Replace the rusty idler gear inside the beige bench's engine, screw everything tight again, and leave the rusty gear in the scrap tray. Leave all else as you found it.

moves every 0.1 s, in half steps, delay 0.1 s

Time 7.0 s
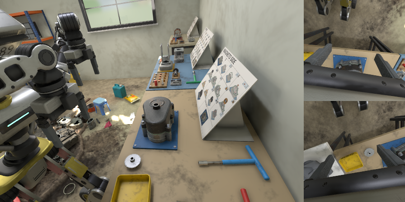C531 R434571337500600500528500596110e404527273 L426558405500600500527500596110e389516466

hold
R500496500 L500496500
R500484500e500484500 L500484500e500484500
R500468500e500466500 L500468500e500466500
R500456500e500456500 L500456500e500456500
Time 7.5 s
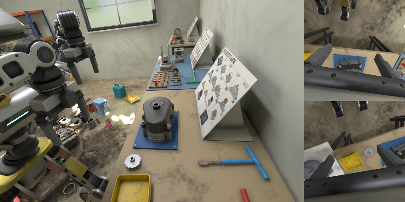C531 R434567337500600500528500596110e404524273 L426554405500600500527500596110e389512466

R500448500e498454501 L500448500e499454498
R500448500e498456501 L500448500e499456498
R498456501e500458500 L500456500e500458500
R500460500e500460500 L500460500e500458500
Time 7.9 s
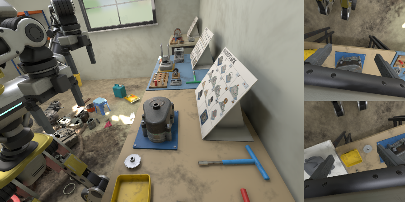C531 R434557337500600500528500596110e404516273 L426544405500600500527500596110e389505465

R500462500e500460500 L500462500e500460500
R500460500e500460500 L500460500e500460500
R500460500e500460500 L500460500e500460500
R500466500e502462499 L500466500e501462502
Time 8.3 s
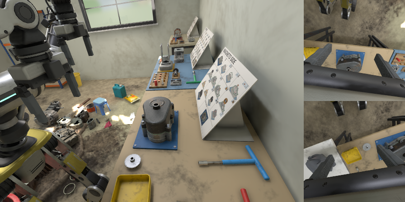C531 R434547337500600500528500596110e404505273 L426534405500600500527500596110e389494465

R500480500e503470498 L500480500e502470503
hold
hold
hold
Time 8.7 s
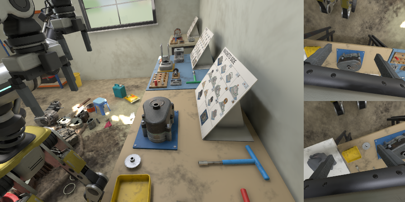C531 R434545337500600500528500596110e404501273 L426532405500600500527500596110e389490466

hold
hold
B500500502
B500500508
B500500517
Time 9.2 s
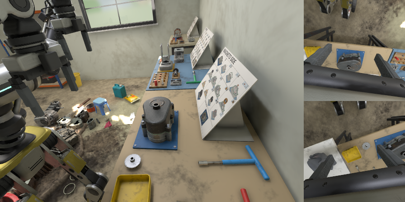C531 R434545337500600500528500596110e404501273 L426532405500600500527500596110e389490466

B500500527
R501500502 B500500537
B500500546
L498500501 B500500553
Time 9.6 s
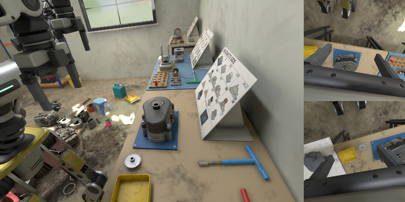C531 R436545345500600500518500598110e414501279 L421532412500600500518500598110e377490469

B500500560
B500500566
B500500572
B500500576
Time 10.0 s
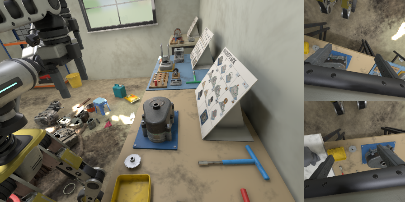C531 R438545361500600500500500600110e429501293 L411532424500600500499500600110e355490472

R498500501 B500500578
B500500580
B500500580
L498500501 B500500580
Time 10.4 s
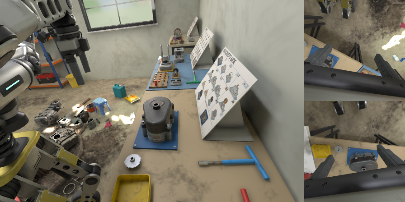C531 R436545379500600500479500598110e440501308 L396532435500600500478500598110e335490471

B500500578
B500500574
B500500570
B500500565
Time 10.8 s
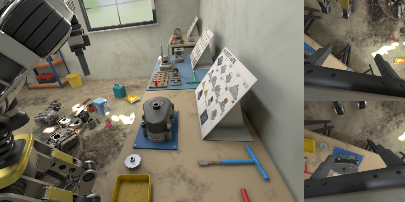C531 R428545401500600500454500589110e452501336 L376532444500600500454500589110e304490462

B500500558
L502498499 B500500550
B500500542
B500500534
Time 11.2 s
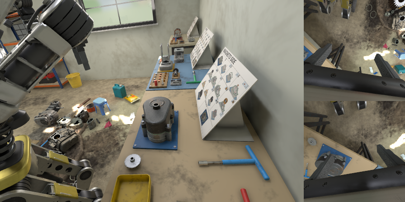C531 R421545412500600500441500581110e454501348 L363532446500600500441500580110e292490455

R502500499 B500500525
B500500515
L503500500 B501500506
B508500501
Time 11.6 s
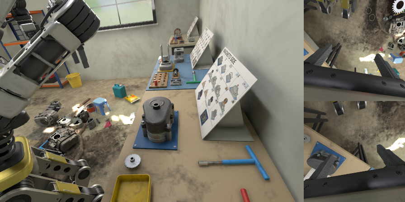C531 R417545417500600500435500576110e455501356 L356532447500600500434500575110e285490449

B520500499
B533500500
B544500500
B553500500
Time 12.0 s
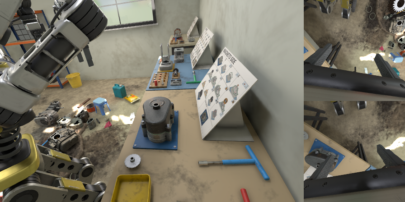C531 R423545422500600500435500576110e461501362 L362532452500600500434500575110e291490454

B560500500
B563500501
B562500501
B559500500
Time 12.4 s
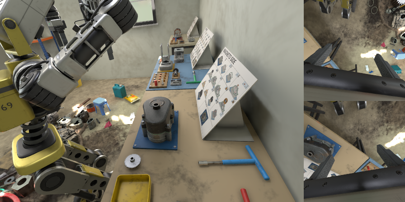C531 R442545439500600500435500576110e480501378 L381532469500600500434500575110e310490471

R499498498 B553500500
B544500500
B533500500
B521500500
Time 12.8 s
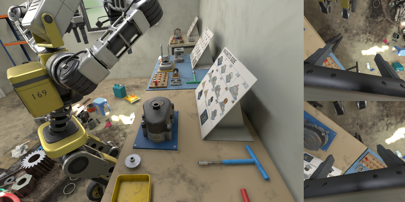C531 R461545456500600500435500576110e500501396 L400532486500600500434500575110e330490489

B509500500
B501500495
B499500485
B499500474
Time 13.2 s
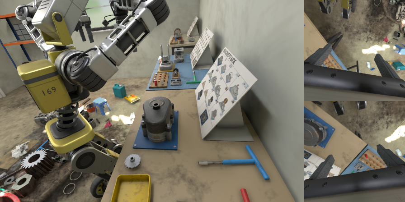C531 R464545458500600500435500576110e502501397 L403532488500600500434500576110e332490490

R503502500 B500500463
B501500454
L502500499 B501500445
R502500499 B500500438
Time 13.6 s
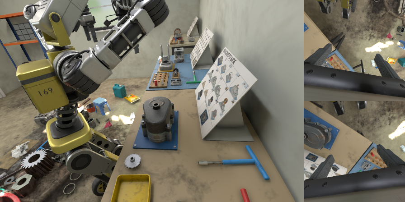C531 R469545450500600500443500582110e500501386 L412532487500600500443500582110e342490497

B500500431
B500500427
B500500423
B500500421
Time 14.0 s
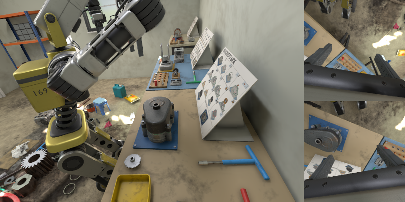C531 R479545432500600500464500593110e493501360 L431532481500600500463500593110e368489508

B500500421
B500500423
B500500425
B500500429
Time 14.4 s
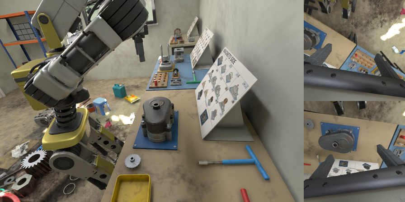C531 R484545413500600500487500599110e480501339 L449532471500600500486500599110e394489512

B500500435
B500500442
B500500449
B500500458
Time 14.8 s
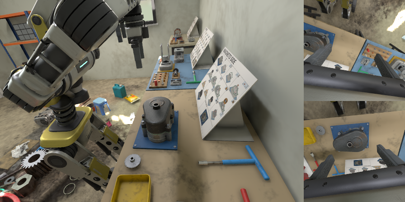C531 R484545398500600500504500600110e470501328 L460532461500600500503500600110e410489512

B500500469
B500500479
B500500490
R500500503 L498500501
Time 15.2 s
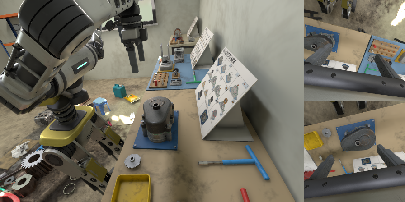C531 R483545389500600500514500599110e462501321 L466532455500600500514500599110e421489510

hold
hold
hold
R533526478500538497460
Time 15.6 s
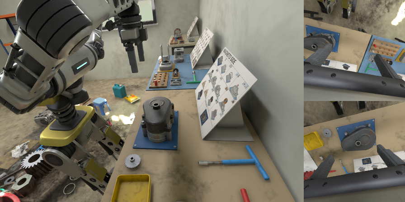C531 R483545389500600500515500599110e462501321 L466532455500600500514500599110e421490510

R565552454501576494460
R580562443502590493460
R578560444503588490470e497516472
R576560448504588489500e498516477
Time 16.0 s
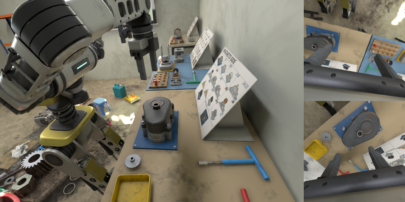C531 R494554381503600500556498583070e462505316 L466532455500600500514500599110e421490510

R578560447506590491500e501520482
R577562446508590491500e505524486
R577560446508588491500e506526488
R577560446510588490500e510528493
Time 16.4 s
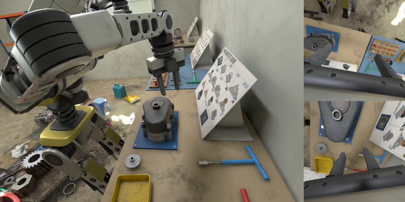C531 R511567370510600500595491529045e462509312 L466532455500600500514500599110e421490510

R580560446510588490500e513532498
R578560447513588490500e514530502
R578560447514588489500
R578560447516588491500
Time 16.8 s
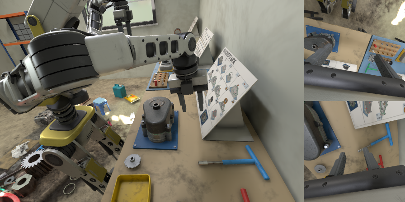C531 R530582356516599499588485456045e466518312 L466532455500600500514500599110e421490510

R578560447517588490500
R578560447517588490500
R576560448520586490500
R573554454520580490500
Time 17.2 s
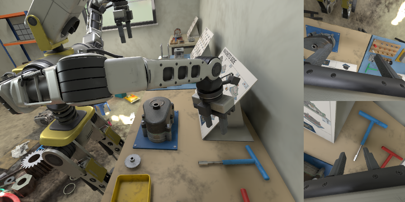C531 R545594346522598499548488413045e470526315 L466532455500600500514500599110e421490510

R565548460516570491500
R543532473512548493500
R523518488506526495500
R511506494503510498500
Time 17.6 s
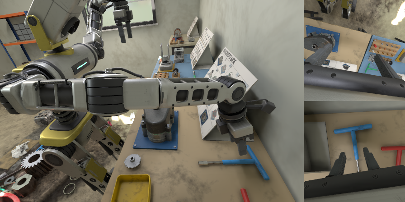C531 R558604337526597499499499400045e474537322 L466532455500600500514500599110e421490510

R503502500
hold
hold
hold
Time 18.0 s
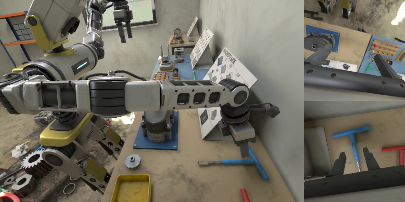C531 R559605336527596499495500400045e475538324 L466532455500600500514500599110e421490510

hold
R501500502
hold
R501500502
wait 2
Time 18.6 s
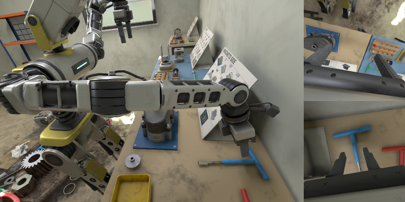C531 R559605336527596499495500400045e475538324 L466532455500600500514500599110e421490510

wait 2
L501500502497498500500
L505498506493496498500
L510498510488494497500e492518516
L512498513483492498500e487524520
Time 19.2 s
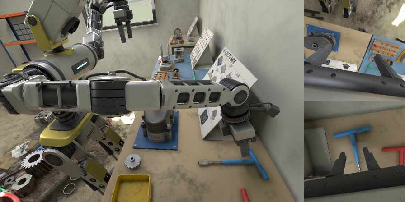C531 R559605336527596499495500400045e475538324 L466532455501600498513502599110e421491512

L516496515479490495500e487534527
L519496519475488496500e488544531
L523498521472486496500e491552534
L525502521469486495500e495560536
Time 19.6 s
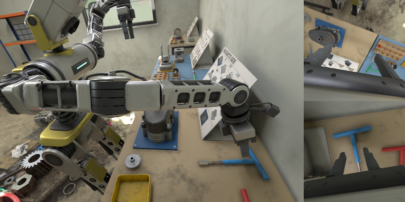C531 R559605336527596499495500400045e475538324 L470531459504598482505518598110e418498517

L529504519465488496500e497568537
L534508515460490497500e505574534
L536512508462492499500e515580531
L540514500463496500500e528580524
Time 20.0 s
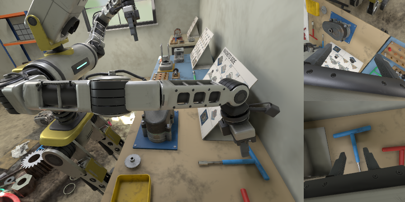C531 R559605336527596499495500400045e475538324 L476532463509590457497543590110e418513525

L544516489463500500500e540580517
L545518477464502502500e550576510
L545518464466506505500e560572503
L543518451471510504500e570568493
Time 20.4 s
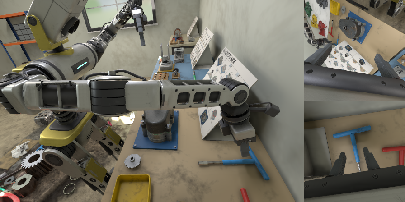C531 R559604336527596499495500400045e475538324 L485535461509574434496567574110e426531529

L542516439474514505500
L538512427481516504500e591558472
L534512415486518505500e579510472
L525508409491520502500e570486470
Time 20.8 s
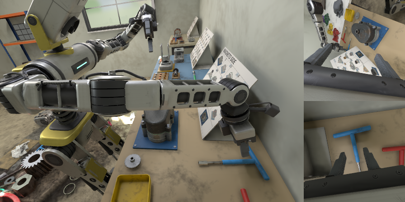C531 R559605336527596499495500400045e475538324 L494539448499560420500580560110e445546525

L520508406496520501500e576490461
L514508408500518500500e575486454
L506512414504518499500e565480457
L502512419508516497500e561472455
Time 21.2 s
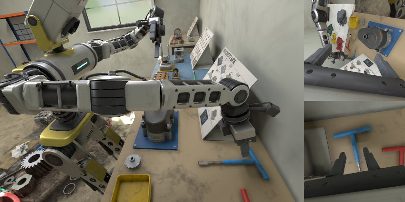C531 R559605336527596499495500400045e475538324 L499541428486557419507582557110e461544517

Re500500500 L500512426509514496500e551470455
L496512434511512494500e542470459
L494512445511510494500e533466463
L495512456511508494500e528470464
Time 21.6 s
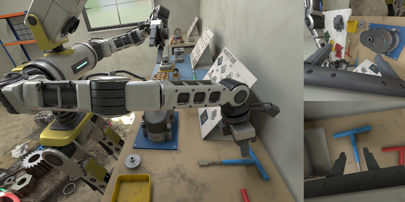C531 R559605336527596499495500400045e475538324 L498544410478564427517577562110e475535505

L497512465509506496500e520476473
L498508474508504497500e513478480
L498506484506502498500
L498504491503502498500
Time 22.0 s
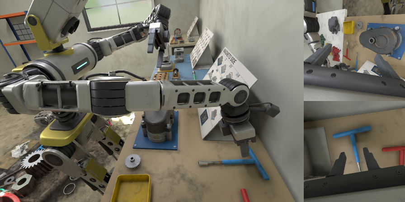C531 R559605336527596499495500400045e475538324 L498546403477569432522572566110e478531500

hold
hold
R497504500
R484528502
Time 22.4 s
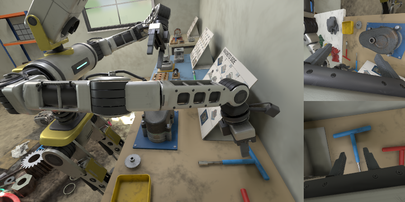C531 R559605336527596499495500400045e475538324 L498547402477571433523571567110e478531499

R471554504
R470562503
R480556503
R488548501
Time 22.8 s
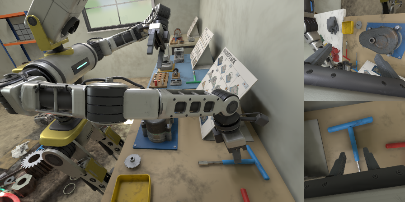C531 R554615337527596499495500400045e473541319 L497547402477571433523571567110e478531499

R496540501
R500524500
hold
hold
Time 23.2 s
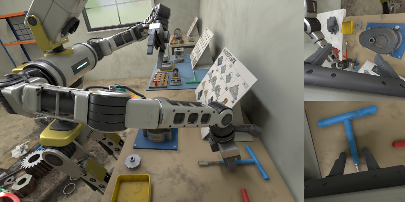C531 R553622337527596499495500400045e473545319 L498547402477571433523571567110e478531499

hold
R500500500500502500460 L500500500500500500460
R500500500500502500460 L500500500500500500460
R500500500500500500468 L500500500500500500460
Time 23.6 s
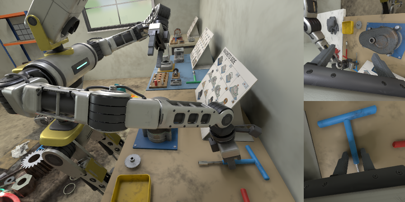C531 R553622337527596498494500400014e473545320 L498547402477571433523571567070e478531499

L500500500500500500475
hold
hold
R498494501
R497462500e497468490
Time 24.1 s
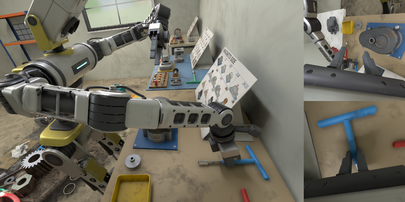C531 R553622337527596498494500400014e473544319 L498547402477571433523571567045e478531499

R492430499502496499500
R466422495508484497500
R436434495514470495500
R417446499518460491500
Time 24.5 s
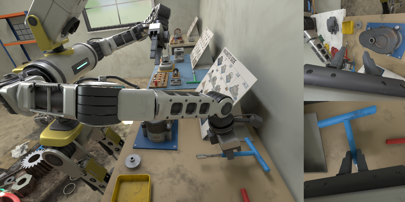C531 R550611337528596502500502400014e470536312 L498547402477571433523571567045e478531499

R407454509522456489500
R407454522522454486500
R409452535521454485500
R413450547521456482500
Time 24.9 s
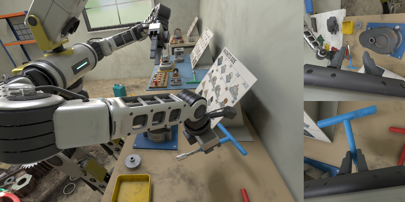C531 R528599339532591528536516408014e449530287 L498547402477571433523571567045e478531499

R416450555522458479500e434506454
R419448555521458477500e437506462
R420446557521460477500
R422448563521462475500
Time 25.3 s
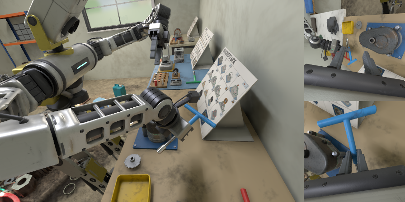C531 R510588351532580551565520427014e435532278 L498547402477571433523571567045e478531499

R427448569523462471500
R436448578522462466500
R446448582522464466500
R462454583519470469500
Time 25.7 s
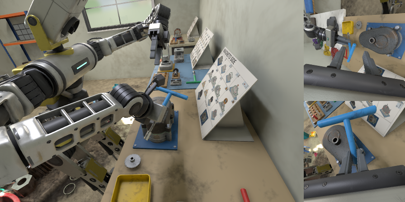C531 R497579364532565569584514448014e429535275 L497547402477571433523571567045e478531499

R476462578517476472500
R486474558513484480500e526502511
R494486532509490488500e515498506
R497494512e504500502
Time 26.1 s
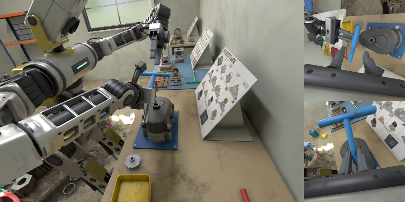C531 R491571380529551581594501465014e432536277 L498546402477571433523571567045e478531499

Le498498501
hold
hold
hold
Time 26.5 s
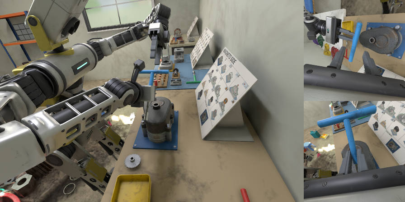C531 R490570381529549583594500467014e433535277 L497546402477571433523571567045e478530499

hold
L493522480
L486542461
L484548455
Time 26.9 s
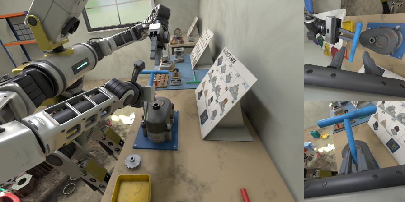C531 R490570381529549583594500467014e433535277 L497548401477571433523571567045e479531499

L483542460
L487538465
L488536467
L488534467
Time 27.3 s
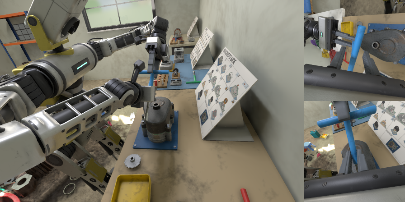C531 R490570381529549582594500467014e433535277 L494558392477571433523571567045e482534495

L489530471500500500500
L494520482
hold
hold
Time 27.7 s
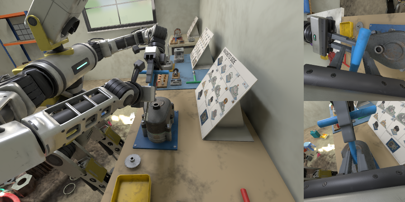C531 R490570381529549582594500467014e433535277 L492564385477571433523571567045e484536491

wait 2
L500498500500500500460
L498498501500500500460
L500500500500500500460
L500500500500500500486
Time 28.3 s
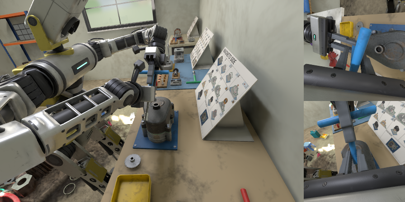C531 R490570381529549583594500467014e433535277 L492564386477571433523571567014e484536491

hold
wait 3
R500498500500500500531
hold
hold
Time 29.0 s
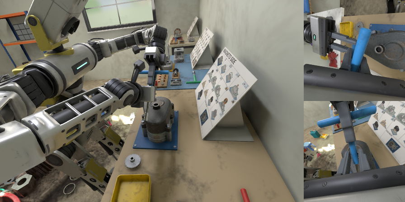C531 R490570381529549582594500467036e433535277 L492564386477571433523571567014e484536491

R500502500
R495492484
R484474455
R476464428
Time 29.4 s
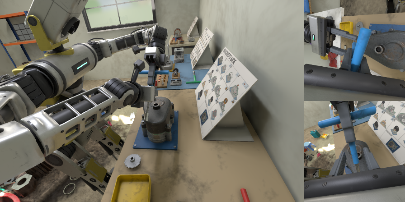C531 R490569380529549582594500467045e432535277 L492564386477571433523571567014e484536491

R474466415
R478474407 L492494496509510488500
R481482400 L480484487523528468500
R482488399 L471476481534542455500e521426427
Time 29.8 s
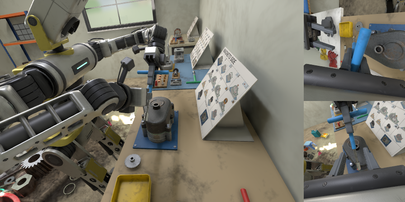C531 R485562360529549582594500467045e408539271 L490563385478575438532566568014e486532486

R485490406 L470472483538548454500e514414415
R489492428 L469472485539552459500
R492496456 L471470484541554465500
R496498478 L471472484540552470500
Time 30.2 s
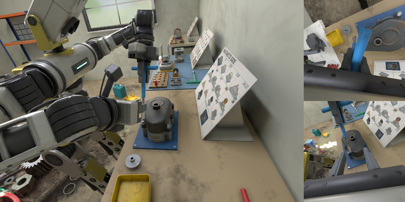C531 R482560343529548583594500467045e399540271 L485558382487593465569534564014e488519472

L472472486539548476500
L480478490531538485500
L488486494518524491500
L495492496509512496500
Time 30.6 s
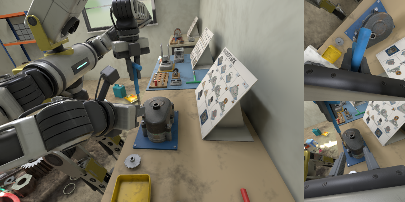C531 R481559340529548583594500467045e397540271 L479552378498600498592502539014e486507451

hold
hold
hold
L500524500500502500500
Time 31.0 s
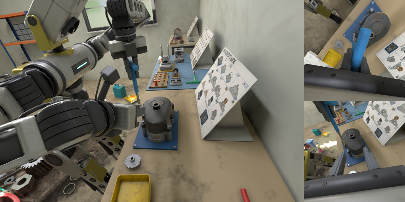C531 R481559340529548583594500467045e397540271 L478552378500600500593500536014e485507449

L500550500
L500560500e510522500
L500554500500502500500e507518500
L500538500
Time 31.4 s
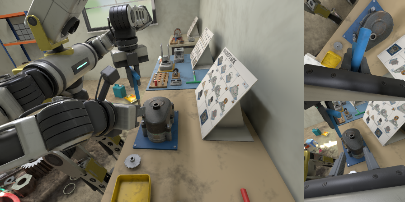C531 R481559340529549583594500467045e397540271 L478562378500600501594500535014e487511449

L500522500
L500516500
L500516500
L500510500
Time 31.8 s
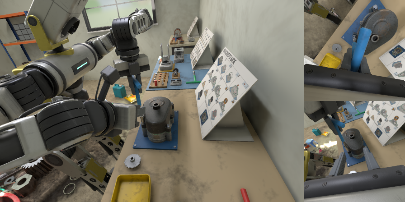C531 R481559340529548583594500467045e397540271 L478567378500600500594500534014e488513449

hold
hold
L500498500500450500500
L500498500500400500500e491476502
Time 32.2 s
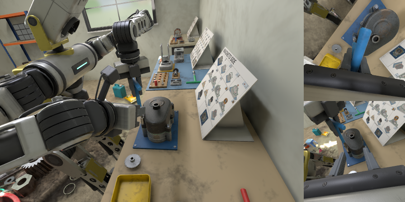C531 R481559340529548583594500467045e397540271 L478569378500600501594500534014e488514449

L500498500500384500500
L500498500500382500500e486468501
L500498500500382500500
L500498500500382500500
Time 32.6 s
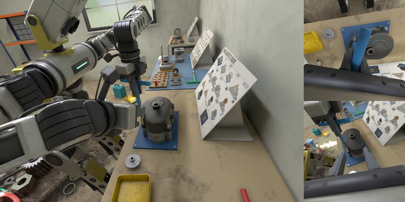C531 R481559340529548583594500467045e397540271 L478569378499600500541500591014e486508450

L500498500500382500500e482466499
L498498501500382500500
L498498501500382500500
L498498501500382500500e474462495
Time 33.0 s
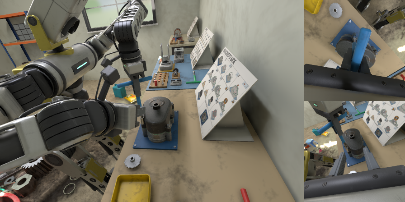C531 R481559340529548583594500467045e397540271 L478569378499600499455500589014e482502449

L500498500500382500500
L500498500502382499500
L500498500502382499500e466460488
L498498501500382500500
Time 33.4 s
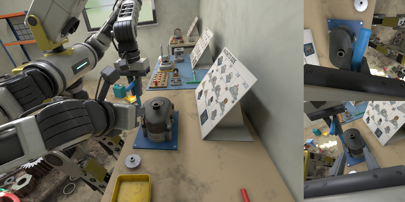C531 R481559340529548583594500467045e397540271 L478569378500600499401500510014e475492447

L498498501502382499500
L498496501502382499500e457462479
L500496500500380500500
L500498500502382499500
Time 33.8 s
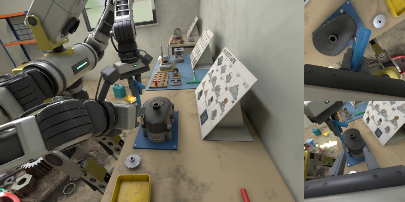C531 R481559340529548583594500467045e397540271 L478569378500600499422500438014e469486445

L500498500502382499500e450470470
L500498500502382499500e458476474
L500498500502382499500e479490485
R500500500 L500498500500382500500e496498495
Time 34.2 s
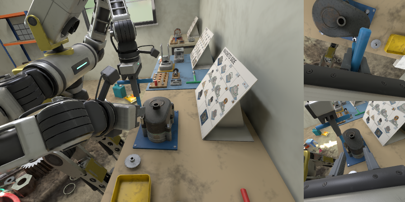C531 R481559340529548583594500467045e397540271 L478569378501600500511500401014e459480439

L500498500500382500500e499500498
L500496500500390500500e503502500
L500484500500432500500
L500474500501484502500
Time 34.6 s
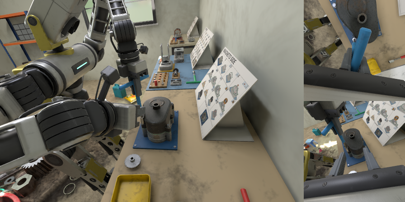C531 R481559340529548583594500467045e397540271 L478568378501600500580500440014e459479439

L498478501500544500500
L498492501500592500500
L501500502500614500500
L501500502500618500500
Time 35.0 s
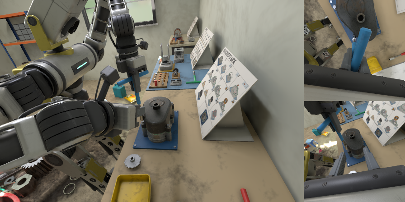C531 R481559340529548583594500467045e397540271 L478565378500600501548500412014e465483444

L500498500500618500500
L500498500500618500500
L500500500500618500500
L500500500500618500500
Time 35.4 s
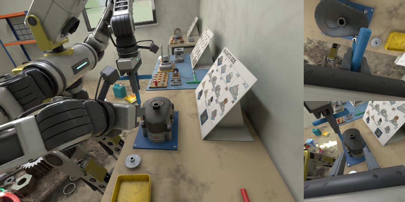C531 R481559340529548583594500467045e397540271 L478565378501600500462500407014e474491448

L500498500500618500500
L500498500501618502500e526534508
L500500500501618502500
L500500500498618501500
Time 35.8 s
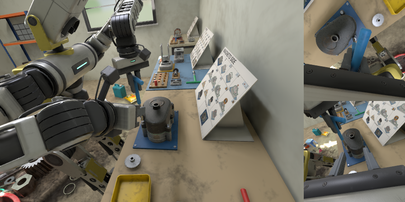C531 R481559340529549583594500467045e397540271 L478565378500600500408500461014e479497449

L500498500498618501500
L500498500500618500500e518528501
L499500498500618500500
L499500498500618500500
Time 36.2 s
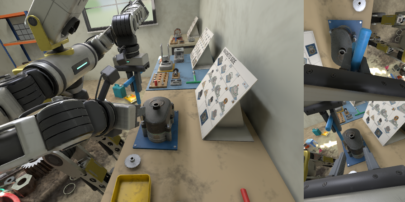C531 R481559340529549583594500467045e397540271 L478564378500600499411500546014e484504451

L500500500500618500500
L500498500500618500500e508518497
L500498500500618500500e503510498
L500498500500618500500
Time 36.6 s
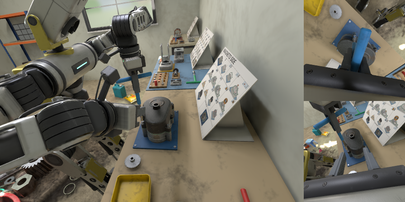C531 R481559340529549583594500467045e397540271 L478565378499600500491500600014e487511450

L500500500500618500500
L499500498500618500500
L499498498500618500500e507520492
L500498500500610500500
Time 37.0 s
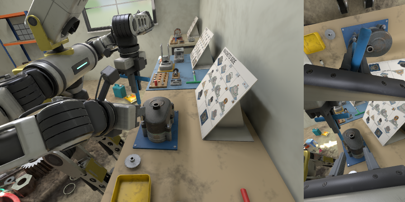C531 R481559340529549583594500467045e397540271 L478565378499600500571500570014e489517449

L500506500500570500500
L500512500502526499500
L500516500
L500516500500500500500
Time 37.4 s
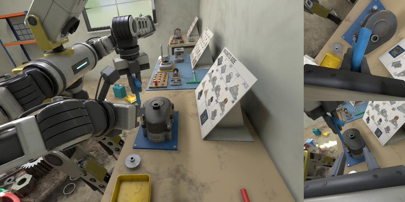C531 R481559340529548583594500467045e397540271 L478566378500600501594500534014e490519448

L498510501
hold
hold
hold
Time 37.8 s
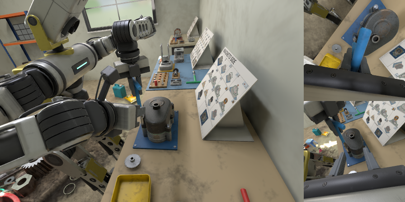C531 R481559340529548583594500467045e397540271 L478568378500600500594500534014e490520449

L500498500501450502500
L500498500501402502500
L500498500500384500500e491470504
L500498500500382500500
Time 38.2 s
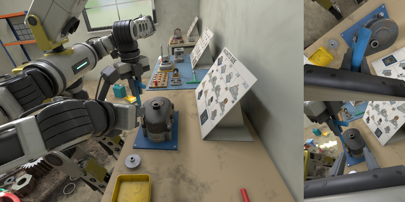C531 R481559340529548583594500467045e397540271 L478568378499600500568500573014e489517449

L500498500500382500500
L500498500500382500500
L500498503500382500500
L498498501500382500500e487468502
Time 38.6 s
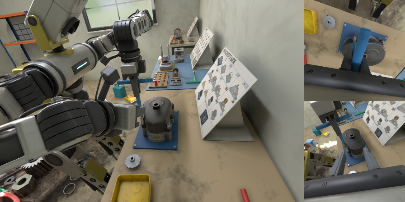C531 R481559340529548583594500467045e397540271 L478568378499600500487500599014e488512450

L498498501500382500500
L500498500502380499500
L500498500502380499500e482466496
L500498500500382500500
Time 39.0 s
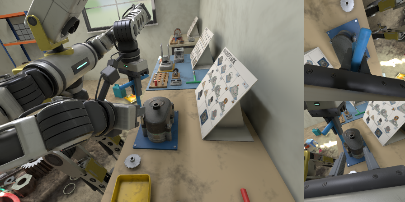C531 R481559340529548583594500467045e397540271 L478568378500600499414500552014e484505450

L498498501500382500500
L498498501502382499500e475462493
L498498501502382499500
L498498501502382499500
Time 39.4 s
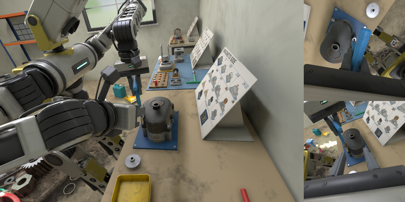C531 R481559340529548583594500467045e397540271 L478568378500600499406500466014e479497449

L500498500500382500500e468460487
L500498500501382502500
L500498500503382500500
L498498501502382499500
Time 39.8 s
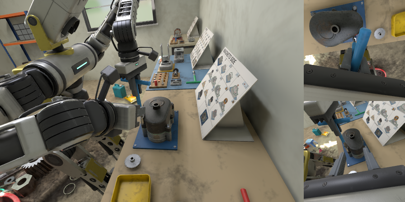C531 R481559340529548583594500467045e397540271 L478568378500600500467500406014e473489446

L498498501502382499500
L498498501503382500500e455466476
L500498500503382500500
L500496500503390500500
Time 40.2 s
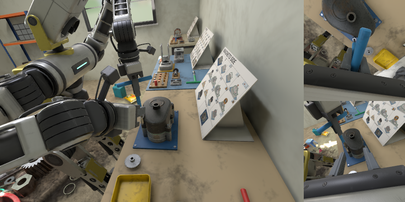C531 R481559340529549583594500467045e397540271 L478568378500600500542500409014e466484443

L498484501500430500500
L498474501500484500500
L498480501500546500500
L500492500500594500500
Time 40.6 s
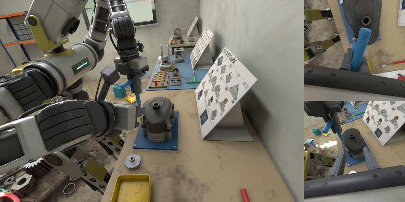C531 R481559340529548583594500467045e397540271 L478565378500600500579500438014e461480442

L501498502501614502500
L501498502500618500500
L500498500500618500500
L500500500500618500500e535530514
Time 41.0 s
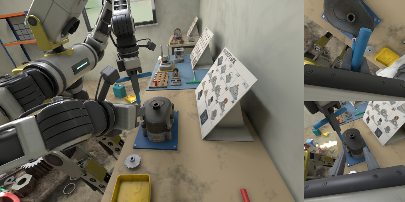C531 R481559340529548583594500467045e397540271 L478564378500600501517500401014e468486446

L502500499498618501500
L500500500498618501500
L500500500500618500500
L500498500500618500500e525532507
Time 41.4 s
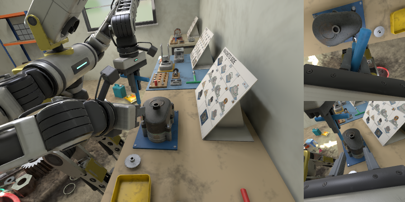C531 R481559340529549583594500467045e397540271 L478565378500600500426500433014e478495449

L500498500500618500500
L500498500500618500500
L500500500500618500500
L500500500500618500500e518532501
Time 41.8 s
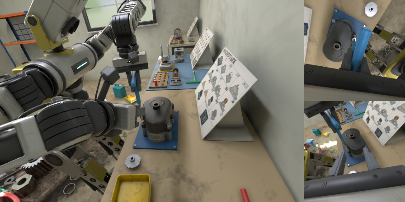C531 R481559340529549583594500467045e397540271 L478564378500600500400500504014e482501450

L500500500500618500500
L500498500500618500500
L500498500501618502500e513528498
L500498500501618502500
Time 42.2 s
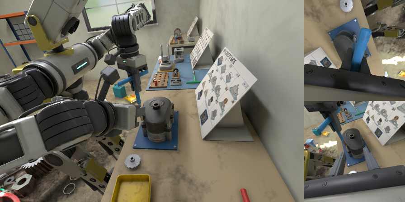C531 R481559340529549583594500467045e397540271 L478564378500600499449500586014e487510450

L499500498500618500500
L499500498500618500500
L500500500500618500500e508522494
L500498500500618500500
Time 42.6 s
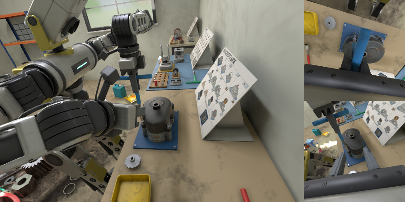C531 R481559340529549583594500467045e397540271 L478564378499600500524500597014e489515449

L500498500500618500500
L499500498500610500500
L499506498501570502500
L500512500
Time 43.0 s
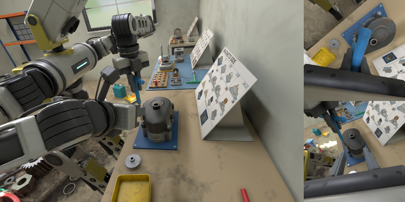C531 R481559340529549583594500467045e397540271 L478564378500600500589500545014e490520448

L500516500500504500500
L500516500
L498510501
hold
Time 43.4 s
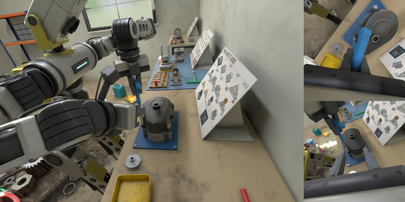C531 R481559340529548583594500467045e397540271 L478568378500600501594500534014e491522448

hold
L500498500501452502500e496484501
L500498500501402502500
L500498500500382500500
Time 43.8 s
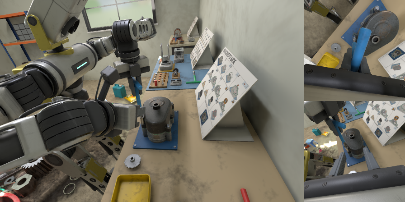C531 R481559340529548583594500467045e397540271 L478568378499600501583500556014e490520449

L498498501500382500500
L501498502500382500500
L500498500500382500500e491472504
L500498500500382500500
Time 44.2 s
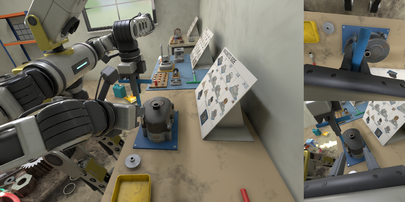C531 R481559340529548583594500467045e397540271 L478568378499600500520500598014e489517450

L498498501502382499500
L498498501500382500500e487468502
L498498501500382500500
L500498500501380502500
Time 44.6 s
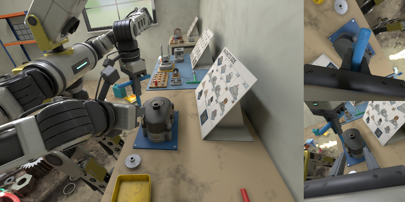C531 R481559340529548583594500467045e397540271 L478568378500600499428500570014e486509450

L500498500503382500500
L498498501502382499500e479462495
L498498501502382499500
L498498501500382500500
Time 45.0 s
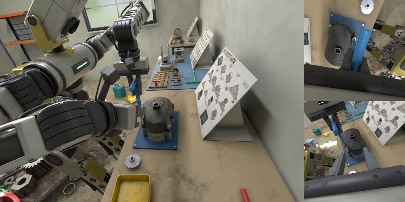C531 R481559340529548583594500467045e397540271 L478568378500600499400500499014e484503450

L498498501500382500500
L498498501503382500500e472462489
L500498500503382500500
L498498501503380500500
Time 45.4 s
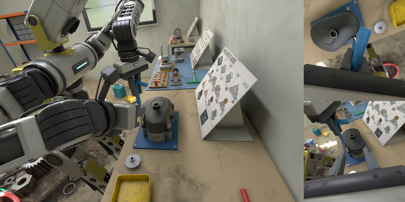C531 R481559340529548583594500467045e397540271 L478568378500600499446500416014e477494448

L498498501502380499500
L498498501503382500500
L500498500501382502500e459464478
L498498501501382502500
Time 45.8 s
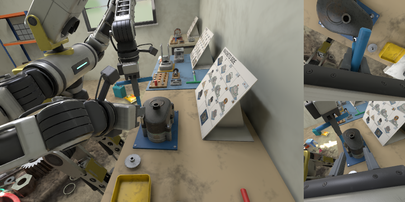C531 R481559340529548583594500467045e397540271 L478568378501600500522500402014e472489446

L498496501503390500500
L498484501503432500500
L498472501501484502500
L498478501501546502500
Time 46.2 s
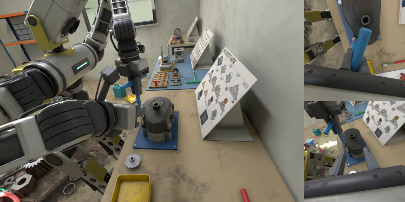C531 R481559340529548583594500467045e397540271 L478566378500600501582500443014e463482442

L500492500500594500500
L502500499500614500500
L500500500500618500500
L500498500497618500500
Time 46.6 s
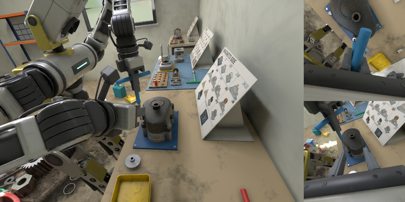C531 R481559340529548583594500467045e397540271 L478564378500600501538501408014e469486445

L501498502497618500500
L501500502500618500500e528532511
L500500500500618500500
L499498498500618500500
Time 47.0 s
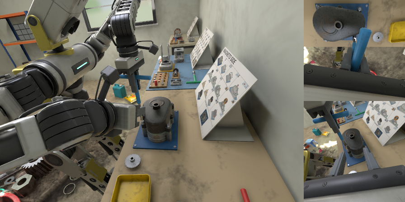C531 R481559340529549583594500467045e397540271 L478564378501600500452500412014e477494449

L500498500500618500500
L500500500500618500500
L500500500500618500500e520530503
L500500500500618500500
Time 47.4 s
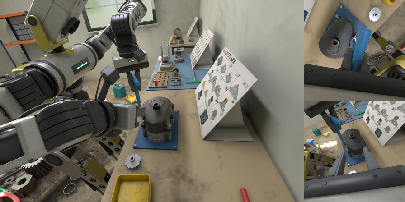C531 R481559340529548583594500467045e397540271 L478564378500600499400500493014e483503450

L500498500500618500500
L500498500501618502500
L502498499501618502500e512528496
L499500498500618500500
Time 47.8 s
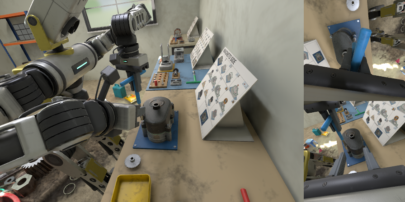C531 R481559340529549583594500467045e397540271 L478564378499600500431500573014e487510450

L499500498500618500500
L500498500500618500500
L500498500500618500500e508522497
L500500500500618500500
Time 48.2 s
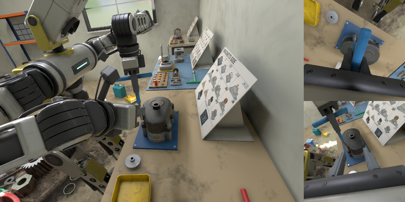C531 R481559340529548583594500467045e397540271 L478564378499600500502500600014e489515449

L499500498501618502500
L500498500501618502500
L500500500500610500500e505516496
L500506500499570498500
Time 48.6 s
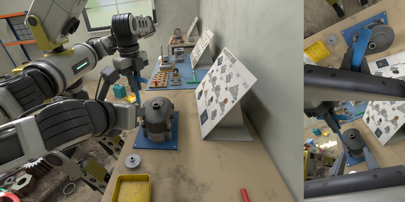C531 R481559340529548583594500467045e397540271 L478564378499600501585500553014e491521448

L498512501500526500500
L500516500
L500516500500500500500
L498510501
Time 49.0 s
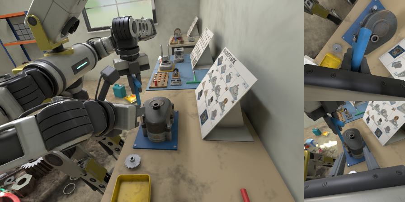C531 R481559340529548583594500467045e397540271 L478566378499600501594500534014e491523448

hold
hold
L500498500501450502500
L500498500501402502500
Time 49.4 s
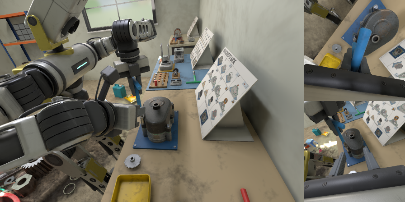C531 R481559340529548583594500467045e397540271 L478568378500600500592500538014e491523448

L500498500501384502500
L498498501502382499500e494474505
L498498501502382499500
L501498502500382500500
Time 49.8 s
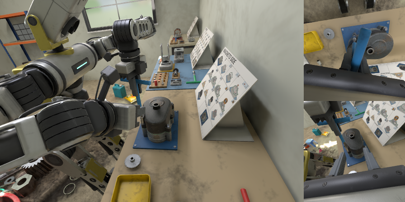C531 R481559340529548583594500467045e397540271 L478568378499600500541500591014e490519449

L501498502501382502500e492474506
L500498500500380500500
L498498501502380499500
L498498501502382499500
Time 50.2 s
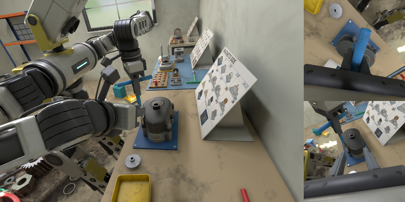C531 R481559340529548583594500467045e397539271 L478568378499600499445500583014e488513450

L498498501502382499500e486468501
L498498501500382500500
L498498501500382500500
L500498500503382500500e480464497
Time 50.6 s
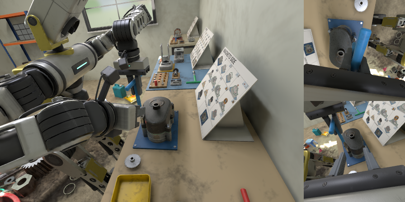C531 R481559340529548583594500467045e397540271 L478568378500600499400500510014e485506451

L500498500503382500500
L498498501502382499500
L498498501502382499500
L498498501503382500500
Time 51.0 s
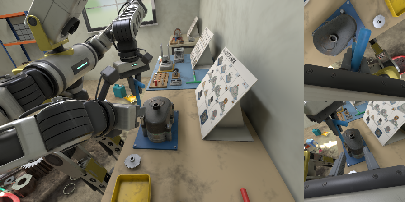C531 R481559340529548583594500467045e397540271 L478568378501600499422500437014e482501450

L500498500503382500500e472460489
L498498501502382499500
L498498501502380499500
L498498501503380500500
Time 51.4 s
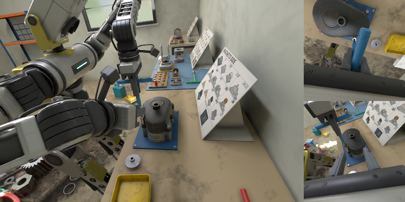C531 R481559340529548583594500467045e397540271 L478568378501600500511500401014e474491447

L500498500501382502500
L498496501501390502500
L498484501503432500500
L498474501503484500500
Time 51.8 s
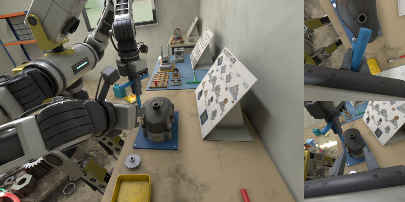C531 R481559340529548583594500467045e397540271 L478568378500600500576500435014e469486444

L498480501501546502500
L500492500498594501500
L503500500500614500500
L501500502500618500500e531530515
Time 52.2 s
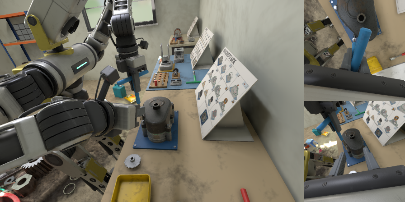C531 R481559340529548583594500467045e397540271 L478564378500600501557501418014e471487446

L500498500498618501500
L500498500498618501500
L500498500500618500500
L500498500500618500500
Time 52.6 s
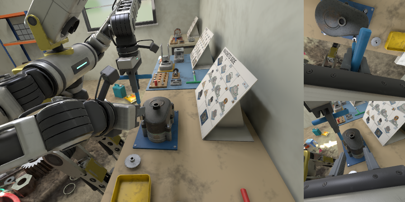C531 R481559340529549583594500467045e397540271 L478564378500600500473500404014e478495449

L500500500498618501500e520532507
L500500500498618501500
L500498500500618500500
L500498500500618500500
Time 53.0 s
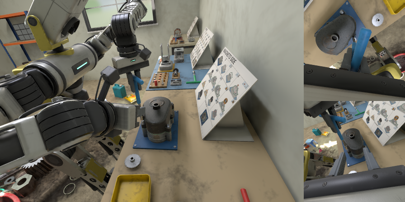C531 R481559340529549583594500467045e397540271 L478564378500600500408500460014e483502450

L500500500500618500500
L500500500500618500500e514528499
L500500500500618500500
L500498500500618500500
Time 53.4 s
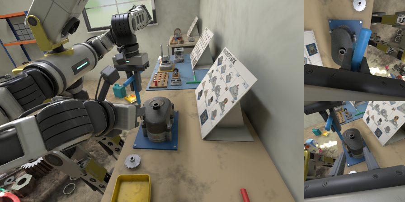C531 R481559340529548583594500467045e397540271 L478564378500600500417500556014e487511450

L500498500501618502500
L499498498501618502500e508524494
L499500498500618500500
L500500500500618500500
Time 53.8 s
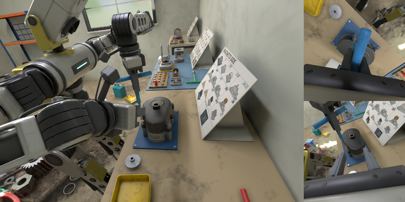C531 R481559340529549583594500467045e397540271 L478564378499600500491500600014e489517449

L500500500500618500500
L500498500500618500500e505516496
L500498500500620500500
L499500498501612502500
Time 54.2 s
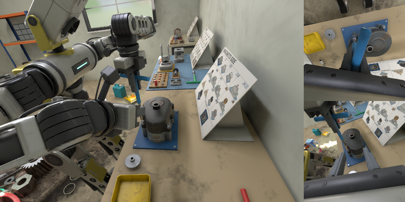C531 R481559340529548583594500467045e397540271 L478564378500600500571500570014e491521448

L500506500501570502500
L500512500500524500500
L500516500
L500516500
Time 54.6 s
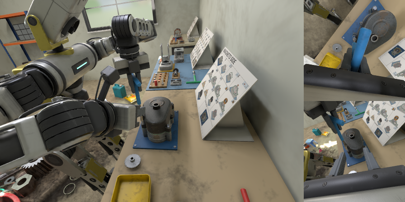C531 R481559340529548583594500467045e397540271 L478565378499600501594500535014e491524448

L500510500500500500500
hold
hold
L500498500500452500500
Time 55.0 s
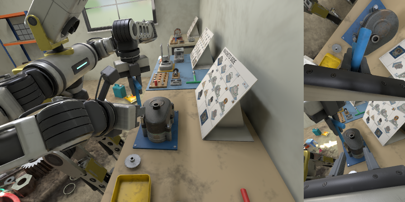C531 R481559340529548583594500467045e397540271 L478568378500600500594500535014e491525448

L500498500500402500500
L500498500500384500500e495476506
L500498500500384500500
L501498502500382500500
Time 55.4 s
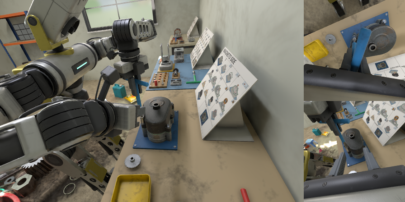C531 R481559340529548583594500467045e397540271 L478568378499600500551500586014e491521449

L501498502500382500500
L498498501500382500500
L498498501502382499500e491470504
L500498500502382499500
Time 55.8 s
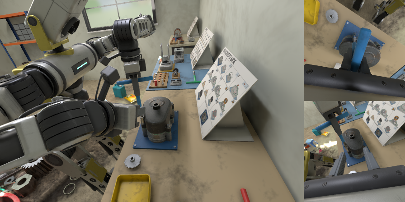C531 R481559340529548583594500467045e397540271 L478568378499600499476500597014e490518450

L500498500500382500500
L501498502500382500500
L498498501500382500500
L498498501502382499500e486466501
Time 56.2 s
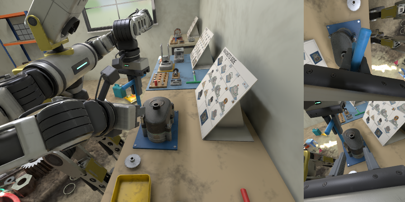C531 R481559340529548583594500467045e397540271 L478568378499600499410500543014e488512450

L498498501502384499500
L500498500502384499500
L500498500502382499500e481464494
L500498500500382500500
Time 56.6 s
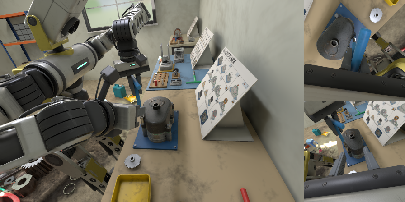C531 R481559340529548583594500467045e397540271 L478568378501600499414500448014e484504450

L500498500500382500500
L500498500502382499500e474462492
L500498500503382500500
L500498500502382499500
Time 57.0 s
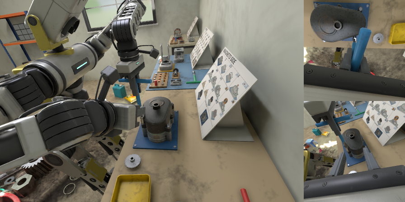C531 R481559340529549583594500467045e397540271 L478568378501600500475500403014e480498449

L498496501500390500500
L498484501500432500500
L500472500500484500500
L500466500501546502500
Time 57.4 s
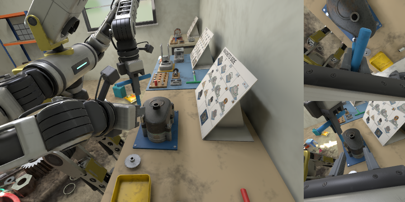C531 R481559340529548583594500467045e397540271 L478566378501600500546500411014e475492448

L501464502500592500500
L501462502500612500500e517518512
L501462502500616500500e516518511
L499466508500618500500e518522514
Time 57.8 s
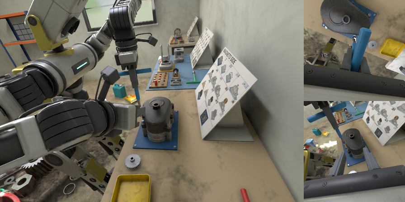C531 R481559340529549583594500467045e397540271 L478559378501600500493500400014e477494450

L500472517500618500500e518526521
L503480528500618500500e519528529
L502490533500618500500e521532532
L502496536500618500500e521534535
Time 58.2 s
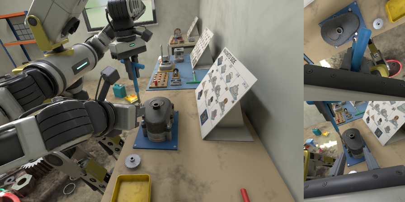C531 R481559340529548583594500467045e397540271 L479552383501600499412500452014e483502456

L502498536501616502500e519534533
L502500536501616502500e517534530
L500500537501618502500e515536531
L500500537500618500500e511534529
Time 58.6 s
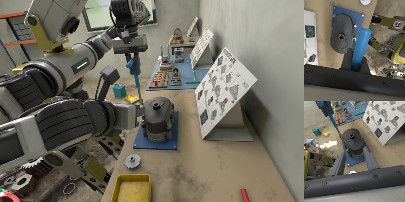C531 R481559340529548583594500467045e397540271 L479552391500600499407500537014e486509463

L502498536500616500500e510534527
L502498536500616500500e501516532
L502500536501618502500e495504534
L500500537500618500500e493502535
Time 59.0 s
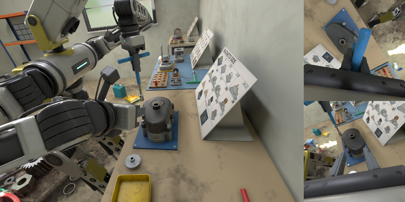C531 R481559340529548583594500467045e397540271 L479552398499600499459500591014e487514468

L502498536500618500500e492498536
L502498536500618500500e492502533
L502498536502618499500e489500533
L500500537500618500500e491508532
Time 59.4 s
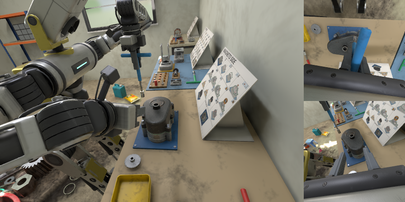C531 R481559340529548583594500467045e397540271 L480552407499600500554500584014e485514478

L501498534501608502500e497518527
L500498520501568502500
L499498506
L500500500502504499500
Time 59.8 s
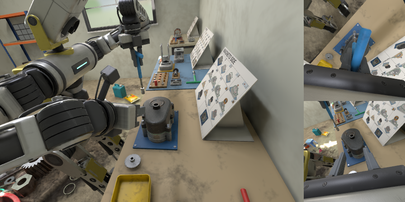C531 R481559340529549583594500467045e397540271 L480552412499600500593501537014e485517481

hold
L500502500
L500522500
L500546500
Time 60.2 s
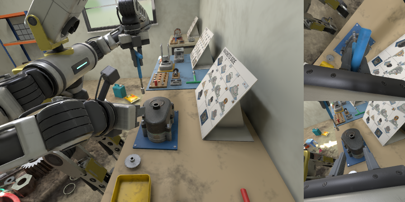C531 R481559340529548583594500467045e397540271 L480553412500600501594500535014e485518481

L500556500
L500554500
L498538501
L500522500
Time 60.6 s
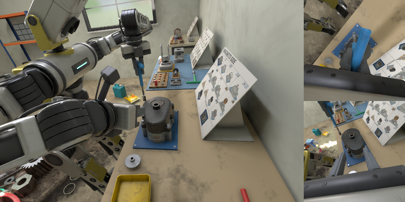C531 R481559340529549583594500467045e397540271 L480565413500600501593500536014e486524483

L500516500
L500516500
L498510501500502500500
hold
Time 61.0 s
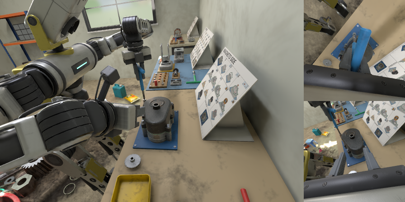C531 R481559340529548583594500467045e397540271 L480569412500600501594500535014e487526483

L500498500
Le498492501
hold
hold
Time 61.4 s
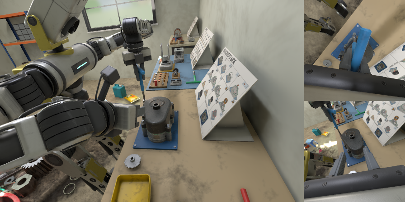C531 R481559340529548583594500467045e397540271 L480569412500600501594500535014e487525483

L500498500500450500500
L500498500500400500500
L501498502500382500500e491476504
L501498502500382500500
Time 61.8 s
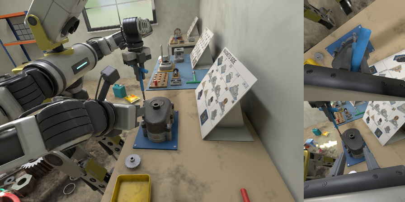C531 R481559340529548583594500467045e397540271 L480569412499600500575500566014e486524483

L500498500500382500500
L500498500502382499500e491474502
L500498500502382499500
L500498500502382499500
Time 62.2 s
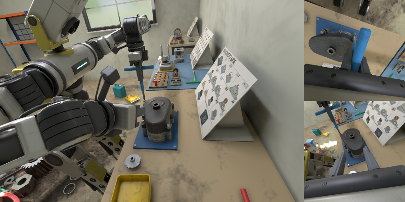C531 R481559340529549583594500467045e397540271 L480568413499600500497500600014e484519485

L501498502500382500500e488474504
L500498503500382500500
L498498501502382499500
L500498500502382499500e489470498
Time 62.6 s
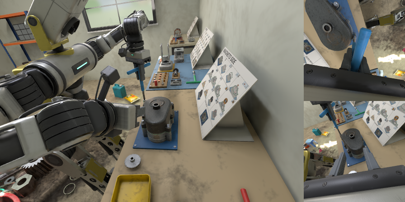C531 R481559340529548583594500467045e397540271 L480568413499600499414500551014e481513485

L500498500502380499500
L500498500502380499500
L500498500502382499500e485470496
L498498501502382499500
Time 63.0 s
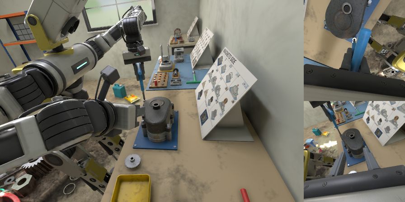C531 R481559340529548583594500467045e397539271 L480568413500600499403500476014e479508485

L498498501502382499500
L500498500502382499500e482466493
L500498500502382499500
L500498500502382499500
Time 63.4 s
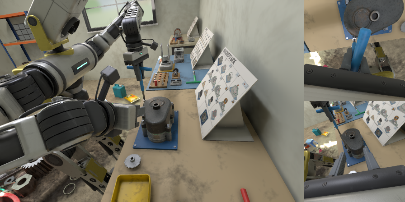C531 R481559340529549583594500467045e397540271 L479568413501600500457500410014e476502484

L500498500502382499500e479464488
L501498502500382500500
L500498500500382500500
L500496500502390499500e475462483
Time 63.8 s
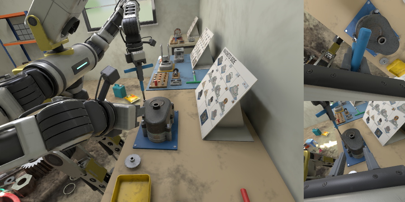C531 R481559340529548583594500467045e397540271 L480568413500600500553500415014e470493481

L500484500502430499500
L500474500502482499500
L501480502500546500500
L500492500500594500500
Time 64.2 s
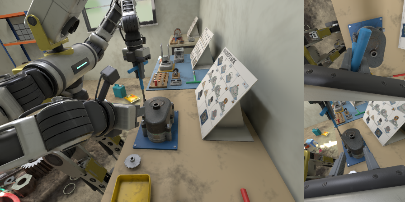C531 R481559340529548583594500467045e397540271 L479565413501600501579500439014e468490481

L500498500500614500500
L500500500500618500500e521532512
L500500500500618500500
L500498500500618500500
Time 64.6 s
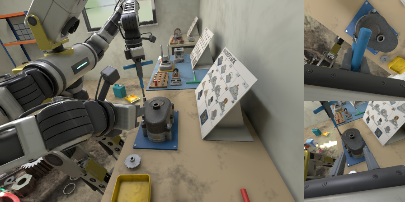C531 R481559340529549583594500467045e397540271 L480565413501600500517500402014e472496483

L500498500500618500500
L500500500500618500500e516528505
L500500500501618502500
L500498500500618500500
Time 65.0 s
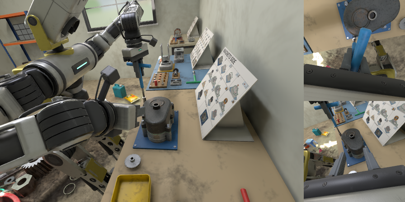C531 R481559340529549583594500467045e397540271 L480565413501600500427500432014e477504485

L500498500500618500500e514528505
L501500502500618500500
L500500500501618502500
L500498500500618500500e512524499
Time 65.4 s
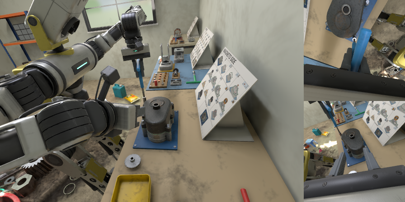C531 R481559340529548583594500467045e397540271 L480565413500600499400500503014e480509485

L499498498500618500500
L500498500500618500500
L502500499500618500500e511522494
L500500500500618500500
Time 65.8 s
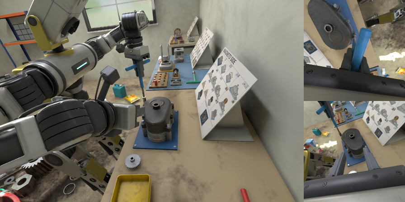C531 R481559340529548583594500467045e397540271 L480564413500600500439500579014e483515485

L497500500501618502500
L499498498501618502500e511522494
L502498499500618500500
L500498500500620500500e508520494
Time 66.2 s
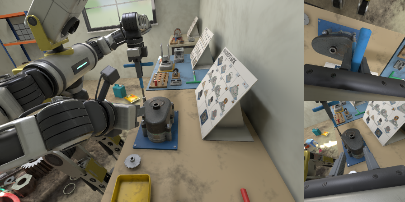C531 R481559340529548583594500467045e397540271 L480564413499600500533500594014e486522483

L498500501500620500500
L500500500500610500500
L500506500500568500500
L500512500500524500500e500504500
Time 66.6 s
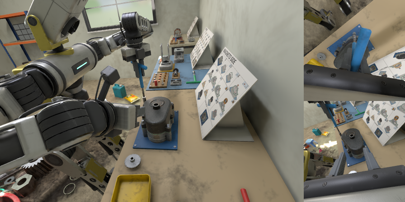C531 R481559340529549583594500467045e397540271 L480565413499600500592500540014e487527482

L500516500
L500516500
L500510500500500500500
hold
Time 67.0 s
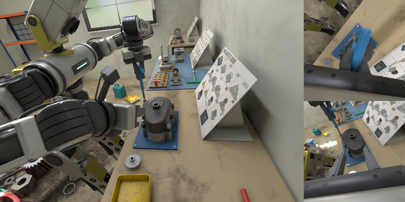C531 R481559340529548583594500467045e397540271 L480568413500600500593500536014e487527483

hold
L500498500502452499500
L500498500502402499500
L501498502500382500500e492476506
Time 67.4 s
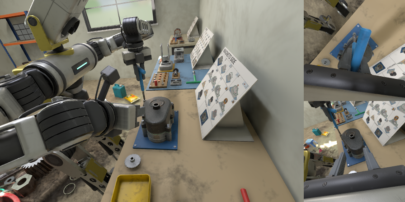C531 R481559340529548583594500467045e397540271 L480568412500600501582500557014e487526483

L501498502500382500500
L500498500502382499500
L500498500502382499500
L500498500502382499500e491472504
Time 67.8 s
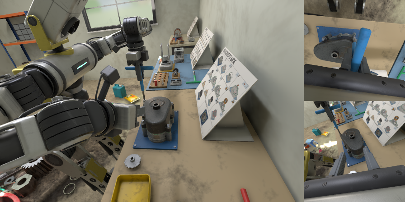C531 R481559340529548583594500467045e397540271 L480568412499600500508500600014e485522484

L500498503499382498500
L500498503499380498500
L500498500502380499500
L500498500502382499500e490472497
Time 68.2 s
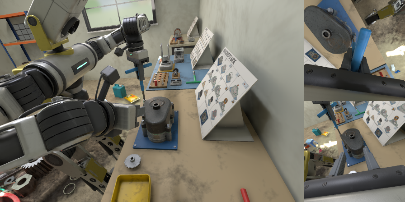C531 R481559340529548583594500467045e397540271 L480568413500600499435501576014e483518485

L500498500502382499500
L501498502500382500500e487472500
L500498500500382500500
L500498500502382499500
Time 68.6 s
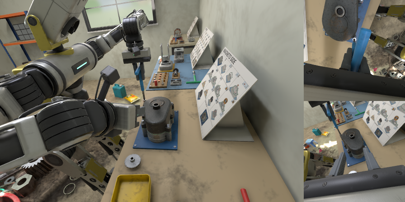C531 R481559340529548583594500467045e397540271 L480568413500600499401499487014e481511485

L500498500502382499500e486468495
L500498500502382499500
L498498501502382499500
L500498500502382499500e484468495
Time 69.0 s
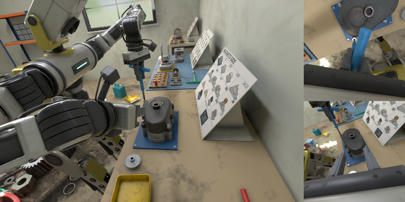C531 R481559340529548583594500467045e397540271 L480568413500600500447500415014e478505485

L500498500502380499500
L500498500502380499500
L500498500502382499500e480466490
L500498500500382500500
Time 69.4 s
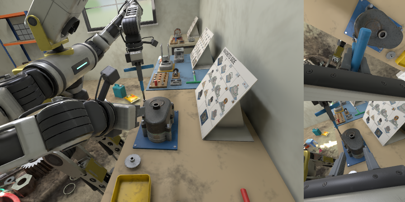C531 R481559340529548583594500467045e397540271 L479568412501600500523500403014e475500483

L500496500500390500500
L500484500500432500500
L500474500502484499500
L500480500500544500500
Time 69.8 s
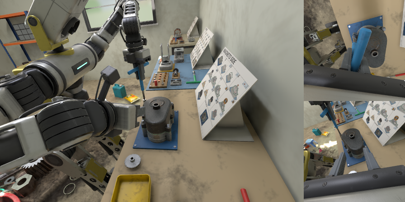C531 R481559340529548583594500467045e397540271 L480566412500600501582500443014e471494482

L500492500500594500500e514520509
L501498502500614500500e519526509
L498500501500618500500
L500500500500618500500
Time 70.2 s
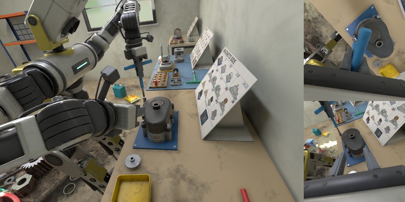C531 R481559340529548583594500467045e397540271 L480564413501600500529500404014e475499484

L500500500500618500500
L500498500500618500500e514528505
L500498500500618500500
L500498500500618500500
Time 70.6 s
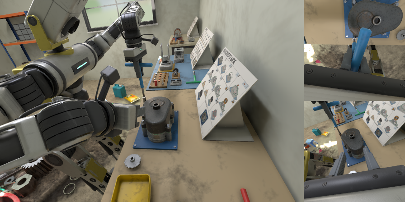C531 R481559340529549583594500467045e397540271 L479565413501600500444500417014e478506485

L500500500500618500500e514526502
L500500500501618502500
L500498500500618500500
L500498500500618500500e512524499
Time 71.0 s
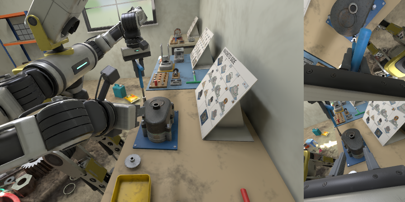C531 R481559340529548583594500467045e397540271 L480564413500600500400500491014e481513485

L500500500500618500500
L502500499500618500500
L500500500501618502500e509522496
L500498500501620502500
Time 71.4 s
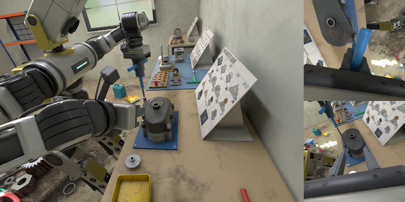C531 R481559340529549583594500467045e397540271 L480565413500600499430500572014e484518485

L499498498500620500500
L500498500500618500500e509522496
L500498500500618500500
L500498500500618500500
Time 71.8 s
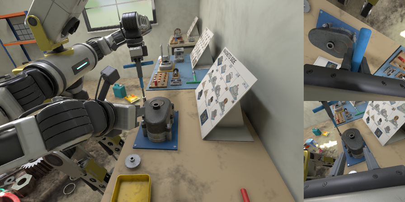C531 R481559340529549583594500467045e397540271 L480564413499600500512500599014e486523483

L500500500500618500500e505512496
L500500500500618500500e499494498
L499500498500610500500
L498506501500570500500
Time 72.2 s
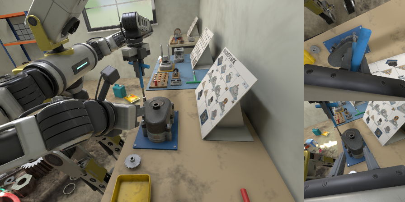C531 R481559340529548583594500467045e397540271 L480564413500600500584500554014e487525483

L500512500e501506502
L500514500500504500500
L500516500
hold
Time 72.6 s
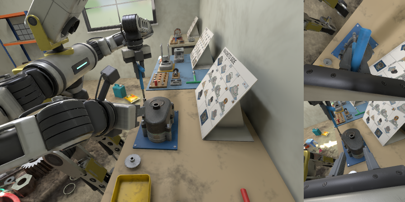C531 R481559340529548583594500467045e397540271 L480567413500600500594500535014e487527483

L500502500
hold
hold
L500498500502452499500
L500498500502402499500
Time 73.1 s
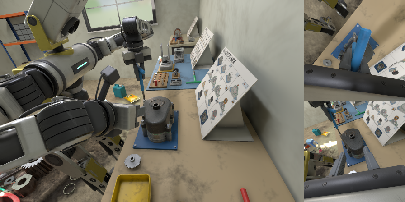C531 R481559340529548583594500467045e397540271 L480568413500600500594500535014e487527483

L501500502500382500500e492478506
L501500502500382500500
L500498500500382500500
L500498500502382499500e491472504
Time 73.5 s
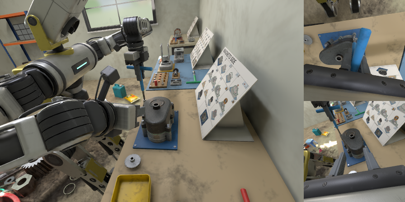C531 R481559340529548583594500467045e397540271 L480568413499600500540500592014e486523484

L500498500502382499500
L501498502500382500500
L501498502500380500500
L498498501502380499500e490472503
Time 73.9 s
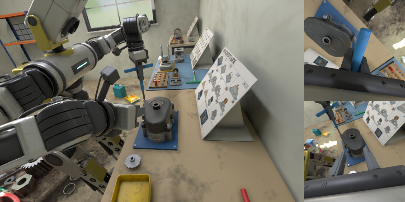C531 R481559340529548583594500467045e397540271 L480568413499600500454500589014e484518485

L498498501502382499500
L500498500502382499500
L500498500502382499500e487470500
L500498500502382499500
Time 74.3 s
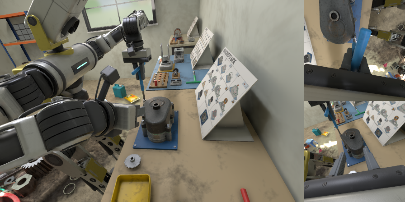C531 R481559340529548583594500467045e397540271 L480568413500600499400500509014e481512485

L498498501502382499500
L500498500502382499500e486468498
L500498500502382499500
L500498500502382499500
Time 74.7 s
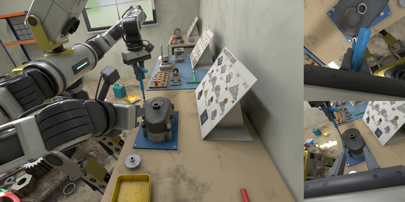C531 R481559340529549583594500467045e397540271 L480568413500600499423500437014e479507485

L500498500500380500500e484468495
L500498500500380500500
L500498500502382499500
L500498500502382499500e479466488
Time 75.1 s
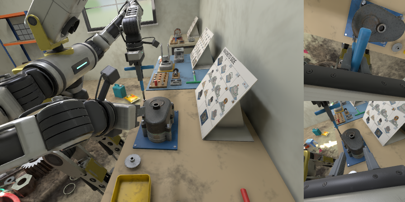C531 R481559340529548583594500467045e397539271 L480568413500600500501500400014e475501484

L500498500500382500500
L500496500502390499500
L500484500502432499500
L500474500500484500500
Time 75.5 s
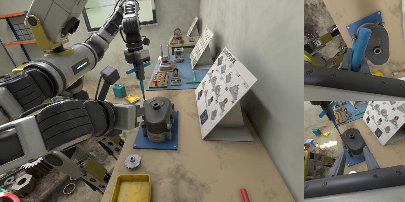C531 R481559340529548583594500467045e397540271 L480568412500600501580500441014e470493481

L500478503500546500500
L501492502500594500500e514520509
L500500500500614500500e519528509
L499500498500618500500
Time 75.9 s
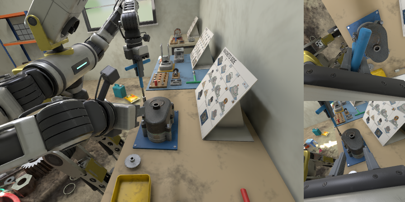C531 R481559340529548583594500467045e397540271 L480564413501600500558500418014e471495483

L500498500500618500500
L501498502500616500500e518530507
L500500500500618500500
L500500500500618500500
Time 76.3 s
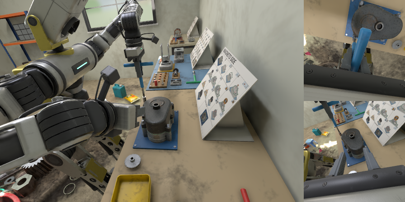C531 R481559340529549583594500467045e397540271 L480564413501600500463500407014e477504485

L500498500500618500500e515528504
L500498500500618500500
L500500500500618500500e513524500
L500500500500618500500
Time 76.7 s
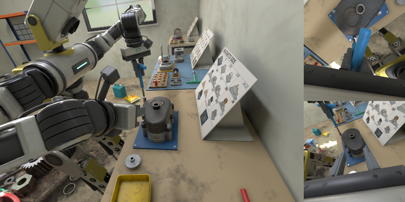C531 R481559340529548583594500467045e397540271 L480564413501600499405500470014e480510485

L500498500500618500500
L500498500501618502500e512526496
L500500500501618502500
L500500500500618500500e510524497
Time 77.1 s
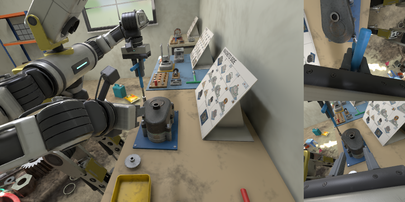C531 R481559340529549583594500467045e397540271 L480564413500600499411500545014e482514485

L500498500500620500500
L500498500500620500500
L500500500500618500500e508520494
L500500500500618500500
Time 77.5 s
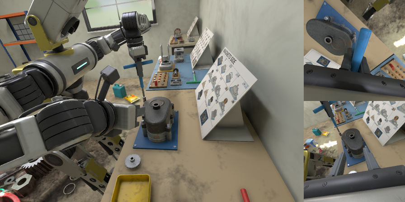C531 R481559340529548583594500467045e397540271 L480564413499600500490500600014e485521484

L499498498500618500500
L499498498500618500500e508520491
L500500500500618500500e501500494
L500500500500610500500e499494498
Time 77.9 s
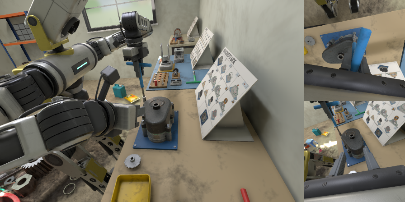C531 R481559340529549583594500467045e397540271 L480564413500600500571500571014e486524483

L500504500500570500500
L500512500
L498516501
L500516500500500500500
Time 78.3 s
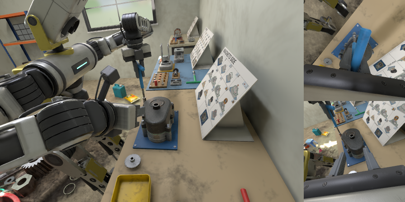C531 R481559340529548583594500467045e397540271 L480566413500600500594500535014e487526483

L500510500
hold
hold
L500498500500450500500
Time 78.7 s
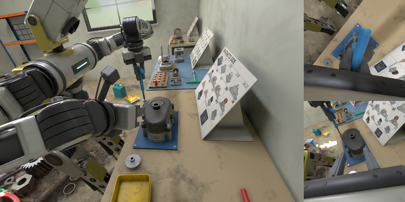C531 R481559340529549583594500467045e397540271 L480568413500600500594500535014e487526483

L500498500500402500500e494480505
L500498500500384500500
L500498500500382500500
L500498500500382500500e491474504
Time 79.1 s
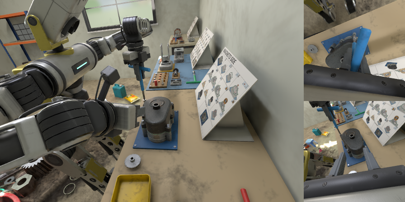C531 R481559340529548583594500467045e397540271 L480568413499600500559500581014e486524484

L500498500500382500500
L500498500500382500500
L500498500500382500500e490474503
L500498500500382500500
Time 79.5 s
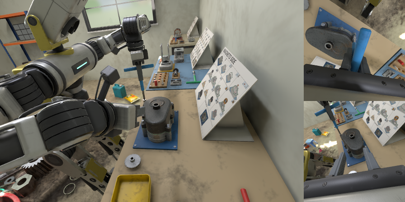C531 R481559340529548583594500467045e397540271 L480568413499600500464500593014e483517485

L500498500502382499500
L500498500502382499500e490474503
L501498502500382500500
L500498503500380500500e486470501
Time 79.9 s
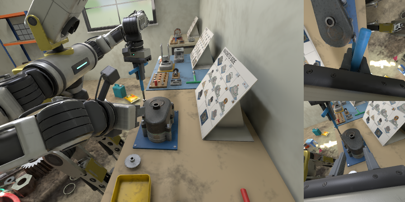C531 R481559340529548583594500467045e397540271 L480568413500600499409500542014e482513485

L498498501502380499500
L498498501502382499500
L500498500502382499500e485470494
L500498500502382499500
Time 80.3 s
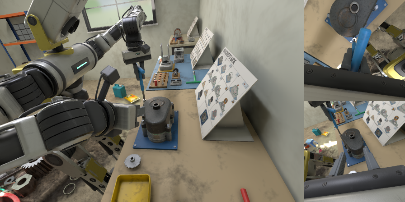C531 R481559340529548583594500467045e397539271 L480568413500600499410500455014e479508485

L500498500502382499500
L500498500502382499500e483466490
L500498500502382499500
L500498500502382499500
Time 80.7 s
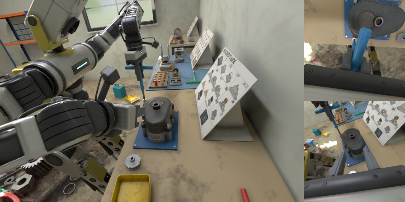C531 R481559340529548583594500467045e397540271 L479568413501600500489500401014e475499483

L500498500500382500500e477464489
L501498502500382500500
L500496500502390499500
L500484500502430499500
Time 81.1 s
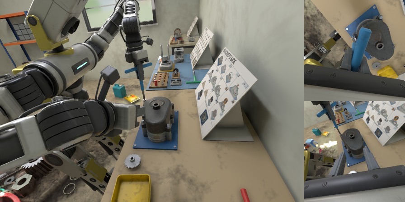C531 R481559340529548583594500467045e397540271 L480568413500600500570500428014e470492481

L500474500502482499500
L500480500500546500500
L500492500500594500500
L501498502500614500500e521530512
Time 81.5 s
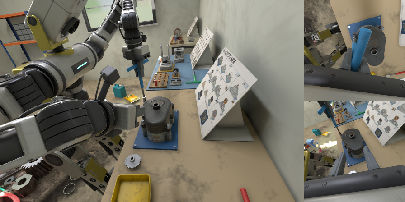C531 R481559340529548583594500467045e397540271 L479564412501600501573500432014e469492482

L498498501500618500500
L498498501500618500500
L500500500500618500500
L502500499500618500500e516528505
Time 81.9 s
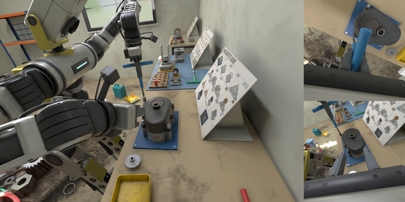C531 R481559340529548583594500467045e397540271 L479564413501600500484500401014e475501484

L500500500500618500500
L500498500500618500500
L500498500501618502500
L500498500500618500500e513526500
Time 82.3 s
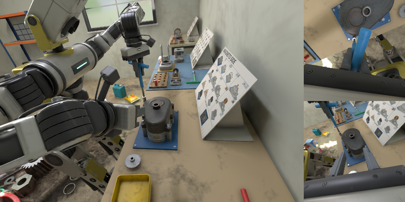C531 R481559340529548583594500467045e397540271 L479564413501600499420500441014e478506485

L500500500500618500500
L500500500500618500500
L502500499500618500500e512524499
L500498500500618500500
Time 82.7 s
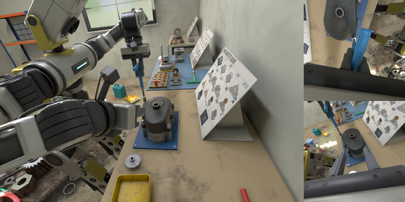C531 R481559340529548583594500467045e397540271 L480564413500600499403500525014e481512485

L500498500500618500500
L500500500501618502500e511522494
L500500500501618502500
L499498498500618500500
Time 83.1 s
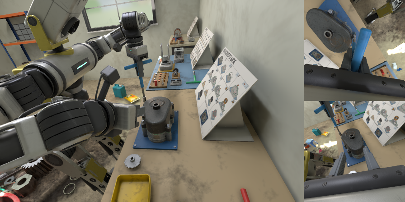C531 R481559340529549583594500467045e397540271 L480564413499600500468500595014e484519484

L500498500500618500500e510522493
L500500500500620500500
L499500498500618500500
L500498500500618500500e507518492
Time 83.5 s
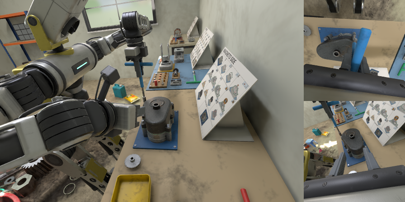C531 R481559340529548583594500467045e397540271 L480564413499600500544500590014e486523483

L500500500500610500500
L500504500500570500500
L500512500
L500516500
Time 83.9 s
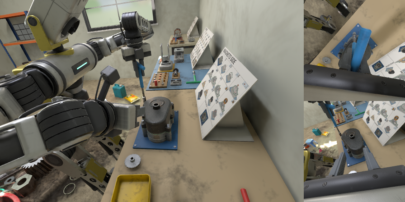C531 R481559340529549583594500467045e397540271 L480565413499600501593500537014e487527482

L498516501500500500500
L498510501
hold
hold
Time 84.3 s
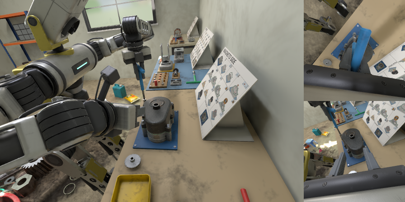C531 R481559340529548583594500467045e397540271 L480568413500600500593500535014e487529482

hold
L500498500500452500500
L500498500500402500500e494476505
L500498500502384499500
L500498500500384500500
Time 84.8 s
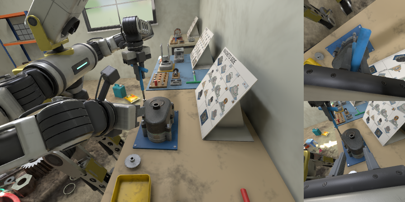C531 R481559340529548583594500467045e397540271 L480568413500600500568500574014e487526483

L501498502500382500500
L501498502500382500500e490474507
L500498500500382500500
L500498500502382499500
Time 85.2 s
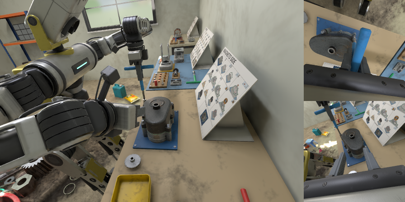C531 R481559340529548583594500467045e397540271 L480568413499600500497500600014e485522484

L500498500502384499500
L501498502502384499500e489472506
L500498503500382500500
L498498501502382499500
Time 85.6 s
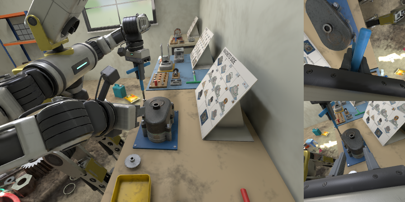C531 R481559340529548583594500467045e397540271 L480568413499600499421500562014e484517485

L500498500502382499500
L500498500502382499500e488470501
L500498500502382499500
L498498501502384499500
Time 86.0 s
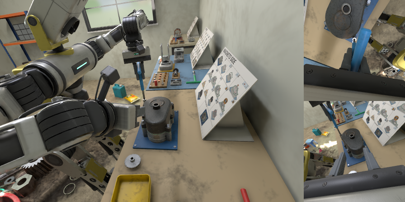C531 R481559340529548583594500467045e397540271 L480568413500600499402500478014e481512485

L500498500502384499500e486470498
L500500500500382500500
L500498500502382499500
L500498500502382499500e485468494
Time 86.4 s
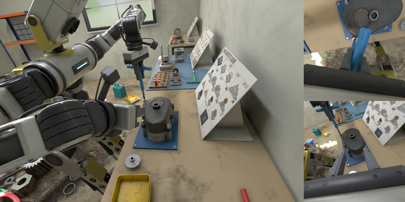C531 R481559340529548583594500467045e397540271 L480568413500600499455500411014e478506485

L500498500500382500500
L500496500502390499500
L500484500502432499500
L500472500500484500500
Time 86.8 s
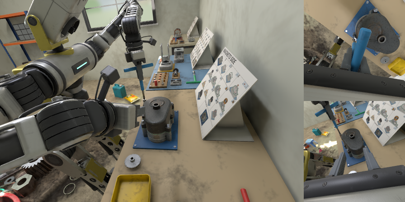C531 R481559340529549583594500467045e397540271 L479567413501600500538500408014e475500483

L500462503500544500500e493496508
L501458502500588500500e500506507
L502456499500608500500e506514505
L506458498501612502500e512518503
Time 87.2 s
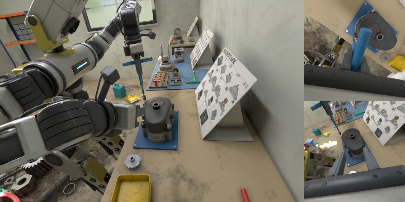C531 R481559340529548583594500467045e397540271 L480559413501600500505500400014e475500485

L518466497501612502500e518522497
L529476496500612500500e519526496
L538488494500612500500e521530495
L542496493500612500500e523532491
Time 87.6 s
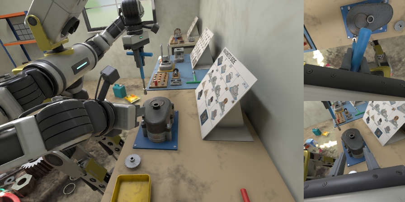C531 R481559340529549583594500467045e397540271 L484552412501600500429500429014e479506483

L544498495500614500500e522530489
L544500495500614500500e520530487
L542500493500612500500e519528486
L542500493500612500500e518526484
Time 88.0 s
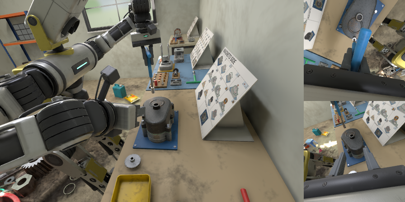C531 R481559340529549583594500467045e397540271 L492552411500600500400500496014e482511481

L542498493500612500500e515524484
L542498493500612500500e514522482
L542498493500614500500e513520480
L542500493500614500500e512516479
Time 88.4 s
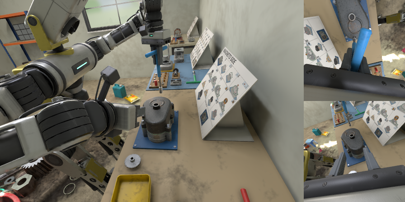C531 R481559340529549583594500467045e397540271 L502552410499600500430500571014e486516478

L542500493500612500500e506502481
L540500493500604500500e502494483
L525498497499566498500
hold
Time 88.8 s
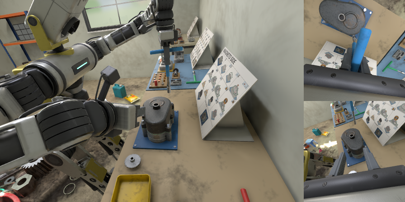C531 R481559340529549583594500467045e397540271 L511552408499600500505500600014e488518473

L500498500500504500500
hold
hold
L500522500e498500507
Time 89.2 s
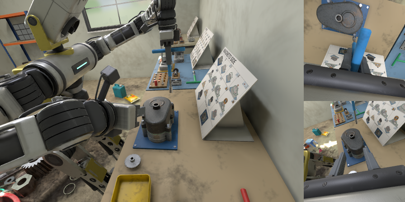C531 R481559340529548583594500467045e397540271 L512552408499600500516500599014e488518473

L500548500e497502512
L498558501e501512512
L498552501e503518510
L501536502
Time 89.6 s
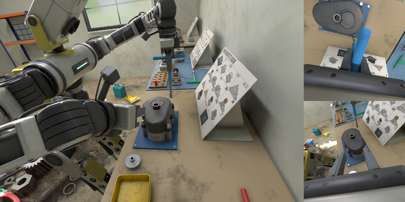C531 R481559340529548583594500467045e397540271 L512562408499600500515500599014e488520475

L500522500
L500516500
L500516500
L500510500
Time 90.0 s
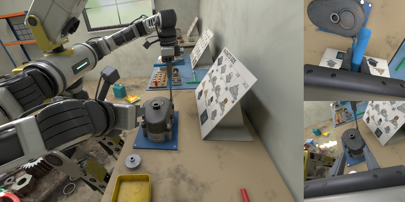C531 R481559340529548583594500467045e397540271 L512568408499600500515500599014e488522476

hold
hold
hold
L500498500500452500500
L500498500500402500500
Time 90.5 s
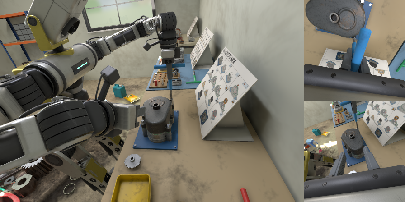C531 R481559340529548583594500467045e397540271 L512569408499600500515500599014e488522476

L500498500500384500500
L500498500500382500500e494480502
L498498501500382500500
L498498501502384499500
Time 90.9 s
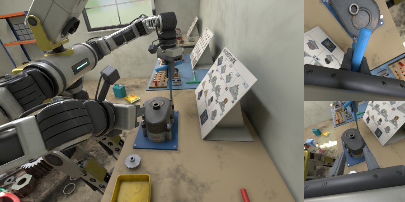C531 R481559340529548583594500467045e397540271 L512569408499600499432500573014e487519476

L500498500502384499500
L500498500500382500500
L500498500500382500500
L500498500502382499500e492476499
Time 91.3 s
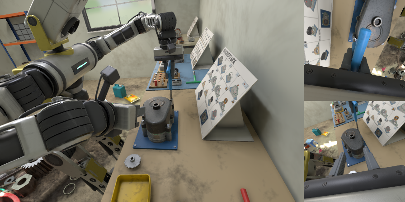C531 R481559340529548583594500467045e397540271 L512569408500600499400500505014e487517476

L500498500502382499500
L500498500502382499500
L500498500502384499500
L500498500502384499500e491476494
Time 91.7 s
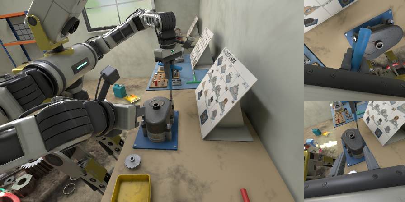C531 R481559340529548583594500467045e397540271 L512568408500600500441500419014e485512475

L500498500500382500500
L500498500500382500500
L500498500502382499500
L500498500502382499500e488474491
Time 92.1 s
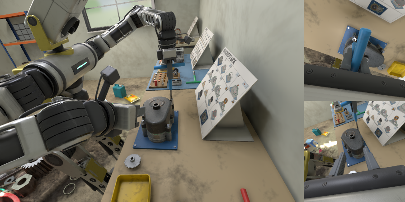C531 R481559340529549583594500467045e397540271 L512568408500600500514500401014e484509474

L500498500502384499500
L500498500502384499500
L501498502502382499500
L501496502500390500500
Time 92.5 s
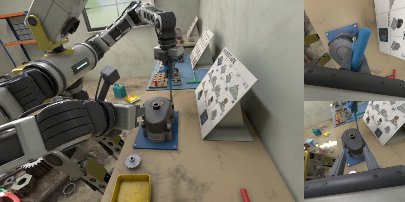C531 R481559340529548583594500467045e397540271 L512568408500600501590500457014e481502472

L501484502500432500500
L498472501502484499500
L498478501502546499500e497496502
L499492498500594500500e506512508
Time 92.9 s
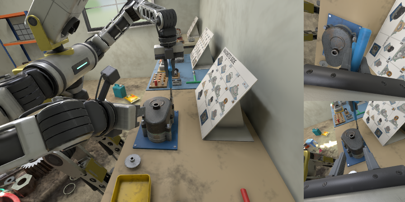C531 R481559340529548583594500467045e397540271 L512566408500600501600500495014e480500471

L500500500500614500500e513522510
L500500500500616500500
L500500500500618500500
L500500500500618500500
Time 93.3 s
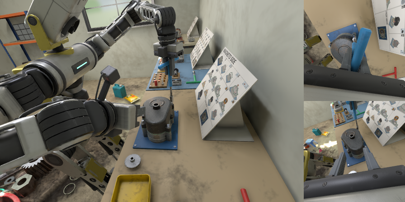C531 R481559340529548583594500467045e397539271 L512565408501600501568500427014e482504473

L498498501500618500500
L500498500500618500500e506518505
L500498500500618500500
L500498500500618500500
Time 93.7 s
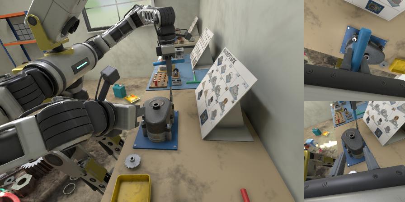C531 R481559340529549583594500467045e397540271 L512565408501600500486500401014e484509475

L500500500501618502500
L500500500500618500500e507516502
L500498500500618500500
L500498500500618500500
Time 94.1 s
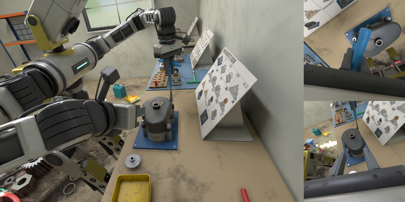C531 R481559340529548583594500467045e397540271 L512565408501600500414500448014e485513476

L500500500500618500500
L500500500500618500500e504514499
L500498500500618500500
L499498498501620502500
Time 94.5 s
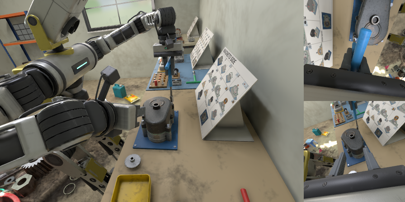C531 R481559340529549583594500467045e397540271 L512565408500600499410500544014e487518476

L500498500501620502500
L500498500500618500500e505510496
L500498500500618500500
L500500500500618500500
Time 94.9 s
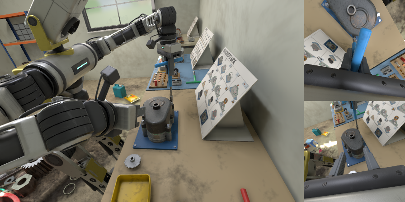C531 R481559340529548583594500467045e397540271 L512564408499600500467500594014e488520475

L500500500500618500500
L500500500500610500500
L499504498500570500500e502504499
L499510498500526500500
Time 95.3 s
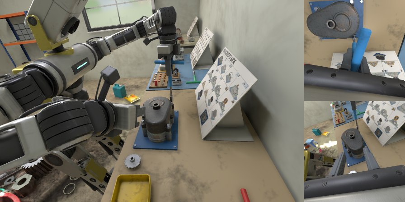C531 R481559340529549583594500467045e397540271 L512565408500600500550500586014e489524475

L500516500
L500518500
L500510500
hold
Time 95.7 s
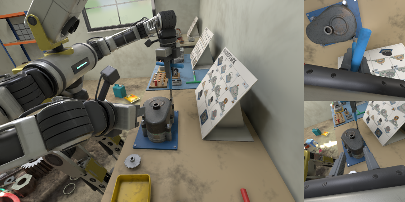C531 R481559340529549583594500467045e397539271 L512568408500600500560500580014e489525475

hold
L500498500500452500500
L500498500500402500500
L500498500500382500500
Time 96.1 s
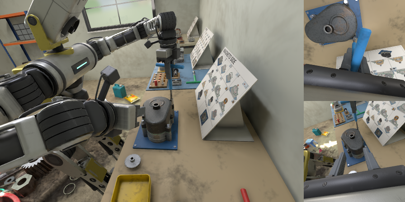C531 R481559340529548583594500467045e397539271 L512568408499600500538500592014e489524475

L500498500500382500500e494482505
L500498500500382500500
L500498500500382500500
L500498500500382500500
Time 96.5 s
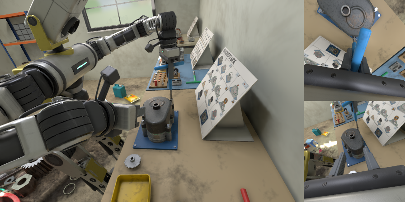C531 R481559340529548583594500467045e397540271 L512568408499600500453500588014e488521476

L500498500499382498500
L498498501499382498500e494482502
L500498500500382500500
L500498500500382500500
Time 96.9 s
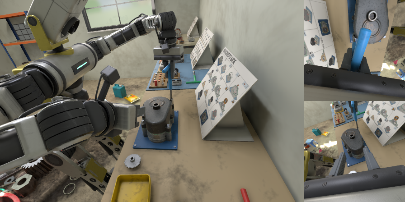C531 R481559340529548583594500467045e397540271 L512568408500600499402500519014e487518476

L500498500502382499500
L500498500502380499500e493478498
L500498500500380500500
L500498500500382500500
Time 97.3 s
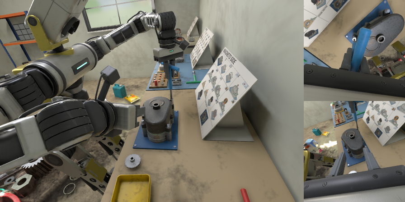C531 R481559340529548583594500467045e397540271 L512568408500600499417500445014e486516476

L500498500502382499500
L500498500502382499500e492476493
L500498500502382499500
L500498500502382499500
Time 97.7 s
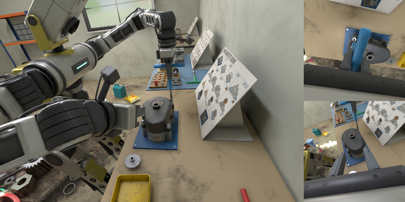C531 R481559340529548583594500467045e397540271 L512568408501600500490500400014e485512475

L500498500502382499500
L501498502500380500500e488474491
L501498502500380500500
L500498500502382499500
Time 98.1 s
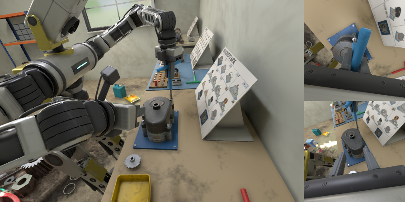C531 R481559340529549583594500467045e397540271 L512568408500600500579500438014e482506473

L500496500502390499500
L500484500502430499500
L500474500502484499500
L500480500502546499500
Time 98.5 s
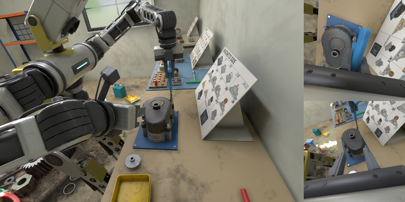C531 R481559340529548583594500467045e397540271 L512566408500600501600500497014e480502472

L500492500500594500500
L501498502500614503500
L500500500500618500500e509520508
L498500501500618500500
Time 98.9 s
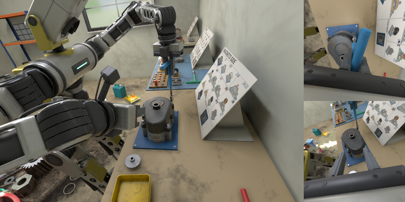C531 R481559340529549583594500467045e397540271 L512564408500600501576501434014e483506474

L498498501500618500500
L500498500500618500500
L500500500500618500500
L500500500500618500500e506516505
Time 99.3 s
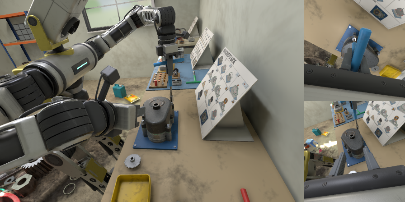C531 R481559340529549583594500467045e397540271 L512564408501600500508500400014e484510475

L500498500500618500500
L500498500500618500500
L500498500500618500500
L500500500501618502500
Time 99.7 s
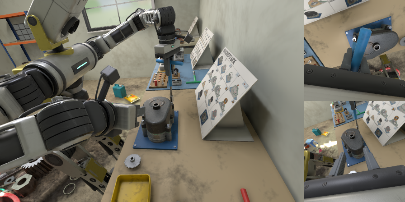C531 R481559340529548583594500467045e397540271 L512564408501600500428500431014e486514476

L500500500500618500500e504512499
L499498498500618500500
L499498498500618500500
L500500500501618502500
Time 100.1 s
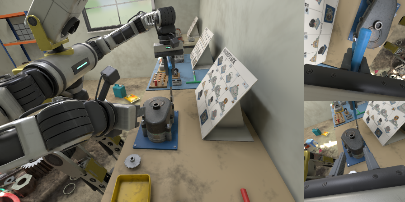C531 R481559340529548583594500467045e397540271 L512564408500600499403501523014e487518476

L500498500500620500500
L500498500500620500500e503510498
L500498500500618500500
L500498500500618500500
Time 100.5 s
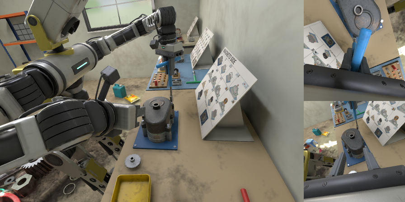C531 R481559340529549583594500467045e397540271 L512564408500600500457500590014e488521475

L500500500500618500500
L500500500500618500500
L499500498500610500500e502504499
L500504500503570500500
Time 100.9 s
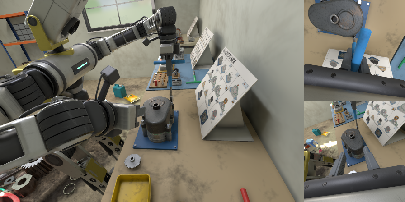C531 R481559340529548583594500467045e397540271 L512564408500600500532500595014e489524475

L500510500
L500516500500504500500
L500518500
hold
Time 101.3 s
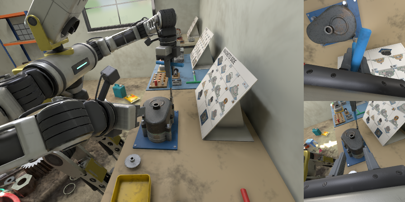C531 R481559340529548583594500467045e397540271 L512567408499600500560500580014e489525475

L500502500
hold
hold
L500498500500452500500
L500498500500402500500
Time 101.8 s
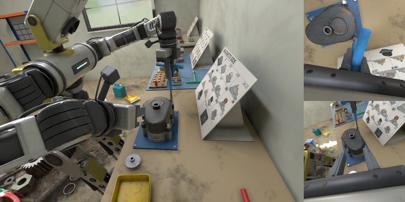C531 R481559340529548583594500467045e397540271 L512568408499600500560500580014e489526475

L500498500500382500500
L500498500500382500500
L500498500500382500500
L500498500500382500500e496482501
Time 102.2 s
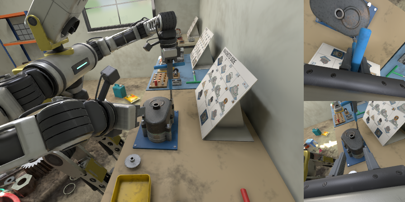C531 R481559340529548583594500467045e397540271 L512568408499600500484500599014e489524475

L500498500500382497500
L500498500500382497500
L501498502499382498500
L501498502500382500500
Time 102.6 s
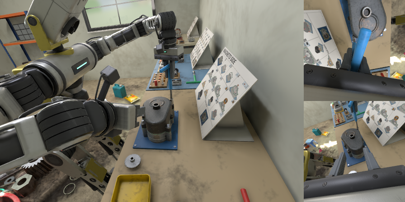C531 R481559340529548583594500467045e397540271 L512568408500600500414500550014e488521476

L500498500500380500500e494480499
L500498500502380499500
L500498500502382499500
L500498500502382499500
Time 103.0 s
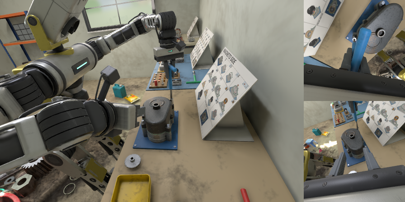C531 R481559340529548583594500467045e397540271 L512568408500600499407500464014e487518476

L500498500502382499500
L500498500500382497500e492476496
L500498500500382497500
L500498500500380500500
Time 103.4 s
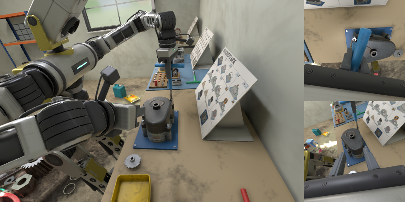C531 R481559340529548583594500467045e397540271 L512568408501600500468500405014e486514476

L500498500500380500500
L500498500502382499500
L500498500502382499500e490474493
L501498502500382500500
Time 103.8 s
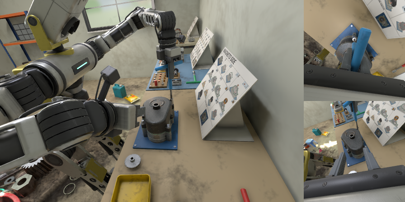C531 R481559340529549583594500467045e397540271 L512568408501600500554500416014e484511475

L500498500500382500500
L500496500502390499500
L500484500502430499500
L500474500500482500500
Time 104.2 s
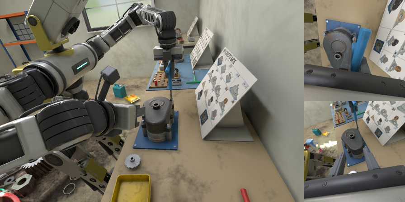C531 R481559340529549583594500467045e397540271 L512568408500600501599500486014e482506473

L500480500500546500500
L500492500500594500500
L501498502500614500500e508516507
L498500501500618500500
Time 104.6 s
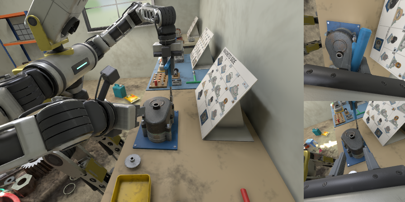C531 R481559340529548583594500467045e397540271 L512564408500600501593500463014e483506474

L498498501500618500500
L500500500500618500500
L500498500500618500500
L500498500500618500500
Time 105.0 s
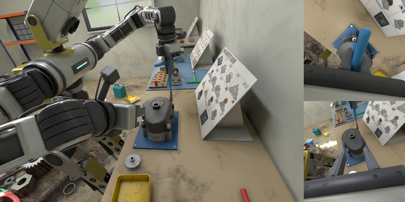C531 R481559340529548583594500467045e397540271 L512564408501600500530500405014e484510475

L500500500500618500500e506514501
L500500500500618500500
L500498500500618500500
L500498500500618500500
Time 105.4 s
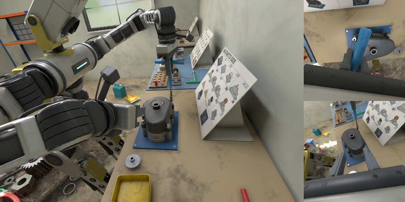C531 R481559340529548583594500467045e397540271 L512564408501600500445500417014e486514476

L500500500500618500500
L500498500500618500500
L500498500500618500500e503510500
L500498500500618500500
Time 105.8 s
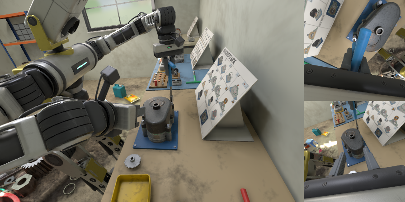C531 R481559340529548583594500467045e397540271 L512564408500600499400500501014e487519476

L499500498500620500500
L500500500500620500500
L500498500501618502500
L500498500501618502500e504508495
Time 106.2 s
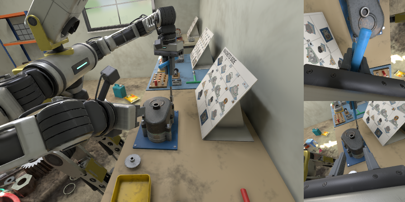C531 R481559340529548583594500467045e397540271 L512564408500600499430501571014e488522476

L499500498500618500500
L500498500500618500500
L500498500500618500500
L500500500500610500500
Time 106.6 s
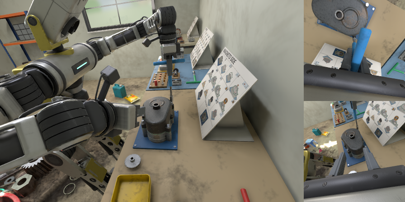C531 R481559340529549583594500467045e397540271 L512564408499600500511500599014e489524475

L500506500500570500500
L500510500500526500500
L500516500
L500516500e500500503
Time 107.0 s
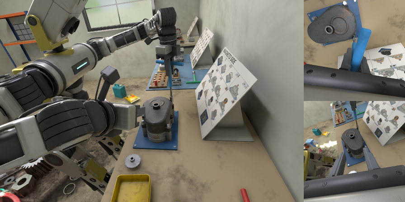C531 R481559340529549583594500467045e397540271 L512565408499600500560500580014e490527475

L500510500
hold
hold
hold
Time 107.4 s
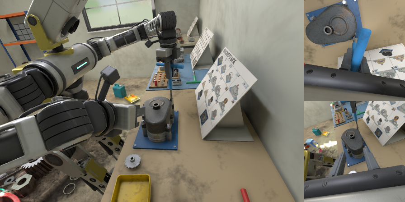C531 R481559340529548583594500467045e397540271 L512568408499600500560500580014e490527475

L500498500500452500500
L500498500500402500500
L500498500502382499500
L500498500502382499500
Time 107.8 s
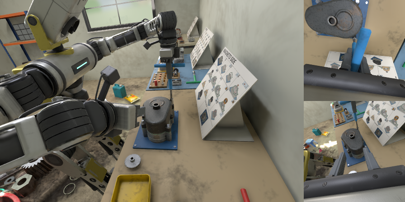C531 R481559340529548583594500467045e397540271 L512568408499600500517500599014e489526475

L500498500500382500500e495486504
L501498502499382498500
L500498500499382498500
L500498500502382499500
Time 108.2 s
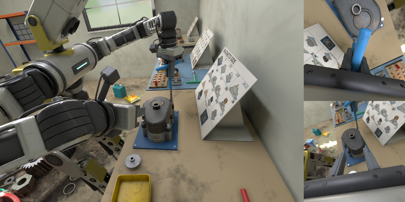C531 R481559340529548583594500467045e397540271 L512568408499600499427500568014e488523476

L500498500502382499500
L500498500500382497500e495484504
L500498500499380498500
L501498502500380500500e494480502
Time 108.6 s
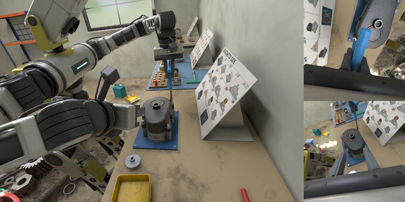C531 R481559340529548583594500467045e397540271 L512568408500600499400500497014e488521476

L500498500500382500500
L500498500502382499500
L500498500502382499500
L500498500502382499500
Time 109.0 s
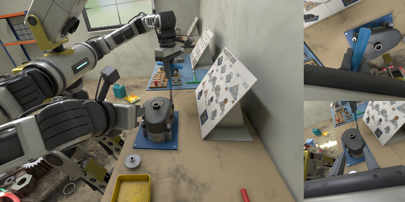C531 R481559340529548583594500467045e397540271 L512568408500600500439500420014e487518476

L500498500502382499500e492476496
L500498500502382499500
L500498500502382499500
L500498500502380499500
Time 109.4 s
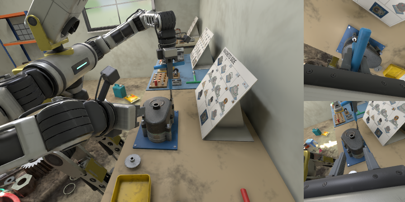C531 R481559340529548583594500467045e397540271 L512568408501600500534500406014e485513475

L501498502502380499500
L501498502499382498500
L501498502500382497500e489476496
L500496500502390499500
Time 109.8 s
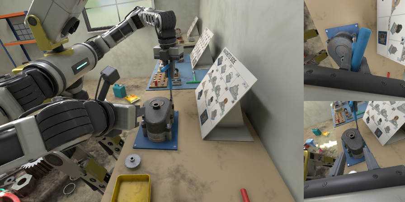C531 R481559340529548583594500467045e397540271 L512568408500600500590500457014e484511475

L500484500502430499500
L500474500502484499500
L500480500500546500500
L500492500500594500500
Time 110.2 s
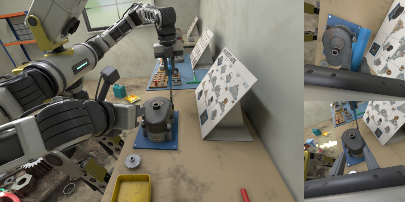C531 R481559340529548583594500467045e397540271 L512564408501600501600500491014e483506474

L501498502500614500500
L498500501500618500500
L499500498500618500500e507514502
L500498500500618500500
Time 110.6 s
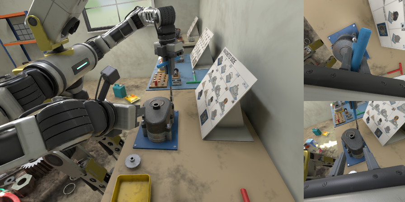C531 R481559340529548583594500467045e397540271 L512564408501600500559500419014e484511475

L500498500500618500500
L500500500500618500500
L500500500500618500500
L500498500500618500500
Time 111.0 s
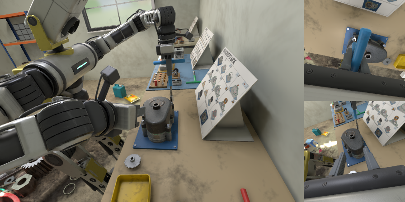C531 R481559340529549583594500467045e397540271 L512564408501600500475500403014e486514476

L498498501500618500500e504512499
L500498500500618500500
L500500500500618500500
L500500500500618500500
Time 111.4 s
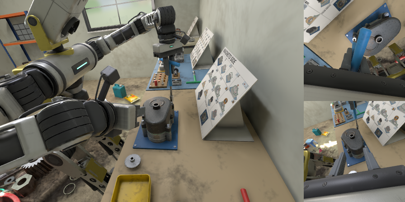C531 R481559340529548583594500467045e397540271 L512564408501600499405500468014e487519476

L500498500500618500500
L500498500500618500500e503508498
L500498500500618500500
L500498500500618500500
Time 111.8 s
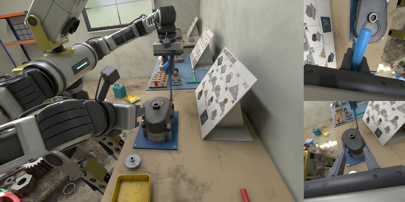C531 R481559340529548583594500467045e397540271 L512564408500600499415500553014e488522476

L499498498500620500500
L499500498502620499500
L500500500502618499500
L500500500501618502500e502506496
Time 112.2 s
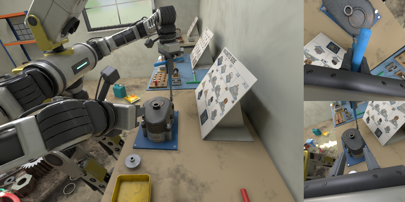C531 R481559340529548583594500467045e397540271 L512564408500600500489500599014e489525475

L500498500501618502500
L500498500500610500500
L500504500500570500500
L500512500
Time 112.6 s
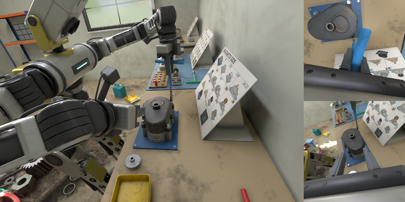C531 R481559340529548583594500467045e397540271 L512564408500600500556500583014e490526474

L500516500500504500500
L500516500
L500510500
hold
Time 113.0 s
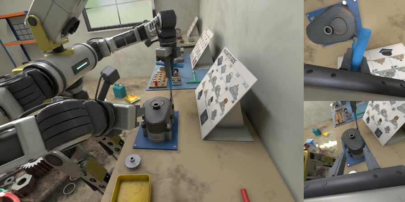C531 R481559340529548583594500467045e397540271 L512568408499600500560500580014e490528475

hold
hold
L500498500500450500500
L500498500500402500500
L501498502500384500500e496486505
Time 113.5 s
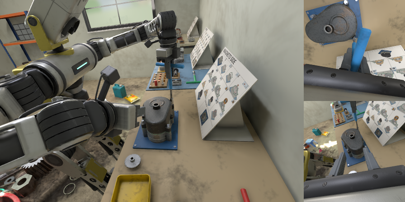C531 R481559340529548583594500467045e397540271 L512568408499600500538500593014e490528475

L500498500500382500500
L500498500502382499500
L500498500502382499500
L500498500500382497500
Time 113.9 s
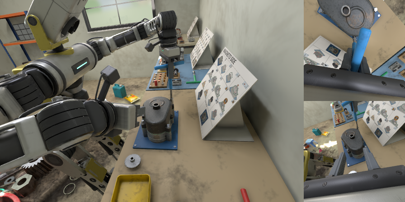C531 R481559340529548583594500467045e397540271 L512568408499600500463500593014e489526475

L500498500500382497500
L501498502499382498500e495482504
L501498502500380500500
L500498500502380499500
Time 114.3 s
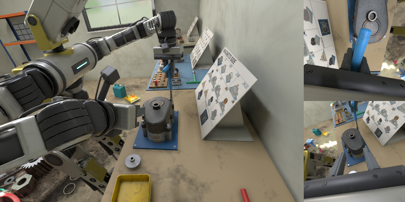C531 R481559340529548583594500467045e397539271 L512568408500600499402500519014e488522476

L500498500502382499500
L500498500500382497500
L500498500500382497500e494482499
L500498500502382499500
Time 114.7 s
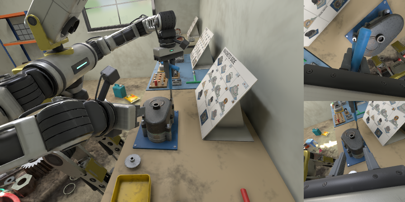C531 R481559340529548583594500467045e397540271 L512568408500600499417500445014e488521476

L501498502500382500500
L501498502500382500500
L500498500502380499500e493478498
L500498500502380499500
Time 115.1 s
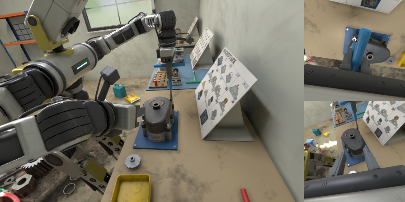C531 R481559340529548583594500467045e397540271 L512568408500600499490499400014e487518476

L500498500502382499500
L500498500502382499500
L500498500502382499500
L500498500502382499500e491476494
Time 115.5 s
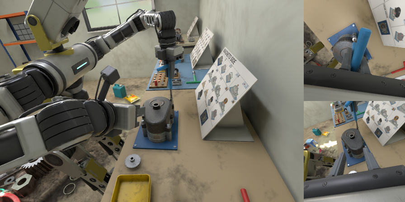C531 R481559340529548583594500467045e397540271 L512567408500600501579500438014e485513475

L501496502500390500500
L500484500500430500500
L500472500500482500500
L500468500502544499500
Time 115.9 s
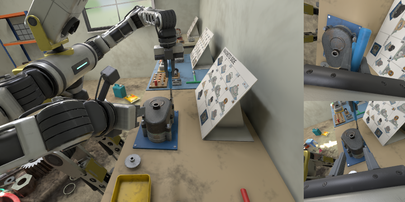C531 R481559340529548583594500467045e397540271 L512566408500600501600500496014e484509474

L500466500500590500500
L499466498500608500500
L499468498500610500500
L499468496500612500500
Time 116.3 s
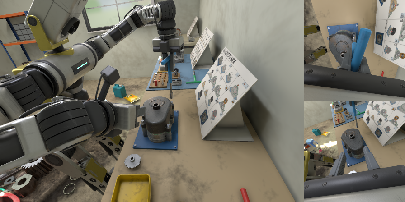C531 R481559340529549583594500467045e397540271 L512559408501600501584500446014e484509474

L498470491500612500500
L496476481500612500500e505500484
L495484474500612500500e508502477
L495492469500612500500e508506474
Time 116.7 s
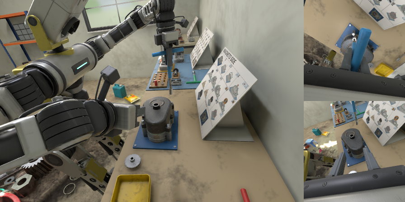C531 R481559340529549583594500467045e397539271 L511553405501600500505500400014e486511471

L493498470500612500500
L493498468500612500500
L493500468500612500500
L493500468500612500500
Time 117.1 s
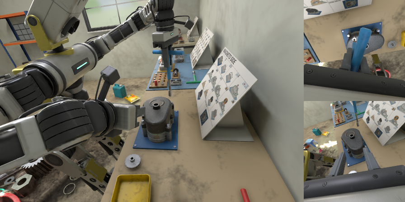C531 R481559340529549583594500467045e397540271 L510552399501600500437500422014e487513466

L493500468500612500500
L493498468500612500500e500494473
L493498468500612500500e497490472
L493498468500610500500e500500470
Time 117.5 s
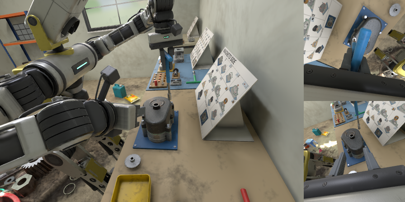C531 R481559340529549583594500467045e397540271 L509552391500600500400500506014e489514458

L493500468500612500500e503508468
L495500469500612500500e499494471
L495498469500612500500e496492471
L493498468500612500500e498502467
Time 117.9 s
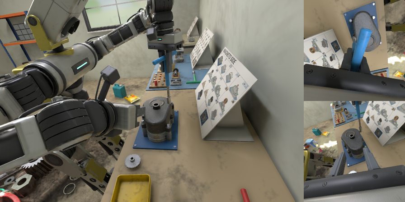C531 R481559340529549583594500467045e397540271 L508552385500600500430500571014e489514453

L492500466500612500500e499510466
L493500468500612500500e495494469
L495498469500612500500e493492468
L492498469500612500500e495500466
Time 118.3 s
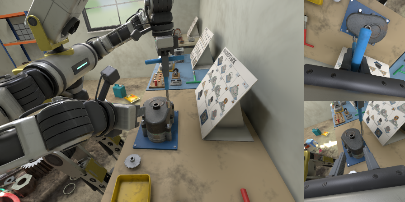C531 R481559340529549583594500467045e397540271 L506552378499600500506500600014e488514446

L493500468500612500500
L493498468500612500500
L493498470500604500500
L496498481500566500500
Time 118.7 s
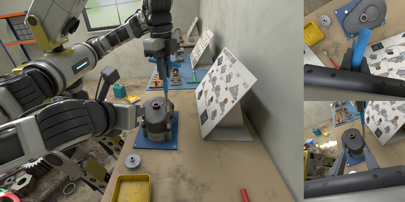C531 R481559340529549583594500467045e397540271 L505552371499600500579500562014e487515438

L498500494500524500500
hold
hold
L500522500500500500500
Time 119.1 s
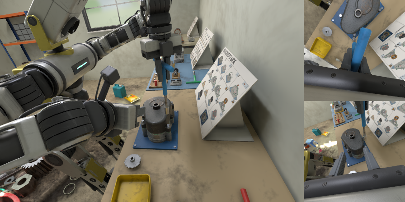C531 R481559340529549583594500467045e397540271 L504552369500600501593500536014e487516436

L500546500
L501558502
L501554502
L500538500
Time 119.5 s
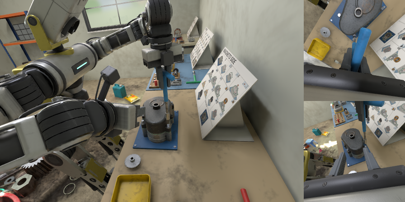C531 R481559340529549583594500467045e397540271 L504562369500600501593500536014e489522438

L500520500
L500516500
L500516500
L500510500
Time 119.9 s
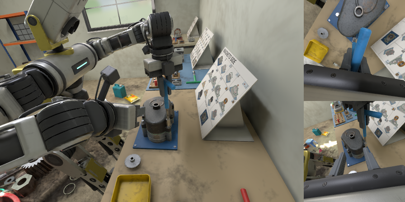C531 R481559340529548583594500467045e397540271 L504568369499600501593500536014e490524438

hold
hold
L500498500500452500500
L500498500500402500500
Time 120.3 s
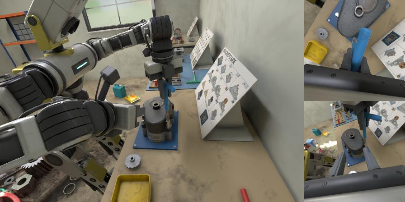C531 R481559340529548583594500467045e397540271 L504569369499600501592500540014e490524438

L500498500500384497500
L500498500500382497500
L501498502500382500500e497484502
L501498502500382500500
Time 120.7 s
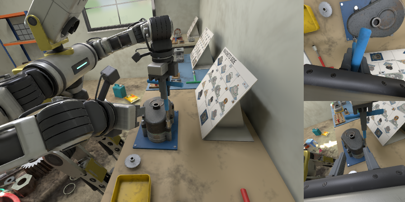C531 R481559340529548583594500467045e397540271 L504569369499600500529500596014e489522439

L500498500499380498500
L500498500500380497500
L500498500500382500500
L501498502500382500500
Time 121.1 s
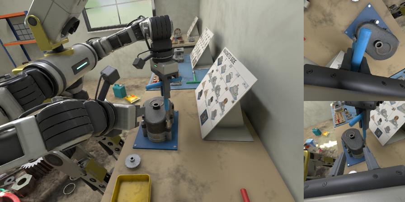C531 R481559340529548583594500467045e397540271 L504569369500600500453500588014e489520439

L500498500499382498500
L500498500500382497500
L500498500500382500500e493478500
L501498502500382500500
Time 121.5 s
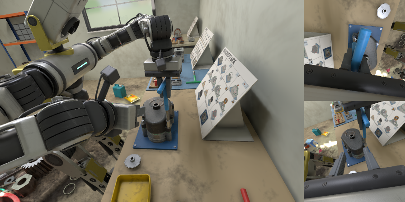C531 R481559340529548583594500467045e397540271 L504569369500600499402500520014e488517439

L500498500500382497500
L500498500500380497500
L500498500502380499500
L500498500500382500500
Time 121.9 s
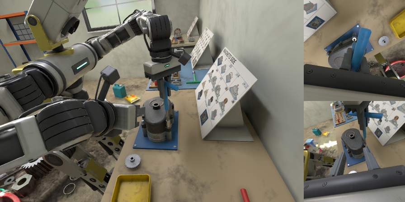C531 R481559340529548583594500467045e397540271 L504568369501600499423500436014e486513439

L500498500502382499500
L500498500502382499500e485474494
L500498500502382499500
L500498500500382497500
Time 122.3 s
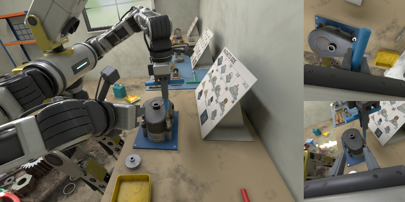C531 R481559340529548583594500467045e397540271 L504568369501600500501500400014e484509438

L500498500500382500500
L502496499500390500500
L500484500502430499500
L500472500500482497500
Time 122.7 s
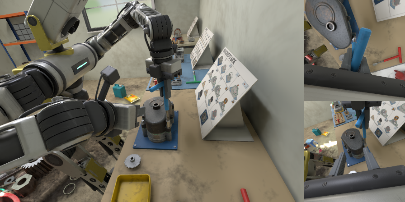C531 R481559340529549583594500467045e397540271 L504568369500600500577500436014e482505437

L501478502499546498500
L500492500500594500500
L500500500501614502500
L500500500501618502500
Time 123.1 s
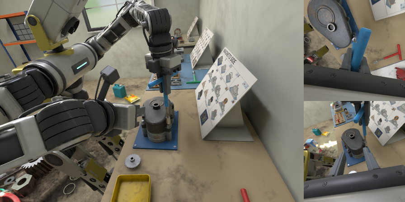C531 R481559340529549583594500467045e397540271 L504565369501600500559500419014e482505437

L498500501500618500500
L498498501500618500500
L500498500500618500500
L500500500500618500500e507514502
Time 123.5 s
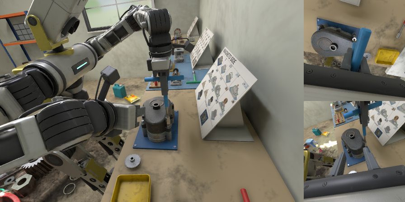C531 R481559340529549583594500467045e397540271 L504565369501600500474500403014e485509439

L500500500500618500500
L500498500500618500500
L500498500500618500500
L500498500500618500500
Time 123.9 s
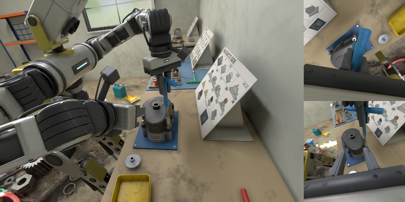C531 R481559340529548583594500467045e397540271 L504565369501600499405500469014e487514439

L500500500500618500500
L500500500500618500500
L500498500500618500500
L500498500501618502500
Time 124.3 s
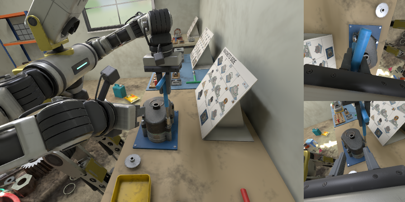C531 R481559340529548583594500467045e397540271 L504565369500600499410501545014e488517439

L500498500500618500500
L500498500500620500500e502506496
L500500500502620499500
L499500498500618500500
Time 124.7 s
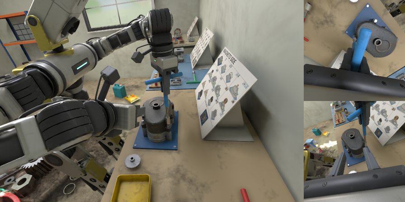C531 R481559340529548583594500467045e397540271 L504565369499600499478500598014e489520439

L499498498500618500500
L500498500500618500500
L500498500500618500500
L500500500502610499500
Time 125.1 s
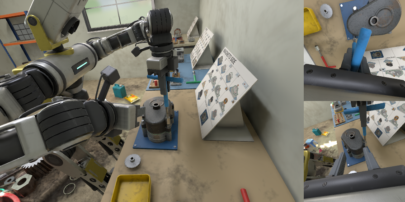C531 R481559340529548583594500467045e397540271 L504564369499600500562500578014e489522438

L500506500500570500500
L500512500500526500500
L500516500
L500516500
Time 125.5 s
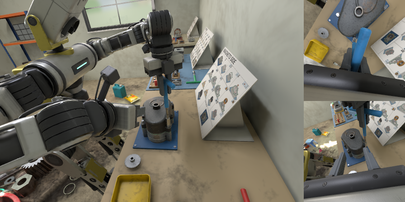C531 R481559340529549583594500467045e397540271 L504566369500600501593500536014e490524438

L500510500
hold
hold
L500498500500452500500
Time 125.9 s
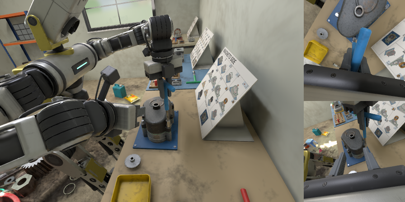C531 R481559340529548583594500467045e397540271 L504568369500600501593500536014e490525438

L500498500500402500500
L500498500499382498500
L500498500499382498500e498484504
L501498502500382500500
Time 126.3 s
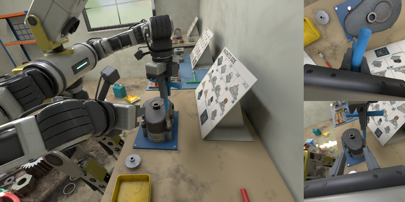C531 R481559340529548583594500467045e397540271 L504568369500600500558500581014e490524438

L503498500500382500500
L500498500500382500500
L500498500499382498500
L500498500499382498500
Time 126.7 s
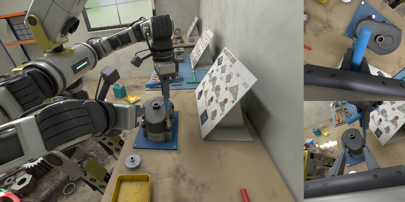C531 R481559340529548583594500467045e397540271 L504568369499600500474500597014e489522439

L500498500500380500500
L500498500500380500500
L500498500499382498500e494480502
L500498500499382498500
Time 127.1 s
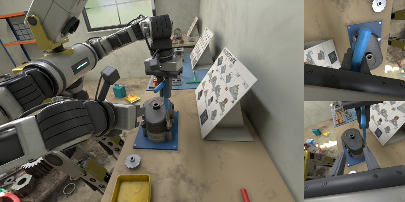C531 R481559340529548583594500467045e397540271 L504568369500600499405500530014e488518440

L500498500500382500500
L500498500500382500500
L500498500502382499500
L500498500502382499500
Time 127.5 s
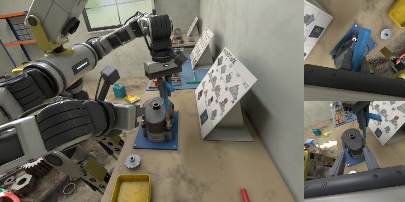C531 R481559340529548583594500467045e397540271 L504568369500600499416500445014e487515439

L500498500499382498500
L500498500499382498500e489474496
L500498500500380500500
L502498499502380499500
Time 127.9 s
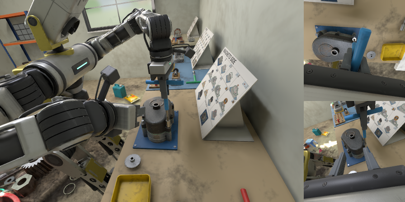C531 R481559340529549583594500467045e397540271 L504568369501600499478499402014e486512439

L500498500502382499500
L500498500500382500500
L500496500499390498500
L500484500502430499500
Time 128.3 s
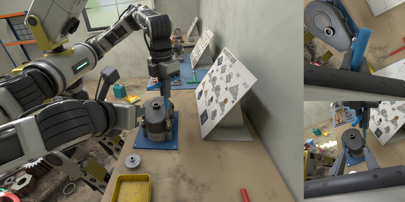C531 R481559340529548583594500467045e397540271 L504568369500600500570500429014e483506437

L500474500502484499500
L500480500500546500500
L500492500500594500500
L501498502500614500500
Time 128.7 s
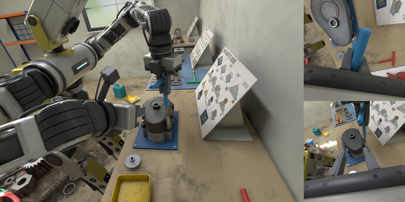C531 R481559340529548583594500467045e397540271 L504565369501600501574500433014e482505437

L500500500500616500500
L498500501500618500500
L500498500500618500500
L500498500500618500500
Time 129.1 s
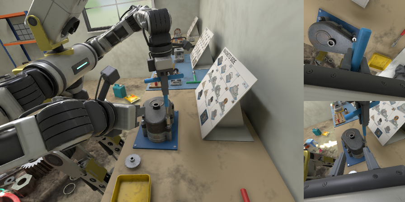C531 R481559340529548583594500467045e397540271 L504565369501600500496500400014e485510439

L500498500500618500500e506510501
L500500500500618500500
L500498500500618500500
L500500500500618500500
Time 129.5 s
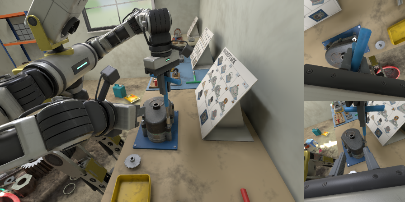C531 R481559340529548583594500467045e397540271 L504564369501600499414500449014e487514439

L500498500500618500500
L500500500500618500500
L500498500500618500500
L500498500500618500500
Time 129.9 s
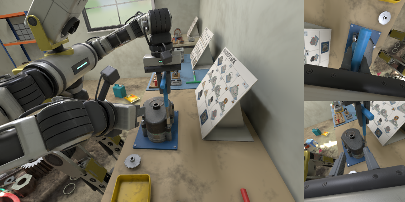C531 R481559340529548583594500467045e397540271 L504564369500600499403500524014e488517439

L500498500502620499500
L500500500502620499500
L500500500501618502500
L500498500501618502500
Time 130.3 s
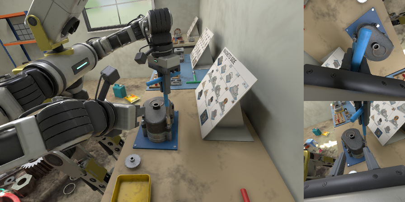C531 R481559340529548583594500467045e397540271 L504564369500600500468500595014e489521439

L499498498500618500500
L499498498500618500500
L500500500500618500500
L500500500500618500500
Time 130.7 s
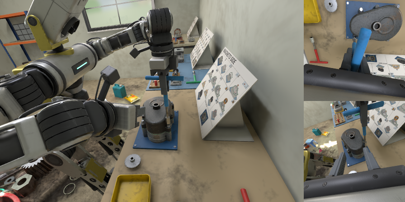C531 R481559340529548583594500467045e397540271 L504564369500600500553500585014e489523438

L500500500500610500500
L500504500500570500500
L500510500500526500500
L500516500
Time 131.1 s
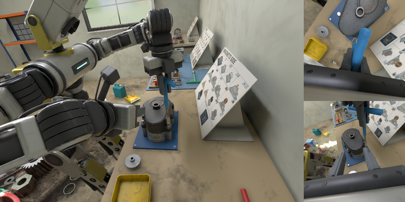C531 R481559340529548583594500467045e397540271 L504565369500600501593500538014e489524438

L500516500
L500510500
hold
hold
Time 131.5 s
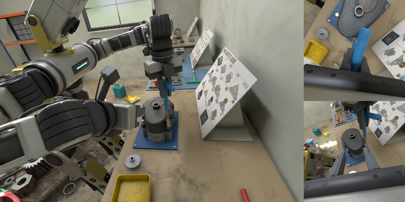C531 R481559340529548583594500467045e397540271 L504568369500600501593500536014e490526438

hold
L500498500500452500500e498490501
L500498500500402500500
L500498500499382498500
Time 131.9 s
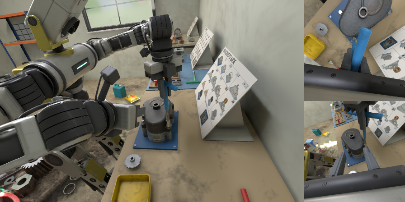C531 R481559340529548583594500467045e397540271 L504568369499600500575500566014e490525438

L500498500499382498500
L500498500500382500500
L502498499500382500500
L500498500500382500500
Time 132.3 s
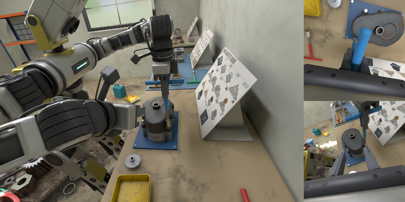C531 R481559340529548583594500467045e397540271 L504568369499600500496500600014e489523439

L500498500499382498500
L500498500499382498500
L500498500499382498500e497484502
L500498500499382498500
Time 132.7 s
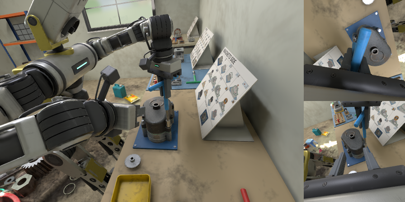C531 R481559340529549583594500467045e397540271 L504568369500600499427500569014e489522439

L501498502499380498500
L501498502500380500500
L502498499500382500500
L500498500502382499500e492478496
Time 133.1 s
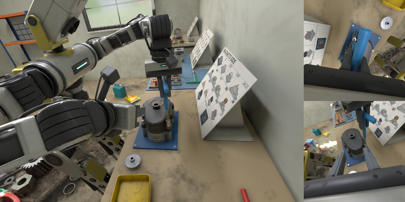C531 R481559340529548583594500467045e397540271 L504568369500600499403500476014e488518440

L500498500500382497500
L500498500500382497500
L500498500500382500500
L500498500500382500500
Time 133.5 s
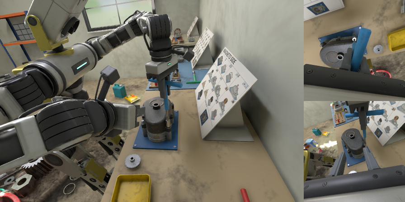C531 R481559340529548583594500467045e397540271 L504568369501600500448500415014e487515439

L500498500500380497500
L500498500502380499500
L500498500500382500500
L500498500500382500500e487476492
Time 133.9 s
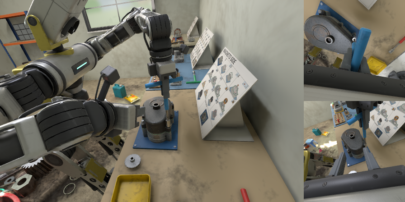C531 R481559340529548583594500467045e397540271 L504568369500600500534500406014e485511439

L500496500502390499500
L500484500502432499500
L500474500500484500500
L501480502500544500500
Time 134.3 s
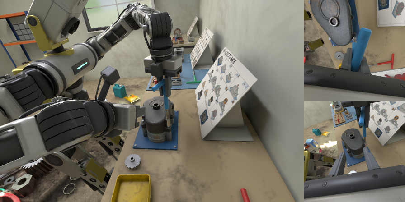C531 R481559340529548583594500467045e397540271 L504566369500600501583500444014e483507437

L500492500500592500500
L500498500500614500500
L500500500500618500500
L500498500500618500500
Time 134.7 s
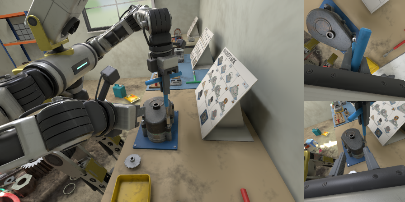C531 R481559340529548583594500467045e397540271 L504564369501600500519500402014e485510438

L500498500500618500500
L498500501500618500500
L498500501500618500500
L500498500500618500500
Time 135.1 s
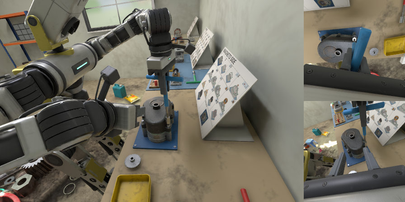C531 R481559340529548583594500467045e397540271 L504564369501600500444500417014e486513439

L500498500500618500500
L500500500500618500500
L500500500500618500500
L500498500500618500500e503508498
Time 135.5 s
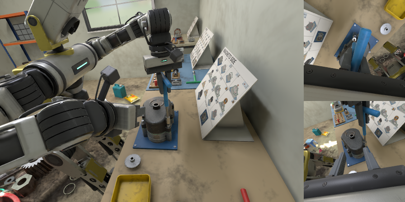C531 R481559340529548583594500467045e397540271 L504564369501600499400500490014e488517439

L500498500500620500500
L500498500500620500500
L502500499500618500500
L502500499501618502500
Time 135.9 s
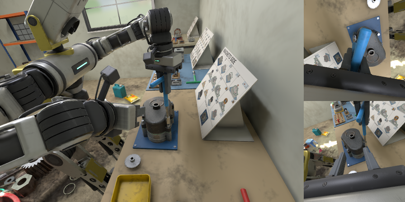C531 R481559340529548583594500467045e397540271 L504564369500600499430501572014e488519439

L500498500502618499500
L500498500500618500500
L498498501500618500500
L500498500500618500500
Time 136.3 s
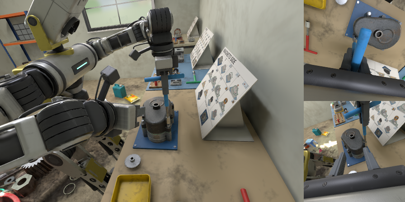C531 R481559340529548583594500467045e397540271 L504564369499600500511500599014e489522438

L499498498500620500500
L499500498500620500500
L500500500502610499500
L500504500502568499500
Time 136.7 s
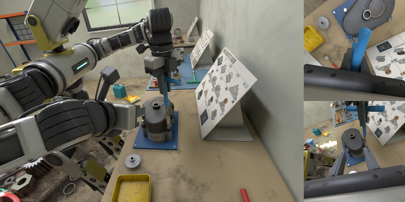C531 R481559340529549583594500467045e397540271 L504564369500600501589500546014e489524437

L500510500500524500500
L500516500
L500518500
L500512500500500500500
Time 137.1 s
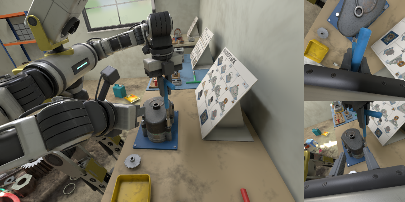C531 R481559340529549583594500467045e397540271 L504567369500600501593500536014e490525438

hold
hold
hold
L500498500499452498500
L500498500499402498500
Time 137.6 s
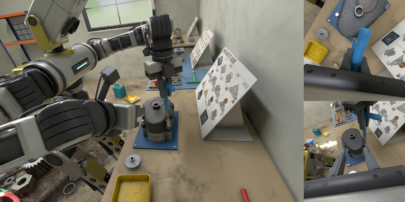C531 R481559340529548583594500467045e397540271 L504568369500600501592500540014e490526438

L500498500499384498500
L502498499500382500500e497484502
L502498499500382500500
L500498500499382498500
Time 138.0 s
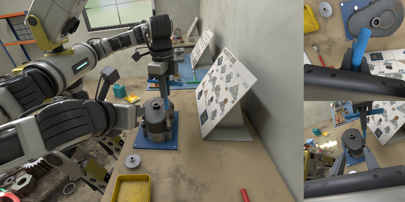C531 R481559340529548583594500467045e397540271 L504568369499600500529500596014e489524438

L500498500499382498500
L501498502499380498500
L500498500499380498500
L500498500499382498500
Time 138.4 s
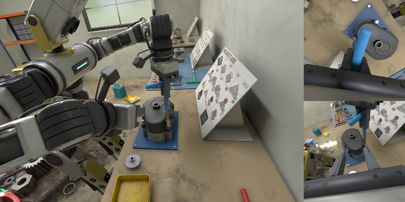C531 R481559340529548583594500467045e397540271 L504568369499600500453500588014e489522439

L500498500500382500500
L503498500500382500500
L500498500500382500500
L500498500500382497500
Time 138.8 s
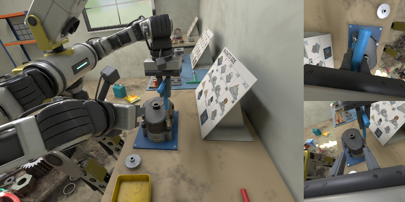C531 R481559340529548583594500467045e397540271 L504568369500600499400500509014e489520439

L500498500500382497500
L500498500499380498500
L500498500499380498500e493478498
L500498500500382500500
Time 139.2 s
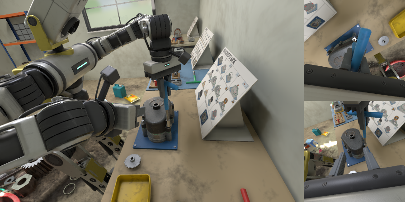C531 R481559340529548583594500467045e397540271 L504568369501600499431500428014e488516440

L500498500500382500500
L500498500502382499500
L500498500502382499500
L500498500500382500500
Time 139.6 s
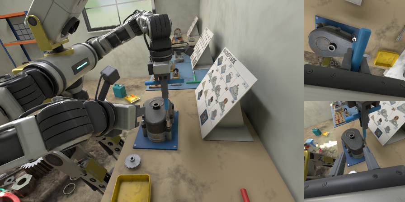C531 R481559340529548583594500467045e397540271 L504568369501600500512500401014e486513439

L500498500500382500500
L500496500502390499500
L500484500502430499500
L500472500500482500500
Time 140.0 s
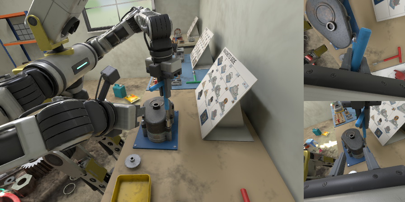C531 R481559340529548583594500467045e397540271 L504568369500600501577500436014e485510438

L501478502500546500500
L500492500500594500500
L500500500500614500500
L500500500500618500500
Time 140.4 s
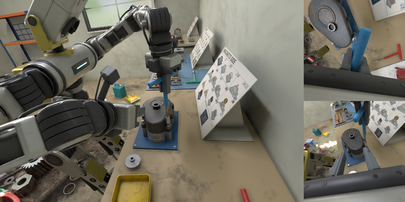C531 R481559340529548583594500467045e397540271 L504564369501600501558500419014e485510438

L498498501500618500500e505510504
L500498500500618500500
L500498500500618500500
L500500500500618500500
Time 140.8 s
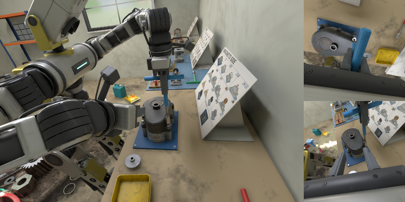C531 R481559340529548583594500467045e397540271 L504564369501600500464500407014e487514439

L500500500500618500500
L500500500500618500500
L500498500500618500500
L500498500500618500500
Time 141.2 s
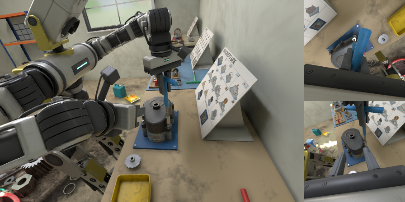C531 R481559340529548583594500467045e397540271 L504564369501600499409500459014e488517439

L500498500500618500500
L500498500500618500500
L500500500500618500500
L500500500500618500500
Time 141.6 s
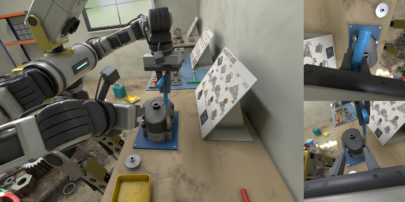C531 R481559340529548583594500467045e397540271 L504564369500600499416501554014e489520439

L500498500500618500500
L499498498501620502500
L500498500502620499500
L500498500500618500500
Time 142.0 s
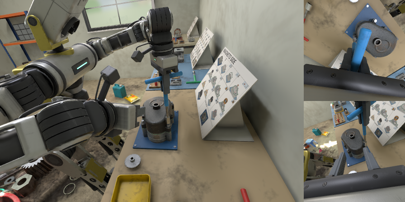C531 R481559340529548583594500467045e397540271 L504564369499600500489500599014e489523438

L500500500500618500500
L500500500500618500500
L499498498500618500500
L499498498500610500500
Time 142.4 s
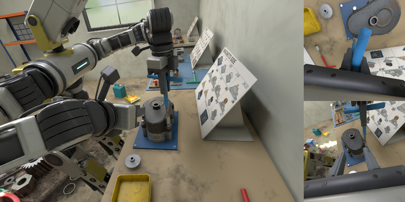C531 R481559340529548583594500467045e397540271 L504564369499600500562500578014e489524438

L500506500502570499500
L501512502
L500516500500504500500
L500516500
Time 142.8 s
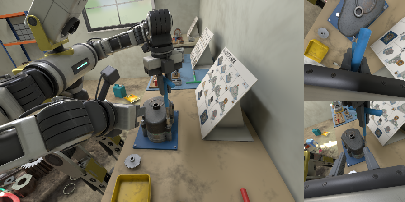C531 R481559340529548583594500467045e397540271 L504566369500600501593500536014e490526437

L500510500
hold
hold
L500498500499452498500
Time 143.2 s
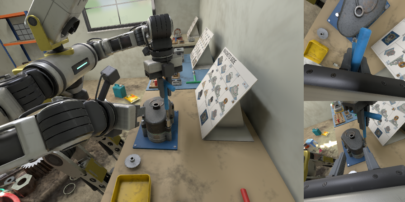C531 R481559340529548583594500467045e397540271 L504568369500600501593500536014e490527438

L500498500499402498500
L501498502500384500500
L501498502500384500500e498486504
L500498500499384498500
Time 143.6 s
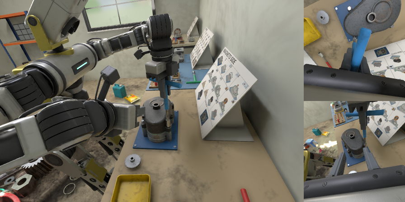C531 R481559340529548583594500467045e397540271 L504568369499600500559500581014e490526438

L500498500500382497500
L500498500500382500500
L501498502500382500500
L501498502499382498500
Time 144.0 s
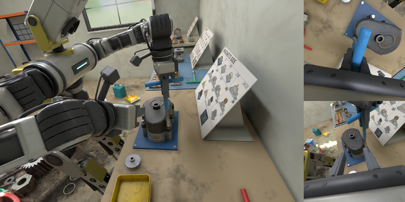C531 R481559340529548583594500467045e397540271 L504568369499600500475500597014e490524439

L500498500499382498500
L500498500500382500500
L500498500500384500500
L500498500502384499500
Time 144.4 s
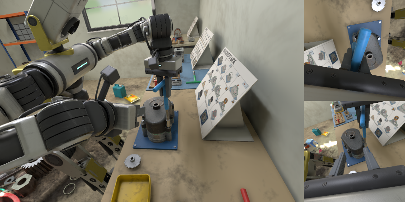C531 R481559340529548583594500467045e397540271 L504568369500600499405500532014e489521439

L500498500502382499500
L500498500499382498500
L500498500499382498500
L500498500500382500500e493478498
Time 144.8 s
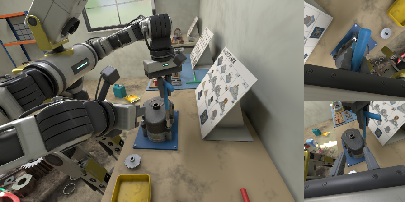C531 R481559340529548583594500467045e397540271 L504568369501600499415500448014e488519440

L500498500500382500500
L500498500502384499500
L500498500502384499500
L500498500502382499500
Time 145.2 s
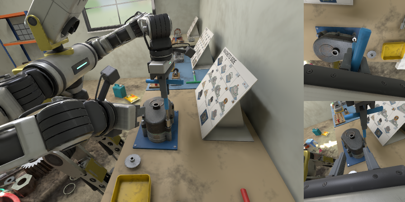C531 R481559340529548583594500467045e397540271 L504568369501600500475500403014e487516439

L500496500502390499500
L500486500500432500500
L500470500500476500500
L498446501497498500500
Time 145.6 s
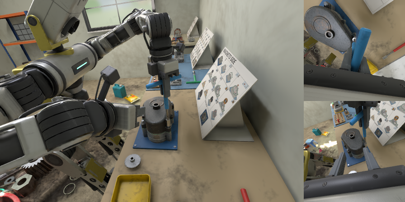C531 R481559340529548583594500467045e397540271 L504566369501600501546500411014e486512438

R501500504 L495434506491510502500
R504502532 L482458523470532507500
R510504560 L471494539448556511500
R512504576 L467520549435566506500
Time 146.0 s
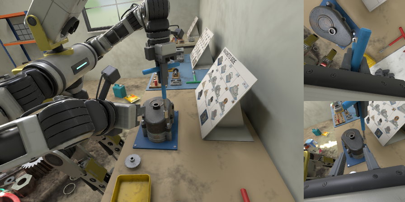C531 R481560343529548583594500467045e399540271 L502556370498600491538492408014e486509446

R513504578 L463532550430566500500
R510504577 L463532547431560491500
R512504576 L468526544436550488500
R514516569e563488511 L477518529456534491500
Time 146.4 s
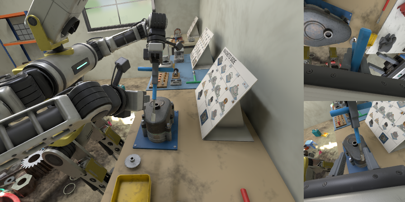C531 R484561359529549583594500467045e410539271 L495561381484584448494447416014e489529479

R518528561 L488512517475520493500
R518530551 L495504506
R516528548 L497500502496502501500
R514524542
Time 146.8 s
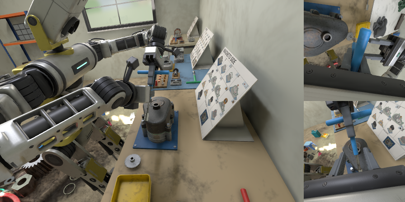C531 R488565373529549583594500467045e424537274 L492564385478571434477430432014e485539490

R512522536
R508514521 L500500500
hold
hold
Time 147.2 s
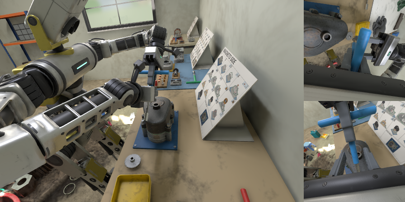C531 R490570381529549583594500467045e433537277 L492564386478571433477429433014e485540490

hold
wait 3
R499500498
hold
hold
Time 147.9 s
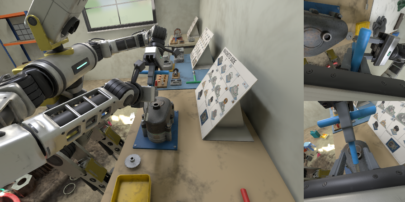C531 R490570381529549582594500467045e432537277 L492564386478571433477429433014e485540490

hold
R500500500500500500460
R500500500500500500460
R500500500500500500462
hold
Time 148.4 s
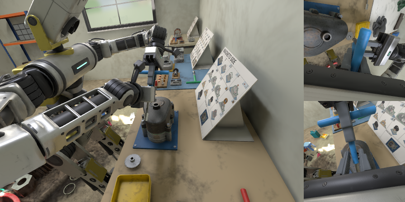C531 R490570381529549583594500467014e433537277 L492564385478571433477429433014e485540490

hold
hold
L500500500500500500531
hold
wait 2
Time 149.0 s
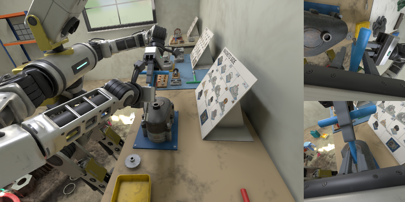C531 R490570381529549582594500467014e433537277 L492564385478571433477429433045e485540490

L504488512
L511464534
L518444551
L520438557
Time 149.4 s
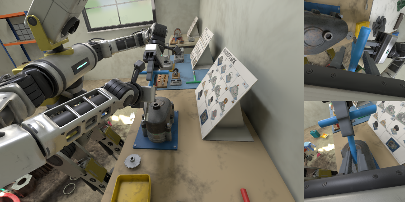C531 R490570381529549582594500467014e433537277 L493561389478571433477429433045e484539493

R504506482498504507500 L515452546
R513522443490516520500 L508476524
R527536415484526529500 L500512500513498498500
R538542410481530531500e485486496 L496554485537494493500
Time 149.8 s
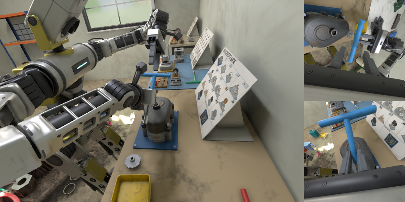C531 R491572376529554579592505462014e430537276 L496551398478571433477429433045e480536497

R550546416479534533500e505480504 L493580478554492490500
R562546426480536530500 L496588478560488488500
R570548436480536527500 L496586481561486485500
R573546441479536525500 L496584481560488483500
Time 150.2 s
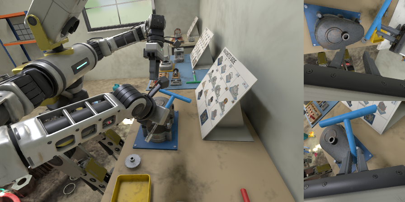C531 R504583356532574560574520436014e433533277 L495568394488593466479464409045e488527480

R577544443481538524500 L495580484551490485500e520476403
R580544446481540521500 L497576490536492488500e512492426
R581544452481540519500 L499562496521494492500
R582544456480542517500 L499544498
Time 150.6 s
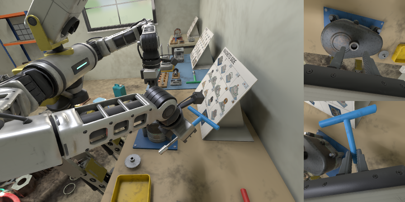C531 R518592345531586541552521417014e442531283 L494583391499600496483496402045e491524465

R585544464479542515500 L499530498
R590540473478544511500e580498578 L500524500
R591538485479544508500e579504590 L500520500
R590538498480542507500e577518604
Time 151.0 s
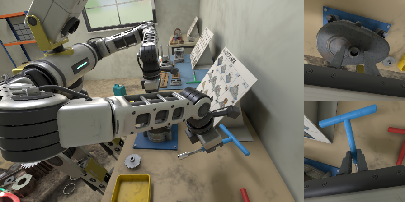C531 R537602336529594518521512403014e458530296 L494591391500600500484500401045e492527462

R575546507484534505500
R547560510488520501500
R522566506494510499500
R510554503
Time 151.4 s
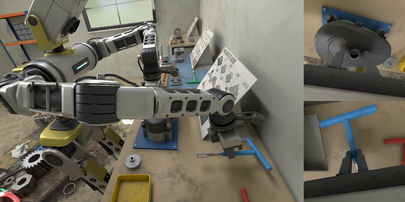C531 R552612337526596499496500400014e472537316 L494592391500600500484500401045e492528462

R504538502
R500524503
R500514503
R497510500
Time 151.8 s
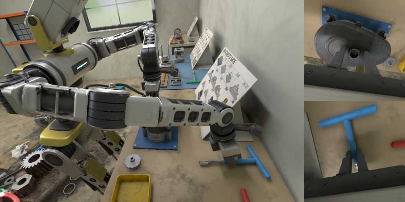C531 R553621337528596498494500400014e473544319 L494592391500600500484500401045e492528462

hold
hold
hold
R498504501498500501531 L500500500500500500460
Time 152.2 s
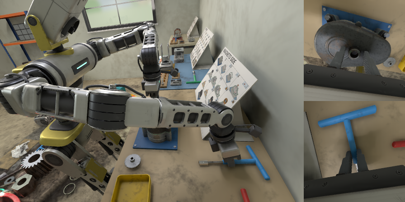C531 R553622337528596499494501400014e473544319 L494592391500600500484500401045e492528462

L500500500500500500460
R500504500 L500500500500500500461
hold
R499484498 L500496500
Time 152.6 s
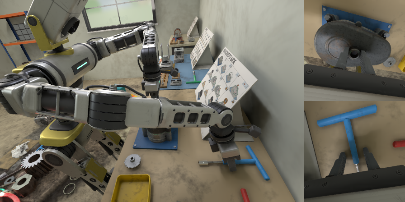C531 R553623337527596498494500400045e473544320 L494592391500600500484500401030e492528462

R498452497 L500484500
R491436482501502504500 L500466500
R477444455501504512500 L500438500
R463462430502504516500 L500424500
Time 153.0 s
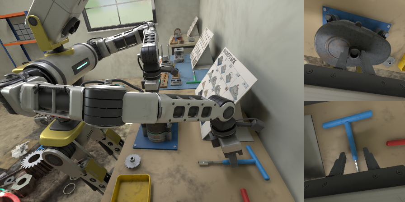C531 R552614335526597498493500400045e472539317 L494590391500600499484499401030e492527463

R459476418504506519500 L501420502
R457482415503506520500 L503434520500492500500
R456486413503506520500 L508462558500478500500
R458486417503506520500 L513482588500468500500
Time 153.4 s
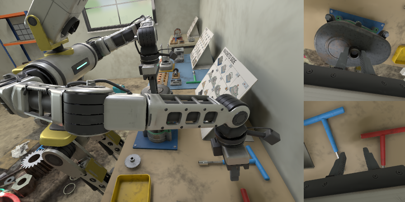C531 R544608319513599499489501401045e468536308 L494575392500600500486500401030e490520465

R461486424501506519500 L515492598500464500500
R468490439501506514500 L515496598502464499500
R480494460500504510500 L515498601503462500500e463502587
R491496482 L515496601501462502500e456502585
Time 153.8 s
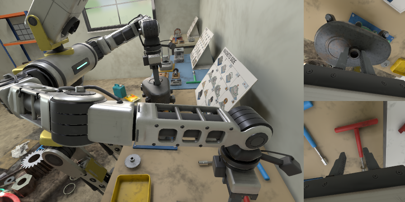C531 R536605302500600501485501401045e465536304 L498573412501600499512499401030e485520484

R496498495 L515494601500464500500
L514498599500464500500
L514502596500464500500
L514516589500466500500
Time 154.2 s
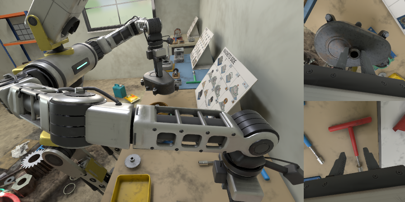C531 R535605300498600501484500401045e465537304 L501573434501600499540499408030e474522502

L511540572500474500500
L507564550501482502500
L503578525
L502580506e503520500
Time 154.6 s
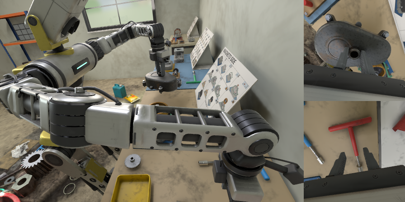C531 R535605300498600501484500401045e465537304 L503582450501600499558499418030e466529513

L499576498502500499500
L499564498
L497548500
L500532500
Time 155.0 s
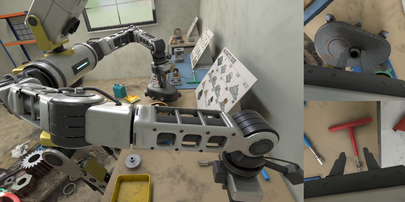C531 R535605300498600501484500401045e465537304 L503600451501600500558499419030e466534513

L499520498
L499514498
L500510500
L500508500
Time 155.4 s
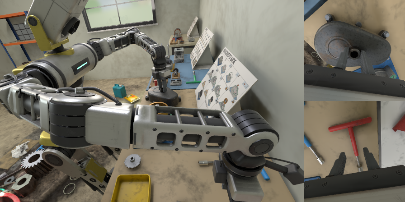C531 R535605300498600501484500401045e465537304 L503606451501600500558499419030e467537512

hold
hold
hold
L500502500500500500516
hold
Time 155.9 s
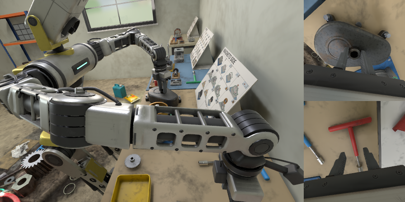C531 R535605300498600501484500401045e465537304 L503607451501600500558500419030e467537512

hold
hold
L497484500498500501500
L498450497498502501500
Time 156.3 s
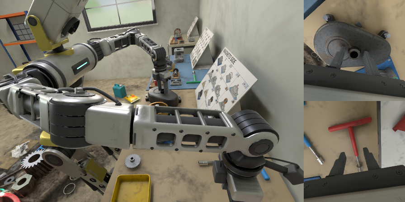C531 R535605300498600501484500401045e465537304 L503607451501600500558500419046e467537512

L500426483492510503500
L496418461484522505500
L493420440475532506500
L491422427468538507500e512478486
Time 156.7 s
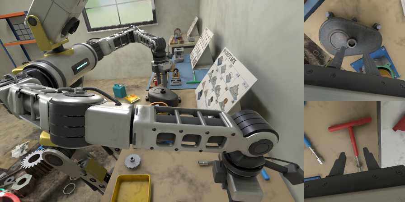C531 R535605300498600501484500401045e465537304 L503594447498600494552495414046e467533512

L491424424464542505500
L490424423463542500500
L490422423462540499500
L492422422460540497500
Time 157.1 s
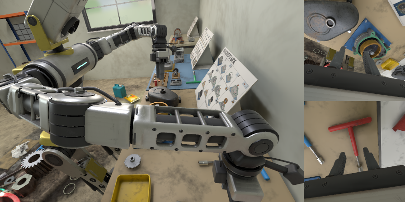C531 R535605300498600501484500401045e465537304 L501577431490595470524473407046e470530509

L493422423461538494500
L491422424460536490500
L491424427460534490500
L491430434463530490500
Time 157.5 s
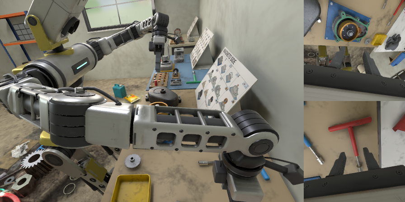C531 R535605300498600501484500401045e465537304 L499560414483584448496446416046e474529504

L495444446470522490500
L498464467480514493500
L498482484488508497500e502496496
L499494496e498496501
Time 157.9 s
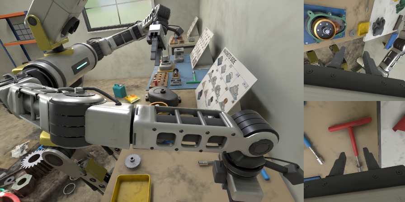C531 R535605300498600501484500401045e465537304 L498547403477572434478431432046e478530500

hold
hold
hold
R485528504
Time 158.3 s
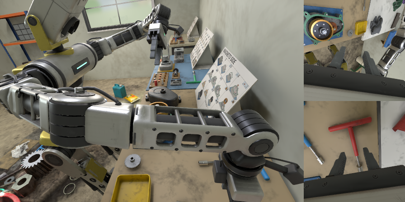C531 R535605300498600501484500401045e465537304 L498547402477570433476429434046e478529500

R472556506
R472564506500502500500
R481556504
R491548502
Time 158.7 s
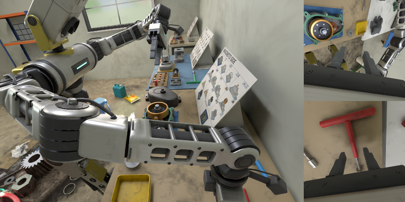C531 R529617301498600500484500401045e462540299 L498547402477570433477429434046e478529500

R497540500
R500522500
R500506500
hold
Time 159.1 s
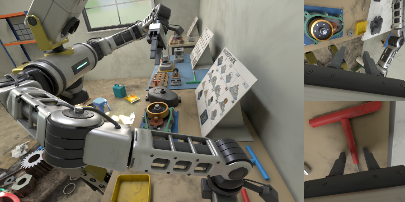C531 R529622301498600501484500401045e462543300 L498547402477570433477429433046e478529500

hold
R500500500500500500460
R500500500500500500460
R500500500500500500471
hold
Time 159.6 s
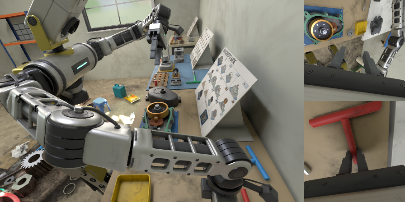C531 R529622301498600501484500401014e462543300 L498547402477571433477429433046e478529500

R500494500
R500462503501498502500
R497428510503496500500e489452486 Le498500501
R483418535509484496500
R469430563516468491500
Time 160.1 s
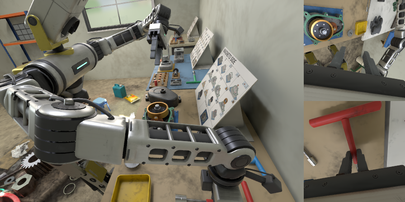C531 R528612303498600502486502401014e461538299 L498547402477570433477429434046e478529500

R461444581522458489500
R458450591525456487500
R456454595524454482500
R454454596523454481500
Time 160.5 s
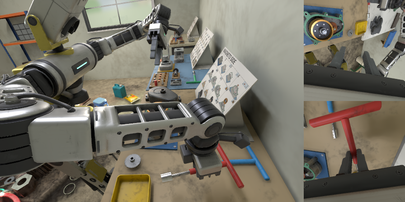C531 R520601321504598518518517403014e452531290 L498547402477570433477429434046e478529500

R454454596523454478500
R454452596522456476500
R456452595521456475500e472494483
R456452595520456473500
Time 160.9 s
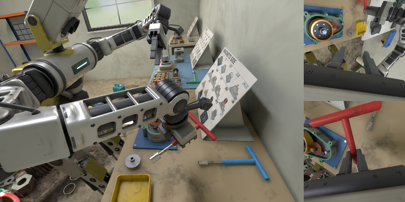C531 R509590344512592538556525421014e442529283 L498547402477570433477429434046e478529500

R454452596520458470500
R456452595519460469500
R456452595518460467500
R455452593518462464500
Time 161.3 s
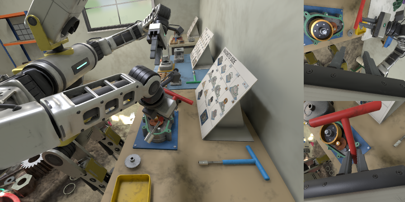C531 R500581362518584552579519442014e440529281 L498547402477570433477429433046e478529500

R459456585517466465500e501496502
R463460575515472469500
R474472552509480478500
R486484528506488488500
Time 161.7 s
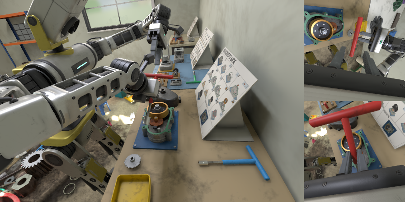C531 R491572379523573565593503464014e440529282 L498547402477570433477429433046e478529500

R496492511
hold
hold
R500500500 L492520479
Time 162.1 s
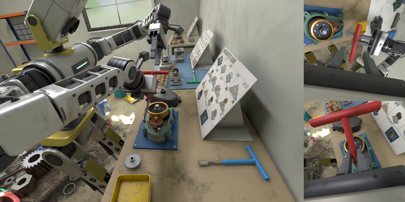C531 R490571381523571567595500467014e441529282 L498547402477571433477429433046e478529500

L486542458
L484548452501500502500
L485542459
L487538465
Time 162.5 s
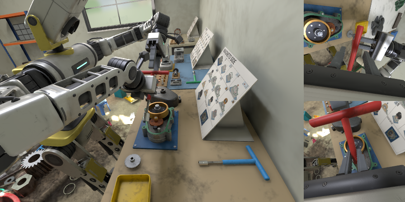C531 R490571381523571567595500467014e441529282 L495555394476571433477429433046e480531496

L488534467
L488534467
L490532470
L492520483
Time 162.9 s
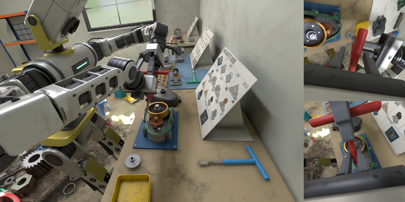C531 R490571381523571567595500467014e441529282 L492562387476571433477429433046e483533492

L498508494
hold
hold
L500498500500500500460
L498498501500500500460
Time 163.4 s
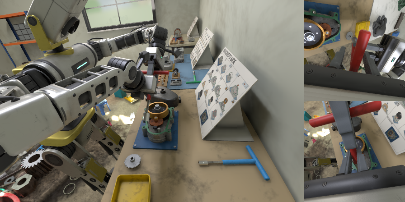C531 R490571381523571567595500467014e441529282 L492564385477571433477429433046e484534490

L498500501500500500461
L500500500
hold
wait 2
R500500500500500500531
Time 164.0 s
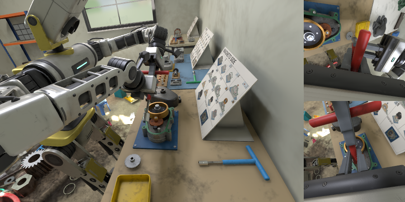C531 R490571381523571567595500467014e441529282 L492564385477571433477429433014e484534491

hold
hold
hold
R494488489
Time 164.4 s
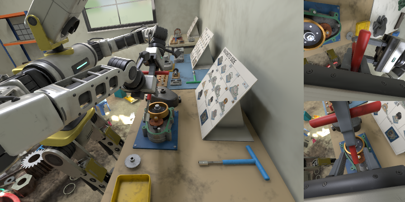C531 R490571381523571567595500467045e441529282 L492564385476571433477429433014e484534490

R489468468
R485456449
R482456439
R482468429 L501494504500516483500
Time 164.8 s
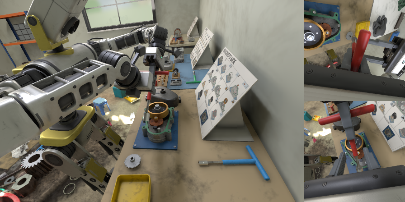C531 R488564373523571567594500467045e435529279 L492564385477571433477429433014e484534490

R482484419 L501488512501546454500
R483496413 L502482513504568438500
R483502410 L504480515504576435500
R484504415 L503480518504580438500e506476478
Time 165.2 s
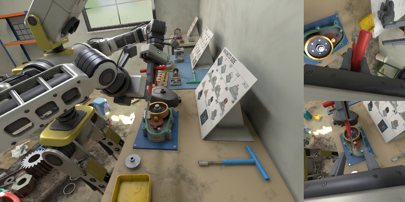C531 R484561353523571567595500467045e415534272 L492561388480581445426451454014e486531487

R484504422 L503480518506582441500e506476478
R488504440 L503480518507584445500e507478475
R493502463 L503480518509588451500e507480475
R498502484 L503480518511590454500
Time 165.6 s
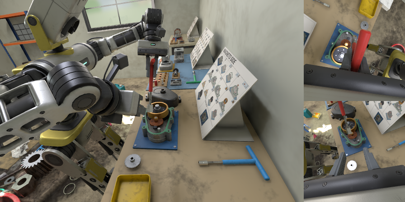C531 R481561340523570567595500467045e406537271 L493558391485590458401485502014e487527483

L502478516511592457500
R499500498499500498500 L503478518511594462500
L503478518515594466500
L503480518517594470500
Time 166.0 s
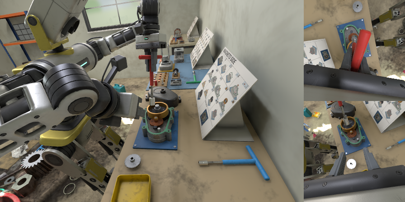C531 R481561339523571567595500468045e404537271 L494552396492597478432511572014e489523475

L503478518518596474500e498470474
L503478518519594481500e490452480
L502480516518586487500e482438486
L501484512516568491500e482446489
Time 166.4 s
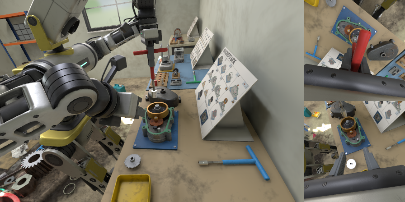C531 R481561339523571567595500468045e405537271 L494549399497600493488506599014e488517471

L500490507511542494500e490472493
L502494503505520496500e496492495
L501498502
L500498500500502500500
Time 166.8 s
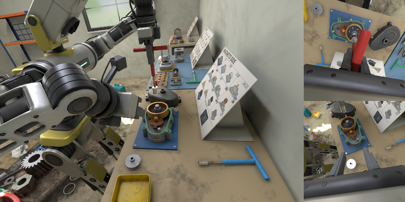C531 R481561339523571567595500468045e405537271 L494547400500600500515499599014e485510469

hold
hold
L498518501500538500500
L498536501500576500500
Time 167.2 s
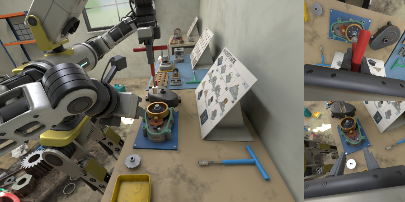C531 R481561339523571567595500468045e405537271 L494547400500600500519500598014e485510469

L501544502498590501500e513538508
L500544500498590501500e510534507
R500500500 L498544501500592500500
L500540500500586500500
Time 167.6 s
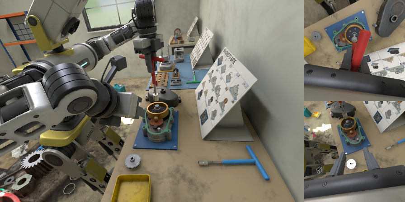C531 R481561339523571567595500468045e405537271 L494558401500600500582500558014e489520471

L500530500500554500500
L500518500
L500514500
L500516500500500500500
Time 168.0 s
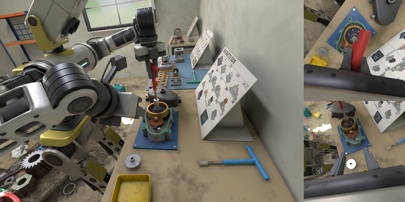C531 R481561339523571567595500468045e405537271 L494564401500600500593500537014e490524471

hold
L498502501
hold
L500500500
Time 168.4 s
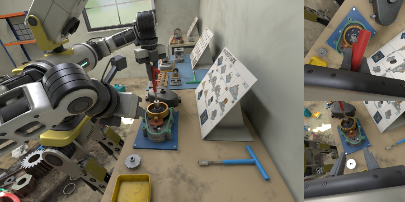C531 R481561339523571567595500468045e405537271 L494565401500600499593500537014e490525471

L500500500500492500500
L500498500500452500500
L500498500500408500500e496482501
L500498500500386500500
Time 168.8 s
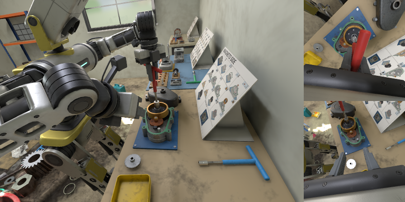C531 R481561339523571567595500468045e405537271 L494565401500600499581500558014e490524472

L499498498500382500500
L499498498500380500500
L499498498500382500500e493474500
L500498500500382500500
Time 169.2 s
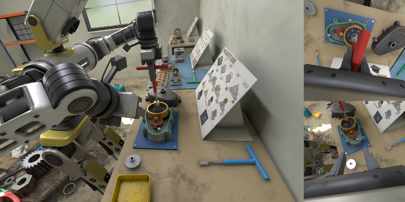C531 R481561339523571567595500468045e405537271 L494565400500600500507500600014e489520472

L500498500500382500500
L502498499500382500500
L502498499500382500500e490474497
L500498500500382500500
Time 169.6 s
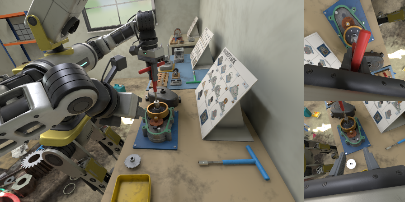C531 R481561339523571567595500468045e405537271 L494565400500600500427500569014e487516472

L500498500502382499500
L500498500502384499500
L500498500502384499500e488472497
L501498502500382500500
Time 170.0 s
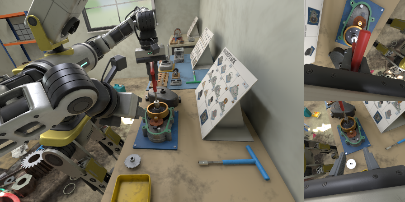C531 R481561339523571567595500468045e405537271 L494565400500600500401500488014e485511471

L501498502500382500500
L500498500502382499500
L500498500502382499500e485468494
L501498502502382499500
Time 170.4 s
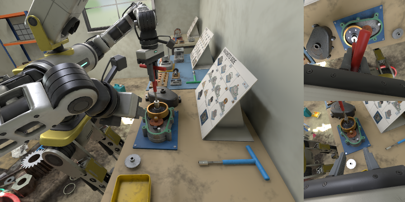C531 R481561339523571567595500468045e405537271 L495565400500600500447500415014e483505471

L501498502500384500500
L500498503502384499500e480468493
L498498501502382499500
L498498501502382499500
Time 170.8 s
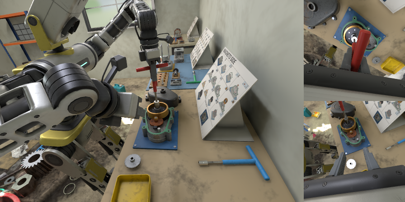C531 R481561339523571567595500468045e405537271 L495565400499600500531500405014e479499470

L498494501502390499500
L500484500500432500500
L500474500500484500500
L500480500500544500500
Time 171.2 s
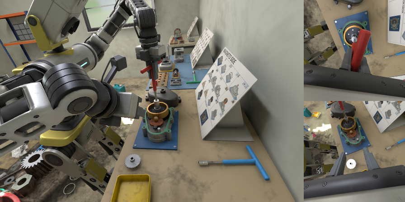C531 R481561339523571567595500468045e405537271 L495563401500600500581500441014e475493469

L500492500500592500500e515518506
L502498499501614502500e519526506
L502498499500618500500
L500500500500616500500
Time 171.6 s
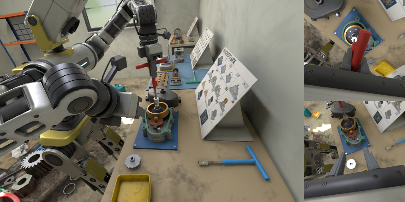C531 R481561339523571567595500468045e405537271 L495561400500600500516500401014e479498470

L500500500500616500500
L499500498500618500500e515526504
L499498498498618501500
L499498498500616500500
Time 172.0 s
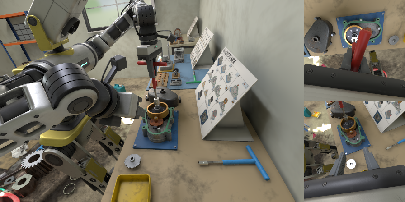C531 R481561339523571567595500468045e405537271 L495561400500600501442500418014e481503471

L500500500500616500500
L500500500500618500500e511522502
L500498500500618500500
L497498500501618502500
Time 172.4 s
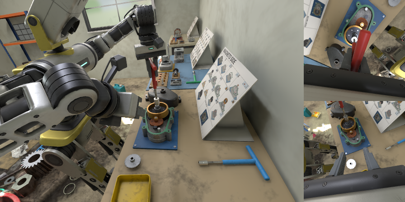C531 R481561339523571567595500468045e405537271 L495561400500600500400500503014e485510471

L497500500501618502500
L500500500500616500500e508520501
L498498501500616500500
L498498501500618500500
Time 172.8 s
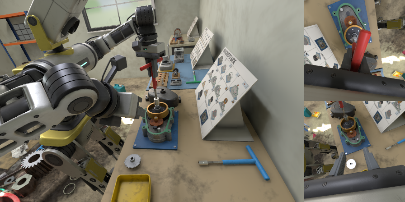C531 R481561339523571567595500468045e405537271 L494561400501600500430500572014e487514471

L500500500500618500500
L500500500501618502500e506518501
L498498501501618502500
L498498501500618500500
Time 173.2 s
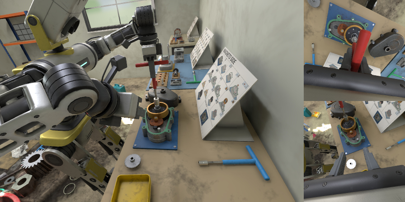C531 R481561339523571567595500468045e405537271 L494561400500600500511500599014e488519471

L500498500500618500500
L501498502500616500500e504516499
L500500500500608500500
L501506502500568500500
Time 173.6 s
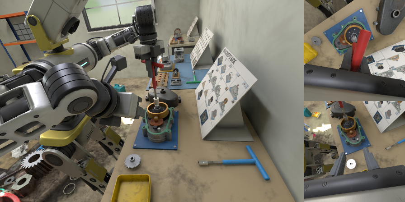C531 R481561339523571567595500468045e405537271 L494561401500600500588500547014e490524471

L500512500500526500500
L500516500
L500516500
L500510500
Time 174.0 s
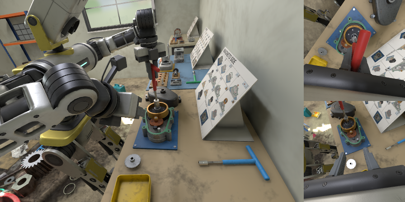C531 R481561339523571567595500468045e405537271 L494564401500600499593500537014e490526471

hold
hold
hold
L500498500500452500500
L500498500500402500500e495480504
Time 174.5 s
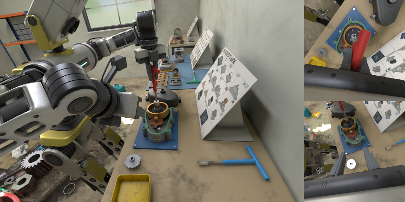C531 R481561339523571567595500468045e405537271 L494565401500600500593500537014e490526471

L500498500500384500500
L499498498500384500500
L499498498500382500500
L499498498500382500500e494480499
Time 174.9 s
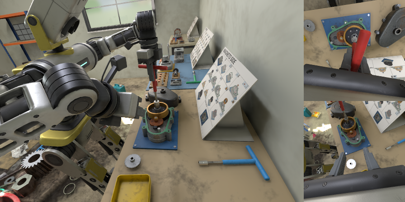C531 R481561339523571567595500468045e405537271 L494565400500600500539500592014e490523472

L500498500500384500500
L500498500500384500500
L500498500500382500500e493476500
L502498499500382500500
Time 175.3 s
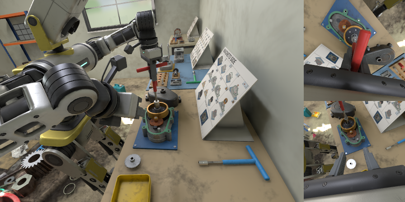C531 R481561339523571567595500468045e405537271 L494565400500600500445500583014e488518472

L502498499500382500500
L500498500500382500500
L500498500502382499500e489472498
L500498500502384499500
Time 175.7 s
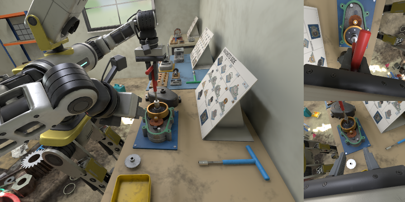C531 R481561339523571567595500468045e405537271 L494565400500600500402500521014e487515472

L500498500502384499500
L501498502502382499500
L501498502500382500500e487472500
L501498502500382500500
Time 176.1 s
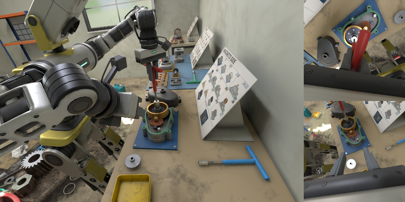C531 R481561339523571567595500468045e405537271 L495565400500600500422500438014e485509471

L500498500502382499500
L500498500502382499500
L500498503502382499500e482468496
L500498503502384499500
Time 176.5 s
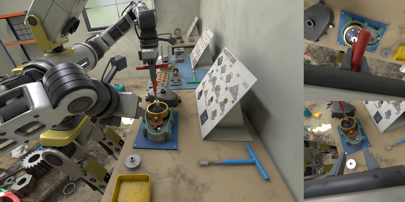C531 R481561339523571567595500468045e405537271 L495565400499600500510500400014e481502471

L498498501502384499500
L498496501502390499500
L500484500500430500500
L501474502500484500500
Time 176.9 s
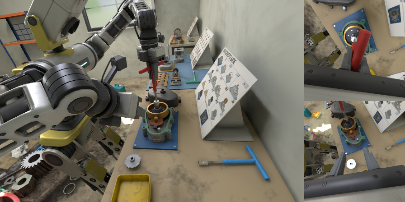C531 R481561339523571567595500468045e405537271 L495565400500600500575500434014e478497470

L500480500500546500500
L500492500500592500500e511518504
L502498499500612500500e515524504
L502498499500616500500
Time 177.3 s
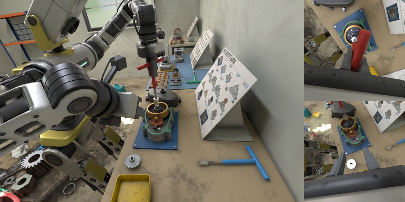C531 R481561339523571567595500468045e405537271 L495561401500600500547500412014e479499471

L502498499500618500500
L499500498500618500500
L499500498500616500500
L499500498500616500500e513522500
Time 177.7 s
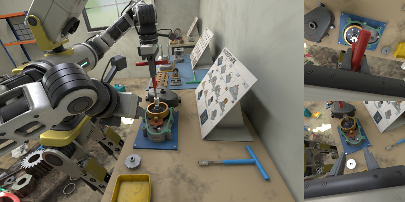C531 R481561339523571567595500468045e405537271 L495561400500600501462500408014e483506471

L500498500500618500500
L500498500500618500500
L497500500501616502500
L497500500501616502500e509520498
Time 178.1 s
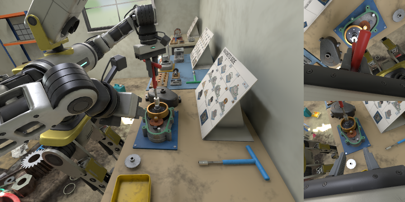C531 R481561339523571567595500468045e405537271 L495561400500600501404501470014e486511471

L499498498498618501500
L500498500498618501500
L498498501500618500500
L498500501500618500500e506518498
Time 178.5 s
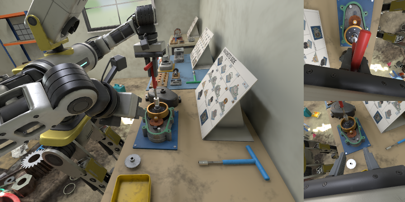C531 R481561339523571567595500468045e405537271 L494561400500600500411500545014e487515471

L498500501500618500500
L500498500500618500500
L500498500500616500500
L500498500500616500500e505514496
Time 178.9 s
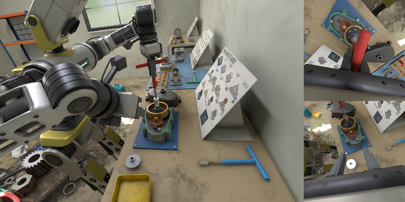C531 R481561339523571567595500468045e405537271 L494561400500600500479500598014e489520471

L500498503500618500500e498496501
L500500503500618500500e498494501
L500500500500618500500
L500500500500610500500
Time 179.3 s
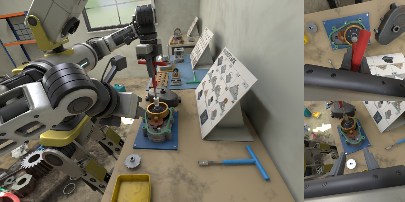C531 R481561339523571567595500468045e405537271 L494561401500600499570500572014e489522471

L500506500500568500500
L500510500502524499500
L500516500
L500516500500502500500
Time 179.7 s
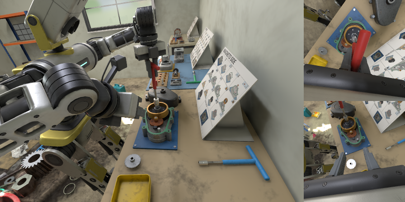C531 R481561339523571567595500468045e405537271 L494563401500600500593500537014e490524471

L501510502
hold
hold
L500498500500450500500e497488502
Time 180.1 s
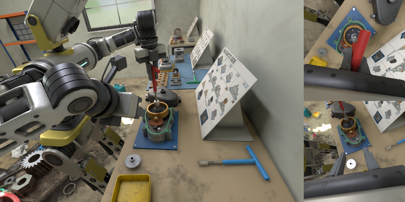C531 R481561339523571567595500468045e405537271 L494565401500600500593500536014e490525471

L499498498502402499500
L497498500502384499500
L500498500500382500500e492474503
L500498500500382500500
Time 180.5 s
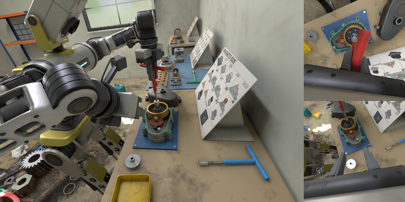C531 R481561339523571567595500468045e405537271 L494565400500600500558500581014e490523471

L500498500500382500500
L499498498502384499500
L500498500502382499500
L500498500500382500500e491476502
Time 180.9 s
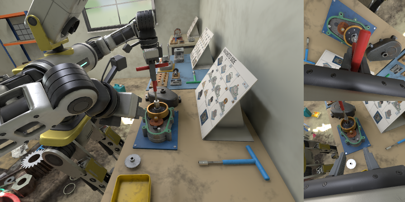C531 R481561339523571567595500468045e405537271 L494565400500600500474500597014e488518472

L500498500500382500500
L500498500502382499500
L502498499502384499500
L500498500500384500500e490474500
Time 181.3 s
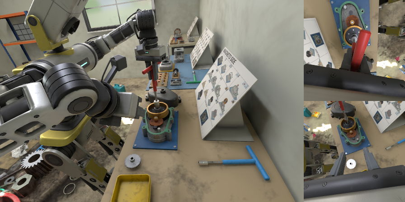C531 R481561339523571567595500468045e405537271 L494564400500600501409500541014e487513471

L501498502499382498500
L500498500502382499500
L502498499502382499500e486472495
L501498502502382499500
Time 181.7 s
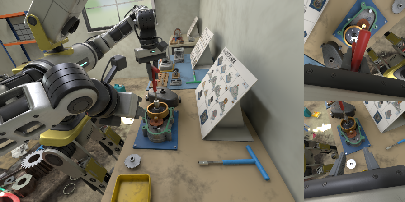C531 R481561339523571567595500468045e405537271 L495564400500600500410500456014e484508471

L501498502500382497500
L501498502502384499500e483470498
L501498502502384499500
L500498503502382499500
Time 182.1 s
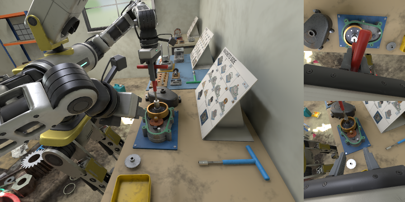C531 R481561339523571567595500468045e405537271 L495564400499600500487500401014e480501470

L500498503502382499500
L498498501502382499500e477464489
L498496501502392499500
L500484500502432499500
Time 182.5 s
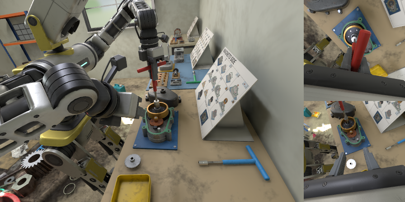C531 R481561339523571567595500468045e405537271 L495564400500600500568500427014e476494469

L500474500502484499500
L500480500500544500500
L502492499500592500500
L503498500500614500500
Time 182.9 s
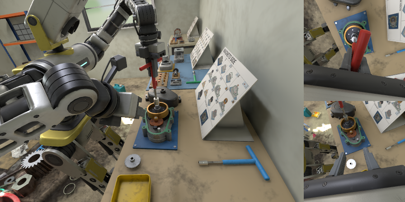C531 R481561339523571567595500468045e405537271 L494561401500600500565500424014e477495469

L502500499500618500500e519528509
L500500500500616500500
L499498498500616500500
L499498498501618502500
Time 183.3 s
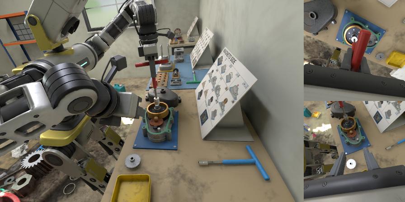C531 R481561339523571567595500468045e405537271 L495561400500600500483500401014e481502471

L499500498501618502500e514526502
L500500500498616501500
L498498501498616501500
L498498501500618500500
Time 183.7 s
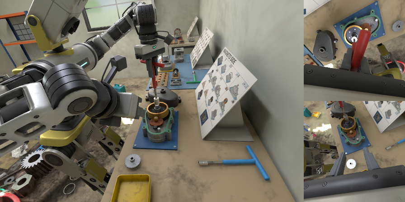C531 R481561339523571567595500468045e405537271 L495561400500600501419500441014e483506471

L499500498500618500500e510520497
L499500498500618500500
L499498498500618500500
L498498501500616500500
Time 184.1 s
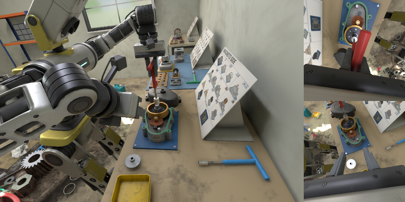C531 R481561339523571567595500468045e405537271 L494561400500600500403500525014e486512471

L498498501500616500500e507518500
L498500501500618500500
L500500500500618500500
L500500500501618502500
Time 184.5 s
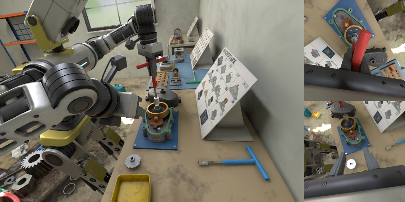C531 R481561339523571567595500468045e405537271 L494561400501600500468500595014e488518471

L500498500501618502500e505514496
L498498501500618500500
L500498503500616500500
L501498502500616500500
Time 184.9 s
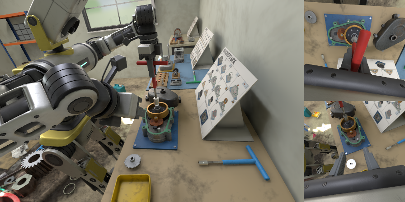C531 R481561339523571567595500468045e405537271 L494561400500600500553500585014e489522471

L502500499500610500500
L500506500500570500500
L500512500
L500516500500504500500
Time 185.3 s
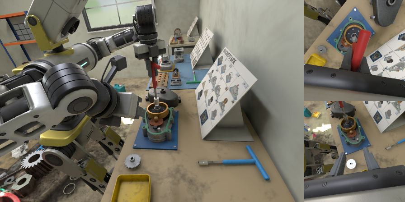C531 R481561339523571567595500468045e405537271 L494561401500600500593500537014e490526470

L500516500
L498510501
hold
hold
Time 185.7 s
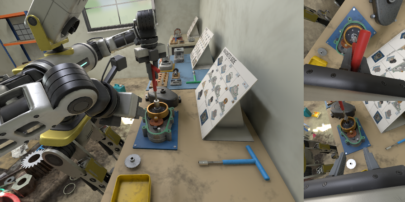C531 R481561339523571567595500468045e405537271 L494564401500600500593500537014e491527471

hold
L500498500500452500500e497486502
L500498500500402500500
L500498500500384500500
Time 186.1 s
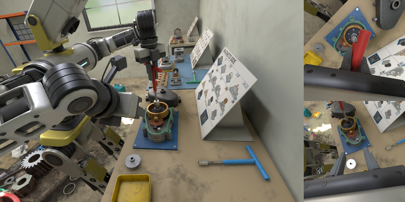C531 R481561339523571567595500468045e405537271 L494564401500600499574500567014e490525471

L499498498500382500500
L499498498500382500500e494478499
L499498498500384500500
L500498500500384500500
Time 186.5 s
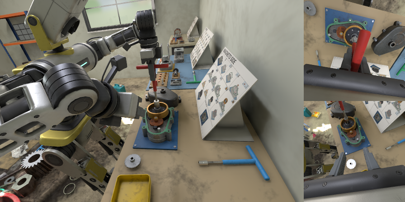C531 R481561339523571567595500468045e405537271 L494564400501600500496500600014e489521471

L502498499500382500500e494480499
L502498499500382500500
L500498500500382500500
L500498500500382497500e490472500
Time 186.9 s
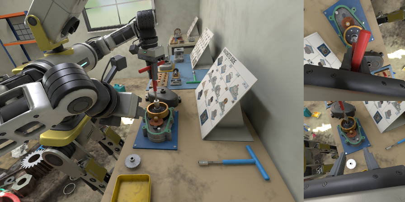C531 R481561339523571567595500468045e405537271 L494564400500600500420500560014e488517472

L500498500502382499500
L502498499500384500500
L502498499500384500500
L500498500500382497500e489472498
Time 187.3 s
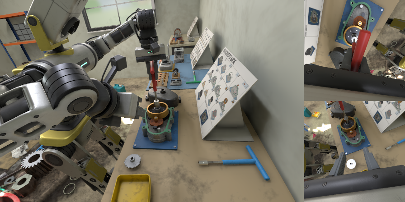C531 R481561339523571567595500468045e405537271 L495564400499600501403500477014e486512471

L500498500500382497500
L501498502500382500500
L501498502500382500500e486472498
L501498502500382500500
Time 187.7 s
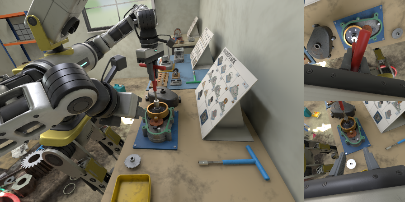C531 R481561339523571567595500468045e405537271 L495564400499600500456500410014e483507471

L500498500502384499500
L500498500502384499500
L500498503502382499500e481468494
L500498503502382499500
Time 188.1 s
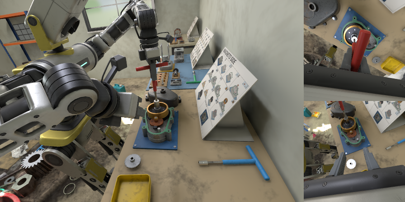C531 R481561339523571567595500468045e405537271 L495564400499600500531500405014e481502471

L498496501502390499500
L498484501502432499500
L500474500500484500500
L501480502500544500500
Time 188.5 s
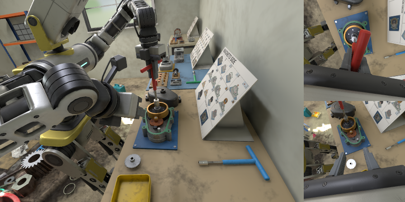C531 R481561339523571567595500468045e405537271 L494562400500600500581500441014e477496470

L500492500500592500500
L502500499500614500500e518524504
L502500499500618500500
L500498500500616500500
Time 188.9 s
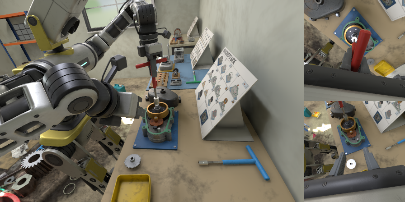C531 R481561339523571567595500468045e405537271 L495561400500600500515500401014e481501471

L500498500500616500500
L500498497500616500500
L499500498500616500500
L499500498500618500500e510522500
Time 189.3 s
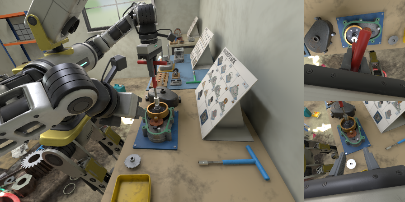C531 R481561339523571567595500468045e405537271 L495560400500600501434500425014e484508471

L500500500500618500500
L499498498501618502500
L497498500501618502500
L497498500500618500500e509520498
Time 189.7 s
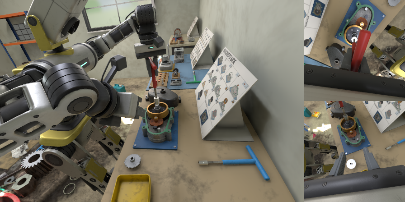C531 R481561339523571567595500468045e405537271 L495560400500600501400500492014e486511471

L498500501498616501500
L498500501498616501500
L500500500500618500500e506518498
L500498500500618500500
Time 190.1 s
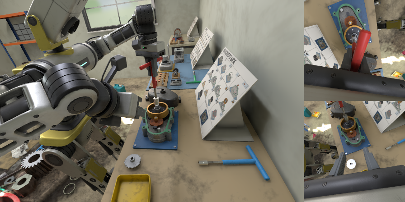C531 R481561339523571567595500468045e405537271 L494561400500600500439500579014e488517471

L500498500500618500500
L500498503500618500500
L498500501500618500500e502504499
L500498500500616500500e497490502
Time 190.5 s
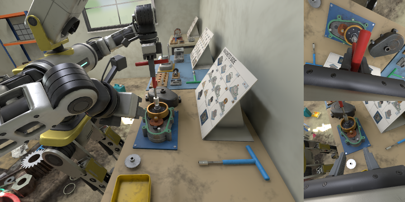C531 R481561339523571567595500468045e405537271 L494560401500600500512500599014e489521471

L500498500500616500500
L501498502500618500500
L501500502502610499500e505514496
L500506500500568500500
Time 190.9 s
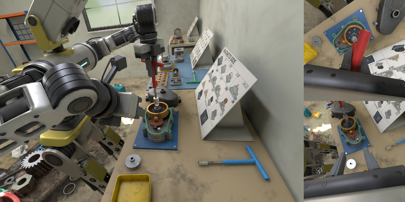C531 R481561339523571567595500468045e405537271 L494560401500600499583500555014e490522471

L499512498500526500500
L500516500
L500516500
L498510501
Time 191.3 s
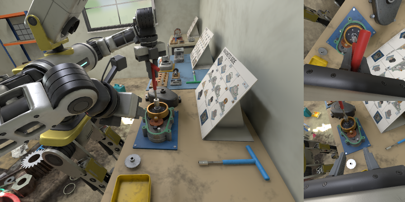C531 R481561339523571567595500468045e405537271 L494564401500600500593500537014e490525471

hold
hold
L500498500
L500498500501492502500
L500498500501452502500
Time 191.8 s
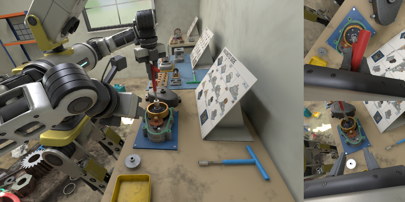C531 R481561339523571567595500468045e405537271 L494564401500600499593500537014e490525471

L500498500500408500500
L498498501500388500500e494478505
L499498498500384500500
L499498498502384499500
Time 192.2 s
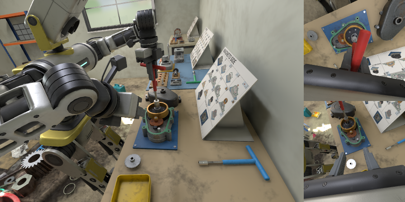C531 R481561339523571567595500468045e405537271 L494564401500600499549500587014e489521472

L499498498500384500500
L500498500500384500500
L500498500500384500500e491474502
L500498500500384500500
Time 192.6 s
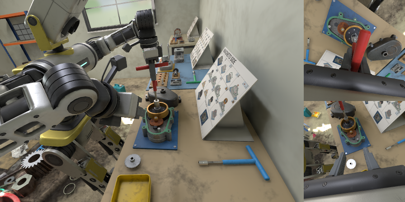C531 R481561339523571567595500468045e405537271 L494564400500600500465500594014e488517472

L500498500500384500500
L502498499500384500500
L502498499500384500500
L500498500502384499500e489472498
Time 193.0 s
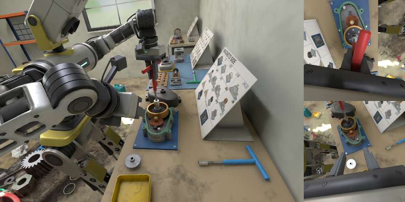C531 R481561339523571567595500468045e405537271 L494564400500600500410500544014e487514472

L500498500502384499500
L500498500500384500500
L501498502500384500500
L501498502500384500500e486470498
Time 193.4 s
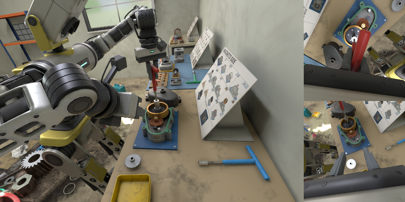C531 R481561339523571567595500468045e405537271 L495564400499600500413500450014e484508471

L500498500502384499500
L500498500502384499500
R502504506497498500500 L500498500502384499500
R509520538482482489500 L501498502500384500500
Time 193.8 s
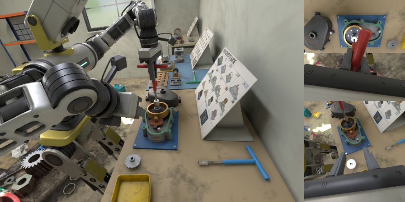C531 R481561339523571567595500468045e405537271 L495564400499600500483500401014e481502471

R516536575465464479500e587472510 L501496502500392500500e479468495
R521544592458454477500e618462525 L500486503500432500500
R521542592457452479500e627460538 L500468503
R519542590459450481500e630460555 L501438504
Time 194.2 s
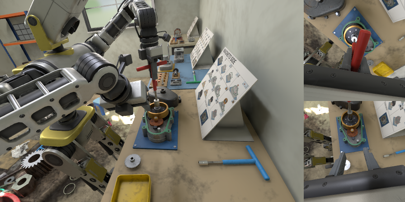C531 R484568352518582555598484492045e421532273 L495563401499600500543500410014e478497470

R519542590460446483500 L502416516
R519542590460444487500 L503434550500502500500
R521542592463446490500 L506468585
R521542592464444495500 L509488603500504500500
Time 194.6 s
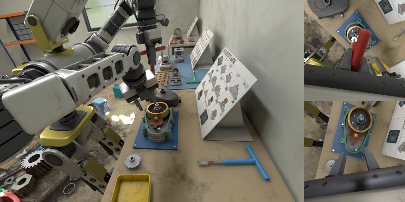C531 R489578374510595531588477542045e456523295 L495548408500600500543500410014e473494479

R519542590466442498500e590486632 L509494606
R518542589468442501500 L507494604
R516544582470446503500 L507494604502502499500
R512560560478462504500 L507496604500504500500e459530573
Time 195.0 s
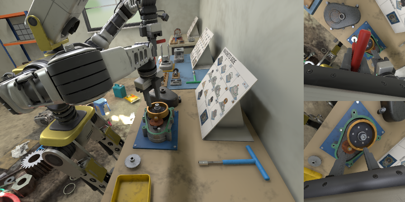C531 R493586391503599511565490576045e470522317 L497547428500600500542500409014e468499494

R508572534488480501500 L507496604
R502558513497492500500 L507494594501502502500
R500536503 L506494582503502500500
R500524500 L504496556
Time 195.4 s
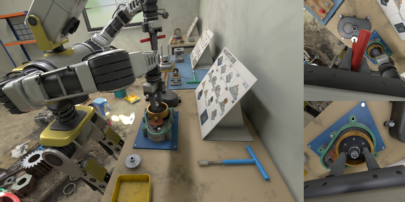C531 R494600400500600500549500587045e476528333 L498546450499600499540500408014e459507509

R499522498500500500500 L503498530
R499514498 L501498512
hold
R500500500 L500498500
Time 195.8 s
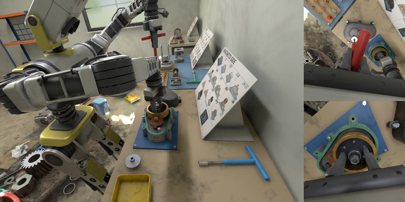C531 R494604400500600500548500587045e476531333 L499546459499600500539500408014e456510513

hold
R500500500500500500460
R500500500500500500460
R500500500500500500471
hold
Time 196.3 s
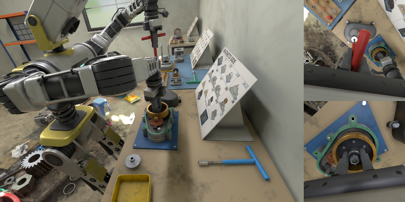C531 R495604400500600500548500587029e476531333 L499546459499600500539501408014e456510513

R500498500
R500488500
R500474500
R500450500
R500434497
R500428480
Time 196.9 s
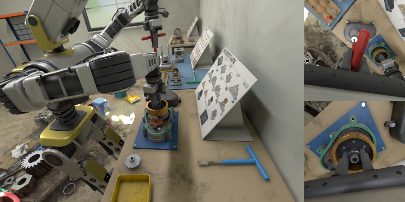C531 R495596400500600500548500587029e475527332 L499546459499600500539501408014e456510513

R501438457
R504462428
R503486406e470490420
R503494396e463496413
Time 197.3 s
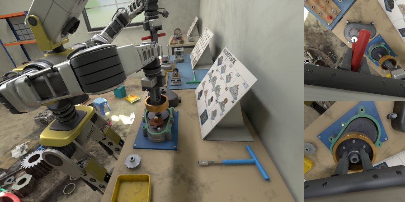C531 R495588386500600500549500587029e471523318 L499546459499600500539500408014e456510513

R503494396e458500417
R504494395e453502420
R504496395e448504424
R503496396e446506430
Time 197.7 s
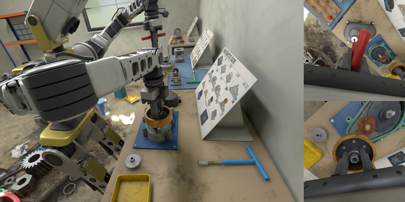C531 R496588363500600500548500587029e460524300 L499546459499600500539500408014e456510513

R502500399e446512438
R503518410e451516447
R502542426e464524462
R501562454e481528477
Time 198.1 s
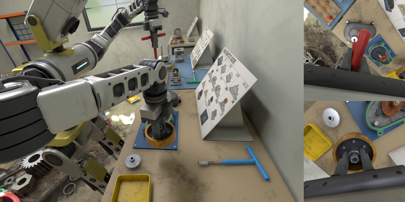C531 R497592345500600500548500587029e452526291 L499546459499600500539501408014e456510513

R500576480e501534494
R499582496e510536503
R498578501e513534508
R498562501e509524506
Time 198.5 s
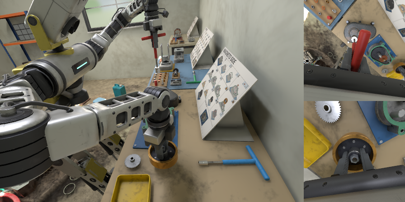C531 R497610340500600500548500587029e451534288 L499546459499600500539501408014e456510513

R501542502
R498524501
R498512501 L500498500
R500502500
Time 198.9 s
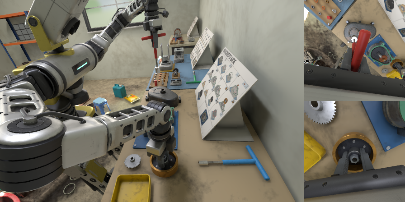C531 R497620340500600500548500587029e453539290 L499546459499600500539501408014e456510513

hold
hold
R498502501500500500516
hold
hold
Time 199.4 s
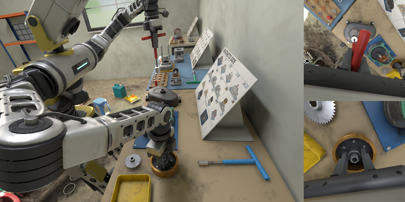C531 R497620341500600500548500587045e453539290 L499546459499600500539501408014e456510513

R499502498
R499482498
R500448500
R499428516500502500500
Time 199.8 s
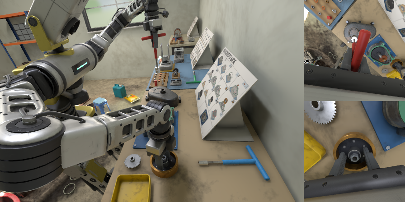C531 R497617340500600500549500587045e452538289 L499546459499600500539501408014e456510513

R494430539501504502500
R492444566504506505500
R490460584504510505500
R489470596504512505500e546480553
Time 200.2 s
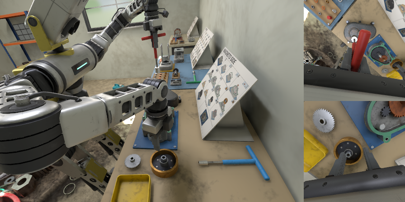C531 R495603353498600502553500585045e457532294 L499546459499600500539501408014e456510513

R488474598505510506500e547478560
R488474598505510506500e544488559
R487474597504510505500e541492562
R488488588504510505500e536496563
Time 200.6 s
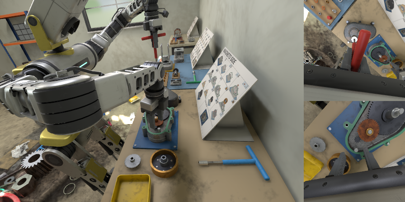C531 R493597375494600505560500580045e466529308 L499546459499600500539501408014e456510513

R492510573504508505500
R496524548502506503500
R498526521
R498526504
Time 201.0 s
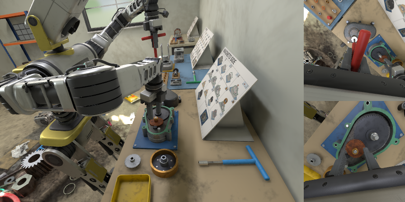C531 R491600386492599506563500578045e471531316 L499546459499600500539501408014e456510513

R500524500
R500518500
R500510500
hold
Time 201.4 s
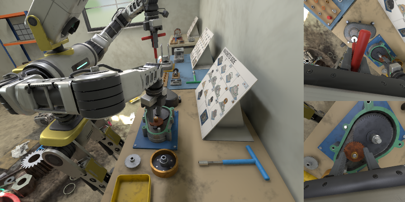C531 R491604386492599506563500578045e472533316 L499546459499600500539501408014e456510513

hold
hold
R499500498500500500460
R499500498500500500460
R499500498500500500468
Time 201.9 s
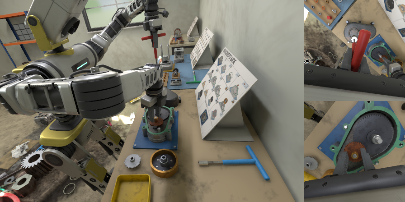C531 R491604386492599506563500578016e471533316 L499546459499600500539501408014e456510513

hold
R500492500
R500482500
R511474492
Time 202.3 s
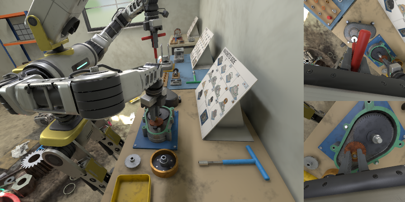C531 R491603386492599506563500578016e471533316 L499546459499600500539501408014e456510513

R528468477
R547474460
R566488444
R576498434
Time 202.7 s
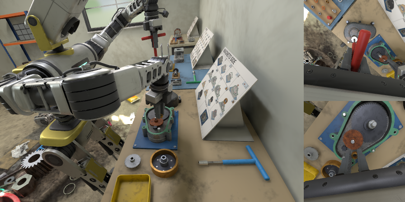C531 R499598379492599507563500578016e470530314 L499546459499600500539500408014e456510513

R579500432
R577504433
R576510434
R564526442e507516510
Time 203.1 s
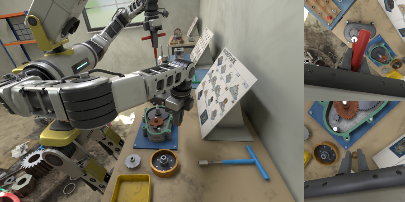C531 R518599363491599507563500578016e469534311 L499546459499600500539501408014e456510513

R547552460e506524511
R528574477
R511584492
R502576499
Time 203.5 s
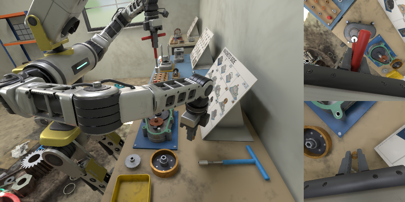C531 R525610357491599507563500578016e471539313 L499546459499600500539501408014e456510513

R500558500
R500538500
R500524500
R498514501
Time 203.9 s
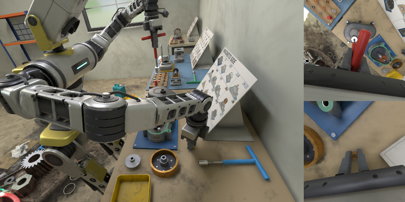C531 R524622357492599506563500578016e471546315 L499546459499600500539501408014e456510513

hold
hold
R500502500500500500529
hold
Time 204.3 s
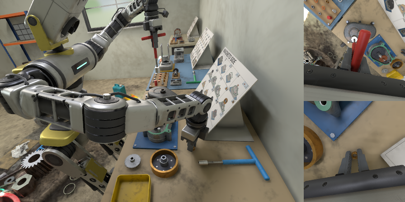C531 R525623357492599506563500578016e471547315 L499546459499600500539501408014e456510513

hold
hold
R498494501
R497462502
R495426504
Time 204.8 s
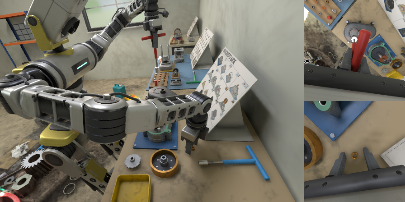C531 R524623357492599506563500578045e471547315 L499546459499600500539501408014e456510513

R487408512499500498500
R473408525498500497500
R454420539496500495500
R441436551496500495500e492452493
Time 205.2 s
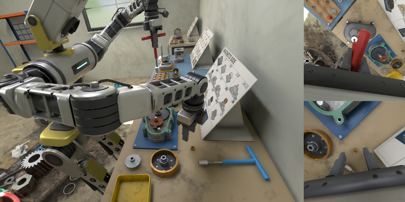C531 R520603361494600505563500578045e469534311 L499546459499600500539501408014e456510513

R431462561496500495500e496462501
R423484567496500498500e501472512
R420496570496500498500
R421502568498500497500
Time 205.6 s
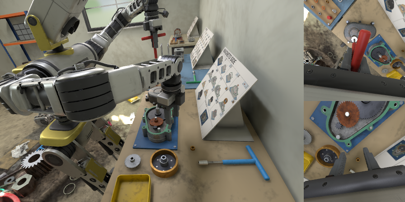C531 R507596372497600502563500578045e469528312 L499546459499600500539501408014e456510513

R436524555498500497500
R456544538
R477544519
R493532508500500500500
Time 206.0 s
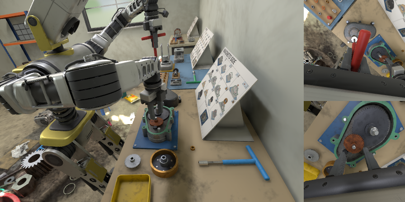C531 R492602385500600500563500578045e472529318 L499546459499600500539501408014e456510513

R500526500
R500524500
R500514500
hold
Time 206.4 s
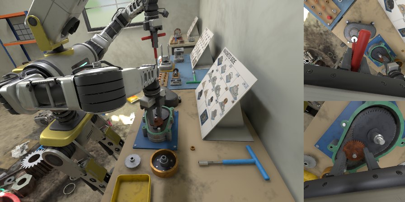C531 R492607385500600500563500578045e472532319 L499546459499600500539501408014e456510513

hold
R499500498500500500460
R500500500500500500460
R500500500500500500468
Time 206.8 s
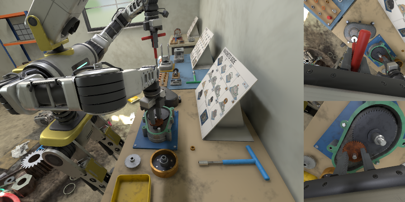C531 R492607385500600500563500578018e472532319 L499546459499600500539501408014e456510513

hold
R500498500
R500490500
R500476500
R500456500
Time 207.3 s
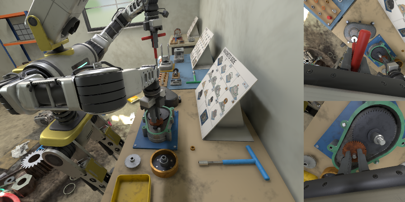C531 R492606385500600500563500578016e472532319 L499546459499600500539501408014e456510513

R499440496
R492442476
R484454452
R478476427e460482433
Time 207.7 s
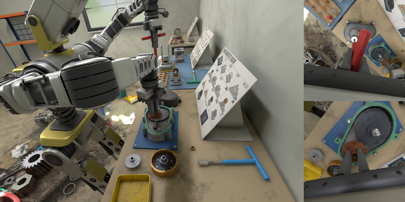C531 R490594380500600500563500578016e468525312 L499546459499600500539500408014e456510513

R471492410e448490419
R469498404e439500414
R467500402e432506418
R467500402e423510420
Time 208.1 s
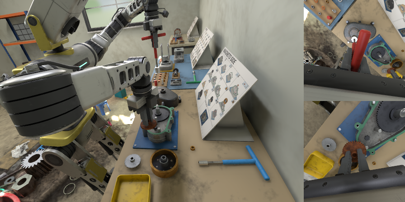C531 R484593359500600500563500578016e455525294 L499546459499600500539500408014e456510513

R467500402e416510428
R469500401
R470498403
R467500402
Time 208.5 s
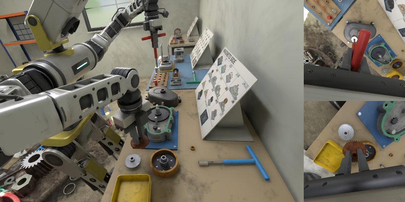C531 R477593338500600500563500578016e436528279 L499546459499600500539500408014e456510513

R467500402
R469504404
R472512409
R480536433
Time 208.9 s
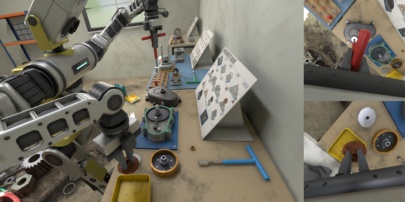C531 R471594320500600500563500578016e419533273 L499546459499600500539500408014e456510513

R489554461
R494546482
R498524491
R499510496
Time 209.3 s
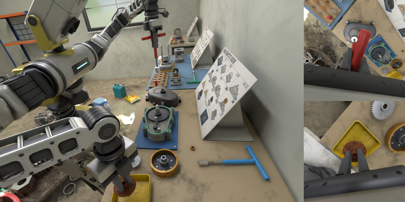C531 R469603312500600500563500578016e410538271 L499546459499600500539501408014e456510513

R500502500
hold
hold
hold
hold
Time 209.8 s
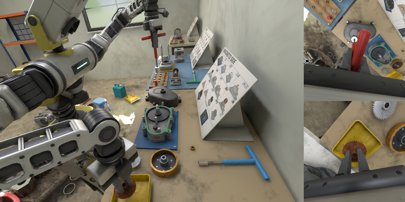C531 R468604312500600500563500578016e410538271 L499546459499600500539501408014e456510513

R500534500
R498566501
R497562500e512504503
R500540500e510498503
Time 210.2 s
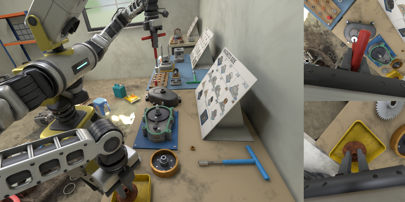C531 R468614312499600500563500578016e412539271 L499546459499600500539501408014e456510513

R500522500
R500514500
R500508500
hold
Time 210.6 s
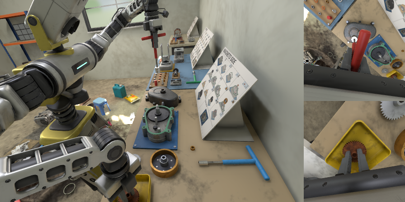C531 R468617312500600500563500578016e413539272 L499546459499600500539501408014e456510513

hold
R500502500500500500529
hold
hold
hold
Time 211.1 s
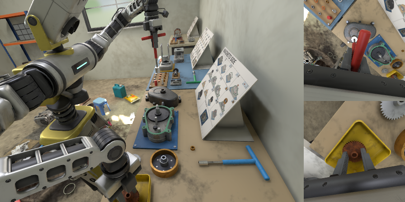C531 R469618312500600500563500578045e413539272 L499546459499600500539501408014e456510513

R498494501
R498464504
R498436514501500502500
R496440545502500503500
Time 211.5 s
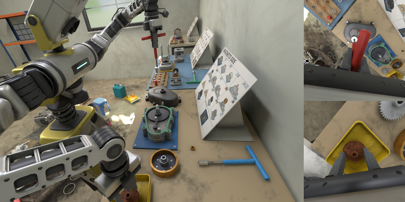C531 R468612312500600500563500578045e412538271 L499546459499600500539501408014e456510513

R494462579505500506500
R491480599506500508500
R489490603506500508500e585476524
R488496598506500505500
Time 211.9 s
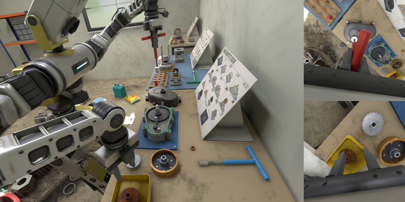C531 R467605327496600503563500578045e421536273 L499546459499600500539501408014e456510513

R491496586506500505500
R494498559
R497498532502500503500
R498498514
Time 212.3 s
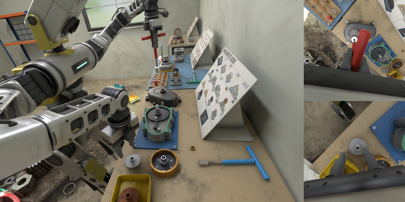C531 R465604345492600506563500578045e438533280 L499546459499600500539501408014e456510513

hold
hold
hold
R506524495
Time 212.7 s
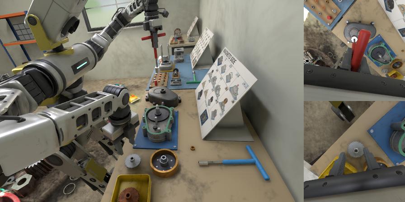C531 R465604347492599506563500578045e438533280 L499546459499600500539501408014e456510513

R513548490
R510552493
R505542496
R502536499
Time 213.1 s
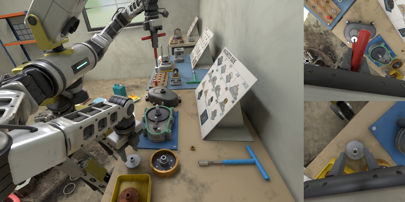C531 R467614345491599506563501578045e440537281 L499546459499600500539501408014e456510513

R500530500
R500518500502500499500
R500506500
hold
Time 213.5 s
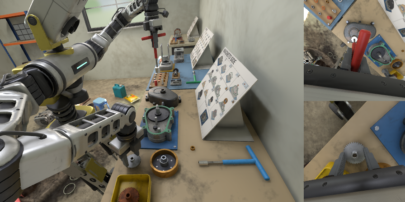C531 R467618345492599507563500578045e441539281 L499546459499600500539501408014e456510513

hold
R500500500500500500460
R500500500500500500460
R500500500500500500471
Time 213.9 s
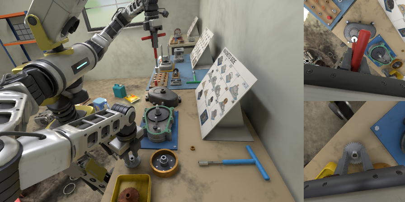C531 R467618345492599507563500578017e440539281 L499546459499600500539501408014e456510513

hold
R500478500e497484500
R500442500e489468496
R502414503
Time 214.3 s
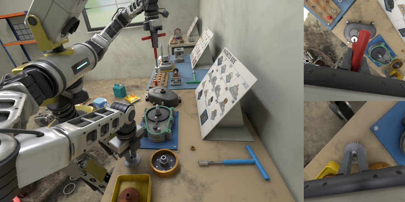C531 R467615345492599507563500578017e440538281 L499546459499600500539501408014e456510513

R504406509
R516416525
R531436552
R545460574e576466558
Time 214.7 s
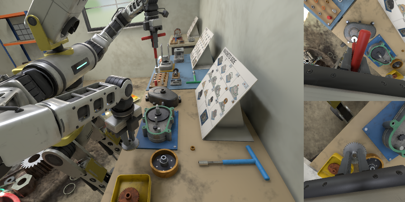C531 R470596349492599507563500578017e440530281 L499546459499600500539501408014e456510513

R553482588
R556494593
R557500594
R557500590
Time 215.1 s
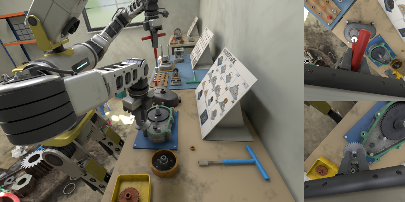C531 R483593371491599507563500578017e461525301 L499546459499600500539501408014e456510513

R551500582
R539500563e536498565
R524500539
R513500518
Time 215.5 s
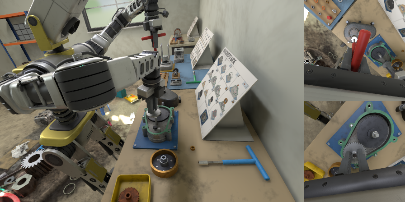C531 R491593385491599507563500578017e470525315 L499546459499600500539501408014e456510513

hold
R500500500
hold
hold
R500516500
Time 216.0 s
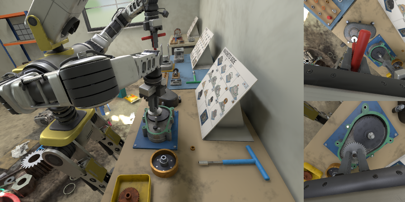C531 R492593386492599507563500578017e470526315 L499546459499600500539501408014e456510513

R500530500
R500532500
R500522500
R499512498
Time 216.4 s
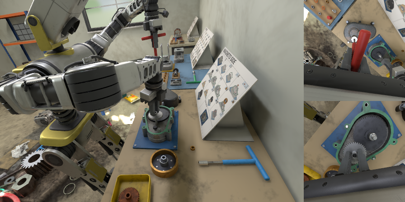C531 R491599386492599507563500578017e471529316 L499546459499600500539501408014e456510513

hold
R500500500
hold
hold
hold
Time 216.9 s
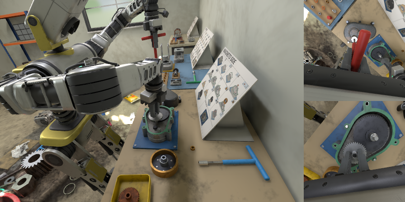C531 R491600386492599507563500578017e471529316 L499546459499600500539501408014e456510513

R500512500
R500526500
R499532498
R500528500
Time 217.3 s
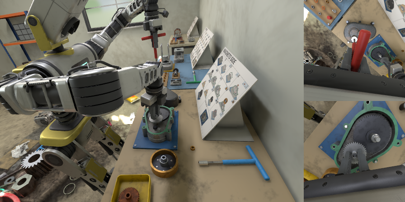C531 R491603386492599507563500578017e471531316 L499546459499600500539501408014e456510513

R500520500
R500512500
R500506500
hold
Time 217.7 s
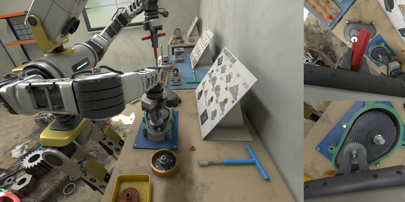C531 R491607386492599507563500578017e472533316 L499546459499600500539501408014e456510513

hold
R500504500500500500528
hold
hold
hold
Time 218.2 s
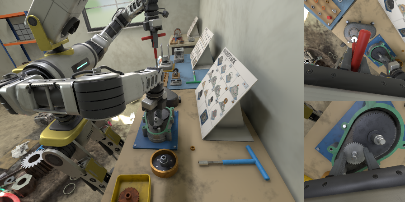C531 R492608386492599507563500578045e472534317 L499546459499600500539501408014e456510513

R500492500
R502466499
R508442491
R531456472
R556486451
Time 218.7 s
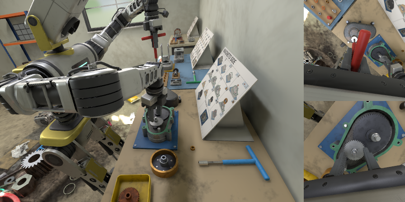C531 R492601385492599507563500578045e471530316 L499546459499600500539501408014e456510513

R568512440e494506485
R571526438e496514488
R571530438
R569530439
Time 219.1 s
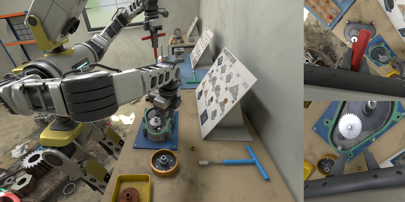C531 R508602372491599507563500578045e469533312 L499546459499600500539500408014e456510513

R564526442499500498500
R556522451
R538516467
R521510482
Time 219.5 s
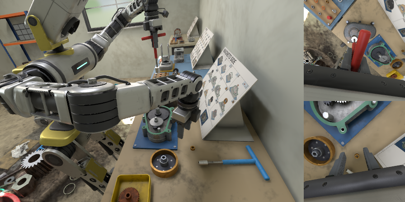C531 R521608360492599507563500578045e470538312 L499546459499600500539501408014e456510513

hold
R503500498
hold
hold
R506522495
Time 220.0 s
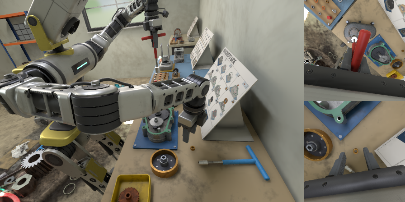C531 R523609358492599507563500578045e470538313 L499546459499600500539501408014e456510513

R513546490
R510552490
R506542495
R503536498
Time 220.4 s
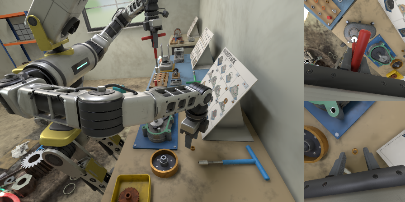C531 R525617357492599507563500578045e471544315 L499546459499600500539501408014e456510513

R502532499
R500520500
hold
hold
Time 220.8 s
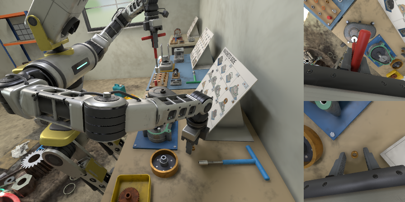C531 R525623357492599507563500578045e471546316 L499546459499600500539501408014e456510513

R500500500500500500460
R500500500500500500460
R500500500500500500465
hold
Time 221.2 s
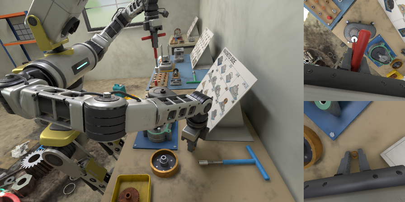C531 R525623357492599507563500578016e471546316 L499546459499600500539501408014e456510513

R500492500
R500462500
R500428500
R497412502
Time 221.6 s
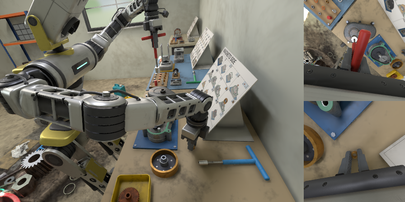C531 R525617357492599507563500578016e471542314 L499546459499600500539501408014e456510513

R489414508
R469428525e492452489
R448446544
R431470558
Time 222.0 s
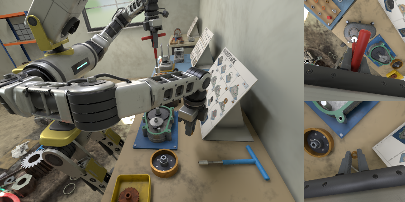C531 R522602359492599507563500578016e470534312 L499546459499600500539501408014e456510513

R424488566
R422498570
R421500568
R426500565
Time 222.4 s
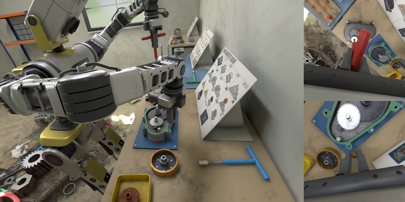C531 R506598373493600506563500578016e469530312 L499546459499600500539501408014e456510513

R436500555
R456500538e507490520
R475500521
hold
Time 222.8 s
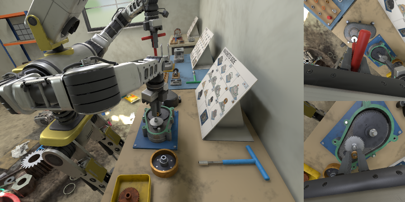C531 R493598385492600506563500578016e470528315 L499546459499600500539501408014e456510513

R497500502
hold
R500500500
R502502499
R502514499
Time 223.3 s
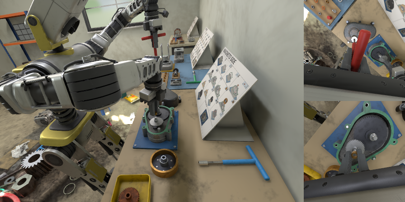C531 R491598386492599507563500578016e471528316 L499546459499600500539501408014e456510513

R500526500
R500528500
R500520500
R500516500
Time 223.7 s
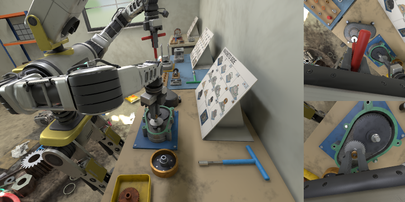C531 R491602386492599507563500578016e471530316 L499546459499600500539501408014e456510513

R500514500
hold
hold
R500502500500500500529
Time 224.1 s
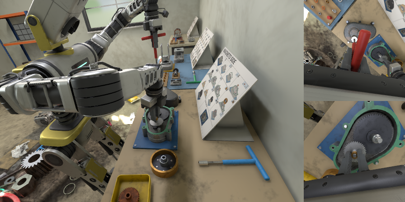C531 R491604386492599507563500578016e471531316 L499546459499600500539501408014e456510513

hold
hold
hold
R500494500
R500466493
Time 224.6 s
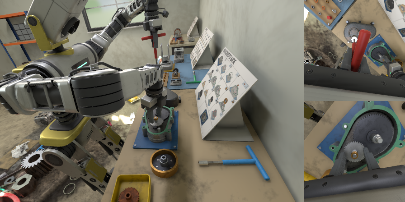C531 R491605386492599507563500578045e471532317 L499546459499600500539501408014e456510513

R501442482500498500500
R503460450498494497500
R503496420496490495500
R506518404496488495500e460502433
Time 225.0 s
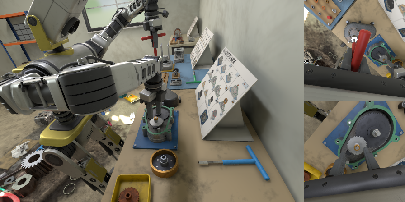C531 R492597381493600506561500579045e469527312 L499546459499600500539500408014e456510513

R507524402496488495500e457504435
R506526404496490495500e454510437
R504526405495490494500e452514441
R505524412495490494500e454508452
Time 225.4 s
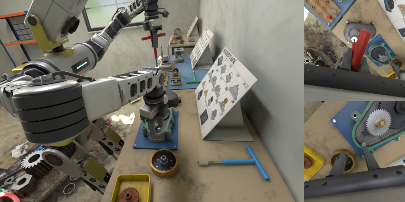C531 R493602357497600503554499584045e456530294 L499546459499600500539500408014e456510513

R506520424496490495500
R505514446
R503508470497498500500
R502504489
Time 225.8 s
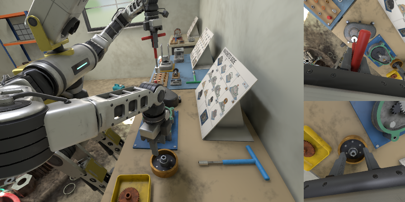C531 R494606343500600501549499587045e451531289 L499546459499600500539501408014e456510513

hold
R499500498
hold
R500502500
R509522496
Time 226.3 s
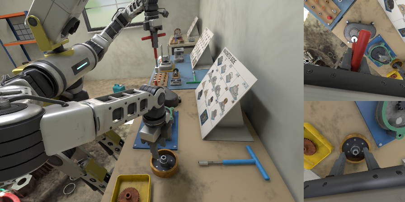C531 R494606342500600500549500587045e450531288 L499546459499600500539501408014e456510513

R516544491
R512548493
R508542497
R503536500
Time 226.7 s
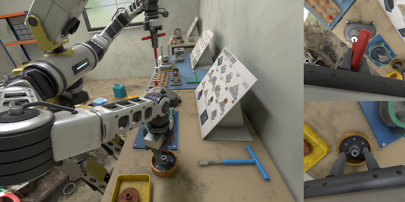C531 R496613340500600500549500587045e452535289 L499546459499600500539501408014e456510513

R500530500
R500518500
hold
hold
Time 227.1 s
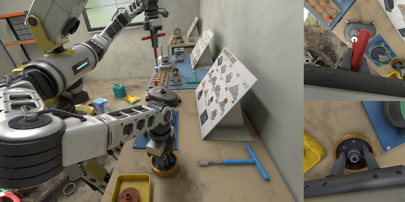C531 R497620340500600500549500587045e453538290 L499546459499600500539501408014e456510513

hold
R500500497500500500460
R499500498500500500460
R500500500500500500462
hold
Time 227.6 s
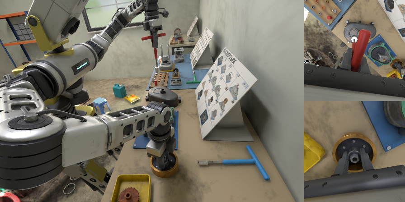C531 R497620340500600500549500587029e453538290 L499546459499600500539501408014e456510513

R500480500
R500444500
R503410500
R501396502e485452494
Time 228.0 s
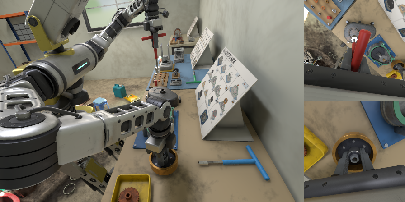C531 R497610340500600500549500587029e451534288 L499546459499600500539501408014e456510513

R502400509e489452498
R500404520e498458507
R498422544e515468521
R498444574e534468539
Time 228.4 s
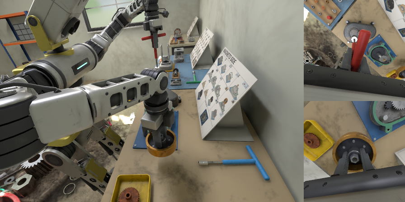C531 R497591345500600500549500587029e451525290 L499546459499600500539501408014e456510513

R496470595e549476556
R496484605e554482567
R496492605e554486572
R494496606e550494575
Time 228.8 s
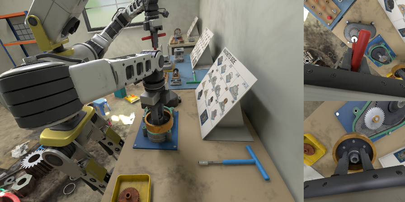C531 R496588366500600499549501587029e462521304 L499546459499600500539501408014e456510513

R494494606e546496578
R496494605e541494586
R498494601e534494587
R496496592e527498580
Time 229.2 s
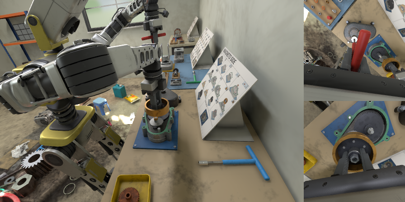C531 R495588387500600500549500587029e470521318 L499546459499600500539501408014e456510513

R495494571e518500564
R497494542e509498538
R499494518e503498518
R499494506e501498504
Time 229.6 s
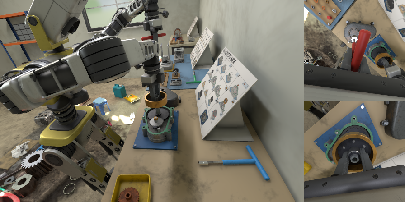C531 R494588400500600500549500587029e474521331 L499546459499600500539501408014e456510513

Re500500500
hold
hold
R502512499
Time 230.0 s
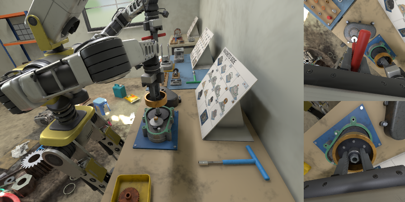C531 R494588400500600500549500587029e474521332 L499546459499600500539501408014e456510513

R502528499
R500530500
R500524500
R499520498
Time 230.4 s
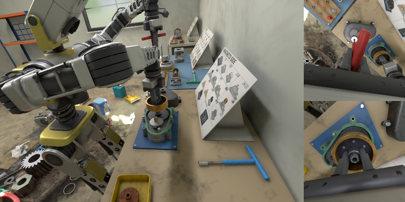C531 R495595400500600500549500587029e475524332 L499546459499600500539501408014e456510513

R499518498
R498508501
hold
hold
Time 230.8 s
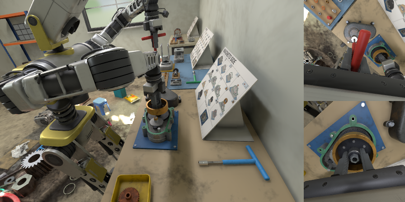C531 R495599400500600500549500587029e475527333 L499546459499600500539501408014e456510513

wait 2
R500510500
R500526500
R499526498
R500512500e501500504
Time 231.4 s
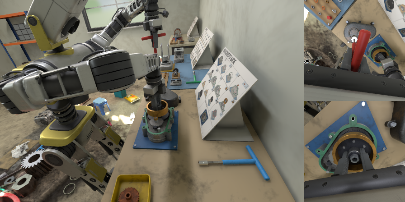C531 R495603400500600500549500587029e476529333 L499546459499600500539501408014e456510513

R500502500
hold
hold
R500502500500500500516
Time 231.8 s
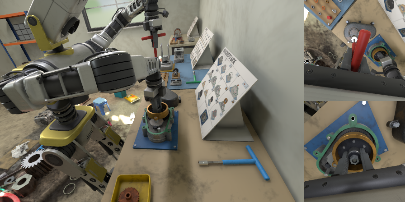C531 R495604400500600500549500587029e476529334 L499546459499600500539501408014e456510513

hold
hold
hold
R497496500 L500498493500496500500
R497466500 L497498455500478500500
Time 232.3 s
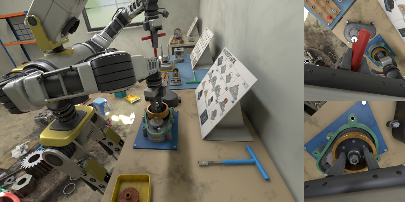C531 R495604400500600500549500587045e476529334 L499546459499600500539501408014e456510513

R498434494502502499500 L493498413500456500500e527456453
R497424475508514497500 L490498393500446500500e531446437
R489428456515528496500 L490498393499444498500e532448432
R485442436523542498500 L491498394499444498500e530452426
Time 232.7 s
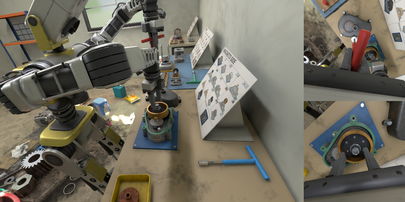C531 R494591397502600504555496583045e472521324 L498546441499600500567501425014e463500500

R482456421530552497500 L490498393500444500500e526454418
R480462415533554501500 L492498392500444500500e523456411
R480460415534554502500 L493496393499446498500e518460410
R481460417535552507500 L492498402497450500500e511468414
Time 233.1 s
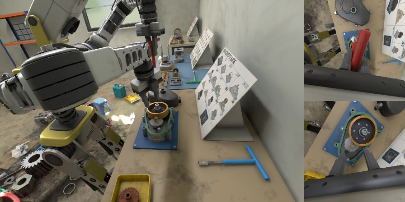C531 R490582382508597522578481559045e461520303 L496546420500600501589501454014e467492486

R482460416534552509500 L491498414497456500500
R481460414537550513500 L494498442500468500500
R480460415538550514500 L497498470500482500500
R480458415538548517500 L500498487
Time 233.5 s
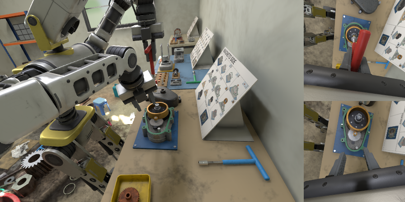C531 R486572361516588546596476512045e430528277 L494546401500600500599500486014e469486468

R482458416537544520500
R484462422535540521500
R484468432533534521500
R490478453524522515500
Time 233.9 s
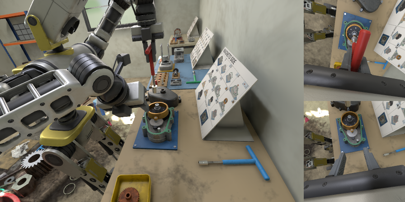C531 R482563344522575562597492476045e408536271 L494546400500600500599500488014e469486468

R495488474513512508500
hold
R499498498
R500500500
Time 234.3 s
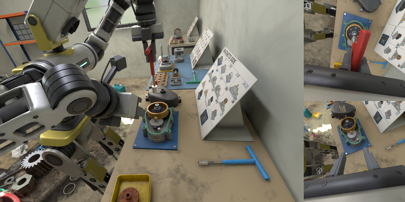C531 R481561339523571567595500467045e404537271 L494546401500600500599500488014e469486468

hold
L500502500500498500500
L500526500500490500500
L500552500500484500500
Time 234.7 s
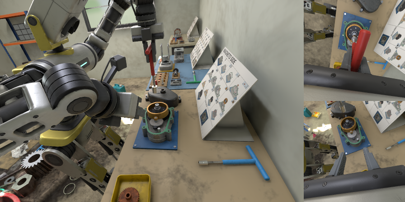C531 R481561339523571567595500468045e404537271 L495547401500600500599500489014e469486468

L500564500500480500500
L498560501500480500500
L498542501500488500500
L500522500
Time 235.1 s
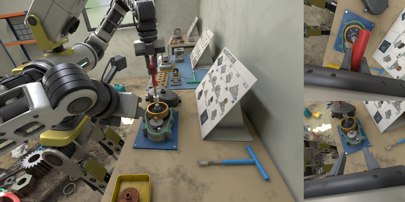C531 R481561339523571567595500468045e404537271 L494560401500600500600500503014e471488467

L500516500
L500516500
L500510500
hold
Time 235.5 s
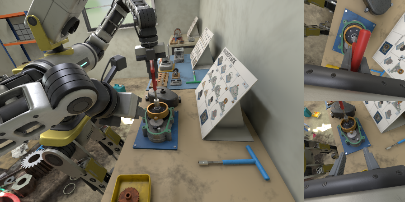C531 R481561339523571567595500468045e404537271 L495564401500600499600500503014e472490467

hold
L500498500500546500500
L500498500500592500500
L500498500500610500500
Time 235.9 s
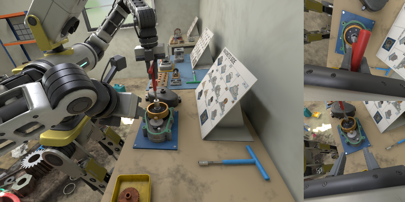C531 R481561339523571567595500468045e404537271 L494564400500600500595500470014e475493468

L501498502500610500500
L502500499500610500500
L502500499500610500500e516526505
L502500499500612500500
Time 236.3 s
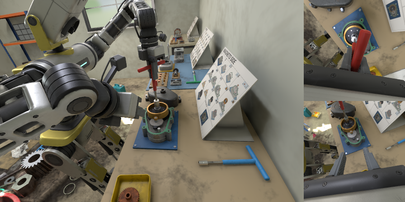C531 R481561339523571567595500468045e404537271 L495564400499600500552500414014e479498470

L500500500500612500500
L500500500500612500500
L500500500500610500500
L500500500500610500500e511520502
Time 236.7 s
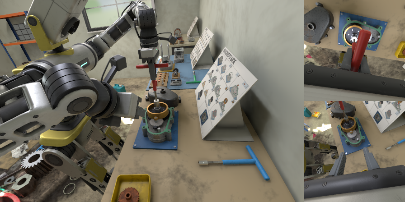C531 R481561339523571567595500468045e404537271 L495564400499600500471500404014e482504471

L500498500500612500500
L500498500500612500500
L500500500500612500500
L500500500500610500500
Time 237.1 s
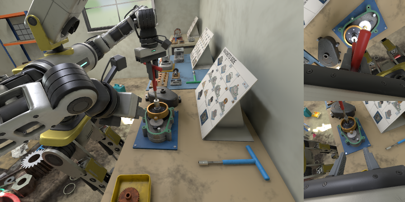C531 R481561339523571567595500468045e404537271 L495564400499600501409500458014e485509471

L499500498500610500500e507516500
L497500500500612500500
L497500500500612500500
L498500501500612500500
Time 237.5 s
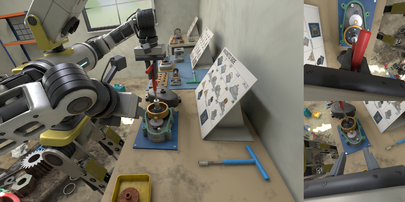C531 R481561339523571567595500468045e404537271 L494564400500600501408500539014e487514471

L500498500500612500500e506518501
L500498500500610500500
L500498500500610500500
L500500500500612500500
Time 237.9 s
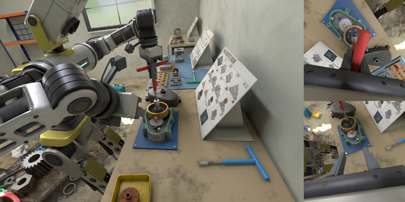C531 R481561339523571567595500468045e404537271 L494564400501600500466500594014e488518471

L501500502500612500500e504514502
L501500502500612500500
L501498502500612500500
L500498500500610500500
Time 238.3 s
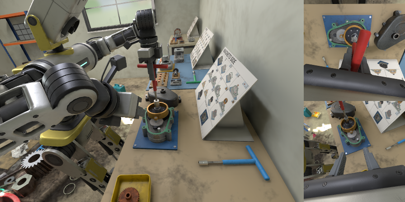C531 R481561339523571567595500468045e404537271 L494564400500600500557500582014e490524471

L500496500500602500500
L500486500500566500500
L500476500500516500500
L500480500500456500500e494476502
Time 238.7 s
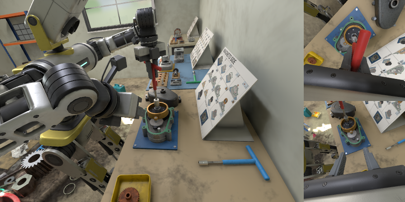C531 R481561339523571567595500468045e404537271 L494562401500600500589500546014e490525471

L497492500500408500500e492472503
L500498500500386500500
L499498498500384500500
L500498500500382500500
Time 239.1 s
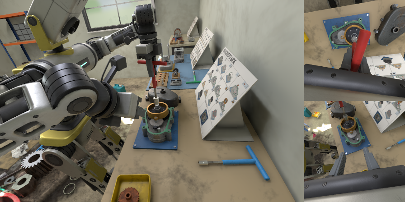C531 R481561339523571567595500468045e404537271 L494560400500600500541500591014e489521471

L499498498500382500500
L500500500500384500500e491476502
L502498499500384500500
L502498499499382498500
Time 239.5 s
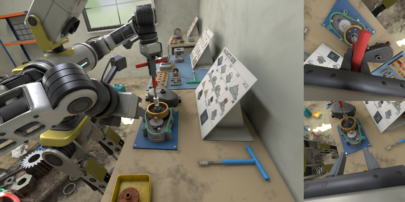C531 R481561339523571567595500468045e404537271 L494560400500600500446500584014e487515471

L502498499499382498500
L500498500500382500500e490474500
L500498500500382500500
L500498500500384500500
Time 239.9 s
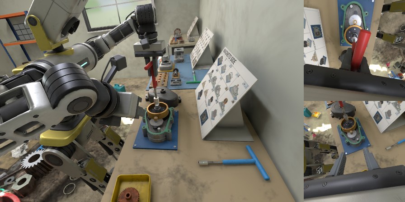C531 R481561339523571567595500468045e404537271 L495560400500600500401500511014e485510471

L500498500500384500500e487472500
L503498500500382500500
L500498500500382500500
L500500500500382500500
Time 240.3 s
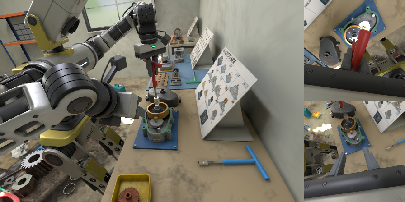C531 R481561339523571567595500468045e404537271 L495560400499600500428500431014e483505471

L501498502502382499500e482470496
L501498502500382500500
L498498501500384500500
L498498501500384500500e480466493
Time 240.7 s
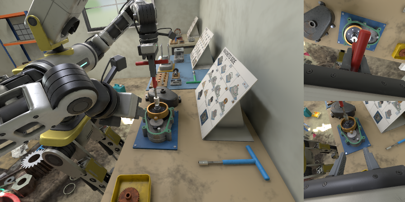C531 R481561339523571567595500468045e404537271 L495560400499600500508500400014e479499471

L498498501500382500500
L498498501500382500500
L500500500500390500500
L500504500500432500500
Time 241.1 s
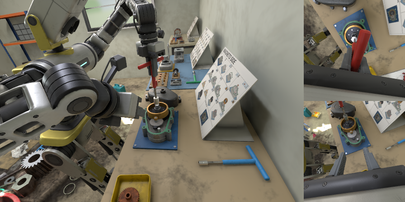C531 R481561339523571567595500468045e404537271 L495560401500600499581500441014e474492469

L500510500500476500500
L500516500
L500516500
L500510500
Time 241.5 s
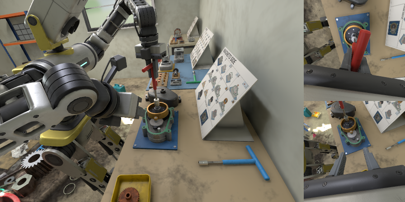C531 R481561339523571567595500468045e404537271 L495563401500600499587500450014e474492468

hold
hold
hold
L500498500500548500500
L500500500500598500500
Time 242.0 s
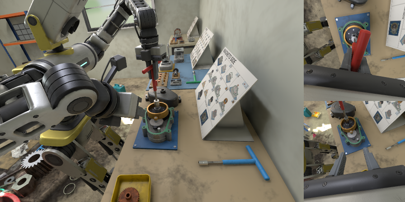C531 R481561339523571567595500468045e404537271 L495564400500600499584500446014e476494469

L502500499500616500500e518528507
L502500499500616500500
L500500500500616500500
L500498500500618500500
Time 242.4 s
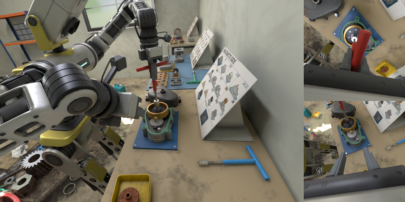C531 R481561339523571567595500468045e404537271 L495564400499600500525500403014e479499470

L500498500500618500500
L500500500500618500500e514522502
L500500500500616500500
L499500498500616500500
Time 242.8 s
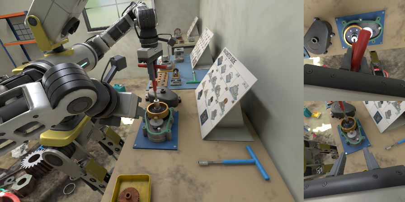C531 R481561339523571567595500468045e404537271 L495564400499600501432500426014e483506471

L499500498500618500500
L500500500500618500500e510522503
L500500500498618501500
L500500500500618500500
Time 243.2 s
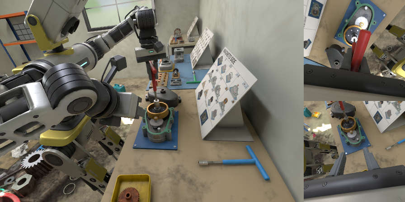C531 R481561339523571567595500468045e404537271 L494564400500600501400500505014e486512471

L499500498499618498500
L498500501500618500500e507520502
L500500500500618500500
L500498500498616501500
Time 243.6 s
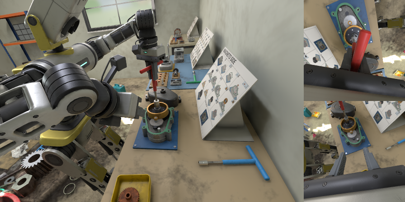C531 R481561339523571567595500468045e404537271 L494564400501600501432500573014e487516471

L500498500500616500500e506518501
L500500500500618500500
L500500500500618500500
L500500500500618500500e504516502
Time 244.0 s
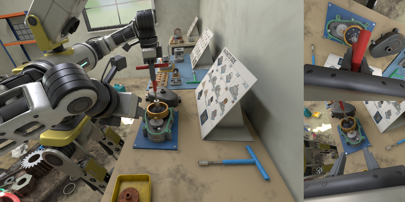C531 R481561339523571567595500468045e404537271 L494564400501600500524500597014e489521471

L500500500498618501500
L500496500500610500500
L500486500500568500500
L500476500500516500500
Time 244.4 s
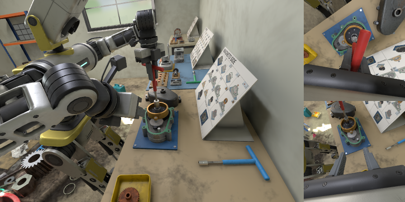C531 R481561339523571567595500468045e404537271 L494564400500600500587500549014e490524471

L500480500500456500500
L500492500500408500500e494478505
L499498498500386500500e492474503
L499498498500382500500
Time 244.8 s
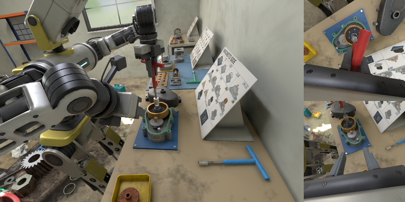C531 R481561339523571567595500468045e404537271 L494561400500600500568500573014e489521471

L499498498500384500500
L500498500500384500500
L500498500499382498500e490474503
L499498498499382498500
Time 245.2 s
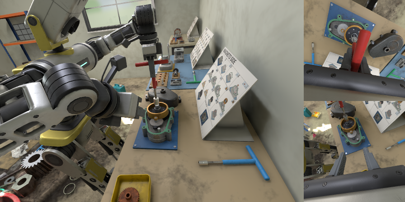C531 R481561339523571567595500468045e404537271 L494561400500600500476500597014e487515471

L500498500500382500500
L502498499500382500500
L502498499500384500500e489472498
L500498500500384500500
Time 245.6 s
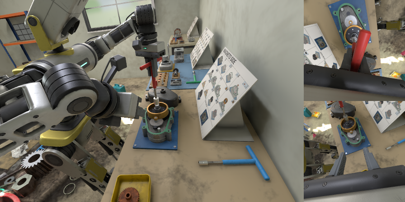C531 R481561339523571567595500468045e404537271 L494561400500600500410500543014e485510471

L500498500500382500500
L501500502500382500500
L503500500500382500500e484470499
L500498500500382500500
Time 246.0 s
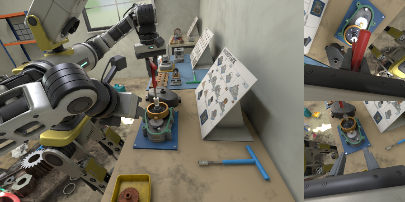C531 R481561339523571567595500468045e404537271 L495561400499600501409500458014e483505471

L500496500502384499500
L501498502502384499500
L501498502500382500500
L500498503500382500500e478466494
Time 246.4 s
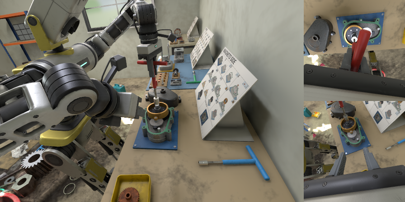C531 R481561339523571567595500468045e404537271 L495560400499600500464500407014e480500470

L498498501502382499500
L498498501502382499500
L498498501500384500500
L500500500500392500500
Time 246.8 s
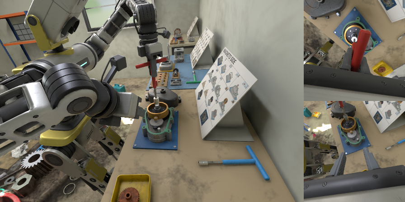C531 R481561339523571567595500468045e404537271 L495560400499600500559500419014e474492468

L500504500500432500500
L500510500500474500500
L500516500
L500516500
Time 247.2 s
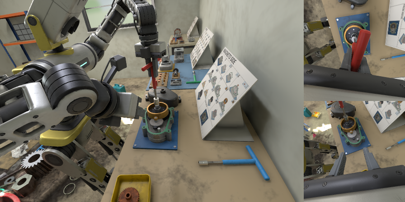C531 R481561339523571567595500468045e404537271 L495562400499600500587500450014e473490467

L500510500
hold
hold
hold
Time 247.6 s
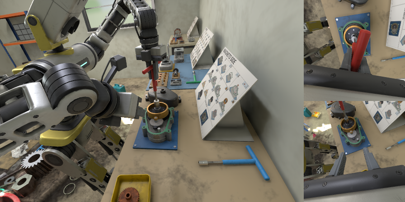C531 R481561339523571567595500468045e404537271 L495564400499600500587501450014e474491467

L500500500500548500500
L500500500500598500500e517522510
L500500500500616500500
L500498500500618500500
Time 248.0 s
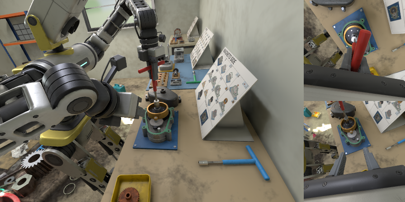C531 R481561339523571567595500468045e404537271 L495564400499600500555500416014e476493468

L500498500500618500500
L502500499500616500500
L502500499500616500500e516526505
L500500500500618500500
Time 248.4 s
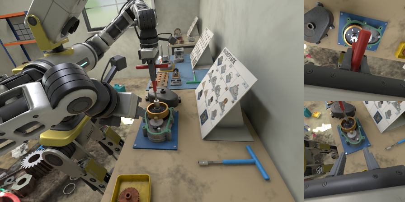C531 R481561339523571567595500468045e404537271 L495564400499600501471500404014e480500470

L500500500500618500500
L500498500500618500500
L500498500500618500500e510522503
L499500498500616500500
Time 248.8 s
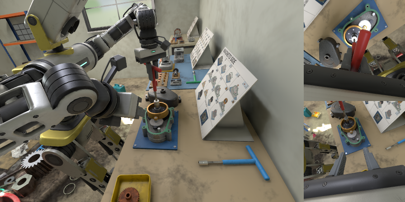C531 R481561339523571567595500468045e404537271 L495564400500600501404500473014e484508471

L499500498500616500500
L500500500498618501500
L498500501498618501500e508520507
L498500501498618501500
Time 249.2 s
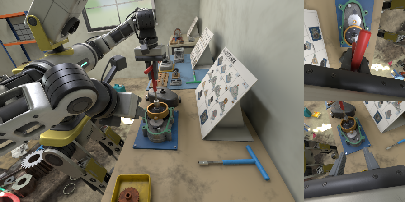C531 R481561339523571567595500468045e404537271 L494564400500600501417500556014e486513471

L499500498500618500500
L500500500500618500500
L500498500498618501500e506518501
L500498500498618501500
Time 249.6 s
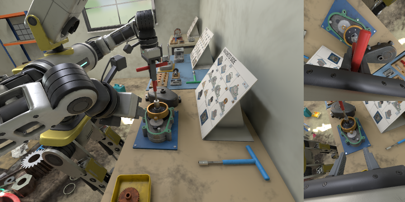C531 R481561339523571567595500468045e404537271 L494564400500600500492500600014e488518472

L498500501500616500500
L498500501500616500500
L500500500498618501500e504516499
L501496502498610501500
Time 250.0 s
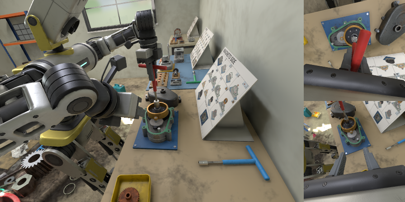C531 R481561339523571567595500468045e404537271 L494564400501600500563500578014e489521472

L500486500500568500500
L500476500500516500500
L499480498500456500500
L499492498500408500500
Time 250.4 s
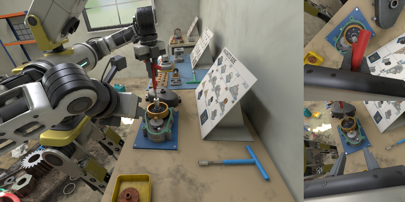C531 R481561339523571567595500468045e404537271 L494561400500600499586500551014e489522471

L499498498500386500500e493476500
L499498498500384500500
L500498500500384500500
L500498500500382500500
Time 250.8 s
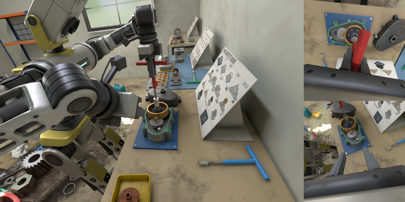C531 R481561339523571567595500468045e404537271 L494561400501600500509500600014e488517471

L500498500500382500500e490474500
L499498498500384500500
L502498499500384500500
L502498499500382500500e490474500
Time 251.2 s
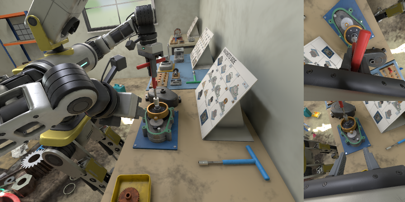C531 R481561339523571567595500468045e404537271 L494561400500600501437500578014e486513471

L502498499499382498500
L500498500499382498500
L500500500500382500500e486474498
L501498502500382500500
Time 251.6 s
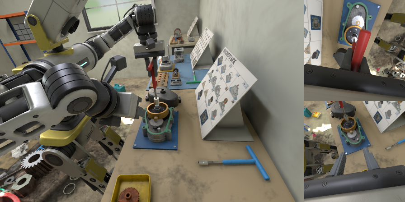C531 R481561339523571567595500468045e404537271 L494561400500600500400500500014e484508471

L501498502500384500500
L501498502500384500500e485470496
L500498500500382500500
L500498500500382500500
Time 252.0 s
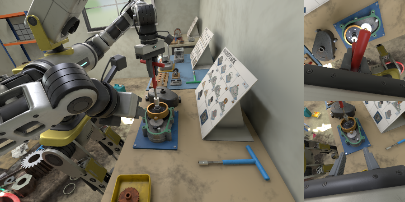C531 R481561339523571567595500468045e404537271 L495561400500600500436500423014e481502471

L501500502500382500500
L501498502502382499500e476466491
L498498501502384499500
L498498501500384500500
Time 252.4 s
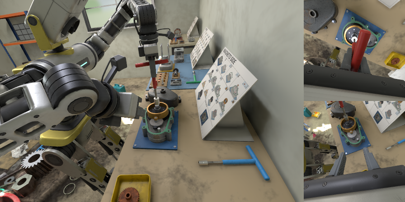C531 R481561339523571567595500468045e404537271 L495561400500600500519500402014e477495469

L498498501498382501500e473466487
L500498500500390500500
L500504500500432500500
L500512500500476500500
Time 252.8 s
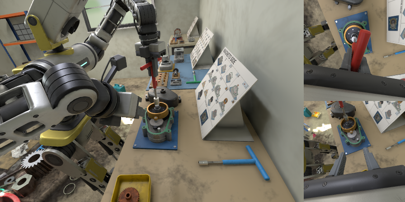C531 R481561339523571567595500468045e404537271 L495561400500600500584500446014e471488467

L500516500
L500516500
L500510500500500500500
hold
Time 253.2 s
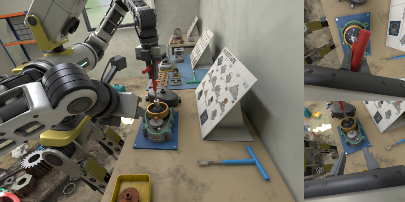C531 R481561339523571567595500468045e404537271 L495564400500600500587500450014e471488466

hold
hold
L500498500500548500500
L500498500500598500500
L500498500500616500500
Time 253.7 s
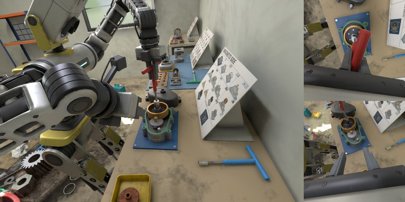C531 R481561339523571567595500468045e404537271 L495564400500600500579500439014e473490466

L500500500500616500500
L502500499500618500500e519528509
L502500499500618500500
L500500500500618500500
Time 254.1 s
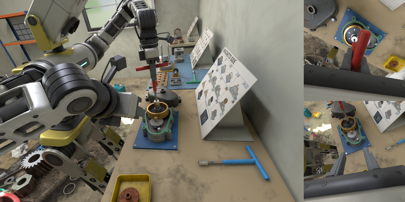C531 R481561339523571567595500468045e404537271 L495564400499600500503500400014e478497469

L500500500500616500500
L500500500500616500500
L499500498500618500500e512522503
L499500498500618500500
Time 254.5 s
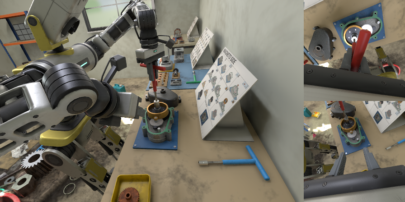C531 R481561339523571567595500468045e404537271 L495564400500600501425500434014e482504470

L500498500500618500500
L500498500498618501500
L500500500498616501500e509522506
L499500498499616498500
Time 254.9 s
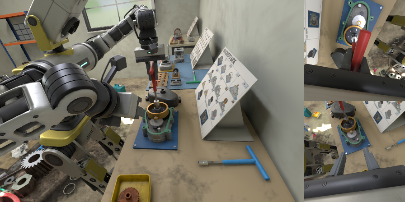C531 R481561339523571567595500468045e404537271 L494564400500600501404500527014e485510471

L497500500499618498500
L500500500498618501500
L500500500498618501500e507520502
L500500500498618501500
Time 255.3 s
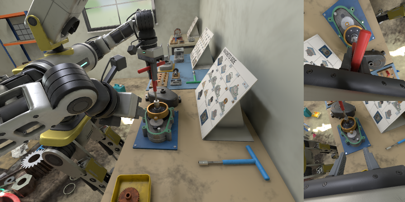C531 R481561339523571567595500468045e404537271 L494565400501600500449500586014e487515472

L500498500500618500500
L500498500500618500500
L500498500500616500500e506516501
L500500500498616501500
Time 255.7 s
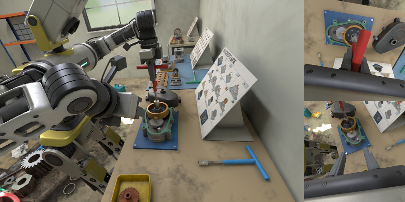C531 R481561339523571567595500468045e404537271 L494565400501600500545500589014e489520472

L500498500498610501500
L500486500500570500500
L500474500500518500500
L500478500500454500500e494480502
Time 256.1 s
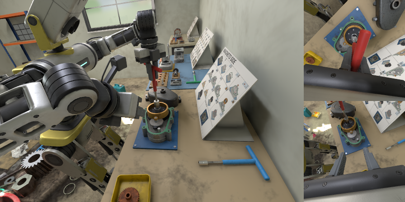C531 R481561339523571567595500468045e404537271 L494564400500600500588500547014e489522471

L497492500500406500500e491474502
L499498498500386500500e491474502
L499500498500384500500
L500500500500384500500
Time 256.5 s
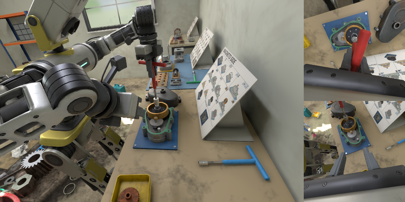C531 R481561339523571567595500468045e404537271 L494561400500600500540500592014e488516472

L500498500500384500500
L500498497500382500500e490474500
L500498497500382500500
L500498500500384500500
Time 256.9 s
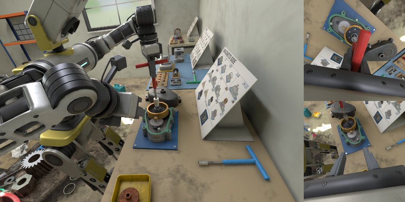C531 R481561339523571567595500468045e404537271 L494561400500600500455500589014e486512471

L500498500500384500500
L502498499499382498500e486470498
L502498499500382500500
L500498500500382500500
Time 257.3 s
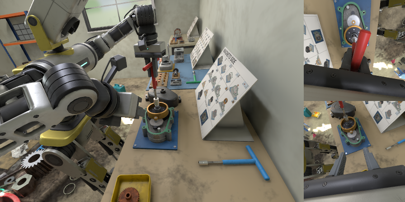C531 R481561339523571567595500468045e404537271 L494561400500600500406500533014e484508471

L501500502500382500500
L501498502502384499500e482468496
L501498502500384500500
L500498500500382500500
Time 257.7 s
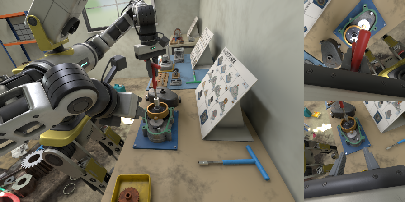C531 R481561339523571567595500468045e404537271 L495561400500600501414500448014e481502470

L500500503500382500500e480468493
L501498502502382499500
L500496500500382500500
L500498500500384500500
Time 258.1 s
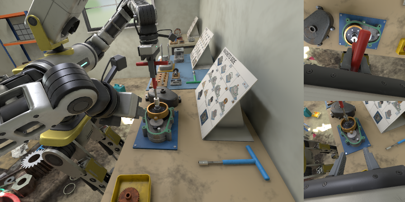C531 R481561339523571567595500468045e404537271 L495561400500600500497500400014e476494469

L498500501500384500500e473466487
L498498501500382500500
L498498501500390500500
L500504500500432500500
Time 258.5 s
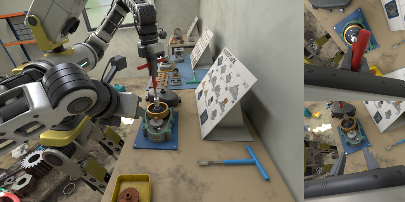C531 R481561339523571567595500468045e404537271 L495561400500600500567500426014e471488467

L500510500500476500500
L500516500
L498516501
L498510501
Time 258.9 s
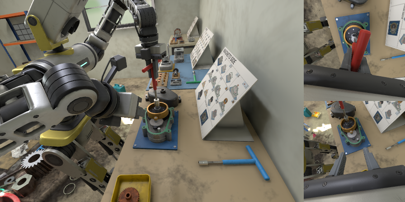C531 R481561339523571567595500468045e404537271 L495564400499600499587500450014e470487465

L500504500
hold
hold
L500498500500544500500
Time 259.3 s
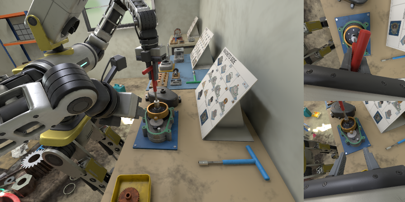C531 R481561339523571567595500468045e404537271 L495565400500600499586500450014e470487465

L502498499500588500500
L502498499500604500500
L502498499500606500500e521526512
L500500500499606498500
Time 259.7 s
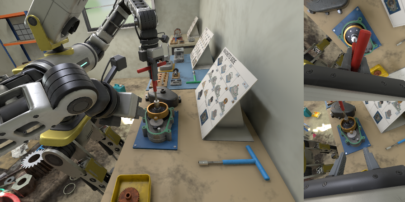C531 R481561339523571567595500468045e404537271 L495565400499600500541500409014e474492467

L500500500499606498500
L502500499500606500500
L502500499500606500500
L500500500499608498500e515524506
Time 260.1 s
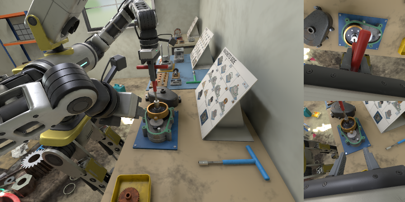C531 R481561339523571567595500468045e404537271 L495565400499600501464500407014e479498469

L500500500499608498500
L499500498500606500500
L500500497500606500500e511522502
L500500500500606500500
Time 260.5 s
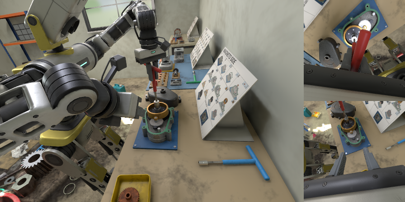C531 R481561339523571567595500468045e404537271 L494565400500600501404500471014e483505470

L500500500497608500500
L500500500497608500500
L499500498500606500500e510520503
L499500498500606500500
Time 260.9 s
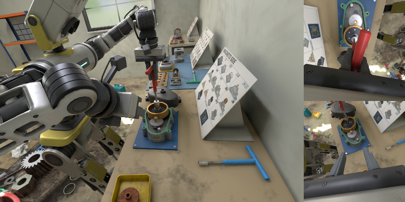C531 R481561339523571567595500468045e404537271 L494565400500600501408500540014e485509471

L499500498500608500500
L500500500498608501500e506520505
L500500500498606501500
L500500500498594501500
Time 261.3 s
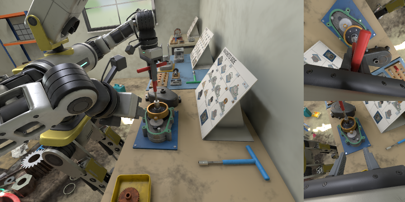C531 R481561339523571567595500468045e404537271 L494565400500600500464500593014e487513471

L500500500500582500500
L498498501500576500500
L498498501498576501500e502510503
L500498500498578501500
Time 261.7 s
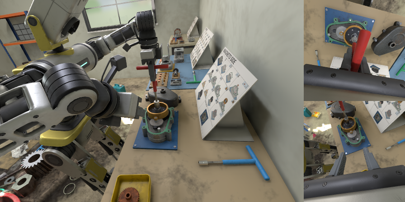C531 R481561339523571567595500468045e404537271 L494565400501600500524500597014e488517472

L500498500500580500500
L500498500500580500500
L500498500500580500500
L500498500500580500500e503508500
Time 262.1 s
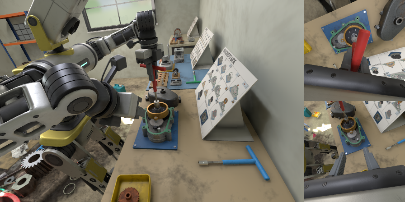C531 R481561339523571567595500468045e404537271 L494565400500600500576500565014e489521472

L500498500500576500500
L500498500500552500500
hold
hold
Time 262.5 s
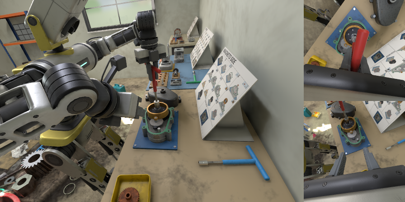C531 R481561339523571567595500468045e404537271 L494565400500600499593500537015e489522472

hold
L500498500500496500500
L500496500500486500500
L500486500500486500500
L499472498498490501500
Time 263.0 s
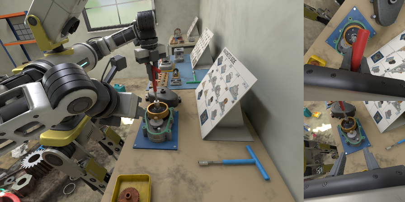C531 R481561339523571567595500468045e404537271 L494565400500600499591500541015e489522472

L498454494492488503500
R500498507 L497448490485482506500
R506494538 L495474476468464517500
R514490572 L493508463453446527500e495538551
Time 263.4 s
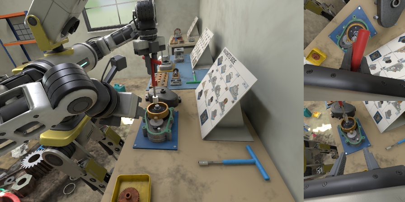C531 R481561339523571567595500468045e405537271 L494556399498600493587505550015e488519472

R518490591e566472508 L493528460449440538500
R516488592e570464513 L490530460448442544500
R514488589e571464519 L491528462455450546500
R514492586e573468525 L493524468461458544500
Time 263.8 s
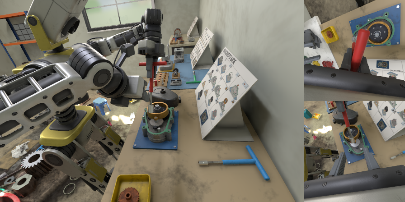C531 R484558359523571567595500468045e422529274 L492561390483585450549551571015e486534486

R516514572e563476525 L496518478474472532500
R517538557e553492521 L497508490486484518500
R515546544 L498502494493494508500
R512542536
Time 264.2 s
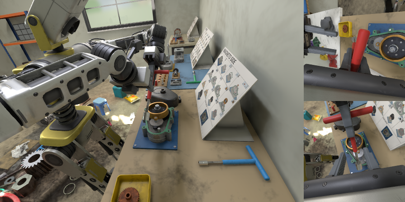C531 R488563374523571567595500468045e435526279 L491564386477571433523570567014e485540490

R511536532
R510528527 L500500500
R505518516 L500500500500498500500
hold
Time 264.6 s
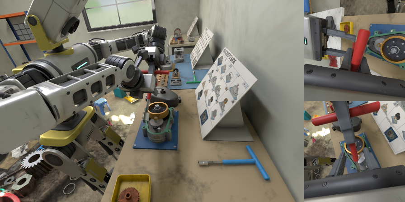C531 R490570381523571567595500468045e441527282 L491564386477571433523571567014e485541490

hold
hold
R502500499500500500460
R502500499500500500460
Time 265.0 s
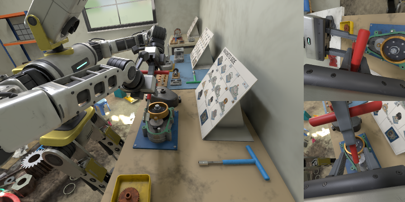C531 R490571381523571567595500468045e441527282 L491564385478571433523571567014e485541490

R500500500500500500460
R500500500500500500486
hold
hold
L500500500500500500531
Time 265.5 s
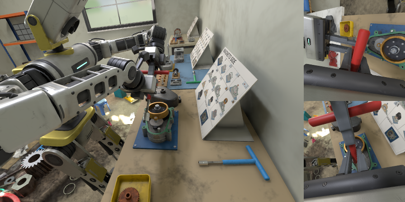C531 R490571381523571567595500467014e441527282 L491564386478571433523571567014e485541490

hold
hold
hold
L502486513
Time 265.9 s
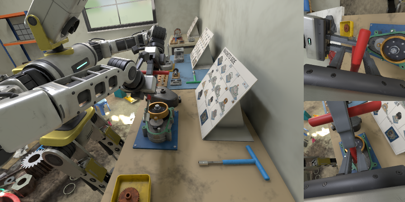C531 R490571381523571567595500468014e441527282 L491564385478571433523571567045e485540490

L512462536
L518444554
R498498501 L521440559
R510508480497508510500 L518460554508486514500
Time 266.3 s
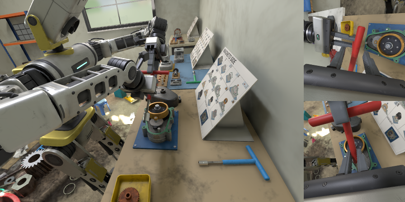C531 R490571381523571567595500468014e441527282 L494555394478571433523571567045e482538495

R528526444492522523500 L512500546523460535500
R541540417488532534500 L508528541533440548500
R545544409486534535500e496500498 L507536540535432551500
R543542411485536534500e502496503 L508534541536430548500
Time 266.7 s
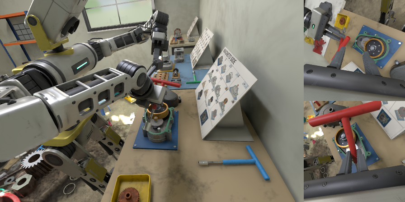C531 R498578366519580556584516449014e439528281 L497557405480577440473555579045e478534501

R543542411484538532500e506494505 L508532541533428545500
R543542411483540530500 L508534541532426543500
R545540409481540529500 L507534542533424541500e485482514
R543542411480540527500 L507534542531422539500e484480515
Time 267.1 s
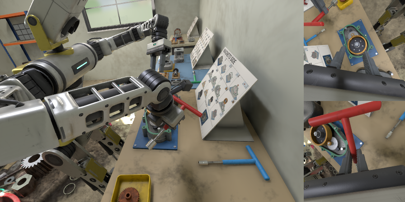C531 R506586349514589543563525427014e441527282 L498563413483584449426523563045e475532503

R542542409481542524500 L508532541530422537500
R543540411479542523500 L508532541531420535500
R545540409480542520500 L508532541529418533500
R545540409479544518500 L508532541529418529500
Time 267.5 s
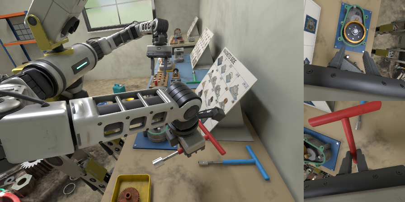C531 R517597327506597524528522407014e448528287 L500571423487591461401487502045e472528507

R544540408478544517500 L508532541526416525500
R543542411476544515500 L507532542527414523500e487490510
R541544415476542511500 L508532544525414521500e487488510
R534552432480534507500 L509532543524414519500e490492507
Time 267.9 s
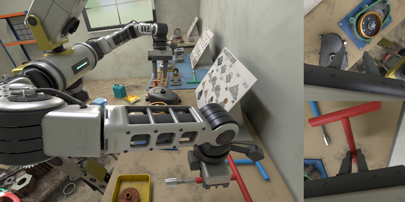C531 R525605309499600509498509400014e455531293 L502577431491595471419476447045e470527509

R522566456488520504500 L508532541523412518500
R512568479491510502500 L508532541522412513500
R505554494 L507532542523412511500
R502536499499500498500 L507532542522410506500
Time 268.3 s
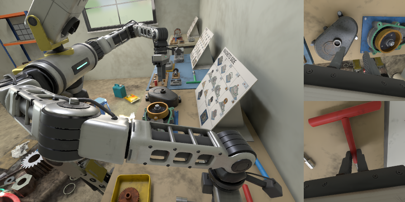C531 R529618301497600500483500401014e462539300 L504585440494598483472482406045e468527510

R500524500 L508530541521410505500e494494505
R500512503 L508530541520410503500
R500504503 L509530543517410500500
L505524534513430498500
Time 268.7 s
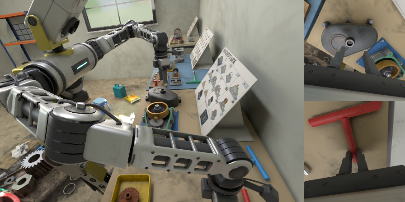C531 R529622301497600500483499401014e463542301 L506592451499600497546498411045e466527512

L502512516506466498500
L501502502503490500500
hold
hold
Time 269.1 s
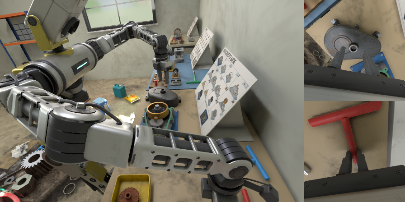C531 R529622301497600500483499401014e463542301 L506594453500600500559500419045e466527512

R500504503503500500531 L500500500
hold
hold
hold
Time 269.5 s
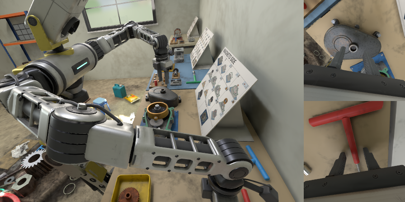C531 R529623301497600501483500401045e463542301 L506594453500600500559500419045e466527512

R499480498 L495512496
R496448501502496499500 L488534491
R485424514509486496500e471446467 L486546491
R467420529520472490500 L490544493
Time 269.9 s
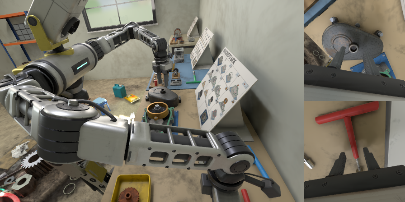C531 R528613302498600503488503401045e460536297 L504600451499600500559501419045e467529511

R451426541529460486500 L495538496
R441430548535452479500 L499536498
R438432554535448474500 L500526500
R436432555536448471500 L500512500
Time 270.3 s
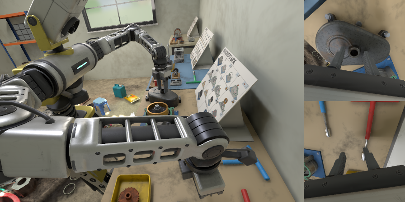C531 R516598312508596527523525406045e442530283 L503607451499600500559500419045e469532510

R436430555535450467500
R435430553533452463500
R435430553532454459500
R435428553531454457500
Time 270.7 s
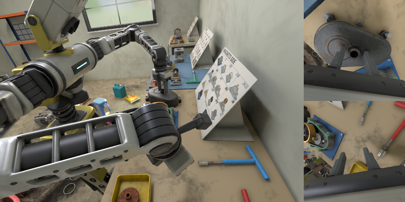C531 R502583324518583553562532429045e423534274 L503607451500600500559500419045e469532510

R435428553530458453500
R436428552527460450500
R439430548525466449500
R443436544524472452500
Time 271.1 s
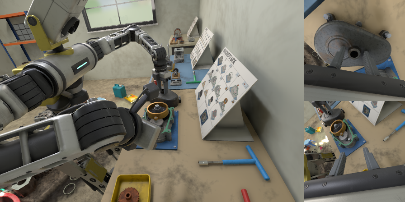C531 R488567335526562574588515456045e405538271 L503607451500600500559500419045e469532510

R455450533519478461500
R473468520511486474500
R488484511506494488500
hold
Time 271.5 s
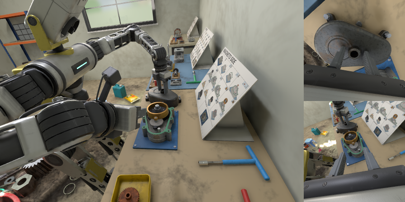C531 R481560340529549582594500467045e398540271 L503607451500600500559500419045e468532510

R498500501
hold
hold
L500500500500500500460
L500500500500500500460
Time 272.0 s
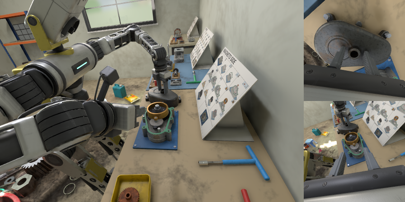C531 R481559340529548583594500467045e397540271 L503607451500600500559500419044e469532510

L500500500500500500470
hold
L500480500
L500446500e489476506
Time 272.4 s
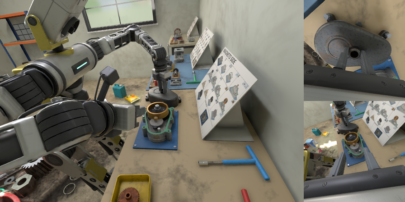C531 R481560340529548583594500467045e397540271 L503606451499600500559501419030e468531511

L502418499e486466505
L502406499e486468505
L500408497e488472504
L500410493499502498500e492470499
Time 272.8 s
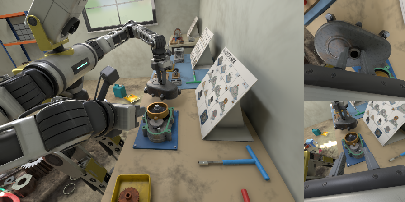C531 R481559340529548583594500467045e397540271 L503591451499600500559500419030e466526511

L496418478499508498500e502468489
L493428453500518500500e520464470
L490450430502526499500e535468454
L487472412502532499500e545470439
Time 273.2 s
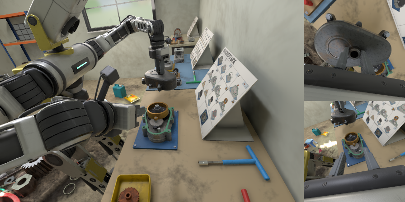C531 R481559340529548582594500467045e397540271 L502575444500600500551500414030e467520509

L485490406500534500500e546474434
L484496405498534501500e545480429
L484496405500536500500e543484423
L484496405500536500500e539486419
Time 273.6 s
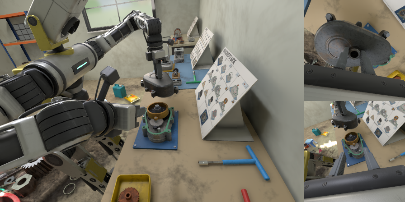C531 R481559340529549582594500467045e397540271 L499573424500600500527500404030e477514495

L486496404500534500500e535490417
L484496405500534500500e529490414
L485496409500534500500
L485496416499532498500
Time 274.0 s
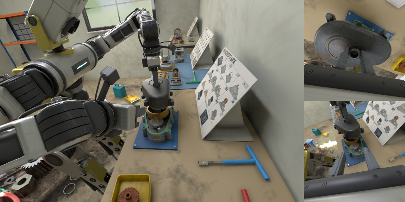C531 R481560340529549582594500467045e397540271 L496573403500600501501501400030e485512476

L490496436497524500500
L494496462498514501500
L497496482500506500500
hold
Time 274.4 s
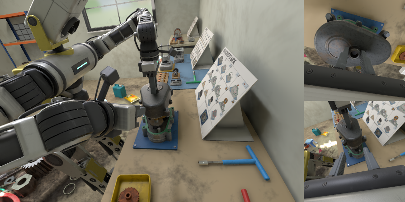C531 R481559340529548582594500467045e397540271 L494573391499600500485500401030e488512463

hold
hold
hold
L500522500
L500550500
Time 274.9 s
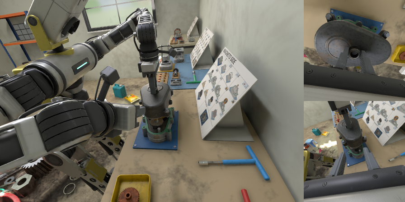C531 R481559340529548583594500467045e397540271 L494575390500600500485500401030e488513462

L500564500
L498560501
L498548501
L500532500
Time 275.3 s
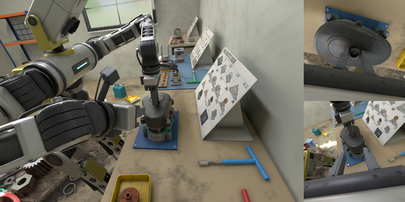C531 R481559340529548583594500467045e397540271 L494589391500600500485500401030e490519461

L500520500
L498514501
L498506501
L500498500
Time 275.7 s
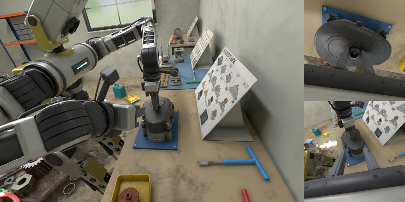C531 R481559340529548583594500467045e397540271 L494593391500600500485500401030e491521461

hold
hold
L500502500500500500516
hold
hold
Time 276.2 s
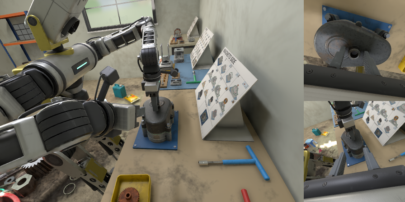C531 R481559340529548583594500467045e397540271 L494593390500600500485500401046e491521461

hold
R522512499496506508500 L498484501
R558534497487518522500 L500452503498502501500
R583550498481526531500e588474505 L504428505488504504500
R592554499481530534500 L505420514476506508500
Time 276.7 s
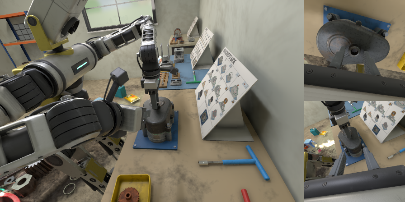C531 R489564340530557577591508459045e408537271 L494586391499600499484499401046e490518464

R592552499479534533500 L505418521464508512500
R590554498480536530500 L508416524454510515500
R591554495480538527500 L509416526448512516500
R591554495479540525500 L510414527446512515500
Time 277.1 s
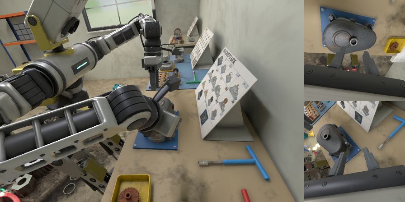C531 R509576339531574560574520436045e429532276 L495568395490595470479468407046e485521485

R591554495478540524500e595468551 L509416526448510511500e467530577
R591552495479542523500 L508422524453510510500e468526564
R591550495480544520500 L507438520462508509500
R591550495479544518500 L504462512476504505500
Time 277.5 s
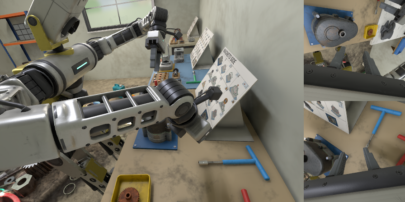C531 R528587339531587538548520414045e450526289 L497550401479576439477435428046e478527498

R590552493479544515500 L502482506490502503500
R590552493480544513500
R587548493478544511500
R580542493480540507500
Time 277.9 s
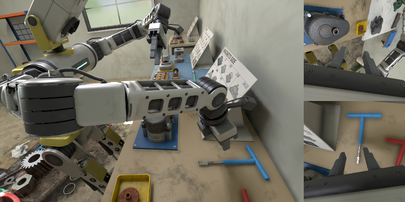C531 R548598337529595514516510402045e468530309 L498546402477571433477429433046e478528500

R561532495485532504500
R538520497490520503500
R519510499493510500500
R506504501497504500500
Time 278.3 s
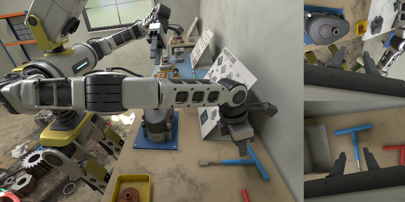C531 R559604337527596500496501400045e475537325 L498547402477571434477430433046e478528500

hold
hold
R484528499
R470556500
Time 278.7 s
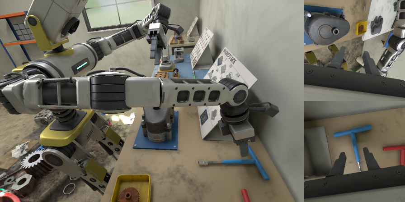C531 R559605337527596499495500400045e474537323 L498547402477571433477430433046e478528500

R472564499500502500500
R481554501
R490548503
R497540500
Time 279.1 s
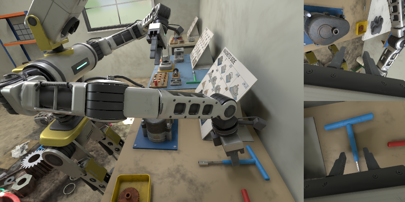C531 R554617337527596498494500400045e473539320 L498547402477571434477430433046e478528500

R500524500
hold
hold
hold
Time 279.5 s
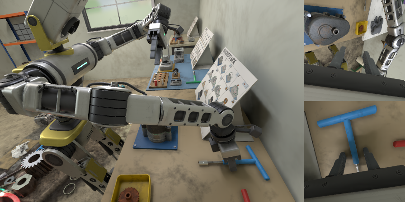C531 R553622337527596498494500400045e474543321 L498547402477571434477430433046e478528500

R500500500500500500460
R500500500500500500460
R500500500500500500478
hold
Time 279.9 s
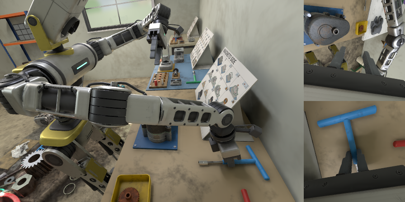C531 R553622337527596498494500400014e474543321 L498547402477571434477430433046e478528500

R500494500
R497462500502498499500
R492430499503496498500
R466422495508484497500e472432441
R436436495514472495500
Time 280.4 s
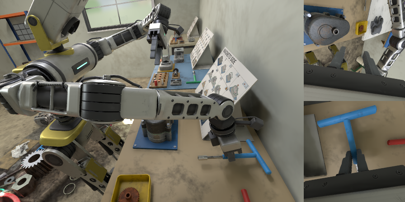C531 R552613337528596501497502400014e472537317 L498547402477571433477430433046e478528500

R416448498518462491500
R406454507520456490500
R405454523520454487500
R410450537522454483500
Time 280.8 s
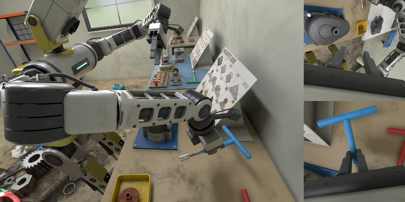C531 R533602337531593521526513404014e458527297 L498547402477571433477430433046e478528500

R415450546521454482500
R415450550520456480500
R417448556521458477500
R418446558522460476500
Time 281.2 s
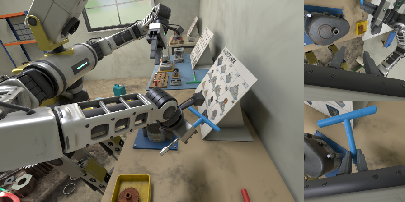C531 R513590349532581548562520424014e438529281 L498547402477571433477430433046e478528500

R422448563521460475500e443512470
R427448566521462472500
R434448576522464469500 L500500500
R445450583522464466500
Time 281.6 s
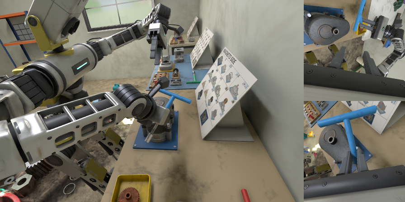C531 R498580361531568566582516445014e430531276 L498547402477571433477430433046e478529500

R461454586521468467500
R476462578519476471500
R486474555513484480500
R493486530507490490500
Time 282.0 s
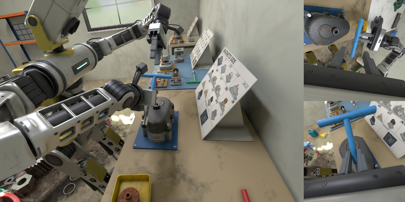C531 R490571379529550581594501466014e432534277 L498547402477571434477430433046e478528500

R498494514
R499498506503500498500
R500498500
hold
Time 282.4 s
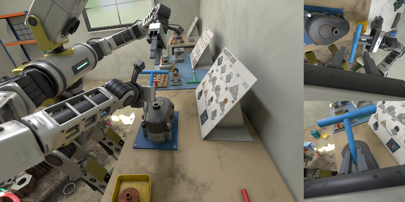C531 R490570381529548583594500467014e433535277 L498547402477571434477430433046e478528500

L499504496
L492522479
L484540462
L482546456
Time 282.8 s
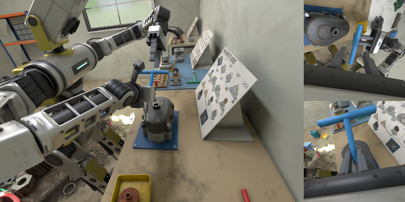C531 R490570381529548583594500467014e433535277 L496551398477571434477430433046e479530498

L485542459
L487538462
L488536467
L489534468
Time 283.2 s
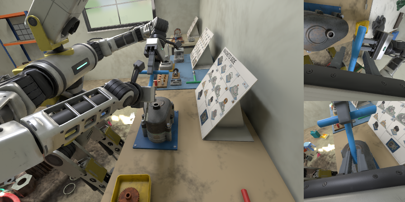C531 R490570381529548583594500467014e433535277 L493560389477571434477430433046e483532493

L490532470
L493520480
hold
hold
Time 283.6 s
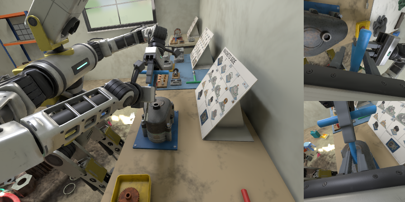C531 R490570381529548583594500467014e433535277 L491564385477571434477430433046e484533490

hold
L500500500500500500460
L500500500500500500460
L500500500500500500461
hold
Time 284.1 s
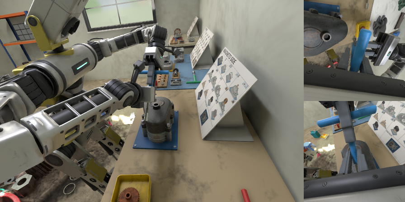C531 R490570381529548583594500467014e433535277 L491564385477571434477430433014e484533491

hold
hold
R500500500500500500531
hold
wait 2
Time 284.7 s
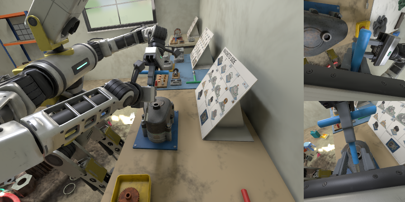C531 R490570381529548583594500467045e433535277 L492564385477571434477430433014e484533491

R492490483
R484474455
R478464429
R475466416
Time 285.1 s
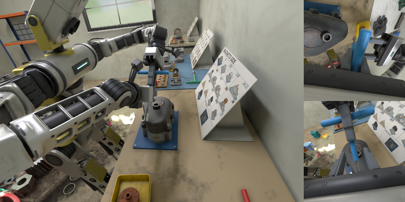C531 R488566374529548583594500467045e422536274 L492564385477571434477430433014e484533490

R478474407 L491492494517488502500
R481482400 L474476485547468510500
R482488399 L462464479570452510500
R484490405 L459460478576442506500e489358381
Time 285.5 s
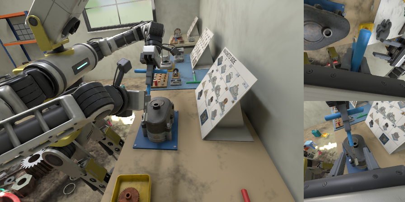C531 R484561357529548583594500467045e408539271 L489562384481580443487441421014e486525485

R489494428 L461460481569440499500e472372374
R492496456 L465462483560444493500e459398381
R497498480 L473470487546456491500
R500500493 L484480492528472494500
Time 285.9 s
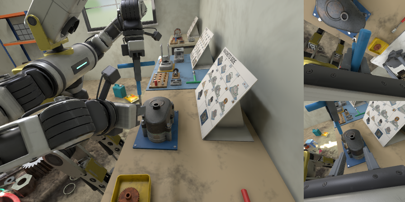C531 R481559341529548583594500467045e398540271 L480554379496599486526488404014e481498459

L493490498513486498500
hold
hold
hold
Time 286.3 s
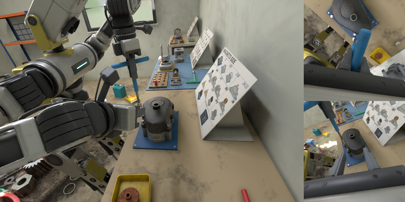C531 R481559340529548583594500467045e397540271 L478551378500600500539500408014e477493450

L499524498500494500500
L500548500500488500500
L502558499500488500500
L500552500500490500500
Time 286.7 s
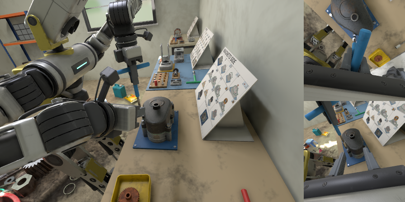C531 R481560340529548583594500467045e397540271 L478560378500600500545500411014e478495450

L500538500500494500500
L500522500
L500516500
L498516501
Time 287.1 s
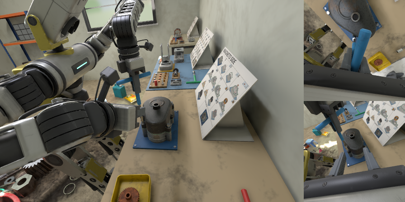C531 R481560340529548583594500467045e397540271 L478566378500600500548500412014e480497449

L500510500
hold
L500498500
hold
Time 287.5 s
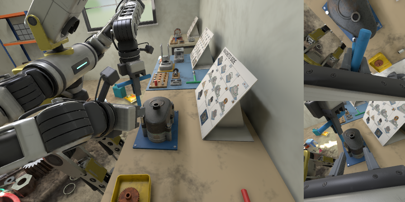C531 R481560340529548583594500467045e397540271 L478568378500600500548500412014e480498449

L500498500500506500500
L500498500500544500500
L500498500500586500500
L500500500500606500500
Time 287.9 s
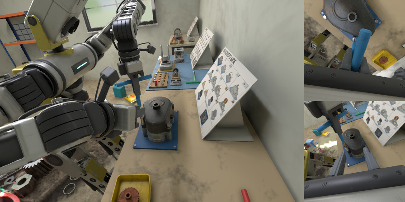C531 R481560340529548583594500467045e397540271 L478568378500600500517500401014e482501449

L500500500500608500500
L500500500500608500500
L500500500500608500500
L500500500500608500500
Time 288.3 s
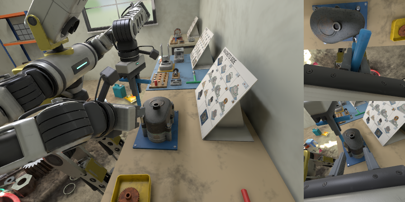C531 R481560340529548583594500467045e397540271 L478568378500600500448500415014e485506449

L500500500500608500500e510522500
L500500500500608500500
L500500500500610500500
L500500500500610500500
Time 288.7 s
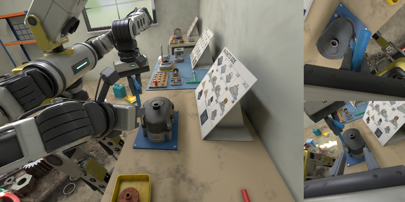C531 R481560340529548583594500467045e397540271 L478568378500600500401500489014e488513449

L500500500500608500500
L500500500500608500500
L500500500500608500500
L500500500500608500500
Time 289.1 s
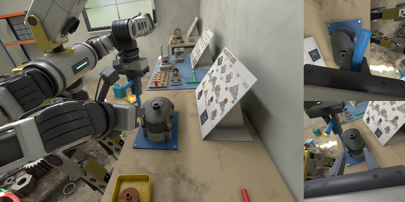C531 R481559340529548583594500467045e397540271 L478568378500600500418500557014e489517449

L500498500500610500500e504514499
L500498500500610500500
L500500500500608500500
L500500500500608500500
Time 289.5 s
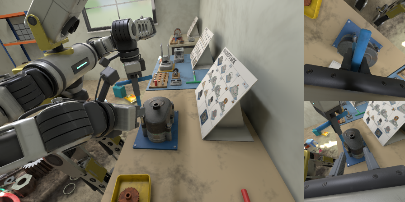C531 R481559340529548583594500467045e397540271 L478568378501600500485500599014e491521449

L500500500500608500500
L500500500500610500500
L500500500500610500500
L500500500500608500500
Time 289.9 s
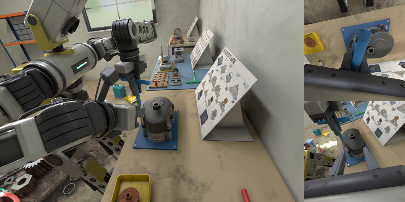C531 R481560340529548583594500467045e397540271 L478568378500600499570500572014e492527448

L500496500500600500500e500506497
L500486500500564500500e496482498
R500498500 L500474500500516500500e492462503
L500478500500454500500e492462506
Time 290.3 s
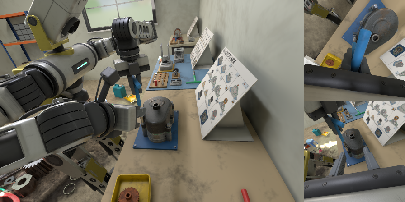C531 R481560340529548583594500467045e397540271 L478566378500600500595500532014e492526448

L500492500500406500500e494472505
L500500500500386500500e494478502
L499498498500382500500
L498498501500382500500
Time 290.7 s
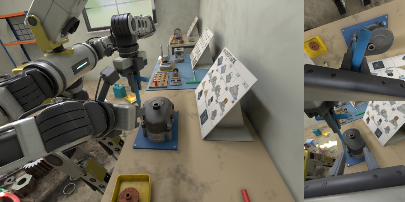C531 R481559340529548583594500467045e397540271 L478564378500600500554500584014e490520449

L500498500500382500500
L500498500500382500500e491472504
L500498500500382500500
L500498500500382500500
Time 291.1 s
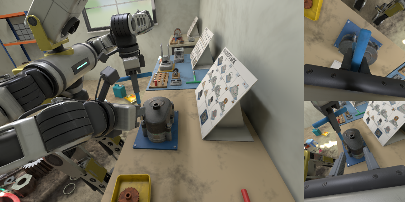C531 R481559340529548583594500467045e397540271 L478564378500600500458500591014e488513449

L500498500500382500500
L500498500499382498500
L500498500499382498500
L500500500500382500500
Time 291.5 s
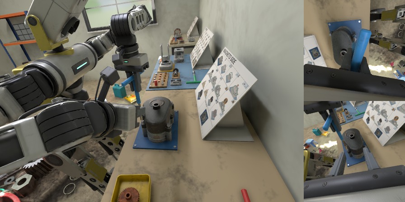C531 R481559340529548583594500467045e397540271 L478564378501600500403501525014e486508450

L500498500500382500500
L502498499500382500500
L500498500500382500500
L500498500500382500500
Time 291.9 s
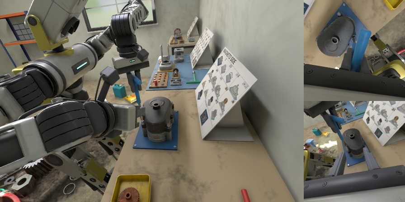C531 R481559340529548583594500467045e397540271 L478564378500600500413500450014e483503450

L500498500500382500500
L500498500500380500500e472462496
L500498500500382500500
L500498500500382500500
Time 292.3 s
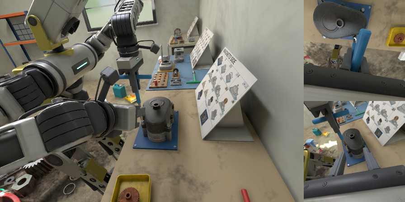C531 R481559340529548583594500467045e397540271 L478564378500600500484500401014e479496449

L501498502500382500500
L498498501500382500500
L498500501500390500500
L500506500500430500500
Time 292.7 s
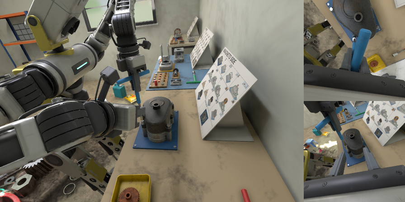C531 R481559340529548583594500467045e397540271 L478564378500600499566500425014e472489447

L500512500
L500516500
L500516500500500500500
L500510500
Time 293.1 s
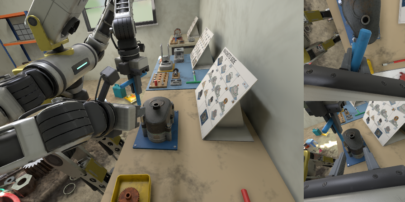C531 R481559340529548583594500467045e397540271 L478567378500600499580500440014e470487446

hold
hold
hold
L500498500500550500500
L500498500500598500500
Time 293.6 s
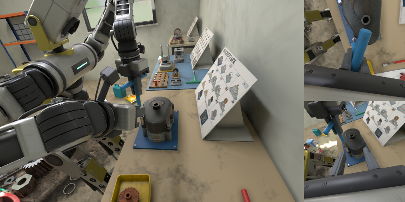C531 R481559340529548583594500467045e397540271 L478568378500600499580500440014e470487445

L500498500500616500500e530530510
L500500500500618500500
L500500500500618500500
L502500499500618500500
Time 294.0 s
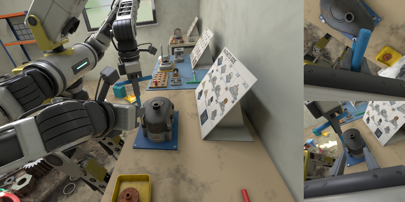C531 R481559340529548583594500467045e397540271 L478568378500600500513500401014e477494448

L502500499500618500500
L500500500498618501500
L500500500498618501500e518530504
L500500500500618500500
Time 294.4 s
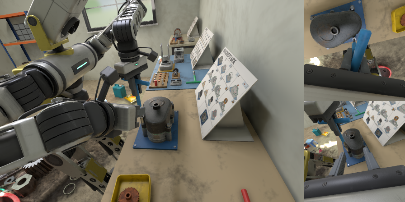C531 R481559340529548583594500467045e397540271 L478568378500600500431500427014e483502449

L499500498500618500500
L500500500500618500500
L500500500498618501500
L500500500498618501500e512526503
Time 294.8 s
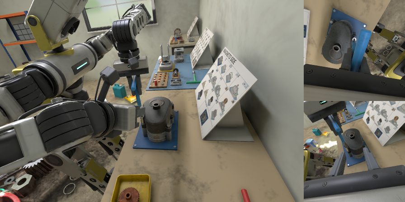C531 R481559340529548583594500467045e397540271 L478568378500600501400500508014e486509449

L500500500498618501500
L499500498500618500500
L499500498500620500500
L500500500498620501500
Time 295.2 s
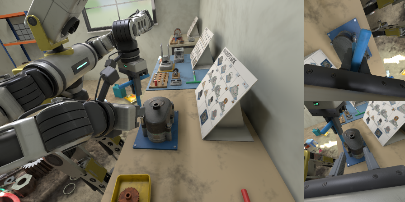C531 R481559340529548583594500467045e397540271 L478568378500600500443500582014e489515449

L500500500498618501500e507520502
L500500500498618501500
L499498498500618500500
L500498500500618500500
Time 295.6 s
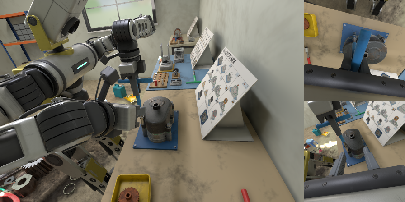C531 R481559340529548583594500467045e397540271 L478568378500600500538500592014e491521449

L500498500498618501500
L500496500498610501500
L499486498500570500500
L499474498500518500500
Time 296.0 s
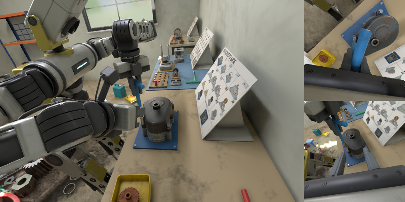C531 R481559340529548583594500467045e397540271 L478568378500600500594500535014e491525448

L498480501500454500500e494474502
L498492501500406500500
L500498500500386500500
L500498500500384500500
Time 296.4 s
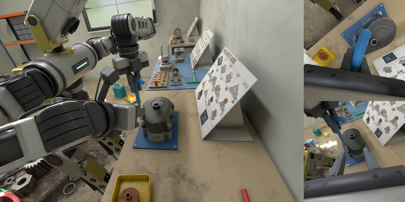C531 R481559340529548583594500467045e397540271 L478564378500600500571500570014e490520448

L500500500500382500500
L500498500500382500500
L500498500500382500500e490470503
L500498500500382500500
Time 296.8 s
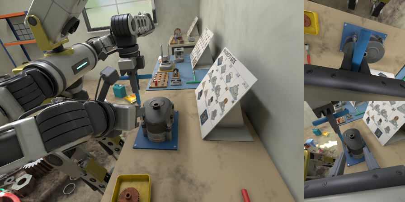C531 R481559340529548583594500467045e397540271 L478564378500600500502500600014e489517449

L500498500500382500500
L500498500500382500500
L500498500500382500500e486468501
L500498500500382500500
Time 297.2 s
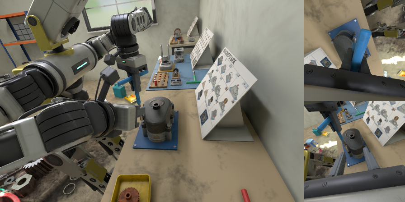C531 R481559340529548583594500467045e397540271 L478564378500600500424500565014e487511449

L500498500499380498500
L500500500500380500500
L500500500500382500500e480466497
L502498499500382500500
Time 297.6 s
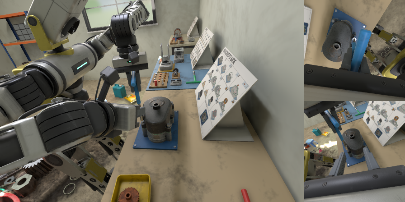C531 R481559340529548583594500467045e397540271 L478565378500600500405500470014e483502450

L500496500500382500500
L501498502500382500500
L501498502502382499500e471462491
L500498500500382500500
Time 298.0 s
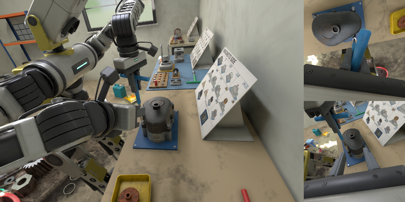C531 R481559340529548583594500467045e397540271 L478564378500600500453500412014e479497449

L499498498500382500500
L498500501500382500500
L500498500500382500500e459462485
L500498500500390500500
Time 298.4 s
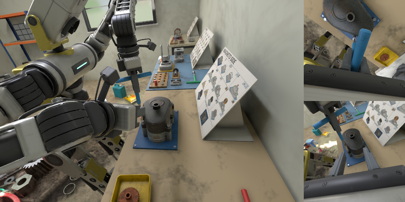C531 R481559340529548583594500467045e397540271 L478564378500600500549500413014e470487446

L500504500500432500500
L500512500500476500500
L500516500
L500516500500500500500
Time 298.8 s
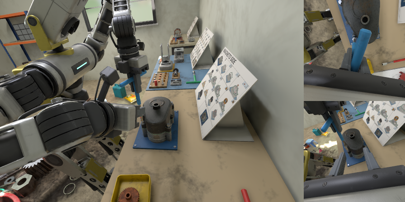C531 R481559340529548583594500467045e397540271 L478566378500600500580500440014e467485444

L498510501
hold
hold
L500498500
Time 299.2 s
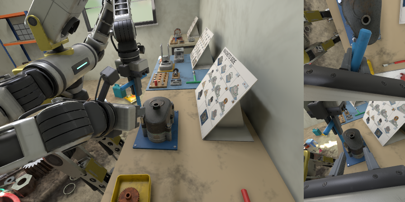C531 R481559340529548583594500467045e397540271 L478568378500600500580500440014e468485444

L500498500500508500500
L500498500500548500500
L502500499500594500500
L502500499500614503500
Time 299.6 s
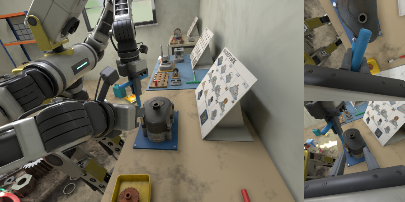C531 R481559340529548583594500467045e397540271 L478568378500600500563500422014e469486445

L501500502498616501500
L500500500498618501500
L500500500500618500500
L500500500500618500500e524530505
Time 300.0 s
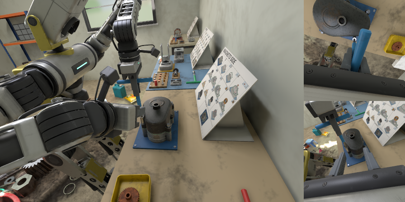C531 R481559340529548583594500467045e397540271 L478568378499600500480500402014e477495448

L500500500500618500500
L500500500500618500500
L500500500500618500500
L500500500498618501500
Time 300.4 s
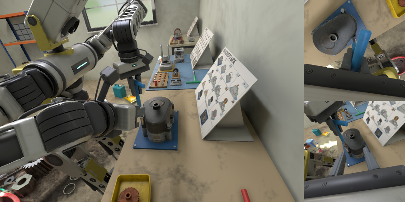C531 R481559340529548583594500467045e397540271 L478568378500600501411500454014e482502449

L500500500498620501500e514528502
L499500498500620500500
L499500498500618500500
L500500500498618501500
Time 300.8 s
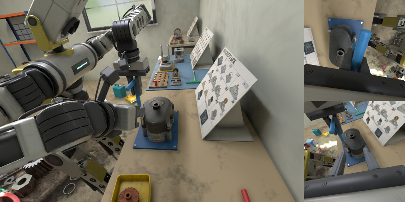C531 R481559340529548583594500467045e397540271 L478568378501600501413500550014e487510449

L500500500498618501500
L500500500498618501500e509522498
L500500500500618500500
L500500500500618500500
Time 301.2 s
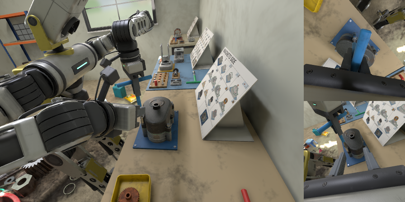C531 R481559340529548583594500467045e397540271 L478568378500600500484500599014e489516449

L500500500500618500500
L500500500500618500500
L500500500500620500500
L500500500500620500500e504516499
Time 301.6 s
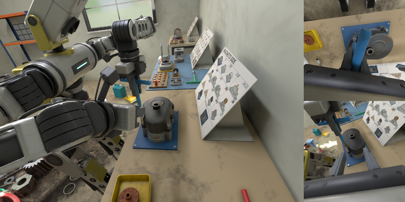C531 R481559340529548583594500467045e397540271 L478568378500600500558500582014e490520449

L500496500500610500500
L500486500500568500500
L500474500500516500500
L500480500500454500500
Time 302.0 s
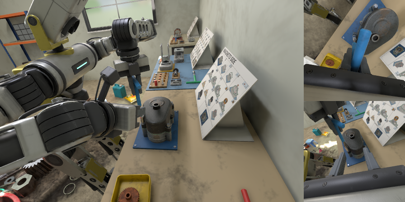C531 R481559340529548583594500467045e397540271 L478566378500600500594500533014e491522448

L499492498500408500500
L500498500500386500500
L498498501500382500500e492472506
L500498500500382500500
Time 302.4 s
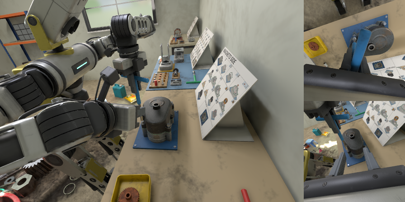C531 R481559340529548583594500467045e397540271 L478565378500600500554500584014e490519449

L500498500500382500500
L500500500500382500500
L500498500500382500500e488470504
L500498500500382500500
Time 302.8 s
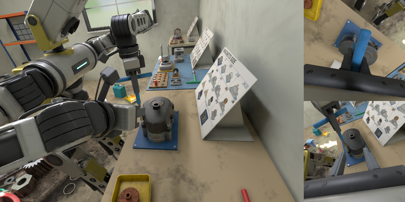C531 R481559340529548583594500467045e397540271 L478565378500600500459500591014e487512449

L499498498499382498500
L500498500499382498500
L500498500500382500500e484468499
L500498500500382500500
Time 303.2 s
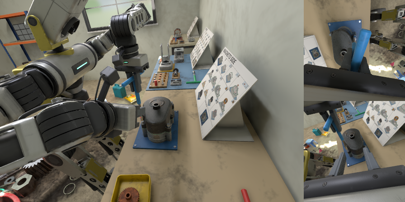C531 R481559340529548583594500467045e397540271 L478565378500600500407500536014e485507450

L500498500500382500500
L500500500500382500500
L500498500500382500500e475462496
L500498500500382500500
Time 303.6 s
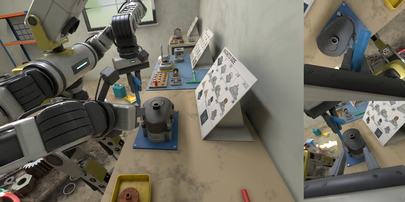C531 R481559340529548583594500467045e397540271 L478565378500600500413500450014e482501449

L500498500499382498500
L500498500500382500500
L501498502500380500500
L500498500500380500500e463462487
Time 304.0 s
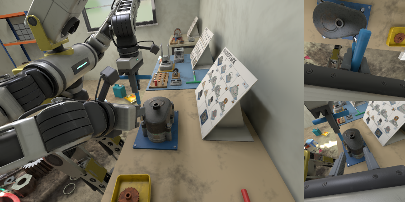C531 R481559340529548583594500467045e397540271 L478564378500600500484500401014e476493448

L498498501500382500500
L500498500500382500500
L500500500500390500500
L500504500500432500500
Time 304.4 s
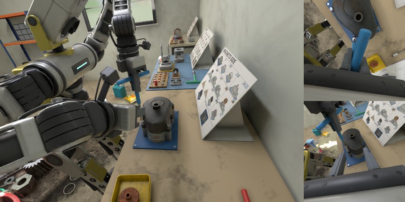C531 R481559340529548583594500467045e397540271 L478565378500600499573500432014e466484444

L500510500500476500500
L500516500
L500518500
L500510500
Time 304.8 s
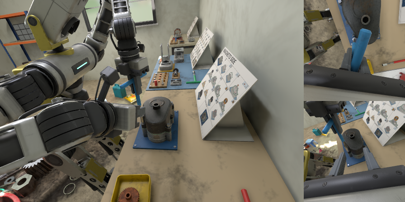C531 R481559340529548583594500467045e397540271 L478568378500600500580500440014e466484443

L500502500500500500500
hold
hold
L500500500500550500500
L500500500500598500500
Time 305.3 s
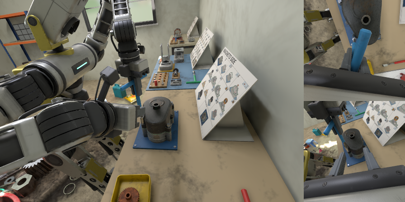C531 R481559340529548583594500467045e397540271 L478568378500600500578500437014e466484443

L500500500500616500500
L500498500500618500500
L502498499500618500500e532534513
L502500499498618501500
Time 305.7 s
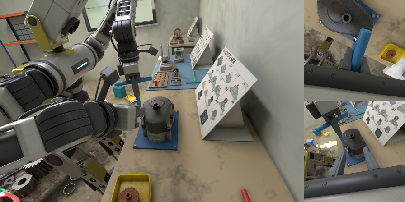C531 R481559340529548583594500467045e397540271 L478568378500600500491500400014e475492447

L502500499498618501500
L500500500500618500500
L500500500500618500500e522530506
L500500500498618501500
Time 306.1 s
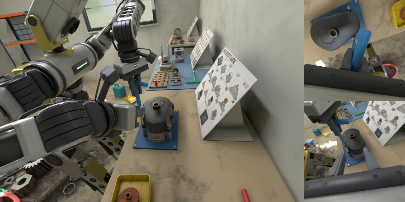C531 R481559340529548583594500467045e397540271 L478568378500600501424500436014e480499448

L500500500498618501500
L500500500500618500500
L499500498500618500500e514526502
L500500500498618501500
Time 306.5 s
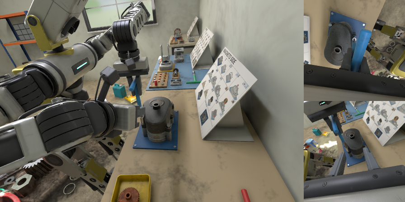C531 R481559340529548583594500467045e397540271 L478568378500600501404500529014e485507449

L500500500498618501500
L500500500498618501500
L499500498500618500500e510524500
L499500498500620500500
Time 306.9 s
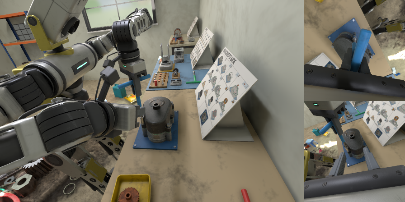C531 R481559340529548583594500467045e397540271 L478568378500600500462500593014e488513449

L500500500498620501500
L500500500498618501500
L500500500498618501500e506520498
L499500498500618500500
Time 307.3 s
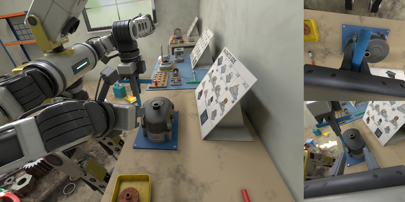C531 R481559340529548583594500467045e397540271 L478568378500600500548500587014e490519449

L500500500500618500500
L500496500500610500500
L500486500498570501500
L500474500500518500500
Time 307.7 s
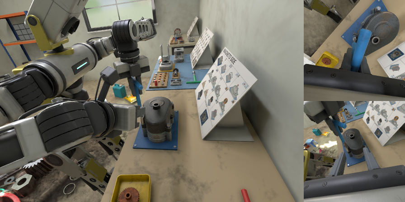C531 R481559340529548583594500467045e397540271 L478568378500600500594500535014e491522449

L499480498500454500500
L499492498500406500500e492474503
L498498501500386500500e492472506
L500498500500382500500
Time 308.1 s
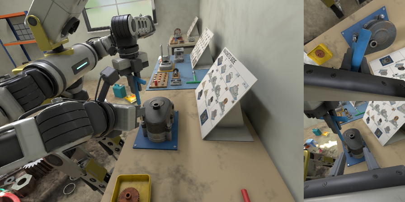C531 R481559340529548583594500467045e397540271 L478565378500600500563500578014e490518449

L500498500500382500500
L500498500500382500500
L500498500500382500500e489470506
L500500500500382500500
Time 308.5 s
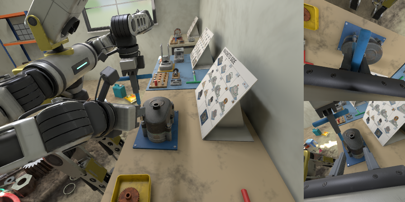C531 R481559340529548583594500467045e397540271 L478565378500600500490500600014e488514449

L500498500500382500500
L500498500500382500500e486468501
L500498500499382498500
L500498500499382498500
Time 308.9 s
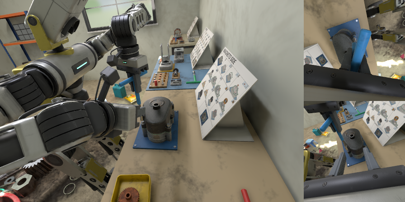C531 R481559340529548583595500467045e397540271 L478565378500600500411500546014e485506450

L500498500500382500500
L500498500500382500500e478466497
L500498500500382500500
L500498500500382500500
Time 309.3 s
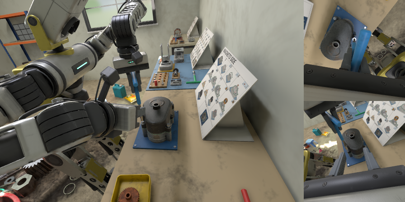C531 R481559340529548583594500467045e397540271 L478565378500600500408500460014e480499449

L500498500500382500500e472462493
L500498500500382500500
L500498500500382500500
L500500500500382500500
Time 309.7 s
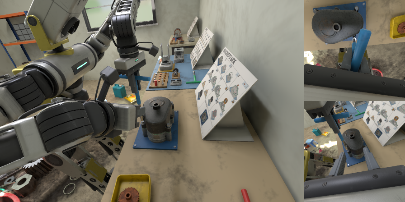C531 R481559340529548583594500467045e397540271 L478565378500600500463500407014e476493448

L500498500500382500500
L498498501500382500500e458462484
L498498501500382500500
L500500500500390500500
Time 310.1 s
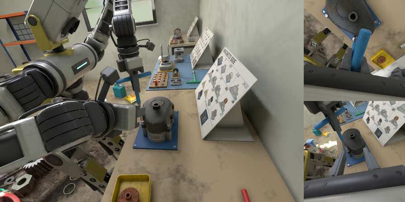C531 R481559340529548583594500467045e397540271 L478565378500600500558500418014e466484444

L500504500500430500500
L500510500
L500516500
L501518502500500500500
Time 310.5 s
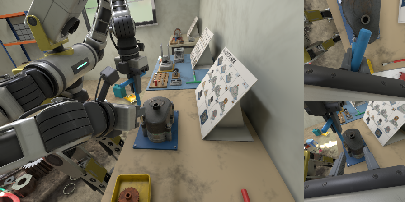C531 R481559340529548583594500467045e397540271 L478567378500600499580500440014e463482442

L500510500
L500502500
hold
hold
L500498500500548500500
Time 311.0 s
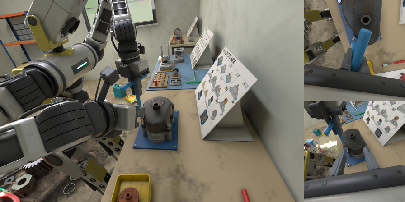C531 R481559340529548583594500467045e397540271 L478568378500600499580500440014e464482442

L500498500500596500500
L500500500500614500500
L500500500498614501500
L502500499500614500500
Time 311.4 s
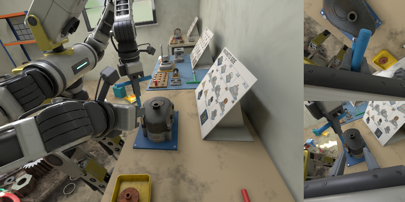C531 R481559340529548583594500467045e397540271 L478568378500600500525500403014e470487445

L502500499500614500500
L500500500498616501500e527532510
L500500500498616501500
L499500498500614500500
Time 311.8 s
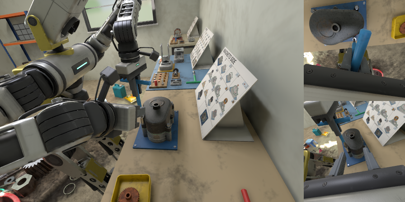C531 R481559340529548583594500467045e397540271 L478568378499600500443500418014e477494447

L499500498500614500500
L500500500498616501500
L500500500498616501500e520530507
L500500500498616501500
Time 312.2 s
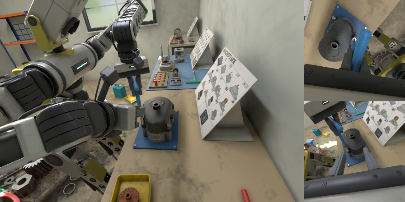C531 R481559340529548583594500467045e397540271 L478568378500600501400500490014e483502449

L499500498498616501500
L499500498498614501500
L499500498498614501500e511526502
L500500500498616501500
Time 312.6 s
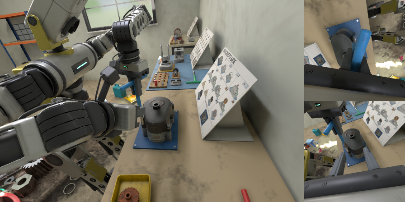C531 R481559340529548583594500467045e397540271 L478568378500600501428500569014e486509449

L500500500498616501500
L500500500498616501500
L499500498498614501500e508522501
L499500498498614501500
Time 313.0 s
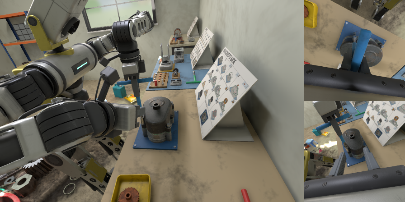C531 R481559340529548583594500467045e397540271 L478569378500600500507500600014e489515449

L499500498500616500500
L499500498498616501500
L500498500498608501500
L500486500498568501500
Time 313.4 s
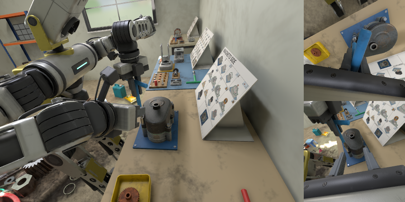C531 R481559340529548583594500467045e397540271 L478569378500600500585500553014e491521449

L500472500498518501500
L497458500500456500500e490464500
L497448500500408500500e484448499
L499466498500388500500e484456502
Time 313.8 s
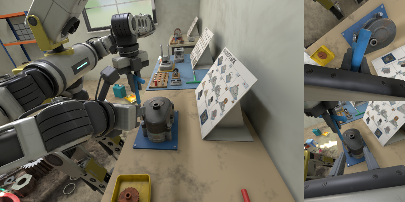C531 R481559340529548583595500467045e397540271 L478562378500600499569500572014e489516449

L503470500500384500500
L501466502500384500500
L498466504500382500500
L500470510500382500500e480456513
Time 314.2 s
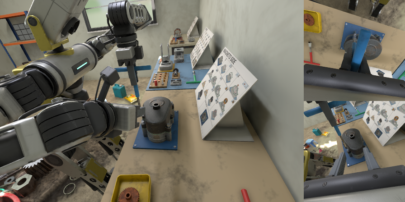C531 R481559340529548583594500467045e397540271 L478556378500600500500500600014e486509449

L501476519500384500500e477456519
L502484526500384500500e477460527
L503492530500384500500e478464531
L501496532500382500500e477466532
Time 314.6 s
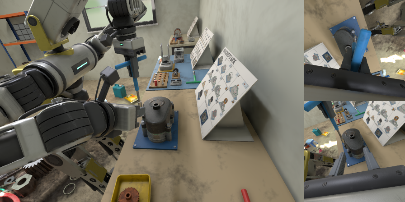C531 R481559340529548583595500467045e397540271 L478551382500600500423500564014e482500454

L501498534500382500500e475468531
L502498533500384500500e473466530
L502498533500384500500e469466528
L501498532500382500500e467466527
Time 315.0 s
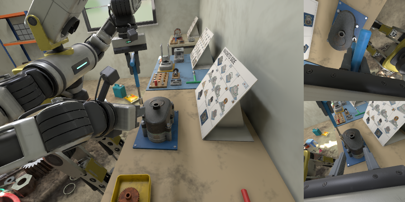C531 R481559340529548583594500467045e397540271 L479551390500600500404500471014e475491462

L501498532500382500500e463466525
L502498533500384500500e462466523
L501500534501384502500e458468521
L501498534501384502500
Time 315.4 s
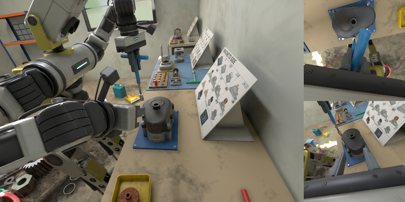C531 R481559340529548583594500467045e397540271 L479551398499600500461500408014e466484468

L501498532502384499500
L501498532502382499500e464478519
L502498533500382500500e483494528
L501498534500384500500e493504535
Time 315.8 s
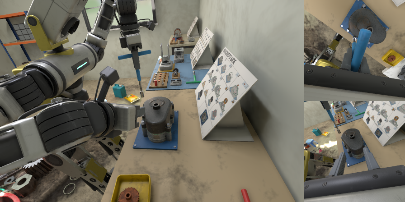C531 R481559340529548583594500467045e397540271 L479551404500600500537500407014e460480470

L501500534500384500500e498510534
L499500533501384502500e485500526
L500498530501392502500
L501498519502432499500
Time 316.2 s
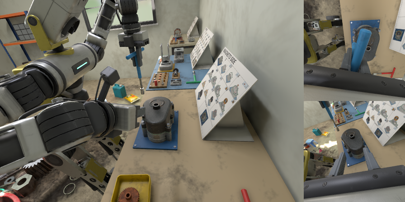C531 R481559340529548583594500467045e397540271 L479551412499600499597500477014e455479478

L500498507502474499500
hold
hold
L499524498498498501500
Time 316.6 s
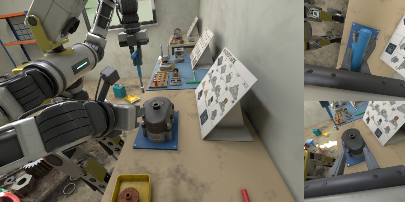C531 R481559340529548583594500467045e397540271 L480551413500600500599500488014e454478478

L499548498
L502558499500496500500
L502554499499494498500
L500538500
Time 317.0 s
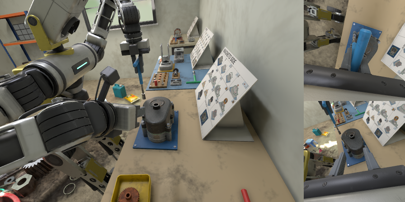C531 R481559340529548583594500467045e397540271 L480563412500600499600500492014e458480476

L498522501
L500516500
L500516500
L500510500
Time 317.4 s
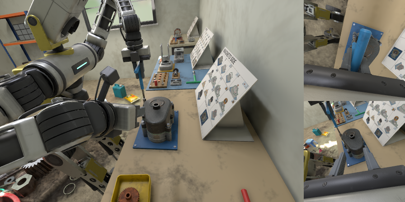C531 R481559340529548583594500467045e397540271 L480567413500600499600500492014e459480474

hold
hold
L500498500500550500500
L500498500500600500500
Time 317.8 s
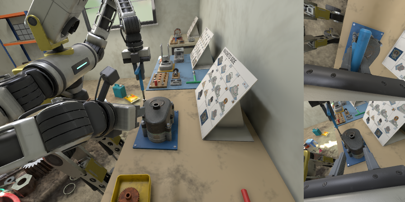C531 R481559340529548583594500467045e397540271 L479568413500600499599500488014e459480474

L500500500500616500500
L500500500500616500500
L500500500500618500500
L500500500500618500500e528534514
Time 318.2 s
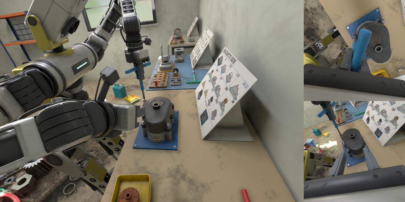C531 R481559340529548583594500467045e397540271 L479568413500600500545500411014e468490480

L500500500500618500500
L500500500500618500500
L500500500500618500500e522532509
L500500500500618500500
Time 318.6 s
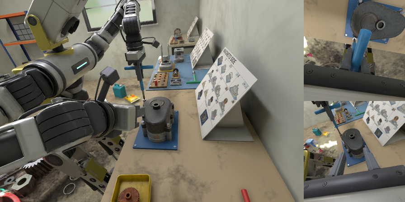C531 R481559340529548583594500467045e397540271 L480568413500600500459500409014e474498483

L500500500500618500500
L500500500500618500500e516528505
L500500500500618500500
L500500500500620500500
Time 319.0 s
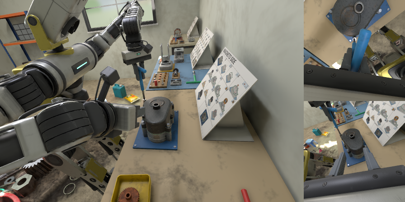C531 R481559340529548583594500467045e397540271 L479568413500600500403500474014e478504484

L500500500500620500500e514526502
L500500500500618500500
L500500500500618500500
L500500500500618500500e510524500
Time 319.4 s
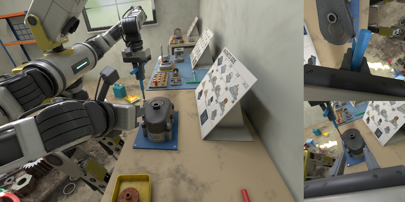C531 R481559340529548583594500467045e397540271 L479568412501600500413500550014e480509484

L500500500500618500500
L500498500500618500500
L500498500500618500500e510524500
L500500500500618500500
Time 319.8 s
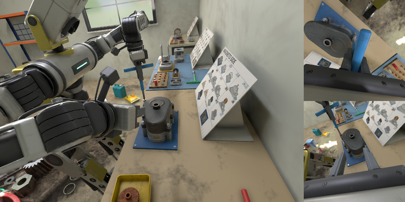C531 R481559340529548583594500467045e397540271 L479568413501600500484500599014e483515485

L500500500500618500500e507520500
L500496500500610500500
L500486500500570500500
L500474500500518500500
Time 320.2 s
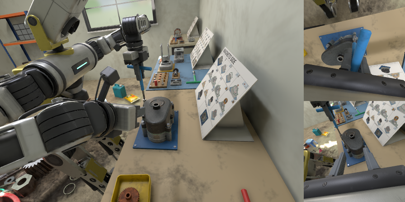C531 R481559340529548583594500467045e397540271 L480567413500600499563500578014e484520485

L500480500500454500500
L499492498500406500500e490472500
L500498500500386500500e487468502
L500498500500384500500
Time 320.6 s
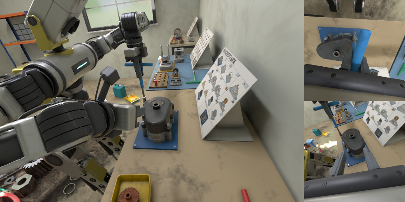C531 R481559340529548583594500467045e397540271 L480564413501600500512500599014e482514485

L500498500500382500500
L500498500500382500500e487472500
L500498500500382500500
L500498500500382500500
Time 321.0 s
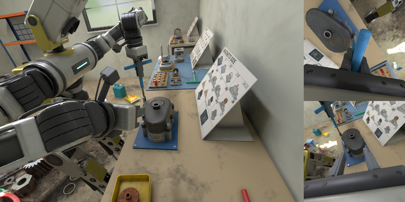C531 R481559340529548583594500467045e397540271 L480564413500600500439500579014e481510485

L500500500500382500500e484470499
L500500500500382500500
L500498500500382500500
L500498500500382500500e480468497
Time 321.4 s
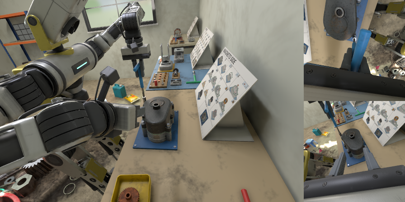C531 R481559340529548583594500467045e397540271 L480564413500600500400500492014e477503484

L500498500500382500500
L499498498502382499500
L500498500502382499500e477466492
L500498500500382500500
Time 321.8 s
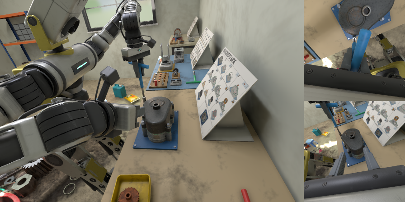C531 R481559340529548583594500467045e397540271 L480564412499600501434500425014e474498483

L500498500500380500500
L500498500500382500500e472462489
L500498500500382500500
L498498501500382500500
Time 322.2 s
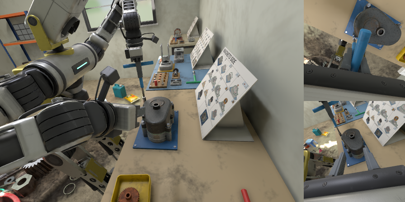C531 R481559340529548583594500467045e397540271 L480564412499600500528500404014e467489481

L500498500500382500500
L500498500500382500500e462460476
L500498500502382499500
L500500500502390499500
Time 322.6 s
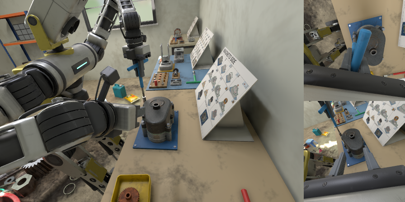C531 R481559340529548583595500467045e397540271 L480564413500600499588500452014e461483477

L500504500500432500500
L500510500498476501500
L500516500
L500518500500500500500
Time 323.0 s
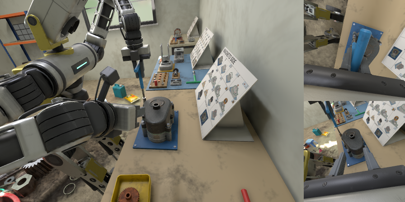C531 R481559340529548583594500467045e397540271 L480567413500600499600500492014e457478473

hold
L500502500500500500500
hold
hold
L500500500500550500500
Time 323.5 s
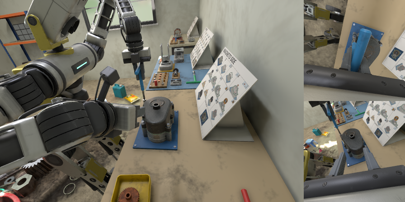C531 R481559340529548583594500467045e397540271 L480568413500600499600500492014e457478472

L499500498500598500500
L500500500500616500500
L500500500500618500500
L500498500500618500500
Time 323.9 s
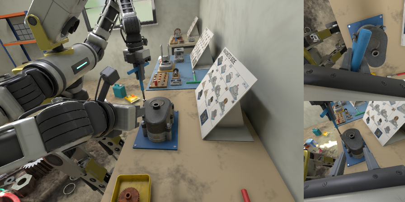C531 R481559340529548583594500467045e397540271 L480568412500600500571500430014e463484476

L500500500498618501500e527536520
L500500500498618501500
L500500500500618500500
L500500500500618500500
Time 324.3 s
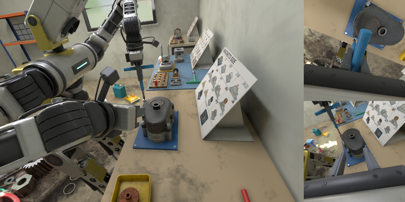C531 R481559340529548583594500467045e397540271 L480568412500600500480500402014e471494481

L500498500500618500500e522532509
L500500500500618500500
L500500500500618500500e518528507
L500500500500618500500
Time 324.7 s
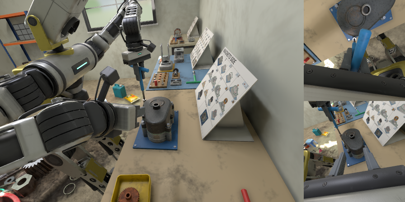C531 R481559340529548583594500467045e397540271 L479568412500600501417500444014e475499483

L500500500500618500500
L500500500500618500500e515528504
L500500500500618500500
L500500500500618500500e512524503
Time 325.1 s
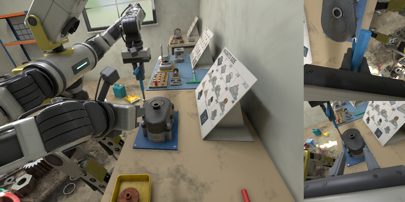C531 R481559340529548583594500467045e397540271 L479568412500600501404500529014e478506484

L500500500500618500500
L500500500500618500500
L500500500500620500500e510524503
L500500500500620500500
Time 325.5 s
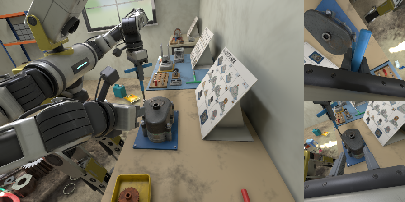C531 R481559340529548583594500467045e397540271 L479568412501600500473500596014e482513485

L500500500500618500500
L500500500500618500500e508522501
L500496500500610500500
L500486500500570500500
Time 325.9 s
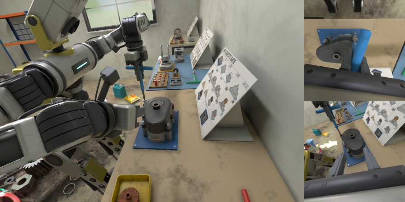C531 R481559340529548583594500467045e397540271 L479568413501600500548500588014e483517485

L500474500500516500500
L500480500500454500500
L500492500500406500500e489472498
L502498499500386500500e487468500
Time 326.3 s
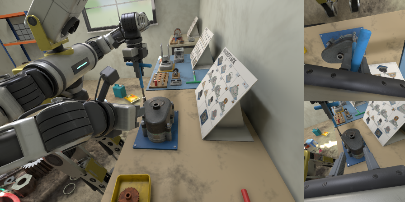C531 R481559340529548583594500467045e397540271 L480565413501600500533500594014e483515485

L499498498500384500500
L500498500500382500500
L500498500500382500500e486472501
L500498500500382500500
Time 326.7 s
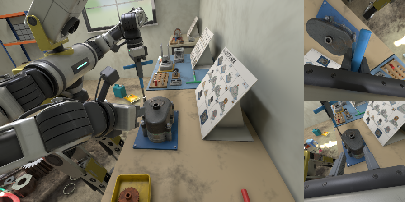C531 R481559340529548583594500467045e397540271 L480565413500600500458500591014e481511484

L500498500499382498500e484470499
L500498500499382498500
L500498500500382500500e483468498
L500500500500382500500
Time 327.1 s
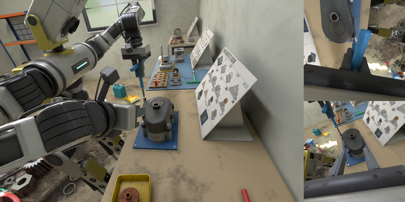C531 R481559340529548583594500467045e397540271 L480565412500600501401500514014e477503484

L500498500500382500500e479468495
L498498501500382500500
L500498500500382500500
L500498500500382500500e476466491
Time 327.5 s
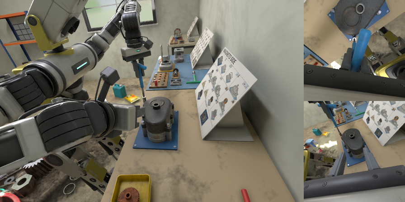C531 R481559340529548583594500467045e397540271 L480564413500600500420500441014e474498483

L500498500500382500500
L500498500500382500500
L500500500500382500500e469464485
L500498500500382500500
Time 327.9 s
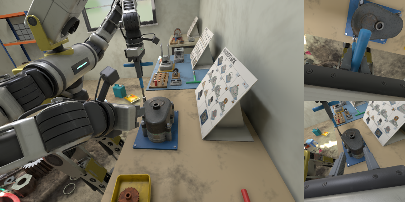C531 R481559340529548583594500467045e397540271 L480565413499600500506500400014e467489481

L499498498502382499500
L500498500500382500500e476474485
L500498500500382500500
L498498501500382500500
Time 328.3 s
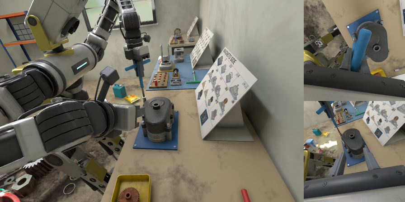C531 R481559340529548583594500467045e397540271 L480564412500600499582500442014e460482477

L498500501500390500500
L500504500500430500500
L500510500
L500516500500496500500
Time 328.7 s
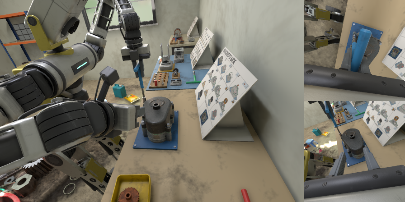C531 R481559340529548583594500467045e397540271 L480565412500600499600500491014e456478473

L500516500
L500510500
hold
hold
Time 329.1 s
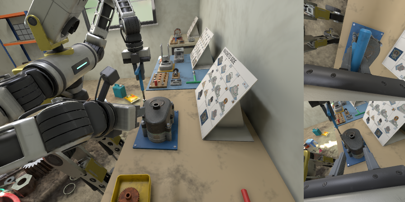C531 R481559340529548583594500467045e397540271 L480568413500600499600500492014e457478472

hold
L500500500500550500500
L500500500500598500500
L500500500500616500500
L500500500500618500500
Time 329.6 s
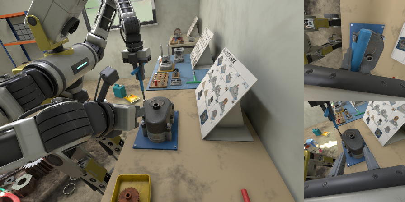C531 R481559340529548583594500467045e397540271 L479568412500600500585500448014e462483476

L500498500500618500500
L500498500500618500500
L500500500498618501500
L500500500500618500500
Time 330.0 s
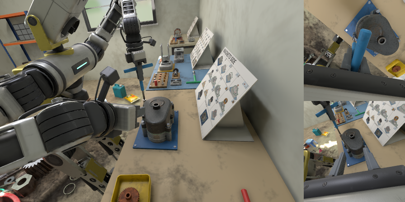C531 R481559340529548583594500467045e397540271 L479568412500600500524500403014e468490480

L500500500500618500500e523532508
L500500500500618500500
L500500500500618500500
L500500500500618500500e519530506
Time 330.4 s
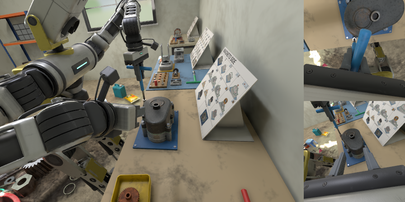C531 R481559340529548583594500467045e397540271 L479568412500600500431500427014e475500483

L500500500500618500500
L500500500500618500500e515528504
L500500500500618500500
L500500500500618500500e512526503
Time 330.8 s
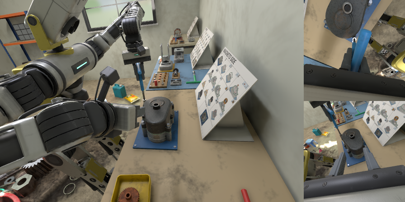C531 R481559340529548583594500467045e397540271 L479568412500600500400500496014e478504484

L500500500500618500500
L500500500500620500500
L502500499500620500500e511524502
L502500499500618500500
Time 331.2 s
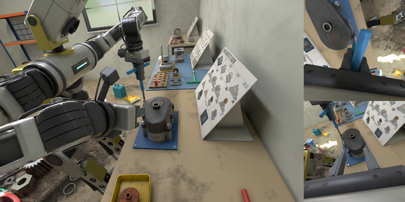C531 R481559340529548583594500467045e397540271 L479568413501600500443500582014e481512485

L500500500500618500500
L500500500500618500500e508522501
L500500500500618500500
L500496500500610500500
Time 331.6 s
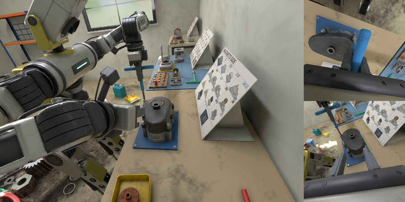C531 R481559340529548583594500467045e397540271 L480568413501600500528500596014e483517485

L500486500500570500500
L500476500500516500500
L500480500500454500500e490474500
L499490498500406500500e488468501
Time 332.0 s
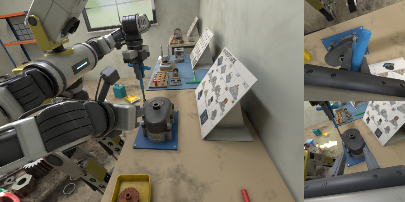C531 R481559340529548583594500467045e397540271 L480566413500600500563500578014e484518484

L500498500500386500500e488472501
L500500500500384500500
L500498500500382500500
L500498500500382500500e486470501
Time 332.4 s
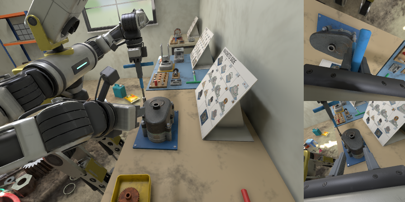C531 R481559340529548583594500467045e397540271 L480565413500600500490500600014e482512485

L500498500500382500500
L500498500500382500500
L500498500500382500500e483470498
L500498500500382500500
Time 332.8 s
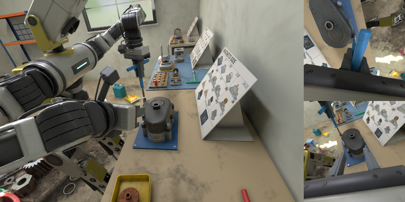C531 R481559340529548583594500467045e397540271 L480565412500600500417500555014e479507484

L500498500500382500500
L500498500500382500500e481468494
L500498500500382500500
L500498500502382499500
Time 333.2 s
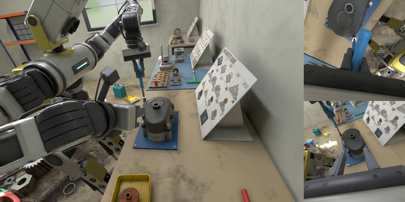C531 R481559340529548583594500467045e397540271 L480565412499600500405499470014e475500484

L498500501502382499500e476466491
L500498500500382500500
L500498500500382500500
L500498500500382500500e469462485
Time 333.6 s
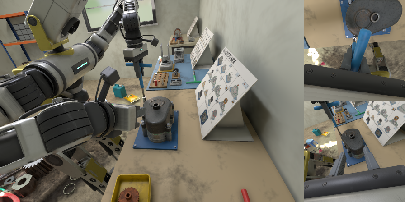C531 R481559340529548583594500467045e397540271 L480565413499600500463500407014e470493482

L500498500500382500500
L499498498500382500500
L500498500500382500500
L500498500500382500500e476476485
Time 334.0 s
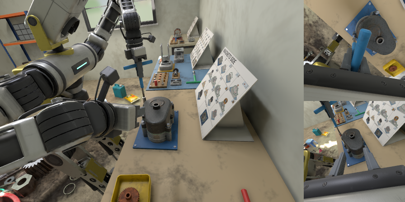C531 R481559340529548583594500467045e397540271 L480565412499600499549500413014e463485479

L498498501500382500500
L498500501501390502500
L500504500500430500500
L502510499500474500500
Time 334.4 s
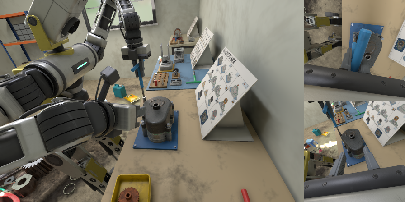C531 R481559340529548583594500467045e397540271 L479565413500600499599500487014e456478474

L500516500
L500518500
L500510500
hold
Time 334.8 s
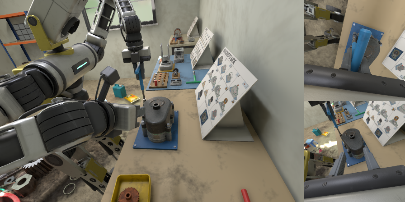C531 R481559340529548583594500467045e397540271 L480568413500600499600500492014e457479472

hold
L500500500500550500500
L500500500500598500500
L500500500500616500500
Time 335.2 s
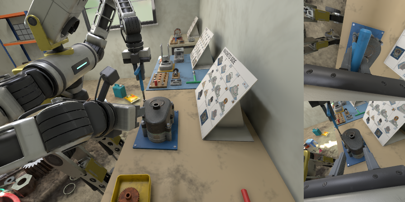C531 R481559340529548583594500467045e397540271 L480568412500600500597500477014e459480473

L500500500498618501500
L500500500500618500500
L500500500500618500500
L500500500498618501500e525534517
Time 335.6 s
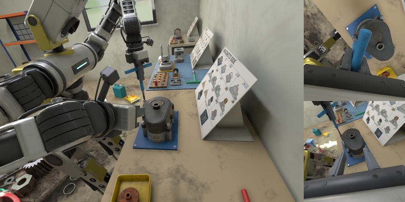C531 R481559340529548583594500467045e397540271 L480568412500600500545500411014e467489479

L500500500498618501500
L500500500500618500500
L500500500500618500500
L500500500500618500500e519530509
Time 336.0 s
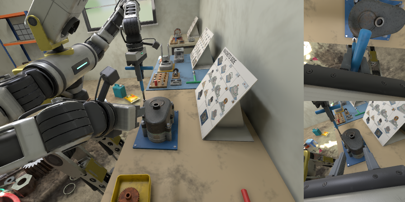C531 R481559340529548583594500467045e397540271 L480568412500600501459500409014e473496482

L500500500500618500500
L500500500500618500500e516528505
L500500500498618501500
L500500500498618501500e514526505
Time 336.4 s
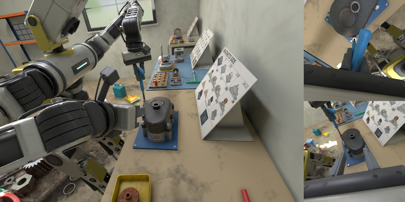C531 R481559340529548583594500467045e397540271 L480568412500600501403500474014e477503483

L500500500500618500500
L500500500500618500500
L500500500500620500500e512526503
L500500500500620500500
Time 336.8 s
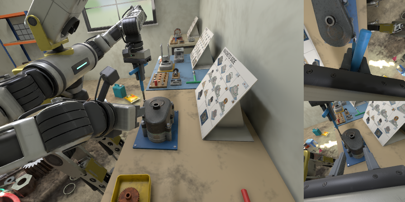C531 R481559340529548583594500467045e397540271 L480569412500600501419500559014e480509484

L500500500500618500500
L500500500500618500500e508522501
L500500500500618500500
L500500500500618500500
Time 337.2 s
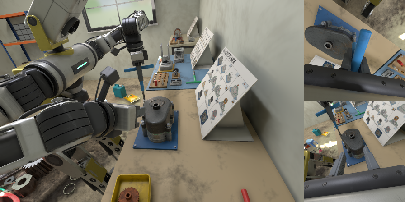C531 R481559340529548583594500467045e397540271 L480569412501600500506500600014e483516485

L500496500500610500500e507520500
L500486500500570500500
L500474500500518500500
L500480500500454500500
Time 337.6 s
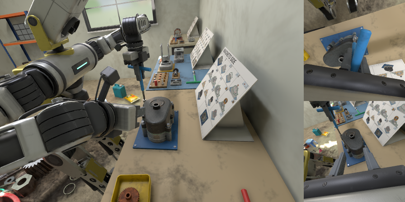C531 R481559340529548583594500467045e397540271 L480567413500600500564500577014e484518485

L500492500500406500500e490472500
L500498500500386500500e488470501
L499498498500382500500
L499498498500382500500e487472500
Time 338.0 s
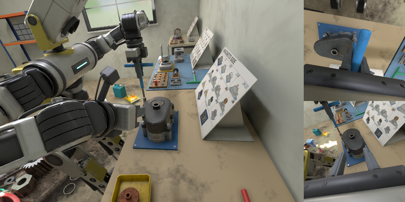C531 R481559340529548583594500467045e397540271 L480565413501600500501500600014e482512485

L500498500500382500500
L500498500500382500500
L500498500500382500500e484470499
L500498500500382500500
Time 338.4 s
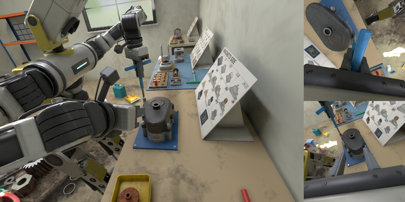C531 R481559340529548583594500467045e397540271 L480565412500600501431500572014e480508484

L500498500499382498500
L500500500500382500500e482470496
L500500500500382500500
L500498500500382500500
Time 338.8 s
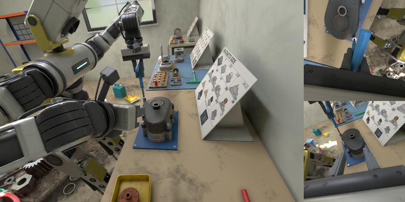C531 R481559340529548583594500467045e397540271 L480565412500600500400500492014e476502484

L498498501500382500500e478466494
L498498501500382500500
L500498500502382499500
L500498500500382500500e472464486
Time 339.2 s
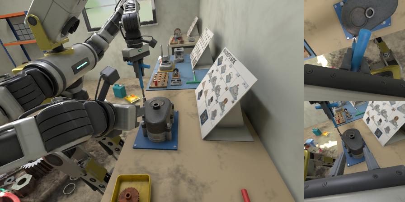C531 R481559340529548583595500467045e397540271 L479565413500600500453500412014e470493482

L500498500500380500500
L500498500500382500500
L500498500500382500500
L500498500500382500500
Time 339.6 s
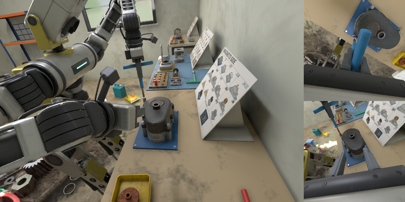C531 R481559340529548583594500467045e397540271 L480565412500600499539500408014e464485479

L500498500500382500500e475476483
L500498500500382500500
L500500500500390500500
L500504500500432500500
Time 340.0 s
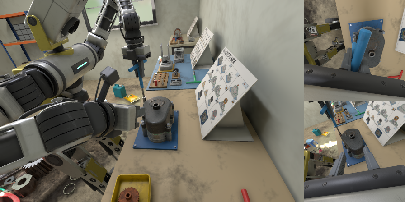C531 R481559340529548583594500467045e397540271 L480565413500600499596500472014e458479475

L500510500500476500500
L500516500
L500518500
L500510500500500500500
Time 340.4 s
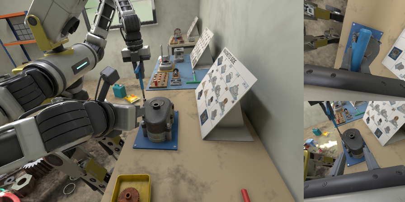C531 R481559340529548583594500467045e397540271 L480567413500600499600500491014e457479473

hold
hold
L500500500500548500500
L500500500500594500500
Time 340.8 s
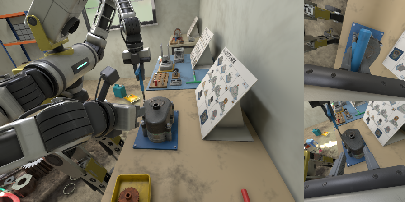C531 R481559340529548583594500467045e397540271 L480569413500600499600500492014e458479473

L500500500500612500500
L500500500500614500500
L500500500500614500500
L500500500500614500500
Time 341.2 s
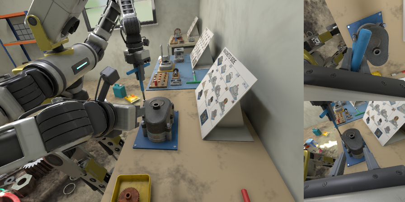C531 R481559340529548583594500467045e397540271 L479569412500600500565500424014e465486478

L500500500500614500500e524532515
L500500500500612500500
L500498500500612500500
L500498500500614500500e522530509
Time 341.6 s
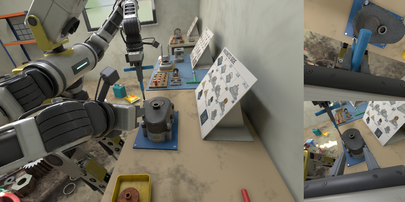C531 R481559340529548583594500467045e397540271 L479569412500600500476500403014e473496482

L500500500498614501500
L500500500500614500500
L500500500500614500500e515526504
L500500500500614500500
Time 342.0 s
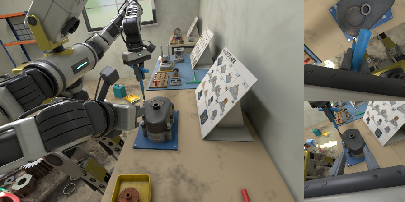C531 R481559340529548583594500467045e397540271 L479569412500600501416500446014e476501483

L500500500500614500500
L500500500500614500500e512526503
L500500500500614500500
L500500500500614500500
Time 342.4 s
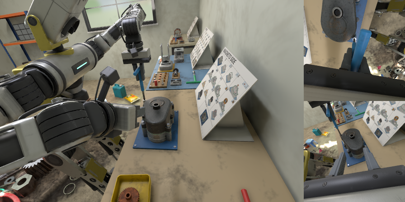C531 R481559340529548583594500467045e397540271 L479569412500600501404500528014e479507484

L500500500500614500500e511524502
L500500500500614500500
L500500500500614500500e510522503
L500496500500606500500
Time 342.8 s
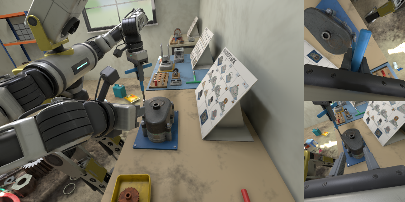C531 R481559340529548583594500467045e397540271 L479569412501600500468500595014e482514485

L500486500500566500500
L500472500500518500500
L500456500500458500500e487468500
L499444498500412500500e479450495
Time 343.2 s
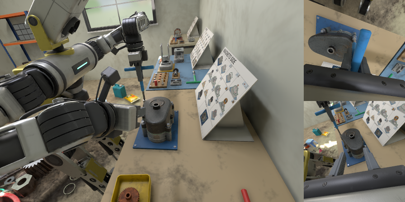C531 R481560340529548583594500467045e397540271 L480568413500600500505500600014e483515485

L499460498500392500500e479456498
L502464499500388500500e479460498
L503464500500386500500e476460498
L507466500500388500500e476460498
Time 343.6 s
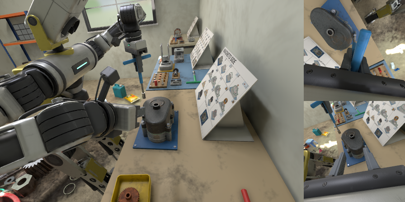C531 R481559340529548583594500467045e397540271 L480558412501600500437500577014e478506484

L519472499500388500500e478464494
L529480496500388500500e481470491
L534490495500388500500e486474488
L536496495500386500500e488476487
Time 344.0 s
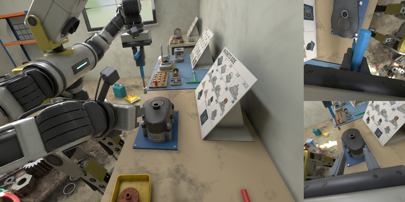C531 R481559340529548583594500467045e397540271 L484552412500600500400500493014e473497483

L536500495500386500500e488476484
L536500495500388500500e487476482
L536498495502388499500
L536498495502388499500
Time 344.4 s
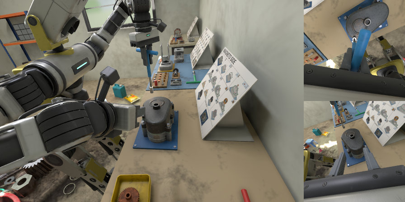C531 R481559340529548583594500467045e397540271 L492552411499600500439500420014e470492479

L536498495499388498500
L536498495499388498500e487476475
L536498495500388500500e486474468
L535498494500388500500e488478464
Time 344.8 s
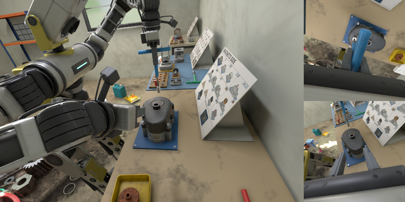C531 R481559340529548583594500467045e397540271 L500551410499600500520500402014e468487473

L536500495500388500500e500492473
L536498495502386499500e509502478
L536500495500386500500e513508480
L534500495500396500500
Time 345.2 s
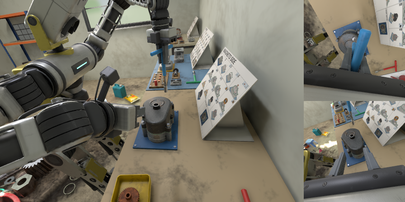C531 R481559340529548583594500467045e397540271 L507551409500600499581500441014e468486469

L520500497500436500500
L507498500500476500500
L500498500
hold
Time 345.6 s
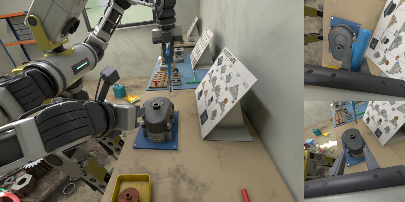C531 R481559340529548583594500467045e397540271 L512552408500600499599500488014e469486465

L500502500
L498522501500498500500
L498546501500494500500
L500556500500492500500
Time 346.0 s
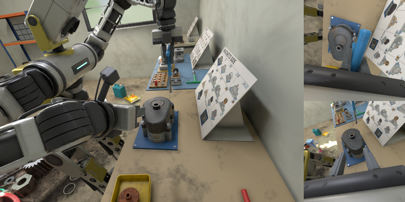C531 R481559340529548583594500467045e397540271 L512553408500600499599500489014e469486465

L500552500500494500500
L500538500500496500500
L500522500
L500514500
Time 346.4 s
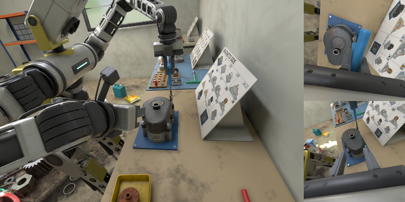C531 R481559340529548583594500467045e397540271 L512565408500600499600500493014e472489465

L500516500
L500510500
hold
hold
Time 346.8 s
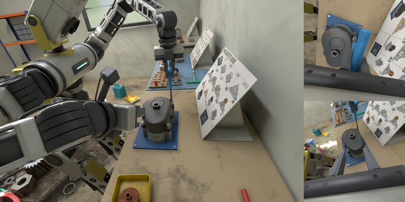C531 R481559340529548583594500467045e397540271 L512568408500600499600500493014e473490465

hold
hold
L500500500500548500500e518524521
L500500500500598500500
L500500500500616500500
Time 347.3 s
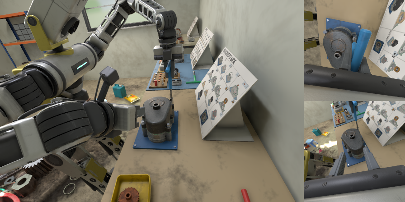C531 R481559340529548583594500467045e397540271 L512568408500600500595500469014e474492466

L500500500500616500500
L500500500500616500500
L500500500500616500500
L500500500500616500500
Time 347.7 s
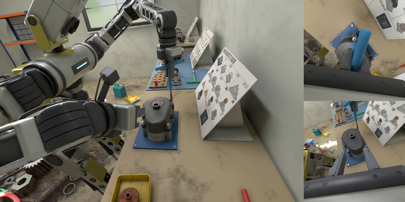C531 R481559340529548583594500467045e397540271 L512568408499600500538500407014e479499471

L500500500500618500500
L500500500500618500500e509520508
L500500500500616500500
L500500500500616500500
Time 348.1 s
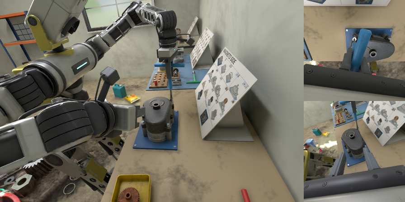C531 R481559340529548583594500467045e397540271 L512568408500600501443500418014e483506473

L500500500500616500500
L500500500500616500500e508518507
L500500500500618500500
L500500500500618500500
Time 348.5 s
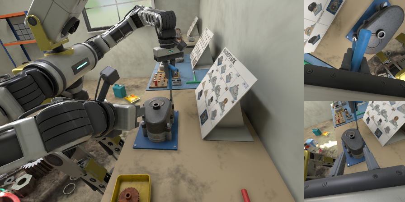C531 R481559340529548583594500467045e397540271 L512568408500600501400500491014e485510474

L500500500500616500500e505516506
L500500500500616500500
L500500500500618500500
L500500500500618500500e502508503
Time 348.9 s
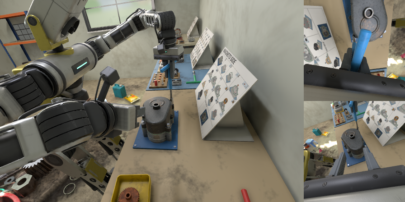C531 R481559340529548583594500467045e397540271 L512568408501600501430500571014e486515475

L500500500500616500500
L500498500500616500500e502510503
L500498500500618500500
L500498500500616500500
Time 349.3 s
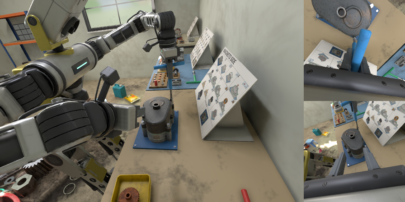C531 R481559340529548583594500467045e397540271 L512568408501600500509500600014e487517476

L500496500500608500500e503510500
L500486500500568500500
L500474500500516500500
L500478500500454500500
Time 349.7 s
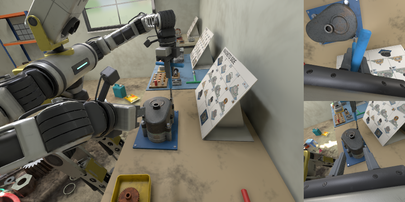C531 R481559340529548583594500467045e397540271 L512566408501600499557500582014e487518476

L500492500500408500500
L499500498500386500500e495480496
L499498498500382500500
L500498500500382500500
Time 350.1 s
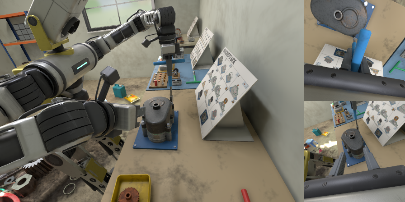C531 R481559340529548583594500467045e397540271 L512564408501600500492500600014e486515475

L500500500500382500500e492480496
L500498500500382500500
L500496500500382500500
L500498500500382500500
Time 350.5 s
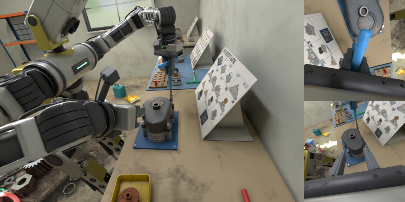C531 R481559340529548583594500467045e397540271 L512564408500600501418500557014e485511475

L500500500499382498500
L500498500499382498500
L498498501500382500500
L500498500500382500500
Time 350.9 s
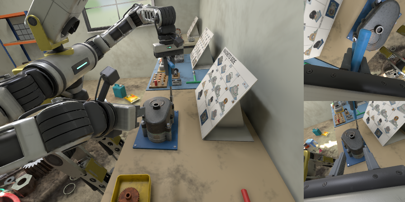C531 R481559340529548583594500467045e397540271 L512564408500600500407500462014e483507474

L500498500500382500500
L500498500500382500500e488474491
L500498500500382500500
L500498500500382500500
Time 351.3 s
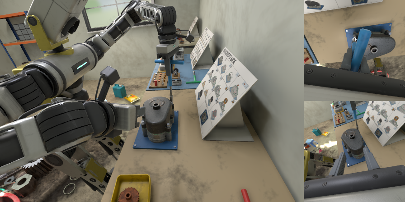C531 R481559340529548583594500467045e397540271 L512564408500600500460500408014e481503473

L500500500500382500500e484474489
L500498500500380500500
L500498500500380500500
L500498500500382500500
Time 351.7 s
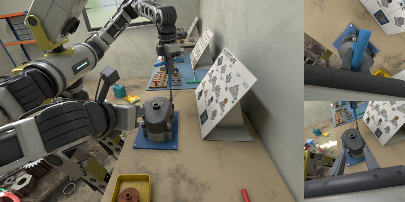C531 R481559340529548583594500467045e397540271 L512564408500600499556500417014e477496470

L498498501500382500500e479468481
L500498500500382500500
L500498500500390500500
L500504500500432500500
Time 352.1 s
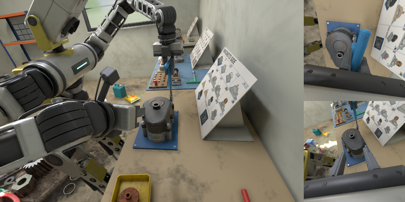C531 R481559340529548583594500467045e397540271 L512564408500600499599500489014e473490466

L500510500500476500500
L500516500
L500518500
L499512498500500500500
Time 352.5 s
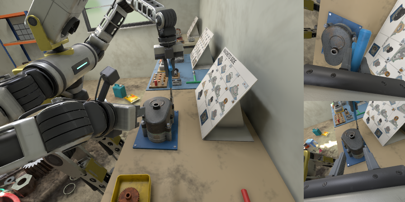C531 R481559340529548583594500467045e397540271 L512567408500600499600500500014e473490465

hold
L500498500
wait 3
L500498500500550500500
L500498500500598500500e527538530
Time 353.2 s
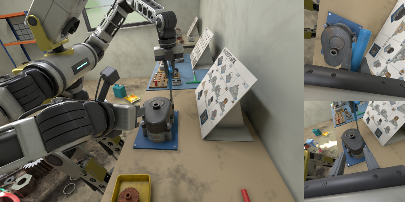C531 R481559340529548583594500467045e397540271 L512568408500600499600500496014e474491466

L500500500498616501500
L501500502498616501500
L500500500500618500500
L500500500500618500500
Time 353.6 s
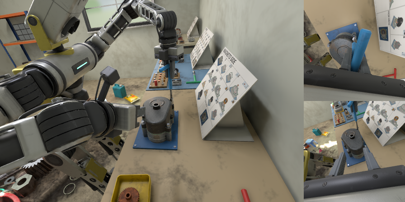C531 R481559340529548583594500467045e397540271 L512568408499600499570500429014e479498470

L500500500500618500500
L500500500500618500500e510522507
L500500500500620500500
L500500500500620500500
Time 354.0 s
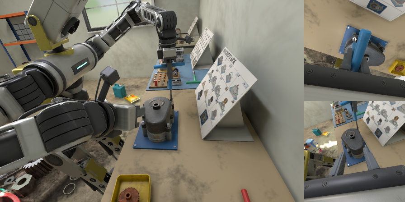C531 R481559340529548583594500467045e397540271 L512568408499600500489500401014e482504473

L500500500500618500500
L500500500500618500500e508516507
L500500500500618500500
L500500500500618500500
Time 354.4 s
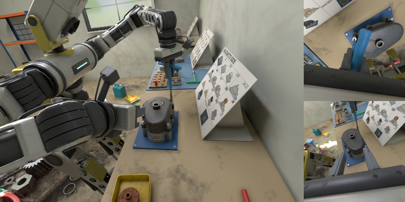C531 R481559340529548583594500467045e397540271 L512568408500600501416500446014e484509474

L500500500500618500500
L500500500500618500500e504514505
L500500500500618500500
L500500500500618500500e504512505
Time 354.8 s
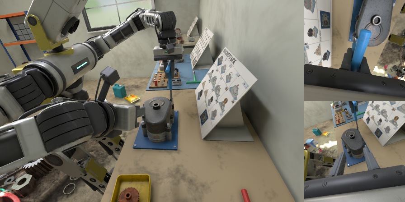C531 R481559340529548583594500467045e397540271 L512568408501600501409500542014e486514475

L500498500500618500500e502508503
L500498500500620500500
L500498500500620500500e504514502
L500498500500618500500
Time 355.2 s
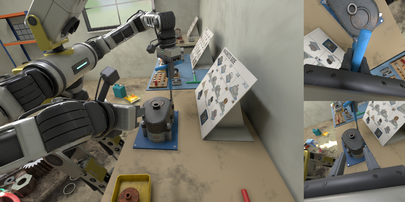C531 R481559340529548583594500467045e397540271 L512568408501600500465500594014e486516476

L500498500500618500500
L500496500500610500500e503508500
L500486500500568500500
L500474500500516500500
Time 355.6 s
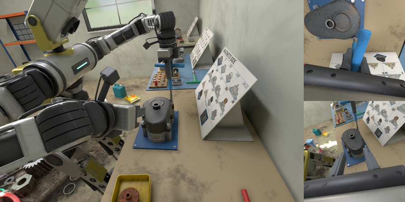C531 R481559340529548583594500467045e397540271 L512568408501600500548500587014e487519476

L500478500500456500500
L500492500500408500500
L499500498500386500500
L499500498500382500500e493480498
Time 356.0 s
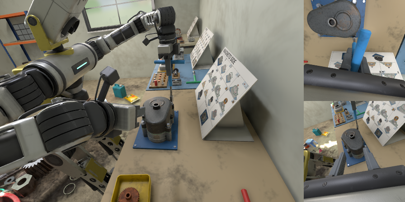C531 R481559340529548583594500467045e397540271 L512564408501600500525500597014e487516476

L500498500500382500500
L500498500500382500500
L500498500500382500500
L500498500500382500500
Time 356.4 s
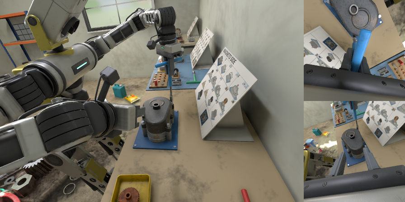C531 R481559340529548583594500467045e397540271 L512565408500600501433500574014e485512475

L500498500499382498500
L500498500500382500500
L500498500500382500500
L500498500500382500500e491476494
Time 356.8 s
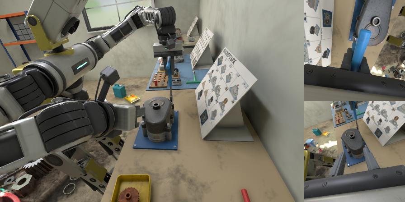C531 R481559340529548583594500467045e397540271 L512564408500600500400500506014e484510474

L500498500500382500500
L500498500500382500500
L500500500500380500500
L500498500500380500500e486474491
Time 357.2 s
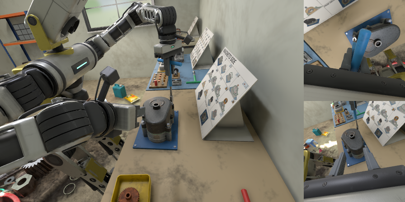C531 R481559340529548583594500467045e397540271 L512564408499600500432500426014e482505473

L498498501500382500500
L500498500502382499500
L500498500500382500500
L500498500500382500500e483470488
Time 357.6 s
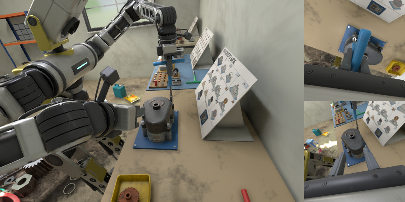C531 R481559340529548583594500467045e397540271 L512564408500600500515500401014e479500472

L500498500500382500500
L499498498500382500500
L500498500500382500500
L498500501500390500500
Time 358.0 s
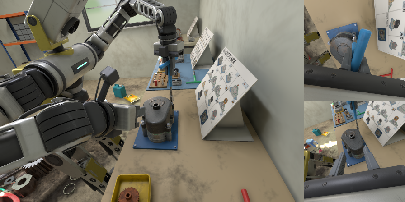C531 R481559340529548583594500467045e397540271 L512564408500600499591500459014e475493468

L498504501500430500500
L500510500
L500516500
L500518500
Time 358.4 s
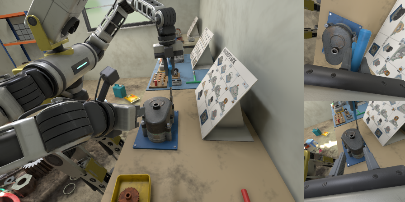C531 R481559340529548583594500467045e397540271 L512566408500600499600500500014e474491467

L500510500500500500500
hold
hold
L500498500500548500500e506508505
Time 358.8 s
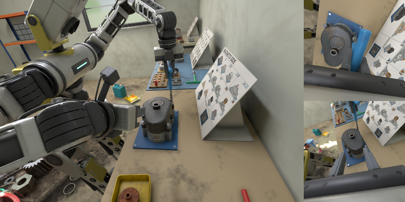C531 R481559340529548583594500467045e397540271 L512568408500600499600500500014e474492466

L500498500500598500500
L500500500500616500500
L500500500498618501500
L500500500498618501500
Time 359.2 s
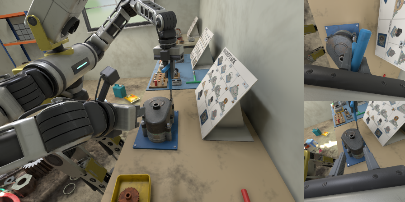C531 R481559340529548583594500467045e397540271 L512568408500600500577500437014e478497470

L500500500500618500500e513524510
L500500500500618500500
L500500500500618500500
L500500500500618500500
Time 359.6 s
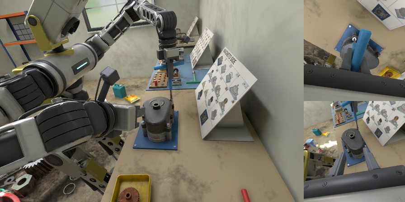C531 R481559340529548583594500467045e397540271 L512568408499600500500500400014e481503472

L500500500498618501500e510520507
L500500500500620500500
L500500500500620500500
L500500500500618500500
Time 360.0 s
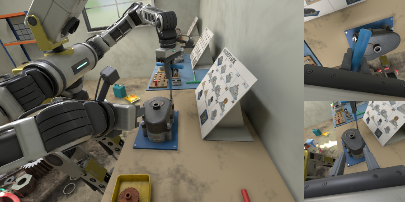C531 R481559340529548583594500467045e397540271 L512568408500600501422500438014e484508474

L500500500498618501500
L500500500500618500500e506516505
L500500500500618500500
L500500500500618500500
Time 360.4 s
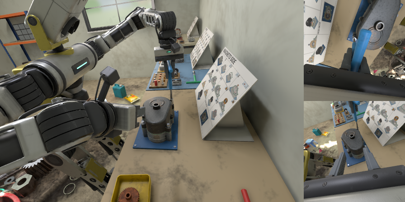C531 R481559340529548583594500467045e397540271 L512568408500600501400500510014e485511474

L500498500498618501500e504516505
L500498500498618501500
L500498500500618500500
L499500498500620500500
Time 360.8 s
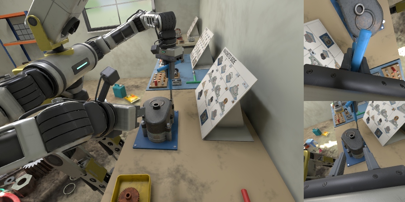C531 R481559340529548583594500467045e397540271 L512568408500600500445500583014e486515475

L500500500500618500500e504512502
L500500500500618500500
L500496500500610500500
L500486500500570500500
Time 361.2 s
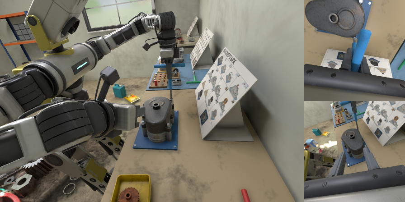C531 R481559340529548583594500467045e397540271 L512568408501600500530500595014e487519476

L500474500500518500500
L500478500500454500500
L499492498500406500500e493478498
L499500498500386500500e493478498
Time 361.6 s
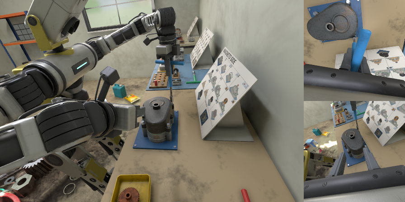C531 R481559340529548583594500467045e397540271 L512565408501600500544500590014e487518476

L500498500500384500500
L500498500500382500500
L500498500500382500500e493480498
L500498500500382500500
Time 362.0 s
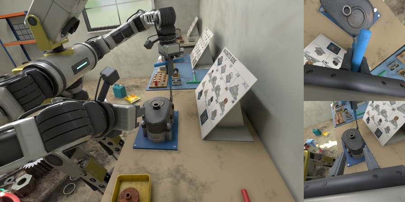C531 R481559340529548583594500467045e397540271 L512565408500600500451500587014e486513475

L500498500499382498500
L500500500499382498500e490478497
L498498501500382500500
L500496500500382500500
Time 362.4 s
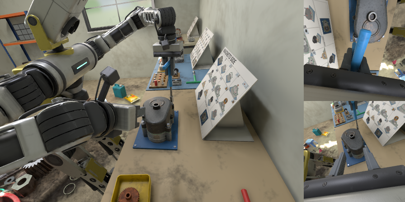C531 R481559340529548583594500467045e397540271 L512565408501600500401500517014e484509474

L500498500500382500500
L500498500500382500500e490476493
L500500500500380500500
L500498500500380500500
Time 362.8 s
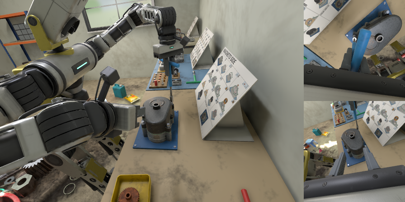C531 R481559340529548583594500467045e397540271 L512565408500600501425500434014e482504473

L500498500500382500500e487474492
L500498500500382500500
L500498500500382500500
L500498500500382500500
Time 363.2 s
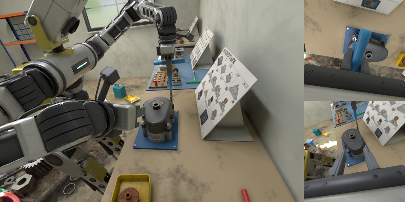C531 R481559340529548583594500467045e397540271 L512565408499600500493500400014e480500472

L500498500500382500500e481470484
L498498501500382500500
L498498501500382500500
L500498500501382502500
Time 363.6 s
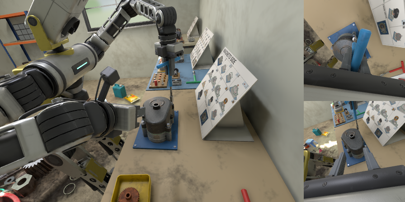C531 R481559340529548583594500467045e397540271 L512565408500600499573500432014e476494469

L500500500501390502500
L500504500500430500500
L500510500
L500516500
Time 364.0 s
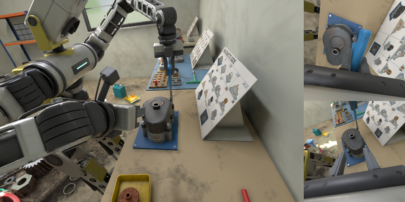C531 R481559340529548583594500467045e397540271 L512565408500600499600500500014e473490466

L500518500500500500500
L500510500
hold
hold
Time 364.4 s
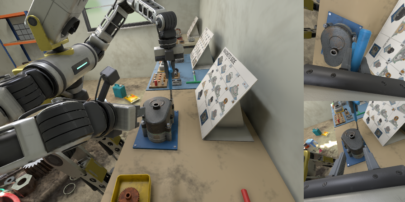C531 R481559340529548583594500467045e397540271 L512568408500600499600500500014e474491465

L499500498500550500500
L499500498500598500500e525534527
L500500500500616500500
L501500502498618501500
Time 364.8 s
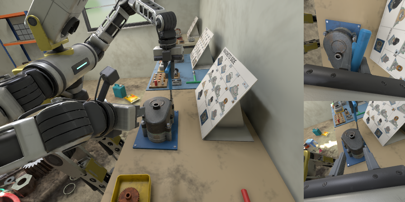C531 R481559340529548583594500467045e397540271 L512568408500600500594500465014e476494468

L501500502498618501500
L500500500500618500500
L500500500500618500500
L500500500500618500500
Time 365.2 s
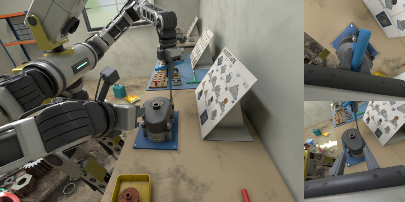C531 R481559340529548583594500467045e397540271 L512568408499600500521500402014e481503472

L500500500500618500500e509520508
L500500500500618500500
L500498500500618500500
L500498500500618500500e508520507
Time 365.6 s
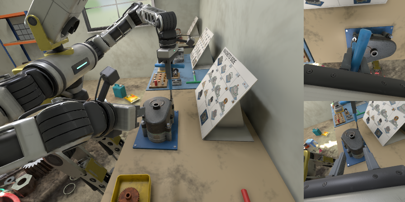C531 R481559340529548583594500467045e397540271 L512568408499600501447500415014e483506473

L500498500500618500500
L500500500500620500500
L500500500500620500500e506516505
L500500500500618500500
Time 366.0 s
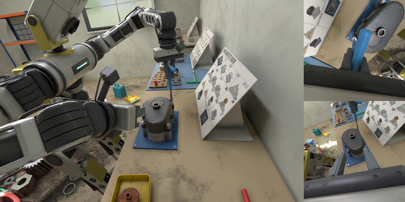C531 R481559340529548583594500467045e397540271 L512568408500600501401500488014e485511474

L500500500500618500500
L500500500498618501500e504516505
L500500500498618501500e500504503
L500498500500618500500
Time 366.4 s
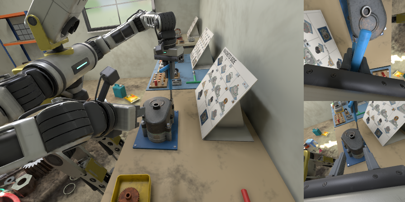C531 R481559340529548583594500467045e397540271 L512568408501600501428500569014e486515475

L499498498500618500500
L500498500500618500500e505514504
L500500500500618500500
L500496500500610500500
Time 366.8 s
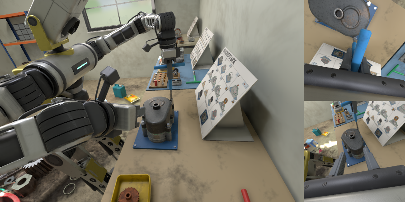C531 R481559340529548583594500467045e397539271 L512568408501600500519500598014e487518476

L500486500500570500500
L500474500500518500500
L499478498500454500500
L499492498500406500500e493478498
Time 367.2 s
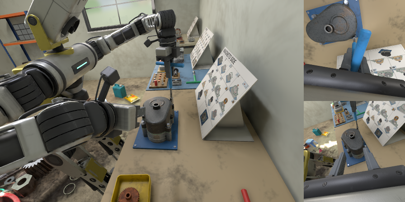C531 R481559340529548583594500467045e397540271 L512565408501600499552500585014e487518476

L500500500500386500500e492478499
L500498500500384500500
L500498500500382500500
L500498500500382500500e492478499
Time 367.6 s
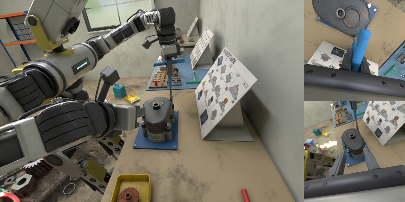C531 R481559340529548583594500467045e397540271 L512565408501600500482500598014e486515475

L500498500500382500500
L500498500500382500500
L500500500500382500500
L500498500499382498500
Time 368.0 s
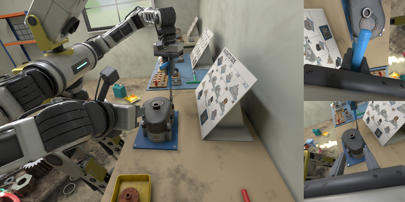C531 R481559340529548583594500467045e397540271 L512565408500600501412500548014e485511474

L500498500500382500500
L500498500500382500500
L500498500500382500500
L500498500500382500500
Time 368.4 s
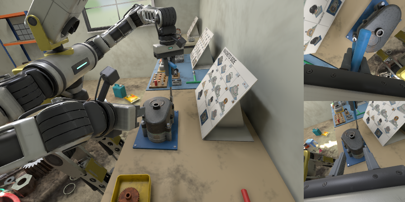C531 R481559340529548583594500467045e397540271 L512565408500600500412500452014e483506474

L500498500500382500500e488474491
L500498500500380500500
L500498500500380500500
L498498501500382500500
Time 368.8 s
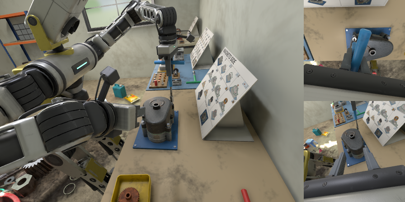C531 R481559340529548583594500467045e397540271 L512565408499600500471500404014e481502473

L500498500500382500500e483472488
L500498500500382500500
L500498500501382502500
L500498500501382502500
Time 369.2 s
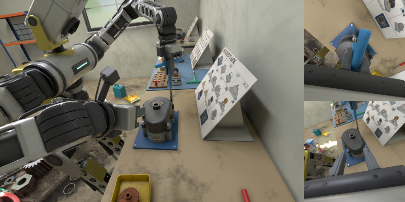C531 R481559340529548583594500467045e397540271 L512565408500600499565500424014e477496470

L500498500500382500500
L500500500502390499500e479468478
L500504500500432500500
L500510500500476500500
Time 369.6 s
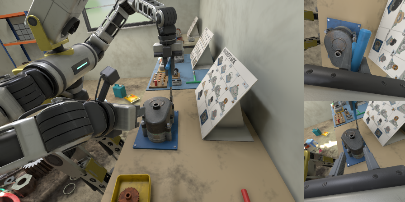C531 R481559340529548583594500467045e397540271 L512565408500600499599500489014e474491467

L498516501
L498518501500500500500
hold
L500502500
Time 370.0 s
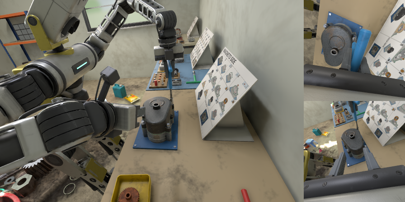C531 R481559340529548583594500467045e397540271 L512568408500600499600500500014e474491466

hold
hold
L500500500500548500500
L500500500500596500500
L500500500500614500500
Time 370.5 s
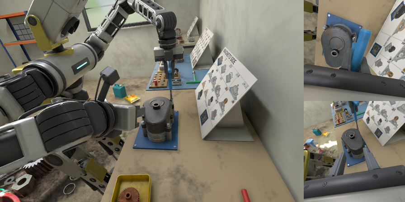C531 R481559340529548583594500467045e397540271 L512568408500600499599500486014e475492467

L500500500500616500500
L500498500500616500500
L500498500500616500500e513524510
L500500500498616501500
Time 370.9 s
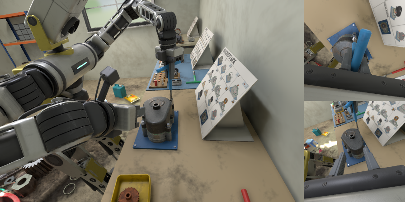C531 R481559340529548583594500467045e397540271 L512569408500600500554500416014e479499471

L500500500500616500500
L500500500500614500500
L500500500500616500500e510520507
L500500500500616500500
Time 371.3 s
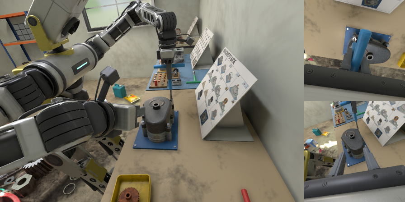C531 R481559340529548583594500467045e397540271 L512569408499600501471500404014e482504473

L500500500500616500500
L500500500500616500500
L500500500498616501500e506516505
L500500500500616500500
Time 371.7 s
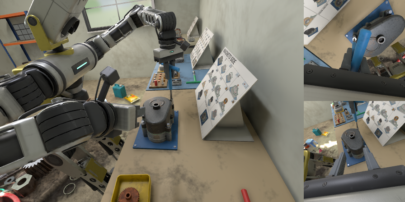C531 R481559340529548583594500467045e397540271 L512569408500600501408500461014e484509474

L500500500500616500500
L500498500500616500500
L500498500498616501500
L500500500500616500500e505516504
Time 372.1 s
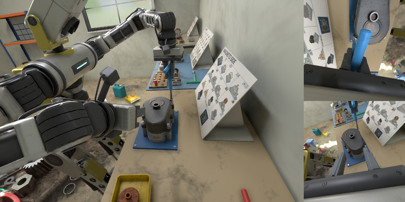C531 R481559340529548583594500467045e397540271 L512569408501600501416500555014e486515475

L499500498500616500500
L500500500500616500500
L500496500498608501500e502510503
L500486500500568500500
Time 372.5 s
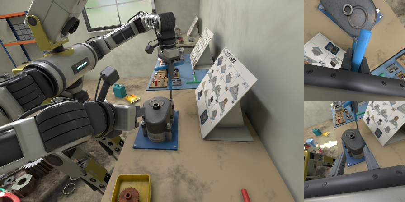C531 R481559340529548583594500467045e397540271 L512569408501600500487500599014e487518476

L499470498500520500500
L499454498500460500500
L499436498500412500500
L497454500500390500500
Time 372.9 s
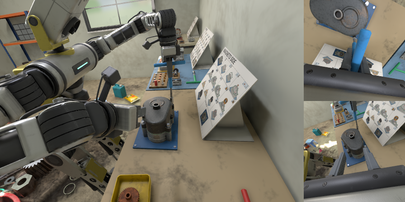C531 R481559340529548583595500467045e397540271 L512562408501600500484500599014e486513475

L502460499500388500500e486462491
L498462491500388500500e485458484
L496464481500388500500e487462475
L493478470500388500500e491468467
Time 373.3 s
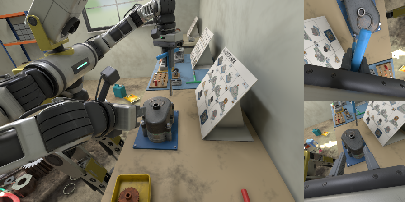C531 R481559340529548583594500467045e397540271 L512553407501600500416500554014e483505472

L493490463500386500500e493472463
L492496459500386500500e492474459
L492498459500388500500e491476457
L492498459500388500500e489476458
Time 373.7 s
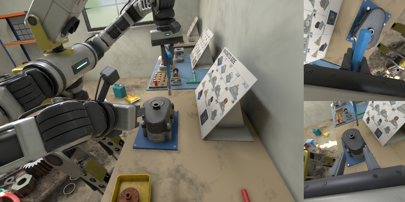C531 R481559340529548583594500467045e397540271 L510551398500600501404500472014e481500463

L492498459499386498500e488476457
L491498457500386500500e485476456
L491500457500388500500
L492500459500388500500
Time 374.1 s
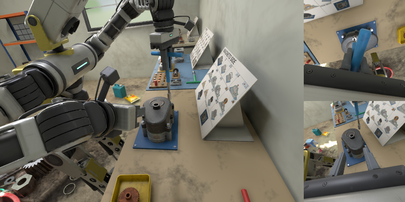C531 R481559340529548583594500467045e397540271 L508551390499600500448500414014e479496456

L492498459500386500500
L492498456500386500500
L491498457500388500500
L492498459500388500500e472482449
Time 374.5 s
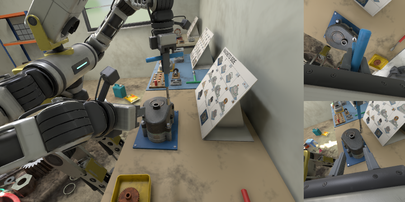C531 R481559340529548583594500467045e397540271 L507551381499600500530500405014e475492446

L492498459500386500500
L491498457500386500500
L491498462500396500500e487504460
L495498476500436500500e496506478
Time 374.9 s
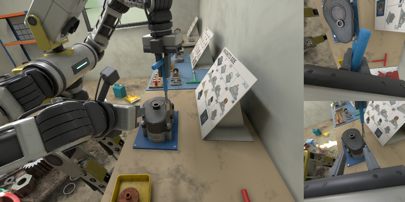C531 R481559340529548583594500467045e397540271 L505551372499600499592500460014e469489435

L498500491500476500500e500504493
hold
hold
L500522503500498500500
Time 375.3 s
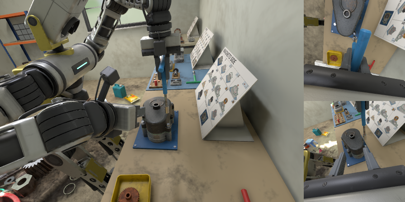C531 R481559340529548583594500467045e397540271 L504551369500600499599500488014e469490432

L500546503500496500500
L500558500500494500500
L500554500500494500500
L500538500
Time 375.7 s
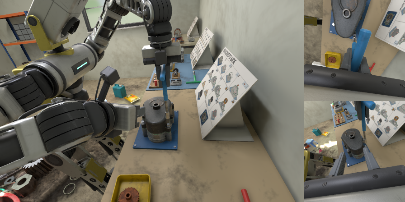C531 R481559340529548583594500467045e397540271 L504560369500600499600500491014e470492432

L500522500
L500516500
L500516500
hold
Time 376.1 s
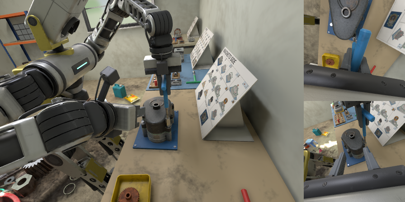C531 R481559340529548583594500467045e397540271 L504567369500600499600500492014e472494431

L500502500
hold
hold
L500498500500550500500
L500498500500598500500
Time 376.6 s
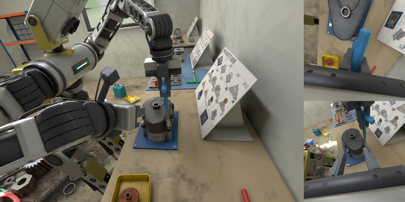C531 R481559340529548583594500467045e397540271 L504568369500600499599500488014e473495432

L500498500500616500500
L500498500500618500500
L501498502500618500500
L501498502500618500500
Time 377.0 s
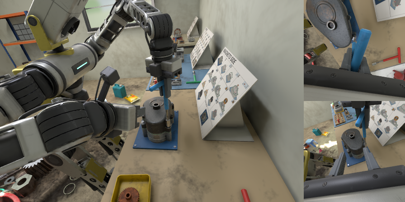C531 R481559340529548583594500467045e397540271 L504568369499600500563500423014e477499434

L501500502500618500500e516518508
L500500500500618500500
L500500500500618500500
L500500500500618500500
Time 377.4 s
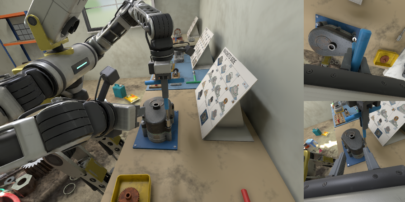C531 R481559340529548583594500467045e397540271 L504568369499600500480500402014e481503436

L500500500500618500500
L500500500500618500500
L500500500500618500500
L500500500500618500500e506514505
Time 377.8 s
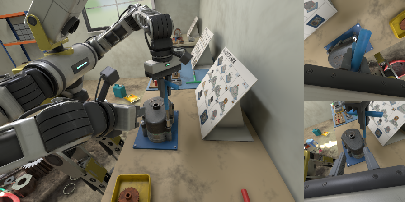C531 R481559340529548583594500467045e397540271 L504568369500600501407500463014e485510437

L500500500500618500500
L500500500500620500500
L501500502500620500500
L501500502498618501500
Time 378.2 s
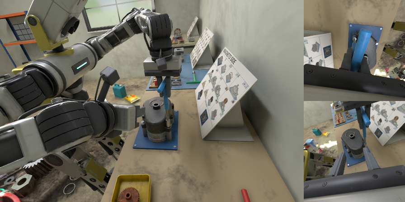C531 R481559340529548583594500467045e397540271 L504568369500600501408500539014e486512438

L500500500500618500500
L500500500500618500500e504510502
L500500500500618500500
L500498500500618500500
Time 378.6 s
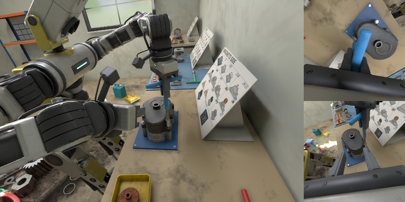C531 R481559340529548583594500467045e397540271 L504568369501600500473500596014e487516439

L500498500500618500500
L500496500500610500500
L500486500500570500500
L500474500500518500500
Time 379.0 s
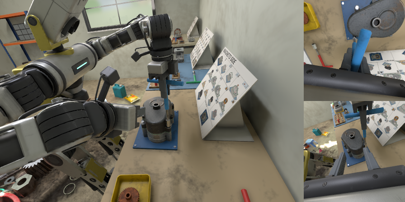C531 R481559340529548583594500467045e397540271 L504568369500600499555500583014e489519439

L500478500500454500500
L497492500500406500500e493480498
L497500500500386500500e492478499
L500498500500384500500
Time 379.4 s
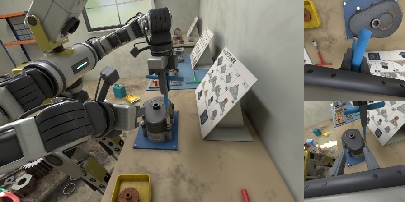C531 R481559340529548583594500467045e397540271 L504564369500600500533500594014e488516439

L500498500500382500500
L500498500500382500500
L500498500500382500500
L500498500500382500500
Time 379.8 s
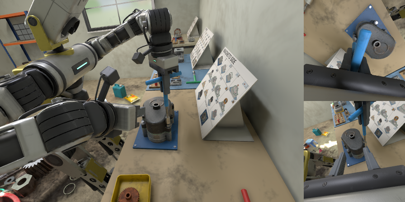C531 R481559340529548583594500467045e397540271 L504564369501600500448500586014e486513439

L500498500500382500500
L500498500502382499500e488476497
L500498500500382500500
L500498500499382498500
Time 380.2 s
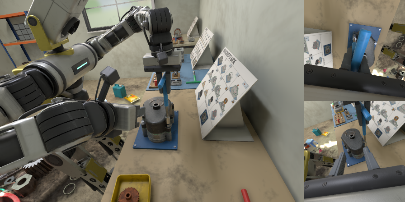C531 R481559340529548583594500467045e397540271 L504564369500600501401500514014e484509438

L500500500500382500500
L500498500500382500500
L500498500500382500500e485476494
L498498501500382500500
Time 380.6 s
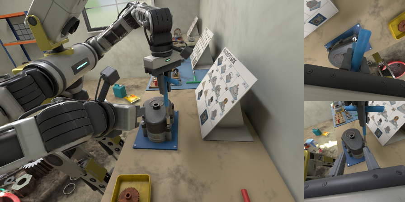C531 R481559340529548583594500467045e397540271 L504564369499600501427500432014e482506437

L498498501500380500500
L500498500500380500500
L500498500500382500500
L500498500500382500500
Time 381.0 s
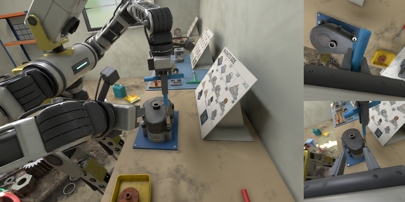C531 R481559340529548583594500467045e397540271 L504564369499600500507500400014e479501436

L500498500500382500500e476474485
L500498500500382500500
L500498500500382500500
L500500500501390502500
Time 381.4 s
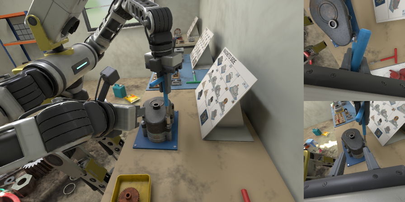C531 R481559340529548583594500467045e397540271 L504564369500600499582500443014e474495434

L500504500500432500500
L500510500500476500500
L498516501
L500518500
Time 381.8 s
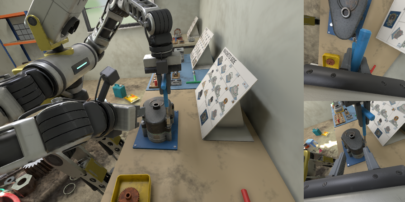C531 R481559340529548583594500467045e397540271 L504565369500600499600500492014e471493431

L500510500500500500500
hold
hold
L500498500500548500500
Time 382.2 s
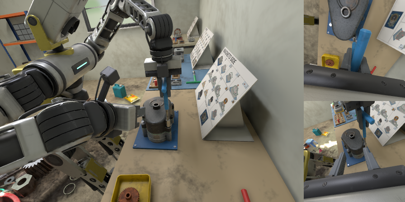C531 R481559340529548583594500467045e397540271 L504568369500600499600500492014e472494431

L500500500500598500500
L500500500500618500500
L500500500500618500500
L501500502500618500500e518520511
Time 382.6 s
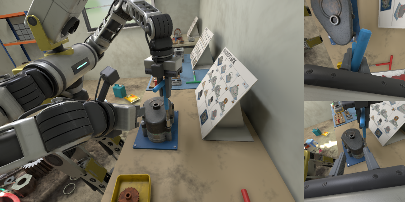C531 R481559340529548583594500467045e397540271 L504568369500600499571500430014e477499434

L501500502500618500500
L501500502500618500500
L500500500500618500500
L500500500500618500500
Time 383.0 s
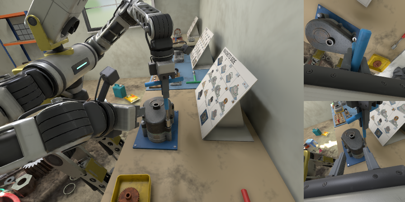C531 R481559340529548583594500467045e397540271 L504568369499600500491500400014e481504436

L500500500500618500500
L500500500500618500500e511518504
L500500500500618500500
L500500500500618500500
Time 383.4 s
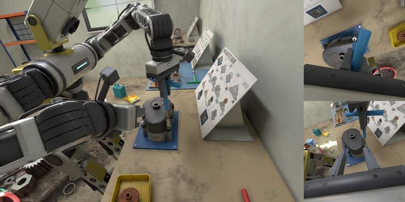C531 R481559340529548583594500467045e397540271 L504568369499600501424500435014e483507437

L500500500500618500500
L500500500500620500500
L500500500500620500500e506512505
L500500500500618500500
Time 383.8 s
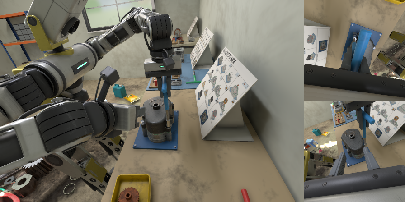C531 R481559340529548583594500467045e397540271 L504568369500600501404500529014e486512438

L500498500500618500500
L500498500500618500500
L500500500500618500500
L500500500500618500500
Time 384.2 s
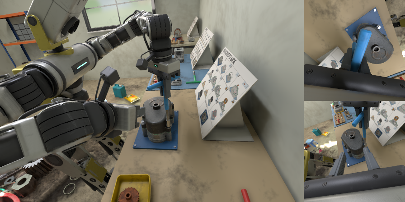C531 R481559340529548583594500467045e397540271 L504568369501600500462500593014e487516439

L500500500500618500500
L500500500500618500500e504510502
L500496500500610500500
L500486500500570500500
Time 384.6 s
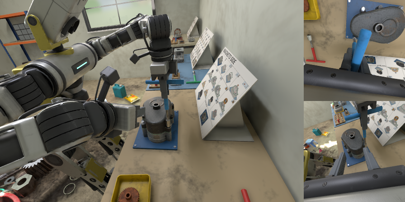C531 R481559340529548583594500467045e397540271 L504568369501600499547500588014e488519440

L500474500500518500500
L500478500500454500500
L500492500500406500500
L500498500500386500500
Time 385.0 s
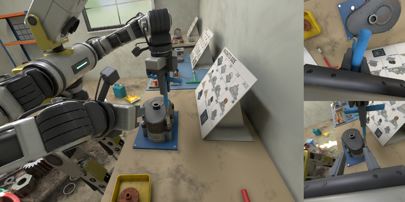C531 R481559340529548583594500467045e397540271 L504564369501600499552500586014e488517439

L500498500500384500500e492480499
L498498501500382500500
L499498498500382500500
L499500498500382500500
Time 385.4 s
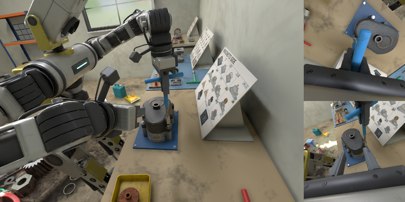C531 R481559340529548583594500467045e397540271 L504564369501600500468500595014e486514439

L500500500500382500500
L500498500500382500500e489478498
L500496500499382498500
L500498500499382498500
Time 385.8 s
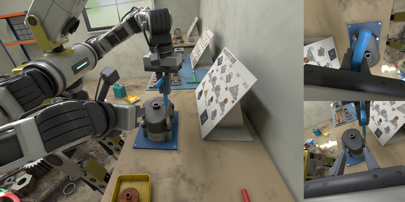C531 R481559340529548583594500467045e397540271 L504564369500600501403500525014e484509438

L501498502500382500500
L500498500501382502500
L500498500500380500500
L498500501500380500500e484474495
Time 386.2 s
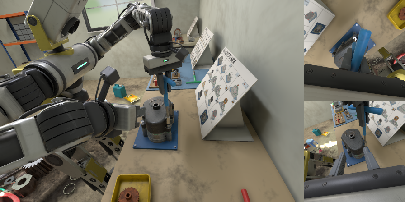C531 R481559340529548583594500467045e397540271 L504564369499600501413500450014e483506437

L498498501500382500500
L500498500500382500500
L500498500502382499500
L500498500500382500500
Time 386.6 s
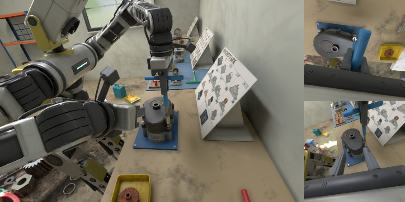C531 R481559340529548583594500467045e397540271 L504564369499600500485500401014e479501436

L500498500500382500500
L500498500500382500500
L500498500500382500500
L500498500500382500500e472474483
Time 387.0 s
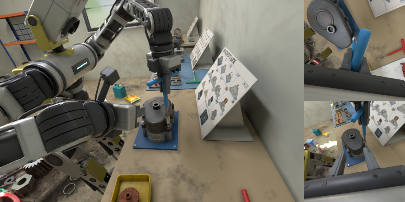C531 R481559340529548583594500467045e397540271 L504564369499600499575500434014e474496434

L500500500500390500500
L500504500500432500500
L500510500500476500500
L500516500
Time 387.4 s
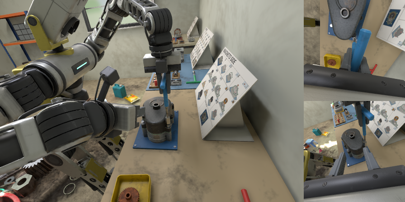C531 R481559340529548583594500467045e397540271 L504565369500600499600500491014e471493431

L498518501
L500510500500500500500
hold
hold
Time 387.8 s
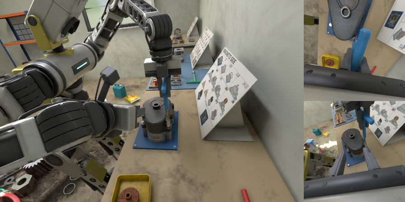C531 R481559340529548583594500467045e397540271 L504568369500600499600500492014e472494431

hold
L500500500500548500500
L500500500500598500500
L500500500500616500500
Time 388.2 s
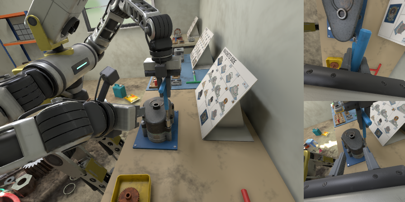C531 R481559340529548583594500467045e397540271 L504568369500600499595500468014e472494431

L501500502500618500500
L501498502500618500500
L501498502500618500500
L500500500500618500500e515520506
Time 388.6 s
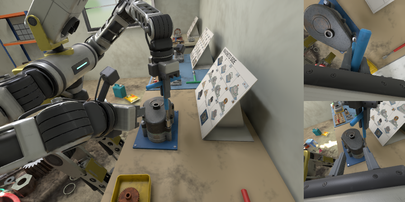C531 R481559340529548583594500467045e397540271 L504568369499600500535500406014e478500435

L500500500500618500500
L500500500500618500500
L500500500500618500500
L500500500500618500500
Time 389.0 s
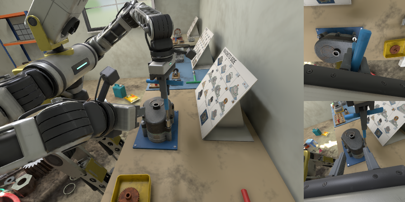C531 R481559340529548583594500467045e397540271 L504568369499600501449500414014e481505436

L500500500500620500500
L500500500500620500500e509514506
L500500500500618500500
L500500500500618500500
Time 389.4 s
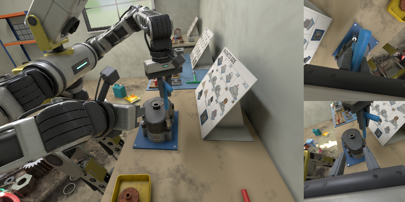C531 R481559340529548583594500467045e397540271 L504568369500600501401500485014e484509437

L500500500500618500500
L500500500498618501500
L500498500498618501500
L500498500500618500500e505512504
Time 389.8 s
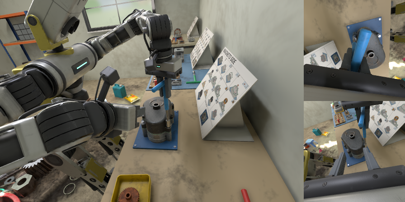C531 R481559340529548583594500467045e397540271 L504568369501600500426500567014e486513438

L500500500500618500500
L500500500500618500500
L500500500500618500500
L500500500500618500500
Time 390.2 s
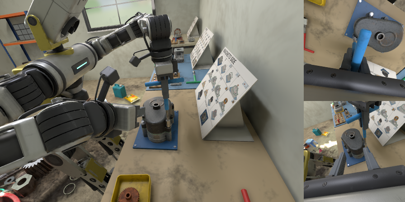C531 R481559340529548583594500467045e397540271 L504568369501600500516500599014e488518439

L500496500500610500500
L500486500500570500500
L500474500500518500500
L500478500500456500500e493480498
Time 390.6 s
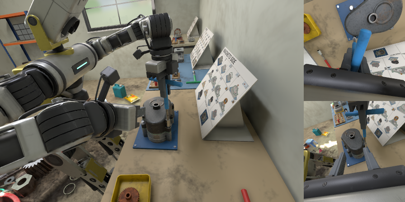C531 R481559340529548583594500467045e397540271 L504566369500600499563500577014e489519439

L500492500500406500500e492478499
L500498500500386500500e493480498
L497498500500382500500
L499498498500382500500
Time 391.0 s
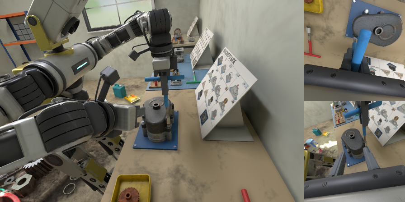C531 R481559340529548583594500467045e397540271 L504564369501600500501500600014e487515439

L500500500500382500500
L500498500500382500500
L498498501500382500500e490480497
L500498500500382500500
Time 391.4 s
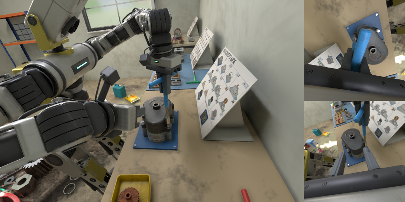C531 R481559340529548583594500467045e397540271 L504565369500600501423500564014e486512438

L500498500500382500500
L500498500500382500500
L500498500500382500500e486476495
L500498500500382500500
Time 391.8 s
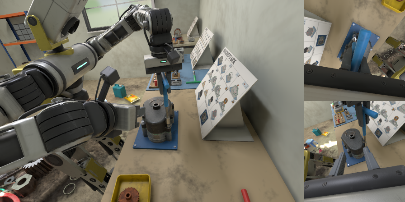C531 R481559340529548583594500467045e397540271 L504565369499600501405500470014e483507437

L500498500502382499500
L500498500502382499500
L500498500500382500500
L500498500499382498500
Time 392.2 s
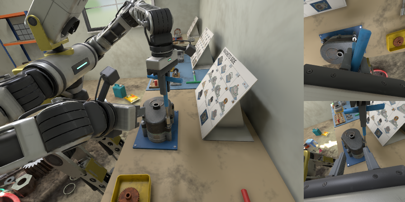C531 R481559340529548583594500467045e397540271 L504564369499600501453500412014e481504436

L498500501500382500500
L500498500500380500500e479474488
L500498500500380500500
L500498500500382500500
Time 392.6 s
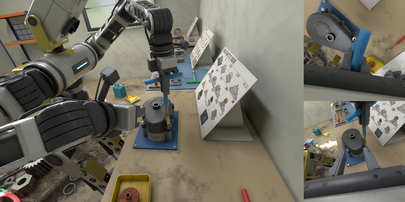C531 R481559340529548583594500467045e397540271 L504564369499600500539500408014e478499435

L500498500500382500500
L500498500500382500500
L498500501500390500500
L500504500500432500500
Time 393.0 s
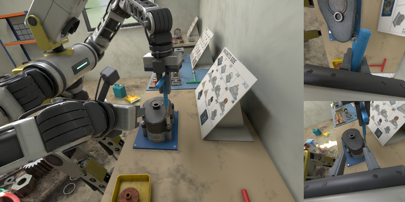C531 R481559340529548583594500467045e397540271 L504565369500600499598500481014e472493432

L500510500501476502500
L500516500
L500518500500500500500
L500510500
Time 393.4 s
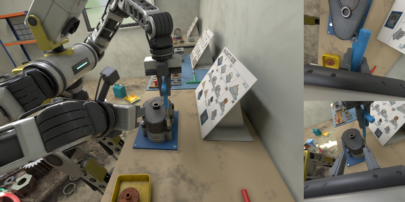C531 R481559340529548583594500467045e397540271 L504568369500600499600500492014e472494431

hold
hold
L498500501500548500500
L500500500500598500500e530524520
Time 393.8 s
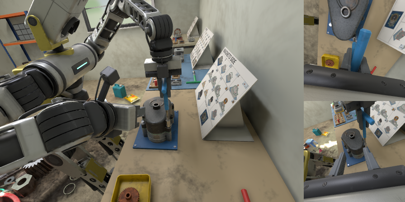C531 R481559340529548583594500467045e397540271 L504568369500600499598500478014e473495431

L501500502500618500500
L501498502501618502500
L501498502500618500500
L500500500500618500500
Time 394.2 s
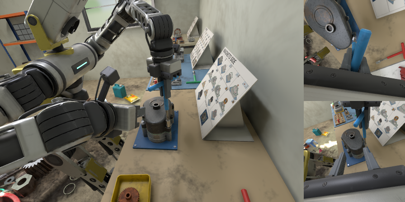C531 R481559340529548583594500467045e397540271 L504568369499600500554500416014e478499435

L500500500500618500500
L500500500500618500500
L500500500500618500500
L501500502500618500500
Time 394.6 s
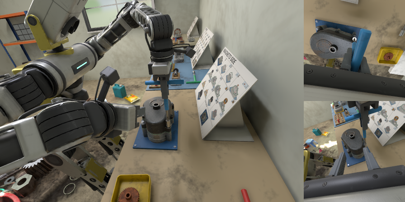C531 R481559340529548583594500467045e397540271 L504568369499600501469500405014e482505436

L500500500500618500500
L500500500500618500500e506514505
L500500500500618500500
L500500500500618500500
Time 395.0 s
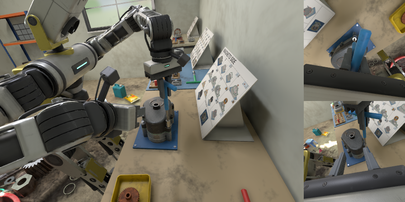C531 R481559340529548583594500467045e397540271 L504568369500600501407500464014e484509437

L500500500500618500500
L500500500500618500500
L500498500500620500500
L500498500500620500500e502504503
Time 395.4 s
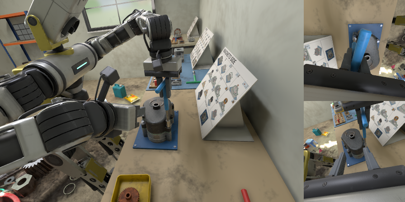C531 R481559340529548583594500467045e397540271 L504568369501600501419500559014e487514438

L500498500500618500500
L500500500500618500500
L500500500500618500500
L500500500500618500500e504510502
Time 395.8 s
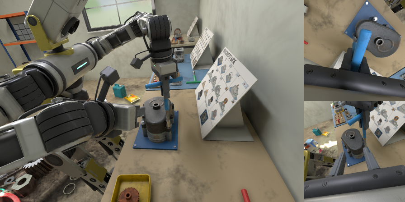C531 R481559340529548583594500467045e397540271 L504568369501600500484500599014e487516439

L500500500500618500500
L500496500500610500500
L500486500500570500500
L500474500500516500500
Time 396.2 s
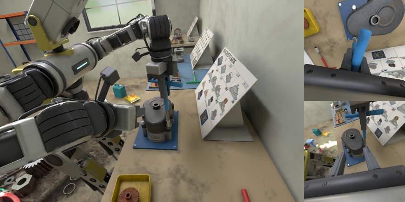C531 R481559340529548583594500467045e397540271 L504568369501600499561500579014e488519440

L500478500500454500500
L500490500500406500500
L500500500500386500500
L499500498500384500500e492480496
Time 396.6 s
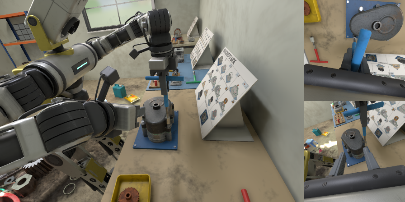C531 R481559340529548583594500467045e397540271 L504565369501600500512500599014e487516439

L499498498500382500500
L500498500500382500500
L501498502500382500500
L500498500500382500500
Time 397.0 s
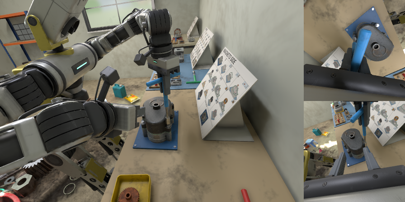C531 R481559340529548583594500467045e397540271 L504565369501600501431500572014e486512438

L500498500500382500500
L500498500499382498500
L500498500499382498500
L498498501500382500500
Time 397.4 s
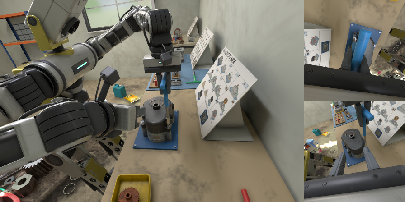C531 R481559340529548583594500467045e397540271 L504565369500600501400500503014e485510438

L498500501500382500500
L500498500500382500500
L500498500500382500500
L500498500500380500500e485476494
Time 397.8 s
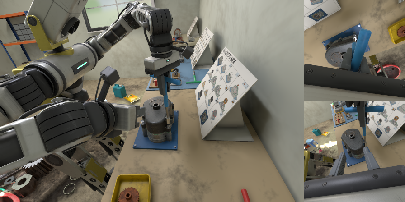C531 R481559340529548583594500467045e397540271 L504565369499600501435500424014e483506437

L500498500500380500500
L500498500500382500500
L500498500500382500500
L500498500500382500500
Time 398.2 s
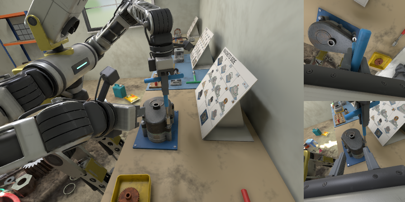C531 R481559340529548583594500467045e397540271 L504565369499600500529500404014e479500436

L499498498500382500500e476474488
L498500501500382500500
L500498500500382500500
L500500500500390500500
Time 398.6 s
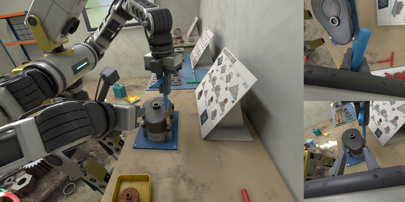C531 R481559340529548583594500467045e397540271 L504565369500600499588500452014e475496434

L500504500500432500500
L500510500500476500500
L500516500
L500518500
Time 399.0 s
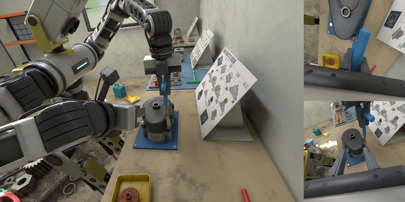C531 R481559340529548583594500467045e397540271 L504566369500600499600500492014e472494432

hold
L500502500500500500500
hold
hold
L500498500500546500500
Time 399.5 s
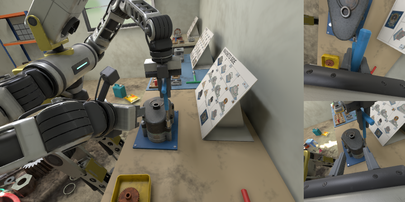C531 R481559340529548583594500467045e397540271 L504568369500600499600500492014e473495432

L500498500500592500500
L500500500500610500500
L501500502500610500500
L501500502500610500500
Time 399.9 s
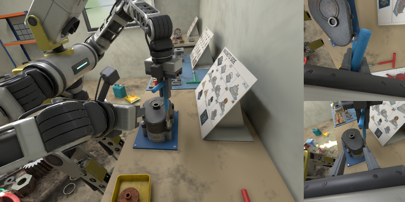C531 R481559340529548583594500467045e397540271 L504568369500600499574500433014e476498434

L501500502500612500500
L500500500500612500500e514518505
L500500500500610500500
L500500500500612500500
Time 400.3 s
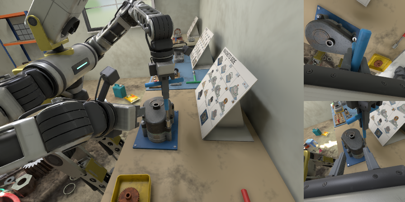C531 R481559340529548583594500467045e397540271 L504568369499600500500500400014e480503436

L500500500500612500500
L500500500500612500500
L500500500500612500500
L500500500500610500500
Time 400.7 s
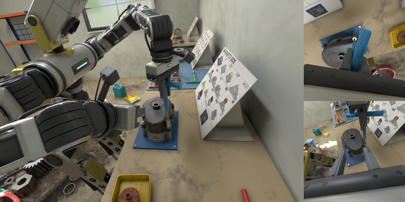C531 R481559340529548583594500467045e397540271 L504568369499600501426500433014e483508437

L500500500498610501500e508512504
L500500500498612501500
L500498500500612500500
L500498500500612500500
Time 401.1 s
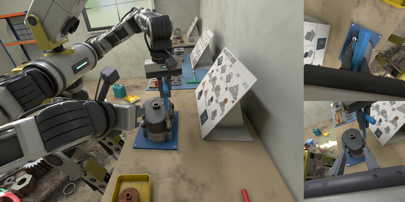C531 R481559340529548583594500467045e397540271 L504569369500600501401500510014e485511438

L500500500498612501500
L500500500498610501500
L499496498500604500500
L499486498500566500500
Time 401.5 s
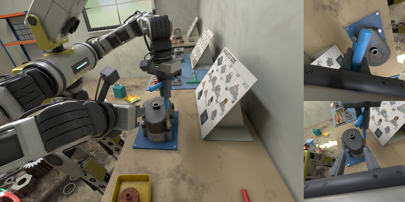C531 R481559340529548583594500467045e397540271 L504568369501600501448500585014e487516439

L500474500500516500500
L500478500500454500500e490478497
L499490498500408500500
L500498500500388500500
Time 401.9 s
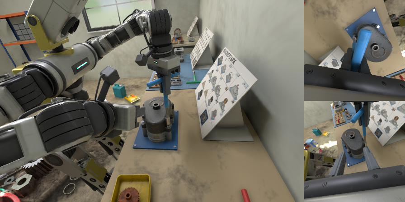C531 R481559340529548583594500467045e397540271 L504565369501600501428500570014e486513438

L500498500500384500500
L500498500500384500500
L500498500499384498500
L500500500499384498500e488476497
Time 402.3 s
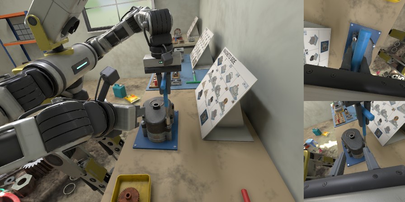C531 R481559340529548583594500467045e397540271 L504565369500600501400500490014e485510438

L500498500500382500500
L500498500500382500500
L500500500500392500500
L498504501500432500500
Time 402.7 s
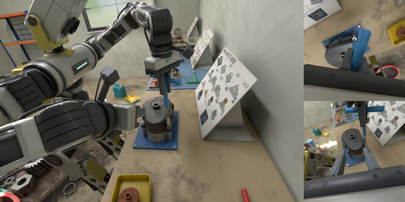C531 R481559340529548583594500467045e397540271 L504565369500600500435500424014e482506437

L498510501
L500516500
L500516500500500500500
L500510500
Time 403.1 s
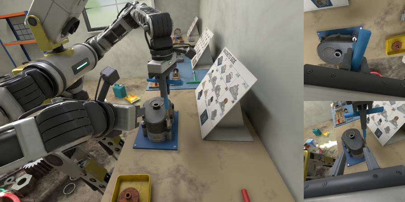C531 R481559340529548583594500467045e397540271 L504568369499600500452500413014e482506437

hold
hold
hold
L500498500500546500500
L500498500500592500500
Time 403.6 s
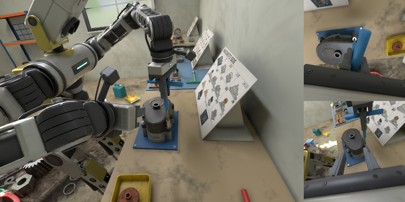C531 R481559340529548583594500467045e397540271 L504569369499600500451500413014e482506437

L500500500500608500500
L500500500500608500500e508514504
L500500500500610500500
L500500500500612500500
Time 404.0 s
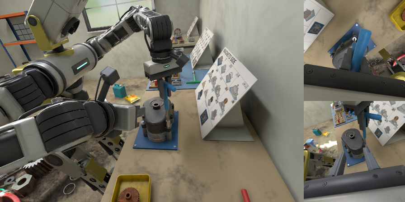C531 R481559340529548583594500467045e397540271 L504569369500600501405500467014e484510437

L500500500500612500500
L500500500498614501500
L500500500500616500500
L500500500500608500500e504510502
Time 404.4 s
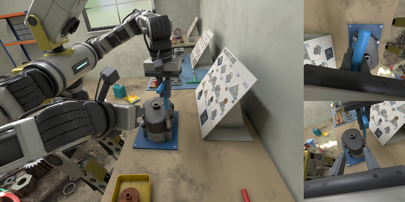C531 R481559340529548583594500467045e397540271 L504569369501600501416500554015e487515438

L500500500500570500500
L500500500500532500500
hold
hold
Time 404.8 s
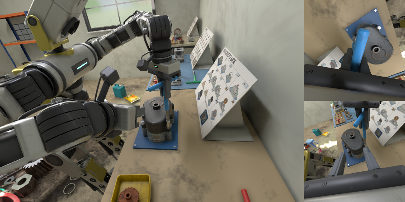C531 R481559340529548583594500467045e397540271 L504569369501600501442500582015e487515439

L500500500500492500500
L500498500500480500500
L500486500500482500500
L500468500500490500500
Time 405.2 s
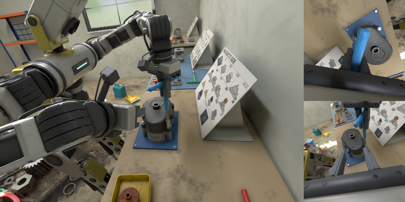C531 R481559340529548583594500467045e397540271 L504569369501600501437500578015e487515439

L498440501500490500500
L495422506500488500500
L481434531500486500500
L467462559500484500500
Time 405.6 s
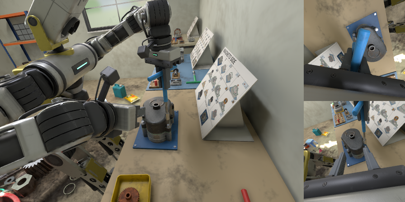C531 R481559340529548583594500467045e397540271 L503555370501600501430500571015e484508441

L458484578500484500500
L456494582500484500500e497480590
L454498582500484500500e491482589
L454500582501484502500e487488587
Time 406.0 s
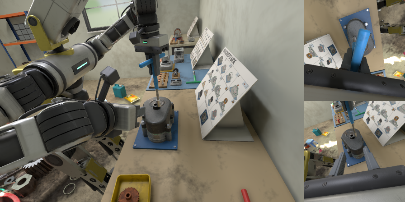C531 R481559340529548583595500467045e397540271 L494552386502600500422501562015e483503460

L454500582501486502500
L454500582500486503500
L456500575501486502500
L462500566501486502500
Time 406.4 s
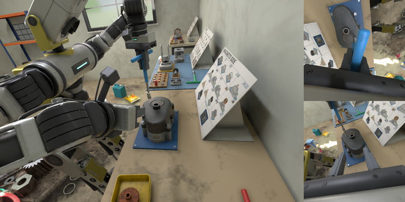C531 R481559340529548583594500467045e397540271 L486552402501600500416501555015e481503474

L476500545
L486500525500496500500
L494500509
hold
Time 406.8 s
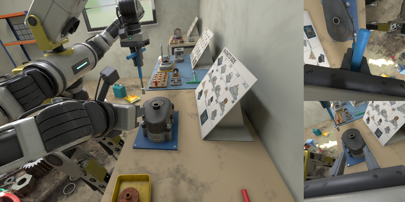C531 R481559340529548583594500467045e397540271 L480552412501600501413500549015e477503484

hold
L500524500
L500548500500502500500e507512502
L500556500
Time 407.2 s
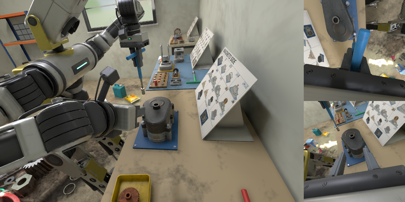C531 R481559340529548583594500467045e397540271 L480554412501600501413501549015e478504484

L500552500500500500500
L498538501
L501522502
L500516500
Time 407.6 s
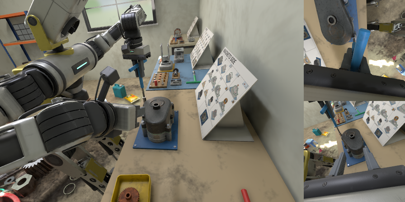C531 R481559340529548583594500467045e397540271 L480565413501600501413500549015e480508484

L500516500
hold
L500502500
hold
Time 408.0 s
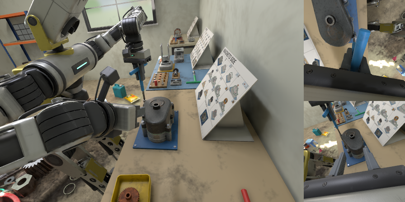C531 R481559340529548583594500467045e397540271 L480569413501600501413500549015e480509484

hold
L500500500500542500500
L500498500500586500500
L500498500500602500500e508520501
L500498500500606500500
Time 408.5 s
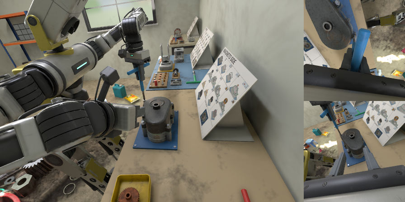C531 R481559340529548583594500467045e397540271 L480569413501600501439500579014e482513484

L500498500500608500500e507520502
L500498500500610500500
L500498500500610500500
L500498500500602500500e507518500
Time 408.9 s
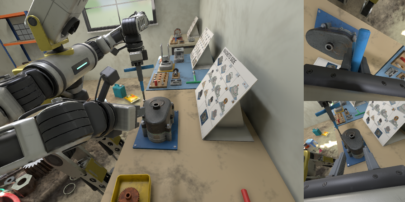C531 R481559340529548583594500467045e397540271 L480569413501600500510500599015e484518485

L500498500500568500500
hold
hold
L500498500500510500500
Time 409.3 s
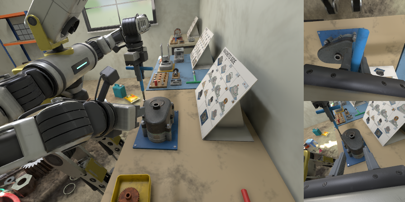C531 R481559340529548583594500467045e397540271 L480569413501600499544500590015e484519485

L500498500500508500500
L500498500500494500500
L500496500500480500500
L500486500500482500500
L500468500500486500500
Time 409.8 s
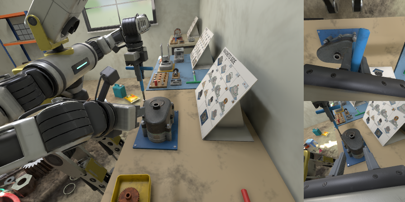C531 R481559340529548583594500467045e397540271 L480568413501600499537500593015e484518485

L503438500500458500500e486462498
L512418499500424500500e478444494
L542436493500410500500e484454489
L576468488500408500500e496476481
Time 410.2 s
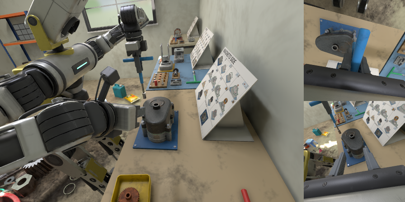C531 R481559340529548583594500467045e397540271 L482554412501600500498500600015e481509483

L595488487500408500500e504488475
L598496487500410500500e507492470
L590498488500416497500e509492468
L580500490500426497500e509496468
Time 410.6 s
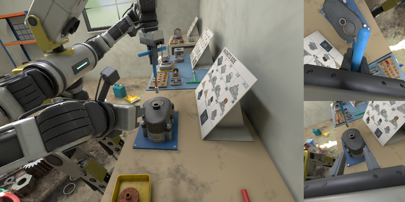C531 R481559340529548583594500467045e397540271 L502552410500600501435499576015e482507477

L555500494499450498500e507498475
L531502495499472498500
L513500498
L504500499500498500500
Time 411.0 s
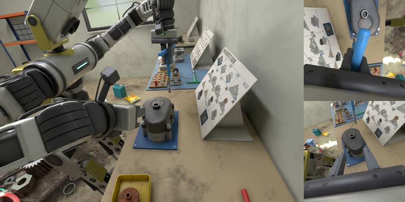C531 R481559340529548583594500467045e397540271 L512552408500600501414500552015e483507474

L500500500
L497500500500500500500
hold
L500498500
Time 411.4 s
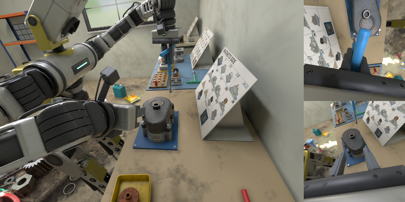C531 R481559340529548583594500467045e397540271 L512552408501600501414500551015e483507473

L500502500
L500522500500498500500
L500544500500496500500
L501556502500496500500
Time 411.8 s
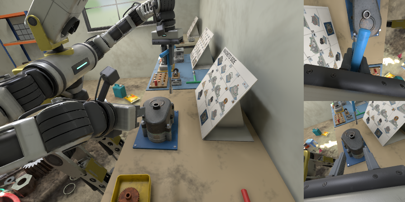C531 R481559340529548583594500467045e397540271 L512556408501600501413500550015e484509474

L501554502500496500500
L500538500
L500522500
L497516500
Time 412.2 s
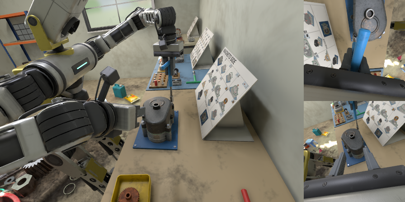C531 R481559340529548583594500467045e397540271 L512566408501600501412500548014e485513475

L498516501
L500510500
hold
hold
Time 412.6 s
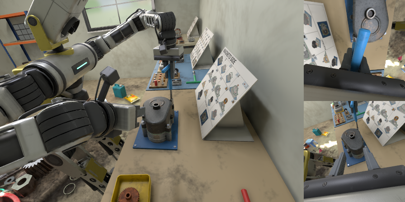C531 R481559340529548583594500467045e397540271 L512569408501600501412500548014e486514475

L500498500500544500500
L500498500500586500500e503508500
L502498499500602500500
L502498499500606500500
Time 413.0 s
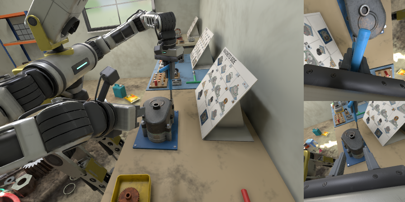C531 R481559340529548583594500467045e397540271 L512569408501600501431500572014e486515475

L500498500500608500500
L500498500500608500500e502510503
L500498500500610500500
L500498500500604500500
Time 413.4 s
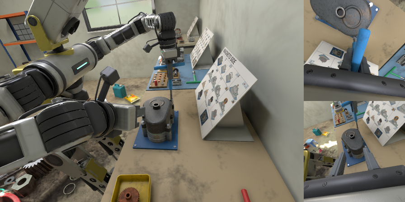C531 R481559340529548583594500467045e397540271 L512569408501600500500500600014e487518476

L500498500500568500500
L500498500500530500500
hold
hold
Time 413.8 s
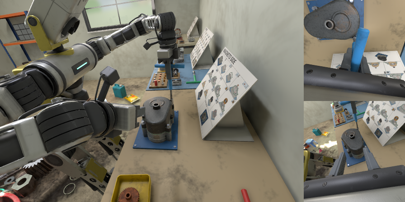C531 R481559340529548583594500467045e397540271 L512569408501600499544500590015e487520476

L500498500500494500500
L500496500500480500500
L500484500500480500500
L500468500500486500500
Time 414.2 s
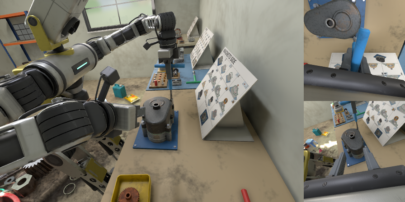C531 R481559340529548583594500467045e397540271 L512568408501600499536500593015e487520476

L498438497500468500500e490462490
L490416490500442500500e485446484
L465434469500428500500e487450472
L439468448500426500500
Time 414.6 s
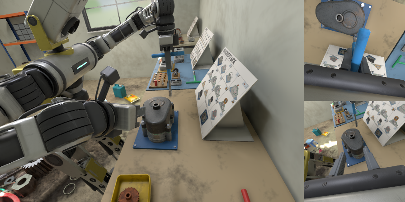C531 R481559340529548583595500467045e397540271 L511554406501600500506500600015e485512474

L427490435500426500500
L424496432500426500500
L423498433500426500500
L423500433500426500500e482462441
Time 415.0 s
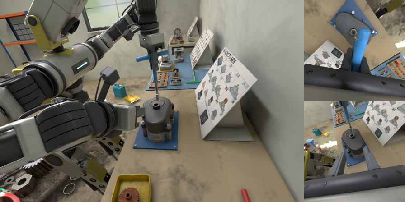C531 R481559340529548583594500467045e397540271 L495552392501600501452500588015e484505465

L428500436498432501500e478462444
L440498445498440501500
L458498464500458500500
L477500479500476500500
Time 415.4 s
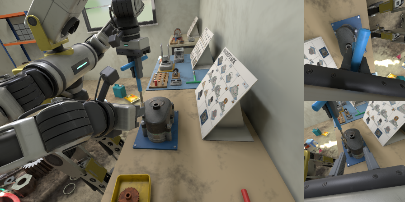C531 R481559340529548583594500467045e397540271 L480552379501600501416500554015e479496451

L491500492
hold
hold
L500522500500498500500
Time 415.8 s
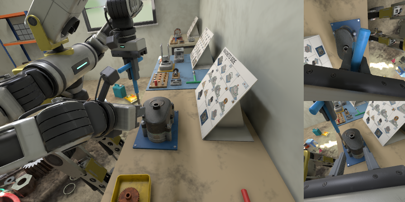C531 R481559340529548583594500467045e397540271 L478552378500600501414500551014e478496450

L500546500
L501556502500498500500
L501552502
L500538500
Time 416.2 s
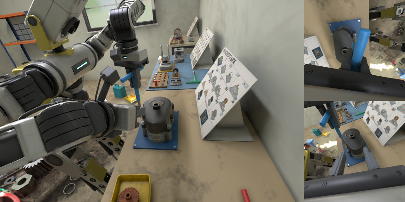C531 R481559340529548583594500467045e397540271 L479563378501600501413500549014e481500449

L499522498
L500516500
L498516501
L498510501
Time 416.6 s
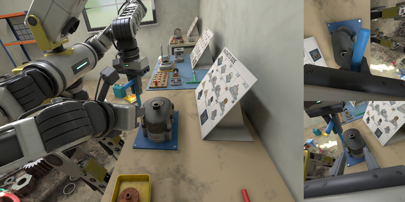C531 R481559340529548583594500467045e397540271 L478567378500600501413500549014e482501449

hold
hold
L500498500500542500500e504506502
L502498499500586500500
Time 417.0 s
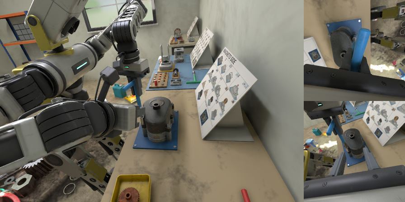C531 R481559340529548583594500467045e397540271 L478568378501600501415500552014e482502449

L502498499498602501500
L502498499498604501500e515526504
L500498500500606500500
L499498498500608500500
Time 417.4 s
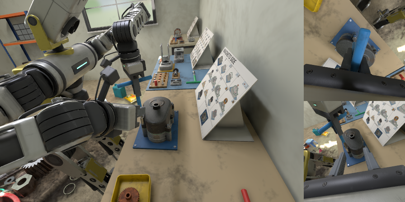C531 R481559340529548583594500467045e397540271 L479568378501600500472500596014e485506449

L499498498500610500500
L500498500500604500500e508522501
L500498500500568500500
L500498500500530500500
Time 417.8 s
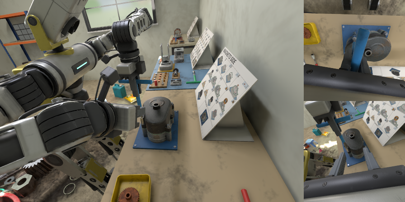C531 R481559340529548583594500467045e397540271 L479568378501600499542500591015e488512450

hold
hold
L500498500500494500500
L500496500500480500500
L500486500500480500500
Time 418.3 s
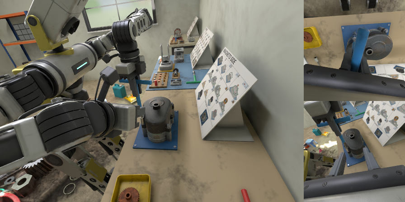C531 R481559340529548583594500467045e397540271 L479568378501600499540500591015e488512450

R499500506 L500468500
R504502532 L501444502497498502500
R509504563 L508432504488500504500
R512504576 L525464514458500514500
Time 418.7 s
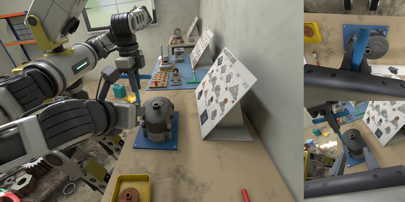C531 R481560343529548583594500467045e399540271 L479562378500600499534501594015e487509450

R512504576 L545504524427500526500e520590655
R513504578e557484503 L553530531418500531500e505626668
R512506576 L549536529423500527500e483632642
R513514568 L533528521446500518500
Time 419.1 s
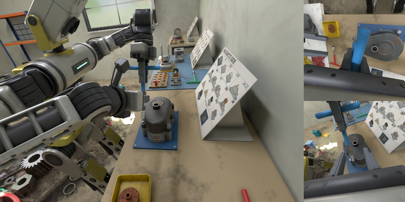C531 R484561360528548583595500467045e410538271 L487560382485588455531547583015e489525477

R518528561500500500500 L518516511470500510500
R518532554 L507506502488500504500
R517528547
R514524539
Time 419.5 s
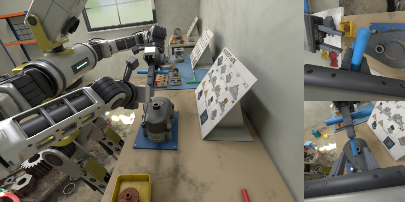C531 R488566373528549583595500468045e424535274 L492564385478571433525570566015e485540490

R511522534
R507512522 L500500500498500501500
hold
hold
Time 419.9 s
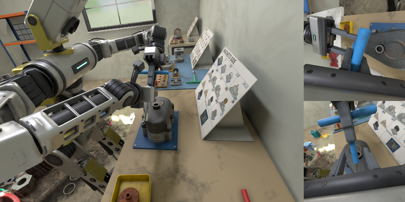C531 R490570381528548583595500467045e433535277 L492564385478571433525571566015e485540490

L500498500
R500500500500500500460
R500500500500500500460
R500500500500500500462
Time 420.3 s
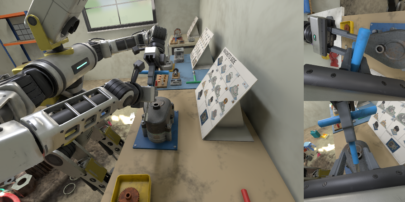C531 R490570381529548583595500467022e433535277 L492564385478570433525571566014e485540490

hold
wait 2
L500500500500500500531
hold
hold
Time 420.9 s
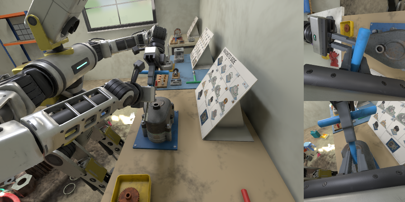C531 R490570381529549583594500467014e433535277 L492564385478570432525571566040e485540490

hold
L503488510
L511464534
L516446552
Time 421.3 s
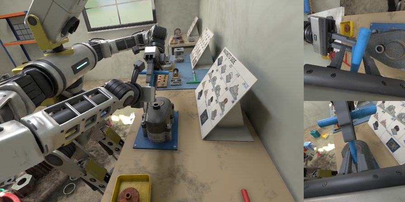C531 R490570381529549583595500467014e433535277 L492562387478570433525571566045e484539492

L518440559
R506508481498506507500 L516456568
R514524442490516520500 L507488587501500502500
R525536417483526530500 L502516603e442512570
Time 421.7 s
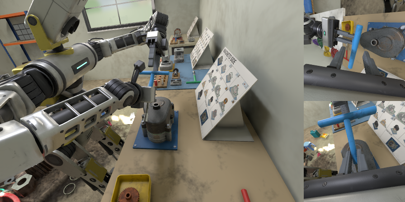C531 R491571379529550582594502466014e432535277 L496552399478570432525571566045e480537498

R536542411479530533500 L500524607501498502500e434512572
R551544417479534533500 L500524607e430512564
R562546426480536530500 L500524607501498502500e432510556
R568548434480536527500 L499524603502500503500e435508546
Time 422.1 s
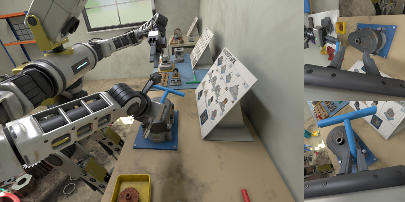C531 R500581359531570564579518442014e430532277 L496556425478570432523571567045e462540516

R573548441482536526500 L500522594502500503500
R578546444481538524500e559478533 L502518576
R580546446481540521500e565478541 L501510549
R582544449480540517500 L498506524
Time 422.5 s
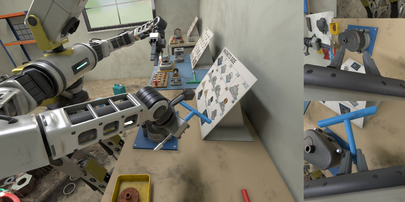C531 R516591346531584544556521420014e443528283 L496560443478571433522571567045e452541522

R583544454480540517500 L499504508
R587542463479542515500
R590542473480544513500
R591540485480544510500
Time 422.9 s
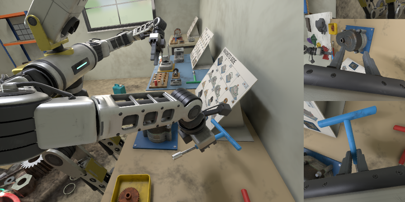C531 R532600338530592524530515406014e454527293 L496561445478571433522571567045e451541523

R590540498479542508500
R575546507482534503500
R547560510488522501500
R524564505494510499500
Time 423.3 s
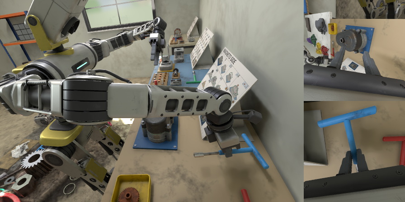C531 R550609336527596502500502400014e470533313 L496561445478571433522571567045e451541523

R510556503
R503540500
R501524502
R501512502
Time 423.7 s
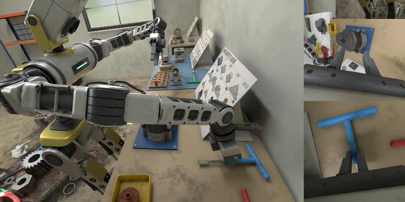C531 R553622337527596499495500400014e473543320 L496561445478571433522571567045e451541523

R498506501
hold
hold
R498504501500502500531
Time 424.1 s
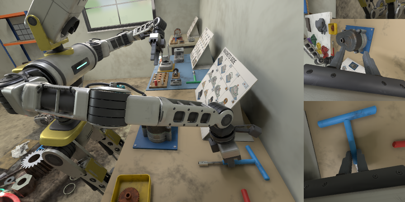C531 R553622337528596498495500400014e473543320 L496561445478571433522571567045e451541523

hold
hold
hold
R500498500
R500474500
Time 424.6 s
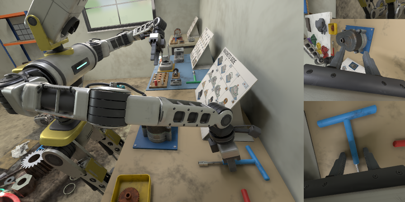C531 R553623337528596498494500400045e473543320 L496561445478571433522571567045e451541523

R500444500
R500428500 L500498500
R500428500
R502428499e494456495
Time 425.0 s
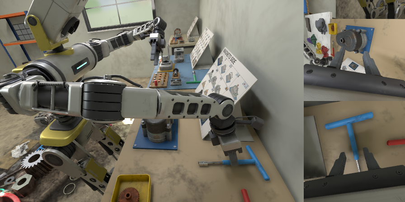C531 R553611337528596498494500400045e472534317 L496561445478571433522571567045e452541523

R500430500e493456498
R500434500
R500442500
R500458500
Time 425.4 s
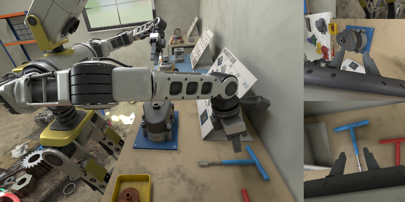C531 R553596337528596498494500400045e471526317 L496561445478571433522571567045e452541522

R500478500
R500490500
hold
hold
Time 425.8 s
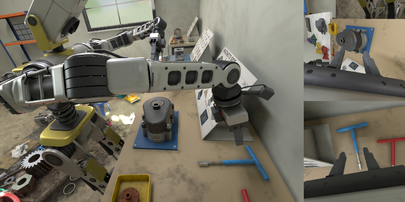C531 R553591337528596498494500400045e470525316 L496561445478571433522571567045e452541522

hold
hold
hold
hold
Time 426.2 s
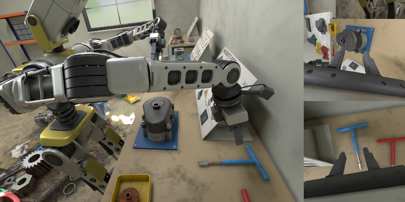C531 R553591337528596498494500400045e470525316 L496561445478571433522571567045e452541522

hold
hold
hold
hold
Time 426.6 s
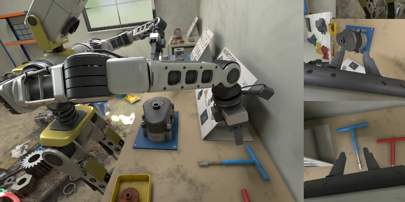C531 R553591337528596498494500400045e470525316 L496561445478571433522571567045e452541522

done
